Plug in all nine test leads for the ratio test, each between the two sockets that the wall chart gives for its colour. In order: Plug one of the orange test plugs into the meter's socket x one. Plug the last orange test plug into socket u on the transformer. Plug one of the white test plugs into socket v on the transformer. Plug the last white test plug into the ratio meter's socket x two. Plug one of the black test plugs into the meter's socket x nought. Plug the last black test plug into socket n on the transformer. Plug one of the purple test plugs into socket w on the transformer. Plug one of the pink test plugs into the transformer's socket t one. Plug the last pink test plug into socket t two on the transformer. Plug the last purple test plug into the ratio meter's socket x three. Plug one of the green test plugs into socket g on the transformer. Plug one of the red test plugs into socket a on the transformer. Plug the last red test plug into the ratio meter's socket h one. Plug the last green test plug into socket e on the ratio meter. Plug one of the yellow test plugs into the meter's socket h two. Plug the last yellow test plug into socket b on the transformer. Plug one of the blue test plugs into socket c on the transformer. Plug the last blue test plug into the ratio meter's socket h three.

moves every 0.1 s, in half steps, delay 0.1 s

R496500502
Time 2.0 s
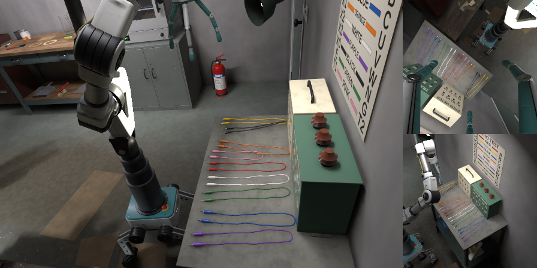C537 R481578469500600500504500600175t500404700i583548700m417548700e429548406

B502505500
B505518500
B509533500
B511541500
B511537500
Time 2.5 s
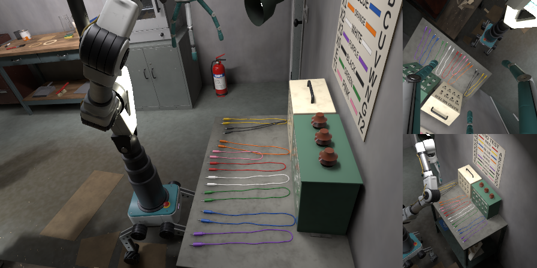C537 R485578478500600501504499600175t500404700i583548700m417548700e433547418

B507522500
hold
hold
hold
hold
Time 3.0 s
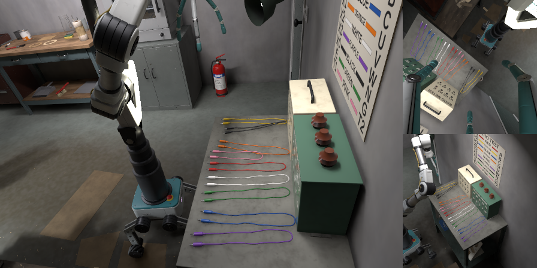C537 R487578484500600500504500600175t500404700i583548700m417548700e434548420

hold
hold
hold
hold
hold
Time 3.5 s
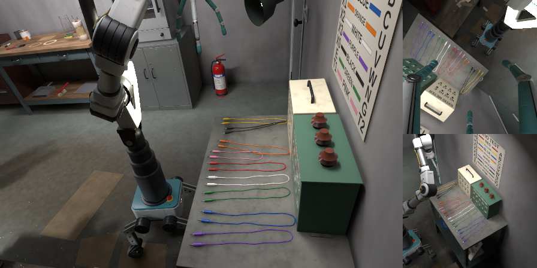C537 R487578486500600500504500600175t500404700i583548700m417548700e435548422

hold
R497498499
hold
hold
R496500502
R496502502
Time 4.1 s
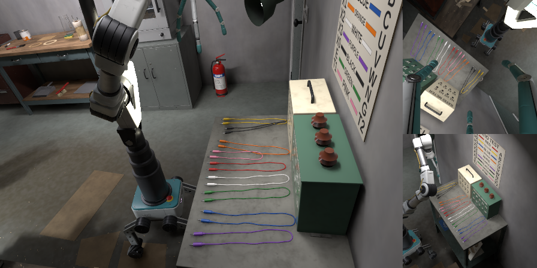C537 R487578485500600500504500600175t500404700i583548700m417548700e435548422

Re506498499
Re506494498
R498500501e505488496
Re505486496
Re504484494
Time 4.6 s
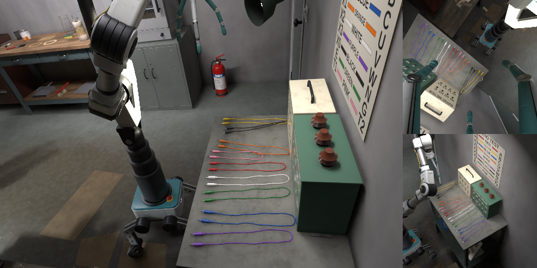C537 R487578485500600500504500600175t500404700i583548700m417548700e434546421

Re504480494
Re503478492
Re502474490
Re502472488
Re503470488
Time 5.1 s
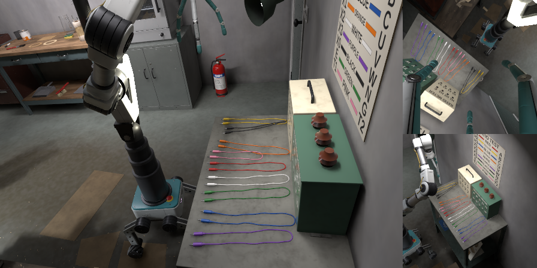C537 R487578485500600500504500600175t500404700i583548700m417548700e433541419

Re503468488
Re503466488
Re503466488
Re505466487
Re506466489
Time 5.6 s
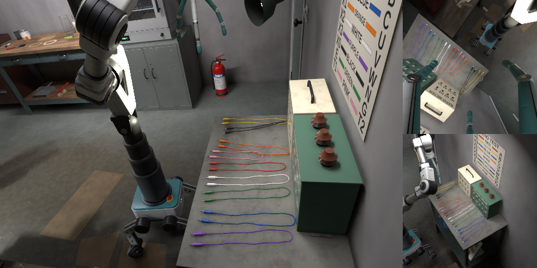C537 R487578485500600500504500600175t500404700i583548700m417548700e433533415

Re506466489
Re509468490
Re509468490
Re509468490
Re509466490
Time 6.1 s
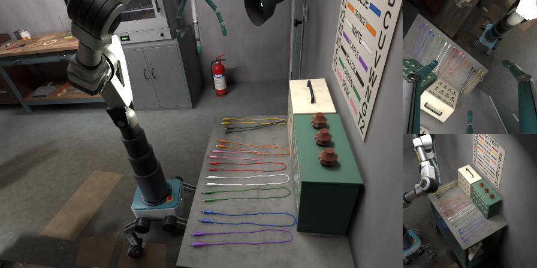C537 R487578485500600500504500600175t500404700i583548700m417548700e433526413

Re509464490
Re509464492
Re509466492
Re510468493
Re512468493
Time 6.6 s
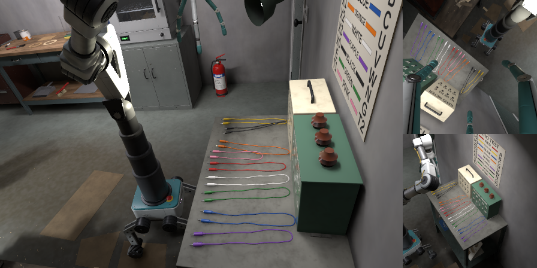C537 R487578485500600500504500600175t500404700i583548700m417548700e434518410

R497498503e512466493
Re512466493
Re511472495
R496498502e509478496
Re508484499
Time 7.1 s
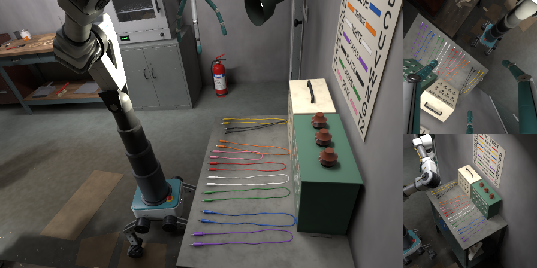C537 R487578485500600500504500600175t500404700i583548700m417548700e435512408

Re508486499
hold
Re507492501
hold
hold
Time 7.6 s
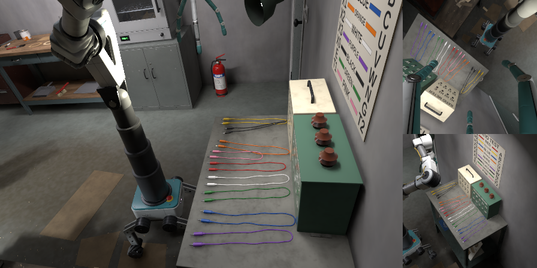C537 R487578485500600500504500600175t500404700i583548700m417548700e436509408

hold
hold
R498500501500506500500t500504500i496498500m504498500
R498504501499514498500t500510500i491495500m509495500
R500510500499530498500t500512500i490494500m510494500
R501518497499544498500t500511500i491494500m509494500
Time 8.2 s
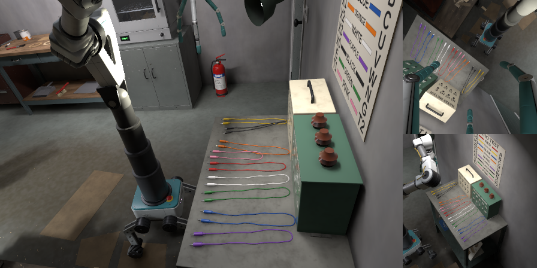C537 R487579485500600500511500599159t500414700i574543700m426543700e435509408

R505528496498562496500t500511500i491495500m510495500
R506542493498576496500t500511500i490495500m510495500e499494503
R507560491498590494500t500511500i490495500m510495500e501492506
R508576488498600494500t500511500i491494500m509494500e506496508
R509594485496610495500t500511500i491494500m509494500e514502511
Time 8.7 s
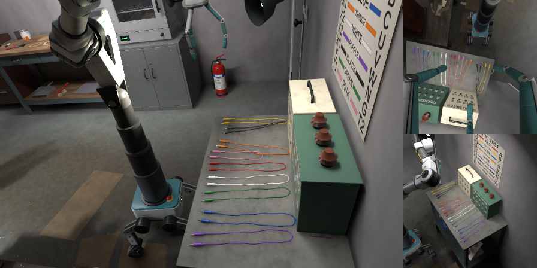C537 R489588482502600498561501579124t500432700i560535700m441535700e435508408

R509612481496618495500t500511500i490494500m510494500e522506516
R510630478494626496500t500511500i490495500m510494500e534512522
R509642476494632496500t500511500i490495500m510494500e544520527
R511656476493636499500t500512500i490494500m510494500e559554516
R510668474493638499500t500512500i490494500m510494500e570596500
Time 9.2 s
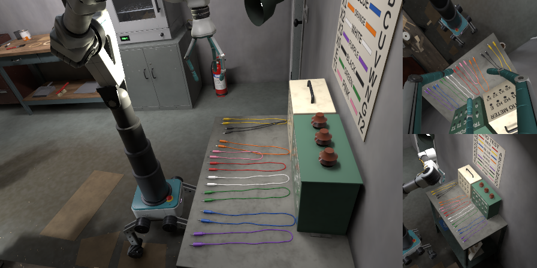C537 R492615477499600492600501502088t500450700i544526700m456525700e441511412

R511678476494638501500t500512500i490494500m510494500e571628489
R510680478494636501500t500512500i490494500m511494500e565638489
R506676480494632502500t500512500i489494500m511494500e553648486
R503668481494628502500t500513500i489494500m511494500e538632488
R498656481497622503500t500513500i489494500m511494500
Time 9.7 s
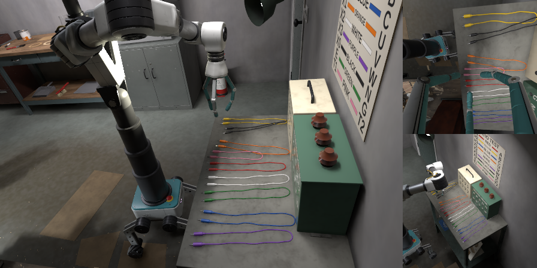C537 R493652472488599493558501419049t500470700i528516700m473516700e454538410

R497644484497616503500t500506500i490494500m505497500e517604493
R494626487497604503500t500504500i495497500m505497500e505602487
R493612490499594503500t500504499i496498499m504497499
R495590493499580503500t500513496i488493495m515491495
R493572499501566502500t500503499i496498499m503498499e503546501
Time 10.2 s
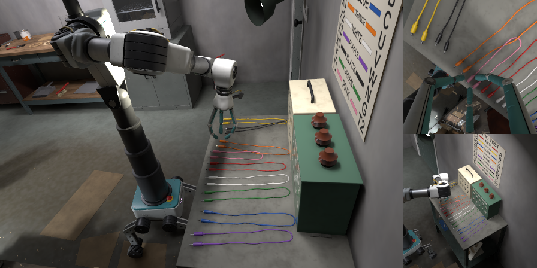C537 R492678470483598502488500401022t500483698i516509698m484509698e455557407

R492552506501548502500t500496501i502501501m498502501
R493534503500532500500
R497518499499518498500
hold
hold
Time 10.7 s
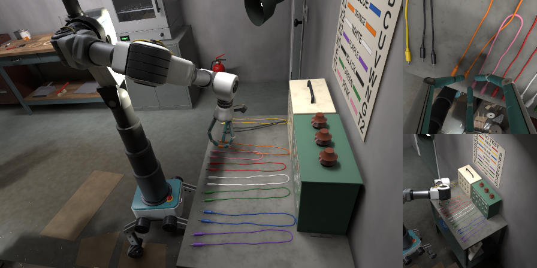C537 R492686470483598506465500406028t500479699i517510699m483510699e455561407

R498498501
hold
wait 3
R496496506e546410570
Re550396579
hold
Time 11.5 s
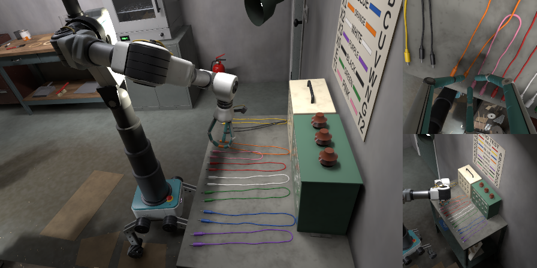C537 R491686470483598507465501406028t500479699i517510699m483510699e460551413

hold
hold
hold
hold
Rt500496500i488493500m512493500
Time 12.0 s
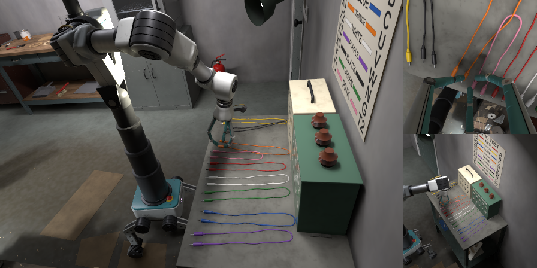C537 R492686470484598506465500406028t500479699i517510699m483510699e461548416

hold
Ri490494500m510494500
hold
hold
hold
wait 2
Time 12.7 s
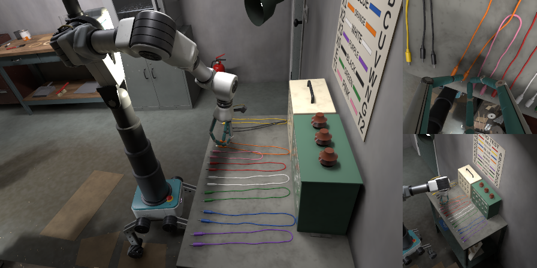C537 R492686470484598506465500406013t500475699i506503700m494503700e461548416

hold
R500512504e505528502
R503526507500498500500e502548495
R502538506e501560493
R502538504
R501532502e501546497
R499524503e503532503
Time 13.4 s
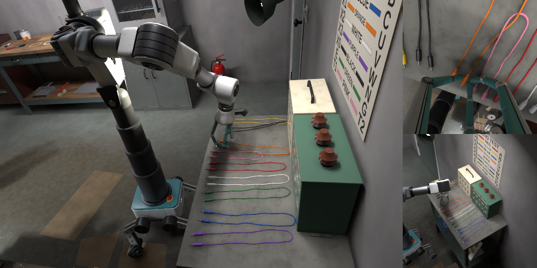C537 R493692470483598506466500406013t500475699i506503700m494503700e461556415

hold
Ri501500501
Rt500499501i503499502
Rt500499502i504499503
Rt500498502i506498504
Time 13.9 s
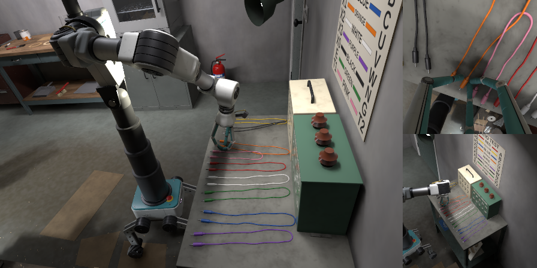C537 R493693471484598507466501406012t500476699i504504699m493504700e461558414

Ri507497504
Rt500506499i498497500m505498499
R494510502m505498500
R494508502
Rt500505500
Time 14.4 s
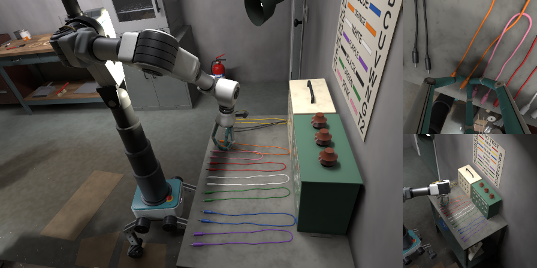C537 R493693470484598507466501406007t500481699i503503699m494503701e461558414

R493508503t500504499i494495498m509496496
Rt500513496i483490492m520490491
Rt500520492i473484485m529484484
Rt500521492i472483485m531483483
Rt500521492i472484484
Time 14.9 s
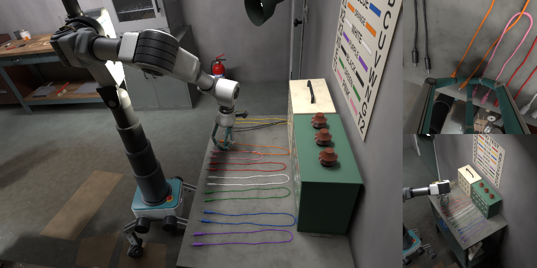C537 R493693471484598506466500406003t500484698i502502698m495502700e461558414

Ri473484485
hold
hold
R497488503
R494474502e502480504
R496456502500494500500e495480493
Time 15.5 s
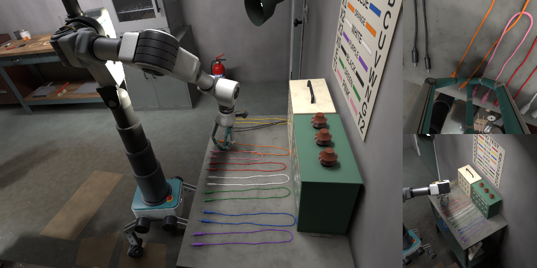C537 R493692471483598506466500406003t500484698i502502698m495502700e460557414

R497442499500488500500t500513496i481488490m523488489e484482479
R499438494500476500500e477500468
R503438486501464502500e478504470
R508442479501450502500
R511448476499438503500
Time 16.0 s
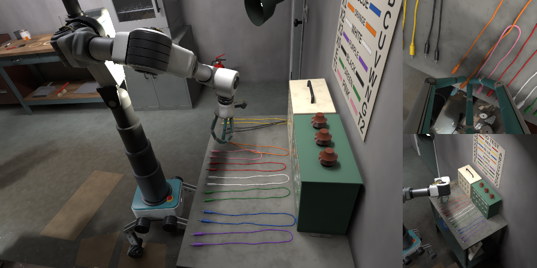C537 R493680468482598504484501401003t500484698i502501699m495502700e456555409

R517456473499426503500e499506498
R519462474499416503500e503512503
R525472476500408504500e509508511
R530478478497400503500
R537488486497392503500
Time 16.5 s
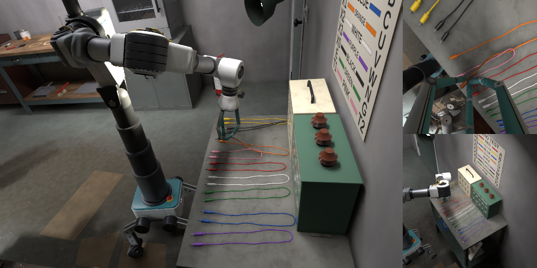C537 R498673462481598492542501409003t500484698i502501699m495502700e456554409

R542496492496386502500e528500538
R546502500496382502500t500515495i479488489m524487488e528502540
R548506505496380502500t500517494i476486488m527485486e530504544
R554508514494378501500t500520493i474485486m530484484e523526532
R557512521496376500500t500521492i473484484m531483483
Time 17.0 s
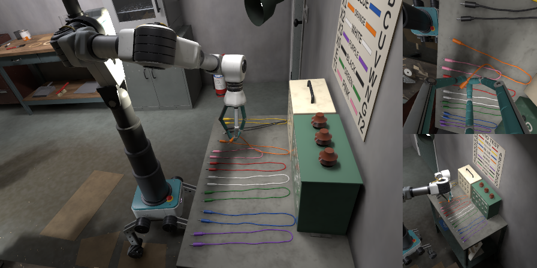C537 R509673461493597478596501470003t500484698i502501699m495502700e461554416

R562514527496378500500
R566516532496378500500i473484485
R569516538495382498500t500520493
R572514541497384497500t500517494i477486488m527485486
R572510541498392496500t500514496i480488490m524487488
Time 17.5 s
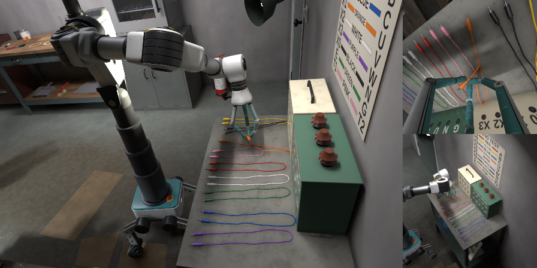C537 R524676467513597478585501553003t500484698i502501698m495502700e464559420

R572508541498398496500t500517494i477486488m527486486
R569506538498406496500t500513496i481489491m523488489
R565504535498414496500
R561502530498424496500i481489490
R554502529500434496500
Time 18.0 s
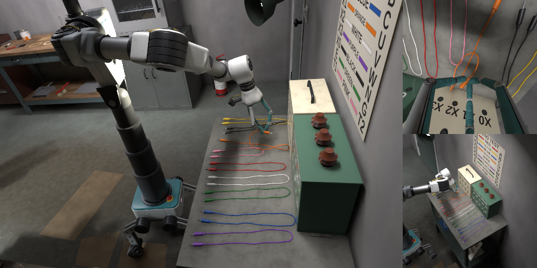C537 R540678475525596490533501594003t500484698i502501699m495502700e466561424

R545502524500448496500
R539500520501460497500
R528500514499476498500
R520500511500486500500
hold
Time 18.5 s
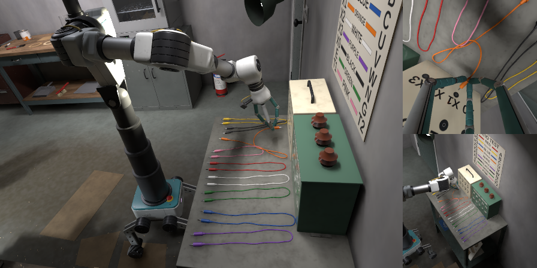C537 R548679479528596497507501600003t500484698i502501699m495502700e468562427

R502498504502498499500
R498498501
hold
hold
hold
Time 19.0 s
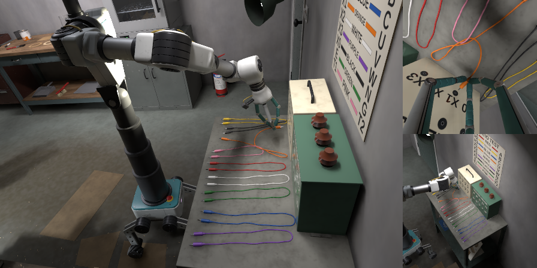C537 R549679480529596498506500600003t500484698i502501699m495502700e468562427

hold
hold
hold
R497498499
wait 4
R508500499
R520500496
R524502496
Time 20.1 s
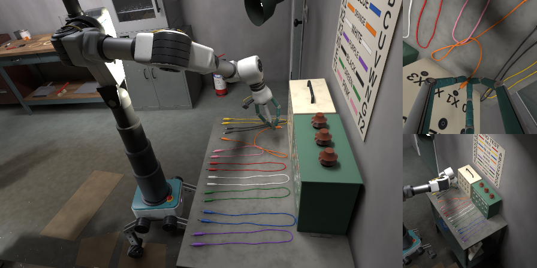C537 R550679479529596498506500600003t500484698i502501699m495502700e468563427

R523502497
R516502497
R512500497
R506500499
hold
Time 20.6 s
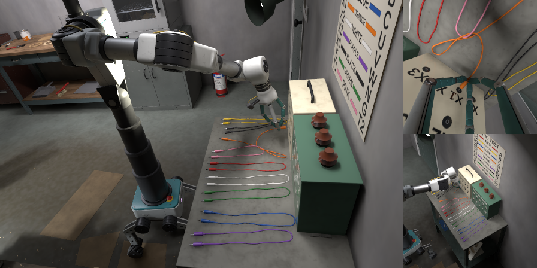C537 R554679478529596499506500600003t500484698i502501699m495502700e469564429

hold
Rt500516494i477487488m525486487
Rt500518493i475485486m528484485
Rt500520492i472484484m530483483
R500494500499500498500t500520493
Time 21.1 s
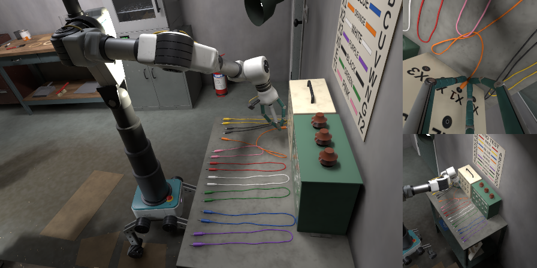C537 R554679478529596499506500600003t500484698i502501699m495502700e469564430

R504488500498500496500
R507486501499500494500
R509488500499500492500
R511492500499500492500
R512496497499500492500
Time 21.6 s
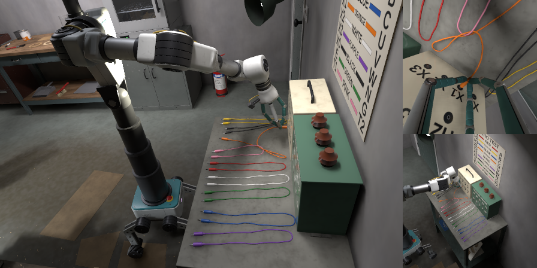C537 R556678479531595498506500600002t500485697i502502699m495502700e469564429

R514496496m530483483
R515498495
R518496496
R518496496
R514496498
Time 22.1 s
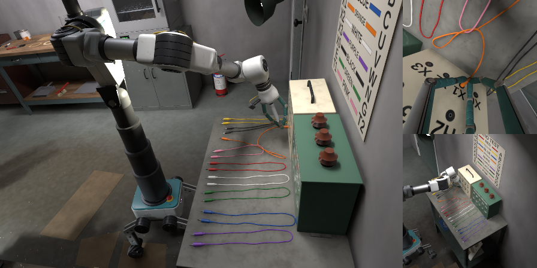C537 R557678478533594498506500600002t500485697i503502699m496502700e469565430

hold
hold
hold
R504496500t500510497i484491493m515491493
R496494502t500501500i499500500m500500501
R488488503t500499500i501500500m499500500
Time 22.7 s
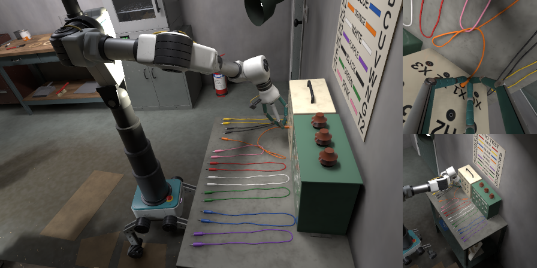C537 R558678478533594498506500600003t500484698i505502699m497502700e469565430

R480482504t500499500i501501500m499501500
R467470505501500502500t500498500i501501500m499501499e498478490
R459460507501500506500t500497500i502502500m498502499e495468489
R454456509t500491501i510507500m490506499
R450462511501502506500t500493501i511507500m488507500
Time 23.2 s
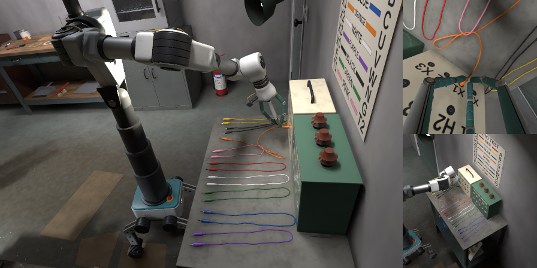C537 R553673479533595498506500600010t500481698i507504700m493504699e467559426

R447466512501512506500t500496501m490505500
R442470512501524508500t500501501
R439472516502542510500t500503501e504482509
R435478515502558510500t500503500e506482515
R433480516502576510500t500503500e510486522
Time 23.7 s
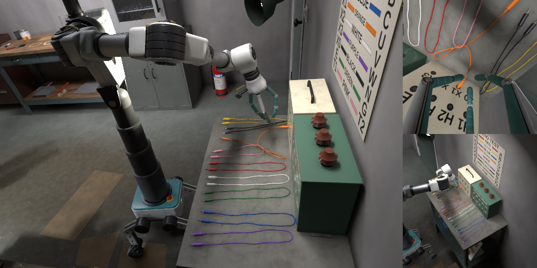C537 R542667481527596495521500598030t500477700i518510700m482510699e466554423

R431486517503590512500e512492528
R429492513505606511500
R428496510506618508500
R428504505507628506500e510510518
R428510505506636504500
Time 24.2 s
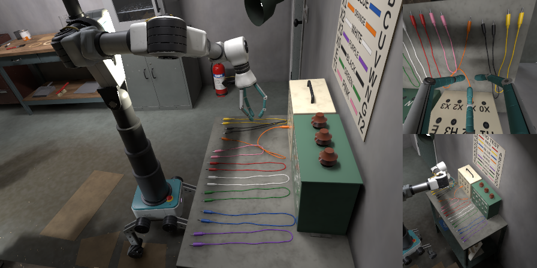C537 R527665483513598484579500561028t500479699i518510700m482510699e467554427

R429518503503642503500
R431524502503646501500e504530505
R436530498500648500500e500530496
R439536496500648500500e494528487
R443540494500646500500e493534483
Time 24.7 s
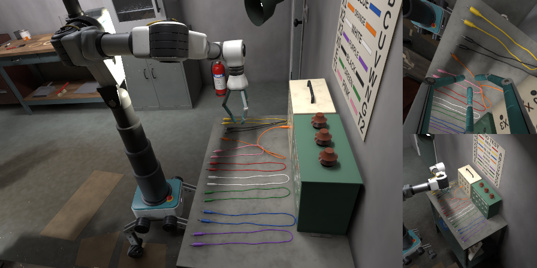C537 R512669483494598484593500464028t500479699i518510700m482510699e467558426

R447544493500642500500e485536471
R451544493500634500500e481532467
R456544495500626500500e482532469
R461542495500616500500e479530468
R468540497500604500500e480528469
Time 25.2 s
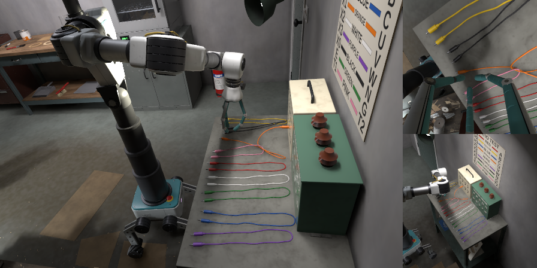C537 R501678482483598496523500403028t500479699i518510700m482510699e463564419

R478526499500576500500e487516480
R487516499500548500500e493510490
R492508501500528500500e495512493
R494506502500520500500e496512495
R486510517503516501500e512482517
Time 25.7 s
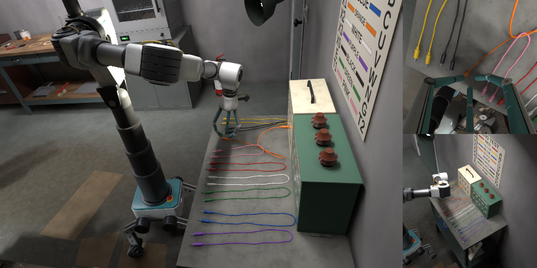C537 R498683482483598504477500403028t500479699i518510700m482510699e461566415

R477514527503514503500
R489508509501516502500e556344619
R497504493498522501500e555332637
R511496476496524495500e549338638
R517494473496522495500e523408588
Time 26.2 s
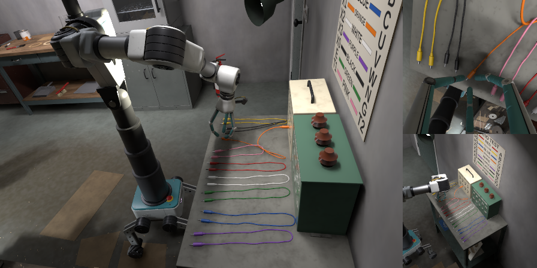C537 R494686485481598508466501406028t500479699i518510700m482510699e468544432

R503498488
hold
hold
hold
hold
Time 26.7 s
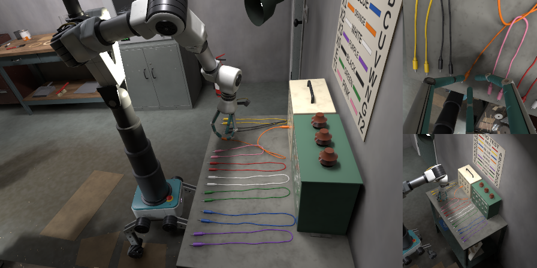C537 R496686483483598508460500409028t500479699i518510700m482510699e469540437

Rt500496500i493496501m506497501
hold
Ri493496500m507496501
Ri493496499m508495499
Rm507496499
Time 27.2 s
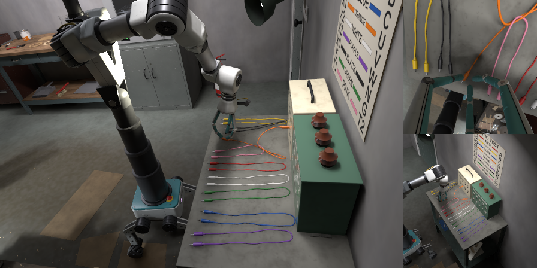C537 R496686483483598508460500408020t500475700i511506700m489507700e469540437

hold
hold
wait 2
R499512503499498498500
R502526504
R502538504499496498500
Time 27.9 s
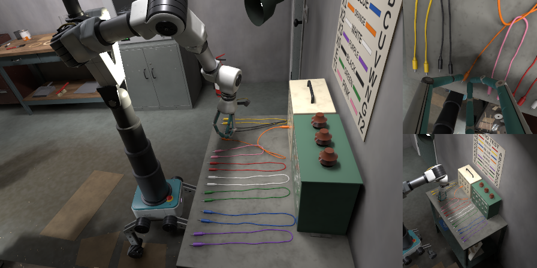C537 R496686483484598508460500408013t500475700i506504700m494503700e470541437

R503542501
R500534500
R498524501
R496512502
Ri501499501
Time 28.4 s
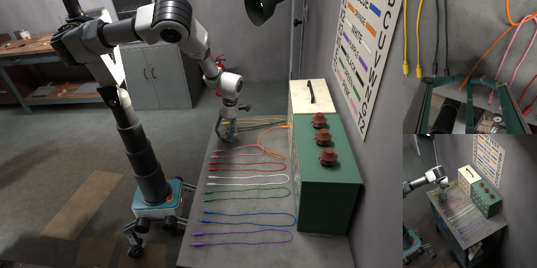C537 R497693483484598507462501408012t500476699i505504699m494503700e471546439

Ri502498502
Rt500499501i502497502
Ri502495502
Rt500498501i503494502
Rt500505500i498498501m504498500
hold
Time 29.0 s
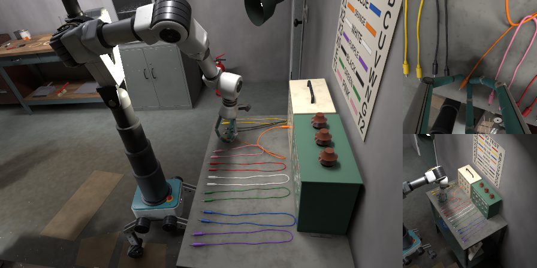C537 R498693483485599507462501408010t500476700i504502699m493503700e471546439

R494508501t500505500
Rt500505500
Rt500505500
Rt500501500i499499500
Rt500509497i490494495m514493494
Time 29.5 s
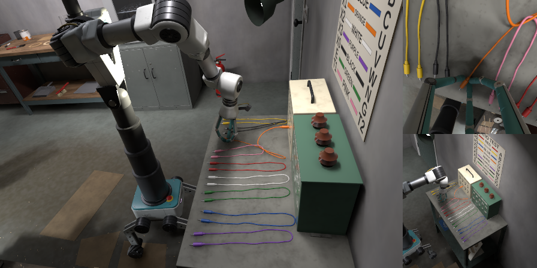C537 R498693483485599508462501408007t500481700i503502700m493503701e471546438

Rt500517494i479487489m524487488
R494508501t500524491i471484484m532483482
Rt500522492
hold
Ri473484485
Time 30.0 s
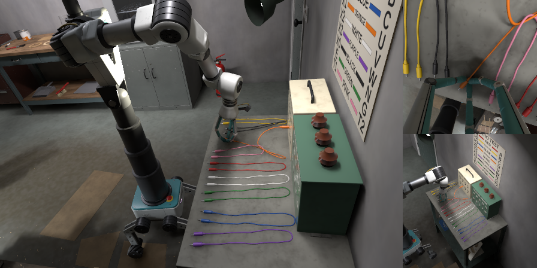C537 R497693483484598507461501408003t500484698i502501698m495502700e471546439

R498498501
R498488501
R497476499
R497458497500494500500t500517494i476487487m527486486
R495444493500488500500t500514496i481489490m523488489
R498438486501476502500e481478462
R500438476501464502500t500514496e479498446
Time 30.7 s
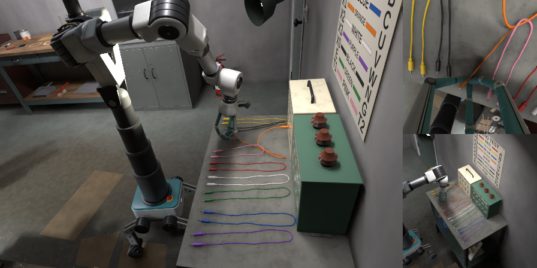C537 R497686482484598507465501406003t500483698i502501698m495502700e469541435

R504444463499448503500e474516431
R505450452499436503500e472532425
R507456440499424503500e472548425
R510464432499416503500e469562424
R516470421499406503500e465572424
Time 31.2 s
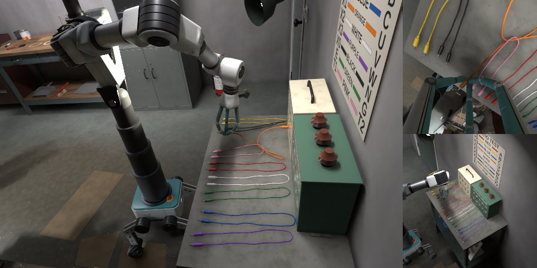C537 R499675473481598499506500400003t500483698i502501698m495502700e462546419

R518478411499398503500e469562439
R520486402497390503500e469546448
R521492397497384503500t500517494i478488488m526487487e470530456
R520500391497380503500t500515495i479489489m524487488e464524452
R520504385496376502500t500514495i481489490m523488489e454530444
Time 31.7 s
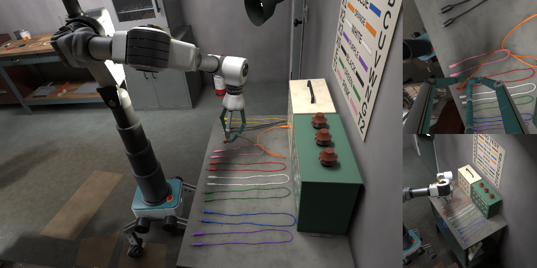C537 R503672453485598485573501432003t500484698i502501698m495502700e454555406

R522510379496376502500t500516495i478488489m526487487e448530442
R524514380496374500500t500514496i480489490m523488489e440538437
R531516382495374498500t500516495i478488489m526486487e437530440
R533518385495376498500t500514496i481489491m523488489e428536440
R538516387495378498500e434530448
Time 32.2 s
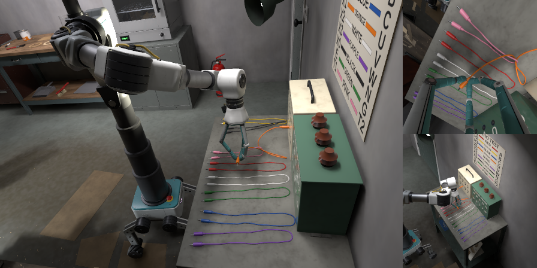C537 R510675427503597477599501514003t500484698i502501698m495502700e441561393

R541514395495382498500
R547510408496388495500i480489490
R546510421496394495500
R547508438498404494500e476520484
R549506452498412496500e489518494
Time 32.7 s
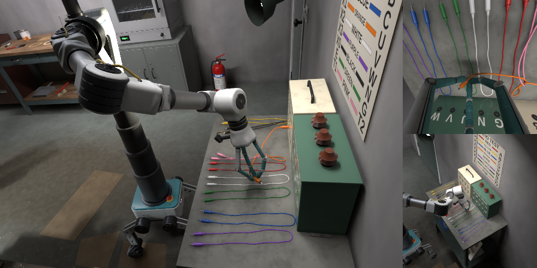C537 R521678408521597485558500581003t500484698i502501699m494502700e430564385

R547506468498424496500e506512504
R546504480498434496500
R542500492498446496500
R538498501498460496500
R528496505499474498500
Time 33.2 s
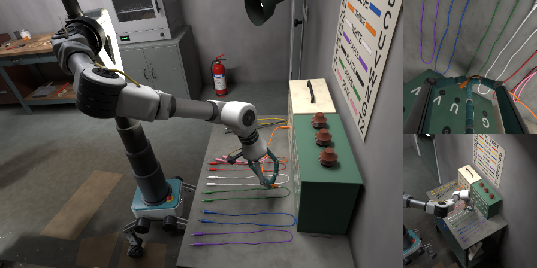C537 R531679402528596497512500599003t500484698i502501699m494502700e431565386

R518496507
R509496507500494500500
hold
hold
hold
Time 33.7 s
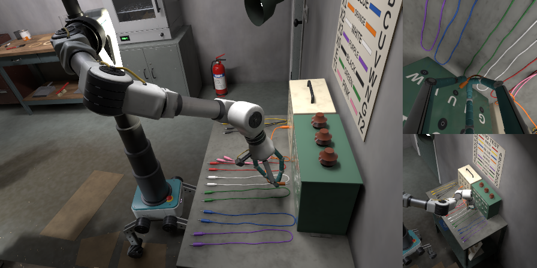C537 R535679403528596499503500600003t500484698i502501699m494502700e433565387

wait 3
R505498502
R514500503
R520500502
R522498499
R517496499
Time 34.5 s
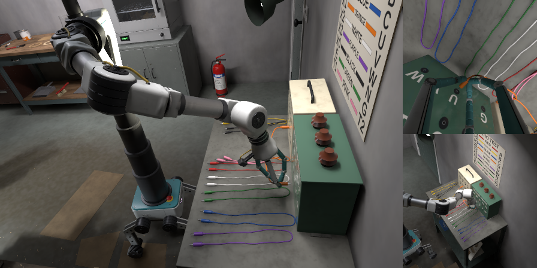C537 R538679403528596499503500600003t500484698i502501699m494502700e436566389

R510496498
R504498500
hold
hold
Rt500516494i478487488m526486487
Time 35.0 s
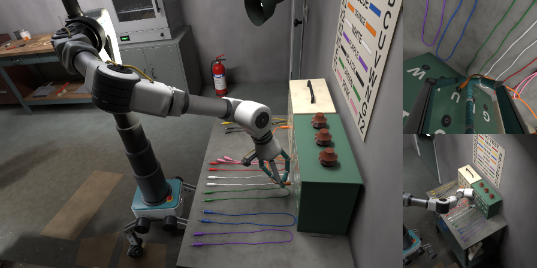C537 R539679403528596499503500600003t500484698i502501699m495502700e437566390

Rt500518493i475486486m528485485
Rt500520492i472484484m531483483
R501496502499500498500
R504490500498500496500t500519493
R506488499499500494500
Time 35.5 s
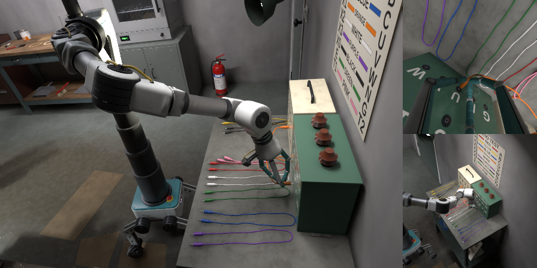C537 R540679403529596499504500600002t500485697i502501699m495502700e437566390

R510488498499500492500
R511492500500500491500
R511496500499500492500
R513496499499500492500
R516496497
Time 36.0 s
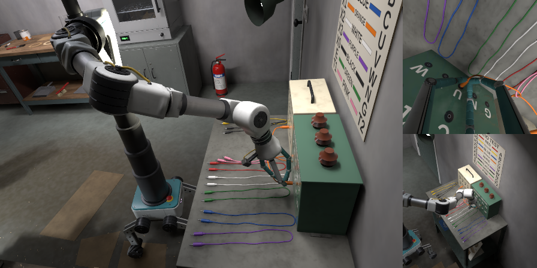C537 R541678402533594498504500600002t500485697i503501699m496502700e436567389

R518496496
R519494498
R515494500
R513494501
hold
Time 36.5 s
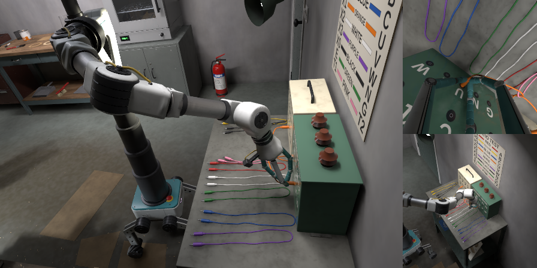C537 R542678402534594498504501600002t500486697i504502699m497503700e436567390

hold
Rt500518494
hold
R509496500t500514496i477487489m522486489
R503496503t500505499i492495497m508495497
R495494504t500499500i500500501m499500500
R487488506t500499500i501500500m499500500e496492495
R479482507t500498499i501501499m498501499
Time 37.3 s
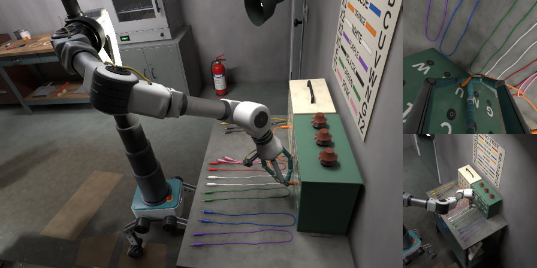C537 R543677402534594498504501600006t500484698i506503700m495504700e436566389

R468470507502500504500i502501499m499501499
R459460511501500508500t500493501i506504500m494504500
R454454514t500492502i511507500m488506500
R448458516501502506500m489506500
R441464519501512506500t500498501m493503500
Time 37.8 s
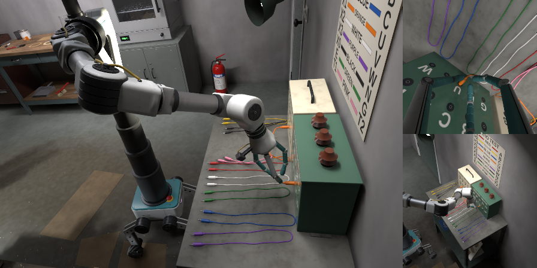C537 R535670404531595499504500600027t500476699i516509699m485509700e429562385

R435468522501526508500t500501501
R429472527500546511500t500503501m499500500
R426476530503564512500t500504500e491488493
R420482533503584512500e498490496
R420488533505598511500t500501500e503492503
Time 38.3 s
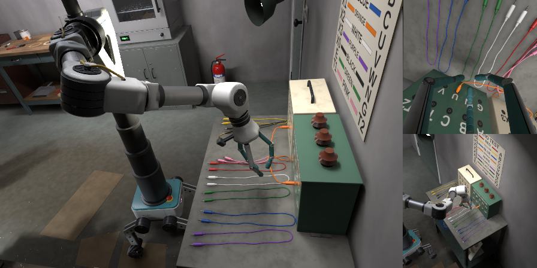C537 R520665408523597491537500593028t500479699i518510699m482510700e423560381

R418494531507612510500e507500506
R416502528508624508500e508504503
R415510526507634506500e511506504
R418520523504640505500
R422528521503644503500
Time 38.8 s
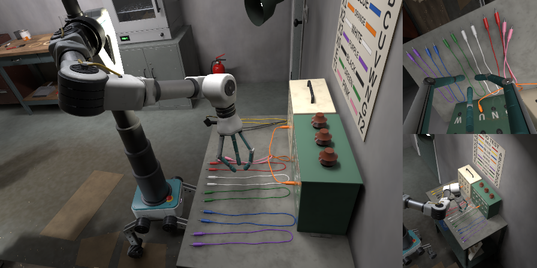C537 R502666413506598483595500531028t500479700i518510699m482510700e423560381

R428532516501646502500
R431538513500648500500e509518505
R437540510500646500500e506516504
R443544510500640500500e497516499
R449544509500632500500e492520497
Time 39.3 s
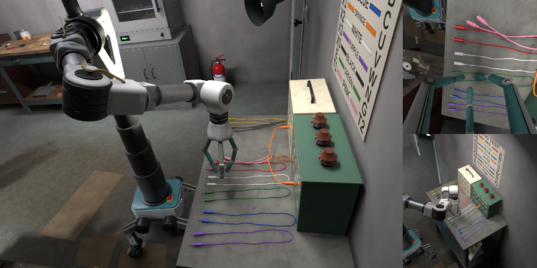C537 R488674416488598487575500434028t500479700i518510699m482510700e423564381

R455544507500620500500e489520496
R463540505500610500500e487516495
R469538505500594500500e489512496
R477534503500580500500
R484526503500558500500
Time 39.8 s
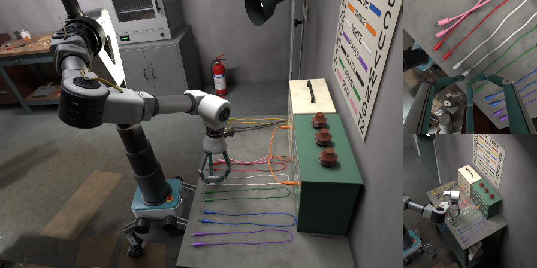C537 R480683417482598499508500400028t500479700i518510699m482510700e420567380

R490518502500540500500
R494508501500522500500
hold
hold
hold
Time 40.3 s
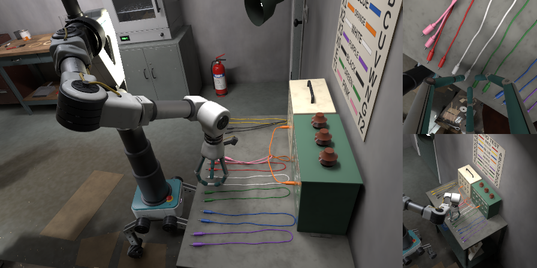C537 R479686417482598502490501401028t500479700i518510699m482510700e419568380

Rt500497500i494497501m507496500
Rm506496501
Rt500497500i494497501m507496501
Ri492495500m508496500
Ri493496499
hold
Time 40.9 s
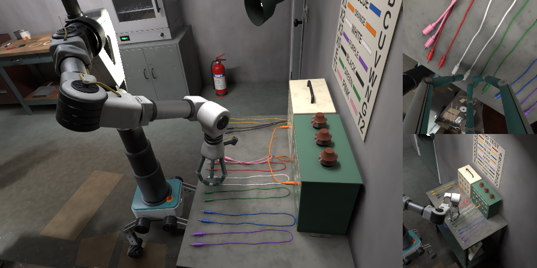C537 R479686417482598502490501401016t500476700i509505700m492505700e419568380

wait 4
R497498503
R498498505
hold
hold
hold
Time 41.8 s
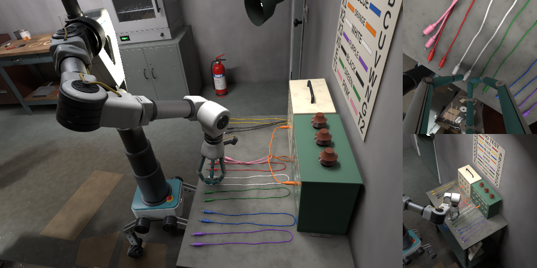C537 R479686417482598502490501401013t500476700i506504700m494504700e419568380

hold
R502512504500506500500
R504526505500512500500
R505538507500514500500
R504538505
R502532504
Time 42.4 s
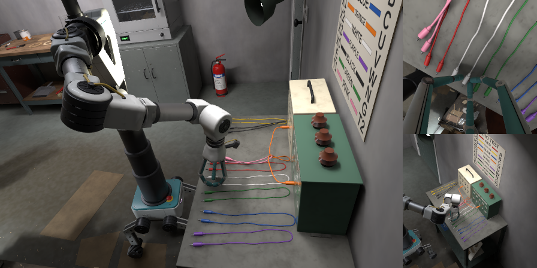C537 R480691418482598504484501401013t500476700i506504700m494504700e421570381

R499522503
R498512501
Ri501499501
Ri502499502m501499499
Ri501498502
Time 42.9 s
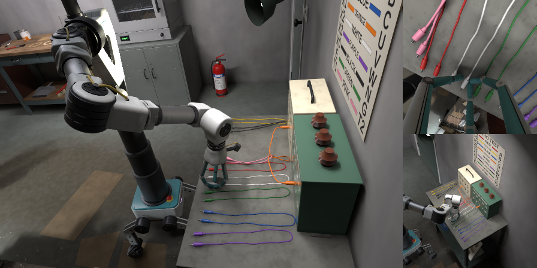C537 R480693418483598504483501401012t500476699i505504699m494504700e422571381

Rt500499501i501497502m502498498
Ri502497502m501499499
Ri504497502
Rt500504500i498499500m504499500
Rt500505500
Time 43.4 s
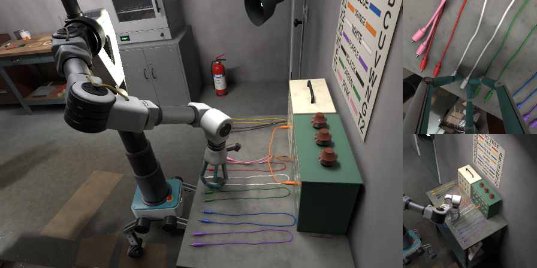C537 R481693418483598504483501401011t500476700i503502699m493503700e422571381

Rt500505500m505498500
R494508501t500506500
hold
Rt500506500
Rt500504499i496497499m508497497
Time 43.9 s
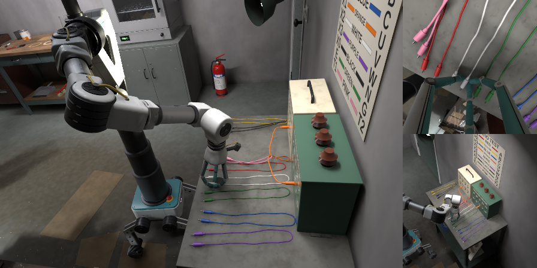C537 R481693419483598504484501401008t500480700i503503699m493503701e422571381

Rt500513495i485491493m518490491
Rt500521492i475485486m528484485
Rt500522492i471484484m532483483
Ri473484485
Rt500521492
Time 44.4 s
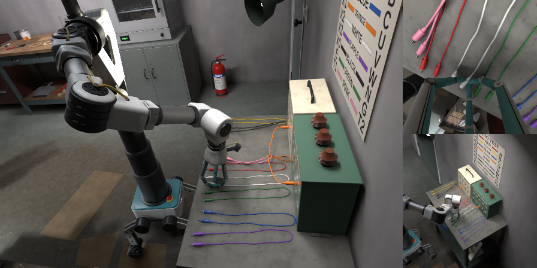C537 R480693418483598504483501401003t500483698i502501698m494501699e422571382

R498498501
R496490502
R496478502i473485485
R496460500500496500500t500518494i475486487m529485485
R496442495500490500500t500513496i482489491m523488489
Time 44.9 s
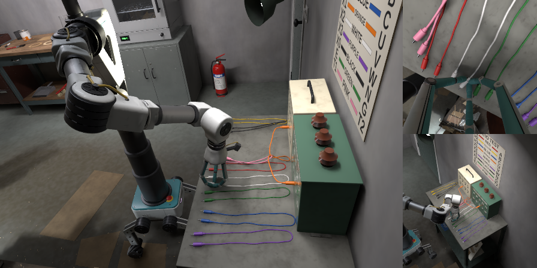C537 R480690418482598504484501401003t500484698i502502698m494502700e421570381

R500434489500476500500
R504432483498464501500
R507438475499450503500
R511444469499436503500
R516452461499424503500e510480502
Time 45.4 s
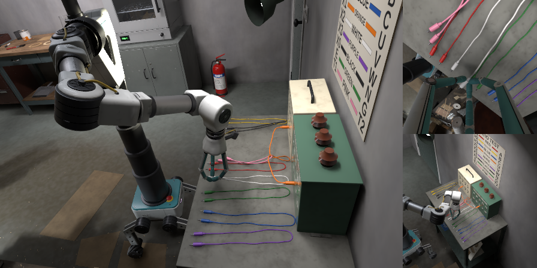C537 R481678413482598499511501401003t500484698i502502699m494502700e418566379

R519462454499412503500
R522472451497404503500
R526480449497396503500
R532490449495388504500
R539498450495382504500e509498505
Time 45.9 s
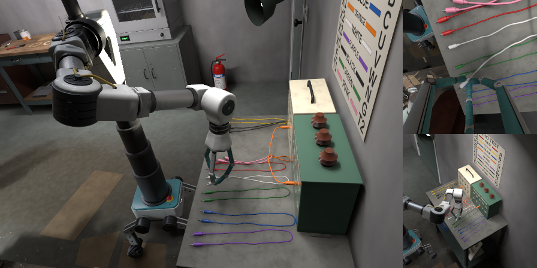C537 R487672402485598486571500430003t500484698i502502699m494502700e418564379

R545506452494378502500e513498505
R551510456496376500500t500516495i479487489m526486487e508498503
R554514459496376500500t500515496i480488490m525487488e503502501
R558512462496376500500t500514496m524488488e500504500
R562514467495376498500i481489491m523488489e500504500
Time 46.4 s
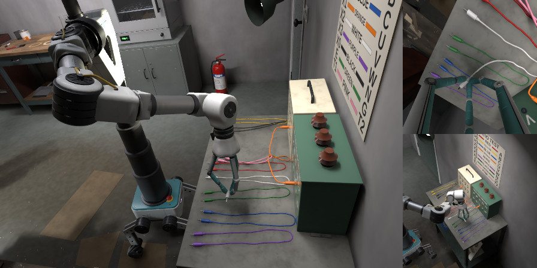C537 R499674392502597477599501510003t500484698i502501699m494502700e418564379

R566514471495380498500
R569514479497384497500
R572514484497390497500
R573512492498396494500
R571510497498404494500e535502515
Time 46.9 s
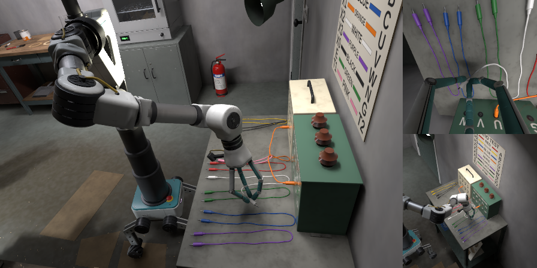C537 R515678388520597484560501580003t500484698i502501699m494502700e419565380

R567508504498416494500
R562504508498428496500
R556500513498442496500
R548498514499454498500
R536498513499468498500
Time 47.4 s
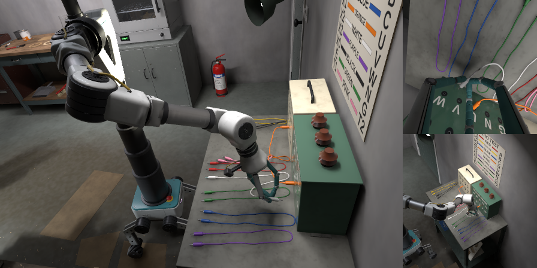C537 R528679390528596496514500599003t500484698i502501699m494502700e426565383

R524498511
R512498508
R504496505499498498500
hold
hold
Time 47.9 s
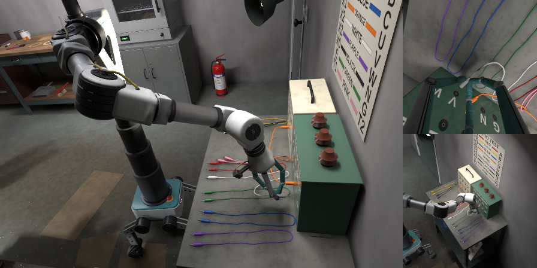C537 R532679391529596498506500600003t500484698i502501699m494502700e429565385

R496498502500500500500
hold
hold
hold
R507498501500492500500
R515498500500486500500
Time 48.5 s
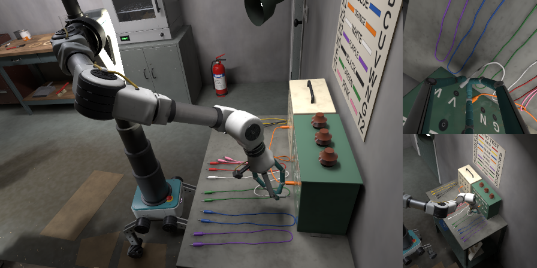C537 R532679391529596498505500600003t500484698i502501699m494502700e429565385

R522500499500486500500
R522498499
R515498500
R511496500
hold
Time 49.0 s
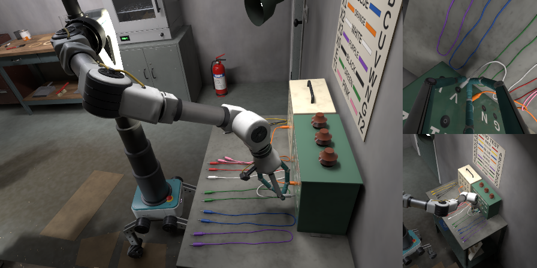C537 R537679390529596500499500600003t500484698i502501699m494502700e433566387

hold
Ri480488489m525487488
Rt500517494i477486487m527486486
Rt500519493i474485485m530484484
Rt500520493i473484485m531483483
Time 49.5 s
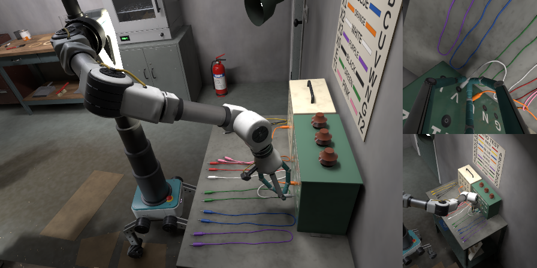C537 R537679390528596500499500600003t500484698i502501699m495502700e433566387

R502494504499500498500
R506490504500500496500
R508488503499500494500
R512488502499500492500
R513492501500500491500
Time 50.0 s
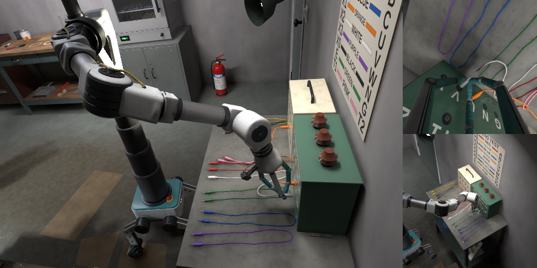C537 R538678390531595500499500600003t500484698i502501699m495501700e433566387

R513494501500500491500e511502506
R513496499
R517494499
R520496500i472484484
R520494500
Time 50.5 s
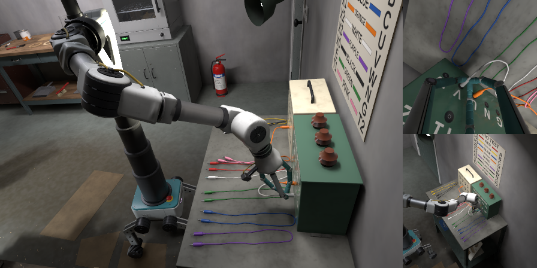C537 R539678390533594500500500600003t500485698i504502699m496502700e433566387

R520494500m529483483
R518496501t500518494
hold
hold
R503496503t500514496i477487489m522487489
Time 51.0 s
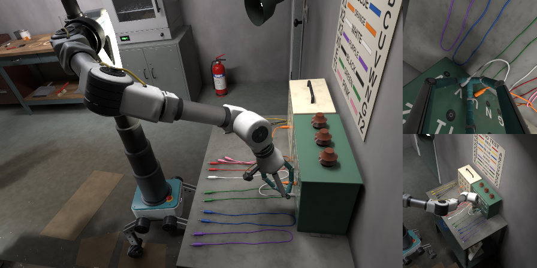C537 R540678389533594500500500600003t500485697i504502699m497502700e434566388

R496494506t500505499i492496497m508495497
R490490507t500499500i501500500m499500500
R483482507499498498500t500499500i501501500m499501500
R472468510499498503500t500499499i502501500m499501499
R462458512501498506500t500498500i502501500m499501499
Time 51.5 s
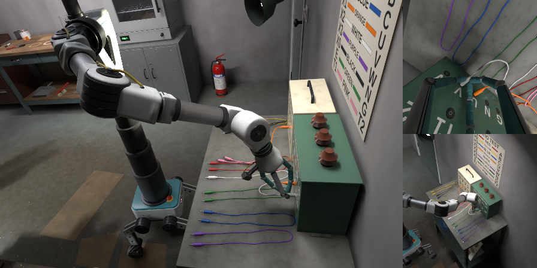C537 R539676390534594500499500600007t500483698i506503699m494503700e431565385

R454454514501500506500t500492501i509505500m492505499
R451458517501502506500t500492502i511507500m488507500
R446464521501512506500t500495501
R442468527501522506500t500500501e474482485
R440472537501538508500t500502500
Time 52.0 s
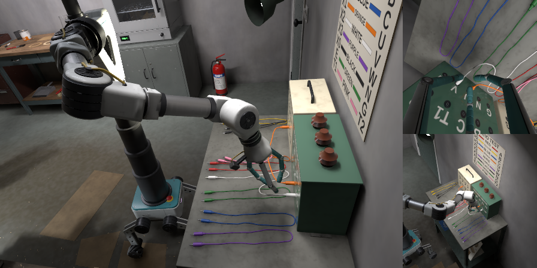C537 R528668393530596499504500600030t500475699i517510700m483510700e422561381

R436476543502554510500t500503500
R435480552503572512500t500503500
R431486556503586512500
R431490561505600511500
R429496563506612508500
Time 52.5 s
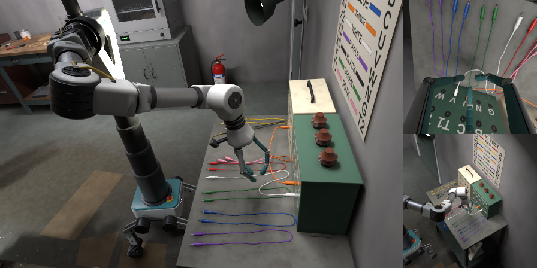C537 R514665403519597488552500585028t500479699i518510700m482510700e419560380

R431502563507622506500e532500512
R431510563506628504500e535502515
R434516559503634503500e541502519
R434524555503638503500e534510518
R436532550501640502500e534514518
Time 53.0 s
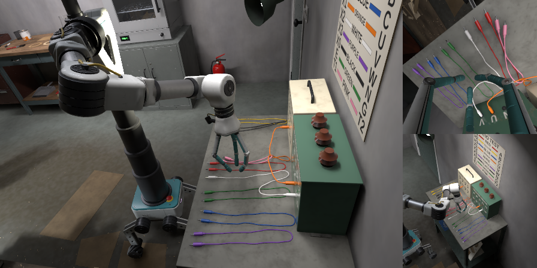C537 R500667415502598482599500511028t500479699i518510700m482510700e424561382

R440536543500640500500e529518516
R445540539500638500500e523522514
R451542532500634500500e515522509
R457542527500628500500e503522503
R461542521500622500500e503522503
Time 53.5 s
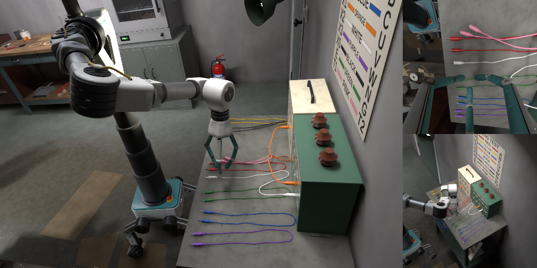C537 R488676422486598488565500424028t500479699i518510700m482510700e428564384

R467540519500610500500
R472536516500600500500
R477534512500584500500
R482528510500572500500
R485522506500552500500
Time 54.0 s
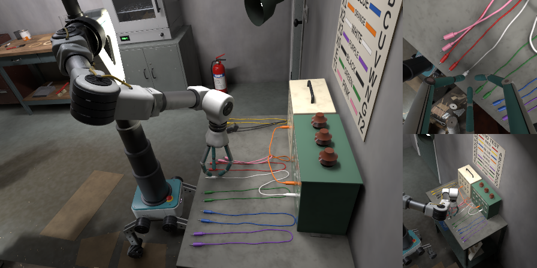C537 R482683426482598500501500400028t500479699i518510700m482510700e425568383

R491514504499536498500
R494506502499520498500
hold
R497498503
hold
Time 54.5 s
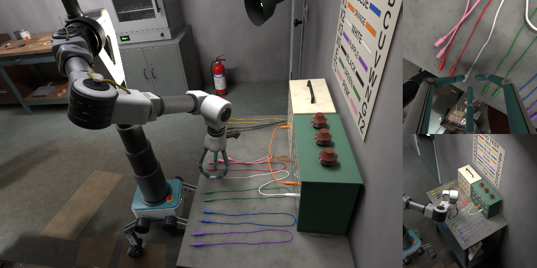C537 R481685426483598503484500401028t500479699i518510700m482510700e424569382

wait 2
Rt500497500i494496501m507496501
hold
Rt500497500i493496500m507496500
Ri492496499m507496499
hold
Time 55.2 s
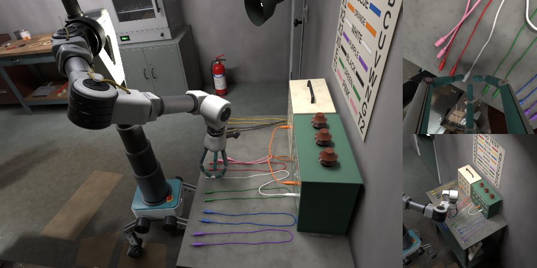C537 R481685426483598503484500401020t500476699i511506700m489506700e424569382

hold
hold
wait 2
R496512502500498500500
R496526502500496500500
R494538502e521514513
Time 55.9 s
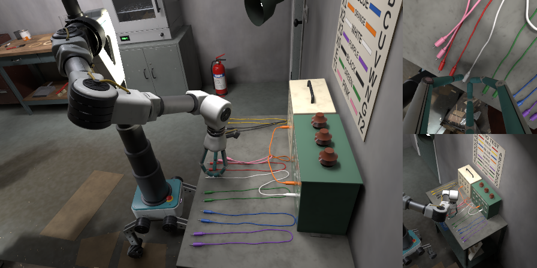C537 R481686426483598503485500401013t500476699i506504700m494504700e424570382

R496540502500496500500e521512513
R496532502
R496522502
R497512503
Ri501499501
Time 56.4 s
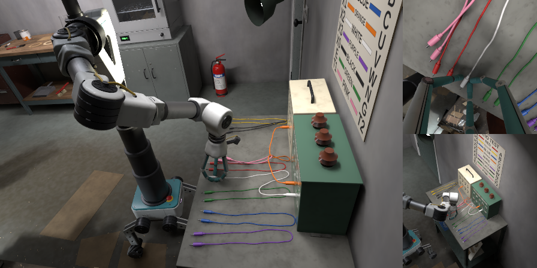C537 R481693426482598502487500401012t500476699i505504699m493504700e427572384

Ri502498502
Rt500499501
Ri503497503
Rt500498502i504496503
Rt500505500i498498500m505498499
R494508502t500506500
Rt500507500
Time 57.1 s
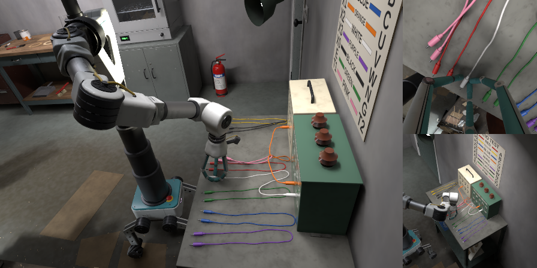C537 R481693426483598503487500401010t500477700i503503700m493503700e427572384

Rm504498499
Rt500506499
Rt500503499m503499499
Rt500511496i488493495m513493494
Rt500519493i478488489m524487488
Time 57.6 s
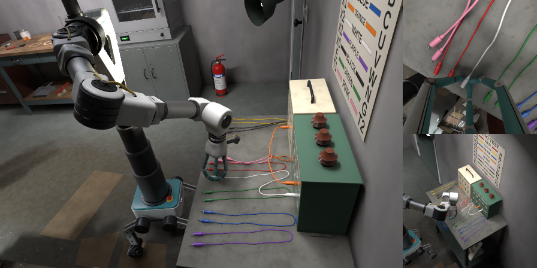C537 R482693427483598503487501401007t500480700i504502699m494502700e426572384

Rt500525491i471484484m531484483
hold
hold
R496486502
R496472500
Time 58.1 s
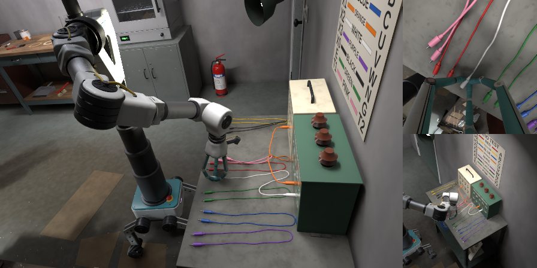C537 R482693427483598503487500401004t500483698i502502698m495501699e427572384

R497452497500496500500t500522492
R497440497500488500500t500515495i481488490m522489489
R499434494501474502500
R502436490501462502500
R511440486499448503500
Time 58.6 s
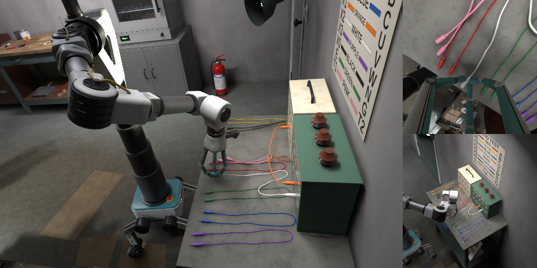C537 R481683425482598501496500400004t500484698i502502699m495502700e423568382

R515446485499436503500e513478505
R521454489499424503500e524480511
R528464494497414503500e537482519
R536472502497404503500e543486523
R544480511497398503500
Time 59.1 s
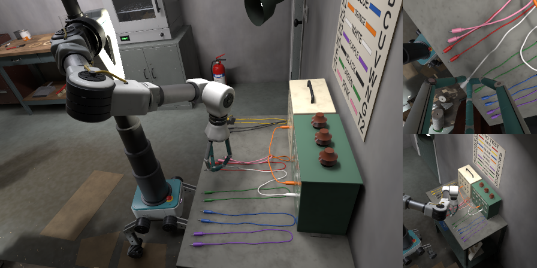C537 R486673422482598492544500410004t500484698i502502699m495502700e427564383

R550490524497390503500
R556498534496386502500
R565506548494382502500t500517495i478486489m525487488e562502543
R570512561494380501500t500519494i475485487m527485486e567502549
R580514574496380500500t500522492i472483484m530484483e570502555
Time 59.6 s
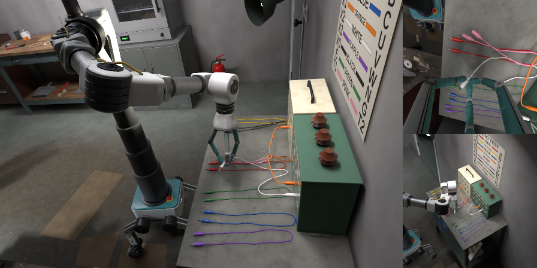C537 R498672427493597479595501469004t500484698i502502699m495502700e438563391

R587514584496380500500e569504559
R590514592497382497500e565506559
R592516595497384497500t500518494i477486487m526486486e565504563
R593514597497388497500t500520493i474484485m529485484
R594512594497394497500t500521493i473483485m530484484
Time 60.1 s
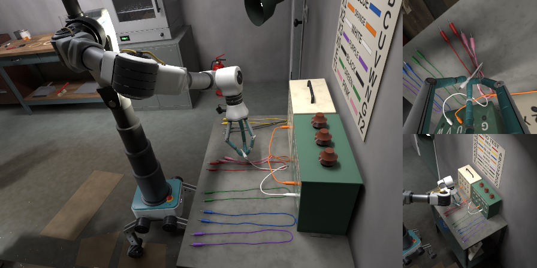C537 R518676444512597478586501551003t500484698i502502699m495502700e451564403

R591510589498402496500t500519494i475485487m527485486
R586508578498410496500t500514495i481488490m522489489
R579508566500422496500e538504551
R572508554500432496500t500517494i478486488m525487487e534508548
R562504543500446496500t500514496i481488490m522488489e527506541
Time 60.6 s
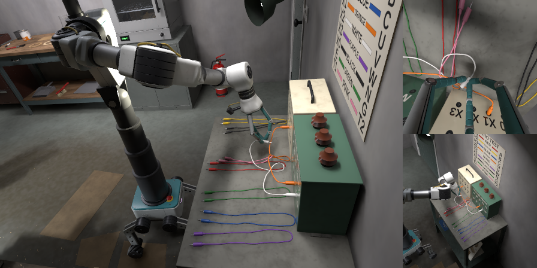C537 R537678462525596489536501593004t500484698i502502699m495502700e460565413

R550500530500458496500e521508532
R537498519499474498500
R525498513499484498500
R514498507t500515495
hold
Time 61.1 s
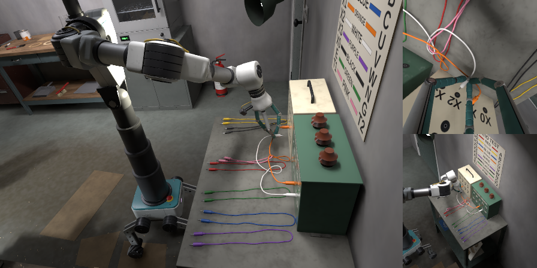C537 R547679467528596496512501599004t500483698i502502699m495502700e463565418

hold
hold
hold
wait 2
R506500499500496500500
R514500498500490500500
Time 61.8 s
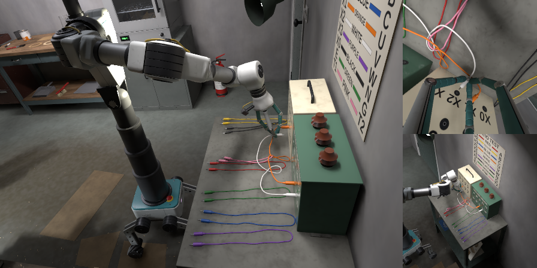C537 R548679467529596496512501599004t500484698i502502699m495502700e463565418

R521500498
R520498500
R517496499
R511496500
R506498499
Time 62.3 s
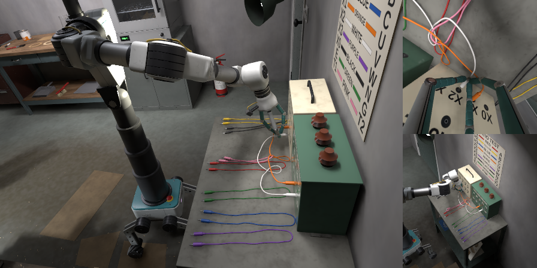C537 R552679467529596497507501600004t500484698i502502699m495502700e464566420

hold
hold
Rt500517494i478487488m525487487
Rt500520493i475485486m527486485
Rt500522492i472483484m530484483
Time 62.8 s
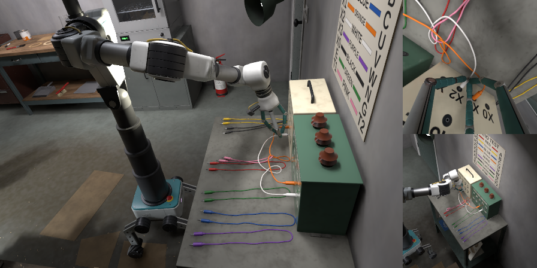C537 R553679466529596497508501600003t500484698i502502699m495502700e464566420

R500496500
R504490500500500496500m530484484
R508488499499500494500
R511488500500500491500
R513492499499500492500
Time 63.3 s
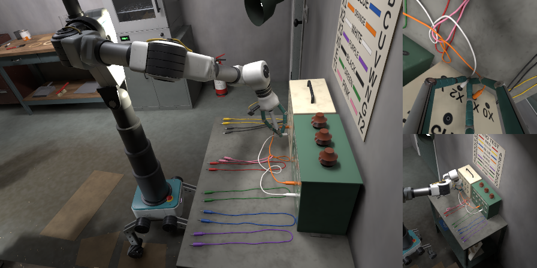C537 R553678466530595497508500600003t500484698i502502699m495502699e464566420

R512496497499500492500
R514496496
R515496495
R518496496
R516498497
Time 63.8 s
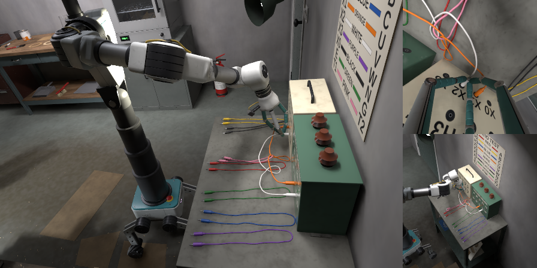C537 R555678466533594497508500600003t500484698i503502699m496502699e464567420

R513498499
hold
Ri471483484
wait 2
R503498501t500511497i485491493m514492493
R496498502t500499500i499500500m500500501
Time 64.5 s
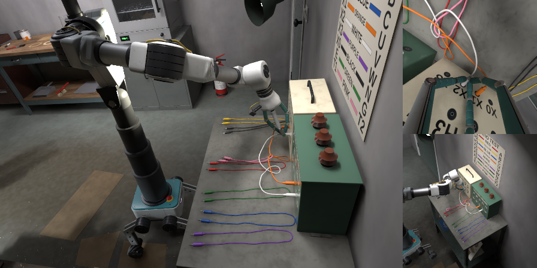C537 R556678466533594497508500600003t500485698i504502699m497501699e464567420

R488492503i501500500m499500500
R480484504t500499500i501501500m498501500
R468470507501498502500t500499500e495476489
R458456509501500506500t500497500i502502500m498501500
R451452513t500492501i510506500m490506500
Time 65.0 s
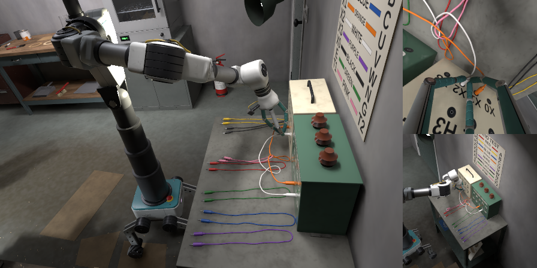C537 R553675466534594497507500600008t500482698i506504700m494503700e462563417

R445458515501504506500i511506500m488507500
R442466521501512506500t500496501i509505500m490506500
R442468527501524508500t500501501
R440474537502542510500t500503501
R439478544503560512500t500504500
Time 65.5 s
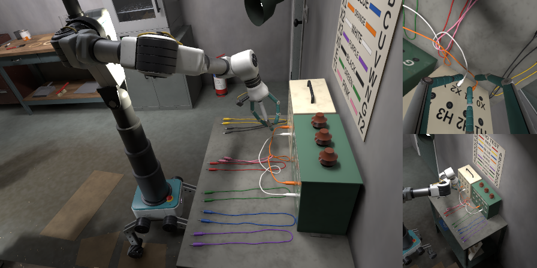C537 R542667470529596496516500599030t500476700i518510700m482510700e460558414

R437484551503578512500
R434488555505592511500
R433496557505606511500e533502555
R435502557506616508500e532506558
R437510556507626506500e532508558
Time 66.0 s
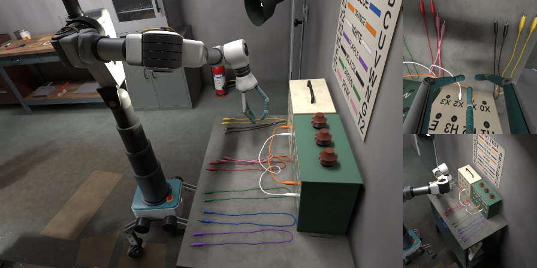C537 R528665479515598486569500572029t500479699i518510700m482510700e465558422

R439518555506632504500
R440526548503636503500
R444532542501638502500e518536542
R450538535500636500500e512538532
R454542531500634500500e508538523
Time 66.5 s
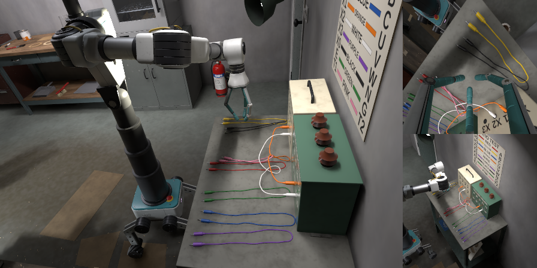C537 R515670489497598483599501486029t500479699i518510700m482510700e469564430

R457544527500630500500e505542515
R462546523500624500500e501540508
R466544517500614500500
R472542512500604500500
R475540509500590500500
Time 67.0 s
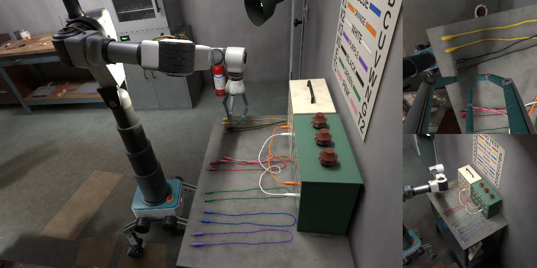C537 R507679495484598491551500414029t500479699i518510700m482510700e469571430

R481534506500574500500
R486524504500554500500
R490514502499538498500
hold
R496502500500510500500
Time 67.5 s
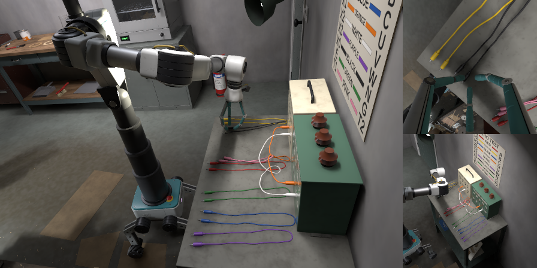C537 R503685496482598499508500400029t500479699i518510700m482510700e467575428

hold
R498500501
hold
hold
Rt500497500i494496501m507496501
hold
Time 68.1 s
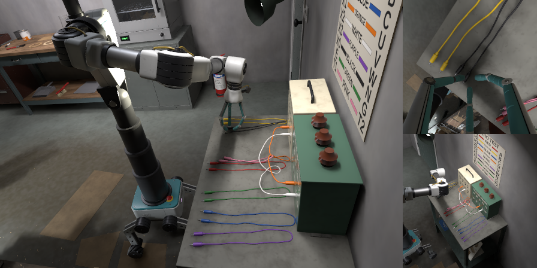C537 R503685496482598499505500400028t500479699i518510700m482510700e467576428

Rt500497500i493496500m508496500
Ri492496499m508496499
hold
hold
hold
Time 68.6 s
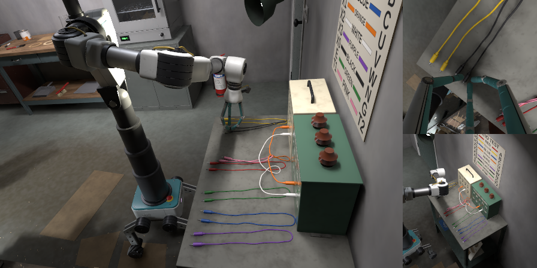C537 R503685496482598499505500400013t500476699i507504700m494503700e467576428

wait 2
R497514499
R495528498499498498500
R494540496e501520513
R493540499e502520514
R496534500e502518514
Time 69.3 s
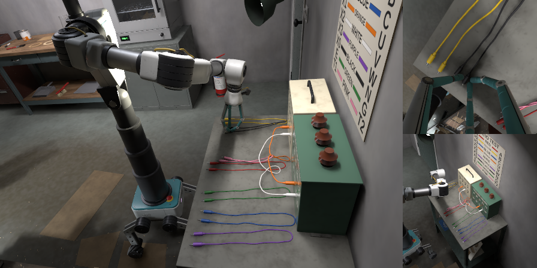C537 R503690496482598499506500400013t500476699i506504700m494503700e467578429

R496526502
hold
Ri501499501
Rt500499501i502499502
Ri502498502
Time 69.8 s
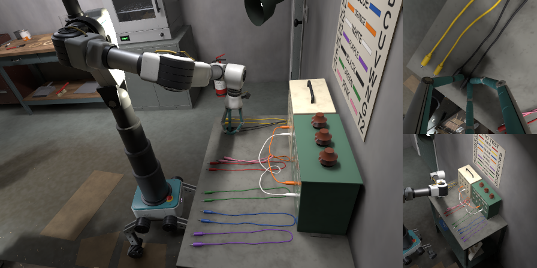C537 R503693496483599499506500400012t500476699i505504699m494503700e467579429

Rt500499502i502497503
Ri503497502
Rt500505499i498498500m504498499
Rt500507499
Rt500507499
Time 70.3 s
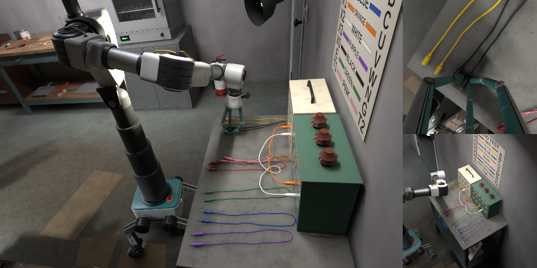C537 R503693496483599499506500400010t500477700i504503699m494503700e467579429

R494508501t500505500
R493508499t500506498i492494497m511495496
Rt500515495i482488491m522489490
Rt500522491i472483484m531483483
hold
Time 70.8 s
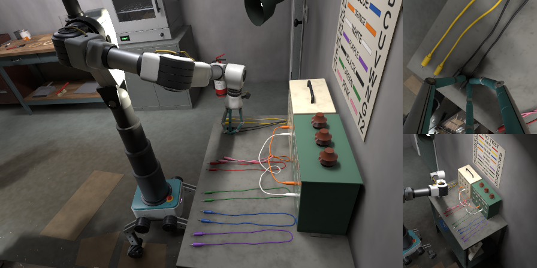C537 R503693496483599499506500400004t500483699i503502699m494502700e467579429

hold
Rt500520493
R497494499
R496484500
R495468498501498502500
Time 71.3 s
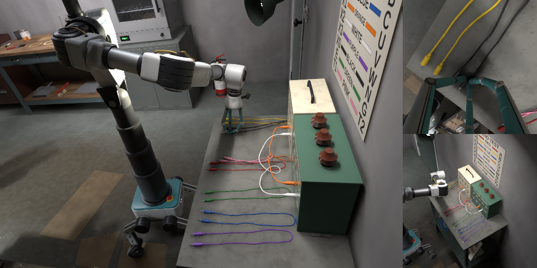C537 R503693496482598499506500400003t500484698i502502698m495502700e467579429

R496448495500492500500t500514496i479487490m524487488
R500434491500482500500t500513497i481488491m522489490
R504430485501468502500t500513496
R506432478499454503500m523489489
R507440471499438503500e504462498
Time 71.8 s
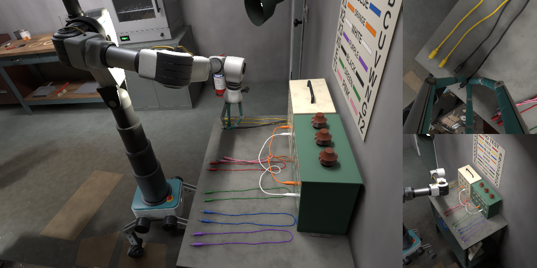C537 R504682494482598497518500402004t500483698i502502699m494502700e467573426

R510448467499426503500e505460502
R515460465497414503500
R521470467497404503500
R528482468495394504500
R536490471495388504500e507488517
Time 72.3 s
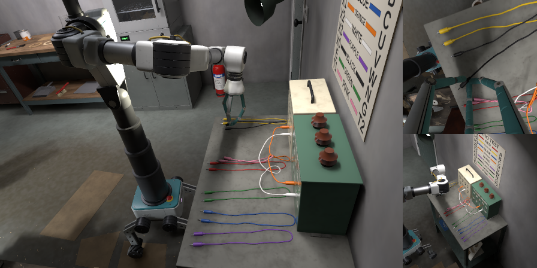C537 R507673487485598487569500427004t500483698i502502699m494502700e467566426

R542500475494382502500e508488518
R551506482496378502500t500514495i480488489m524488488e508490518
R556514489496376500500t500517494i477486487m527486486e507496517
R563518494496376500500t500519493i474485485m530485484e507504517
R566518502495376498500t500520493i473484485m531484483e506506515
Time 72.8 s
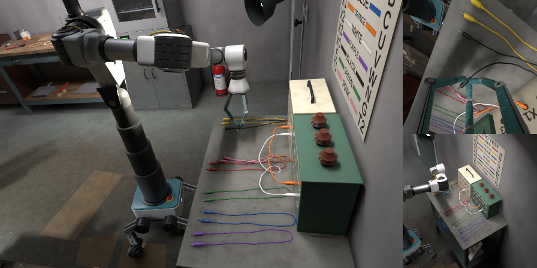C537 R518674482500597477600501504003t500484698i502502699m494502700e469564429

R569518509495380498500e506508515
R573518516496384495500e506508515
R575516522497390497500t500514495i480487489m525487487e504508514
R576512524498396496500t500512496i482489490m523489489e505504515
R572510525498404496500
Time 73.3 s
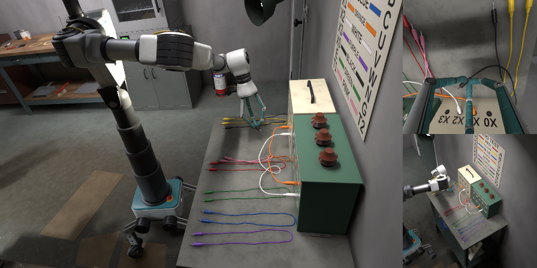C537 R535677484519597483564501577003t500484698i502502698m494502700e470565431

R566508526498416496500
R558504527500428496500
R550502524500442496500
R541500519500458496500
R530500513499474498500
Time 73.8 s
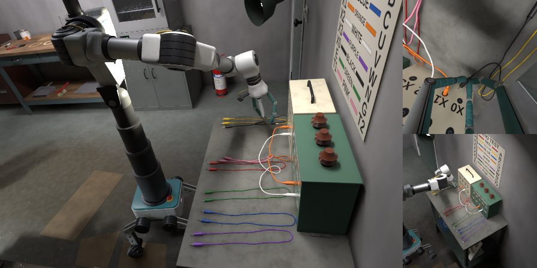C537 R548679490528596495515501599003t500484698i502502698m494502700e471566435

R520498511501486497500
hold
hold
hold
hold
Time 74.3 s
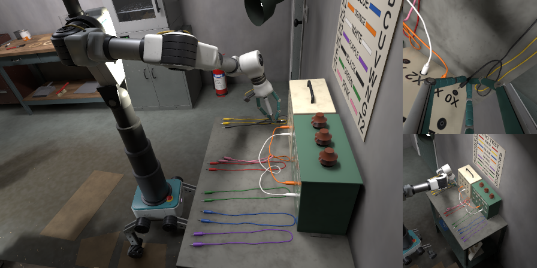C537 R552679492529596498506500600003t500484698i502502698m494502700e471567436

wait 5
R496498500
R495498498
hold
hold
hold
R508500499500492500500
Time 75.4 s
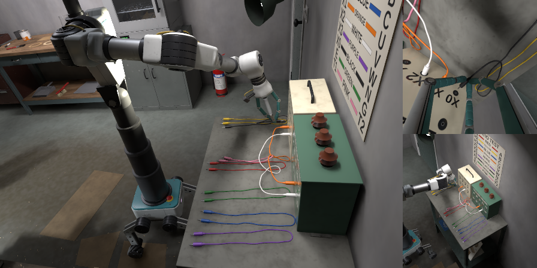C537 R552679492529596498506500600003t500484698i502502698m494502700e471567435

R515500495500486500500
R522500495500486500500
R521498493
R517496495500496500500
R514496496e506502519
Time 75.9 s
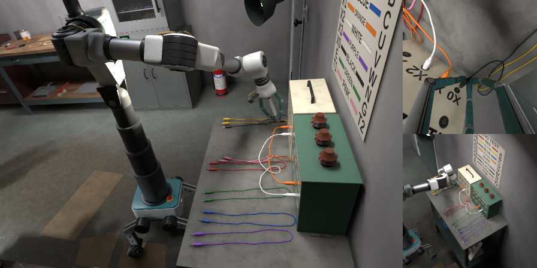C537 R556679491529596500499500600003t500484698i502502698m494502700e471568437

hold
hold
Rt500514496i480488490m524488488
Rt500516495i477486488m527486486
Rt500519494i474485486m529484485
Rt500520493i473484485m531484483
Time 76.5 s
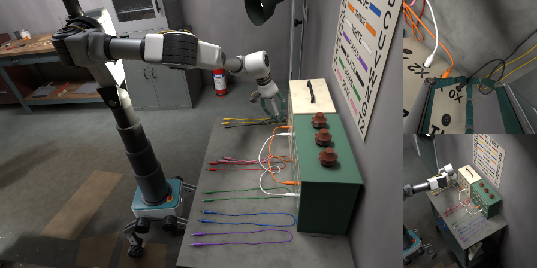C537 R557679491529596501499500600003t500484698i502502699m495502700e472567438

R500496500499500498500
R504492498498500496500t500519493
R506490499499500494500
R510490498499500494500
R512494497500500491500
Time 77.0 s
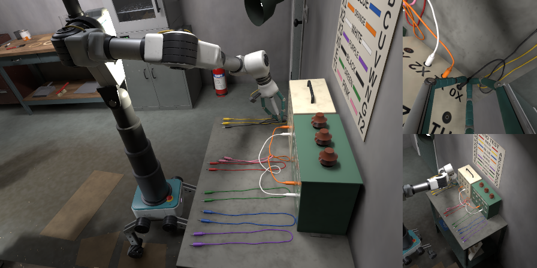C537 R558678491531595500499500600003t500485697i502502698m495502700e472567437

R512496497
R512496497499500492500
R515496495
R515496495
R517496495
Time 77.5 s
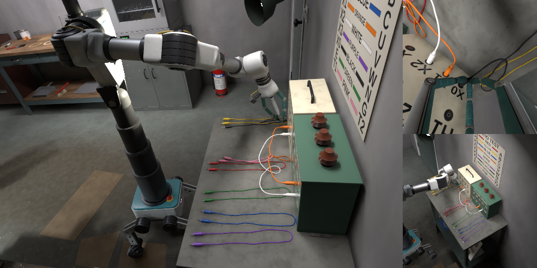C537 R560678490534594500499501600003t500485697i503502699m495502700e471567437

R514498496
hold
hold
Rt500518494i472483484
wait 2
R504498500t500509497i485491493m515491493
R498496501t500501500i499500500m500500501
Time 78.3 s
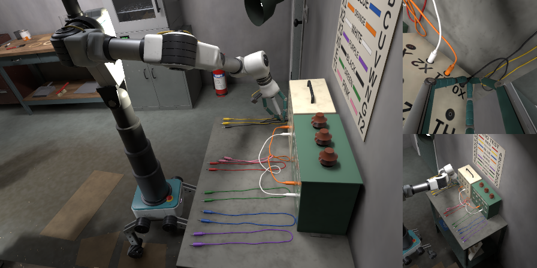C537 R560678490534594500499501600003t500485697i504502699m496502700e472568437

R490490502t500499500i500501500m499500500
R482482504502500499500t500499500i501501500m499501500
R467470505502500504500t500498500i501501500m499501499
R458458508501500506500t500497500i502501500m498501499
R450454511500500509500t500492501i510506500m491506499e498466490
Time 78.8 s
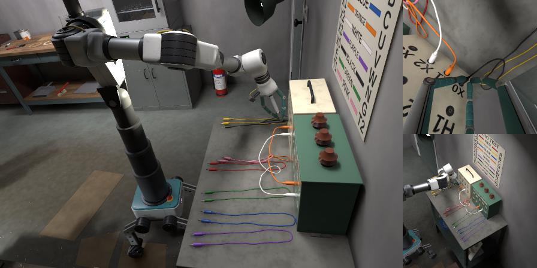C537 R557674491533594500499500600009t500481698i506504699m493503700e471564434

R447460512499502507500i512506500m489507500e500466489
R443466514499514507500t500496501
R439468520501526508500t500501501
R436470523502546510500t500503501
R431476528503564512500t500504501
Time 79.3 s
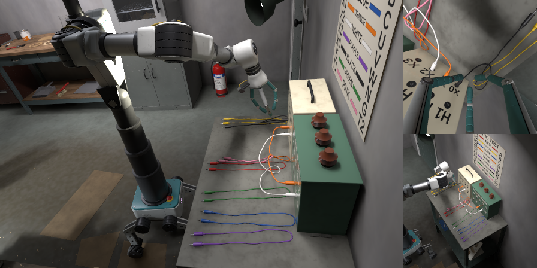C537 R545667494528596497511500599030t500477699i518510699m482510700e470558431

R428484531503584512500
R428488536503600512500e516496547
R427496534505614511500e518504551
R429500533506624508500e516508547
R430510529505634507500e513518540
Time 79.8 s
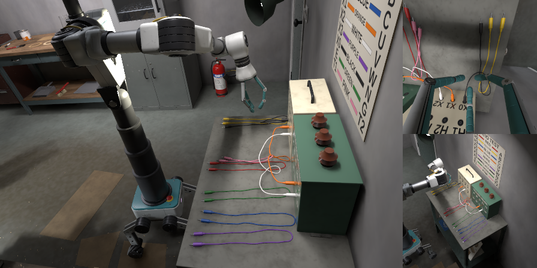C537 R530665500514598486573500568028t500479700i518510699m482510700e472557438

R430520524503640503500e512522538
R433530521503646501500e509532531
R436532517500648500500e504532520
R440536513500648500500e504540514
R443542510500646500500e498536501
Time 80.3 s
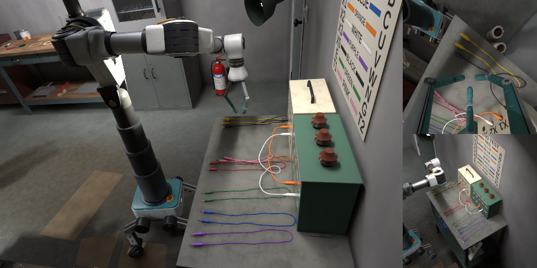C537 R515670504495598483596500472028t500479700i518510699m482510700e474562443

R450546506500640500500e497540493
R456544504500632500500e492536482
R463544501500622500500e490538476
R468542501500610500500e490534476
R474540500500596500500e491530480
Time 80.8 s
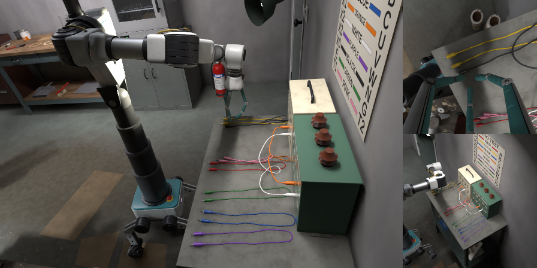C537 R506680506483598494535500406028t500479700i518510699m482510700e472569439

R478534501500580500500e492524482
R483526501500560500500
R487516501502540499500
R491510500502522499500
hold
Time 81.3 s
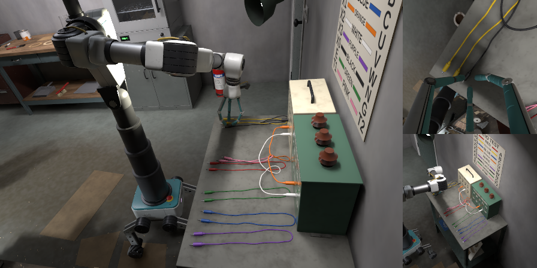C537 R503685507482598502494500400028t500479700i518510699m482510700e470572435

hold
hold
Rt500496500i493496501m507496501
Ri494497501
Ri493496500m507496500
Ri492496499m507496499
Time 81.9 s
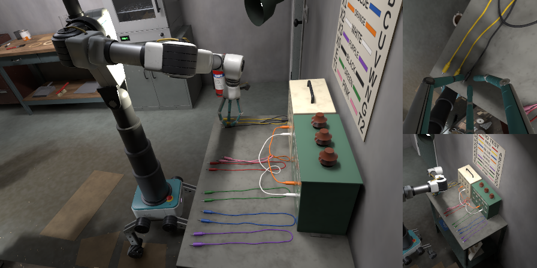C537 R503686506482598502492501400022t500476700i512507700m488507701e470572435

hold
hold
Ri499499500
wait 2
R500514500
R502528499
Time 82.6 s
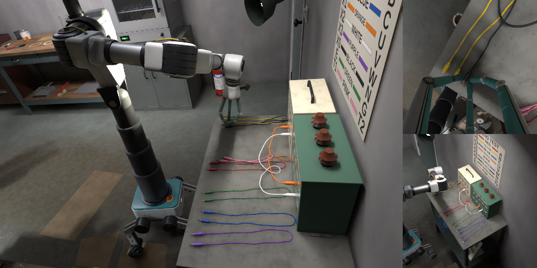C537 R503686506482598502493501400013t500475700i506503700m494504700e470572435

R502540499
R502540499
R500534500
R499524498
hold
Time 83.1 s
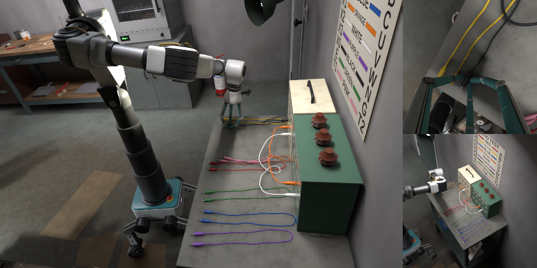C537 R503693507482598502493501400012t500476700i505503699m494504700e470577437

R497512499t500499500
hold
Ri501500501
Rt500498501m502499500
Rt500497501m503499499
Rt500504500i498498501m505498499
R497508499
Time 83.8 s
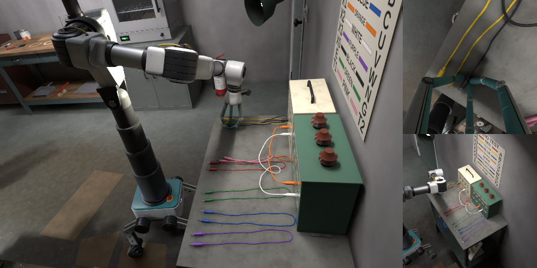C537 R504693507483598503493501400011t500476699i504503698m493504700e470577437

hold
Rt500504501
Rt500504501
R495510498t500504500m505498499
Rt500504499i497496499m507497498
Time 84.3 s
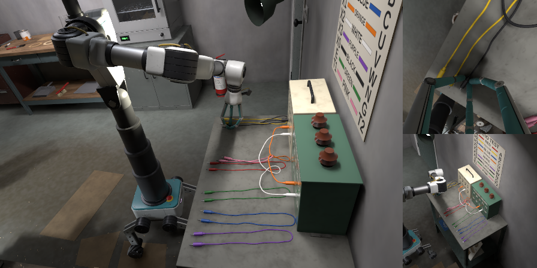C537 R504693507483598503493501400008t500481700i503503699m493503700e470577437

Rt500512496i486490493m518491492
R494510496t500520492i476485486m528485485
Rt500523491i473483484m532484482
Rm531484484
hold
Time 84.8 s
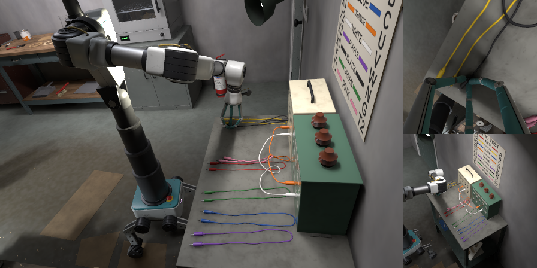C537 R504693507482598502493501400003t500484698i501502698m494502699e470578437

R498498501
R497488499
R497476499i474484485
R498456494500496500500t500517494i478486488m527487486
R498440490500488500500t500513496i482489491m522489489
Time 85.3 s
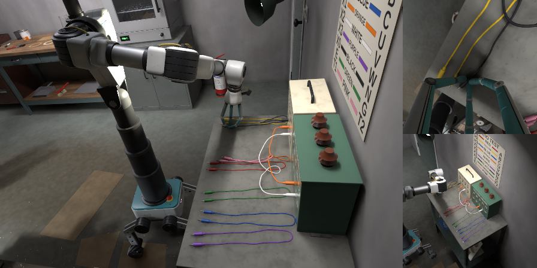C537 R504691506482598502493501400003t500484698i501502698m494502700e470576436

R498434481500474500500
R499436472498462501500
R501440456499448503500e497460484
R503446442499436503500e496462482
R506454428499422503500e491466475
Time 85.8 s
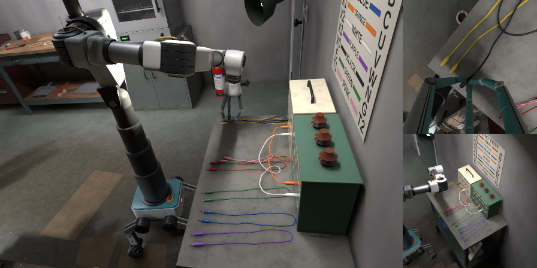C537 R504678501482598498516501401004t500483698i501502698m494502700e469567432

R505464417497412503500e491470474
R508474403497404503500
R510484393497396503500
R514492378497390503500
R517500368494386502500e468484442
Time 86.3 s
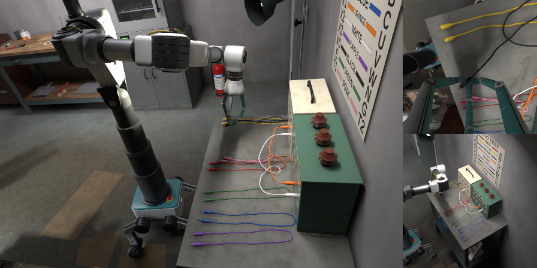C537 R506672481486598485573500432004t500483698i501502698m494502700e465562422

R518506357494382502500e460484432
R520510351494378501500e449488422
R523514348494378501500e438492413
R526516349496378500500t500516495i479487489m525487488
R530518354496380500500t500515495i480488490m524488488
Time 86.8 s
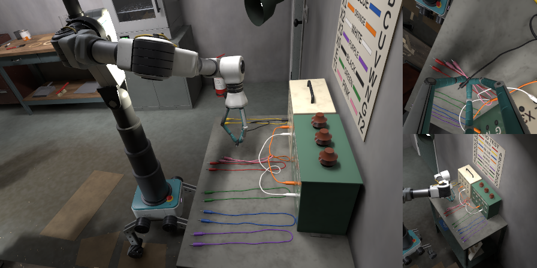C537 R512674451502597476600500510004t500484698i501502698m494502700e453559405

R535518360495382498500t500514496i482488491m523489489
R538516372495388498500
R542514386496394495500
R547508408497402497500
R551504427498410494500
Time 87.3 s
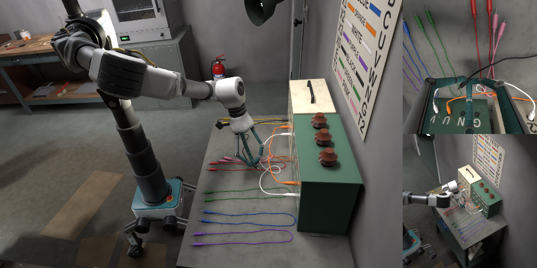C537 R521678424520597484562500579004t500483698i502502698m494502700e439560391

R552502449498420496500
R551502467498430496500
R547500484498444496500
R544500496498458496500
R534498503499472498500e505546507
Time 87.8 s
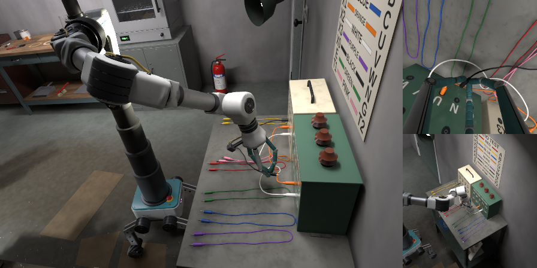C537 R533679415528596496514500599004t500483698i502502698m494502700e438560391

R522498506e502544504
hold
R503498501499498498500
hold
R499498503
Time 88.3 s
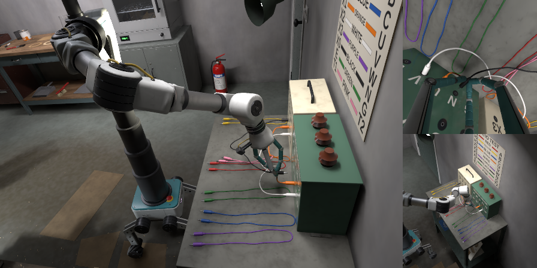C537 R537679416529596498504500600004t500483698i502502698m494502700e438566390

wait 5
R497498503
hold
hold
R507498501500494500500
R515498500500488500500
R521500498500488500500
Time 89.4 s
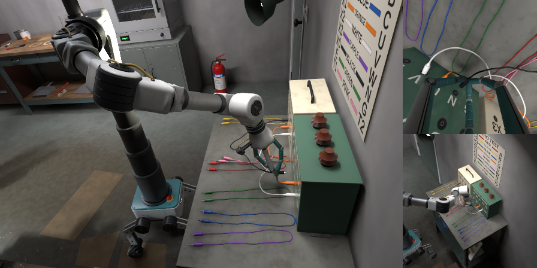C537 R538679416529596499503500600004t500483698i502502698m494502700e438566391

R519500498
R514498498500496500500
R511496500
R506496499
hold
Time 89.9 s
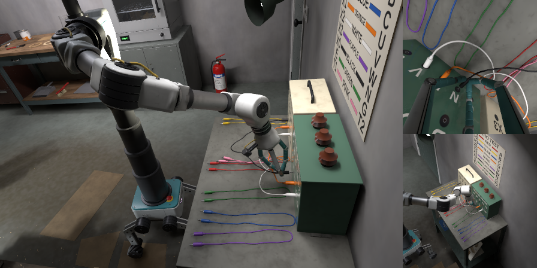C537 R542679415529596500498500600004t500483698i502502698m494502700e441566393

hold
hold
R501494502499500498500
R504490500500500496500
R506488499499500494500
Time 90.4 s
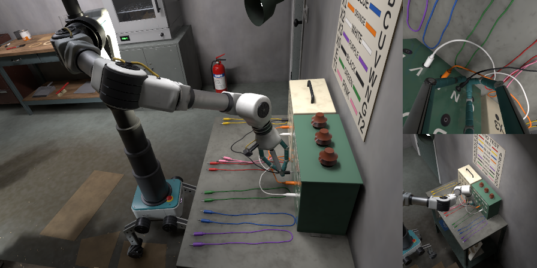C537 R542679415529596500498500600004t500484698i502502698m494502700e441566393

R509490500500500491500t500516495i479487489m525487488
R511494500500500491500t500518494i476485487m528486486
R511496500500500491500t500521493i473484485m530484484
R513496499499500494500
R517494499
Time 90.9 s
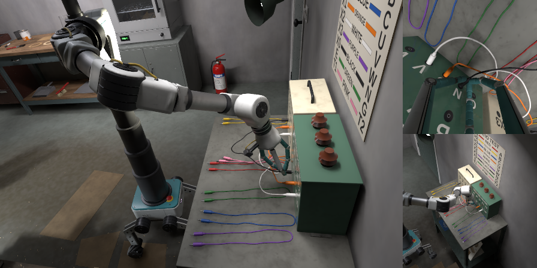C537 R543678414533594501498500600003t500484698i502502698m495502699e439567392

R517494499
R518494501t500519493
hold
hold
hold
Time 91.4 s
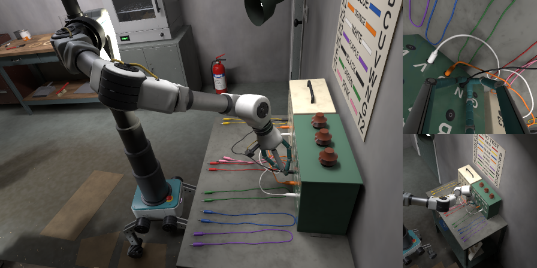C537 R545678414534594500498500600003t500485698i503502699m495502699e440567393

R505496502t500510497i486491493m515491493
R498494505t500500501i499500500m500499500
R490490507t500499500i501500500m499500500
R481482506t500499500i501501500m499501500
R468468507500500504500t500499499i501501499m499501499
R458456508501500506500t500498500i502501500m498502500e485470487
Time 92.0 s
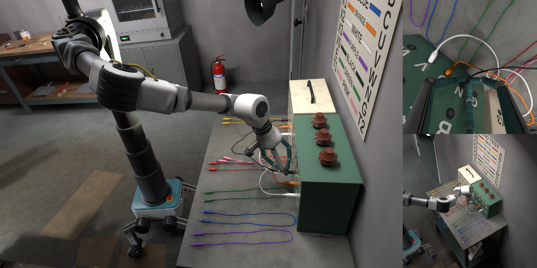C537 R544677415534594500498500600007t500483698i505503699m493503700e438566390

R450452506500500509500t500492500i510505500m491505499e478470484
R447458503501502506500t500493501i512506501m489507500e472476480
R436464493499514507500t500496501e465486476
R429466483501526508500t500501501i505503500e459486472
R419470470502546510500t500503500i502501500e455490472
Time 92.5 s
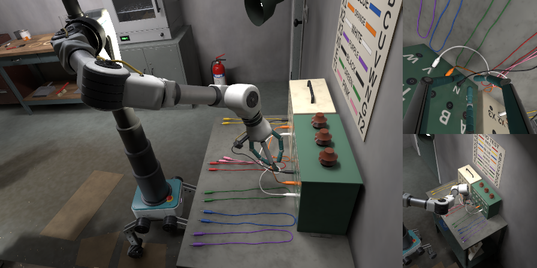C537 R533668414530595499502500600030t500475699i517510700m482510700e430561385

R415474454503564512500t500504500e454492474
R406482440503584512500e451498473
R403488427503598512500e450498476
R398496416505612511500e448500477
R396502406506622508500
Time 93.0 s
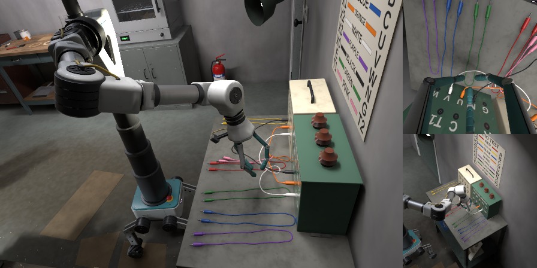C537 R514664402519597488552500585028t500480699i518510699m482511700e417560379

R393512400507634506500
R396520397504640505500
R401528397503644503500
R408532398501646502500e472508490
R413538405498646501500e476508495
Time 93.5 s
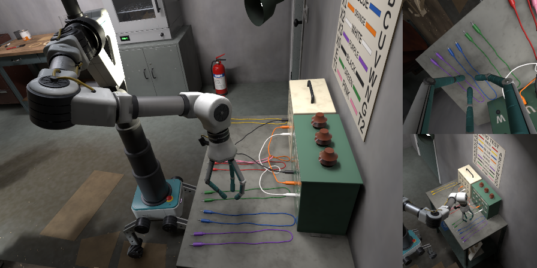C537 R492668381501599483600500505028t500480699i518510699m482511700e405562375

R420538413498644501500e488506497
R428542425498638501500e496510500
R435544437500632500500e500510500
R445544448498620501500e505510502
R454542459498610501500e512510503
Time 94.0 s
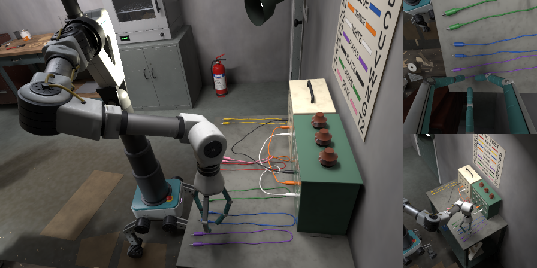C537 R476677364485598491558501419028t500480699i518510699m482511700e402564374

R463538470498594501500
R472534480500578500500
R479524487499558498500
R486516493500540500500
R492506497499522498500
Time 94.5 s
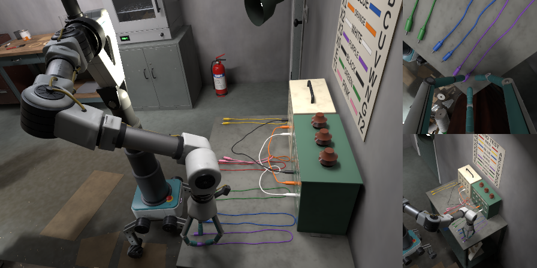C537 R469685358482598500502501400028t500480699i518510699m482511700e402566374

hold
hold
hold
Rt500496501i493496501m507496501
Rt500496500i494496501m506496501
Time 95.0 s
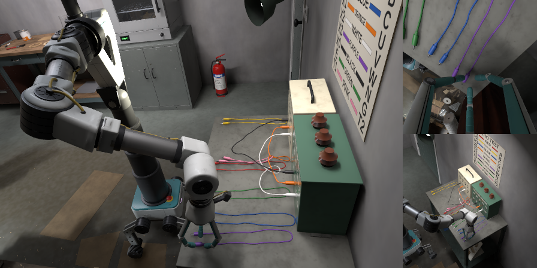C537 R469686358483598501495501400028t500480699i518510699m482511700e402566374

Ri493496501m507496501
Ri492496499m508495499
hold
hold
Ri499499500
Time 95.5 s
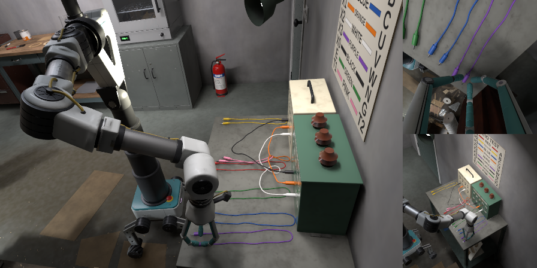C537 R469685358483598501495501400013t500476699i506504700m494503700e402566374

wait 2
R496512502
R494526502500498500500
R494538502
R494538502
R495532504500498500500
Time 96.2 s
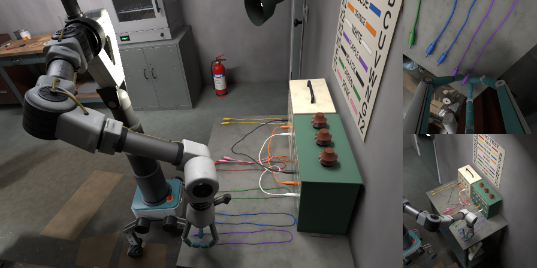C537 R468690358482598501496501400012t500476699i506504700m494503700e405567375

R496522502
R496512502
hold
Rt500500501i503500502
hold
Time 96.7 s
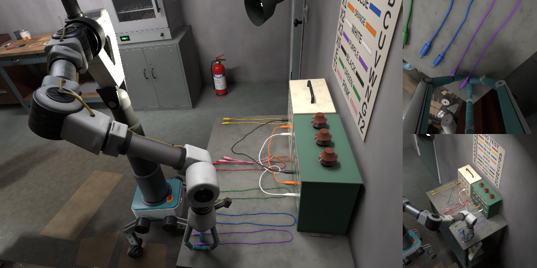C537 R469693358483599501497501400012t500476699i504503699m493503700e406568375

Ri504500503
Rt500499501
Rt500505500i498498501m505498500
Rt500506500
R494508502
Rt500506500m504499499
Rt500502500i500499500
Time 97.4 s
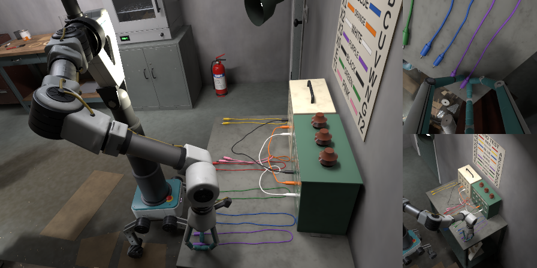C537 R469693358483599501497501400008t500480700i504503699m494502701e406568375

Rt500510497i489493495m514493494
Rt500518493i479487488m525487487
Rt500524491i471483484m532482482
R495506504498500501500t500522492m531483483
hold
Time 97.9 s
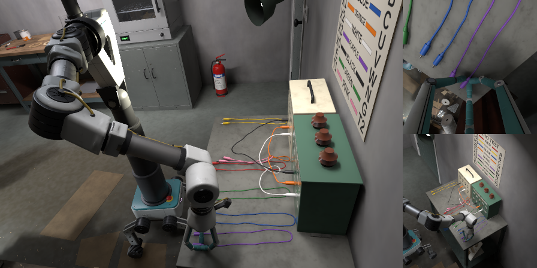C537 R468693358483598501497501400003t500483698i503501698m495502699e406568375

R497504503
hold
R498496501
R497486503
R497472503
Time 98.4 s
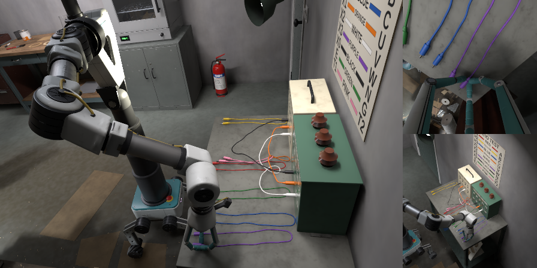C537 R468693358482598501497500400003t500484698i502501698m495502700e406568375

R497454503500494500500t500518494i476487488m527485486
R497440503500488500500t500514496i481489491m523488489
R501434506500476500500
R505434507501464502500
R514440507499448503500
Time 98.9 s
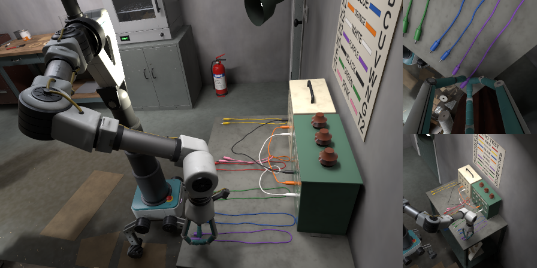C537 R469682358482598499508500400004t500483699i503501699m495502700e400565373

R520446506499436503500t500515495
R526456509499424503500
R530462513499416503500
R537472519497406503500e526492504
R543482525497400503500
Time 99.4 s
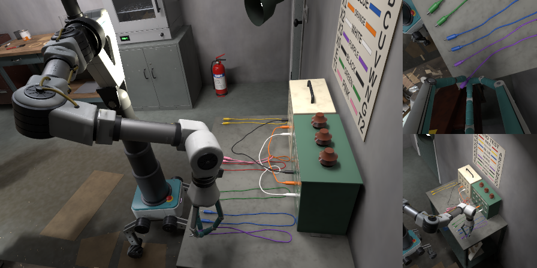C537 R475673359484598489558500419004t500483699i503501699m495502700e400564373

R550492529497392503500
R554500533497388503500t500516495i479488490m524487488
R561508539496384502500t500518494i476487488m527485486
R567512543496382500500t500520493i473485486m530484484
R572516545495382498500t500521492i472485485m531483483e534502509
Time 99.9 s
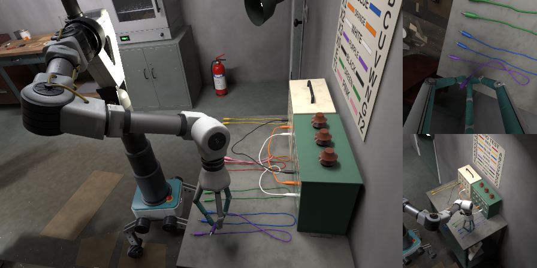C537 R487673365496597478599501485003t500483699i503501699m495502700e405564375

R575514546495382498500e537500510
R578514544495384498500
R583512545497386497500t500517494i476487488m527485486
R583512540497392497500t500514496i481489491m523488489
R585512535498396496500
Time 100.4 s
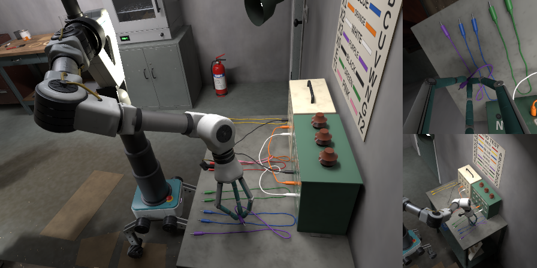C537 R506677374515597480578501563003t500484698i502501699m495502700e411565376

R580510528498404496500e554502520
R576508524498412496500
R571504517498424494500i480489490
R564504511498434494500
R553502507498446496500
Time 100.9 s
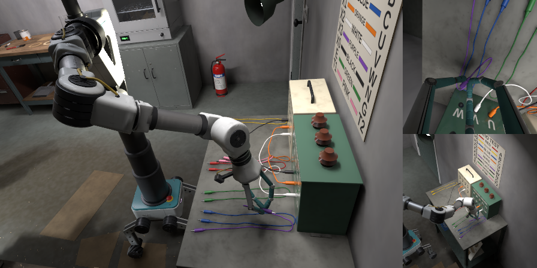C537 R522679379527596492528500596003t500483698i503501699m495502700e421565380

R543502503499458498500
R531498502499472498500
R520496502
R510496502
hold
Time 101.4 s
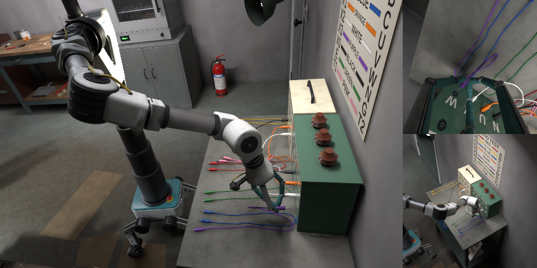C537 R530679379529596497508500600003t500484698i503501699m495502700e426566383

hold
hold
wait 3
R505498502
R515498500
R522498499
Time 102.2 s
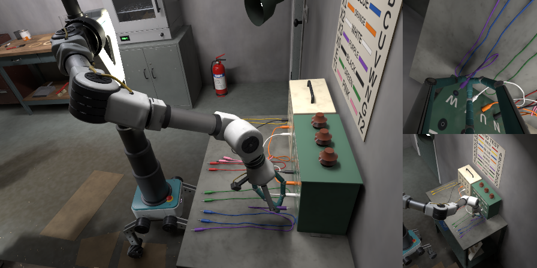C537 R531679379529596497508500600003t500484698i503501699m495502700e427566383

R523498499
R518498496
R513496499
R506496499
hold
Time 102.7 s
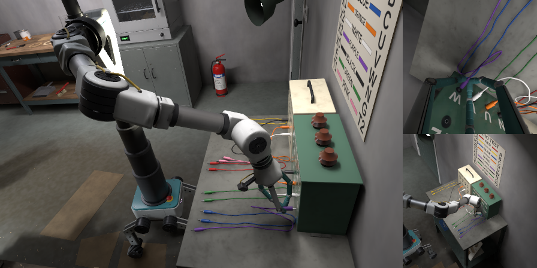C537 R535679378528596497508500600003t500484698i503501699m495502700e431567386

Rt500515495i479488489m524487488
Rt500517494i476487488m527485486
Rt500520493i473485486m530483484
Rt500521492i472485484m531483482
R501494502
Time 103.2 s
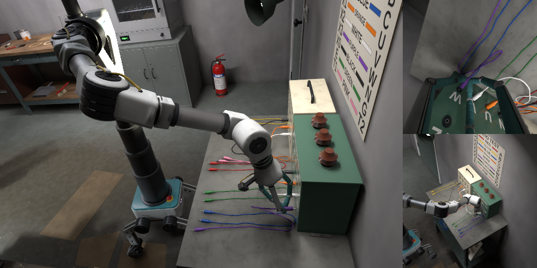C537 R535679378528596497508500600003t500484698i503501699m496502700e431567386

R504490500500500496500m531483483e511496506
R507488501499500494500
R509488500499500492500
R511490500499498492500
R513494499499498492500
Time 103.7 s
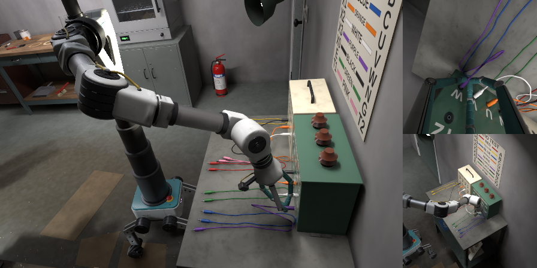C537 R536678378531595497508501600002t500485698i503502699m496502700e430566385

R514494498
R515494500499500494500i471484484
R518494501m529482483
R519494503
hold
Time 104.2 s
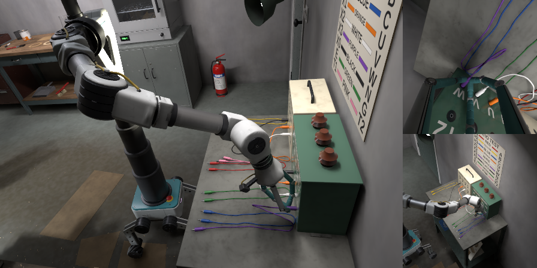C537 R538678377533594497508500600003t500485697i505502699m498503700e431567386

R512494503
hold
hold
R504496505t500514495i477487489m522486488
R498494505t500505499i492496497m508495497
R490488507t500499500i500501500m499500500
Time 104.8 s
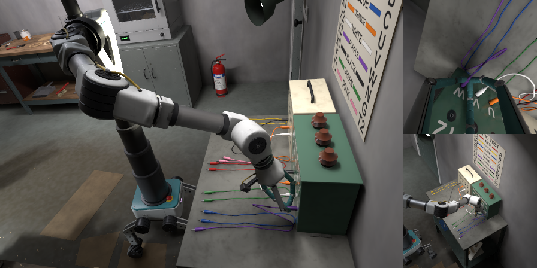C537 R538678377534594497508501600004t500484697i505502699m497503700e431567386

R482480508t500499500i501501500m499501500
R469466509502500504500t500499500i502501500m499501500
R459456511501500506500t500498500i502501500m499501499
R456454515501500508500t500491501i510506500m491505499
R456462519501502506500i511507500m487507499
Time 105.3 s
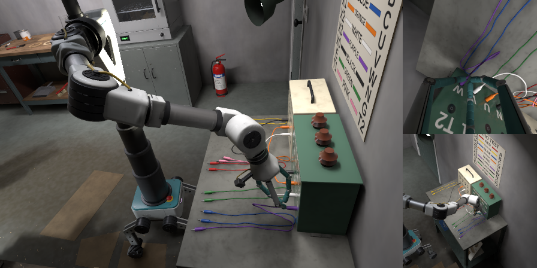C537 R533672379532595497508500600013t500480698i510504700m493505700e424564382

R457468527501508506500t500495501
R456472539501518506500t500500501
R456474554501534508500t500502501
R454478566501550508500t500503500m499500500e502488499
R456482580504566509500t500504500e514488507
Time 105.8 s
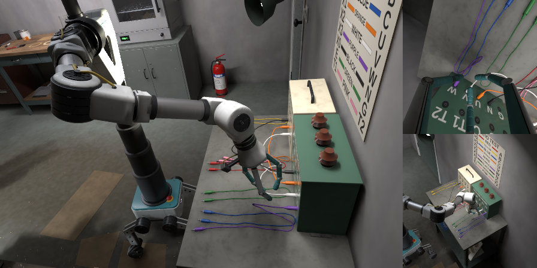C537 R523667387526596493524500597030t500477699i518510700m482511699e419561379

R459486590504578509500e530490513
R460492603506592508500t500501500e544494520
R459496607506604508500e559496531
R463500610507616506500
R465506609507624506500
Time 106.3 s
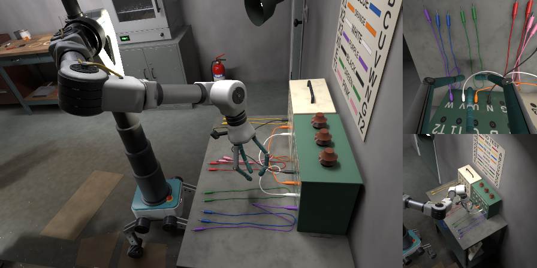C537 R515665406513598484578500562029t500479699i518510700m482511699e426559383

R467512610506630504500e578506544
R469518609505634502500
R469522605503638501500
R469526599500640500500e562520547
R467530591500640500500e551522541
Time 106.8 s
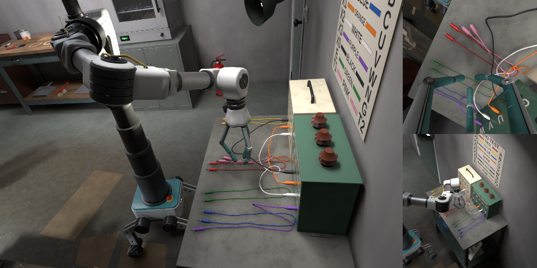C537 R507669428495598483596500472029t500479699i518510700m482511699e439562392

R470530581500638500500e542522536
R470534572500634500500e529526527
R472538565500630500500e522528521
R474540555500622500500e512526512
R477538547502616499500
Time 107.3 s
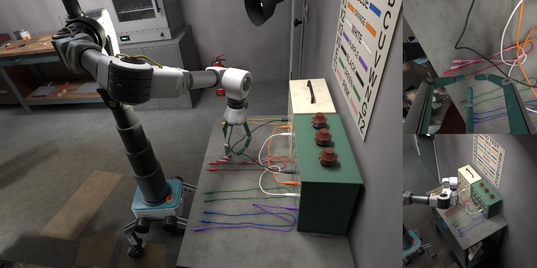C537 R501677443483598494533500406029t500479699i518510700m482511699e445567397

R478534536502604499500
R480532528500594500500
R482530523500580500500
R484526518500566500500
R489520514500550500500e495512498
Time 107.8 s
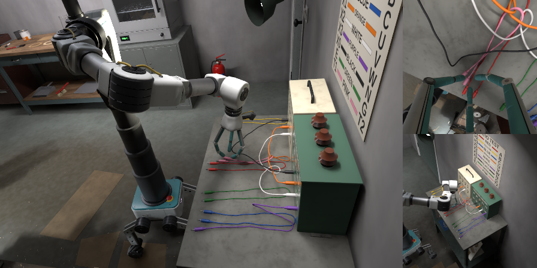C537 R497684450483598506468500405029t500479699i518510700m482511699e443571395

R492512508500534500500e497502499
hold
hold
R497500503499502498500
hold
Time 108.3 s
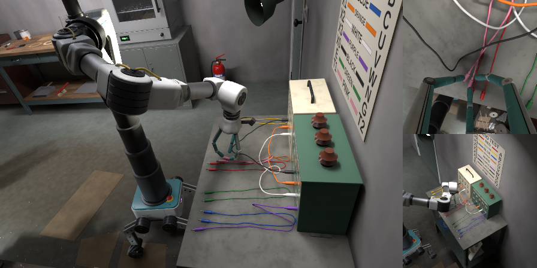C537 R497686451484598509454500411029t500479699i518510700m482511699e442572395

hold
R496498502500500500500
Rt500497500i493497501m506496501
hold
Ri493496500m506496501
Rt500499500i492495499m508495499
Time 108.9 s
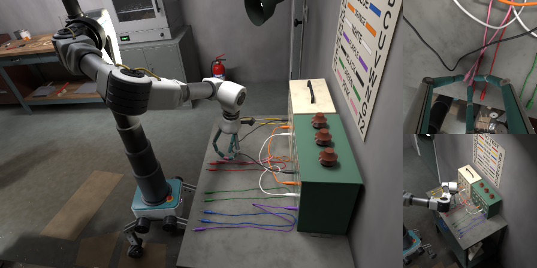C537 R497686451484598508454500411023t500476699i513508701m487507700e442572394

Rm507496499
hold
hold
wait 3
R502512506500496500500
R504526509500494500500
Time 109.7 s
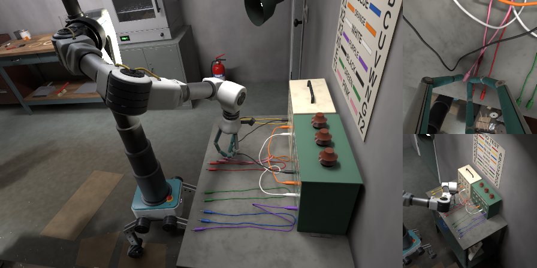C537 R497686451484598508454500411012t500476699i506503700m494503699e442572394

R504538509500492500500
R501540506
R500532504
R498524501
hold
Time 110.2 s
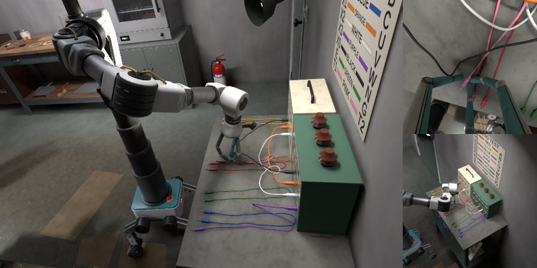C537 R498693451484598508458500409012t500476699i505503699m494503699e444575397

hold
Rt500499501i503499502
Ri504499503
Rt500498502i504498503
Rt500497502i505497503
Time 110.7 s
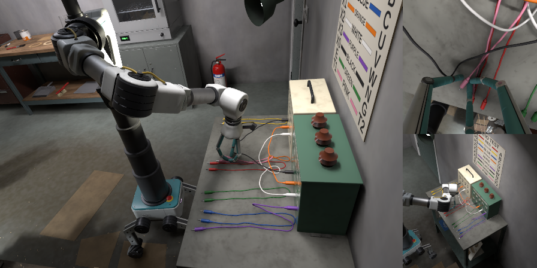C537 R498693451484598508458501409011t500476699i504504699m493503700e444576397

Ri506497503
Rt500504499i499498500m503499500
Rt500507499i495497500m505498500
R495508504
Rt500505500m507497499
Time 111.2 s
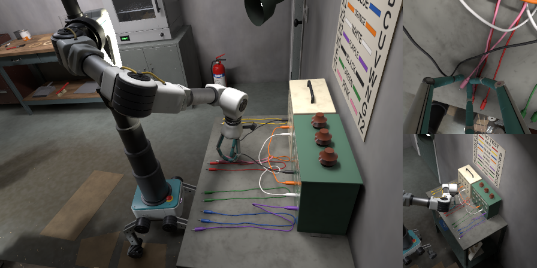C537 R498693451485598508458501409008t500480699i502503699m493503701e444576397

R493508503t500503499i497497498m507497497
Rt500512496i485490493m519491492
Rt500521492i475485486m529485485
Rt500524491i470482484m533482482
Ri471483484
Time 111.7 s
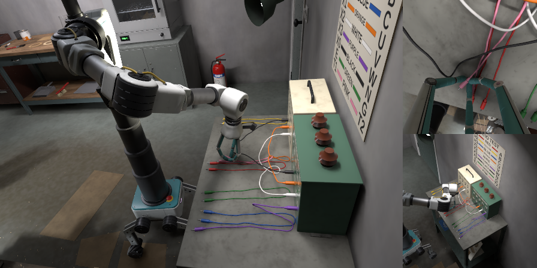C537 R498693451484598508458501409003t500484698i502501699m494502700e444576397

hold
hold
R497486503
R497474503
R497452499500496500500
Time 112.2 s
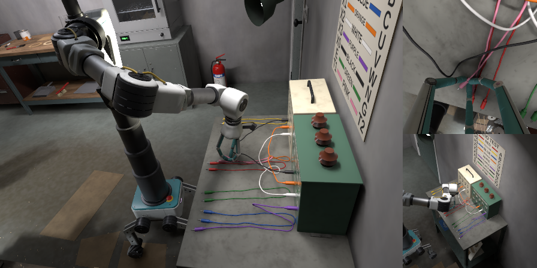C537 R498692452484598508458500409003t500484698i501501699m494502700e444575397

R496436495500488500500t500515495i480488489m525488488
R497428488500478500500i480488490
R499426483500466500500
R503428472501454502500
R505430465499442503500e504466500
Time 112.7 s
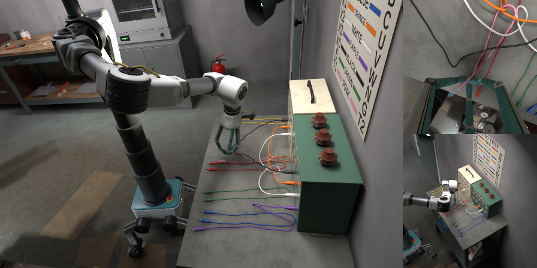C537 R498678448483598505474501403003t500484698i501501699m494502700e441569394

R508434457499432503500e508464503
R510436452499422503500
R510442443499414503500
R511446434500406504500
R512456427497398503500
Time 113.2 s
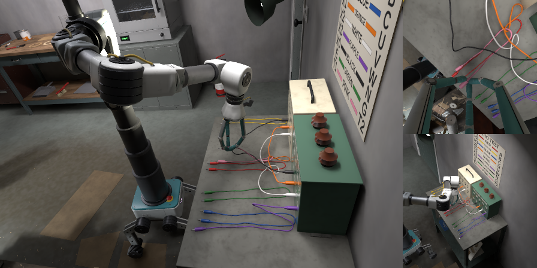C537 R500666437481598495529501404003t500484698i501501699m494502700e440563392

R513464425497392503500e490482491
R514472422497388503500e487486490
R516474421496384502500e478482485
R518482420494382502500
R519488418494380501500
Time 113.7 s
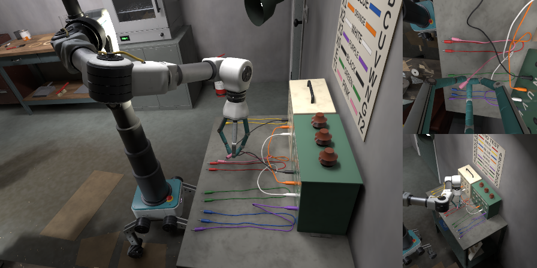C537 R504660420490598481589500454003t500484698i501501699m494502700e435559388

R520492415494380501500
R520496415496380500500e447502469
R523498418496382500500e444500468
R527500423496384500500e449500472
R531500430495388498500e452504475
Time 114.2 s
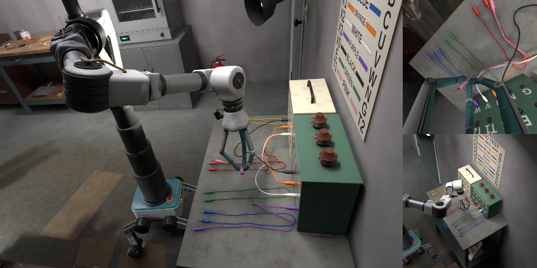C537 R511659402509597477593500536003t500484698i501501699m494502700e423559381

R534502437497392497500e459504481
R537502449497396497500t500516495i478487489m526487488e472506486
R541502458497402497500t500518494i476485487m529485486e487502495
R544502470497412497500t500516495i478486489m527486487e503500501
R545502478498420496500t500518494i476485487m530485485
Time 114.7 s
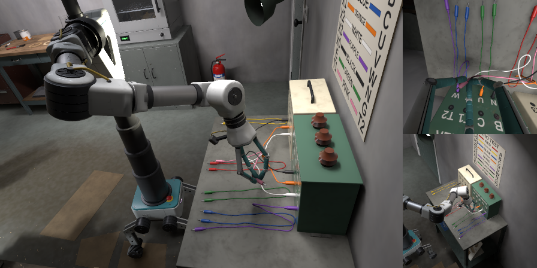C537 R520660392523596487545501589003t500485698i500502699m493502701e417560379

R545500489498430496500t500516495i479486489m527486487
R544500496498440496500t500514496i481487490m526487488
R540498502499454498500
R534498507499466498500
R523498507499478498500
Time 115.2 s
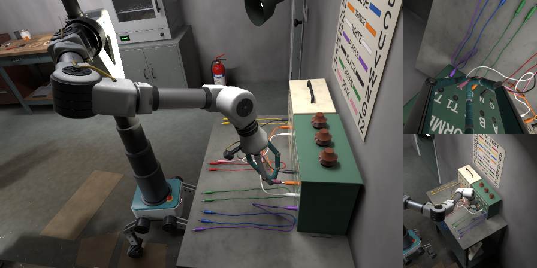C537 R529660391528596498506500600003t500485698i500502699m493502701e421560380

R517498508
hold
hold
R499498503500500500500
R496498502
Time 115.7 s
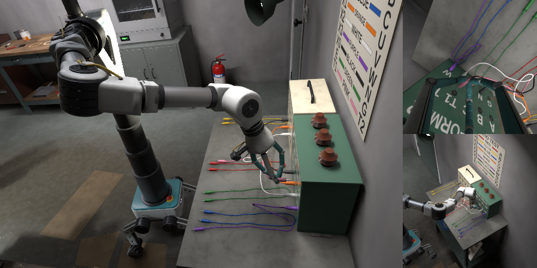C537 R532661391529596499501501600003t500485698i500502699m493502701e423560381

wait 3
R504498500500488500500
R514500496500480500500
R520498496500480500500
R520498496
R514496498
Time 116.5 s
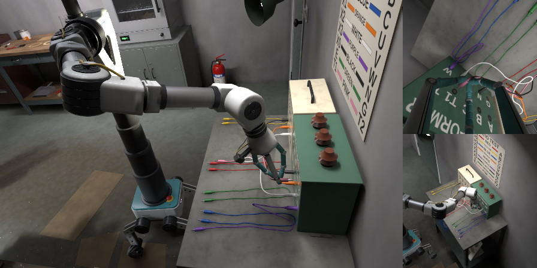C537 R534661391528596502492500600003t500485698i500502699m493502701e426560383

R506496499
hold
hold
hold
R501498502
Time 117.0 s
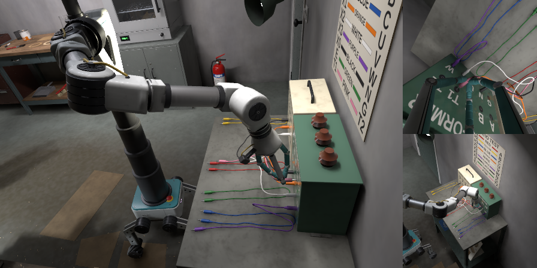C537 R536661390529596502491500600003t500485698i500502699m493502701e427560383

R503498503
hold
R501498502
Rt500515495i479486488m527486487
Rt500518494i476485487m530485485
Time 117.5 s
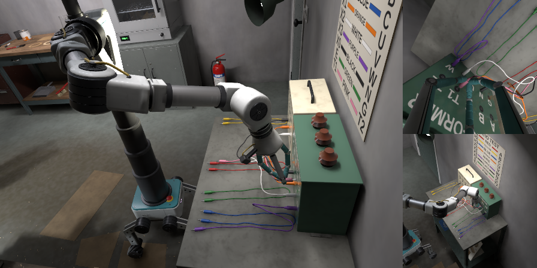C537 R536661390528596502491500600003t500485698i501502699m493502701e427561384

Rt500520492i473483484m532483482
Rt500521492i472482483m533482481
R501496502
R504496500e517496508
R506494499
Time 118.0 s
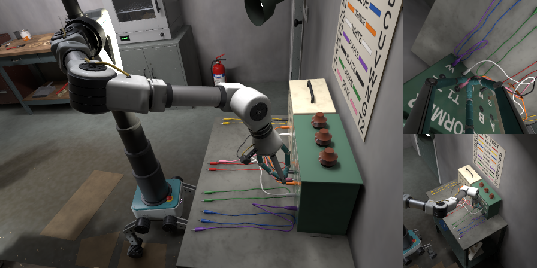C537 R537661390528596502491500600003t500486698i500502699m493502701e428560384

hold
R504494500m533482482
hold
hold
R503490501500500496500
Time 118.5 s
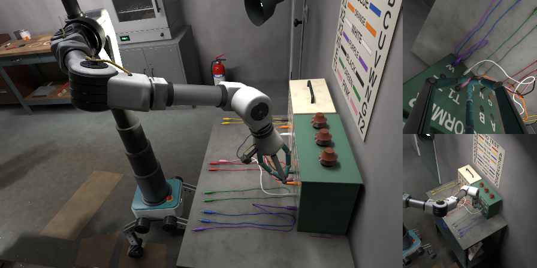C537 R537661390528596502491500600002t500486697i501502699m494503701e428560384

R503486501499500494500
R502484499500500491500
R502488499500500491500
R504492500500500491500
R506496499
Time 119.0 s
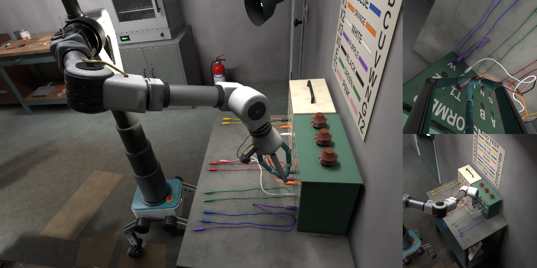C537 R538659390532595503491500600002t500486697i500502699m493502701e426560383

R510496498499500494500
R513494499
R514494498t500514496i477484487m528485486
R517494499t500509498i483488491m521489490
Rt500503500i489492495m513493494
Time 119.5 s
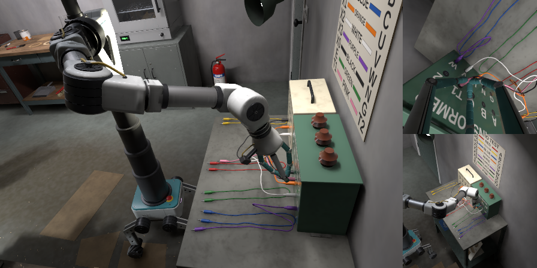C537 R539659390534594503491500600002t500487697i503503700m496503701e426560383

Rt500502500i489493495m511493495
Ri487492495
Ri485492494
Rt500502500
hold
R506498499
R511498500
R513498499
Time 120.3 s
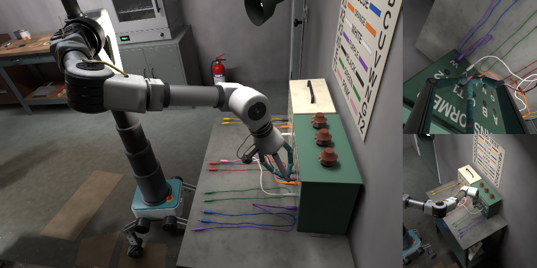C537 R540658390534594503491500600003t500487698i507504701m498502699e427560383

Ri483493493
hold
Ri487492494
Ri488492495
hold
hold
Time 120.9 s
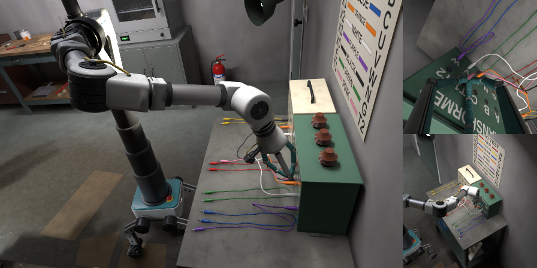C537 R542658390535594503491501600001t500487698i504503701m497499699e428560384

Rt500499500i494496496m503501498
R496502500t500495501i505502498m493507500
Rt500493502i513507499m486511501
R493500503500506500500t500493502i513506500m486511501
R483496512501532497500t500496501i513505501m487507501
R478490519499556494500m488505501
R480482520499554494500i501501500m489503501
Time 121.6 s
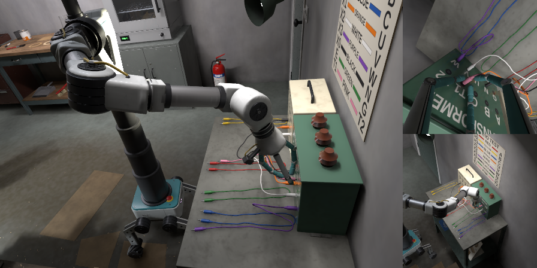C537 R540659389535594500500500600026t500479700i518510699m487510699e425560383

R488478512i499500500m491502501
R496480506m493500501
hold
Rm495499501
hold
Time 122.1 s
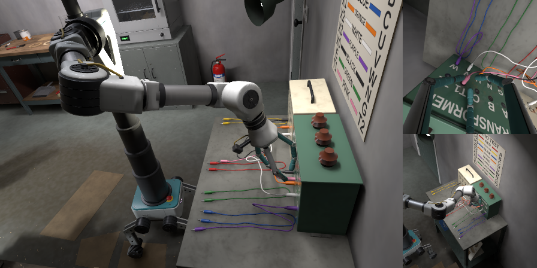C537 R538656391537593492519501598030t500479700i518511699m481512699e424560382

hold
Rt500497500i494496501m507495500
Rm505496502
Ri493496501
Ri492495499
hold
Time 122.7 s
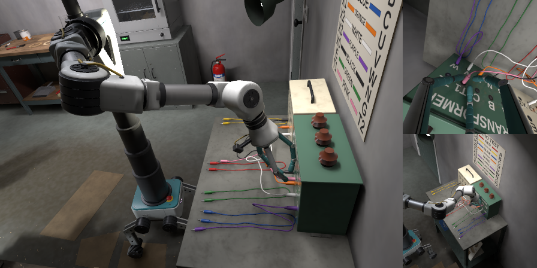C537 R539656391537593493519500598022t500476700i510506700m486508701e424560382

hold
hold
Ri499500500
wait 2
R499506503e511498506
R501516502e517500508
R501520502
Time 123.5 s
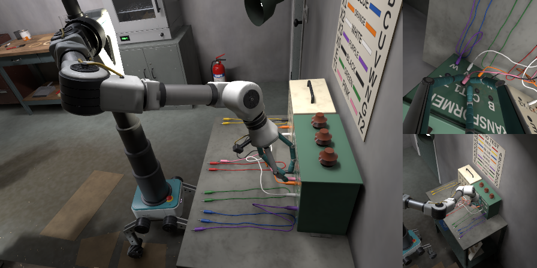C537 R539657391537593493519500598018t500476700i506503699m486508701e424559382

R501518502
R498512501
R496506502
R496502502
hold
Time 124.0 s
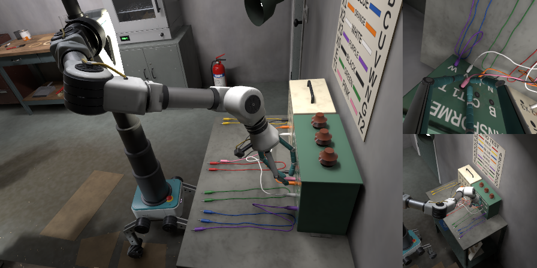C537 R539660390537593493519500598018t500476700i506503699m486508701e425560382

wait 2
Rt500506500i497498500m509495498
hold
Rt500506500
Rt500506500i500500499m505497500
Rt500505498i494497497m506497497
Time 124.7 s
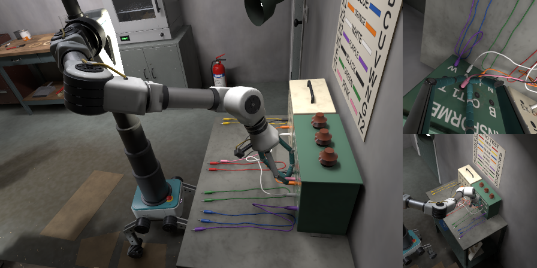C537 R539660390537593493519500598008t500482700i505502700m493504700e425560382

Rt500510496i486493494m512493494
Rt500514494i481489491m518489490
R497498503t500515495i480488491m519489491
Rt500515495i480489490m519489491
Rt500515495i479489490
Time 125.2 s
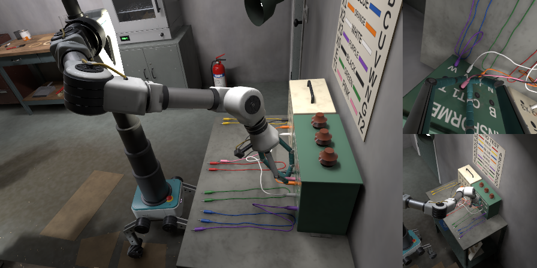C537 R539660390537593493519500598004t500484699i503501699m495503699e425560382

Ri479488489m520488490
Rt500516495i478488489
Rm521488490
Rt500517494i477488488m521488489
Ri476487488m522487489
Rt500518494
Rm523487488
Ri475486487
Rt500519493i474486486m524486487
R501496502
R504496500t500520493i473485486m525485487
R509496500i473485485m525485486
R511496500i472485485m525485486
R513496501
R515496500
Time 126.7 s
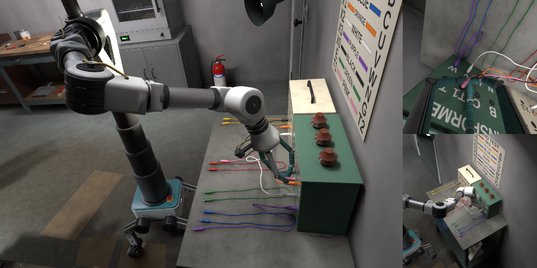C537 R539660390536593493519500598004t500484699i504501699m497503698e427560383

R515496500
R517494499
hold
hold
hold
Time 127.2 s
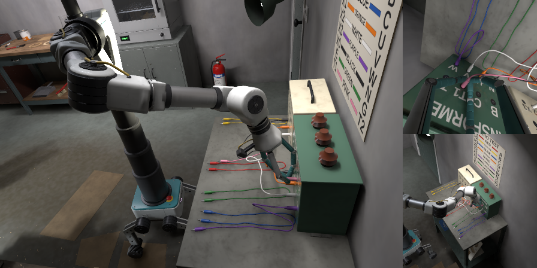C537 R540660390536593493519500598004t500484699i505501699m497503698e428560384

Rt500519493i470485484
hold
Rt500516495i474488487m520487490
R503494503t500507498i489495495m509494496
R497494503t500499500i500500501m499500500
R489490505t500499500i501500500m499500500
R481484506499500498500t500499500i501501500m498501500
R471472508501500502500t500499500i501501499
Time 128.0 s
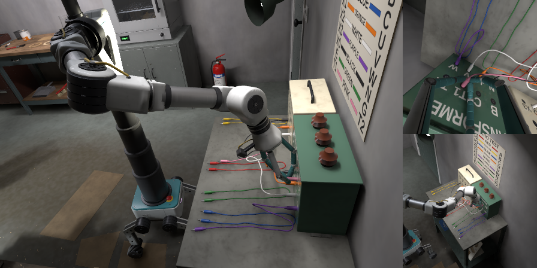C537 R540659390536593493519500598008t500481699i507502700m495504699e426560383

R462460512501500506500t500496500i504502500m496502500
R456454515501500508500t500493500i510507500m489506500
R452458521501502506500t500496500i510507500m489506500
R449464529501512508500t500499501m492504501
R446468541501524508500t500503501m496501501
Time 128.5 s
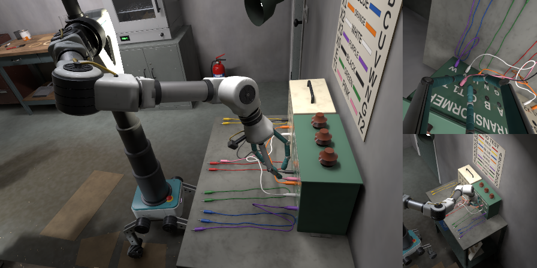C537 R532652393533594493520500598028t500476699i516509699m485510699e419558380

R443472555503542512500t500503500e506482504
R443480569506558513500m499500500
R445486579508578514500t500501500
R447492589508594514500
R448502595509610511500
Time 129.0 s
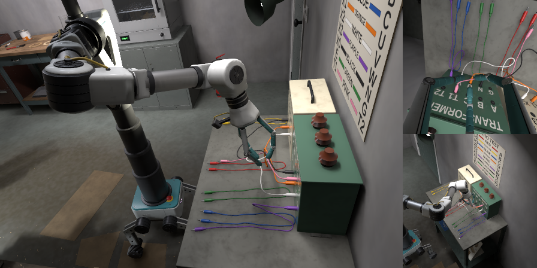C537 R521648404522597486554500584028t500479699i518510699m482510699e421555381

R449512599508620509500e569490538
R450524600509630505500
R452534600508638503500
R450548596505642502500
R450558590503646501500e562520543
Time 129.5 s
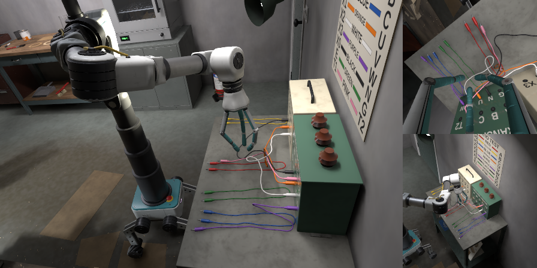C537 R509652424502598482599500511028t500479700i518510699m482510699e434555388

R453568582500646500500
R458574573500644500500
R462578562500638500500
R466578552500632500500e521542517
R469578540500622500500e511538510
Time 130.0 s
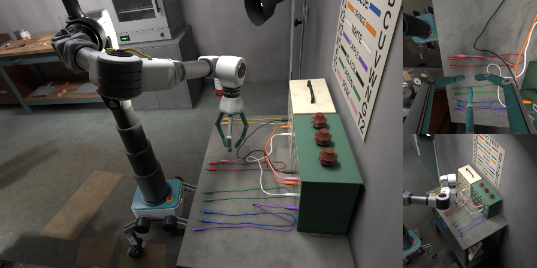C537 R500667440485598489562500421028t500479700i518510699m482510699e442562394

R473576534499612498500e505536507
R478570525499596498500e502536504
R482560519501582497500
R486546513502562499500
R491532508502544499500
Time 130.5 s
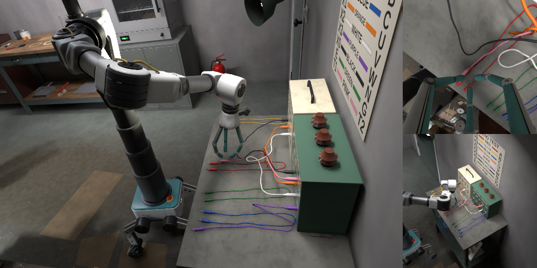C537 R495682446482598501493500400028t500479700i518510699m482510699e442569394

R493518505500526500500
hold
hold
hold
Rt500496500i493496500m507496500
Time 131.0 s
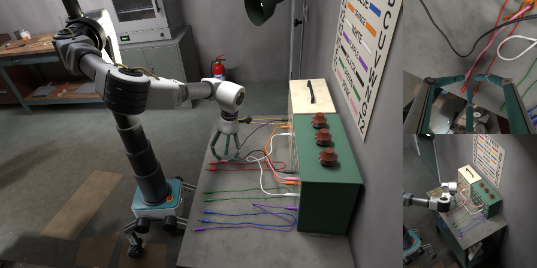C537 R494685447482598504478500403028t500479700i518510699m482510699e441571394

Ri494497501m506497501
Rt500497500i494497501m506497501
Ri493496500m507496500
Ri493496499m507496499
Ri495497499
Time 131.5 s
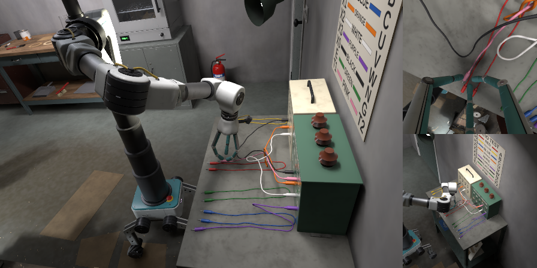C537 R494685447482598504478500402015t500475700i507504700m492504700e441571394

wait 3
R498510501500496500500
R498520501500492500500
R498532501500492500500
R500532504
R500526511
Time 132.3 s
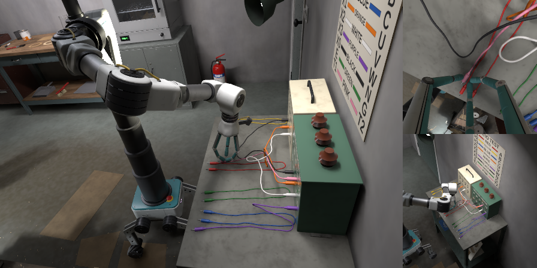C537 R494689447482598504481500402013t500475700i506503700m494503699e442573395

R500516515
R500510515
R498510512
R496512506
R496514502
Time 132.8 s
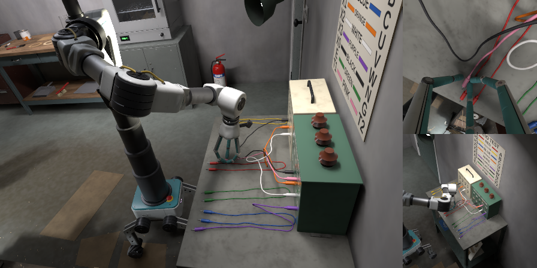C537 R495692449482598504482500402012t500475700i506504699m494503699e444575396

R494514502
R494512502
hold
hold
Rt500505500i499498501m505498500
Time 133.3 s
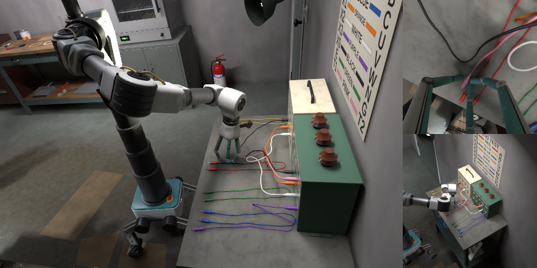C537 R495693449483598503482500402012t500476699i504504698m493503699e444575397

hold
R492510501t500505500i503500501
Rt500505500i503500501m501500499
R493508503t500505500
Rt500504498i497497499m507496497
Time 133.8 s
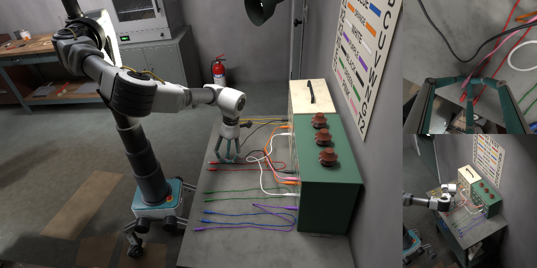C537 R495693449483598503482500402008t500482700i505505698m494504699e444575397

R494510501t500512495i486490494m518489492
Rt500520492i476484488m528483486
Rt500522492i474483487m530482484
hold
hold
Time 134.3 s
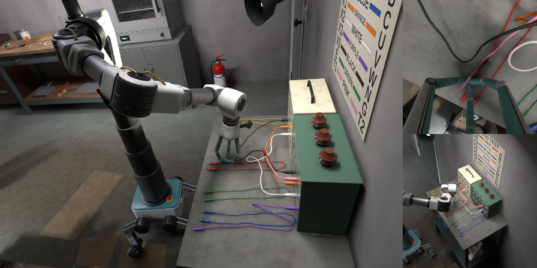C537 R495693449483598504482500402003t500485698i502503697m496503699e444575397

hold
hold
hold
R496488502
R496474500500498500500
R497450497500494500500
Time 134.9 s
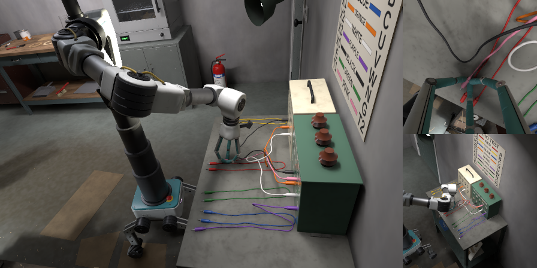C537 R495692449482598504482500402003t500485698i503503697m496502699e444575396

R498432494500486500500
R498420486500474500500t500517494i479487489m525486487
R500418476499462503500t500514495i484489492m521488490
R503418462499448503500e491458489
R503422453499436503500t500514496e492460491
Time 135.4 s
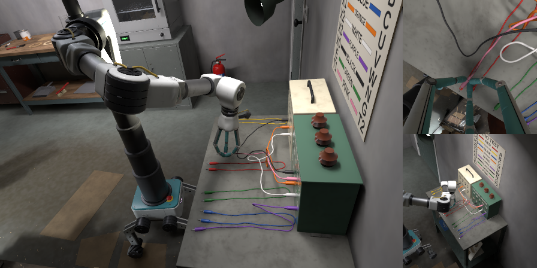C537 R495679446482598501498500400004t500484698i503503697m495502699e441568393

R506426443499424503500e492462491
R508434433499414503500e486468489
R513442420497404503500e486474489
R517450410497396503500t500515495e478478484
R519460398495388504500e475486483
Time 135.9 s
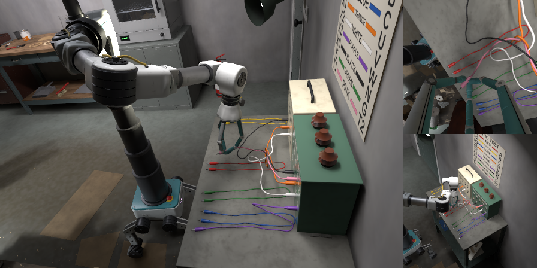C537 R497664431483598490553500415004t500484698i503502697m495502699e436561389

R518468392495384504500e463490475
R520476386494380502500e458494475
R522484386494378502500e447496469
R527490386494378501500e445500469
R529494387494378501500e443504470
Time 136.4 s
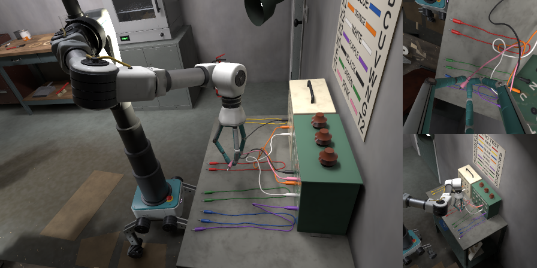C537 R503659408496597478598500483004t500484698i503502697m495502699e425559383

R533496392495380498500e446504476
R539500398495382498500e451504478
R541502410495388498500t500516495i482489492m523488489e462504484
R547502423496394495500t500518494i480487490m526486487e476502491
R550502439496402495500t500520493i477485488m528484485e495504498
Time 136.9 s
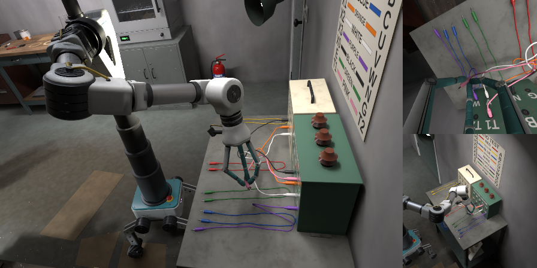C537 R512659386515597480579501561004t500485698i502503698m495502700e415560378

R554502453496408495500t500520492i476484486m530483483
R552502469497420497500
R550500480498430496500t500519493m531484483
R545500493498444496500
R540500502498456496500i478487489
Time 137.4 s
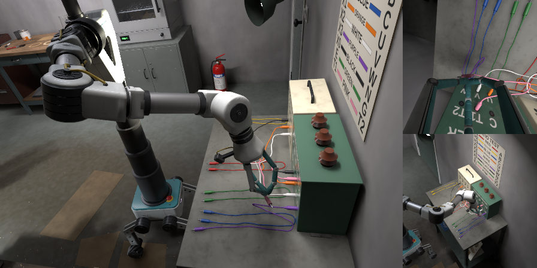C537 R524660378526596491531500595000t500492695i500501696m495497699e417560379

R534500507499472498500t500513495i478486488m531489484
R488496503500508500500t500495504i503500503m503505500
Ri502500503
Rt500497504i502500503
Rt500502501m504502500
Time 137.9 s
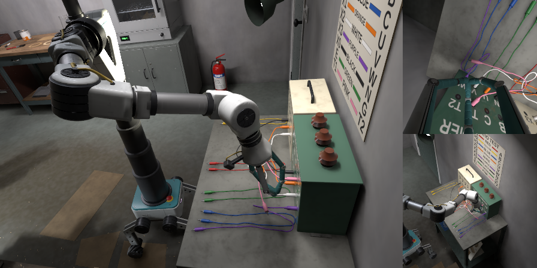C537 R526660378528596493523500597002t500488699i504503700m495500700e417561379

Rt500504500
R498496505500504500500t500499500i505503499m495505500
R488486512501518502500t500492500i510506499m490508499
R479474522502538504500t500489500i512507499m487509499
R473470538502566506500
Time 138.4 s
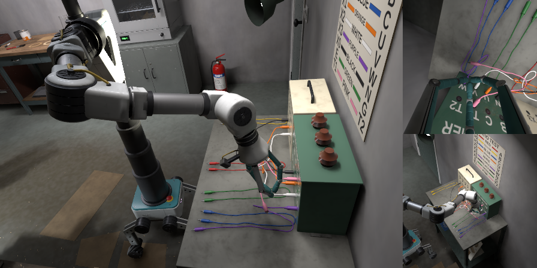C537 R525659379527596492529500596015t500485700i512507700m489507699e417560378

R471480550503592507500e532490514
R481504556506612508500e560492528
R493530553506622508500e583502540
R506560543508622508500e599514551
R511574530507612506500
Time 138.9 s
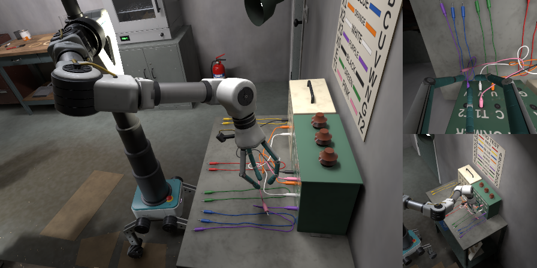C537 R521659388512598482584500555029t500479699i518510700m482511699e427560383

R510572518508588503500
R507558510504562500500
R502532505504536498500
hold
hold
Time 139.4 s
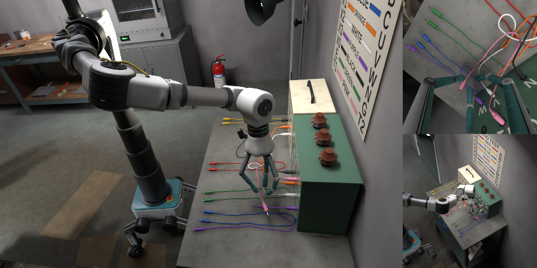C537 R522672390500598483600501505029t500479699i518510700m482511699e436564389

R496498502500500500500
hold
Rt500496500i496497500m503498500
R499498503i494496501m506497502
Ri494496501
Ri492496500m507496500
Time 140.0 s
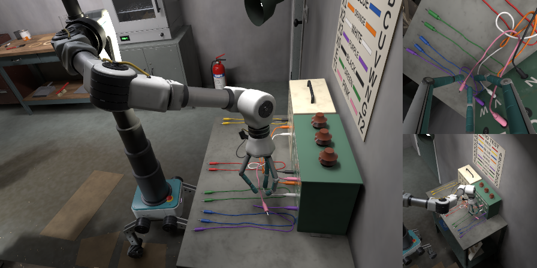C537 R522672390500599483600501505025t500476700i514507700m485509700e436564389

Ri493496499m508495499
hold
hold
hold
hold
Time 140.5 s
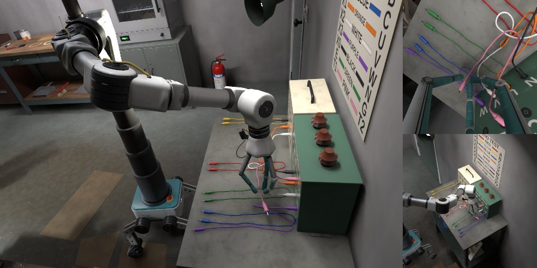C537 R522672390500599483600501505013t500475700i506503700m494503700e436564389

hold
R494510501
R491522500
R491532500
R494534501
R496528502
R497522503
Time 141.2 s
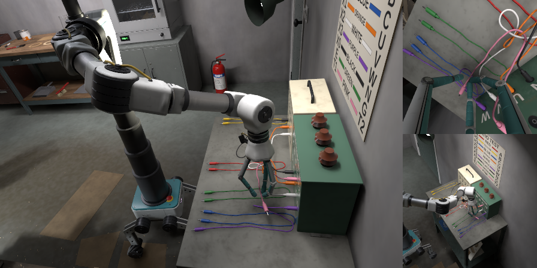C537 R521677390500599483600501504013t500475700i506503700m494503700e437567390

hold
hold
hold
hold
Rt500505500i496498500m505497500
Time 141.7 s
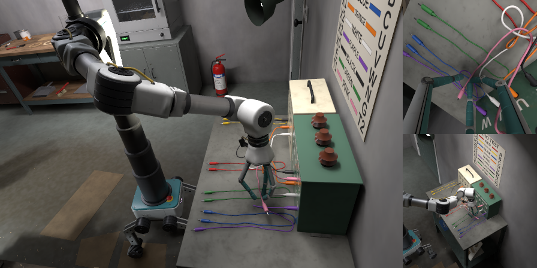C537 R521680390500599483600501505013t500475700i506503700m494503700e437568390

Ri495498500
Rt500505500i495498500m506497499
Rt500505500i494497499m506497499
Rt500505500i494498499
Rt500505500
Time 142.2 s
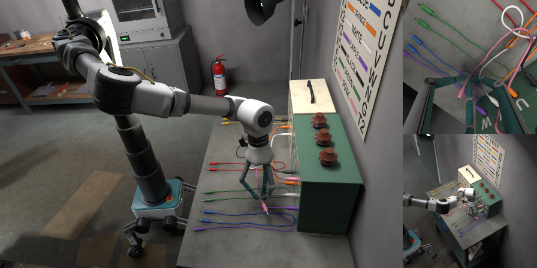C537 R521680390500599483600501505005t500483700i505501701m495501701e437568390

Rt500505500
Rt500505500
Rt500506500
Rt500506499i494498498
Rt500507499
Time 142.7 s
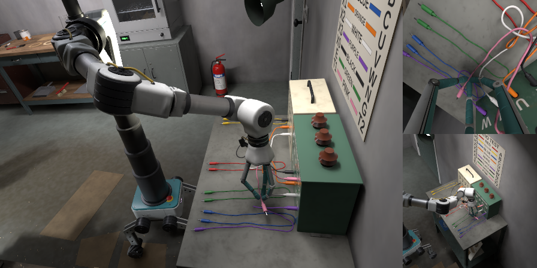C537 R521680390500599483600501505002t500488700i505502702m495502702e437568390

Rt500505498i491496496m509495496
Rt500515494i479488490m522488489
Rt500525489i467481481m534481480
Rt500530487i462479477m539478476
Rt500529487
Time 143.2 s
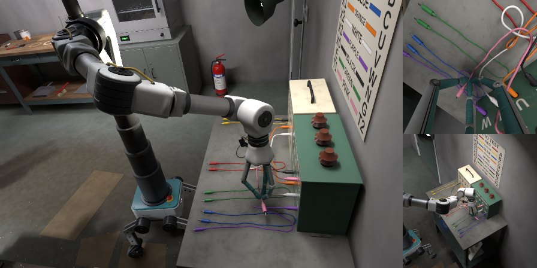C537 R521680390500599483600501505000t500490700i503501701m497500701e437568390

Rm538480477
hold
hold
hold
R496488502
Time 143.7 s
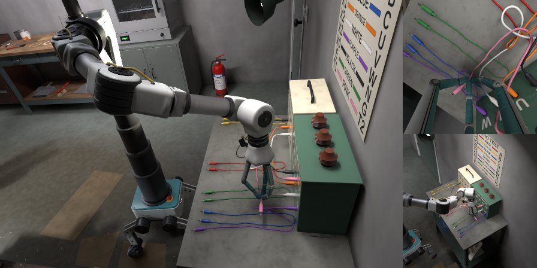C537 R521680390500599483600501505000t500490699i504501701m497500701e437568390

R497476499
R497460493
R496448486e494478496
R496444480e498476496
R496446476
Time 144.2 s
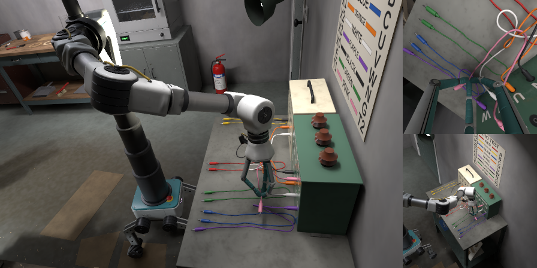C537 R521674389500599483600501505000t500491699i504502701m497500701e435564388

R495460478
R495472485
hold
hold
hold
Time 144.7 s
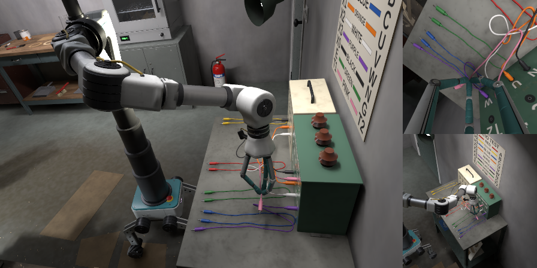C537 R521667385500599483600501505000t500491699i504502701m497500701e433562387

hold
hold
R497494499
R498490494
R497486493
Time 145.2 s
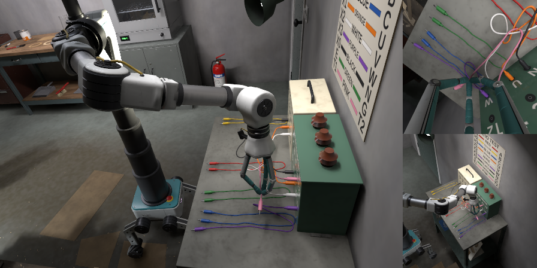C537 R521667385500599483600501505000t500491699i504502701m497500701e433562387

R496486491
R496486491
R496486491
R496486491
R496486491
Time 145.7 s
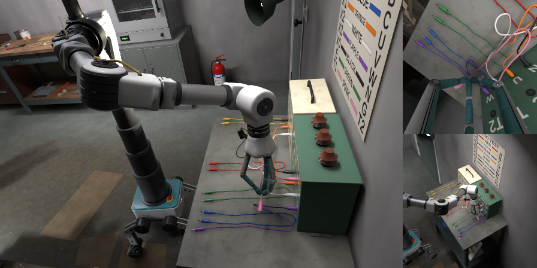C537 R521665382500599483600501505000t500491699i504502701m497500701e432561386

R496486491
R496486491
R496486491
R498486490
R498486490
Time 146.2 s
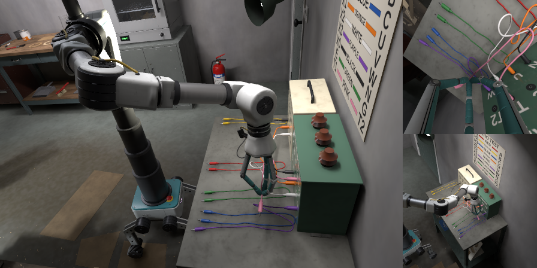C537 R521662380500599483600501505000t500491699i504502701m497500701e431561386

R498488490
R496488491
R496488491
R496486491
R495486489
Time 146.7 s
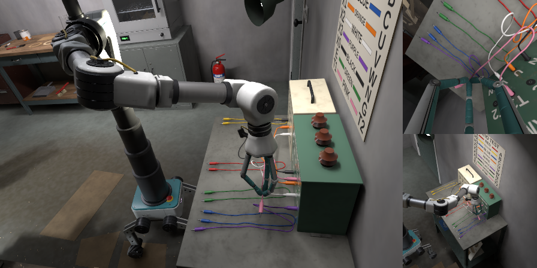C537 R521660378500599483600501505000t500491699i504502701m497500701e431560386

R495486489
R495486489
R495486489
R495486489
hold
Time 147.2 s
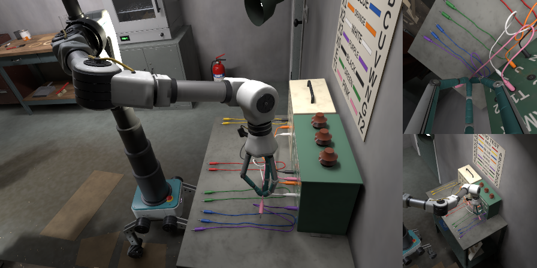C537 R521658376500599483600501504000t500491699i504502701m497500701e430560385

R496492495
hold
hold
hold
hold
hold
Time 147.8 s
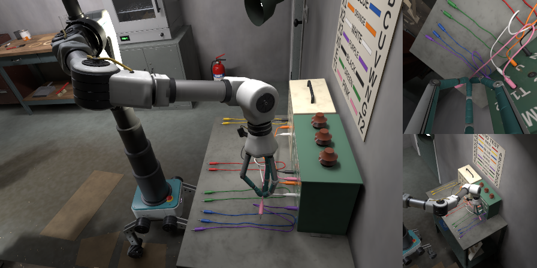C537 R520657375500599483600501504000t500491699i504502701m497500701e430559385

hold
R495496504500504500500
R490496507500508500500
R483498512500516500500
R475498517498522501500
R467500523498532501500e497498499
R461500530500538500500e495492498
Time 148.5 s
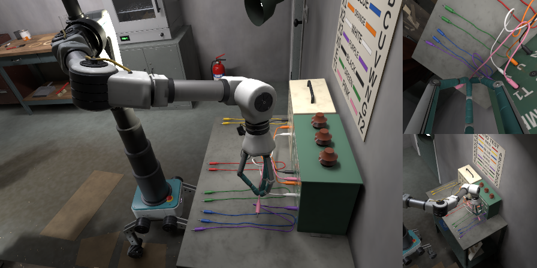C537 R517657377498598483600501493000t500491699i504502701m497500701e428559384

R457504541500546500500e492494497
R452508549500552500500
R449512559500556500500
R447514564500560500500
R446518572500562500500
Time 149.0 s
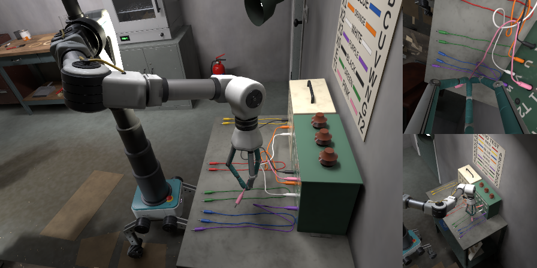C537 R508659386492598484590500457000t500491699i504501701m497499701e425559382

R446524576500564500500
R450530581500564500500
R453536582500564500500e511510504
R459542581501562502500e517510510
R466550576501560502500e525510513
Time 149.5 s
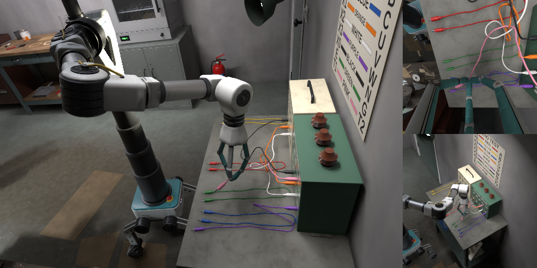C537 R497666402486598489562500422000t500491699i504501701m498499701e424561382

R475556572503556501500
R480560565502552499500
R485564557502546499500
R491566550500538500500
R498566540500530500500
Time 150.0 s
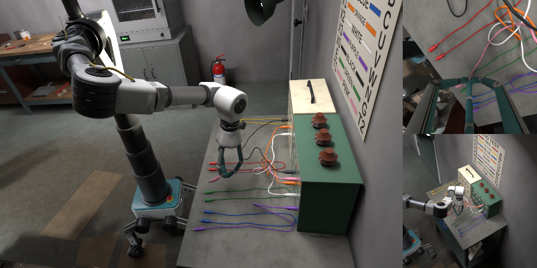C537 R493679416483598496531501405000t500491699i504501701m498499701e429565385

R503562536500522500500
R504556529499514498500
R503548523
R502536514
R501526508
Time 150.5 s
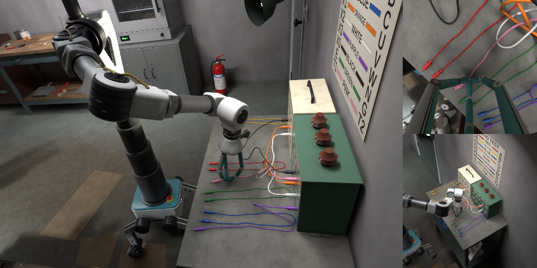C537 R494690421482598497520500402000t500491699i504501701m498499701e435571389

hold
hold
hold
hold
Rt500526488i465481479m534482479
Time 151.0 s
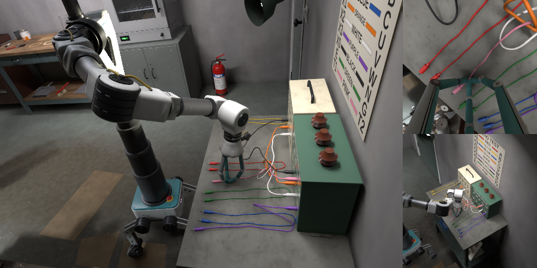C537 R495692422483598497521501402000t500491699i504501701m498499701e435572389

Rt500512494i482491489m517492489
Rt500496499i504504497m494505497
Rt500489500i514509499m485511499
Rt500487502i515509500m483510500
Ri511506501
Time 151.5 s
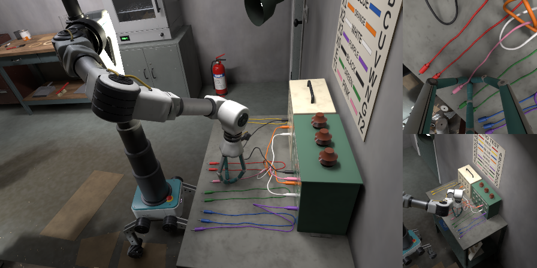C537 R495692422483598497521501402023t500481699i515509699m485509699e435572389

Rt500498501i503502501m496502501
R497500503t500501500m500500501
hold
Rm501499500
R494496502500504500500
R489484500500512500500
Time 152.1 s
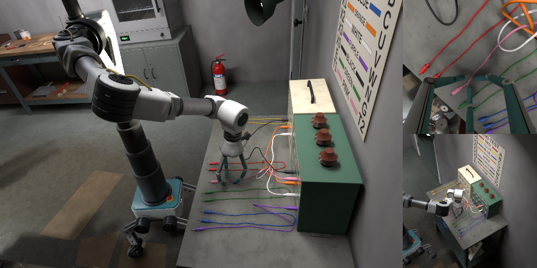C537 R495692422483599497520500402029t500479700i518511699m482511700e435572389

R480474498500518500500e490486491
R466468497500524500500i500499500
R455470498500522500500
R451474497500520500500
R460480498500514500500
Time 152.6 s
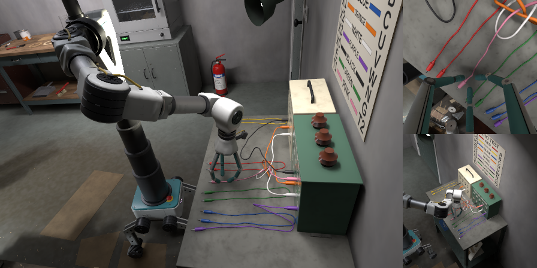C537 R488687421483599499506500400029t500479700i518510700m482510700e429568385

hold
hold
hold
hold
Rt500497500i492496501m508496501
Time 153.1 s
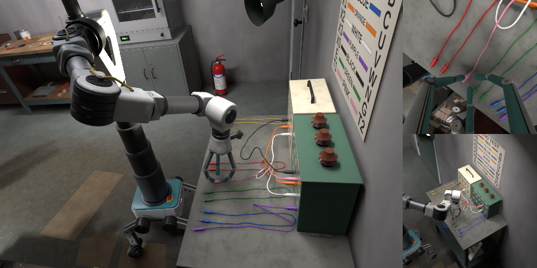C537 R486686421483599500503501400029t500479700i518510700m482510700e426568383

hold
Rt500497500i491495500m509495500
Ri493496499m507496499
Rm505497499
hold
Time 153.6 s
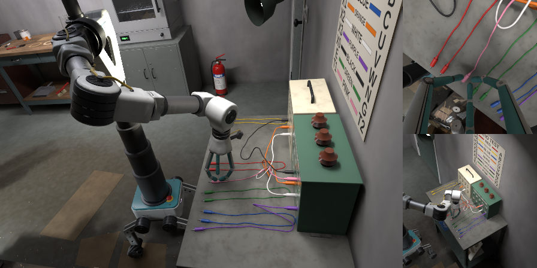C537 R486686421483599500503501400014t500476700i507504700m493504700e426568383

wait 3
R494508501500508500500
R491518500500516500500
R488528498500520500500
R491530500500516500500
R494528501500510500500
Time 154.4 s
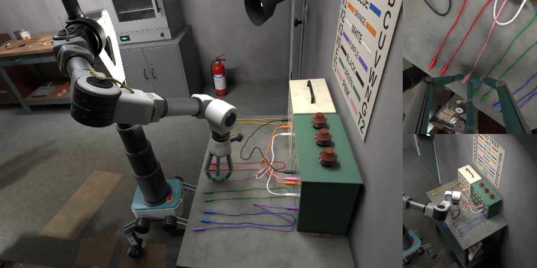C537 R485689420483598502495501400013t500475700i506504700m494504700e426570383

R494526502
R496520502
R496512502
R497508503
hold
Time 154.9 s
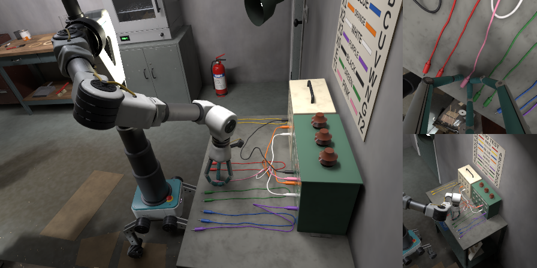C537 R484693420483599502492501400012t500476700i505503699m494503700e426571384

Ri502500502
Ri503499502
R494506502i504499503
Rt500499500i506499503
Rt500505500i498498501m505498500
hold
R494508502
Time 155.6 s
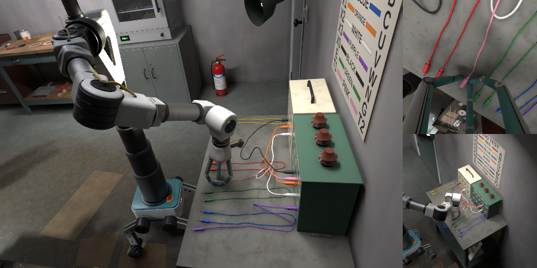C537 R485693420483599502492501400008t500480699i504503699m494503701e426571384

Rt500505500
Rt500504499i495497498m508496497
Rt500512496i485490493m520490491
Rt500520492i474484486m530484484
Rt500522491i472483484m533483482
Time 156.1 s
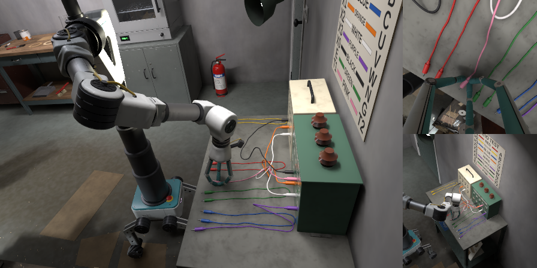C537 R485693420483599502492501400004t500483698i503502699m495502700e427571384

Rt500520492m532483483
Rt500520493
R495506504
hold
R499498503
R497488503
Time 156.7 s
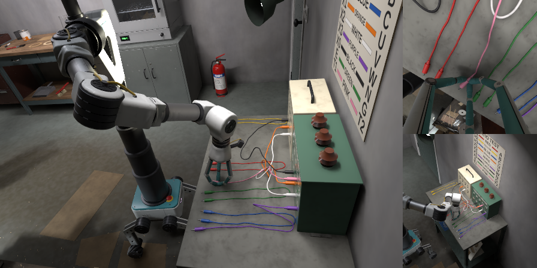C537 R484693420483598502492501400003t500484698i502502699m495502700e427571384

R497474503
R496456502500496500500t500517494i476486487m528485485
R496440502500492500500t500513496i481488490m523488489
R500432500500482500500
R503430501500474500500
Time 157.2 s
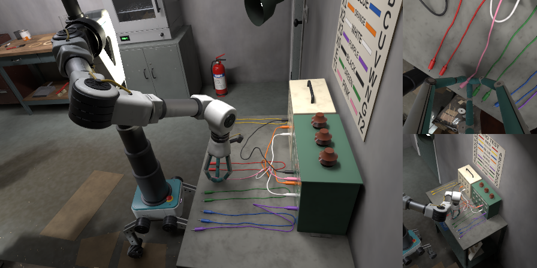C537 R484685420483598502496501400004t500484698i502502699m495502700e424568382

R508430499499462503500
R510432498499454503500
R513434494499446503500e513472505
R514440492499438503500
R517444488499430503500
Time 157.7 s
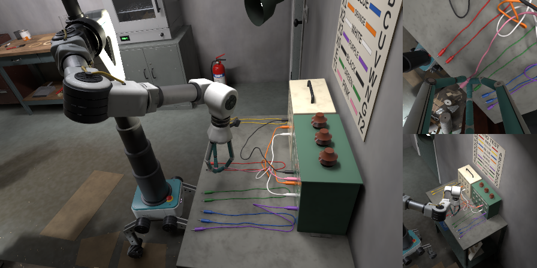C537 R487671419482598495528501404004t500484698i502502699m495502700e424563382

R520448487497424503500
R524456481497418503500
R525462478497414503500
R527468471497408503500e506484504
R529470466496404502500
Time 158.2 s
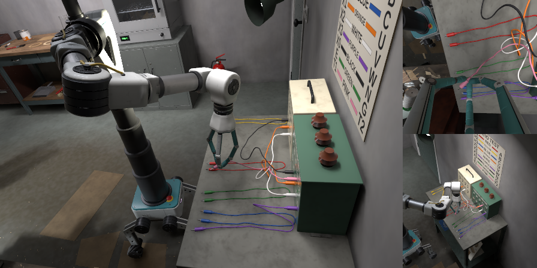C537 R492662413486598485577501436004t500484698i502502699m495502700e425561382

R531476460496402502500
R532484458496400502500
R534490453496400500500
R535492450496398500500e478500490
R537494445496400500500e476498489
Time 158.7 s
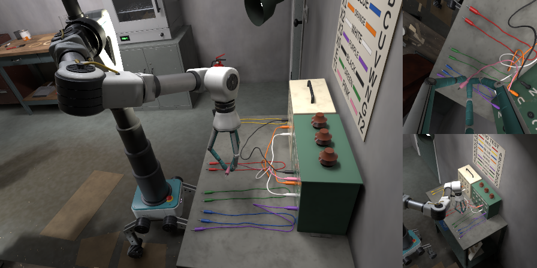C537 R500659404500597477600501502004t500484698i502502699m495502700e421560380

R539496444496400500500e476498489
R540500441497402497500e471500489
R542500442497404497500
R544502441497408497500
R546502445497412497500
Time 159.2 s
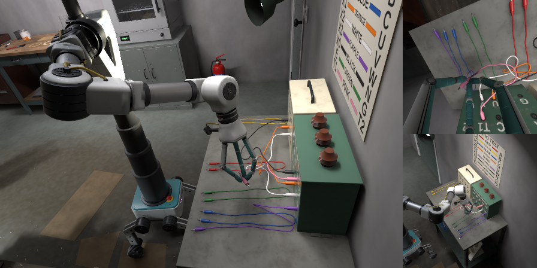C537 R510659392516597480575501566003t500484698i502502699m495502700e415559378

R547504449498416496500
R546504451498422496500
R544502457498430496500
R543500464498436496500
R542500471498444496500
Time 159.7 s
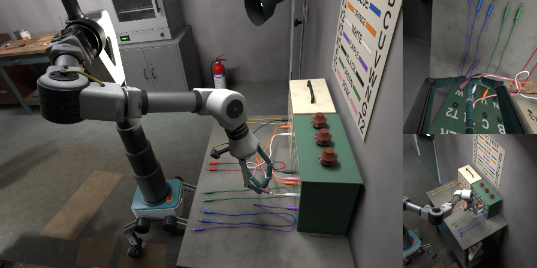C537 R521660382525596491530500595003t500484698i502502699m495502700e415560378

R536498478498452496500e532498514
R533498486499464498500e535496515
R527498492499474498500e538496516
R523498497499484498500
R513498499
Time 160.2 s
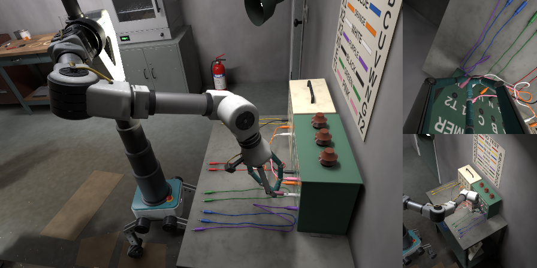C537 R529661379528596498505500600003t500484698i502502699m495502700e420560380

hold
hold
hold
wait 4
R507498501500492500500
R517500499500486500500
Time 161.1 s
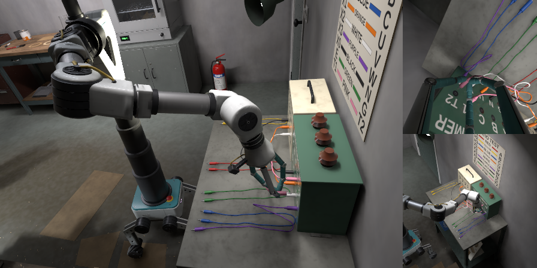C537 R529660379529596499504500600003t500484698i502502699m495502700e421560380

R523500497
R522500499500492500500
R515498500
R511496500
hold
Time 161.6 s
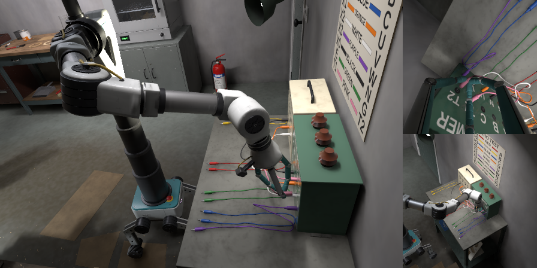C537 R534661378528596501497500600003t500484698i502502699m495502700e425560382

hold
hold
R501490502499500498500t500517494i476486487m528485485
R503486501500500496500t500519493i474484485m530483483
R507484501499500494500t500520493i472484485m531483483
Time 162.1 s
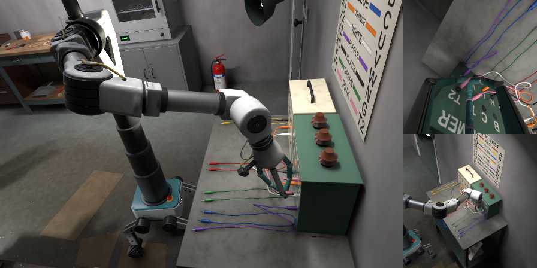C537 R535660378529596501497500600003t500484698i502502699m495502700e425560382

R509488500499500492500
R513492499499500492500
R514494498499500492500
R514496498
R517496499500500496500i472483484
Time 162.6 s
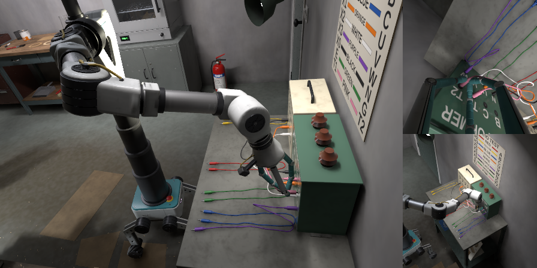C537 R536659377533595500497501600003t500485697i503503699m496503700e424561382

R518496501
R518496501m530482483
hold
hold
hold
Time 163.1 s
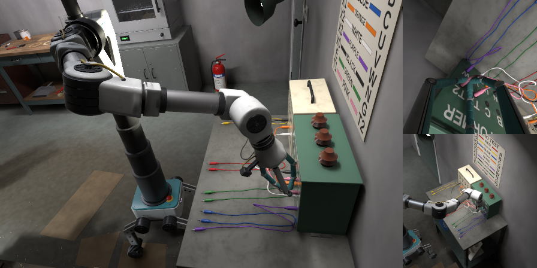C537 R538659377533594501497500600002t500486697i504503699m497503700e426561383

R505496502t500509497i484491493m515491493
R497496503t500500501i499500500m500500501
R491490504t500499500i501500500m499500500
R483484505t500498500i501500500m499500500
R471472508499500503500t500498499i501500499m499500499
R458460509501500506500t500497500i502501499m498502499
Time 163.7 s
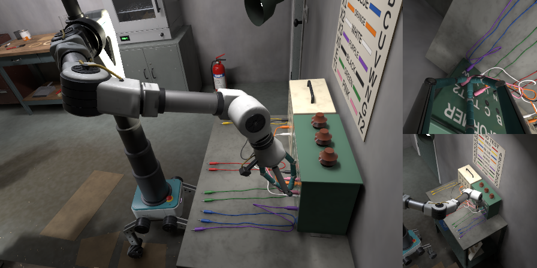C537 R537658377534594500497500600007t500484698i506504700m495503701e422560381

R450454511499500507500t500491501i511506500m489506499e476480489
R445454513501502506500i511507500m488507499
R438462512501512506500t500495501i509505500m490505500
R429466511501526508500t500500501m496502500
R422476510500546511500t500503501
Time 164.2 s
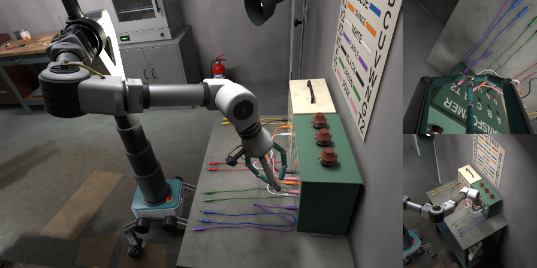C537 R526650379530595499501500600031t500475699i518510699m483510699e413557377

R419482509501564513500t500504501
R415490506503582512500
R412496503505596511500
R408506499507610510500
R406518495506622508500e479502496
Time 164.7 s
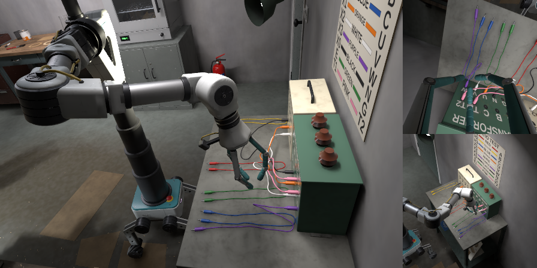C537 R509647379519597489550500586029t500479700i518510699m482510699e403559374

R408530490507632506500
R411540486504638505500
R414552483503642503500
R416562482501646502500
R423570483500646500500
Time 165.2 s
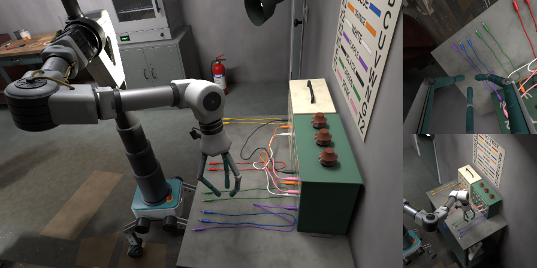C537 R489655376501599483600501509029t500479700i518510699m482510699e399561373

R429574487500642500500e506510499
R436578489500636500500e513506501
R445580489500630500500
R452578490498620501500
R457574491498608501500
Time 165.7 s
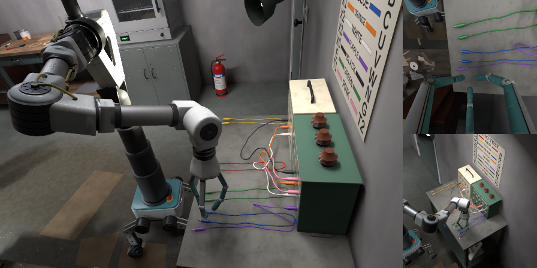C537 R475671373486598490562501422029t500479700i518510699m482510699e399563373

R464568492500594500500
R473558492499578498500
R482544495499558498500
R488530498499540498500
R494516501
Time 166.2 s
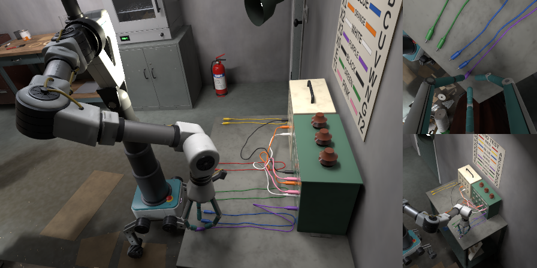C537 R469684372482598499507501400029t500479700i518510699m482510699e401566374

R496506502500510500500
hold
hold
hold
Rt500497500i494497501m506496501
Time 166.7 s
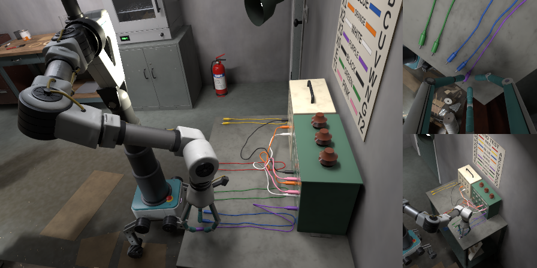C537 R468686371482598501500501400029t500479700i518510699m482510699e401566374

hold
Ri493496501m507496501
Ri492495499m508496499
Ri493496499
hold
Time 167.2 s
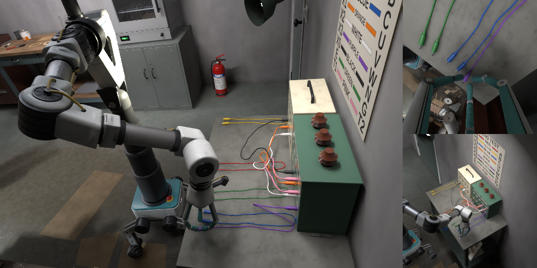C537 R468686371482598501500501400014t500476700i507504700m493504700e401566374

hold
Rm501499500
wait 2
R501510502499498498500
R503524501499496498500
R503536501500494500500
R503538501
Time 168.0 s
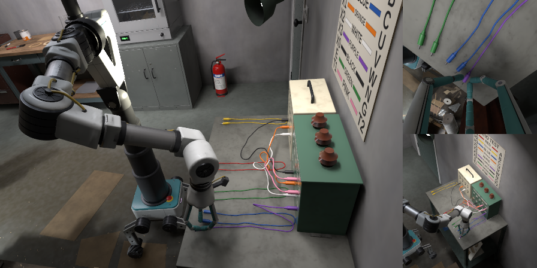C537 R469688371483598500502501400012t500476700i506503700m494503700e403567374

R500532500
R500522500
R498512501
Rt500499500i501500501
Ri502500502
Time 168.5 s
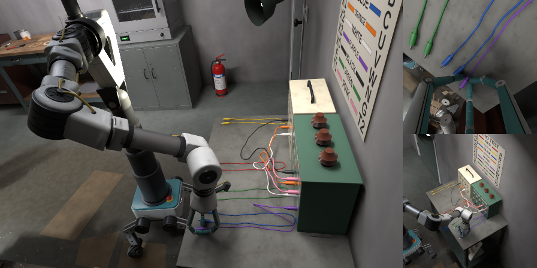C537 R470693371483598500503501400011t500476699i505503699m494503700e406568375

Rt500498501
Rt500497501i503499503
hold
Rt500504500i498499501m505498500
R494508502
hold
Rt500505500
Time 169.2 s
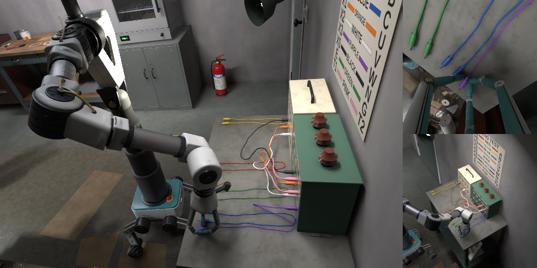C537 R470693371483598500503501400008t500479699i503502699m493502701e406568375

Rt500505500
R493506503t500501500i499499500m505499498
Rt500508497i488493495m516492493
Rt500516494i478486489m526486487
Rt500522492i471484484m532483483
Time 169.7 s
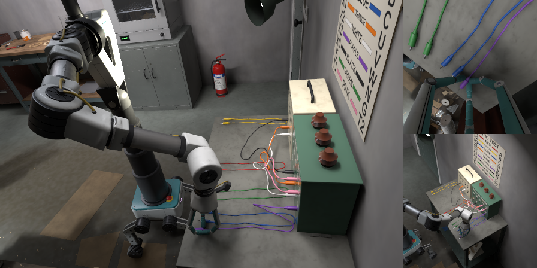C537 R470693371483598500503501400005t500482699i503501699m494502700e406568375

Ri473485484
hold
Ri473485485
R499496503
R497486503
R497472503
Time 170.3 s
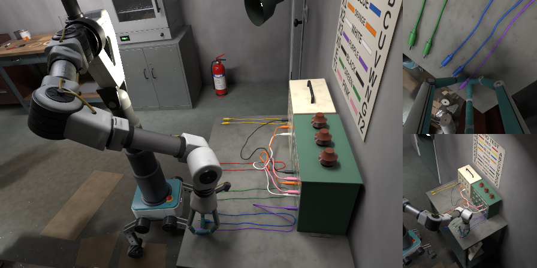C537 R470693371482598500503501400003t500483698i502501698m495502700e406568375

R496458502500494500500t500517494i477487488m528486486
R499450503500488500500t500513496i481490491m523488489
R504444505500476500500
R508438509498464501500
R515432513499450503500
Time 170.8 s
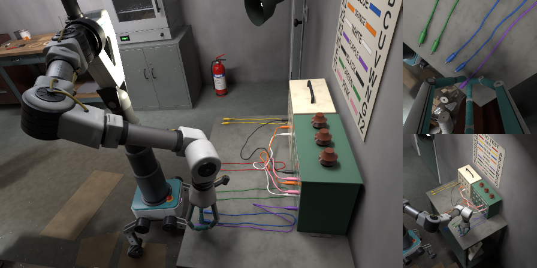C537 R470684371482598499511501401003t500483698i502501699m494502700e401566374

R520428520499438503500
R528428529500426504500
R538428538499416503500
R547432554497408503500e535484506
R558434568497400503500e544482511
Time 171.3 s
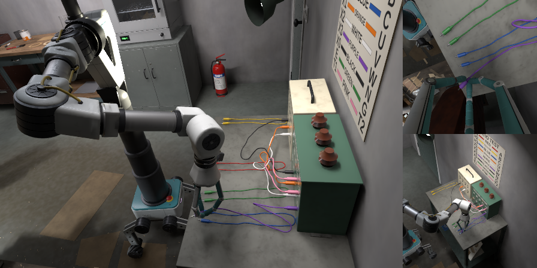C537 R476670375484598490557501418003t500483698i502501699m494502700e402563374

R569438588497394503500e558480514
R578444604496390502500e569480522
R588454623496386502500
R597464637496384500500t500514495i480488489m525487488
R607474650496384500500t500517494i477487487m528486486
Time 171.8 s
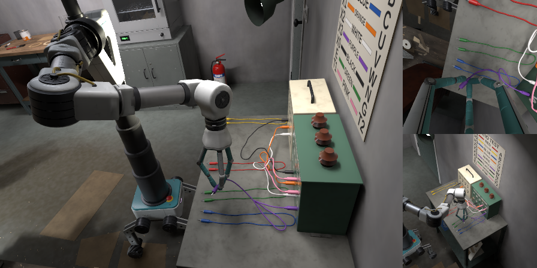C537 R493659394495598478598501481003t500483698i502501699m494502700e415559378

R613484658496384500500t500514496i480489490m525487488e617486558
R612498661497386497500t500516495i477487488m527486486e616486565
R611512659497388497500t500514496i480489490m525487488
R604526649498394496500t500513496i481489491m523488489
R600534635498398496500
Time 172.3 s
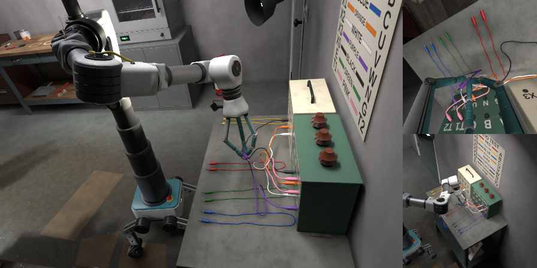C537 R517658426514597479581501559003t500483698i502501698m494502700e438557391

R593542619500406496500t500515495i478488489m526486487
R583548601500414496500t500518494i475486487m529485485e568524562
R570552581500424496500t500520493i473485485m531483483
R556556563500434496500
R543558544500446496500
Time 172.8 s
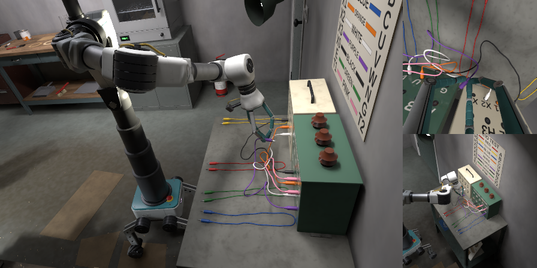C537 R537667449525596491530501596003t500484698i502500699m495502700e451562403

R533556531500460496500
R523548518501474497500t500513496i481490490m523488489
R516538513501486497500t500512496
R508526508t500513496
hold
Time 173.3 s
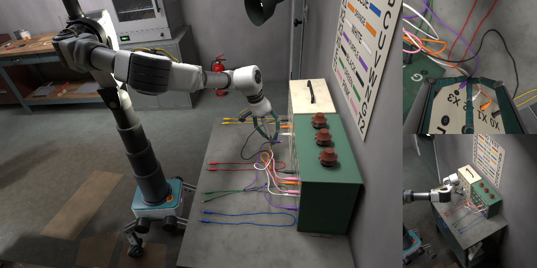C537 R543678455528596498506500600003t500483698i502500699m494502700e455568407

hold
hold
hold
hold
R498498501
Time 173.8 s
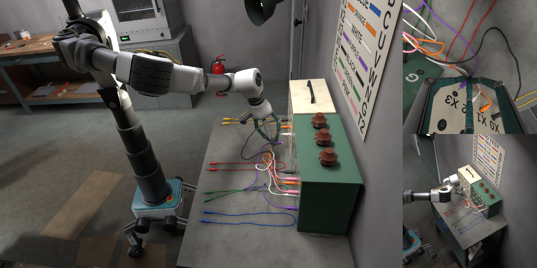C537 R544679455528596498506500600003t500483698i502500699m494502700e455568407

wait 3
R509500500
R520500500
R526500500e524502531
R524498500
R520498500
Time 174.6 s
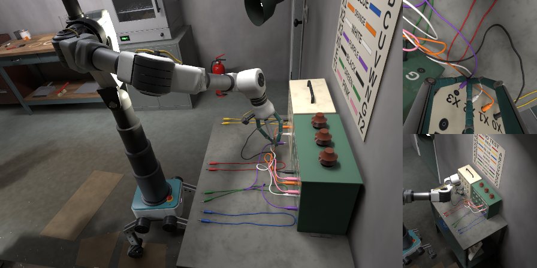C537 R547679454528596498506500600003t500483698i502500699m494502700e457568410

R513498501
R507498501
hold
hold
R501494502499500498500t500516495i478488489m526486487
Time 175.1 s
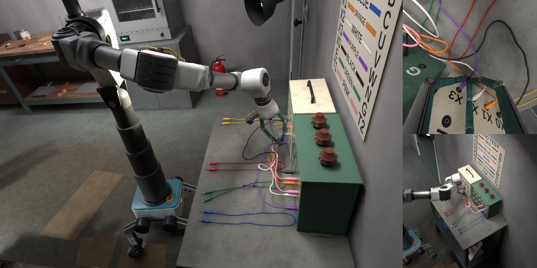C537 R549679454528596498506500600003t500483698i502500699m495502700e458568411

R503490501498500496500t500518494i475486487m529485485
R506488499499500494500t500520493i472485485m531483483
R509490500499500492500
R511494500499500492500
R511496500499500492500
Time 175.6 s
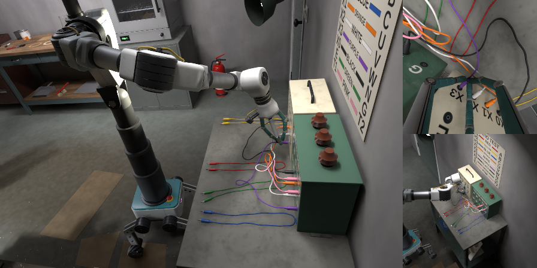C537 R551678454531595498506500600002t500484698i502500699m495501700e457568410

R513498499
R514496498
R516496497
R516496497
R513496499
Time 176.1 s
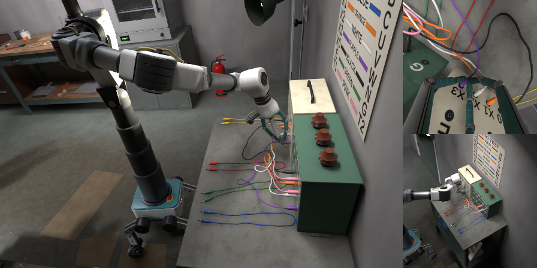C537 R552678454533594497506501600002t500484698i503500699m496501700e458569411

Ri471485484
hold
hold
R503498501t500510497i485492493m515492493
R496496502t500499500i499500500m499500500
R491490504i500501500
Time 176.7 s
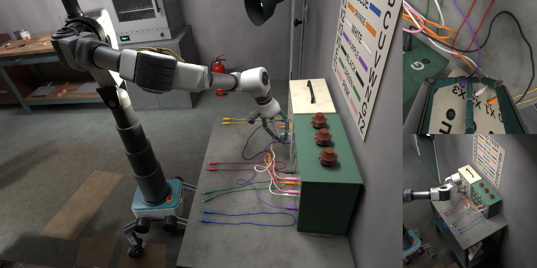C537 R553678454533594497506501600004t500483698i505501699m496502700e458568411

R487480506t500498500i501500500m498501500
R481460506501500502500t500498500i501501500m499501500
R475440507501500506500t500496500i503502499m497502499
R465434504501500508500t500492501i511508500m490507500
R454438500500502509500t500494501i512508500m488507500e488460483
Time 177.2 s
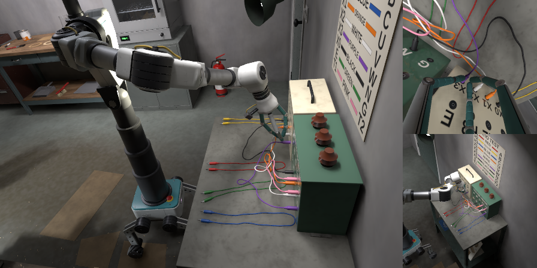C537 R549670455532595498506500600015t500478698i509504699m491505699e455564407

R441446491500514509500t500497501m491506500
R432452479500528509500t500501501
R415464461502550510500t500503501
R403472447503566512500t500504500
R390484428506586513500t500504500
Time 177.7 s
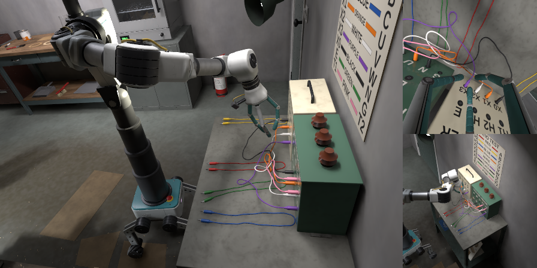C537 R534661449525597492529500596030t500477700i518510700m482510699e448558399

R383494416506598513500t500502500
R378510405507612510500e436500447
R375524398506622508500e430508445
R376536395504630505500e430514450
R380544395502634504500e425520454
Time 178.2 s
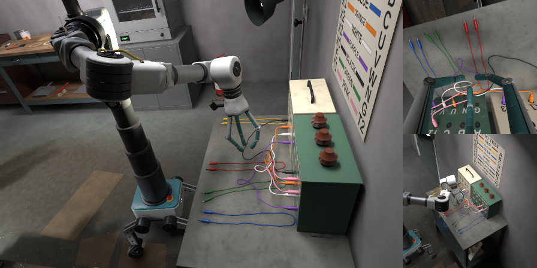C537 R509663428509598484589500546029t500479700i518510700m482510699e433559387

R387550401501636502500e436524463
R397552408501636502500e437520466
R408556420500632500500
R421556428498628501500
R432554440498618501500
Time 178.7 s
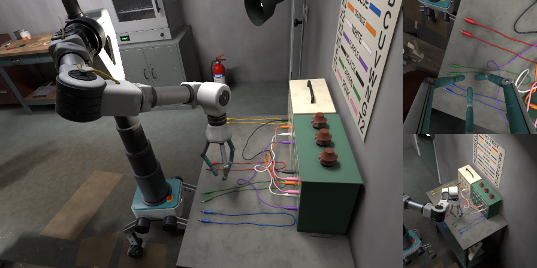C537 R487674409492599485589500454029t500479700i518510700m482510699e418564379

R444552450498608501500
R455546463500594500500e482514495
R466540473500578500500e490510498
R478530485500558500500e496504500
R485522491500540500500e505506502
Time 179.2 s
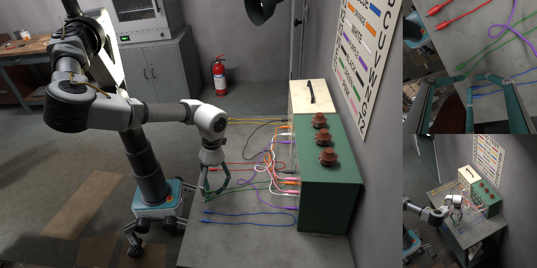C537 R478684401484598493542501409029t500479700i518510700m482510699e413566377

R493510499500522500500
hold
hold
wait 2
Rt500497500i493497501m506497501
hold
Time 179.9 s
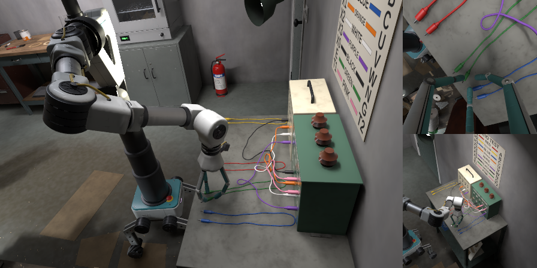C537 R477686401483598495533501406029t500479700i518510700m482510699e413567377

Rt500497500i493496501m507496501
Ri492495499m508495499
Rm507496499
hold
hold
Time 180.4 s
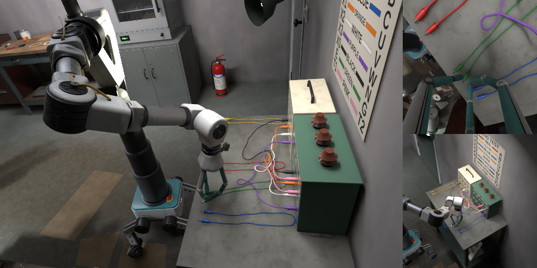C537 R477686401483598495533501406013t500476700i506503700m493504700e413567377

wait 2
R498512505
R501526506500498500500
R500538509
R499540507
R498534505
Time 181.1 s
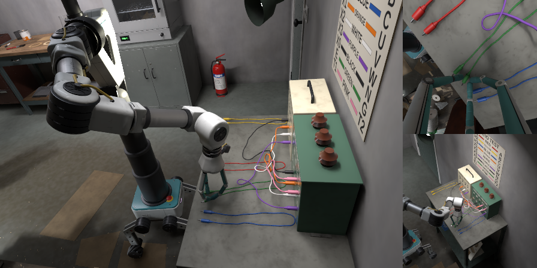C537 R477690402483598495534501406012t500476700i506503700m494504700e416569378

R497524503499500498500
hold
Ri502501502
hold
Rt500498501i503500503
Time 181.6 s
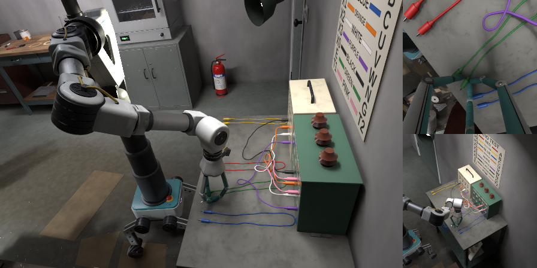C537 R478693402484599495534501406011t500476699i504503699m493504700e417569379

Ri504500503
Rt500497502i505500503
Rt500497502i507500503
Rt500504500i498498501m505498500
Rt500506499i498498500
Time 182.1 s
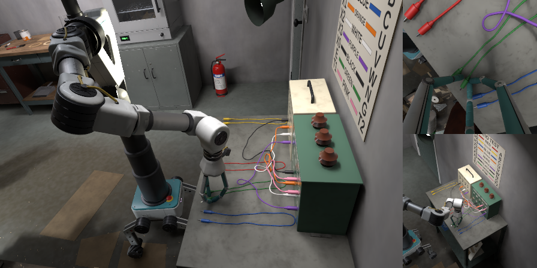C537 R478693402484599495534501406011t500476700i504503699m493504700e417569379

R494508501
Rt500505500
Rt500505498i493495497m511495495
Rt500514495i482489491m522489489
Rt500522491i472484484m532483482
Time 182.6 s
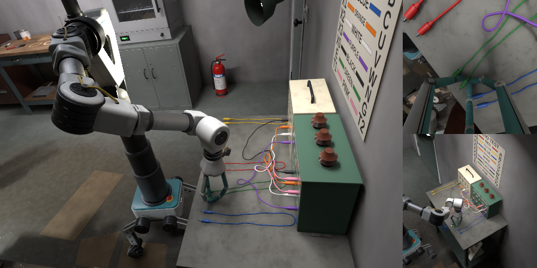C537 R478693402484599495534501406006t500481699i503502699m494502700e417570379

Ri472484485
hold
hold
R496486502
R494472502500498500500
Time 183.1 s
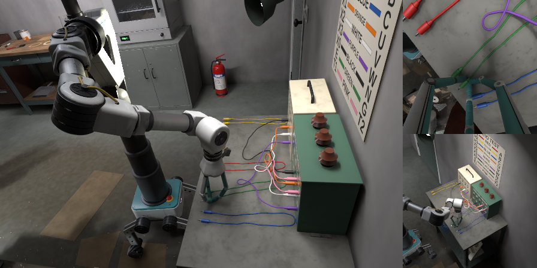C537 R478693402484599495534500406003t500484698i502501698m495502699e417569379

R496454500500494500500
R498442501500486500500t500513496i481489490m523488489
R504434500499472503500i481489491
R509426500499456503500
R517422504499440503500
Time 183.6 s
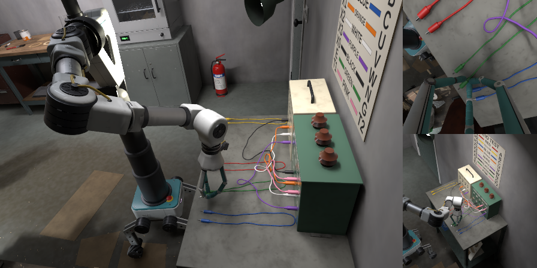C537 R478683401484598493543501410004t500483698i502501699m495502700e413566377

R525416507499426503500
R534418513497414503500e520476506
R546420519494404502500e530472509
R560424533494396502500
R571432543494390502500
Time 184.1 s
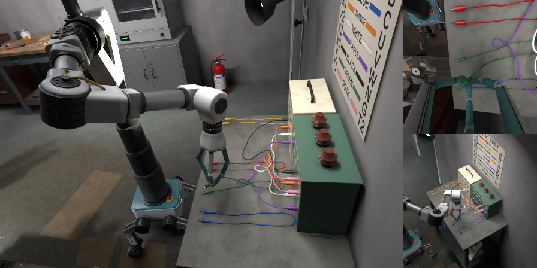C537 R485667403489598483585500448004t500483698i502501699m495502700e415561378

R584442553494384502500
R594456560494380501500
R603472566496380500500t500514496i479488489m524487488e566488532
R609486570495380498500t500513496i481489490m523488489e568488536
R612502571497382497500e570492539
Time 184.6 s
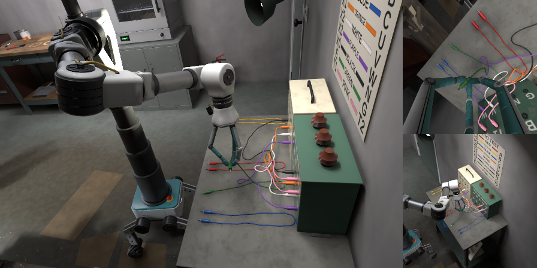C537 R505657413506597478596501528004t500483698i502501699m495502700e427558383

R610516568496386495500e566502541
R605530561496392495500t500514495i479488489m524487488e562512538
R598546553498400495500t500517494i477487487m527486486e559520540
R584558538498410494500t500519493i474485485m530484484e548528536
R571564523500420496500t500520493i473484485m531484483e540526533
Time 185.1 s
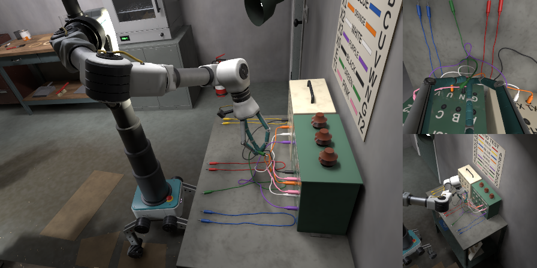C537 R529663427522597486548501588003t500484698i502501698m495502700e439560391

R554566509500434496500e531532526
R539564500500448496500e525534522
R524562496500466496500e521534519
R515550495t500516495i477487488m527486486
R506532498499492498500t500513496i481489491m523488489
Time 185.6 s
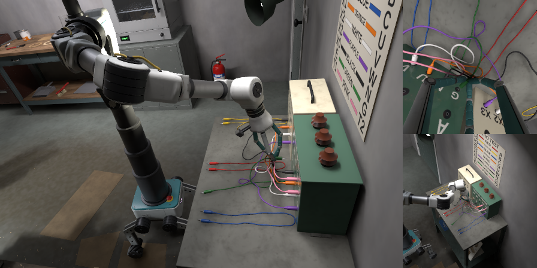C537 R539676428528596497509501600003t500484697i502501698m495502700e444566395

hold
hold
hold
hold
hold
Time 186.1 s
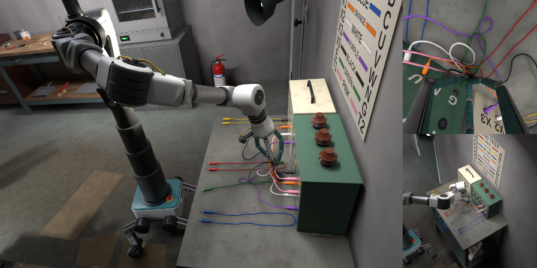C537 R540679428528596497507501600003t500484698i502501699m494502700e444567396

R498498501
hold
hold
hold
R504498500500494500500
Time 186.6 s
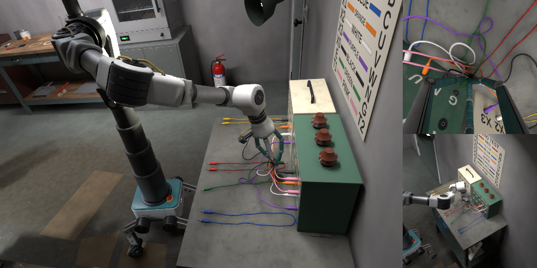C537 R540679428528596497507501600003t500484698i502501699m494502700e444567396

R513498499500488500500
R518498496500488500500
R519498498500492500500
R514498498
R511498500
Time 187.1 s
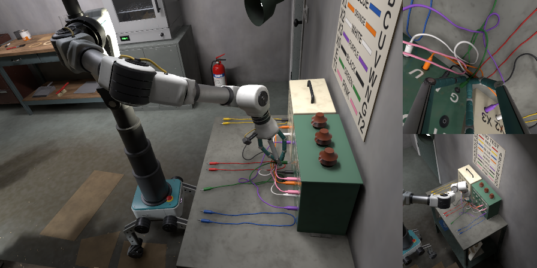C537 R544679427528596499501501600003t500484698i502501699m495502700e446567397

R506498499
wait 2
Rt500515495i478487488m525486487
Rt500517494i475485486m528485485
Rt500520493i472484484m531483483
R503494501499500498500
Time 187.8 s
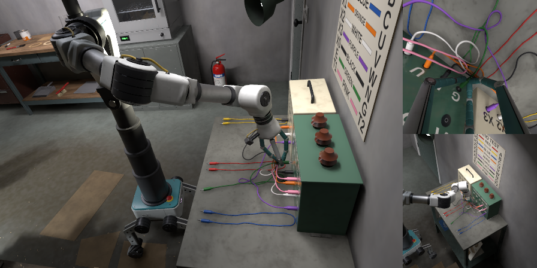C537 R544679427528596499501501600003t500484697i502501699m495502700e446567398

R505490502500500496500
R509488500499500494500
R511488500500500491500
R511492500500500491500
R511496500500500491500
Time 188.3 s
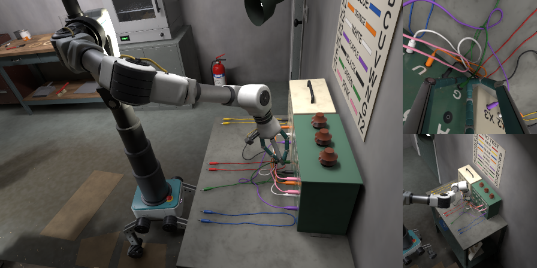C537 R546678427531595499501500600003t500484697i503501699m495502700e445567397

R514496498
R516496497
R519494498
R517496499
R513496501
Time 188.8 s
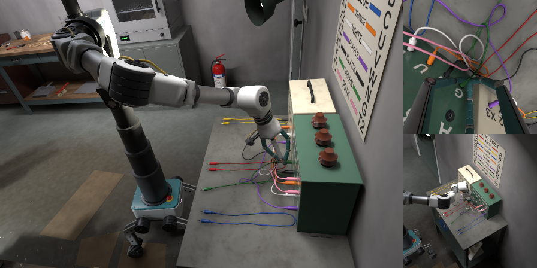C537 R547678426533594499501500600003t500484697i504502699m496502699e446568397

hold
hold
R506496504t500514496i477487489m522487489
R500494504t500505499i492496497m508495497
R495488504t500499500i500501500m499500500
R489476505t500499500i501501500m499501500
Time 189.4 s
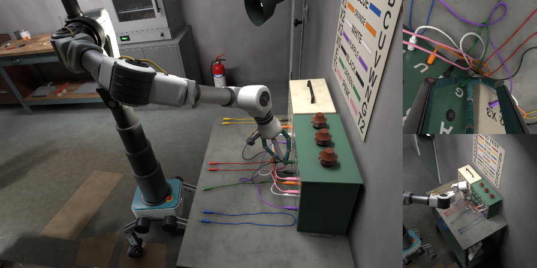C537 R547678426533594499501500600004t500484697i504502699m496503700e445568397

R483456505499498503500t500498500i501501500m499501500
R475440507500500504500t500498500i502501500m499501500e494464492
R470436511499500507500t500492501i510506500m491506499e492462492
R466444513501502506500i511507500m488507499
R460452513501510506500t500495501i509506500
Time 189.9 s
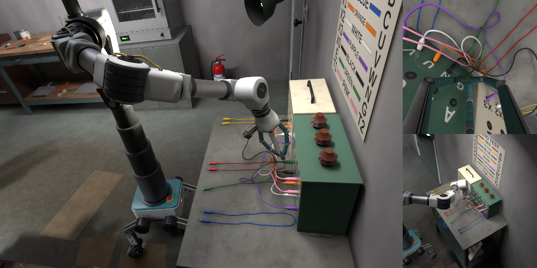C537 R544669427531595499501501600018t500478698i511506699m490506700e442561394

R454458514501522506500t500500501
R446462517500538509500t500502501
R436468519500554511500t500503501i501500500
R427476523503572512500t500503500
R421484524505586511500
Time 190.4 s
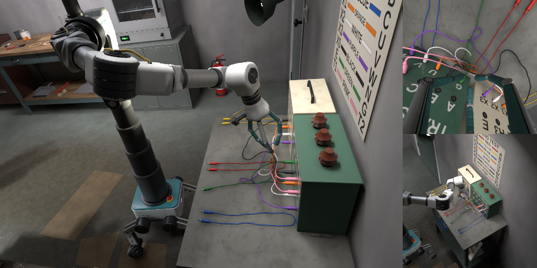C537 R533661430525597493524500597029t500477700i518510699m482511699e439558391

R416494523505600511500e507496506
R416504522506610508500e509498507
R416512522505620507500e511504506
R414520518504628505500e509510505
R413528516503634503500e507516506
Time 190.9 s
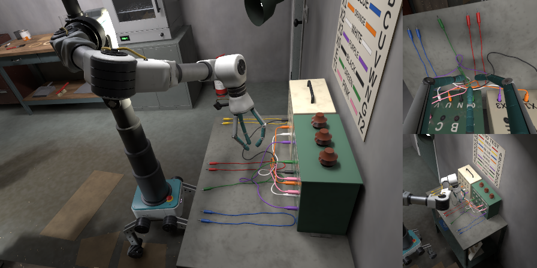C537 R516661434510598484584500555029t500479699i518510699m482511699e439559391

R415532515503638501500e503520503
R419538514503640501500e500524500
R422542512501638502500e494528496
R429546507500636500500e494528496
R435548506500632500500e488526492
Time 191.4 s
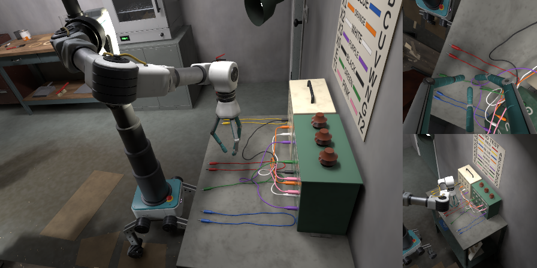C537 R498669436493599484592501461029t500479699i518510699m482511699e437563390

R443550505500628500500
R449550503500620500500
R457546501500610500500
R463544501500598500500
R472536501500584500500
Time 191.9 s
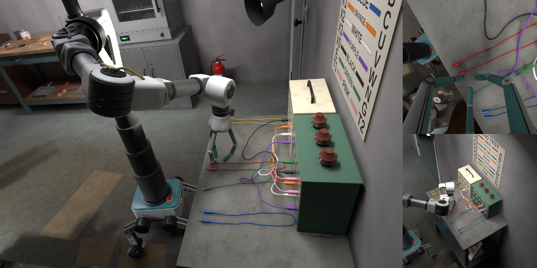C537 R486679437483598495530501404029t500479699i518510699m482511699e432569387

R478532501500570500500e486512493
R486522502500552500500
R489516500500536500500
R494508502500520500500
hold
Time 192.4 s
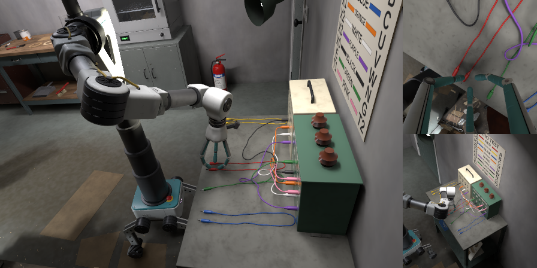C537 R483685437483598503487501401029t500479699i518510699m482511699e429571385

hold
hold
Rt500497501i493496501m506496501
R496498502t500497500i494497501
Ri493496501m506496501
Ri492496499m508495499
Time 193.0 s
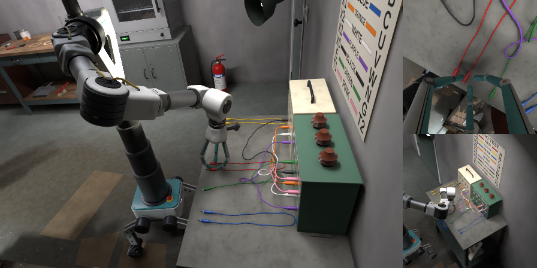C537 R483685437483598503485501401022t500476700i513507700m487507700e429571385

hold
hold
hold
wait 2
R494512502500498500500
R493526503500494500500
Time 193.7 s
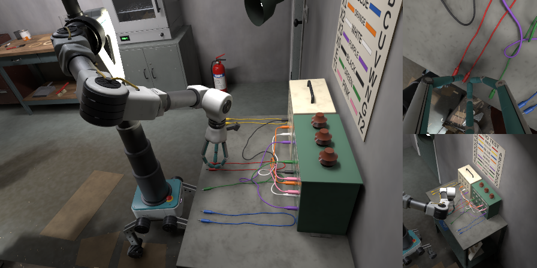C537 R483685437483598503485501401012t500476699i506504700m494503699e429571385

R493538503
R494540502
R496534502499498498500
R497524503
R497514503
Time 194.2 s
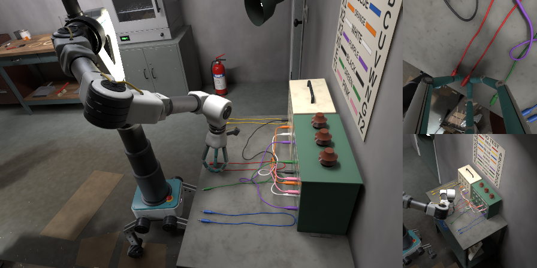C537 R482693437482598503488501401012t500476699i505504699m494503699e431574387

Ri501499501
Rt500499501i502498502
Rt500498502i503497503
Rt500497502i503495502
Ri504495502
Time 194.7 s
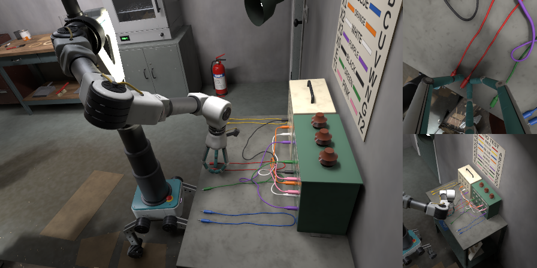C537 R482693437483599503488501401011t500476700i504504699m493503700e431574387

Rt500506500i498498500m505498500
R495508504
Rt500506499
Rt500507499
Rt500502500
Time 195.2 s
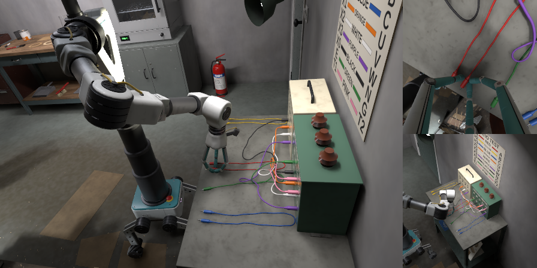C537 R482693438483599503488501401007t500480700i504502699m494502701e431574387

Rt500508497i490494495m514493494
Rt500517494i479488490m525487488
Rt500524491i471484484m533483482
Ri472484485
Rm531484483
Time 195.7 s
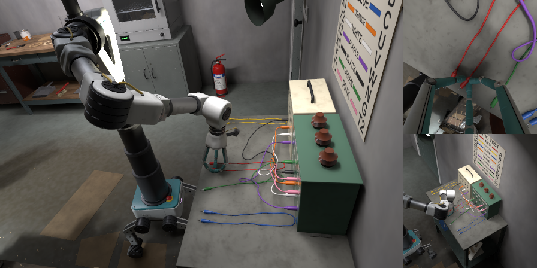C537 R482693438483599503488501401003t500483698i502501698m495501700e431574387

hold
hold
R498486501
R498470501
R499446498500494500500
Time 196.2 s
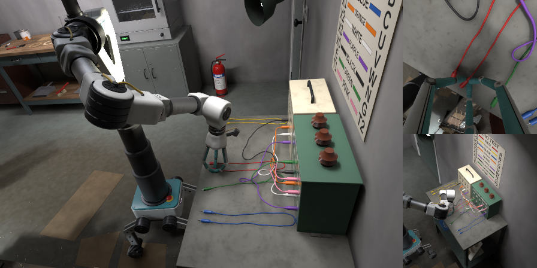C537 R482692437483598503488500401003t500483698i502501698m495501700e430574386

R500428496500486500500t500514496i481489491m523488489
R502418490501474502500
R506416484501462502500
R509418476499446503500e501466497
R511422471499434503500e501464497
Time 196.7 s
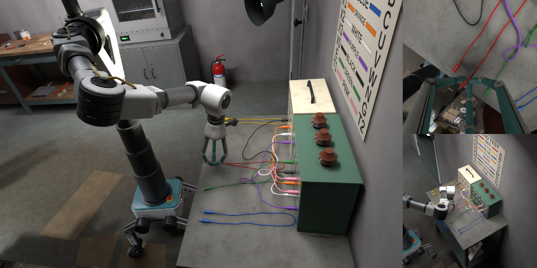C537 R483678435482598501504501400004t500483698i503501699m495501700e427568384

R518428466497422503500e511470504
R524436465497412503500e511470504
R531444465497402503500
R533452466497394503500
R538460468497388503500
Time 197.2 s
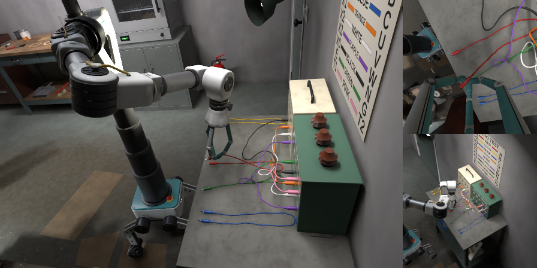C537 R488664427484598489559501420004t500483698i503501699m495501700e428562384

R544468472494382502500
R551478476494378502500e517488508
R557484482494376501500e512490508
R565490489496376500500t500516495i479488489m525487488e511490506
R570496496496376500500t500514495i481489490m523488489e512498508
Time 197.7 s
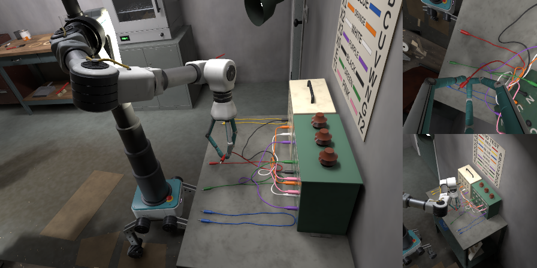C537 R499659421497597478600501492004t500483698i503501699m495501700e429560385

R574500500495378498500t500515495i479488489m525487488e511498506
R579502505495382498500t500514496i481489491m523488489e515500509
R581502511496386495500i481489490e514502507
R580504513497392497500e520504511
R579504516498400496500e523502512
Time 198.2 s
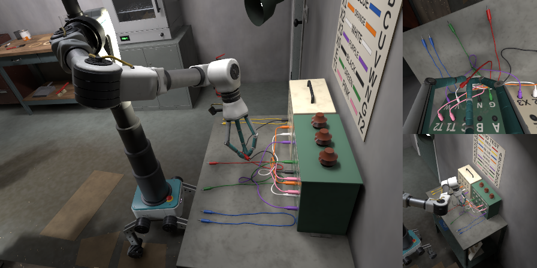C537 R517659421517597481572501569004t500483698i503501699m495502700e431559386

R577504517498408496500e527500517
R572504519500418496500e528500520
R565504520500428496500e531502521
R556502519500444496500e533502521
R547500519498456496500
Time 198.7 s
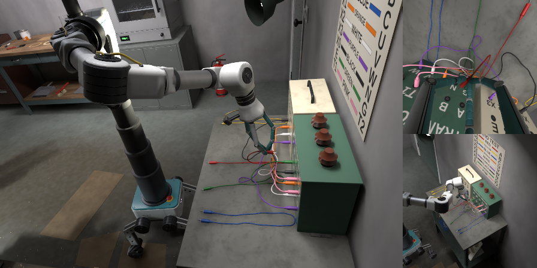C537 R533661425526596495519500598004t500483698i503501699m495502700e436559389

R535498515499472498500
R523496512499484498500
R510496509
R502496506
hold
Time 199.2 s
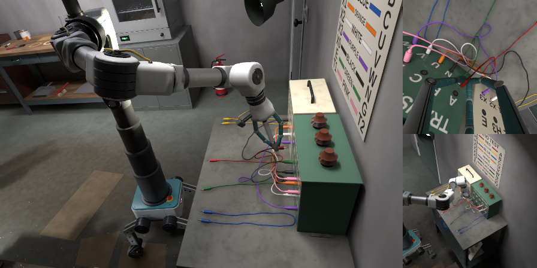C537 R540661428528596499502501600004t500483698i503501699m495502700e440559392

hold
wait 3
R505498502
R516498502
R520498502
R520498500
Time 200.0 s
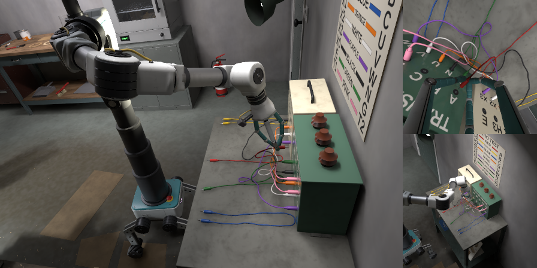C537 R542660428528596499503501600004t500483698i503501699m495502700e441559393

R515498500
R511496500
hold
hold
R501498502
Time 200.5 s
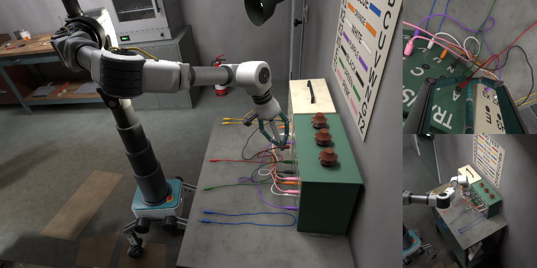C537 R545660427528596499503501600004t500483698i503501699m495502700e443560394

hold
Rt500515495i479488489m524487488
Rt500518494i476486488m527486486
R501494502499500498500t500521493i472484485m531483483
R503490501500500496500
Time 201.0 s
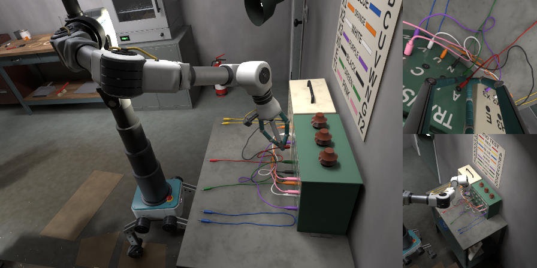C537 R545660427528596499503501600003t500484698i503501699m495501700e443560394

R506486499499500494500
R510488498499500492500
R512492497499500492500
R512496497499500492500
R513496499
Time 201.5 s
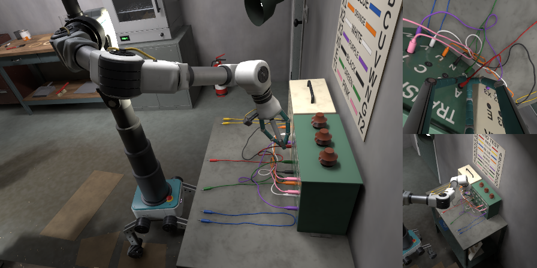C537 R546659427532595498503501600003t500484698i503501699m496501700e442560393

R517496499i472484484
R519496498500500496500
R519496498
hold
hold
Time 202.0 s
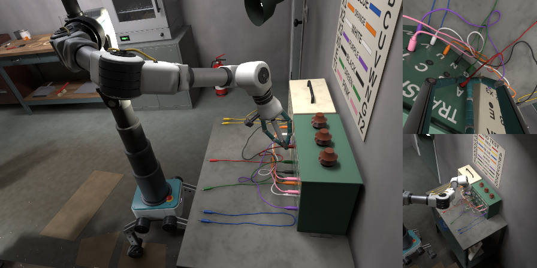C537 R548659426533594498503501600003t500484698i504502699m497502700e442560394

hold
R505496502t500510497i484491493m515491493
R499496503t500501500i499500500m500500501
R493490503t500499500i501500500m499500500
R485482505500498500500t500498500i501500500m499500500
R473470508500500504500t500498500i501500500m499500499
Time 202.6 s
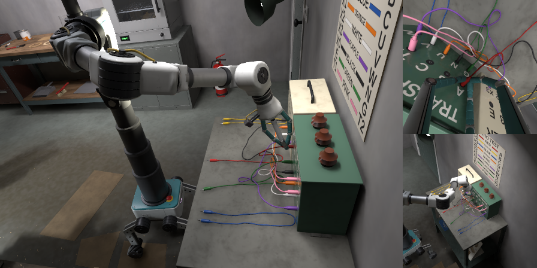C537 R548659427534594499503501600007t500482699i506503700m495503701e441560393

R461458510501500506500t500498500i502501500m498501499
R454456514501500506500t500492501i510507500m490506500e484472489
R450462515501502506500t500493501i511507500m488508500
R444468518499510507500t500496501
R440472522500522509500t500501500
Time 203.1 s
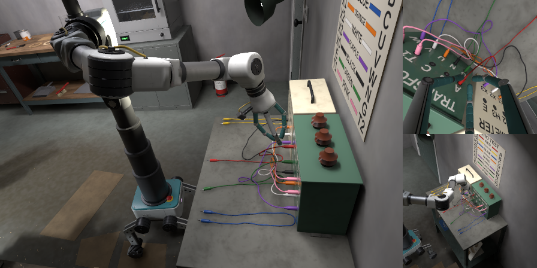C537 R540651428531595499503500600028t500475699i516509700m485509700e436555389

R435474526500538509500t500503500i501501500
R432478530502554510500t500504500
R426486536503572512500
R424492540505586511500e519494514
R423502542505600511500e526492519
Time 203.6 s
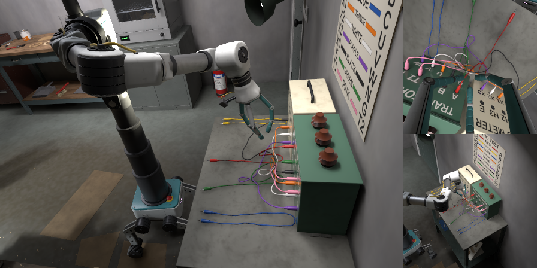C537 R526647433523597491537500593029t500479699i518510700m482511700e435554389

R423510542506610508500
R423522542505620507500
R424528542506628504500
R425538539503634503500e528520520
R426548536503638501500e526520519
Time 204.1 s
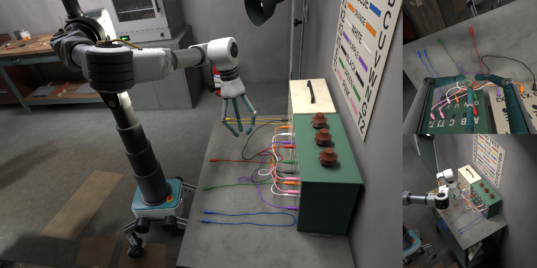C537 R509651441506598483593500537029t500479699i518510700m482511700e440555392

R431556532500640500500e522526515
R436564528500640500500e516534513
R440570522500638500500e507542506
R444574518502634499500e501544502
R449574513502628499500e491540493
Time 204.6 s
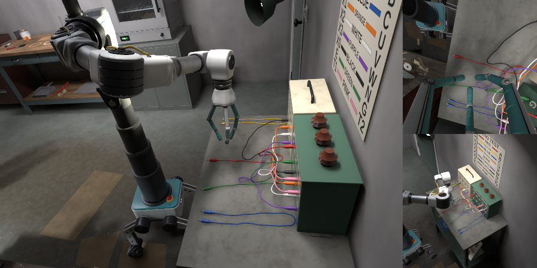C537 R495664447489598486582500442029t500479699i518510700m482511700e442562393

R455574511500620500500
R460568509500610500500
R467562510500598500500
R474554509500584500500
R479550507500570500500e489522494
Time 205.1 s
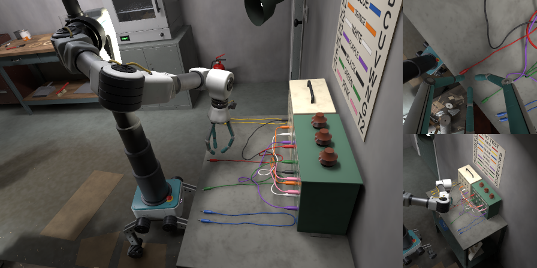C537 R486678450482598498514501401029t500479699i518510700m482511700e438570391

R485538505500552500500
R488528503499536498500
R493516503499520498500
hold
hold
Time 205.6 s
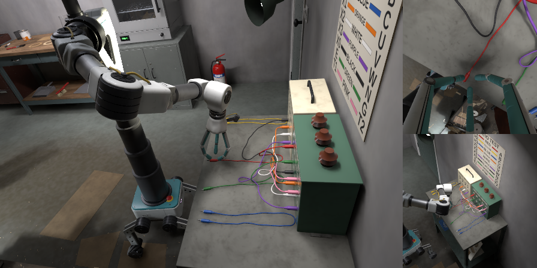C537 R484685450483598503483500402029t500479699i518510700m482511700e437572390

hold
Rt500497500i493496500m507495500
Ri493496501m507496501
Ri493496500m507496500
Ri492496499m507496499
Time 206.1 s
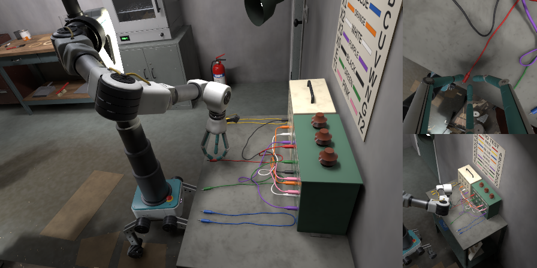C537 R484686450483599503482500402020t500476700i511506700m489507701e436572390

Ri494497499
hold
hold
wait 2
R496512502500496500500
R494526501500492500500
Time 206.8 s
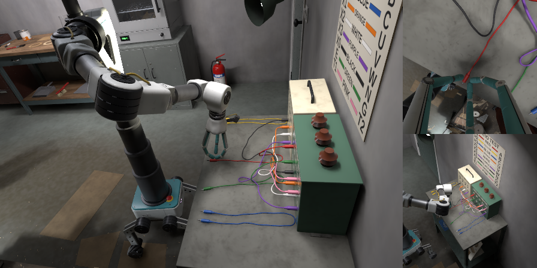C537 R484686450483599503483501402012t500476700i506503699m494504699e437572390

R494536501
R494538501
R496532502500498500500
R496524502
hold
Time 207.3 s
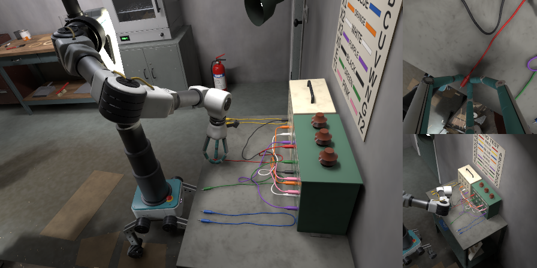C537 R483693450483598503486501401012t500476699i505503699m494504699e438575392

hold
Rt500499501i502499502
Rt500498501i503499503
Rt500497501i503498503
hold
Rt500506500i498498500m505498500
R495508504
hold
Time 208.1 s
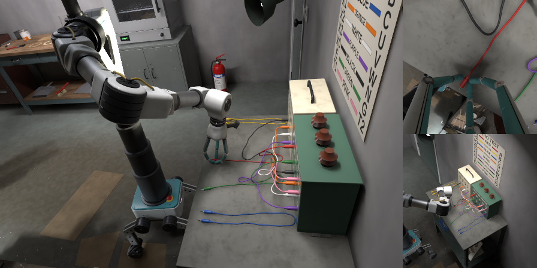C537 R483693450483599503486501401010t500477700i504503699m494503700e438576392

Rt500506500
Rt500506500
Rt500506500
Rt500509497i490493495m513493494
Rt500517493i479487489m524487488
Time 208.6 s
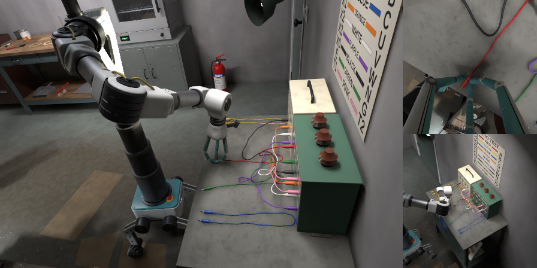C537 R484692451483599504487501401007t500481700i504503700m494503701e438576392

Rt500524490i471483484m532482482
hold
hold
R498486501
R497472499
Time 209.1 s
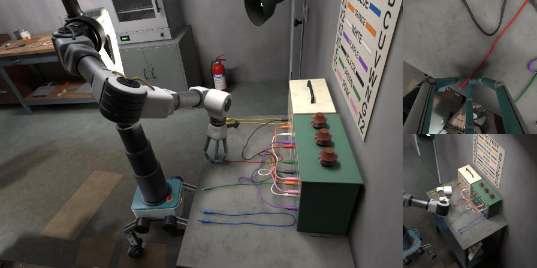C537 R483693451483598503486501401003t500483698i502502698m495501700e438576392

R501448497500494500500
R500430496500488500500t500515496i481488491m523488489
R501420493500474500500t500514496
R504418489499462503500i481488490
R510420487499446503500t500515495e510460502
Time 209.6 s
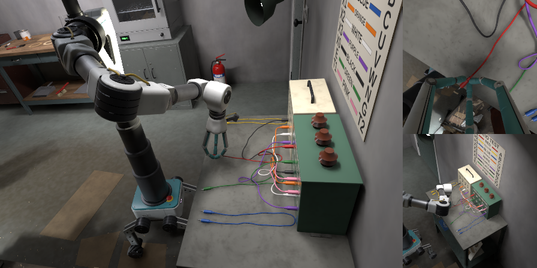C537 R484682449483598502495501400004t500483699i503502699m495502700e436570389

R516422487499436503500e517458508
R521428489499422503500
R526434495497414503500
R536444502497404503500
R545452513497396503500
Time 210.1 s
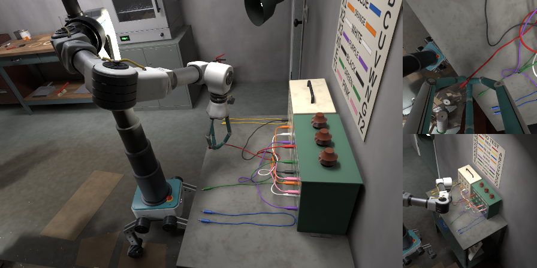C537 R488667446483598492545501410004t500483699i502502699m495502700e439563391

R553460527497390503500e558478547
R561468541495384504500
R569474553494380502500
R575482563494378501500t500516495i479488489m524487488
R583488575496378500500e561492565
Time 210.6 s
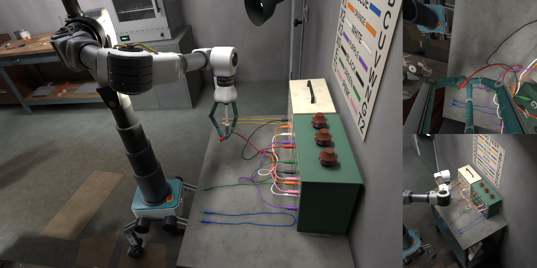C537 R501659452492597479595501470004t500483699i502502699m495502700e450559401

R588496586496378500500t500519493i476486487m527486486e561492569
R593498593497380497500t500521492i474484485m530484484e560494572
R596502596497384497500t500518494i476486487m528486486e553502571
R600502594497388497500t500515495i479487489m524487488e547504569
R599504592497394497500t500518494i477486487m527485486e545508568
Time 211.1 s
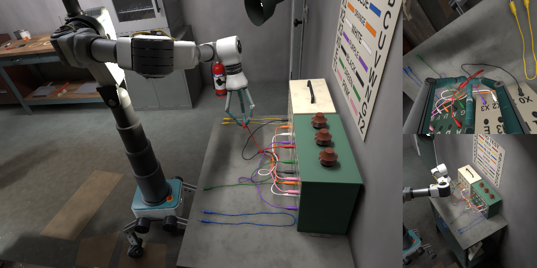C537 R522659469512597478585501553003t500484698i502502699m495502700e461558416

R598502584498400496500t500515495i479487489m524487488e538508562
R590502576500410496500e531508556
R582502563500420496500t500518494i477486487m527485486e526508550
R571502552500430496500t500520493i474484485m530484484
R561502541500444496500t500521493i473484485m531483483
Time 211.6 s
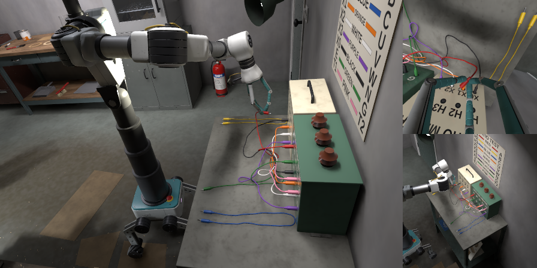C537 R542660486525596490534501594003t500484698i502502699m495502700e468559427

R550500530500458496500t500514496i480488490m523488489
R536500522501474497500i481488490
R523498514499486498500
hold
hold
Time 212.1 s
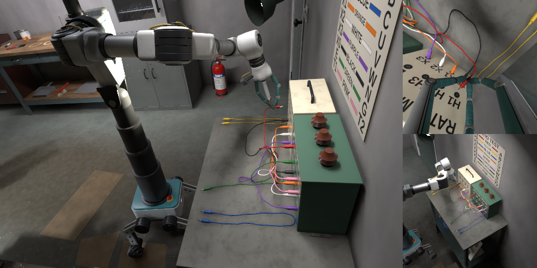C537 R552660492528596496510501599003t500484698i503502699m495502700e470560431

R498498501502498499500
R497498499
hold
hold
hold
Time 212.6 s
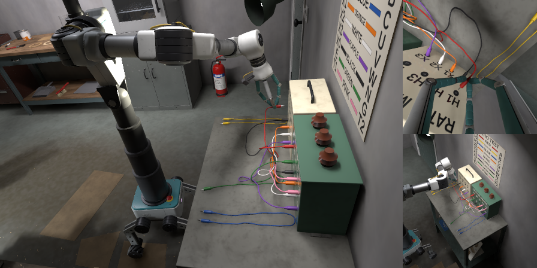C537 R552660492528596497509500600003t500484698i503501699m495502700e469560431

hold
hold
hold
R497500499
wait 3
R508500499500494500500
R515500495500490500500
R522502495500490500500
R522500495
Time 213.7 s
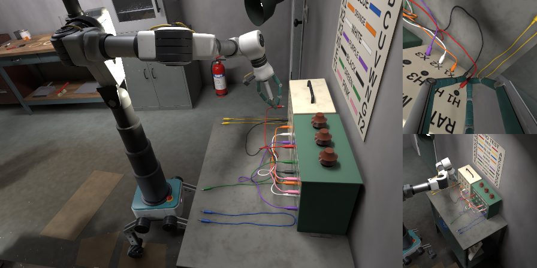C537 R554660491528596498506500600003t500484698i503501699m495502700e470561431

R518500496
R513500499
R506500499
R506498499499500498500t500517494i477487488m525486487
Rt500519493i474486486m528485485
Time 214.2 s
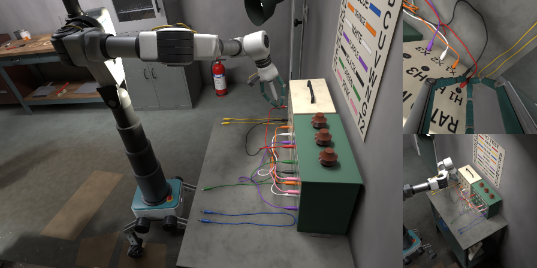C537 R557661491528596499504500600003t500484698i503501699m496502700e470562433

Rt500521492i471484484m530483483
hold
hold
R499496498
R494498501
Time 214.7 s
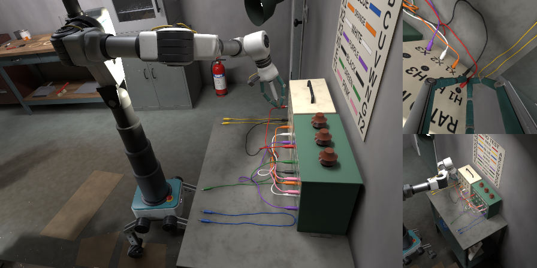C537 R557661491528596499504500600002t500485698i503502699m496502700e470562433

R492498501
R493500503
R495500504t500513496i480488490m523488489
R501498502m522488489
R504498500
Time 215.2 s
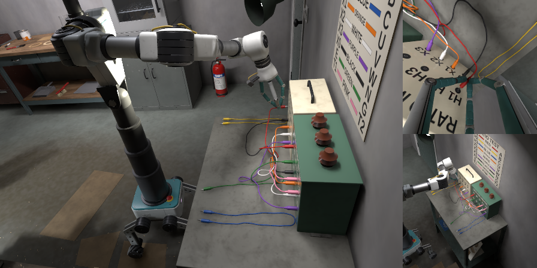C537 R556661491528596498504500600003t500485698i503502699m495502700e470562433

R506498499
R506496499t500515495i478488489m524487488
R506496499t500517494i476486487m526485486
Rt500519493i473484485m529484484
Rt500520493i471483484m530483483
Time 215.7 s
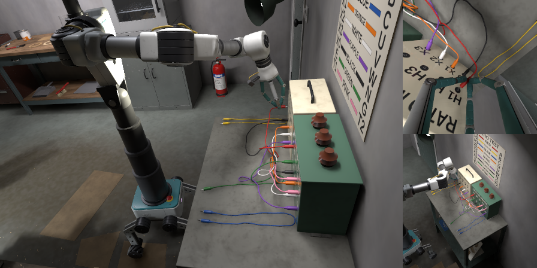C537 R557661492528596499504500600003t500485698i503502699m496502700e470562433

hold
hold
R499496498
R495496498
R493494499e502492504
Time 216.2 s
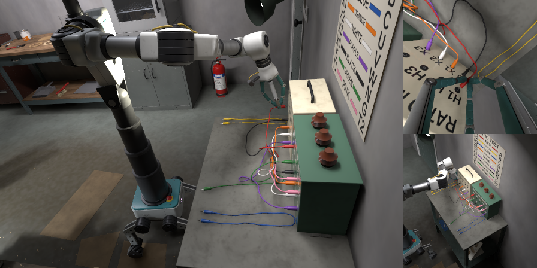C537 R557661492528596498504500600002t500485698i503502699m496502700e470562433

R491492500e502492504
R496492500t500517495i476486487m527485486
R500494500t500513496i480489490m522488489
R506496498
R508498499
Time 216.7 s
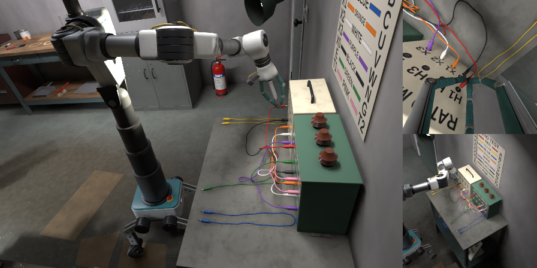C537 R557660491528596498504500600003t500484698i503502699m495502700e470561433

hold
hold
Rt500516495i477487488m525486487
R502498499t500518494i474485486m528485485
Rt500521493i472484484m531483483
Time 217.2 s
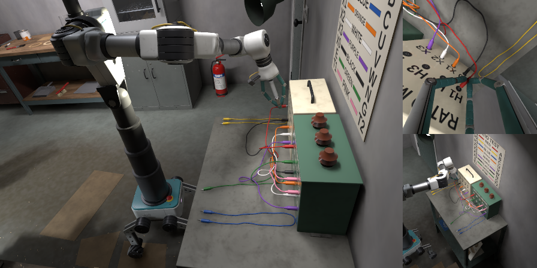C537 R557660491528596498504500600003t500485698i503502699m496502700e470561433

hold
R502496499
R504494498
R506494498
hold
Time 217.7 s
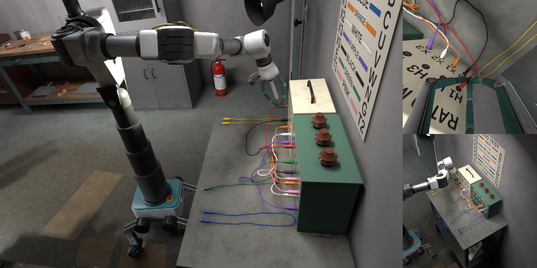C537 R557660491528596498504500600002t500485698i503502699m496502700e470561434

Rm530483483
hold
Rt500518493i474485485m528484484
Rt500513496i480489490m522488489
Rt500507498i487492494m515492493
R501494497t500503500i491495497m510494496
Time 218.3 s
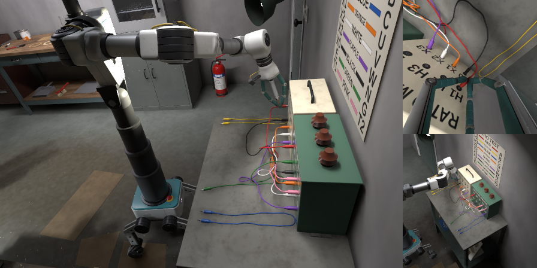C537 R558660491528596498504500600003t500485698i504502699m496502700e471561434

R500490496499500494500i491495496
R500490496499500492500t500506499i489494496m511494495
R500492496500500491500t500507498i488493495m513493494
R503496497500500491500t500508498i486493494m514492494
R507498497
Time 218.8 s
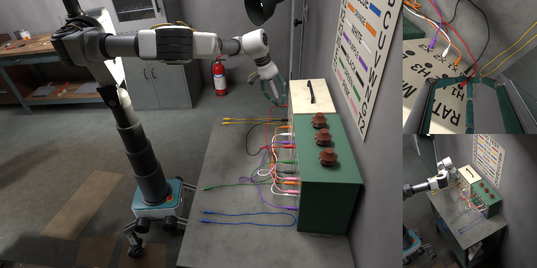C537 R558659491532595498504500600004t500484699i505502700m496501700e470560432

R511500495499500494500
R512498497
R514498496m513493494
R513500494
Rt500504499i486495495m508495496
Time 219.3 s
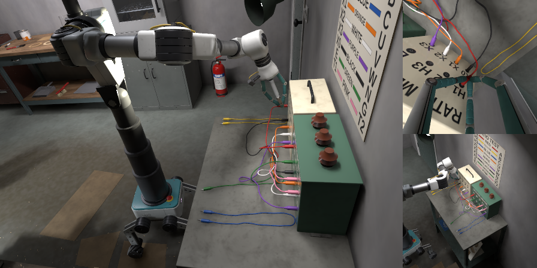C537 R560659490534594498504501600003t500484699i508502700m499501699e470561432

hold
Ri487494495
R503502497
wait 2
R499504498t500502500i494497498m504498499
Rt500501500i500500501m500500501
R497504499t500499500i501501500m499501500
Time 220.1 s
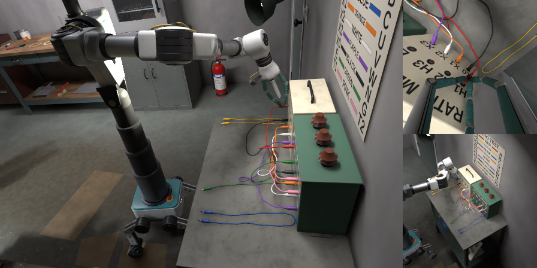C537 R561658490534594498504501600004t500485699i507503701m497501700e470561432

R496502500500502500500t500498500i502501500m499501500
R486498504498516496500t500497500m498501499
R479492507499530494500t500497500i503501499m498501499
R480484509499530494500t500490500i511506499m489507499
R485478506t500491501i511507499m487508500
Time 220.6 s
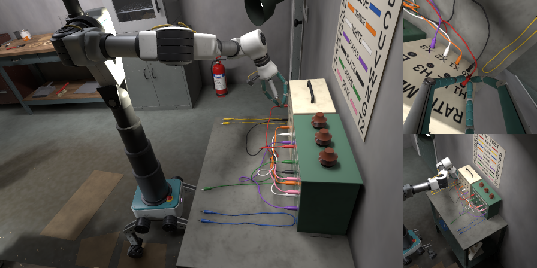C537 R559658491536593493516501599015t500479699i511506700m493504699e470561432

R493480503t500495501i507505500
R496490502t500501501
Rt500504500
Rt500504500
Rt500504500
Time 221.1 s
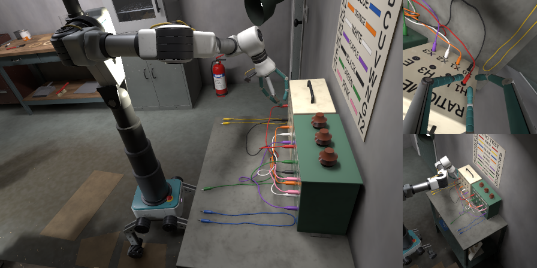C537 R558656491536593492519501598030t500477700i519511700m483510699e470560432

Rm498501501
Rt500498500i493496501m506496501
Rm505497502
Ri493496500m505497501
Ri492495499
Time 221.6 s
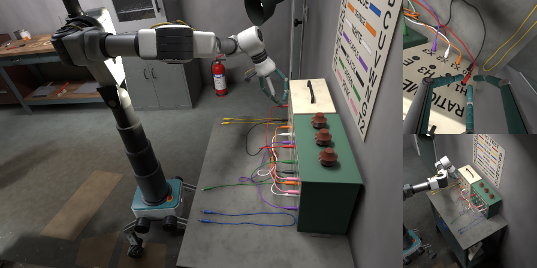C537 R559656491536593492519501598022t500476700i512507701m488507701e470560432

hold
hold
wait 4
R496506502
R496514502
R496520500e506512513
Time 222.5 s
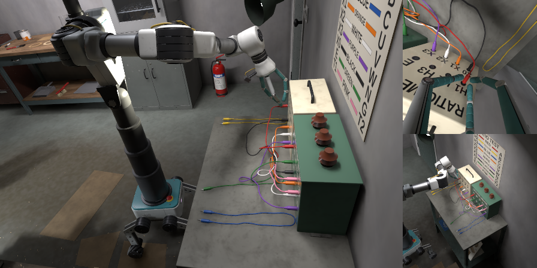C537 R558656491536593492519501598016t500476700i506503700m488507701e470560433

R497520499e502510510
R497514499
R496508502
hold
hold
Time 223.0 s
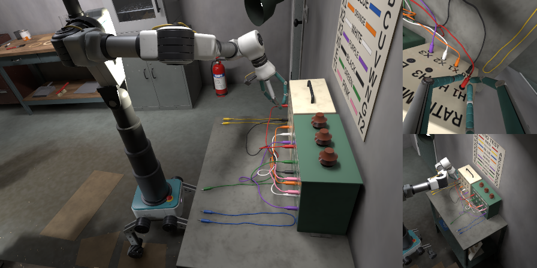C537 R558660491536593492519501598016t500476700i506503700m488507701e470561433

hold
Rt500503500i497498500m505497499
Rt500505500i496498500m507496499
Rt500505500m507496499
Rt500505500m506497499
Rt500505499i493496497m507496497
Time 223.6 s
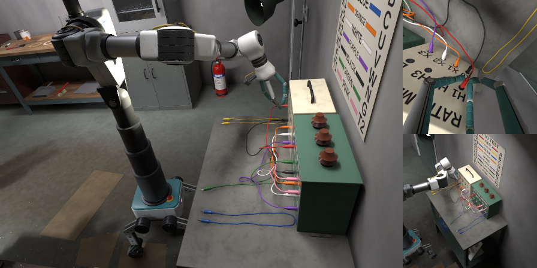C537 R558660491536593492519501598008t500480700i504502700m493504700e470561433

Rt500511496i484492493m515492493
Rt500513495i481490491m517490491
Rt500514495i479489489m519489490
Rm519489490
hold
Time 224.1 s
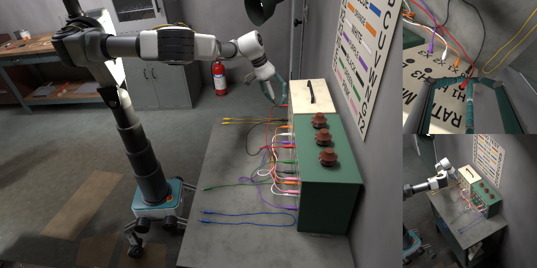C537 R558660491536593492519501598004t500483699i503500699m495502699e470561433

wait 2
R502498499
R506498499
R510498498
R514496496t500515495i476488488m521488489
R515496495t500518494i474487486m524487488
R515496495t500519493i471485484m526485486
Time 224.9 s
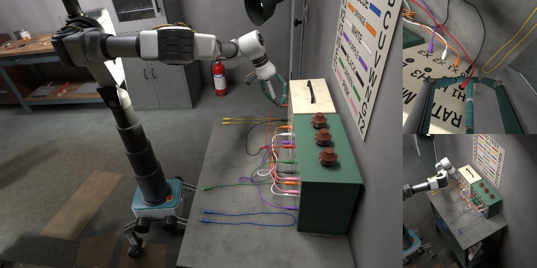C537 R559660491536593492519501598004t500483698i504500700m497502699e471562434

R515496495
R515496495i470486484
Rm524486486
Ri470486484
hold
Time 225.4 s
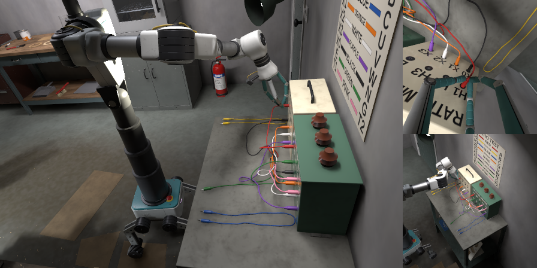C537 R560660491536593492520501598003t500483698i505500700m498502698e471562435

hold
R509498496
R511498495
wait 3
R504498498t500509497i484492493m512492494
R496496500t500501500i499500500m500500501
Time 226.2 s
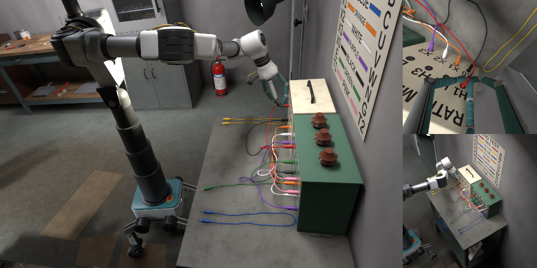C537 R560660491536593492520501598004t500483698i505500700m498502698e471562435

R487490501t500499500i501501500m499501500
R479482502t500499500i501501500m499501500
R469468505501500502500t500499500i502501500m499501499
R459458507501500506500t500498500i502501500m498501500
R451456504501500508500t500493500i509507499m489506500
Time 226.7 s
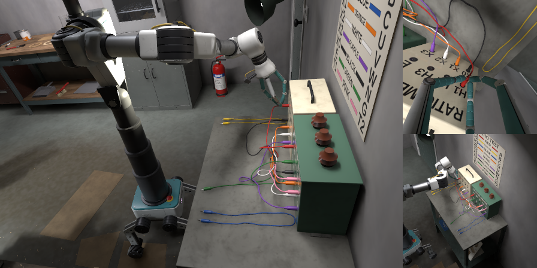C537 R557655491535593493519500598010t500480698i508501700m495504699e470559432

R444460496501502508500t500494501i511508500m488506501e490472476
R433464481501512508500t500497501i508507500m490505501e485470470
R423468468502524510500t500501501m495502500e482472464
R411476447503540512500t500503500m498501500e476478456
R403480429506556513500t500504500e470484446
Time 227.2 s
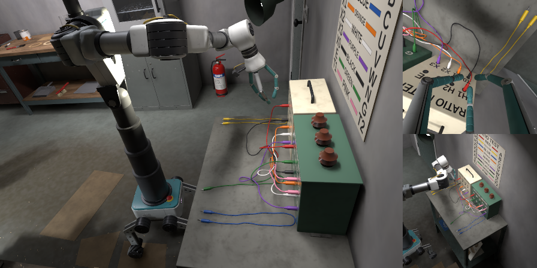C537 R543649487529595491530500595030t500476699i518510700m483510699e466553424

R396488408506574513500e460490434
R387496392508586514500e449494422
R383506377509600511500
R378518366508608509500
R379532358508618508500
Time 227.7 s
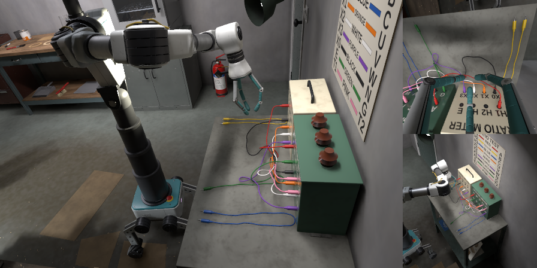C537 R519648464513598484580499560028t500479699i518510700m482510699e453552405

R385544356507624506500e413524411
R390554358503628503500
R394560363501630502500
R399568374499628503500
R408572385499626503500e420532447
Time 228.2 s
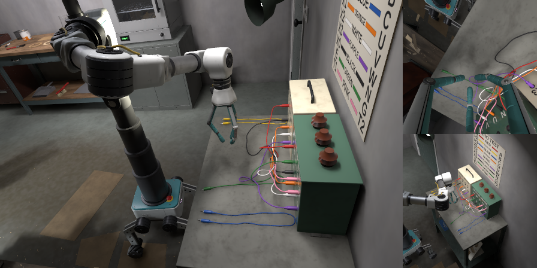C537 R496660435495599484597500475028t500479699i518510700m482510699e433558387

R422578401498622501500e433532462
R432580414498616501500e443528470
R444580431498606501500e453526477
R451576443500596500500
R462568458500584500500
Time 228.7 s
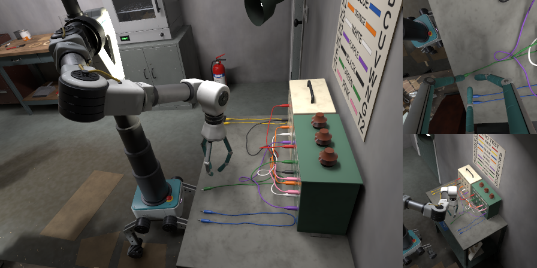C537 R481676417484598493548501412028t500479699i518510700m482510699e420564380

R469558470500570500500
R479544481499552498500
R485530491499534498500
R492516497499518498500
hold
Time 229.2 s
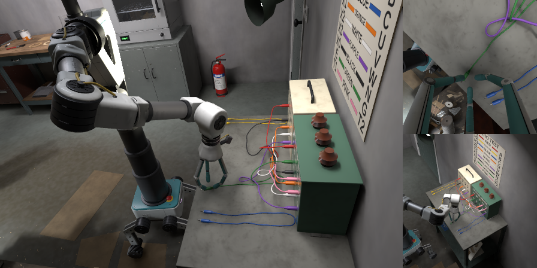C537 R477686413483598499513501401028t500479699i518510700m482510699e416567379

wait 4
R497498503
hold
hold
Rt500497500i493497500m506497501
hold
Rt500497500i493496500m506496500
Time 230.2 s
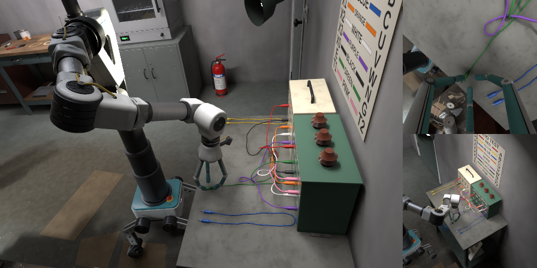C537 R477686413483599499512501401025t500477699i515508700m485509700e416568379

Ri493496499m508495499
hold
hold
hold
hold
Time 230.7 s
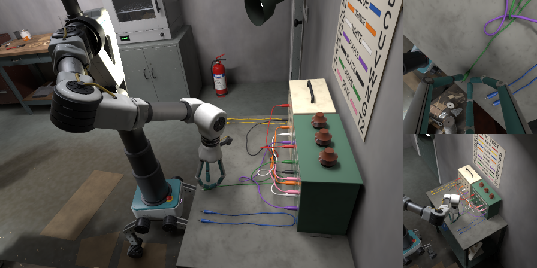C537 R477686413483599499512501401013t500475699i506504699m494503699e416568379

hold
R498512505500504500500
R499526507
R499538507498504501500
R501538506
R500532504500502500500
R497522503
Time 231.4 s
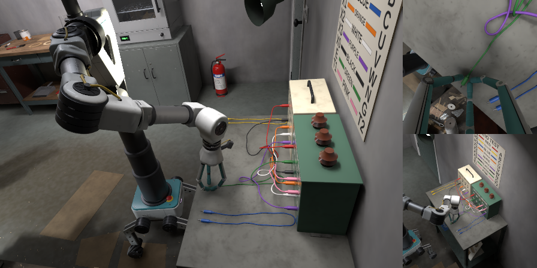C537 R477692414482598499510500400013t500475699i506504699m494503699e419570380

hold
Ri501499502
Rt500499501i500497502
Rt500498502i499495502
Ri499494502
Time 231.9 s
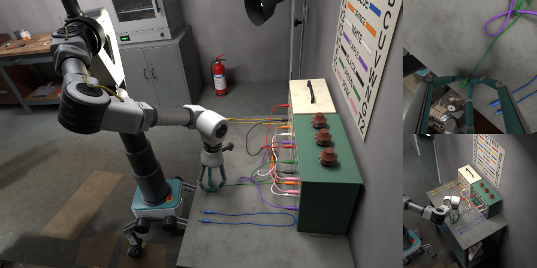C537 R477693414483599500509501400011t500476700i504503699m493503700e419570380

R494510501i501494502
Rt500506500i499499500m505498500
R494510502
R494508501t500507499
Rt500507499
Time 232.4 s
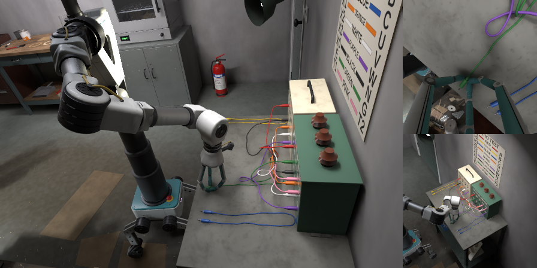C537 R477693414483599500509502400008t500479700i503501700m493503701e419570380

Rt500502499
Rt500509497i488495495m515493494
Rt500518494i478489489m525487488
Rt500524491i470485483m533484482
Ri472485484
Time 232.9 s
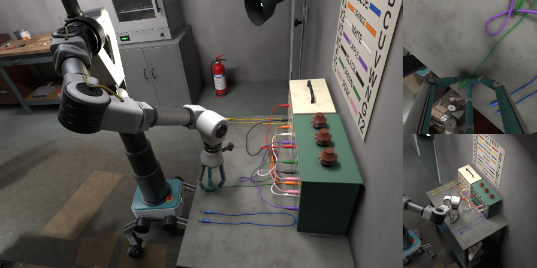C537 R477693414483598500509501400003t500483698i502500699m494501700e419571380

R496506502m531484483
hold
hold
R499486503
R497472503
R498446501500494500500
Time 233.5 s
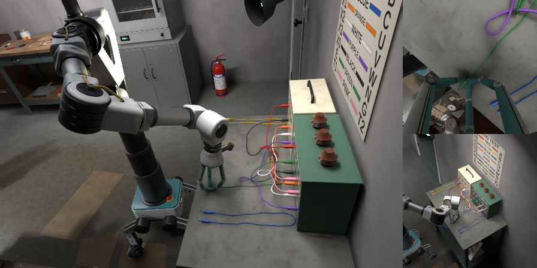C537 R477692414482598499509501400003t500483698i502500698m495502700e419570380

R497428497500486500500t500514496i480489490m523488489
R499414494498472501500
R502412490499458503500
R512414488499442503500
R519418488499430503500e507474501
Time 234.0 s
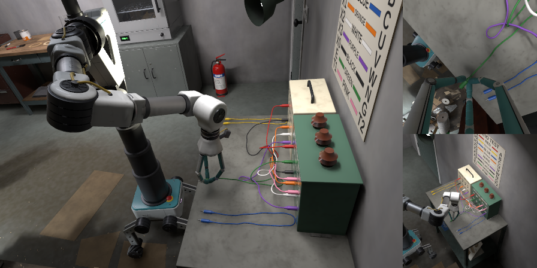C537 R478676412483598495530501405003t500483698i502500699m495502700e414565378

R526428491497418503500e518472505
R534436498497406503500
R543446509495396504500
R552454519495390504500
R562462536496384502500
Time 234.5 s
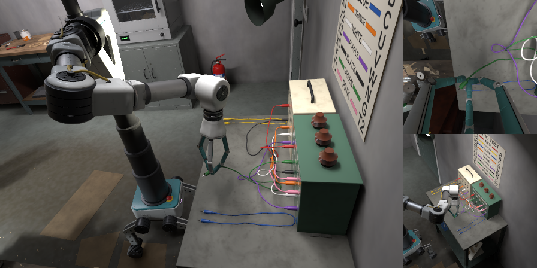C537 R486663411488598483583501444003t500483698i502500699m495502700e418561379

R569468548496380502500e554490524
R580478568496376500500e563490534
R588488582493376499500t500517494i477488488m526487487e573490538
R596496596495376498500t500519493i475486486m529485485e578492544
R601500602495378498500t500522492i472485484m531483483e578496549
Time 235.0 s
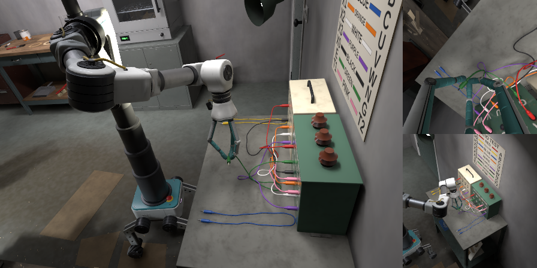C537 R504659424506597477596501528003t500483698i502500699m495502700e431559385

R604504603497382497500t500519493i475486486m528485485e575498552
R604508603497386497500t500514496i480489490m523488489e573502551
R604506594498394496500e566504552
R598504584498402496500t500516495i477488488m526486487e559502551
R592502571500414496500t500519493i475486486m529485485e551502547
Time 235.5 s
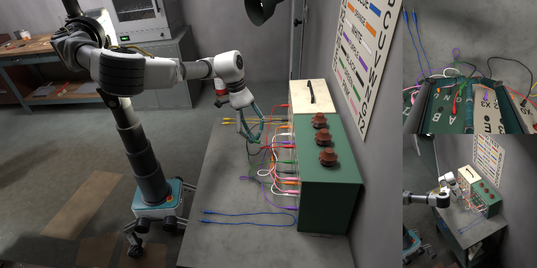C537 R527660444522597487547501588003t500483698i502500699m495502700e445559396

R581500561500424496500t500521492i472485484m531483483e544502542
R568500547500438496500e538504536
R556498534500452496500t500513496i480489490m523487489e531504530
R540498522501470497500t500509498i480493491m523488489
R528498514501484497500t500512497i477491489m525486487
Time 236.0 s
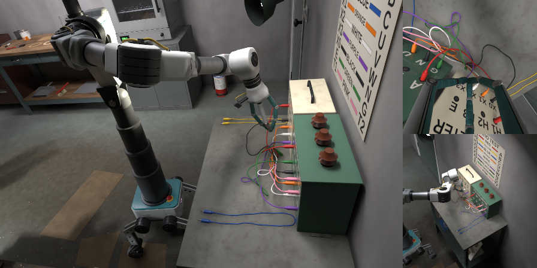C537 R542661454528596498506501600001t500488697i500495697m499503699e452558403

R488498498500506500500t500498502i502506502m499498500
Rt500499502i504507503
R478498494t500501502
Rt500503501
Rt500505500
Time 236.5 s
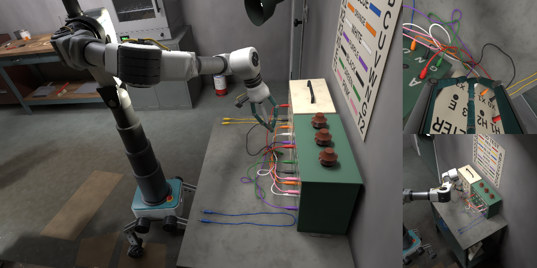C537 R541660454528596497508501600002t500486700i501498699m497506700e451559403

Rt500506500
Rt500506499
Rt500506499
R496498500500496500500t500502499i504504500m498499499
R480496478499474503500t500495500i508506500m494502499
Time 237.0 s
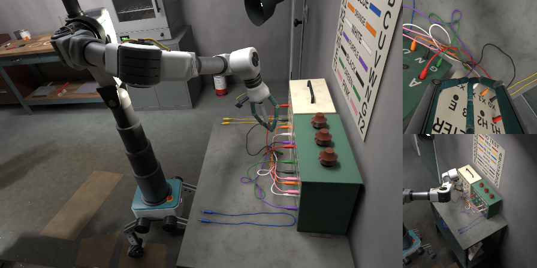C537 R541661454528596497508501600001t500492700i504502700m494504700e451559403

R462494453500448504500t500489500i512507499m490506499
R450510436500426504500t500488500i511506500m489506500
R454528435500420504500m493504500e456504458
R467532455499438503500
Ri501501500
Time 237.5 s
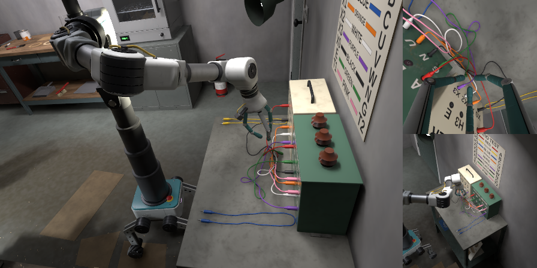C537 R533664443524597508465501594028t500479699i517510700m482510700e442559393

R494508496
hold
hold
hold
Rt500497500i494496501m507496501
hold
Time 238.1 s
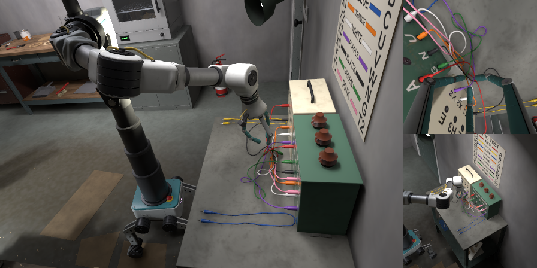C537 R533665443523597509460501591028t500479699i518510700m482510700e441559393

Ri493496500m507496500
Rt500499500i492496499m508496499
Rm506497499
hold
hold
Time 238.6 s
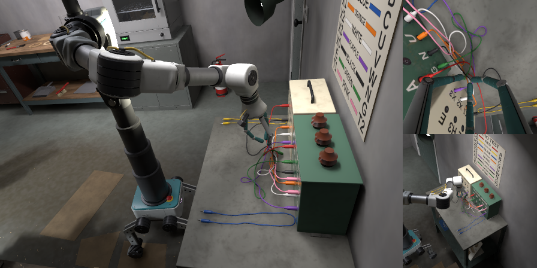C537 R533665443523597509460501591013t500476700i506504700m494504700e441559393

Ri499499500
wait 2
R497502497497484503500
R499506492496468506500
R500514489495456509500
R500522491495454509500
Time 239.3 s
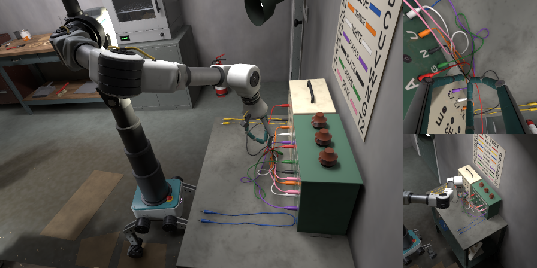C537 R533666441519598511448501585012t500476700i506503700m494503700e443559394

R499532494496460506500
R498538496495468504500
R497542497497480503500
R497542499
R498534501
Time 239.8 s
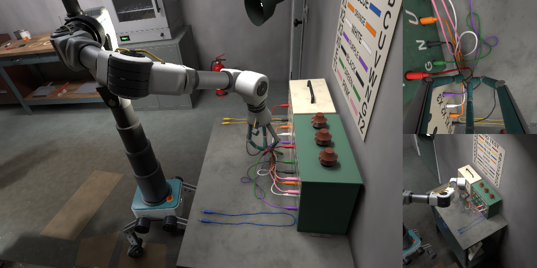C537 R532674440513599512431500572012t500476700i506503700m494503700e446563397

R497524503
R497512503499500498500
hold
hold
hold
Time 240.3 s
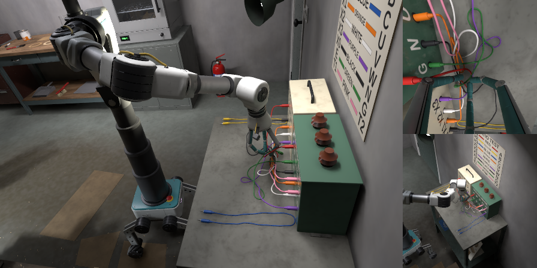C537 R533678440513598512430501572012t500476700i506503700m494503700e447565398

hold
hold
R498504501e511498510
R499510498e511506510
Re511504510
hold
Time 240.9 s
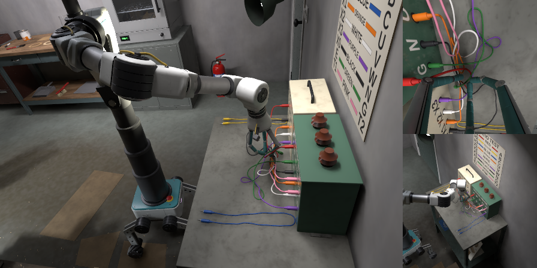C537 R533679440513598511430501572012t500475700i506503700m494503700e447565398

hold
hold
Rt500502500i497499500m502499500
Rt500505500i495497500m505497500
Rt500505500
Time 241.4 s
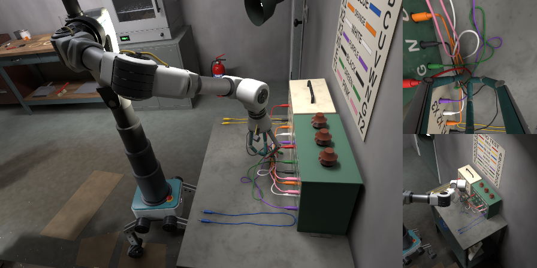C537 R533679440513598511430501572010t500477700i505503700m494503700e447564398

Rt500505500i494497499m506497499
Rt500505500m506498499
Rt500505500m506498499
Rt500505500
Rt500505500
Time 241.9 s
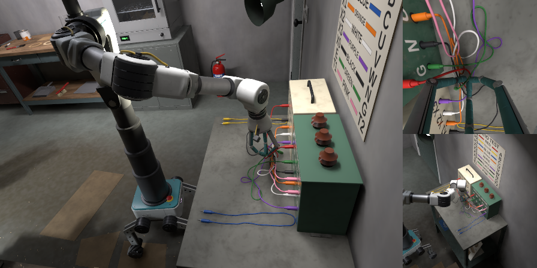C537 R533679440513598511430501572003t500485700i505501701m495501701e447564398

Rt500505500
Rt500506499
Rt500507499
hold
Rt500506498i490495496m510495496
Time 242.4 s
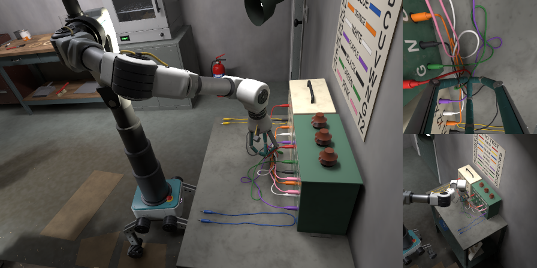C537 R533679440513598512430501572001t500489700i505502701m496502702e447564398

Rt500516493i477487488m523487488
Rt500525489i466480481m535480480
Rt500528487i463478477m538479476
Ri463479477
Rm538479477
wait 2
R497492503
R497482503
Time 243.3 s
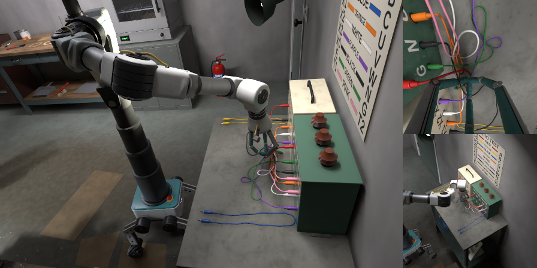C537 R533679440513598512431501572000t500491699i503501700m497501701e447564398

R497466503
R494450502
R492430501
R490414502
R487402506e486458489
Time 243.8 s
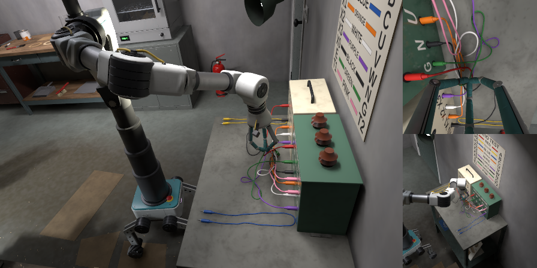C537 R532670440513598512431501572000t500491699i503501700m497501701e444560396

R484398509e484458487
R480404509e484460489
R480418509e485466491
R483438507
R489456505
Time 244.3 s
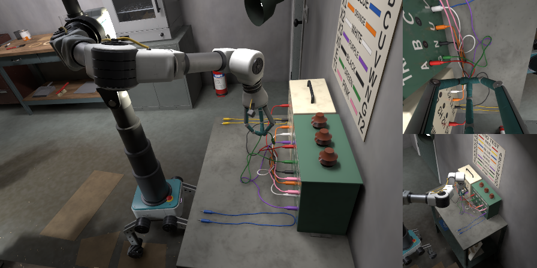C537 R529651441514598511431501572000t500491699i503501700m497501701e440552392

hold
hold
hold
hold
hold
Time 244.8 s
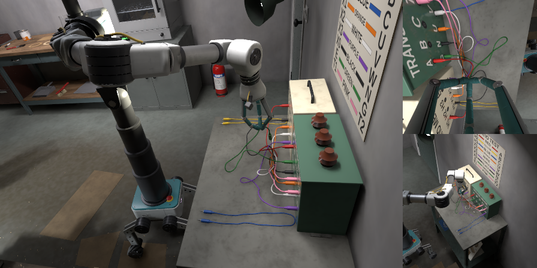C537 R528648441513598512431501572000t500491699i503501700m497501701e439551392

hold
hold
hold
hold
R492496506
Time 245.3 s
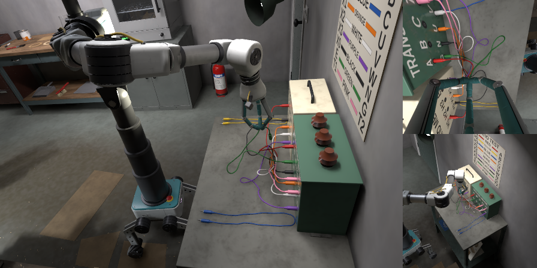C537 R528648441513598512430501572000t500491699i503501700m497501701e439551392

R486496508500502500500
R475496513
R464498518500504500500
R452504521500506500500
R444510522500508500500
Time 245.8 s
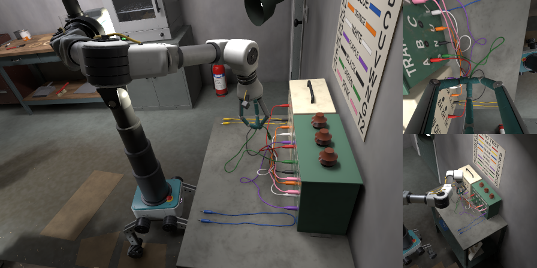C537 R525647443513598511432501573000t500491699i503501700m497501701e436551390

R437522521500508500500
R433534521500510500500
R427550519500510500500e478518484
R426562515500510500500
R425574509501510502500
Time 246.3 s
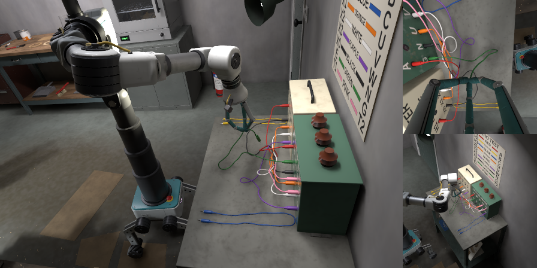C537 R512654446514598510437501577000t500491699i503501700m497500701e430554386

R426582501501512502500
R430588494500512500500
R433592492500512500500
R438594488500510500500
R443590485502510499500
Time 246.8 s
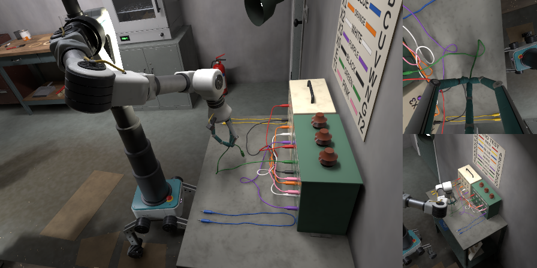C537 R498672446514599509443501582000t500491699i503501700m497500701e425562382

R450584485501510497500e474548490
R452576486499508498500
R458564488499508498500
R466552487500506500500
R476538489
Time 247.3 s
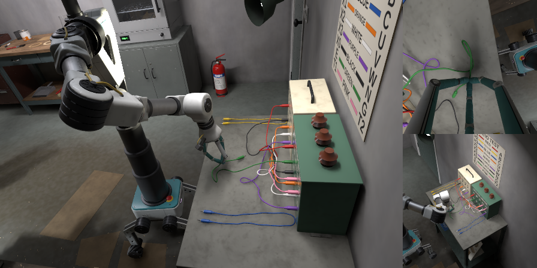C537 R488688442515598508448501586000t500491699i503501700m497500701e420570380

R483524490500504500500
R491512495
hold
hold
hold
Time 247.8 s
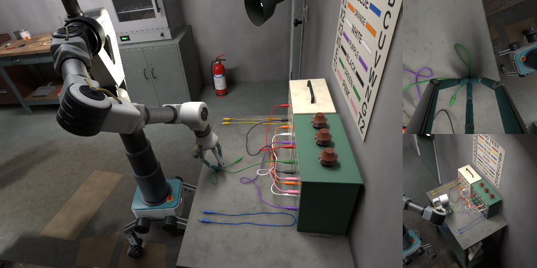C537 R486692441516598508450501587000t500491699i503501700m497500701e419572380

hold
hold
Rt500519492i473485484m528485484
Rt500503497i495497494m506498494
Rt500491500i512507498m488508498
Rt500488501i515509499m484510499
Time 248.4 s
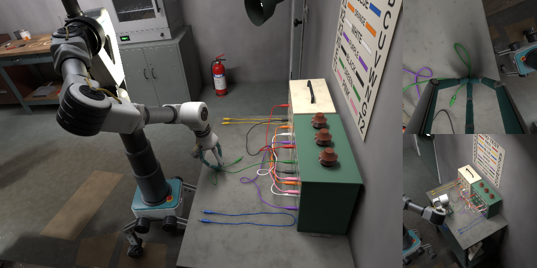C537 R486692441516598508450501587002t500489697i506503698m495503698e419572380

Rt500487502i516509501m483510501
Rt500489502i507504501m492504501
Rt500492502i504503502m499500501
Rm502499500
Rm502499500
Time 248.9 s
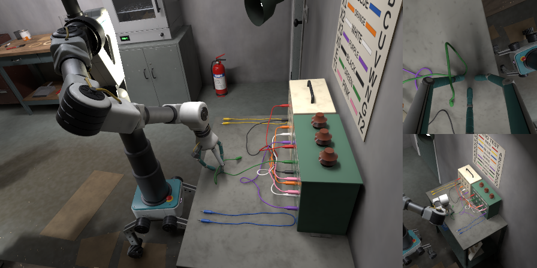C537 R486692441516598508450501587030t500477699i517510699m481511700e419572380

Rt500497501
hold
Rt500498501i503502502
R499492503
R502480504500498500500t500499501
R519468514500496500500i503502501
R542460525500492500500t500503499i500500499
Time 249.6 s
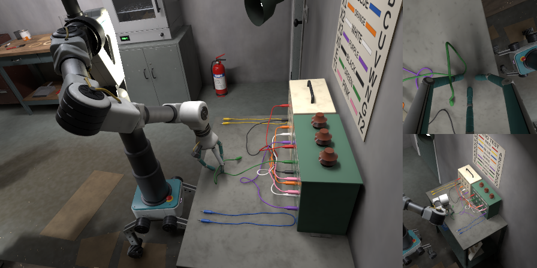C537 R486691441515598508450501587032t500476701i520512701m482510699e418571380

R565464539500490500500t500503499i498499499
R579476546500488500500
R572488545500490500500
R556498534500490500500t500501500
R534500522
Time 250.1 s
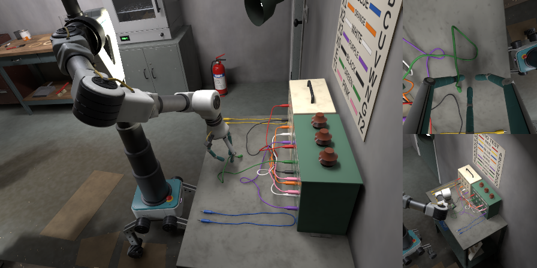C537 R499686448514598510444500583029t500479700i518511700m482510699e431570386

hold
hold
hold
hold
hold
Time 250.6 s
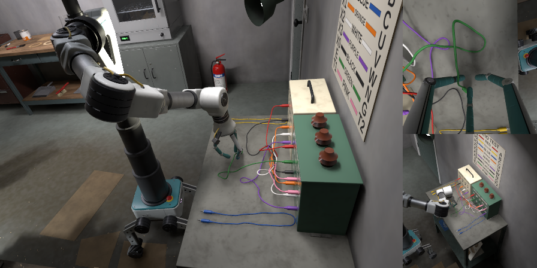C537 R503686450514598510442500582029t500479700i518511700m482510699e433570387

hold
R497500499
Re509494505
hold
hold
hold
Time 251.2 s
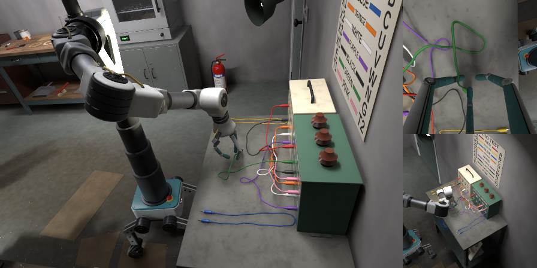C537 R503686450514598510442500582029t500479700i518511700m482510699e433569387

hold
Rt500496500i492495501m508496501
hold
Ri491495500m508495500
Ri493496499m507496499
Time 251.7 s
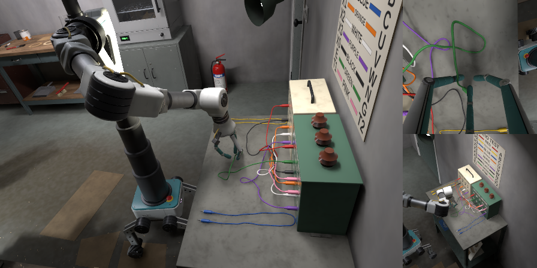C537 R503686450514598510442500582021t500476700i512507701m489507700e433569387

hold
hold
hold
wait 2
Rt500486501
Rt500482503
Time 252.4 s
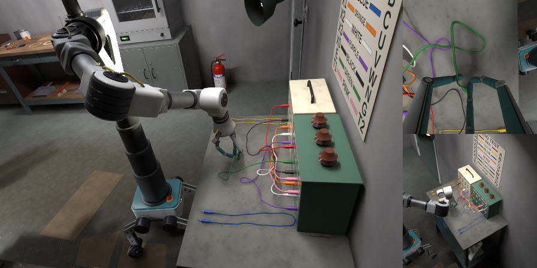C537 R503686450514598510442500582013t500475700i506504700m494504699e433569387

Rt500482502
Rt500481501
Rt500481500
Rt500481500
Rt500481498
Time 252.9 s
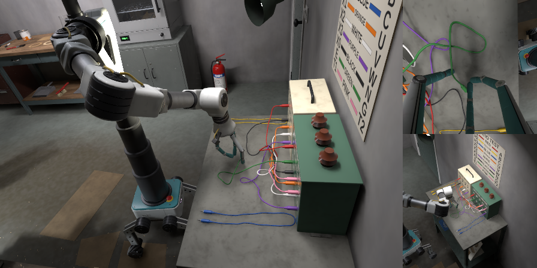C537 R503686450514598510442500582035t500442702i506504700m494504699e433569387

Rt500484498
Rt500489498
Rt500495499
Rt500498499
hold
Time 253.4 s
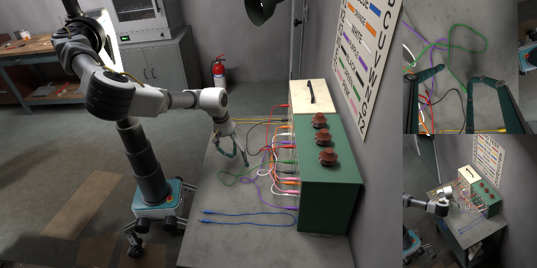C537 R503686450514598510442500582049t500422699i506504700m494504699e433569387

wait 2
Rt500518502
Rt500519502
Rt500519502
Rt500519500
Rt500519500
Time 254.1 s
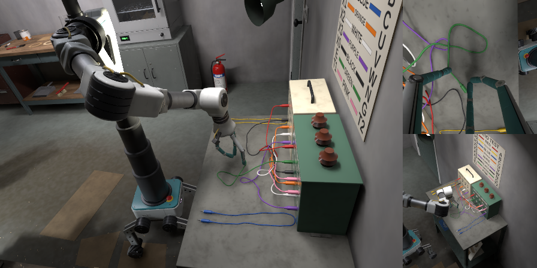C537 R503686450514598510442500582032t500446702i506504700m494504699e433569387

Rt500519499
Rt500517498
Rt500516498
Rt500510499
hold
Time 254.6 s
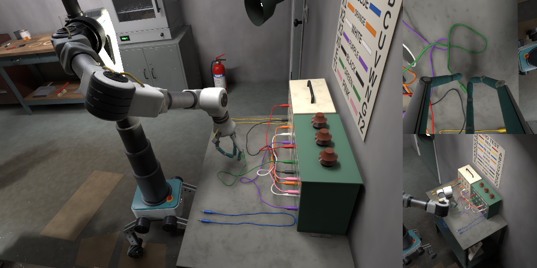C537 R503686450514598510442500582013t500475700i506504700m494504699e433569387

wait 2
R502492506499480498500
R508486508499458498500
R519484514500422500500
R530486520500396500500
R536494523500376500500
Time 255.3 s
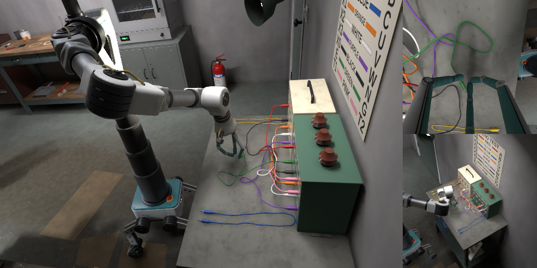C537 R504684451511598513422501563013t500476700i506504700m494504699e436567389

R538500523500372500500e566490552
R528508518500388500500e558496549
R516510513500414500500
R507508506499448498500
hold
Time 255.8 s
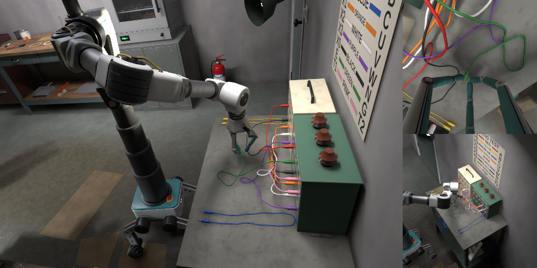C537 R510686454498598518400500491013t500476700i506504700m494504699e446566397

hold
hold
R497498503
hold
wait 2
R498512501500504500500
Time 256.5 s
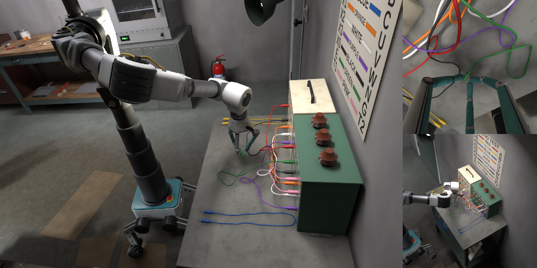C537 R510686454498598517401501484013t500476700i506504700m494504699e446566397

R499524503500508500500
R497536503
R497538503500506500500
R496532502
R498524501
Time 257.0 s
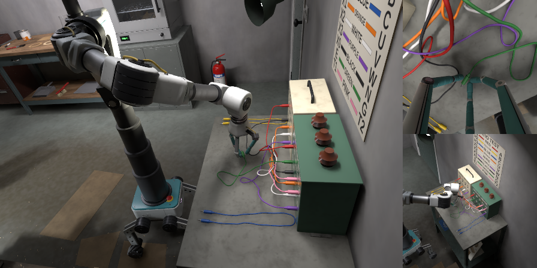C537 R510692455498598518401501488013t500476700i506504700m494504699e447569399

hold
Ri501499501
Ri502498502
Rt500499500
Rt500498500i504497503
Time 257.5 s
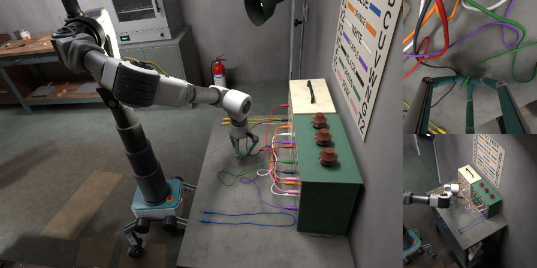C537 R510693454499598518401501488012t500476699i504503699m493503700e447570399

Rt500497501i505497503
Rt500504500i498498501m505498500
hold
Rt500506500
Rt500505500
Rt500501500i500499500
Rt500508497i489492495m514492494
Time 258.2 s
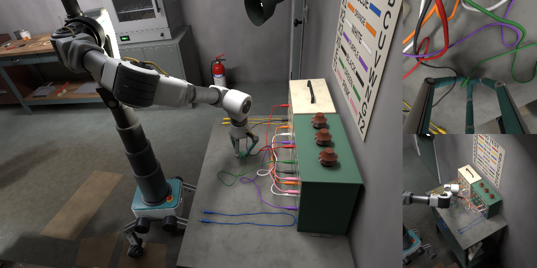C537 R511693454499598518401501489008t500480700i503503699m494503701e447570399

Rt500517493i478486488m525486487
Rt500522491i471483483m532482482
Ri472484484m531483483
Rt500520493i473484485
hold
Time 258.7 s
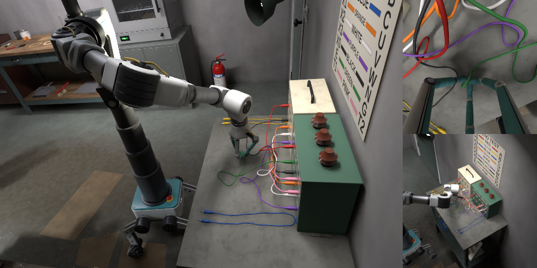C537 R511693455499598518401501488003t500484697i502502698m495502699e447570399

hold
R498488501
R498472501i473483485
R498444501500504500500
R497418503500510500500t500516495i476486488m527485486
R497404503500522500500t500512497i481488491m522488490e483456481
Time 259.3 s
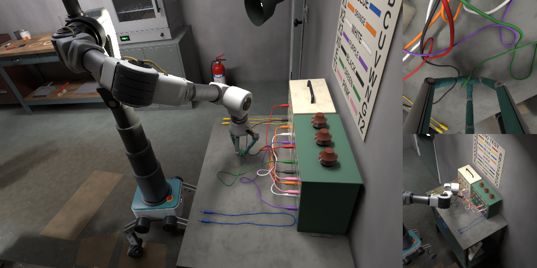C537 R511686454499598518400501490003t500484697i502502698m495502700e445567397

R502402504502534499500m522488489e480456480
R506408504503546501500t500513496e481458482
R511416504504556500500
R516426506504566500500
R523436507504574500500
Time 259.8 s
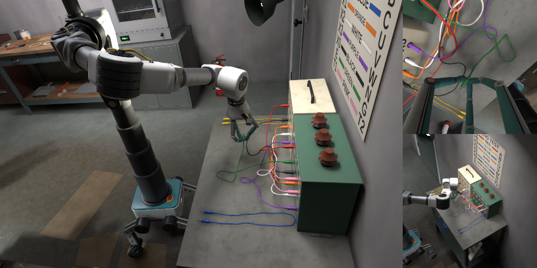C537 R513668455506598519403501523004t500483698i503502699m495502700e440559392

R531450506504580498500
R537462506504584498500e507488506
R544472505503586497500e514490511
R551480506505588496500
R555490506505588496500
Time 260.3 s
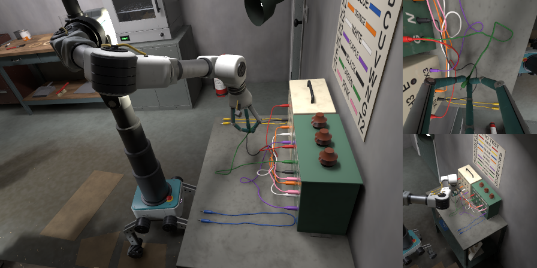C537 R522660456518597515432501574004t500483698i503502699m495502700e440556392

R561496506504586494500
R563500505502582495500
R563502505500578496500
R563502503500570496500e550508546
R558504503500562496500e549508546
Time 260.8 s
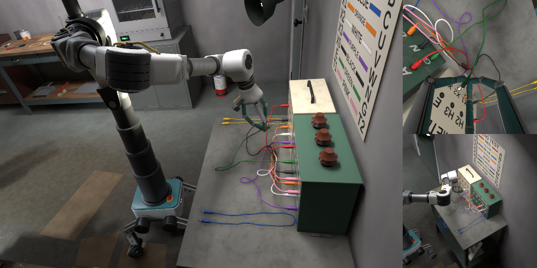C537 R536660455526597504484501599004t500483698i503502699m495502700e448558399

R551502502499550494500
R542502501500540496500
R530500498498528496500
R521498498499516498500
hold
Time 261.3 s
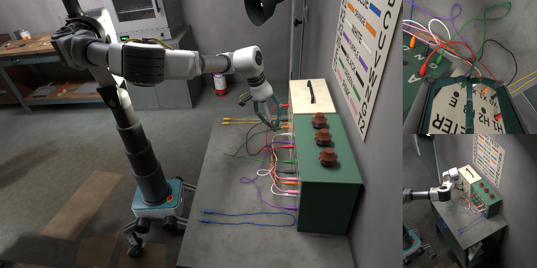C537 R545660455528596496512501599004t500483698i503502699m495502700e454559405

hold
hold
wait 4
R507500501
R515500500
R522500499
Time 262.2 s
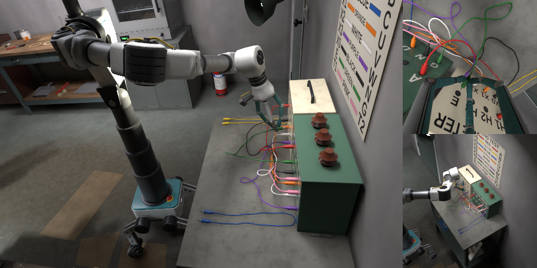C537 R546660454528596496512501599004t500483698i503502699m495502700e455560406

R522498499
R515498500
R511496500
hold
hold
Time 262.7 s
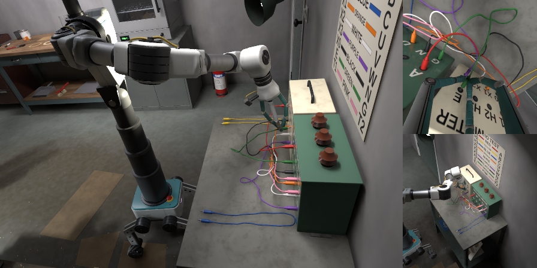C537 R550660454528596496512501599004t500483698i503502699m495502700e456560408

hold
R501494502499502498500
R503488503500502496500
R508488503499500494500t500516494i477487488m525487487
R510490502499500492500t500518493i475486486m527485485
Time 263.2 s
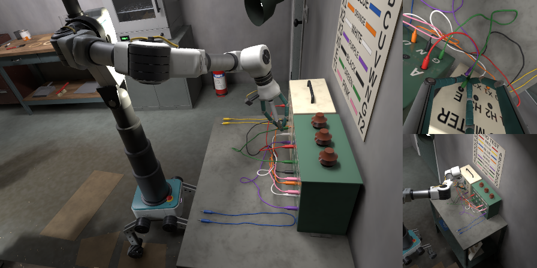C537 R551660454529596496513501599004t500483698i503501699m496501700e456560408

R511494500499500492500t500520492i472484484m530484483
R512498497499500492500t500520493
R512498497
R515498495
R516498497
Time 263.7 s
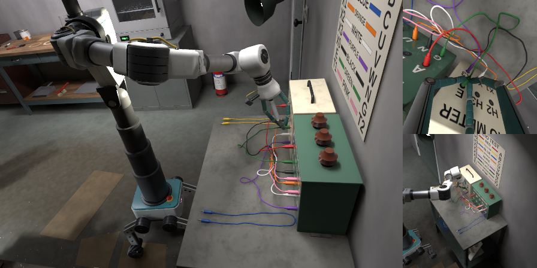C537 R553659453533594495513501599003t500484697i504502699m497502699e456561408

R516498497
R513498499
hold
Rt500519494
hold
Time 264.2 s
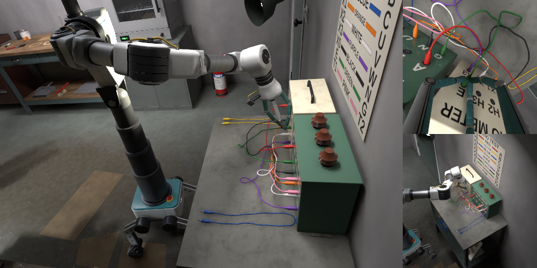C537 R554659453533594495513501599003t500484697i505502699m498501699e456561408

Rm527483484
hold
R506498499t500510497i484492493m514491493
R500498500t500501500i499500500m500501500
R492494501t500499500i501500500m499501500e503492501
R485488505t500498500i501500500m498500500
R475476507t500498500m498500500
R465462509501500506500t500497500i501500499m498501499
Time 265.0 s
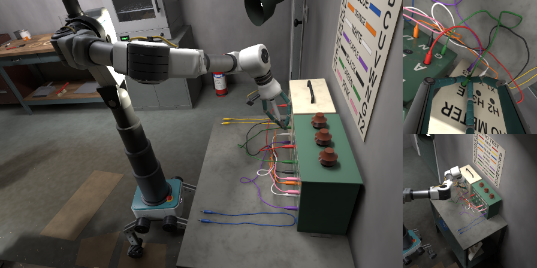C537 R553658453534594495513501599008t500482697i508503700m496503700e455559407

R457454512501500508500t500493501i508506500m491505500
R452454519i510507500m487508500
R447460528501508506500t500496501
R441466539501518506500t500500501m494503500
R438474553502536510500t500502501
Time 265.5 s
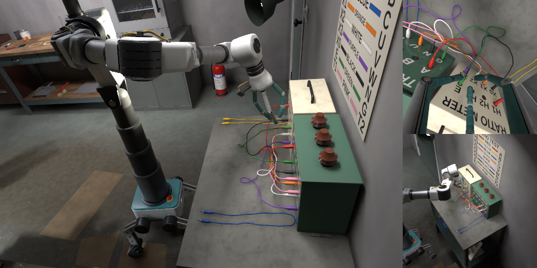C537 R543650457530595495517500599030t500475699i518510699m483510700e452555404

R438480568503552512500t500504501e529482537
R437486582503570512500t500504500
R435492592505586511500
R434502599505602511500t500501500
R433514601506614508500e553510582
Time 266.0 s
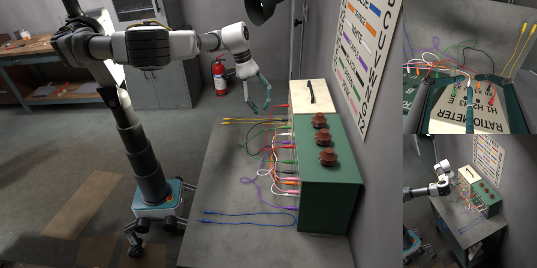C537 R529647473517597486562500578028t500479699i518510699m482510700e459552413

R434526605507624506500e554516588
R437536606506630504500e549524588
R441544604505636502500e547538587
R442556602503640501500e541544585
R444566592500642500500
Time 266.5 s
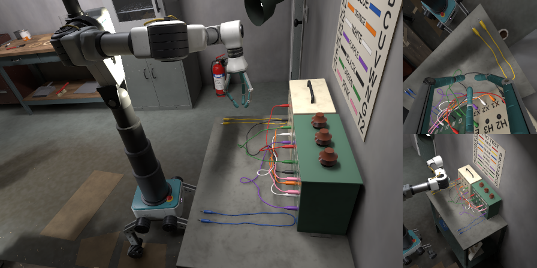C537 R516655494499598483600501497028t500479699i518510699m482510700e469557430

R448574581500640500500
R453576568500636500500
R458578558502630499500e506560530
R461580545500622500500e502554521
R466578537499612498500e499552513
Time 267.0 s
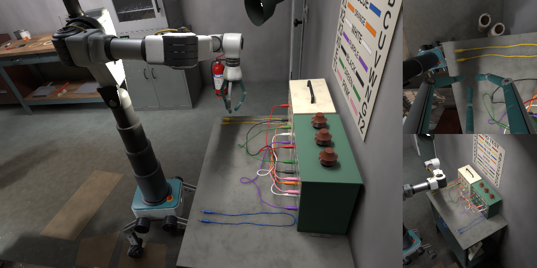C537 R506671509485598491555501417028t500479699i518510699m482510700e472569439

R472572530499598498500
R479562522501584497500
R484550513502566499500
R488538507502548499500
R493524503502530499500
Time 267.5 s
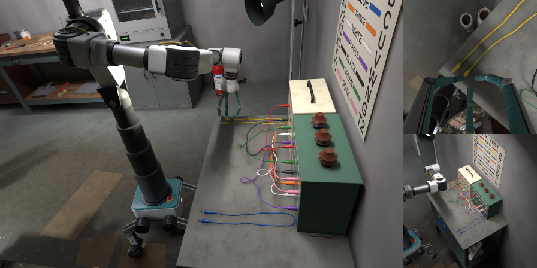C537 R501684514482598501500501400028t500479699i518510699m482510700e471578439

hold
hold
hold
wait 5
Rt500496500i494497501m507496501
R497498499
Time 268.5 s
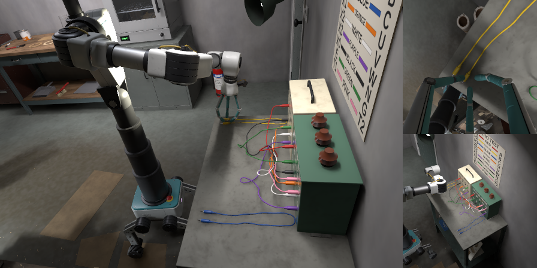C537 R501685514483598502494501400028t500479699i518510699m482510700e470579438

Ri493496501m507496500
Ri492495499m507496499
hold
Ri496498499
hold
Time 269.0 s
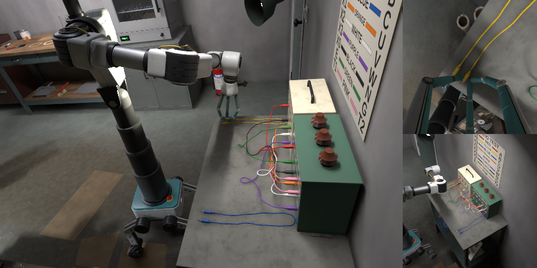C537 R501685514483598502494501400013t500475700i506503700m494504700e470579438

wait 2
R497514499500496500500
R496528500500492500500
R496540500500490500500
R496540500
R497534499
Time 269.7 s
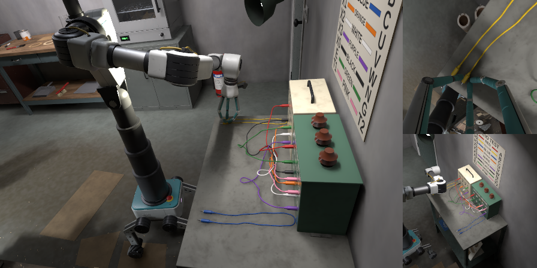C537 R501690514482598501498501400013t500475700i506503700m494504700e470582440

R497524499e500512515
hold
hold
Ri501500502
Ri502499503
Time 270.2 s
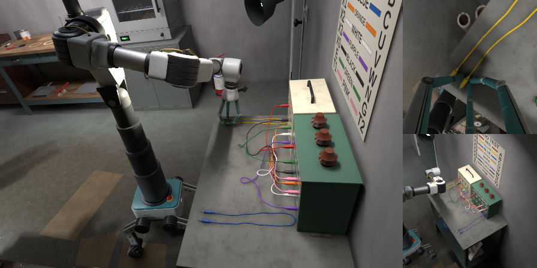C537 R501693514483599501499501400012t500476699i505503699m493504700e470583441

hold
Ri503498503
R494508501t500505500i498498500m505498499
hold
R494510501t500505500
Rt500505500
hold
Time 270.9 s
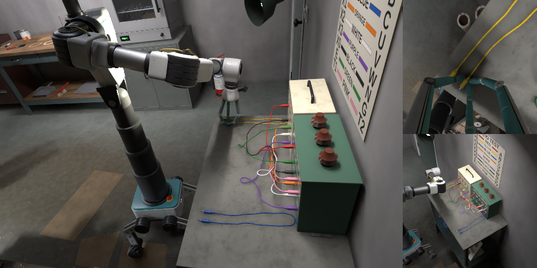C537 R502693514483599501499501400008t500480699i503503699m493503700e470583441

Rt500504499i495496498m508497497
R493510499t500512495i485490492m518490491
Rt500520492i475484486m528484485
Rt500522492i473484485m531484484
Rm530484484
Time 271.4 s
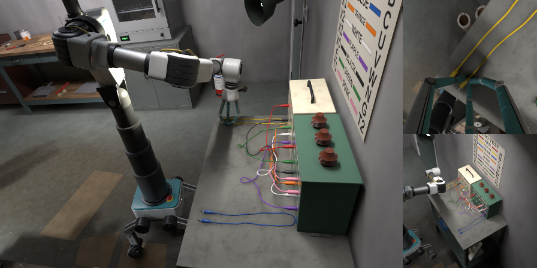C537 R501693514483598502499501400004t500483698i502501698m494502699e470583441

hold
hold
R496488500
R495472498500498500500
R496448495500494500500
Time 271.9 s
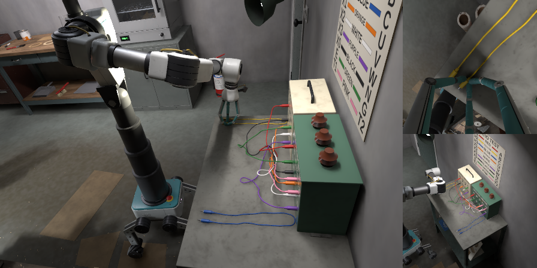C537 R501692514482598501499501400003t500484698i502501698m495501699e470582440

R497430493500488500500t500513496i481489491m522489490
R498418486498476501500i482489491
R502412480499462503500e508444492
R506412469499448503500
R508416459499436503500
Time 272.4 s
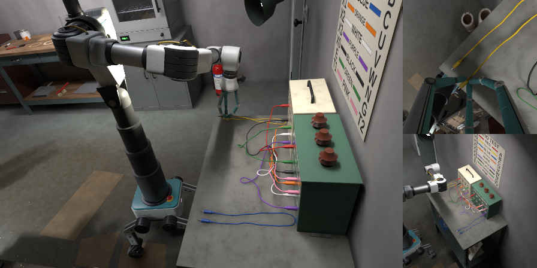C537 R502676511482598498518501402004t500483698i502501698m494502699e471572437

R513422451499424503500
R515428445497412503500
R521436443497404503500
R523444442497396503500e498460490
R529454442495390504500e498462490
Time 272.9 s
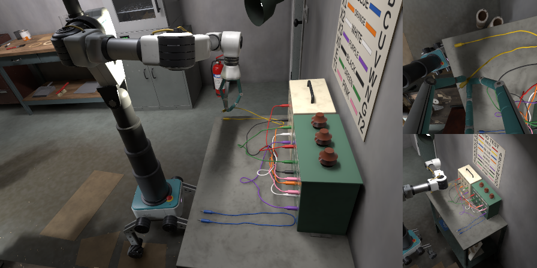C537 R506662499486598486572501430004t500483698i502501698m494502699e470563432

R535462441494386502500e497466488
R539474439494382502500e494480481
R544480441494380502500e487484471
R547490442494380501500t500515495i480488490m523488489e486488467
R553496446495380498500t500514496i481489491m522489490e482486464
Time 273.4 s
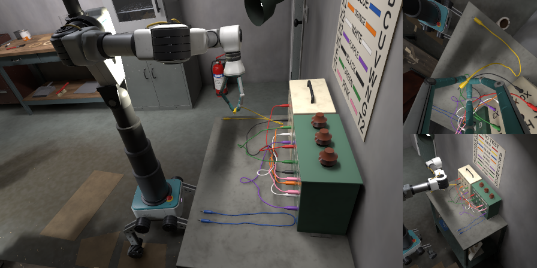C537 R515656486501597477600501507004t500483698i502501698m494502699e468558427

R556500454495382498500i480488490m524488489e482492464
R560506457495384498500e481496460
R564508466497388497500t500517494i477487488m526486487e481502467
R567514473497394497500t500515495i480488490m524488488e485504470
R568516481498402496500t500514496i481489491m522489490e489508481
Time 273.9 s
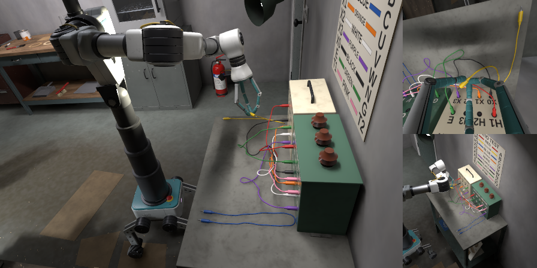C537 R529658478519597483563501578003t500483698i502501698m494501700e464556419

R570512489498410496500
R566514495498420496500
R560512502498430496500m522489489
R554506505500446496500
R547502508501458497500
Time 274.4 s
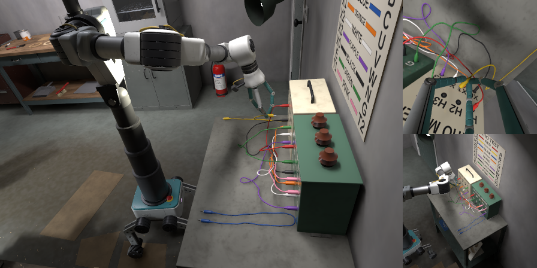C537 R544660478527596496512501599004t500483698i502501698m494502700e463558418

R536500508501474497500
R524498509499484498500
R512498508
hold
hold
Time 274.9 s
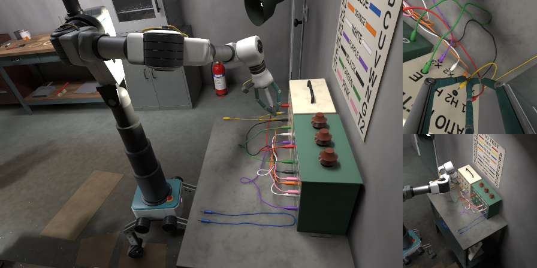C537 R550660479529596499500501600004t500483698i502501698m494502700e464559420

hold
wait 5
R497498503
hold
hold
R505500502
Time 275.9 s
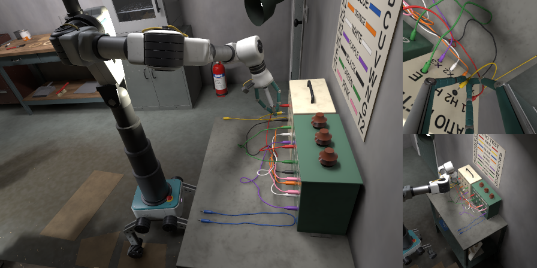C537 R550660479529596499500501600004t500483698i502501698m494502700e464559420

R514500503
R520502502
R520502500
R515500500
R512498497500500500500
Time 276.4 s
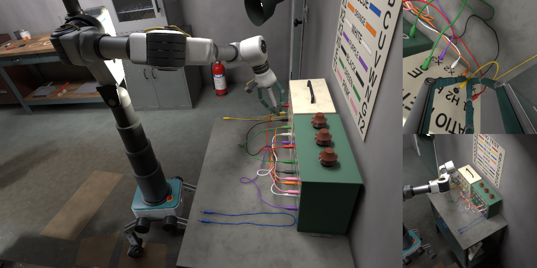C537 R553661479529596499500501600004t500483698i502501698m494502700e466560423

hold
hold
hold
R498498501
hold
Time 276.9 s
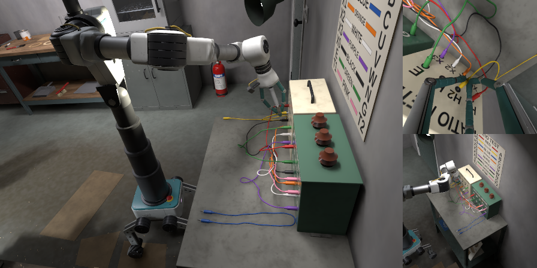C537 R554661479528596499500501600004t500483698i502501699m494502700e466560423

hold
R502492499501500497500
R506486498500500496500
R507484497499500494500
R510488498499500492500t500516495i478487489m525487488
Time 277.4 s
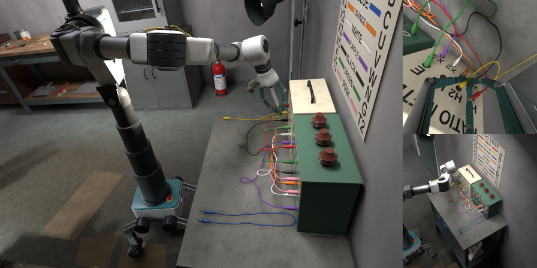C537 R555660479530595499500501600004t500483698i502502699m495502700e465559422

R512494497500500491500t500518494i476486487m527485486
R512498497t500520492i473484484m530484483
R514498496499500494500
R516496497t500520493
R518496496
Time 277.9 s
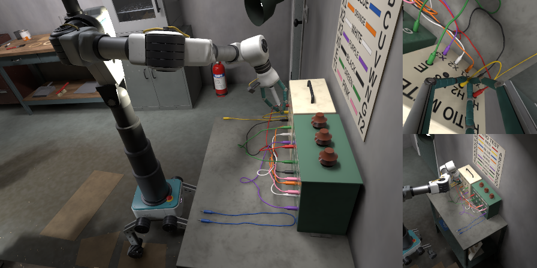C537 R557659478533594499500501600003t500485697i503502699m496502699e465560422

R518496496
hold
Rt500518494i471483484m528483484
hold
hold
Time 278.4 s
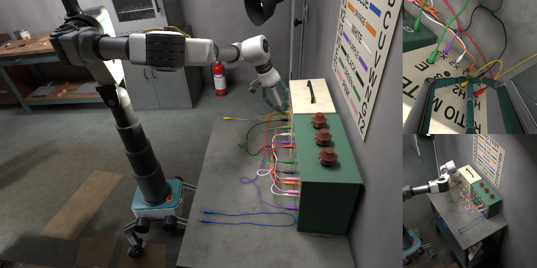C537 R558659478533594499500501600003t500485697i504502699m497502699e465560423

R502496499t500511496i482490491m517490491
R496494500t500502500i497498499m503498499
R487490501t500499500i501500500m499500500
R479482502t500499500i501501500m499501500
R470470506502500504500t500498500i502501500m499501500e497480493
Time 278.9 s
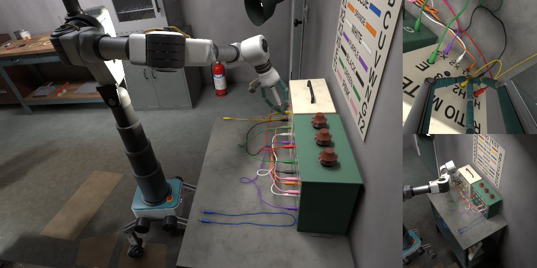C537 R557658478534594499500501600006t500484697i506503699m494503700e465560421

R460460509501500506500t500495501i504502500m496503500
R455458513500500509500t500492501i511507500m489506500
R451462517499502507500i511506500m489506500
R448466525501510506500t500497501m492504500
R444470531501522506500t500501501
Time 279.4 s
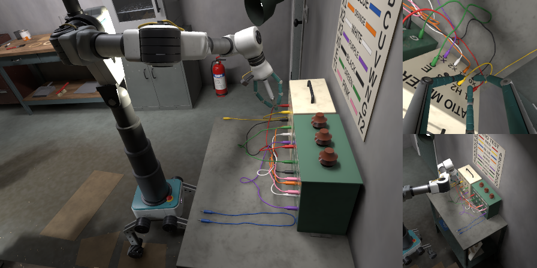C537 R548651480530595499501501600030t500475699i517510699m483510700e463554418

R440474543501538508500t500503501e513482525
R436480554500554511500t500504500e524484544
R436486563503572512500e529486557
R434492570503588512500t500501500
R434502574505602511500
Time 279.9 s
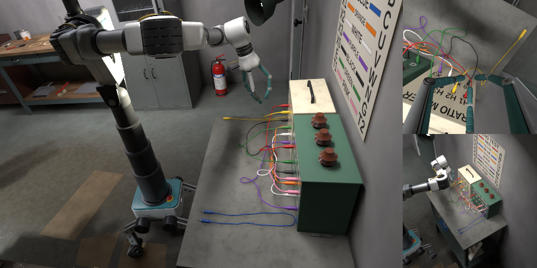C537 R535647490522597490540500591028t500479699i518510699m482510700e466550425

R433510577506612508500
R436522578505622507500e533522581
R437530575504628505500e530528579
R440538572503634503500e527532578
R443548569503638501500e523538573
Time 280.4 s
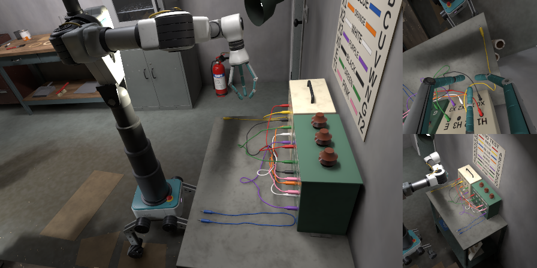C537 R521651505504598483596501529028t500479699i518510699m482510700e473554440

R447558563502640499500
R449564557500640500500
R451568552500638500500
R453572547500636500500e503556527
R458574538499628498500e498556516
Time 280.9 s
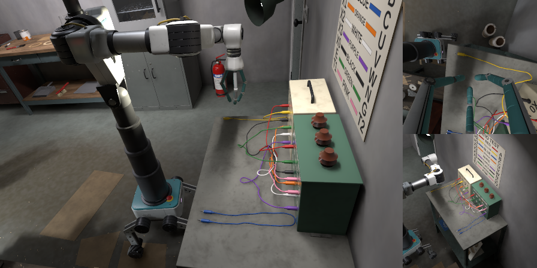C537 R510665518488598487577501436028t500479699i518510699m482510700e475565450

R460574528499622498500e495552504
R468570521502610499500e493550494
R471568515502600499500
R477562508502586499500
R478552510500570500500e488550488
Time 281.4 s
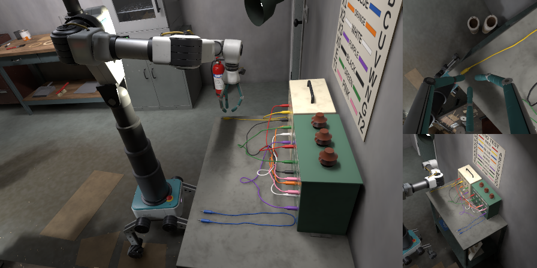C537 R503680523482598499509501400028t500479699i518510699m482510700e473574448

R480540520502550499500e471606484
R487526510502534499500e451654482
R495516498500522500500e448646486
hold
R500502491
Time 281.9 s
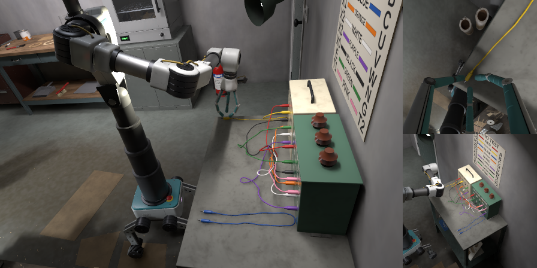C537 R501686525482598504483501402028t500479699i518510699m482510700e466597444

R498500496499500498500
hold
hold
hold
hold
hold
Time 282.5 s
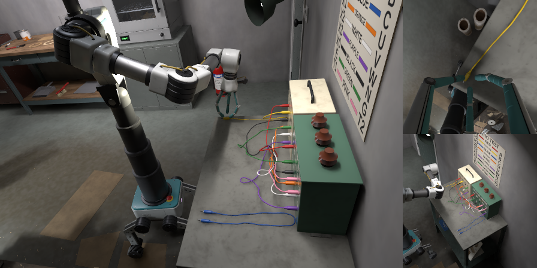C537 R502686524483598504482501402028t500479699i518510699m482510700e465598444

R499498498
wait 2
Rt500496500i494497501m507496500
hold
Rt500497500i493496501m507496500
Ri492495499m507496499
Ri493496499
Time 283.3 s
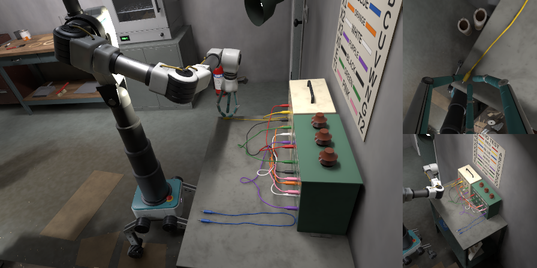C537 R502686524483598504482501402018t500475700i510506700m491505700e465598444

Rm504498500
hold
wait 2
R497514499500496500500
R499526498500492500500
R499538498500490500500
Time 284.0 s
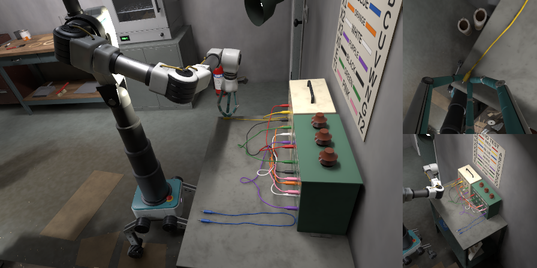C537 R502687524483598504484501401012t500475700i506503700m494504700e465598445

R502540499
R498534501
R497524499
R497512499
Ri502499501
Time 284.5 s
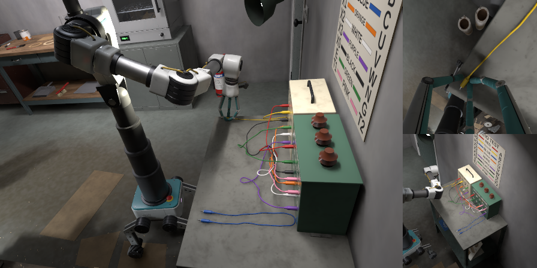C537 R502693524483598503487501401012t500476699i505504699m494504700e465601447

Ri502499502
Ri503499503
Rt500499501i503497502
hold
Rt500505500i498498500m505498499
Ri498498501
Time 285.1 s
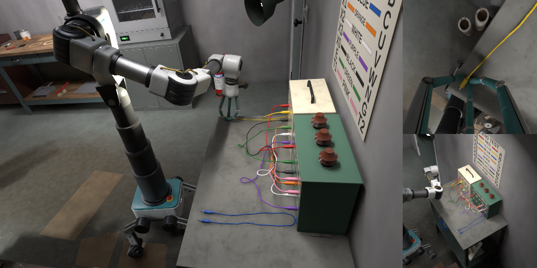C537 R503693524483599503487501401011t500476700i504503699m493503700e465601447

R495510498t500505500
Rt500505500
R495508498t500505500
Rt500501500
Rt500508497i490493495m513494494
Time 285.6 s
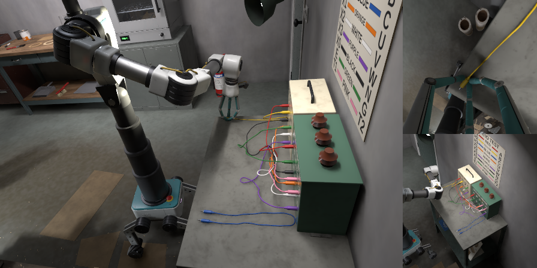C537 R503693524483599503487501401007t500480700i503503699m493503701e465601447

Rt500517494i480487489m524487488
Rt500523491i471483484m531483483
Ri472484485
Ri473484485
hold
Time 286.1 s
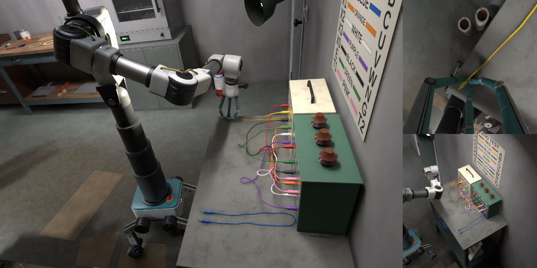C537 R503693524483598503487501401003t500483698i502502698m495501699e465601447

R497498499
R497488499
R495474498500498500500
R496448495500494500500t500517495i477486488m527486487
R496428491500486500500t500513496i481488490m522489489
R500416480500474500500i481488491
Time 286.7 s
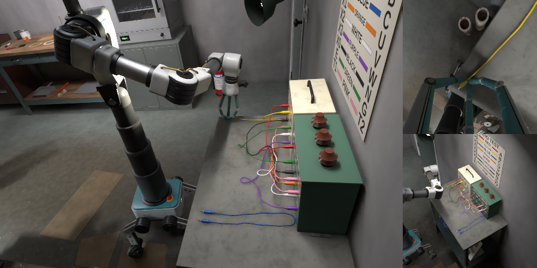C537 R502688524483598503489501401004t500483698i502502698m494501700e465598445

R500414470501462502500t500514496
R503412453499448503500e516442476
R503416437499434503500e513438470
R504420420499422503500
R506426404500412504500
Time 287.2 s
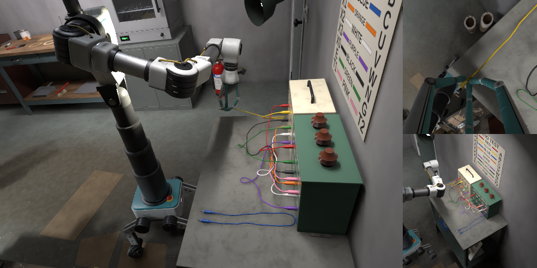C537 R503671515482598497522501403004t500483698i502502699m494501700e468587438

R511436384498402505500
R515446369495394504500
R519456354495388504500e475452422
R521462343495384504500e466448412
R522468331494380502500
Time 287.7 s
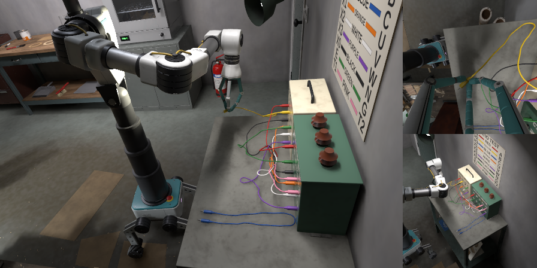C537 R507659489488598483581501442004t500483698i502502699m494501700e463576422

R521476323494378502500
R523486318496376500500
R526494314496376500500t500516494i478487488m525487487e404472385
R530502319494378501500t500519493i475485486m528486485e400478395
R535508330493380499500t500521492i473484484m531484483e402478410
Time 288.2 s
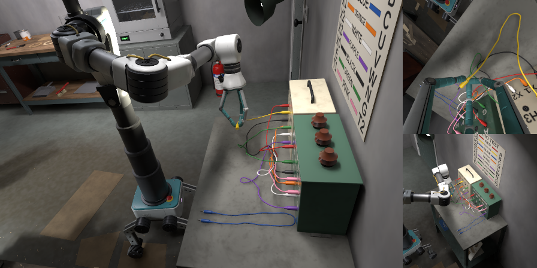C537 R513655452505597477597500525004t500483698i502502699m494501700e445569397

R540512345495386498500t500520493
R545514363497392497500t500513496i481488490m523489489
R548516385497400497500t500514496i480488490m524488488
R552516410496408495500t500513496i481488490m523489489
R555516435498418494500
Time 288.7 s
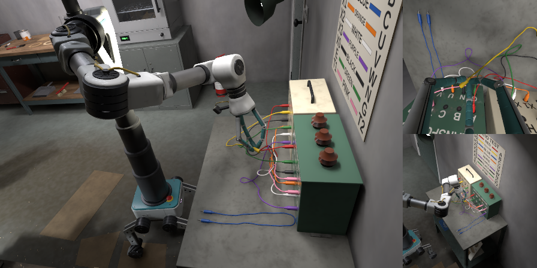C537 R524658422522597486551501586004t500483698i502502699m494501700e429567385

R553512455498430496500
R549506477498444496500e517498510
R544502490498456496500
R533498501499472498500
R522498506499484498500
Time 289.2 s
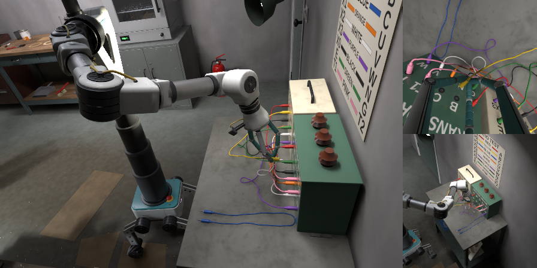C537 R535661415528596497509501600004t500483698i502502699m494501700e430567386

hold
hold
hold
hold
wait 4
R497498503
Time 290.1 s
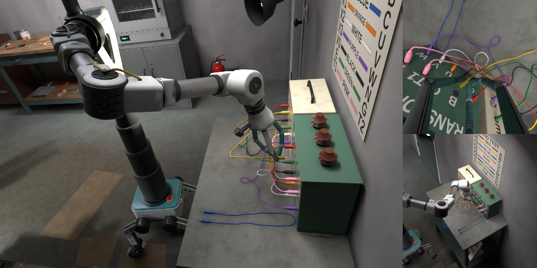C537 R537661415529596498505501600004t500483698i502502699m494501700e431567386

R498498505
hold
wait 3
R505498502500494500500
R513498501500488500500
R521498498500488500500
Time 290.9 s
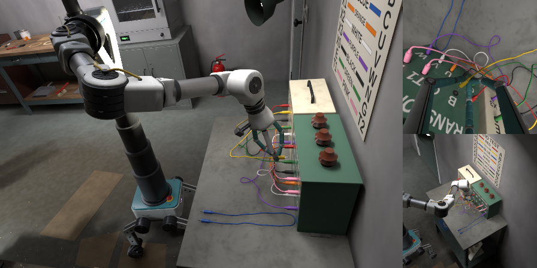C537 R538661416529596498503501600004t500483698i502502699m494501700e432567387

R521496498500492500500
R516496497
R513496499
hold
hold
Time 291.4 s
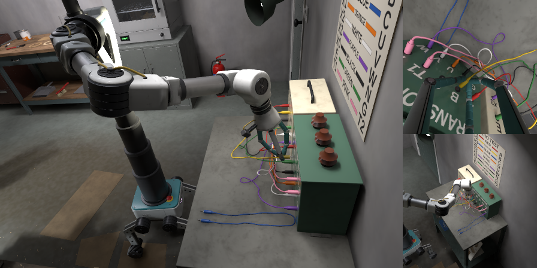C537 R542660415528596500498501600004t500483698i502502699m494501700e435567389

hold
R501492502499500498500t500516495i478487488m525487487
R504486500500500496500t500518494i476485487m528486486
R506486499499500494500t500521493i473484485m531484484
R508490499500500491500
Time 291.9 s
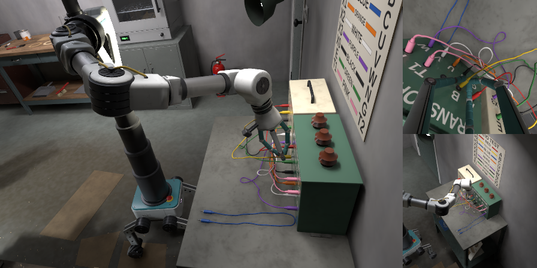C537 R542660415529596500498501600003t500484698i502502699m495501700e434567388

R511494500500500491500t500520493
R513498499500500491500m530484483
R514496498m530484483
R516496497
R519494498i472483484
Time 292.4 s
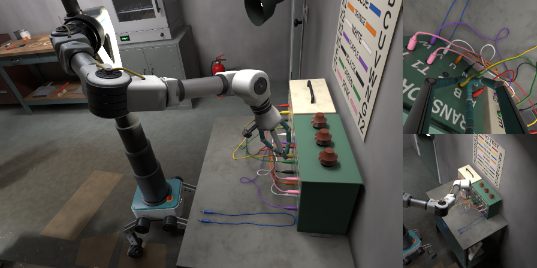C537 R544659414533594500499500600003t500484698i503502699m496502700e434567388

R517496499
hold
hold
hold
R503496503t500509497i485491493m515492493
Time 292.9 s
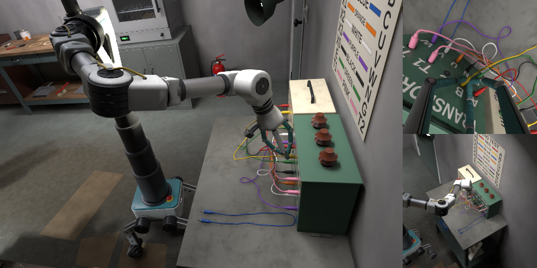C537 R545659414533594500499500600003t500485697i504503699m497502699e435568389

R497496503t500500501i499500500m500500501
R489490505t500499500i501500500m499500500
R481484506t500498500i501500500m498500500
R469470509499500503500t500498499i501501499m499501499
R461458510499500507500t500497500i502502500m498502500e492476492
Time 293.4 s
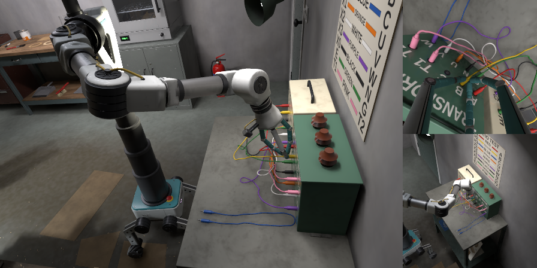C537 R543657414534594500499501600008t500482698i506503699m494502700e432567387

R455454511500500509500t500492501i510506500m490507500
R449460509501502506500i511506501m488507500
R442466501501510506500t500496501i509505500
R437470495501522506500t500501501
R431474487501540508500t500503501
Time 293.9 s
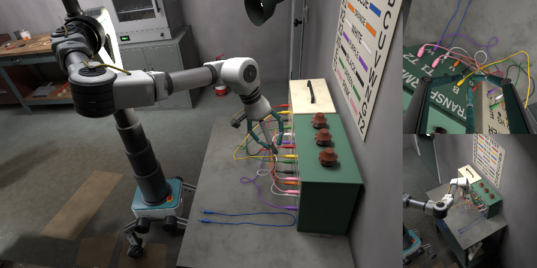C537 R533649415530595498503501600031t500475699i517510700m482510700e426563383

R426480480500556511500t500504501
R420488472503574512500t500503500
R416492462503588512500
R411502456507602510500e473498488
R409510450506614508500e476498489
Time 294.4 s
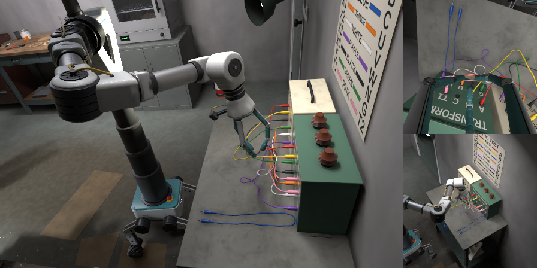C537 R516647408519597488553500585028t500479699i518510699m482510700e418562379

R410520443508624508500e471500489
R412528438505632507500e474506490
R414536433503638503500e472510490
R417546434501642502500e474510491
R420554437500642500500
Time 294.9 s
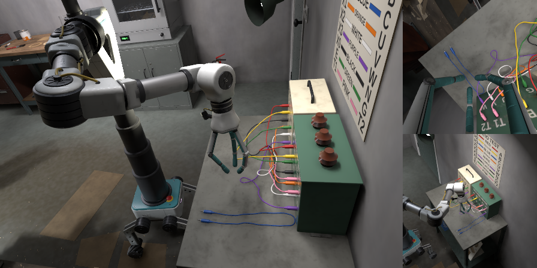C537 R497653394501598483600501507028t500479699i518510699m482510700e410563376

R422562440500642500500
R429568446500640500500
R434574453500636500500
R441576460500630500500
R447574464500624500500e493512499
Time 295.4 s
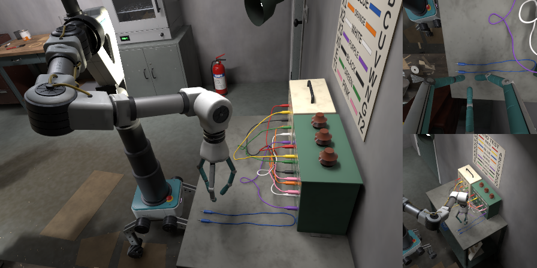C537 R482668383486598490561501421028t500479699i518510699m482510700e405566375

R456570469498614501500e498508501
R465566474498602501500
R472560482500586500500
R477552488499572498500
R484536494499552498500
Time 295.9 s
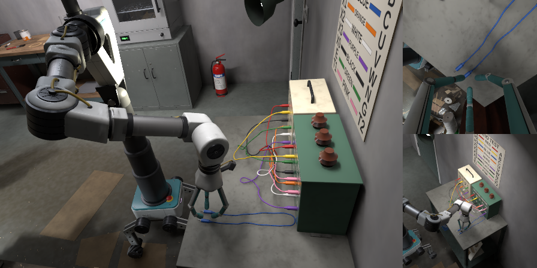C537 R475682379482598502494501400028t500479699i518510699m482510700e404568375

R488524497499536498500
R494512501500520500500
hold
hold
hold
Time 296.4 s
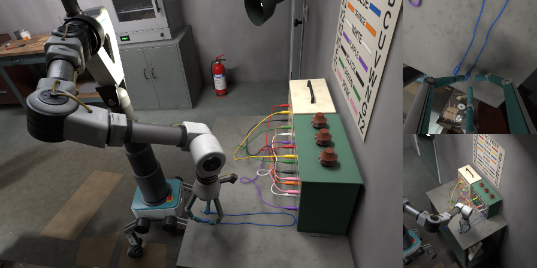C537 R473685378483598505477501403028t500479699i518510699m482510700e404569375

hold
Rt500496500i494496501m507496501
hold
Ri493496500m507496500
Ri492495499m508496499
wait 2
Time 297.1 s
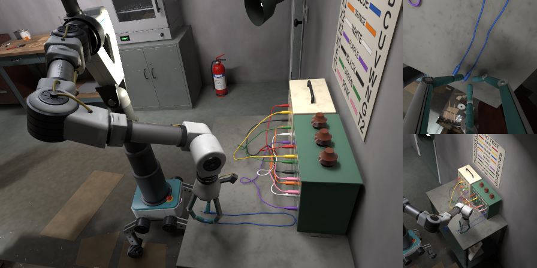C537 R473685378483598505477501403016t500475699i508505700m492505700e404569375

hold
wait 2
R498512501
R498526501
R498538501500498500500
R498540501
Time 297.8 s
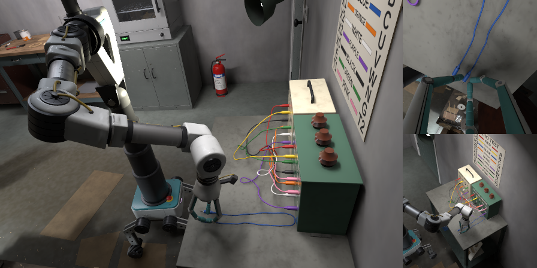C537 R473688378483598505478501403012t500475699i506503699m494503700e405570375

R498534501
R499524503
R499512503
Ri501501502
Ri503501503
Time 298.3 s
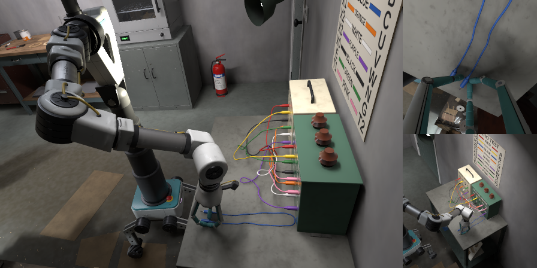C537 R474693378483598505478501402011t500476699i504503698m494504700e407572376

Rt500499501m502499499
Rt500499502i505501503m503499499
Ri507501503m502499499
Rt500505500i499498501m505498500
R494510502498500501500t500506499
R494508502t500506499
Rt500506500
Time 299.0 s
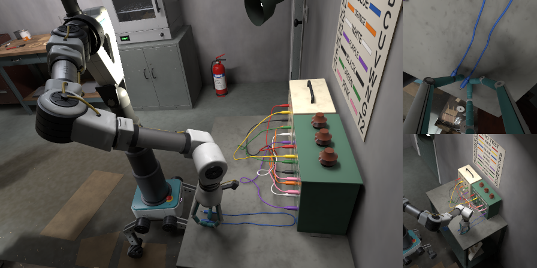C537 R474693378483599505478501402008t500480700i503503699m493502701e407572376

Rt500508498i491494496m514494494
Rt500516495i480488490m525487488
Rt500522491i471482483m532482482
Rt500522491i472483484
Rm532483483
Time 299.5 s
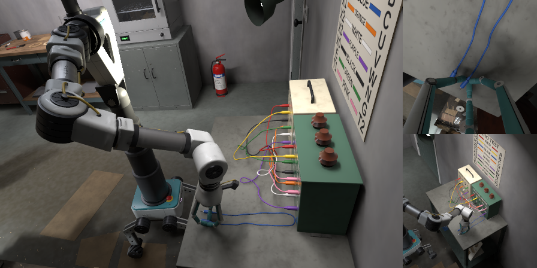C537 R474693378483598504478501402004t500483698i502502699m495502700e407572376

hold
hold
R496488502
R494474502
R496450500500494500500
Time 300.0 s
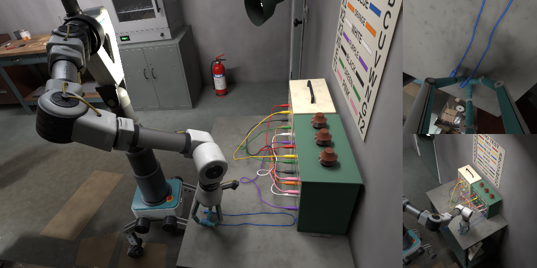C537 R474693378483598504478501402003t500484698i502502699m495502700e406571376

R499428498500488500500t500514496i480488490m524488489
R502414495500474500500
R506410489501462502500
R509412485501446502500
R512414482499432503500
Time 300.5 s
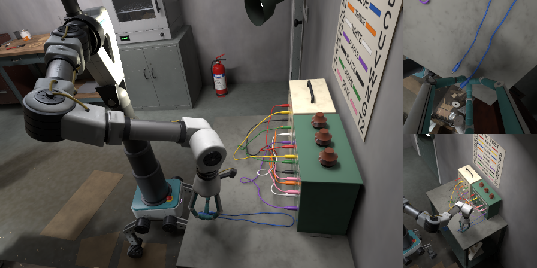C537 R474678376482598502494501400004t500483698i502502699m494502700e402567374

R520420480499420503500
R527426482500410504500
R535434489498400505500
R540442496498392505500e527492506
R545450509497386503500e527492506
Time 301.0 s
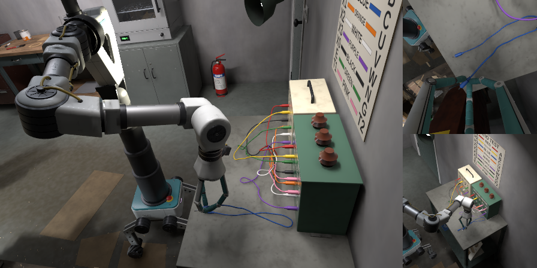C537 R480662372483598491552501415004t500483698i502502699m494502700e403565374

R551458517496382502500e527492506
R557470530496378502500e522496506
R563478540494376501500e525500507
R572488549494374501500t500517494i478486488m527486486e530502509
R579494557496374500500t500519493i475484486m529484484
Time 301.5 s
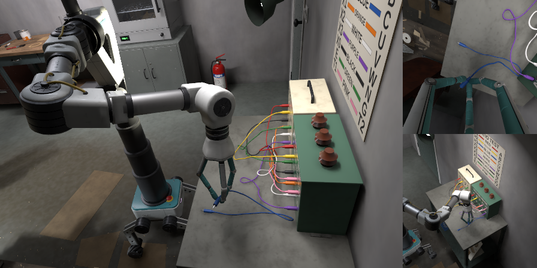C537 R493655375496597478599501484004t500483698i502502699m494502700e406564375

R584502562496376500500t500521492i472483484m532483482
R583508566497380497500
R582512569497384497500t500514496i481488490m524488488
R582514569497390497500e542506517
R583514566498398496500e550504520
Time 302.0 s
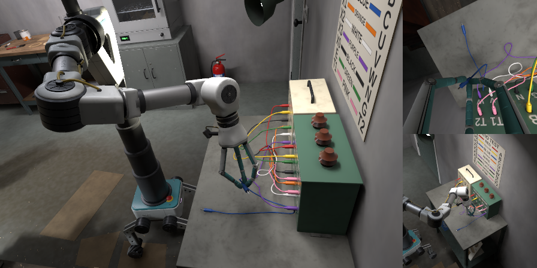C537 R511657388516597480576501565004t500484698i502502699m494502700e414565377

R581514561498406496500
R575512552498418496500
R566510546498430496500
R557506536500444496500
R547504528500456496500
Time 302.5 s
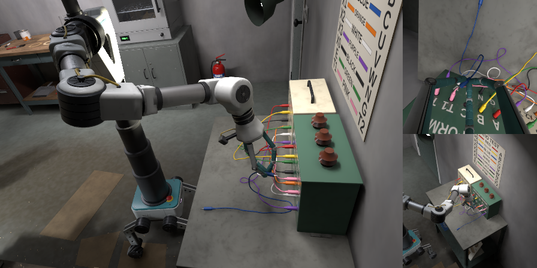C537 R528660400526596492524501597004t500483698i502502699m494502700e423566382

R537500519501472497500
R525500513499484498500
R512498508
hold
hold
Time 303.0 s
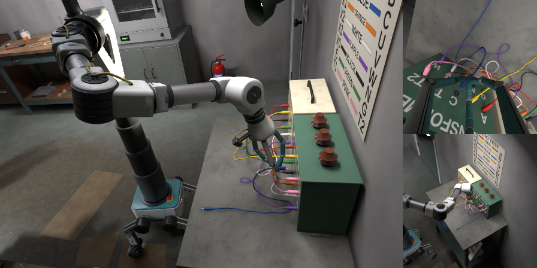C537 R535660403528596497508501600004t500483698i502502699m494502700e427567384

hold
hold
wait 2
R507500501500492500500
R514500498500486500500
R521500498500486500500
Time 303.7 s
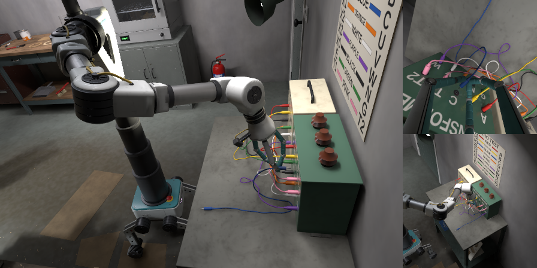C537 R536661403528596498505501600004t500483698i502502699m494502700e428567384

R521498498
R515498500
R511496500
hold
hold
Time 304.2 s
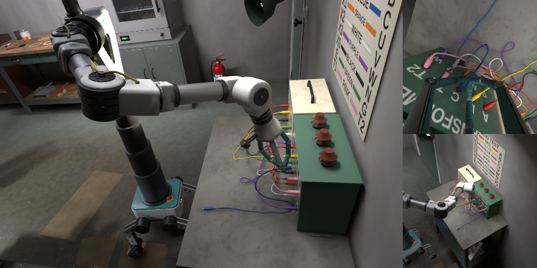C537 R540661403528596499501501600004t500484698i502502699m495502700e430567386

Rt500515495i479487489m525487487
Rt500518494i476486487m528485485
Rt500520493i474484486m531484484
Rt500521492i472483484m532483482
R503496501
R504496500
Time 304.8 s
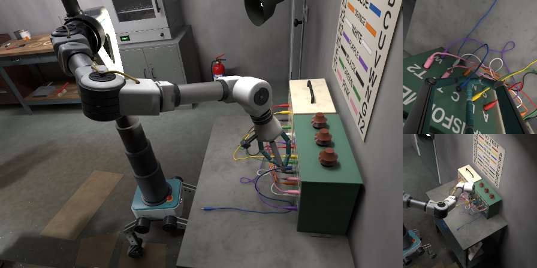C537 R540661403528596499501501600003t500484698i502502699m495502700e430567386

R504494500
R504494500t500520493
hold
hold
R503492501501500497500m531483483
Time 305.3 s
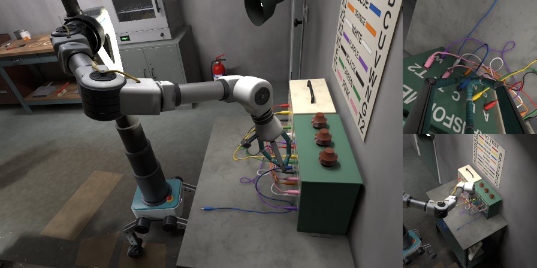C537 R540660402528596499501501600003t500484698i502502699m495502700e431567386

R503488501499500494500
R503488501499500492500
R503490501499500492500
R503494501499500492500
R506496499500500491500
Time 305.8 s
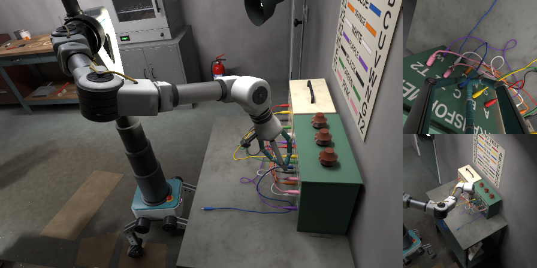C537 R541659402532595499501501600003t500484698i502502699m495502700e429567385

R510496498e506498504
R514496498
R514494498
R515496500
R513496501
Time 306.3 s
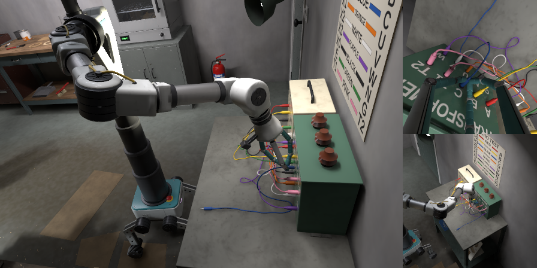C537 R542659402534594499501501600003t500484698i503502699m496502700e429567385

hold
hold
R502494504t500515496i477487489m523487488
R495494504t500505499i492495497m508495497
R488488507t500499500i501500500m499500500
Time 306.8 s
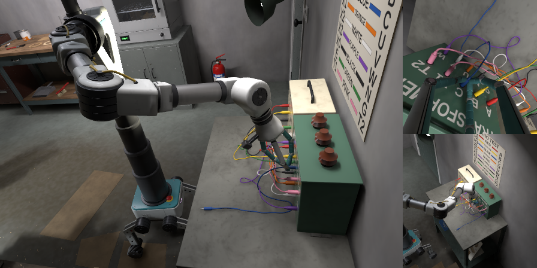C537 R542659402534594499501501600004t500484698i503502699m495502700e429567385

R482482508500500500500i501501500m499501500
R470468511500500504500t500499499i502501499m499501499
R459458511499500507500t500498500i502502500m499502500
R453454512500500509500t500491501i510506500m491506499
R448458510501502506500i512507501m488507500
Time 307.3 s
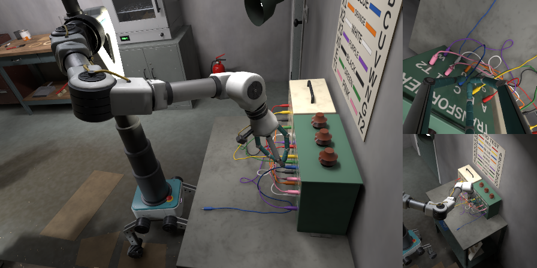C537 R537653404532595499501501600013t500480698i508505699m492504700e425564383

R440464507501514506500t500495501
R432470504501528508500t500500501
R426474502502546510500t500502501m499501500
R421480499503564512500t500504501
R419488498503582512500t500504500e486492493
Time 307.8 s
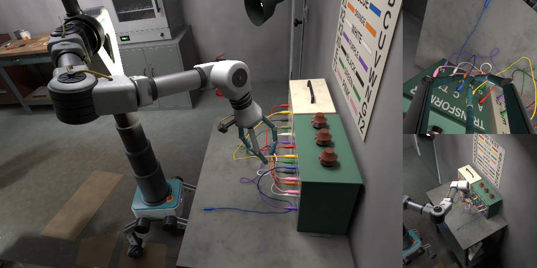C537 R523647404526596494523500597030t500477700i517510700m482510700e417562379

R416496493505598511500e484492494
R416508487507614510500
R415518480506626508500
R416530478507634506500
R418538477504640505500
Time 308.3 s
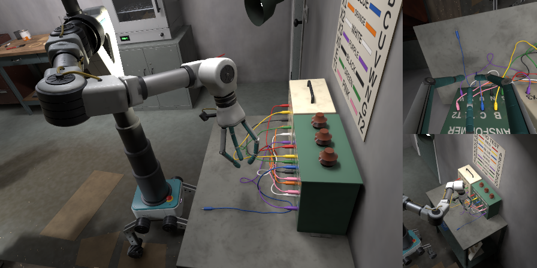C537 R505650400509598484586500551028t500479700i518510700m482510700e413562377

R419550474503646503500e495510498
R421560473501648502500
R428568475500648500500
R436574478500644500500
R441580480500640500500
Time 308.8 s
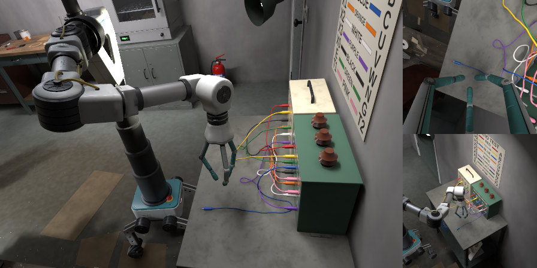C537 R489662394491599485587501451028t500479700i518510700m482510700e410565376

R448584481500632500500
R453582483498622501500e501516502
R462578488498610501500
R468568492500596500500
R476558495499580498500
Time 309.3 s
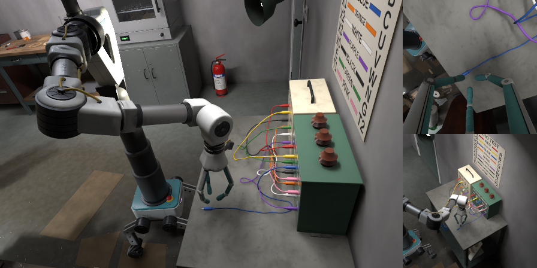C537 R479679391482598497520501402028t500479700i518510700m482510700e409569376

R481542497499560498500
R487528499499540498500
R492516501500522500500
hold
hold
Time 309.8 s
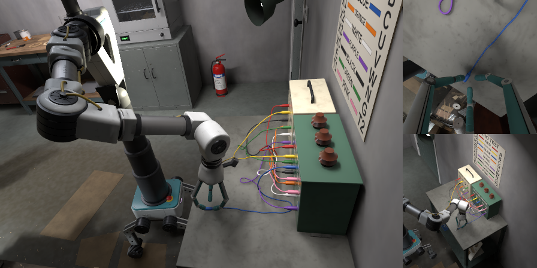C537 R477686391482598503490501400028t500479700i518510700m482510700e408570376

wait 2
Rt500496500i493496501m507496501
hold
Rt500497500i492496500m508496500
Ri493496499m508496499
hold
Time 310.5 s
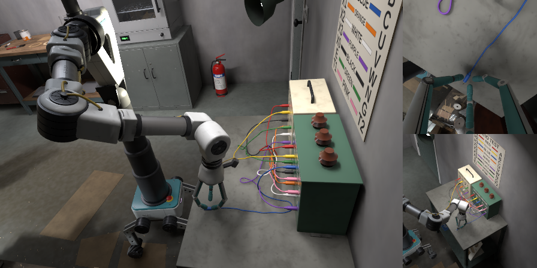C537 R477686391482598503490501400019t500475700i510506700m490506701e408570376

hold
hold
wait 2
R497510499500498500500
R499524498500496500500
R499536498
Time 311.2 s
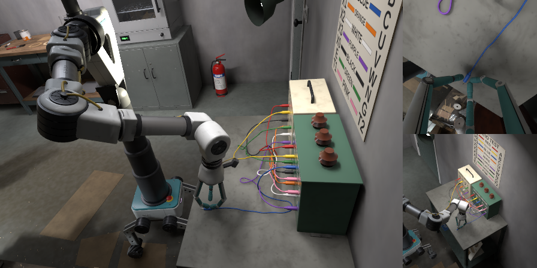C537 R477687391482598503491501400013t500475700i506504700m494504700e408571376

R500540500499496498500
R498532501499498498500
R496524502
hold
hold
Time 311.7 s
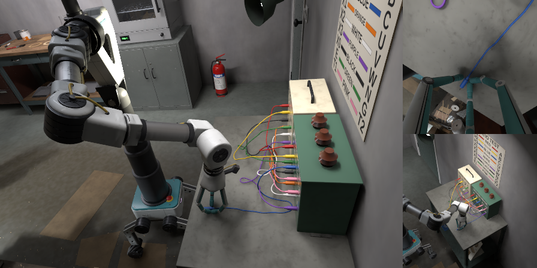C537 R477693390483599502493501400012t500476699i505503699m494504700e410573377

Ri502500502
Rm501499499
Rm502499499
Rt500499501i503500503
Rt500504500i498498501m504498500
Rt500505500
Rt500506500
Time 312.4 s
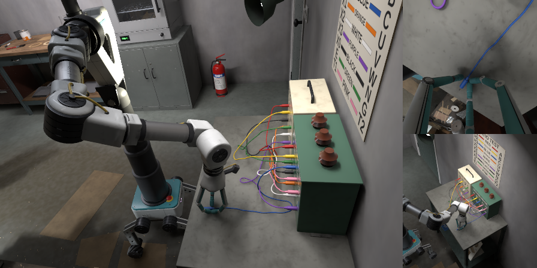C537 R477693390483599502493501400009t500478700i504503699m494503700e410573377

R493508503t500505500
Rt500505500
Rt500501500
Rt500508497i490494495m513493494
Rt500517494i479488490m524486488
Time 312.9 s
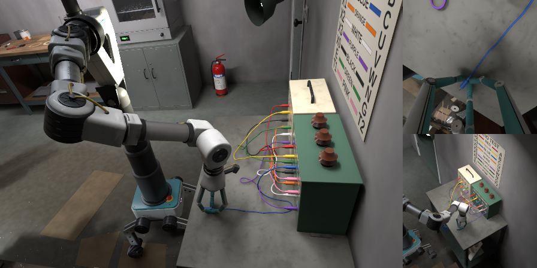C537 R477693390483599502493501400006t500481699i503502699m494503700e410573377

Rt500523491i471484484m532482482
Ri472485485
Ri473485485
hold
Rt500494500i503502501m499501500
Rt500492500
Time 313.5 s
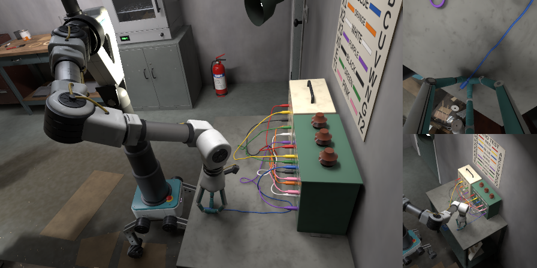C537 R477693390483598502493501400003t500484698i502501698m495502699e410573377

Rt500492499
Rt500495500i504503502
R496504502t500501500i506505503
Rt500504501i507505504
hold
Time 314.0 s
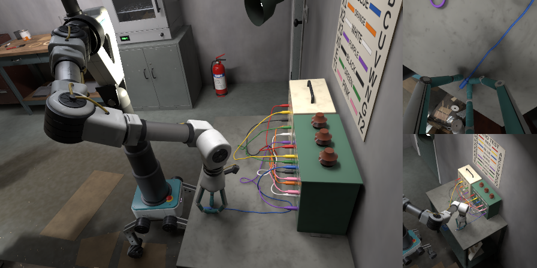C537 R477693390483598502493501400010t500476698i503502698m494503699e410573377

Ri507506504
Rt500502500i508506504m500501500
hold
hold
R498500501t500499500i502501501
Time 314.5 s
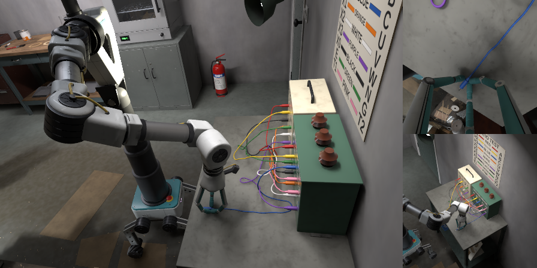C537 R477693390483598502493501400008t500480698i503502698m493504699e410573377

Ri501500500
R498494501m499500500
R496488502t500498500i502501500m499501500
R494484502t500497500i502502500m498501500
R494486502t500492501i511507501m490506500
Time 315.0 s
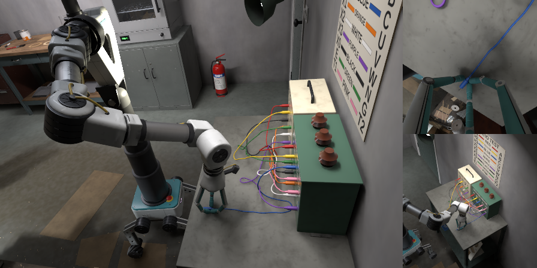C537 R477692390483598502493501400011t500478698i504502698m492504699e409573377

R494490502t500492501i515509501m488508500
Rt500495501i514507501
Rt500500501
Rt500503500i503501500
Rt500504500
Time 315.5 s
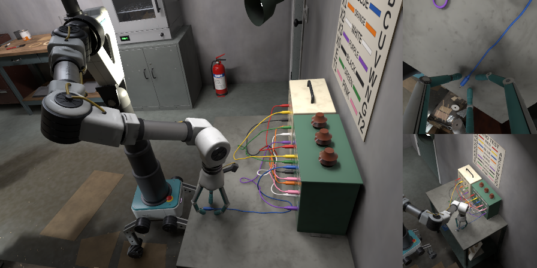C537 R476691390483598502493501400038t500471700i521511699m479512699e409572377

Rt500504500i500501500
Ri494497502m506497502
hold
Ri494496501m507496501
Ri491495499m509494499
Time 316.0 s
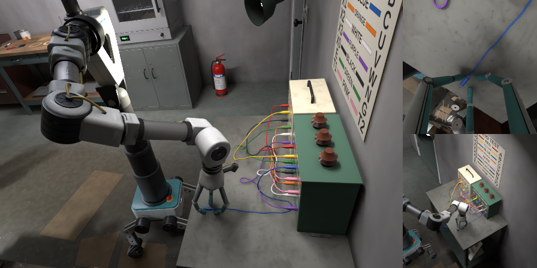C537 R476691390483598502493501400028t500476700i516509701m484510701e409572377

Ri491495499m509494498
Ri492496499
hold
hold
Rm501500500
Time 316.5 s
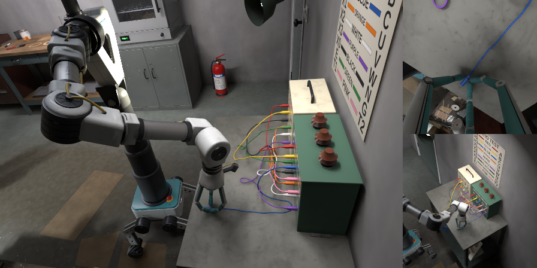C537 R476691390483598502493501400013t500476700i506504700m494503700e409572377

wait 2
R498506501
R496514502
R496516502
R498514501
hold
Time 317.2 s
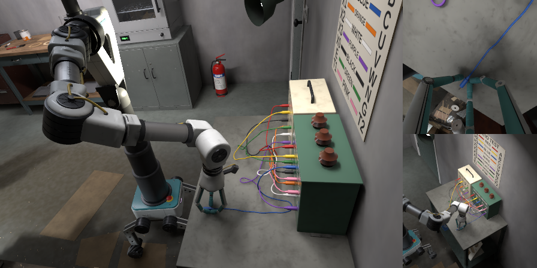C537 R477693390483598502493501400012t500476700i505503699m494503700e409573377

Ri502499501
Rt500499500i503499502
Ri504499503
Ri505499503
Ri506499503
Rt500505500i498499500m505498499
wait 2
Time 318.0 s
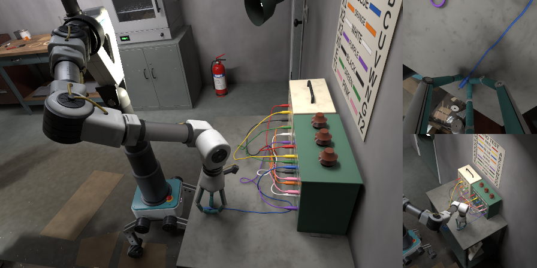C537 R477693390483599502493501400009t500478699i503503699m494503700e410573377

R494508502t500505500
Rm504498499
Rt500505500
Rt500505500i501500500
Rt500505500
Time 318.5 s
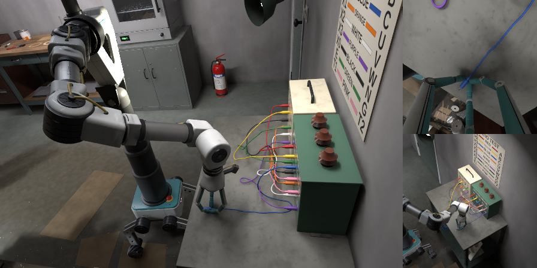C537 R477693391483599503493502400008t500481700i503503699m493503700e410573377

Rt500504499i496496498m508496497
Rt500512496i484490493m518490492
Rt500521492i474485487m528484485
Rt500523491i472485485m530484483
hold
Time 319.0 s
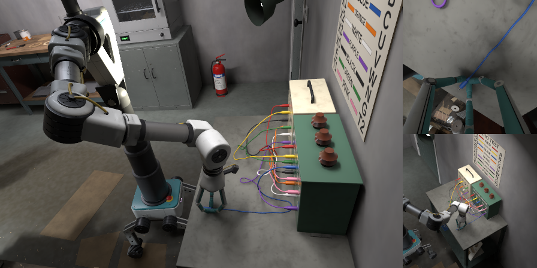C537 R477693390483599503493501400003t500483698i502501698m495501699e410573377

R498496501500500500500
R498484501498500501500
R497470499
R498452501498496501500t500517494i478487488m526486487
R500440504500490500500t500514496i482490491m522488490
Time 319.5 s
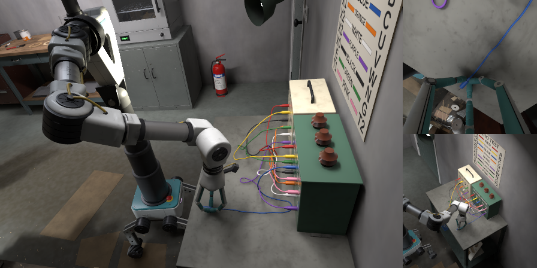C537 R477689390483598502493501400003t500484698i502501698m495502699e408572376

R501432508500482500500
R503428512501474502500
R509426516499462503500
R513426520499454503500
R522428525499444503500
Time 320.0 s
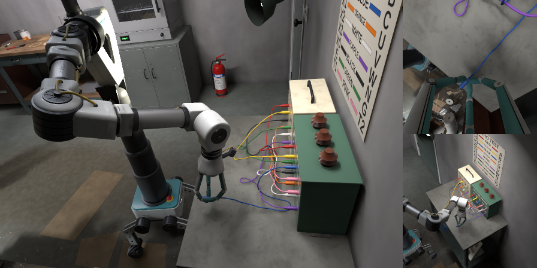C537 R478675392482598498514501401003t500484698i502501698m495502700e406569375

R524432531499438503500
R529438542499430503500
R535442550499424503500e543492514
R542446560499418503500e551492517
R546454570497414503500e560494522
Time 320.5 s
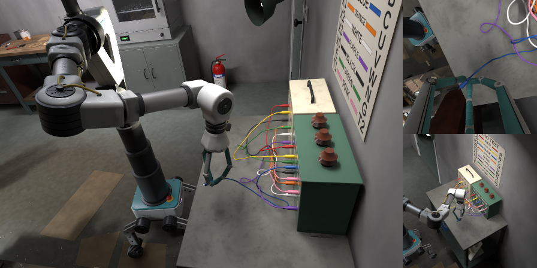C537 R485662399484598489560501420003t500484698i502501698m495502700e412567377

R550462581497410503500e566496526
R556468589497408503500e573498532
R561474600496404502500e577498536
R567478608496402502500t500515495i480489490m524488488
R569486618496400500500t500514495i482489491m522488489
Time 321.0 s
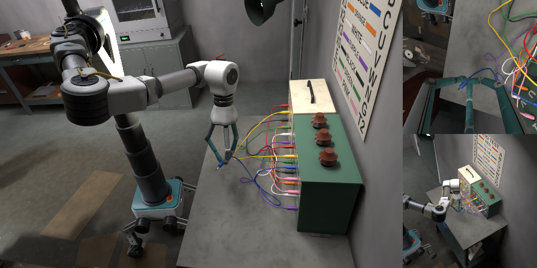C537 R498656417493597478597501474003t500484698i502501698m495502700e426566383

R571492622497402499500t500515495i480489490m523488488
R573500623497402499500t500514495i482490491m522488489
R575504622497402499500e578508560
R578508619497404499500e575506561
R579510612497406497500t500514496e568504560
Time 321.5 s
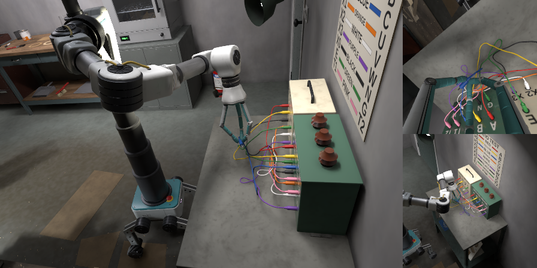C537 R515656442509597477590501543003t500484698i502501698m494502700e442567395

R580510603498410496500e560502557
R578510593498414496500
R575508581500420496500
R567510569498426496500
R563510553500432496500
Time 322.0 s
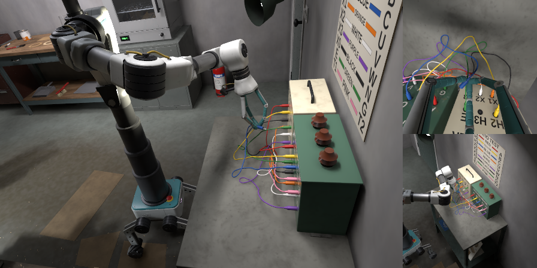C537 R532658461523596486549501587003t500484698i502501698m495502700e453568405

R558510542498438496500
R553508527501446497500
R546506519501454497500
R539502509501466497500
R531498506499474498500
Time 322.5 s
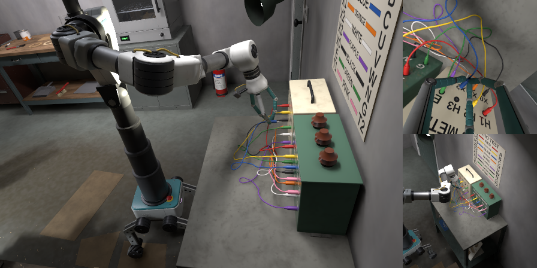C537 R544661467527596496513501599003t500484698i502501698m495502700e456569409

R521496504
R513496501499492498500
hold
hold
hold
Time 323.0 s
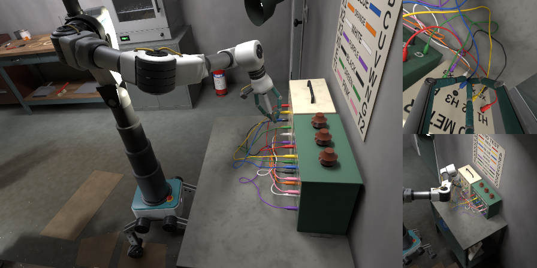C537 R547660467528596497507501600003t500484698i502501698m495502700e457569411

hold
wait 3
R507500501e511498515
R516502502e516498521
R522500501
R520500500
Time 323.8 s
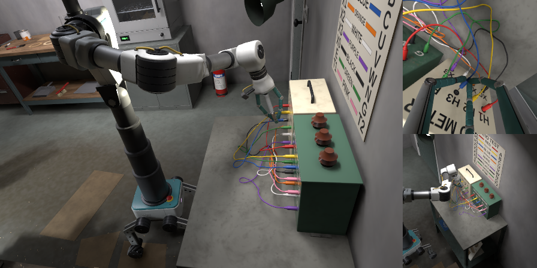C537 R550661467528596497507501600003t500484698i502501698m495502700e458568412

R515498500
R511496500
R506498499
hold
hold
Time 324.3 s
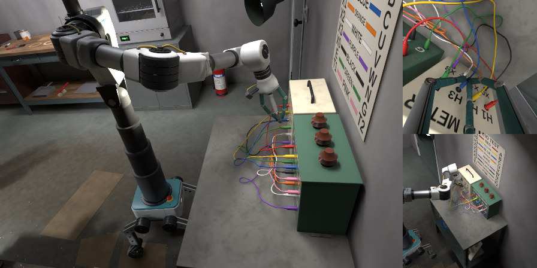C537 R552661467528596497507501600003t500484698i502501698m495502700e459568414

Rt500515495i480489490m523487488
Rt500517494i477487488m526486486
Rt500520493i475486486m529484484
R501494502t500521492i474485485m530484483
R502490499500500496500
R504486498499500494500t500520493
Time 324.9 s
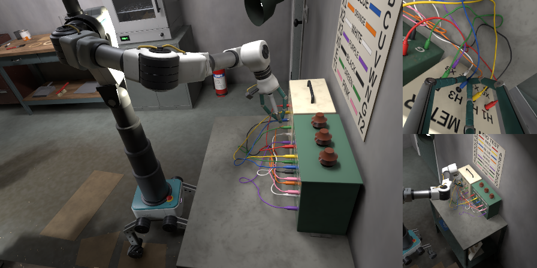C537 R552661467528596497507501600003t500485698i502501698m495502700e459568413

R506488498499500492500
R508492499499500492500
R511496500499500492500
R511498500499500494500
R513496499
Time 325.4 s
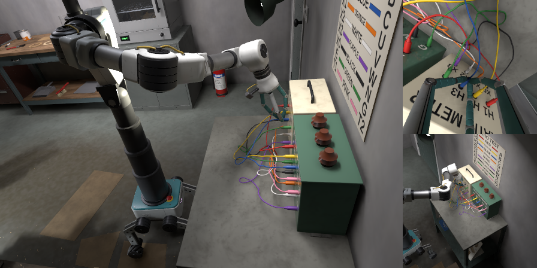C537 R554659466533594497507501600002t500485698i503501698m496502699e459569412

R517496499
R518494501m528483484
hold
hold
R509496500
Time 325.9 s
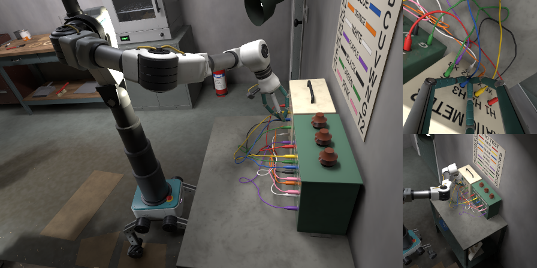C537 R555659466533594497507501600002t500485698i504501698m497502699e459569413

R509496500i472485485
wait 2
R503496503t500510497i485492493m514491493
R497494503t500499500i500500501m500500501
R489490505i501500500m499500500
R480482504t500499500i501501500m499501500
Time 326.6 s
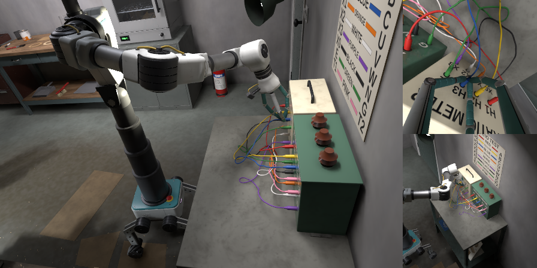C537 R555659466534594497507501600006t500483698i506502700m495503700e459569413

R469470509499500503500t500499500i501501499m499501499
R456454510501500506500t500497500i502502500m498502499
R435432511500500511500t500490501i512508500m488507500e486460478
R410410504501500513500t500484501i517511500m482510500e476450465
R387382490501500517500t500481501i520512500m479512500
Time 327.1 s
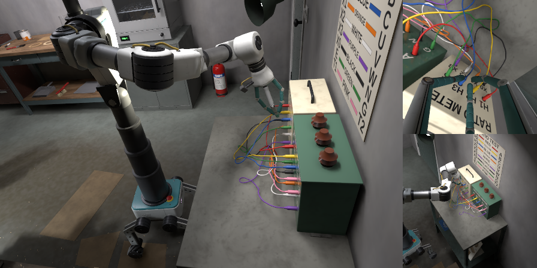C537 R545649467530595497507501600030t500472699i516509699m484509700e455563407

R372364477502500521500t500481501i518510501m482510500
R370358461501500522500t500482500i516509500m483509500e439428439
R369366450502500519500t500482500i515509500m484509500
R383392446t500483500i515509500m484509500
R396424447t500483500i516509500m485509500
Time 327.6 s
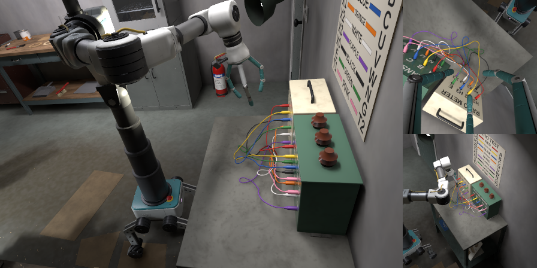C537 R519622460519598499507500600092t500442699i543525699m456525700e441550393

R418468457t500483500i516509500m485509500
R438500468t500483500i515509500m485509500
R458522483t500484500i515509500m485509500
R473526494t500491500
R485518500t500498500
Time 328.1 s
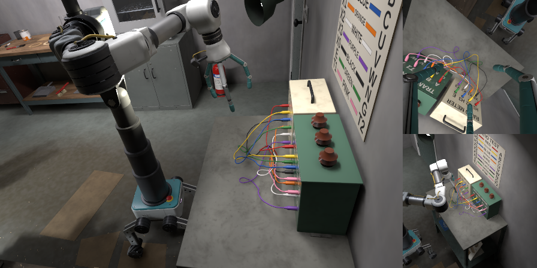C537 R506621453518598499507500600146t500416699i567538700m433539700e430551386

R492508501498500501500t500503500
Rt500504500
Rt500504500
hold
hold
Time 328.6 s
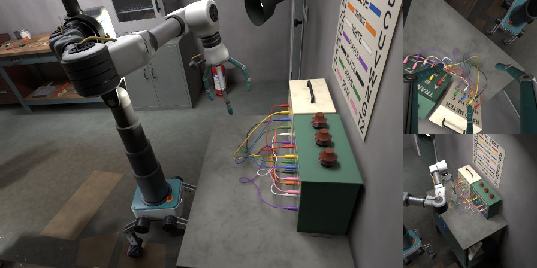C537 R506622453517598498507501600144t500421700i568539700m432539700e430551386

hold
hold
hold
hold
hold
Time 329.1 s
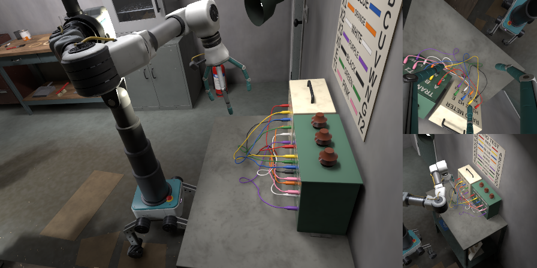C537 R506622453517598498507501600144t500421700i568539700m432539700e430551386

done
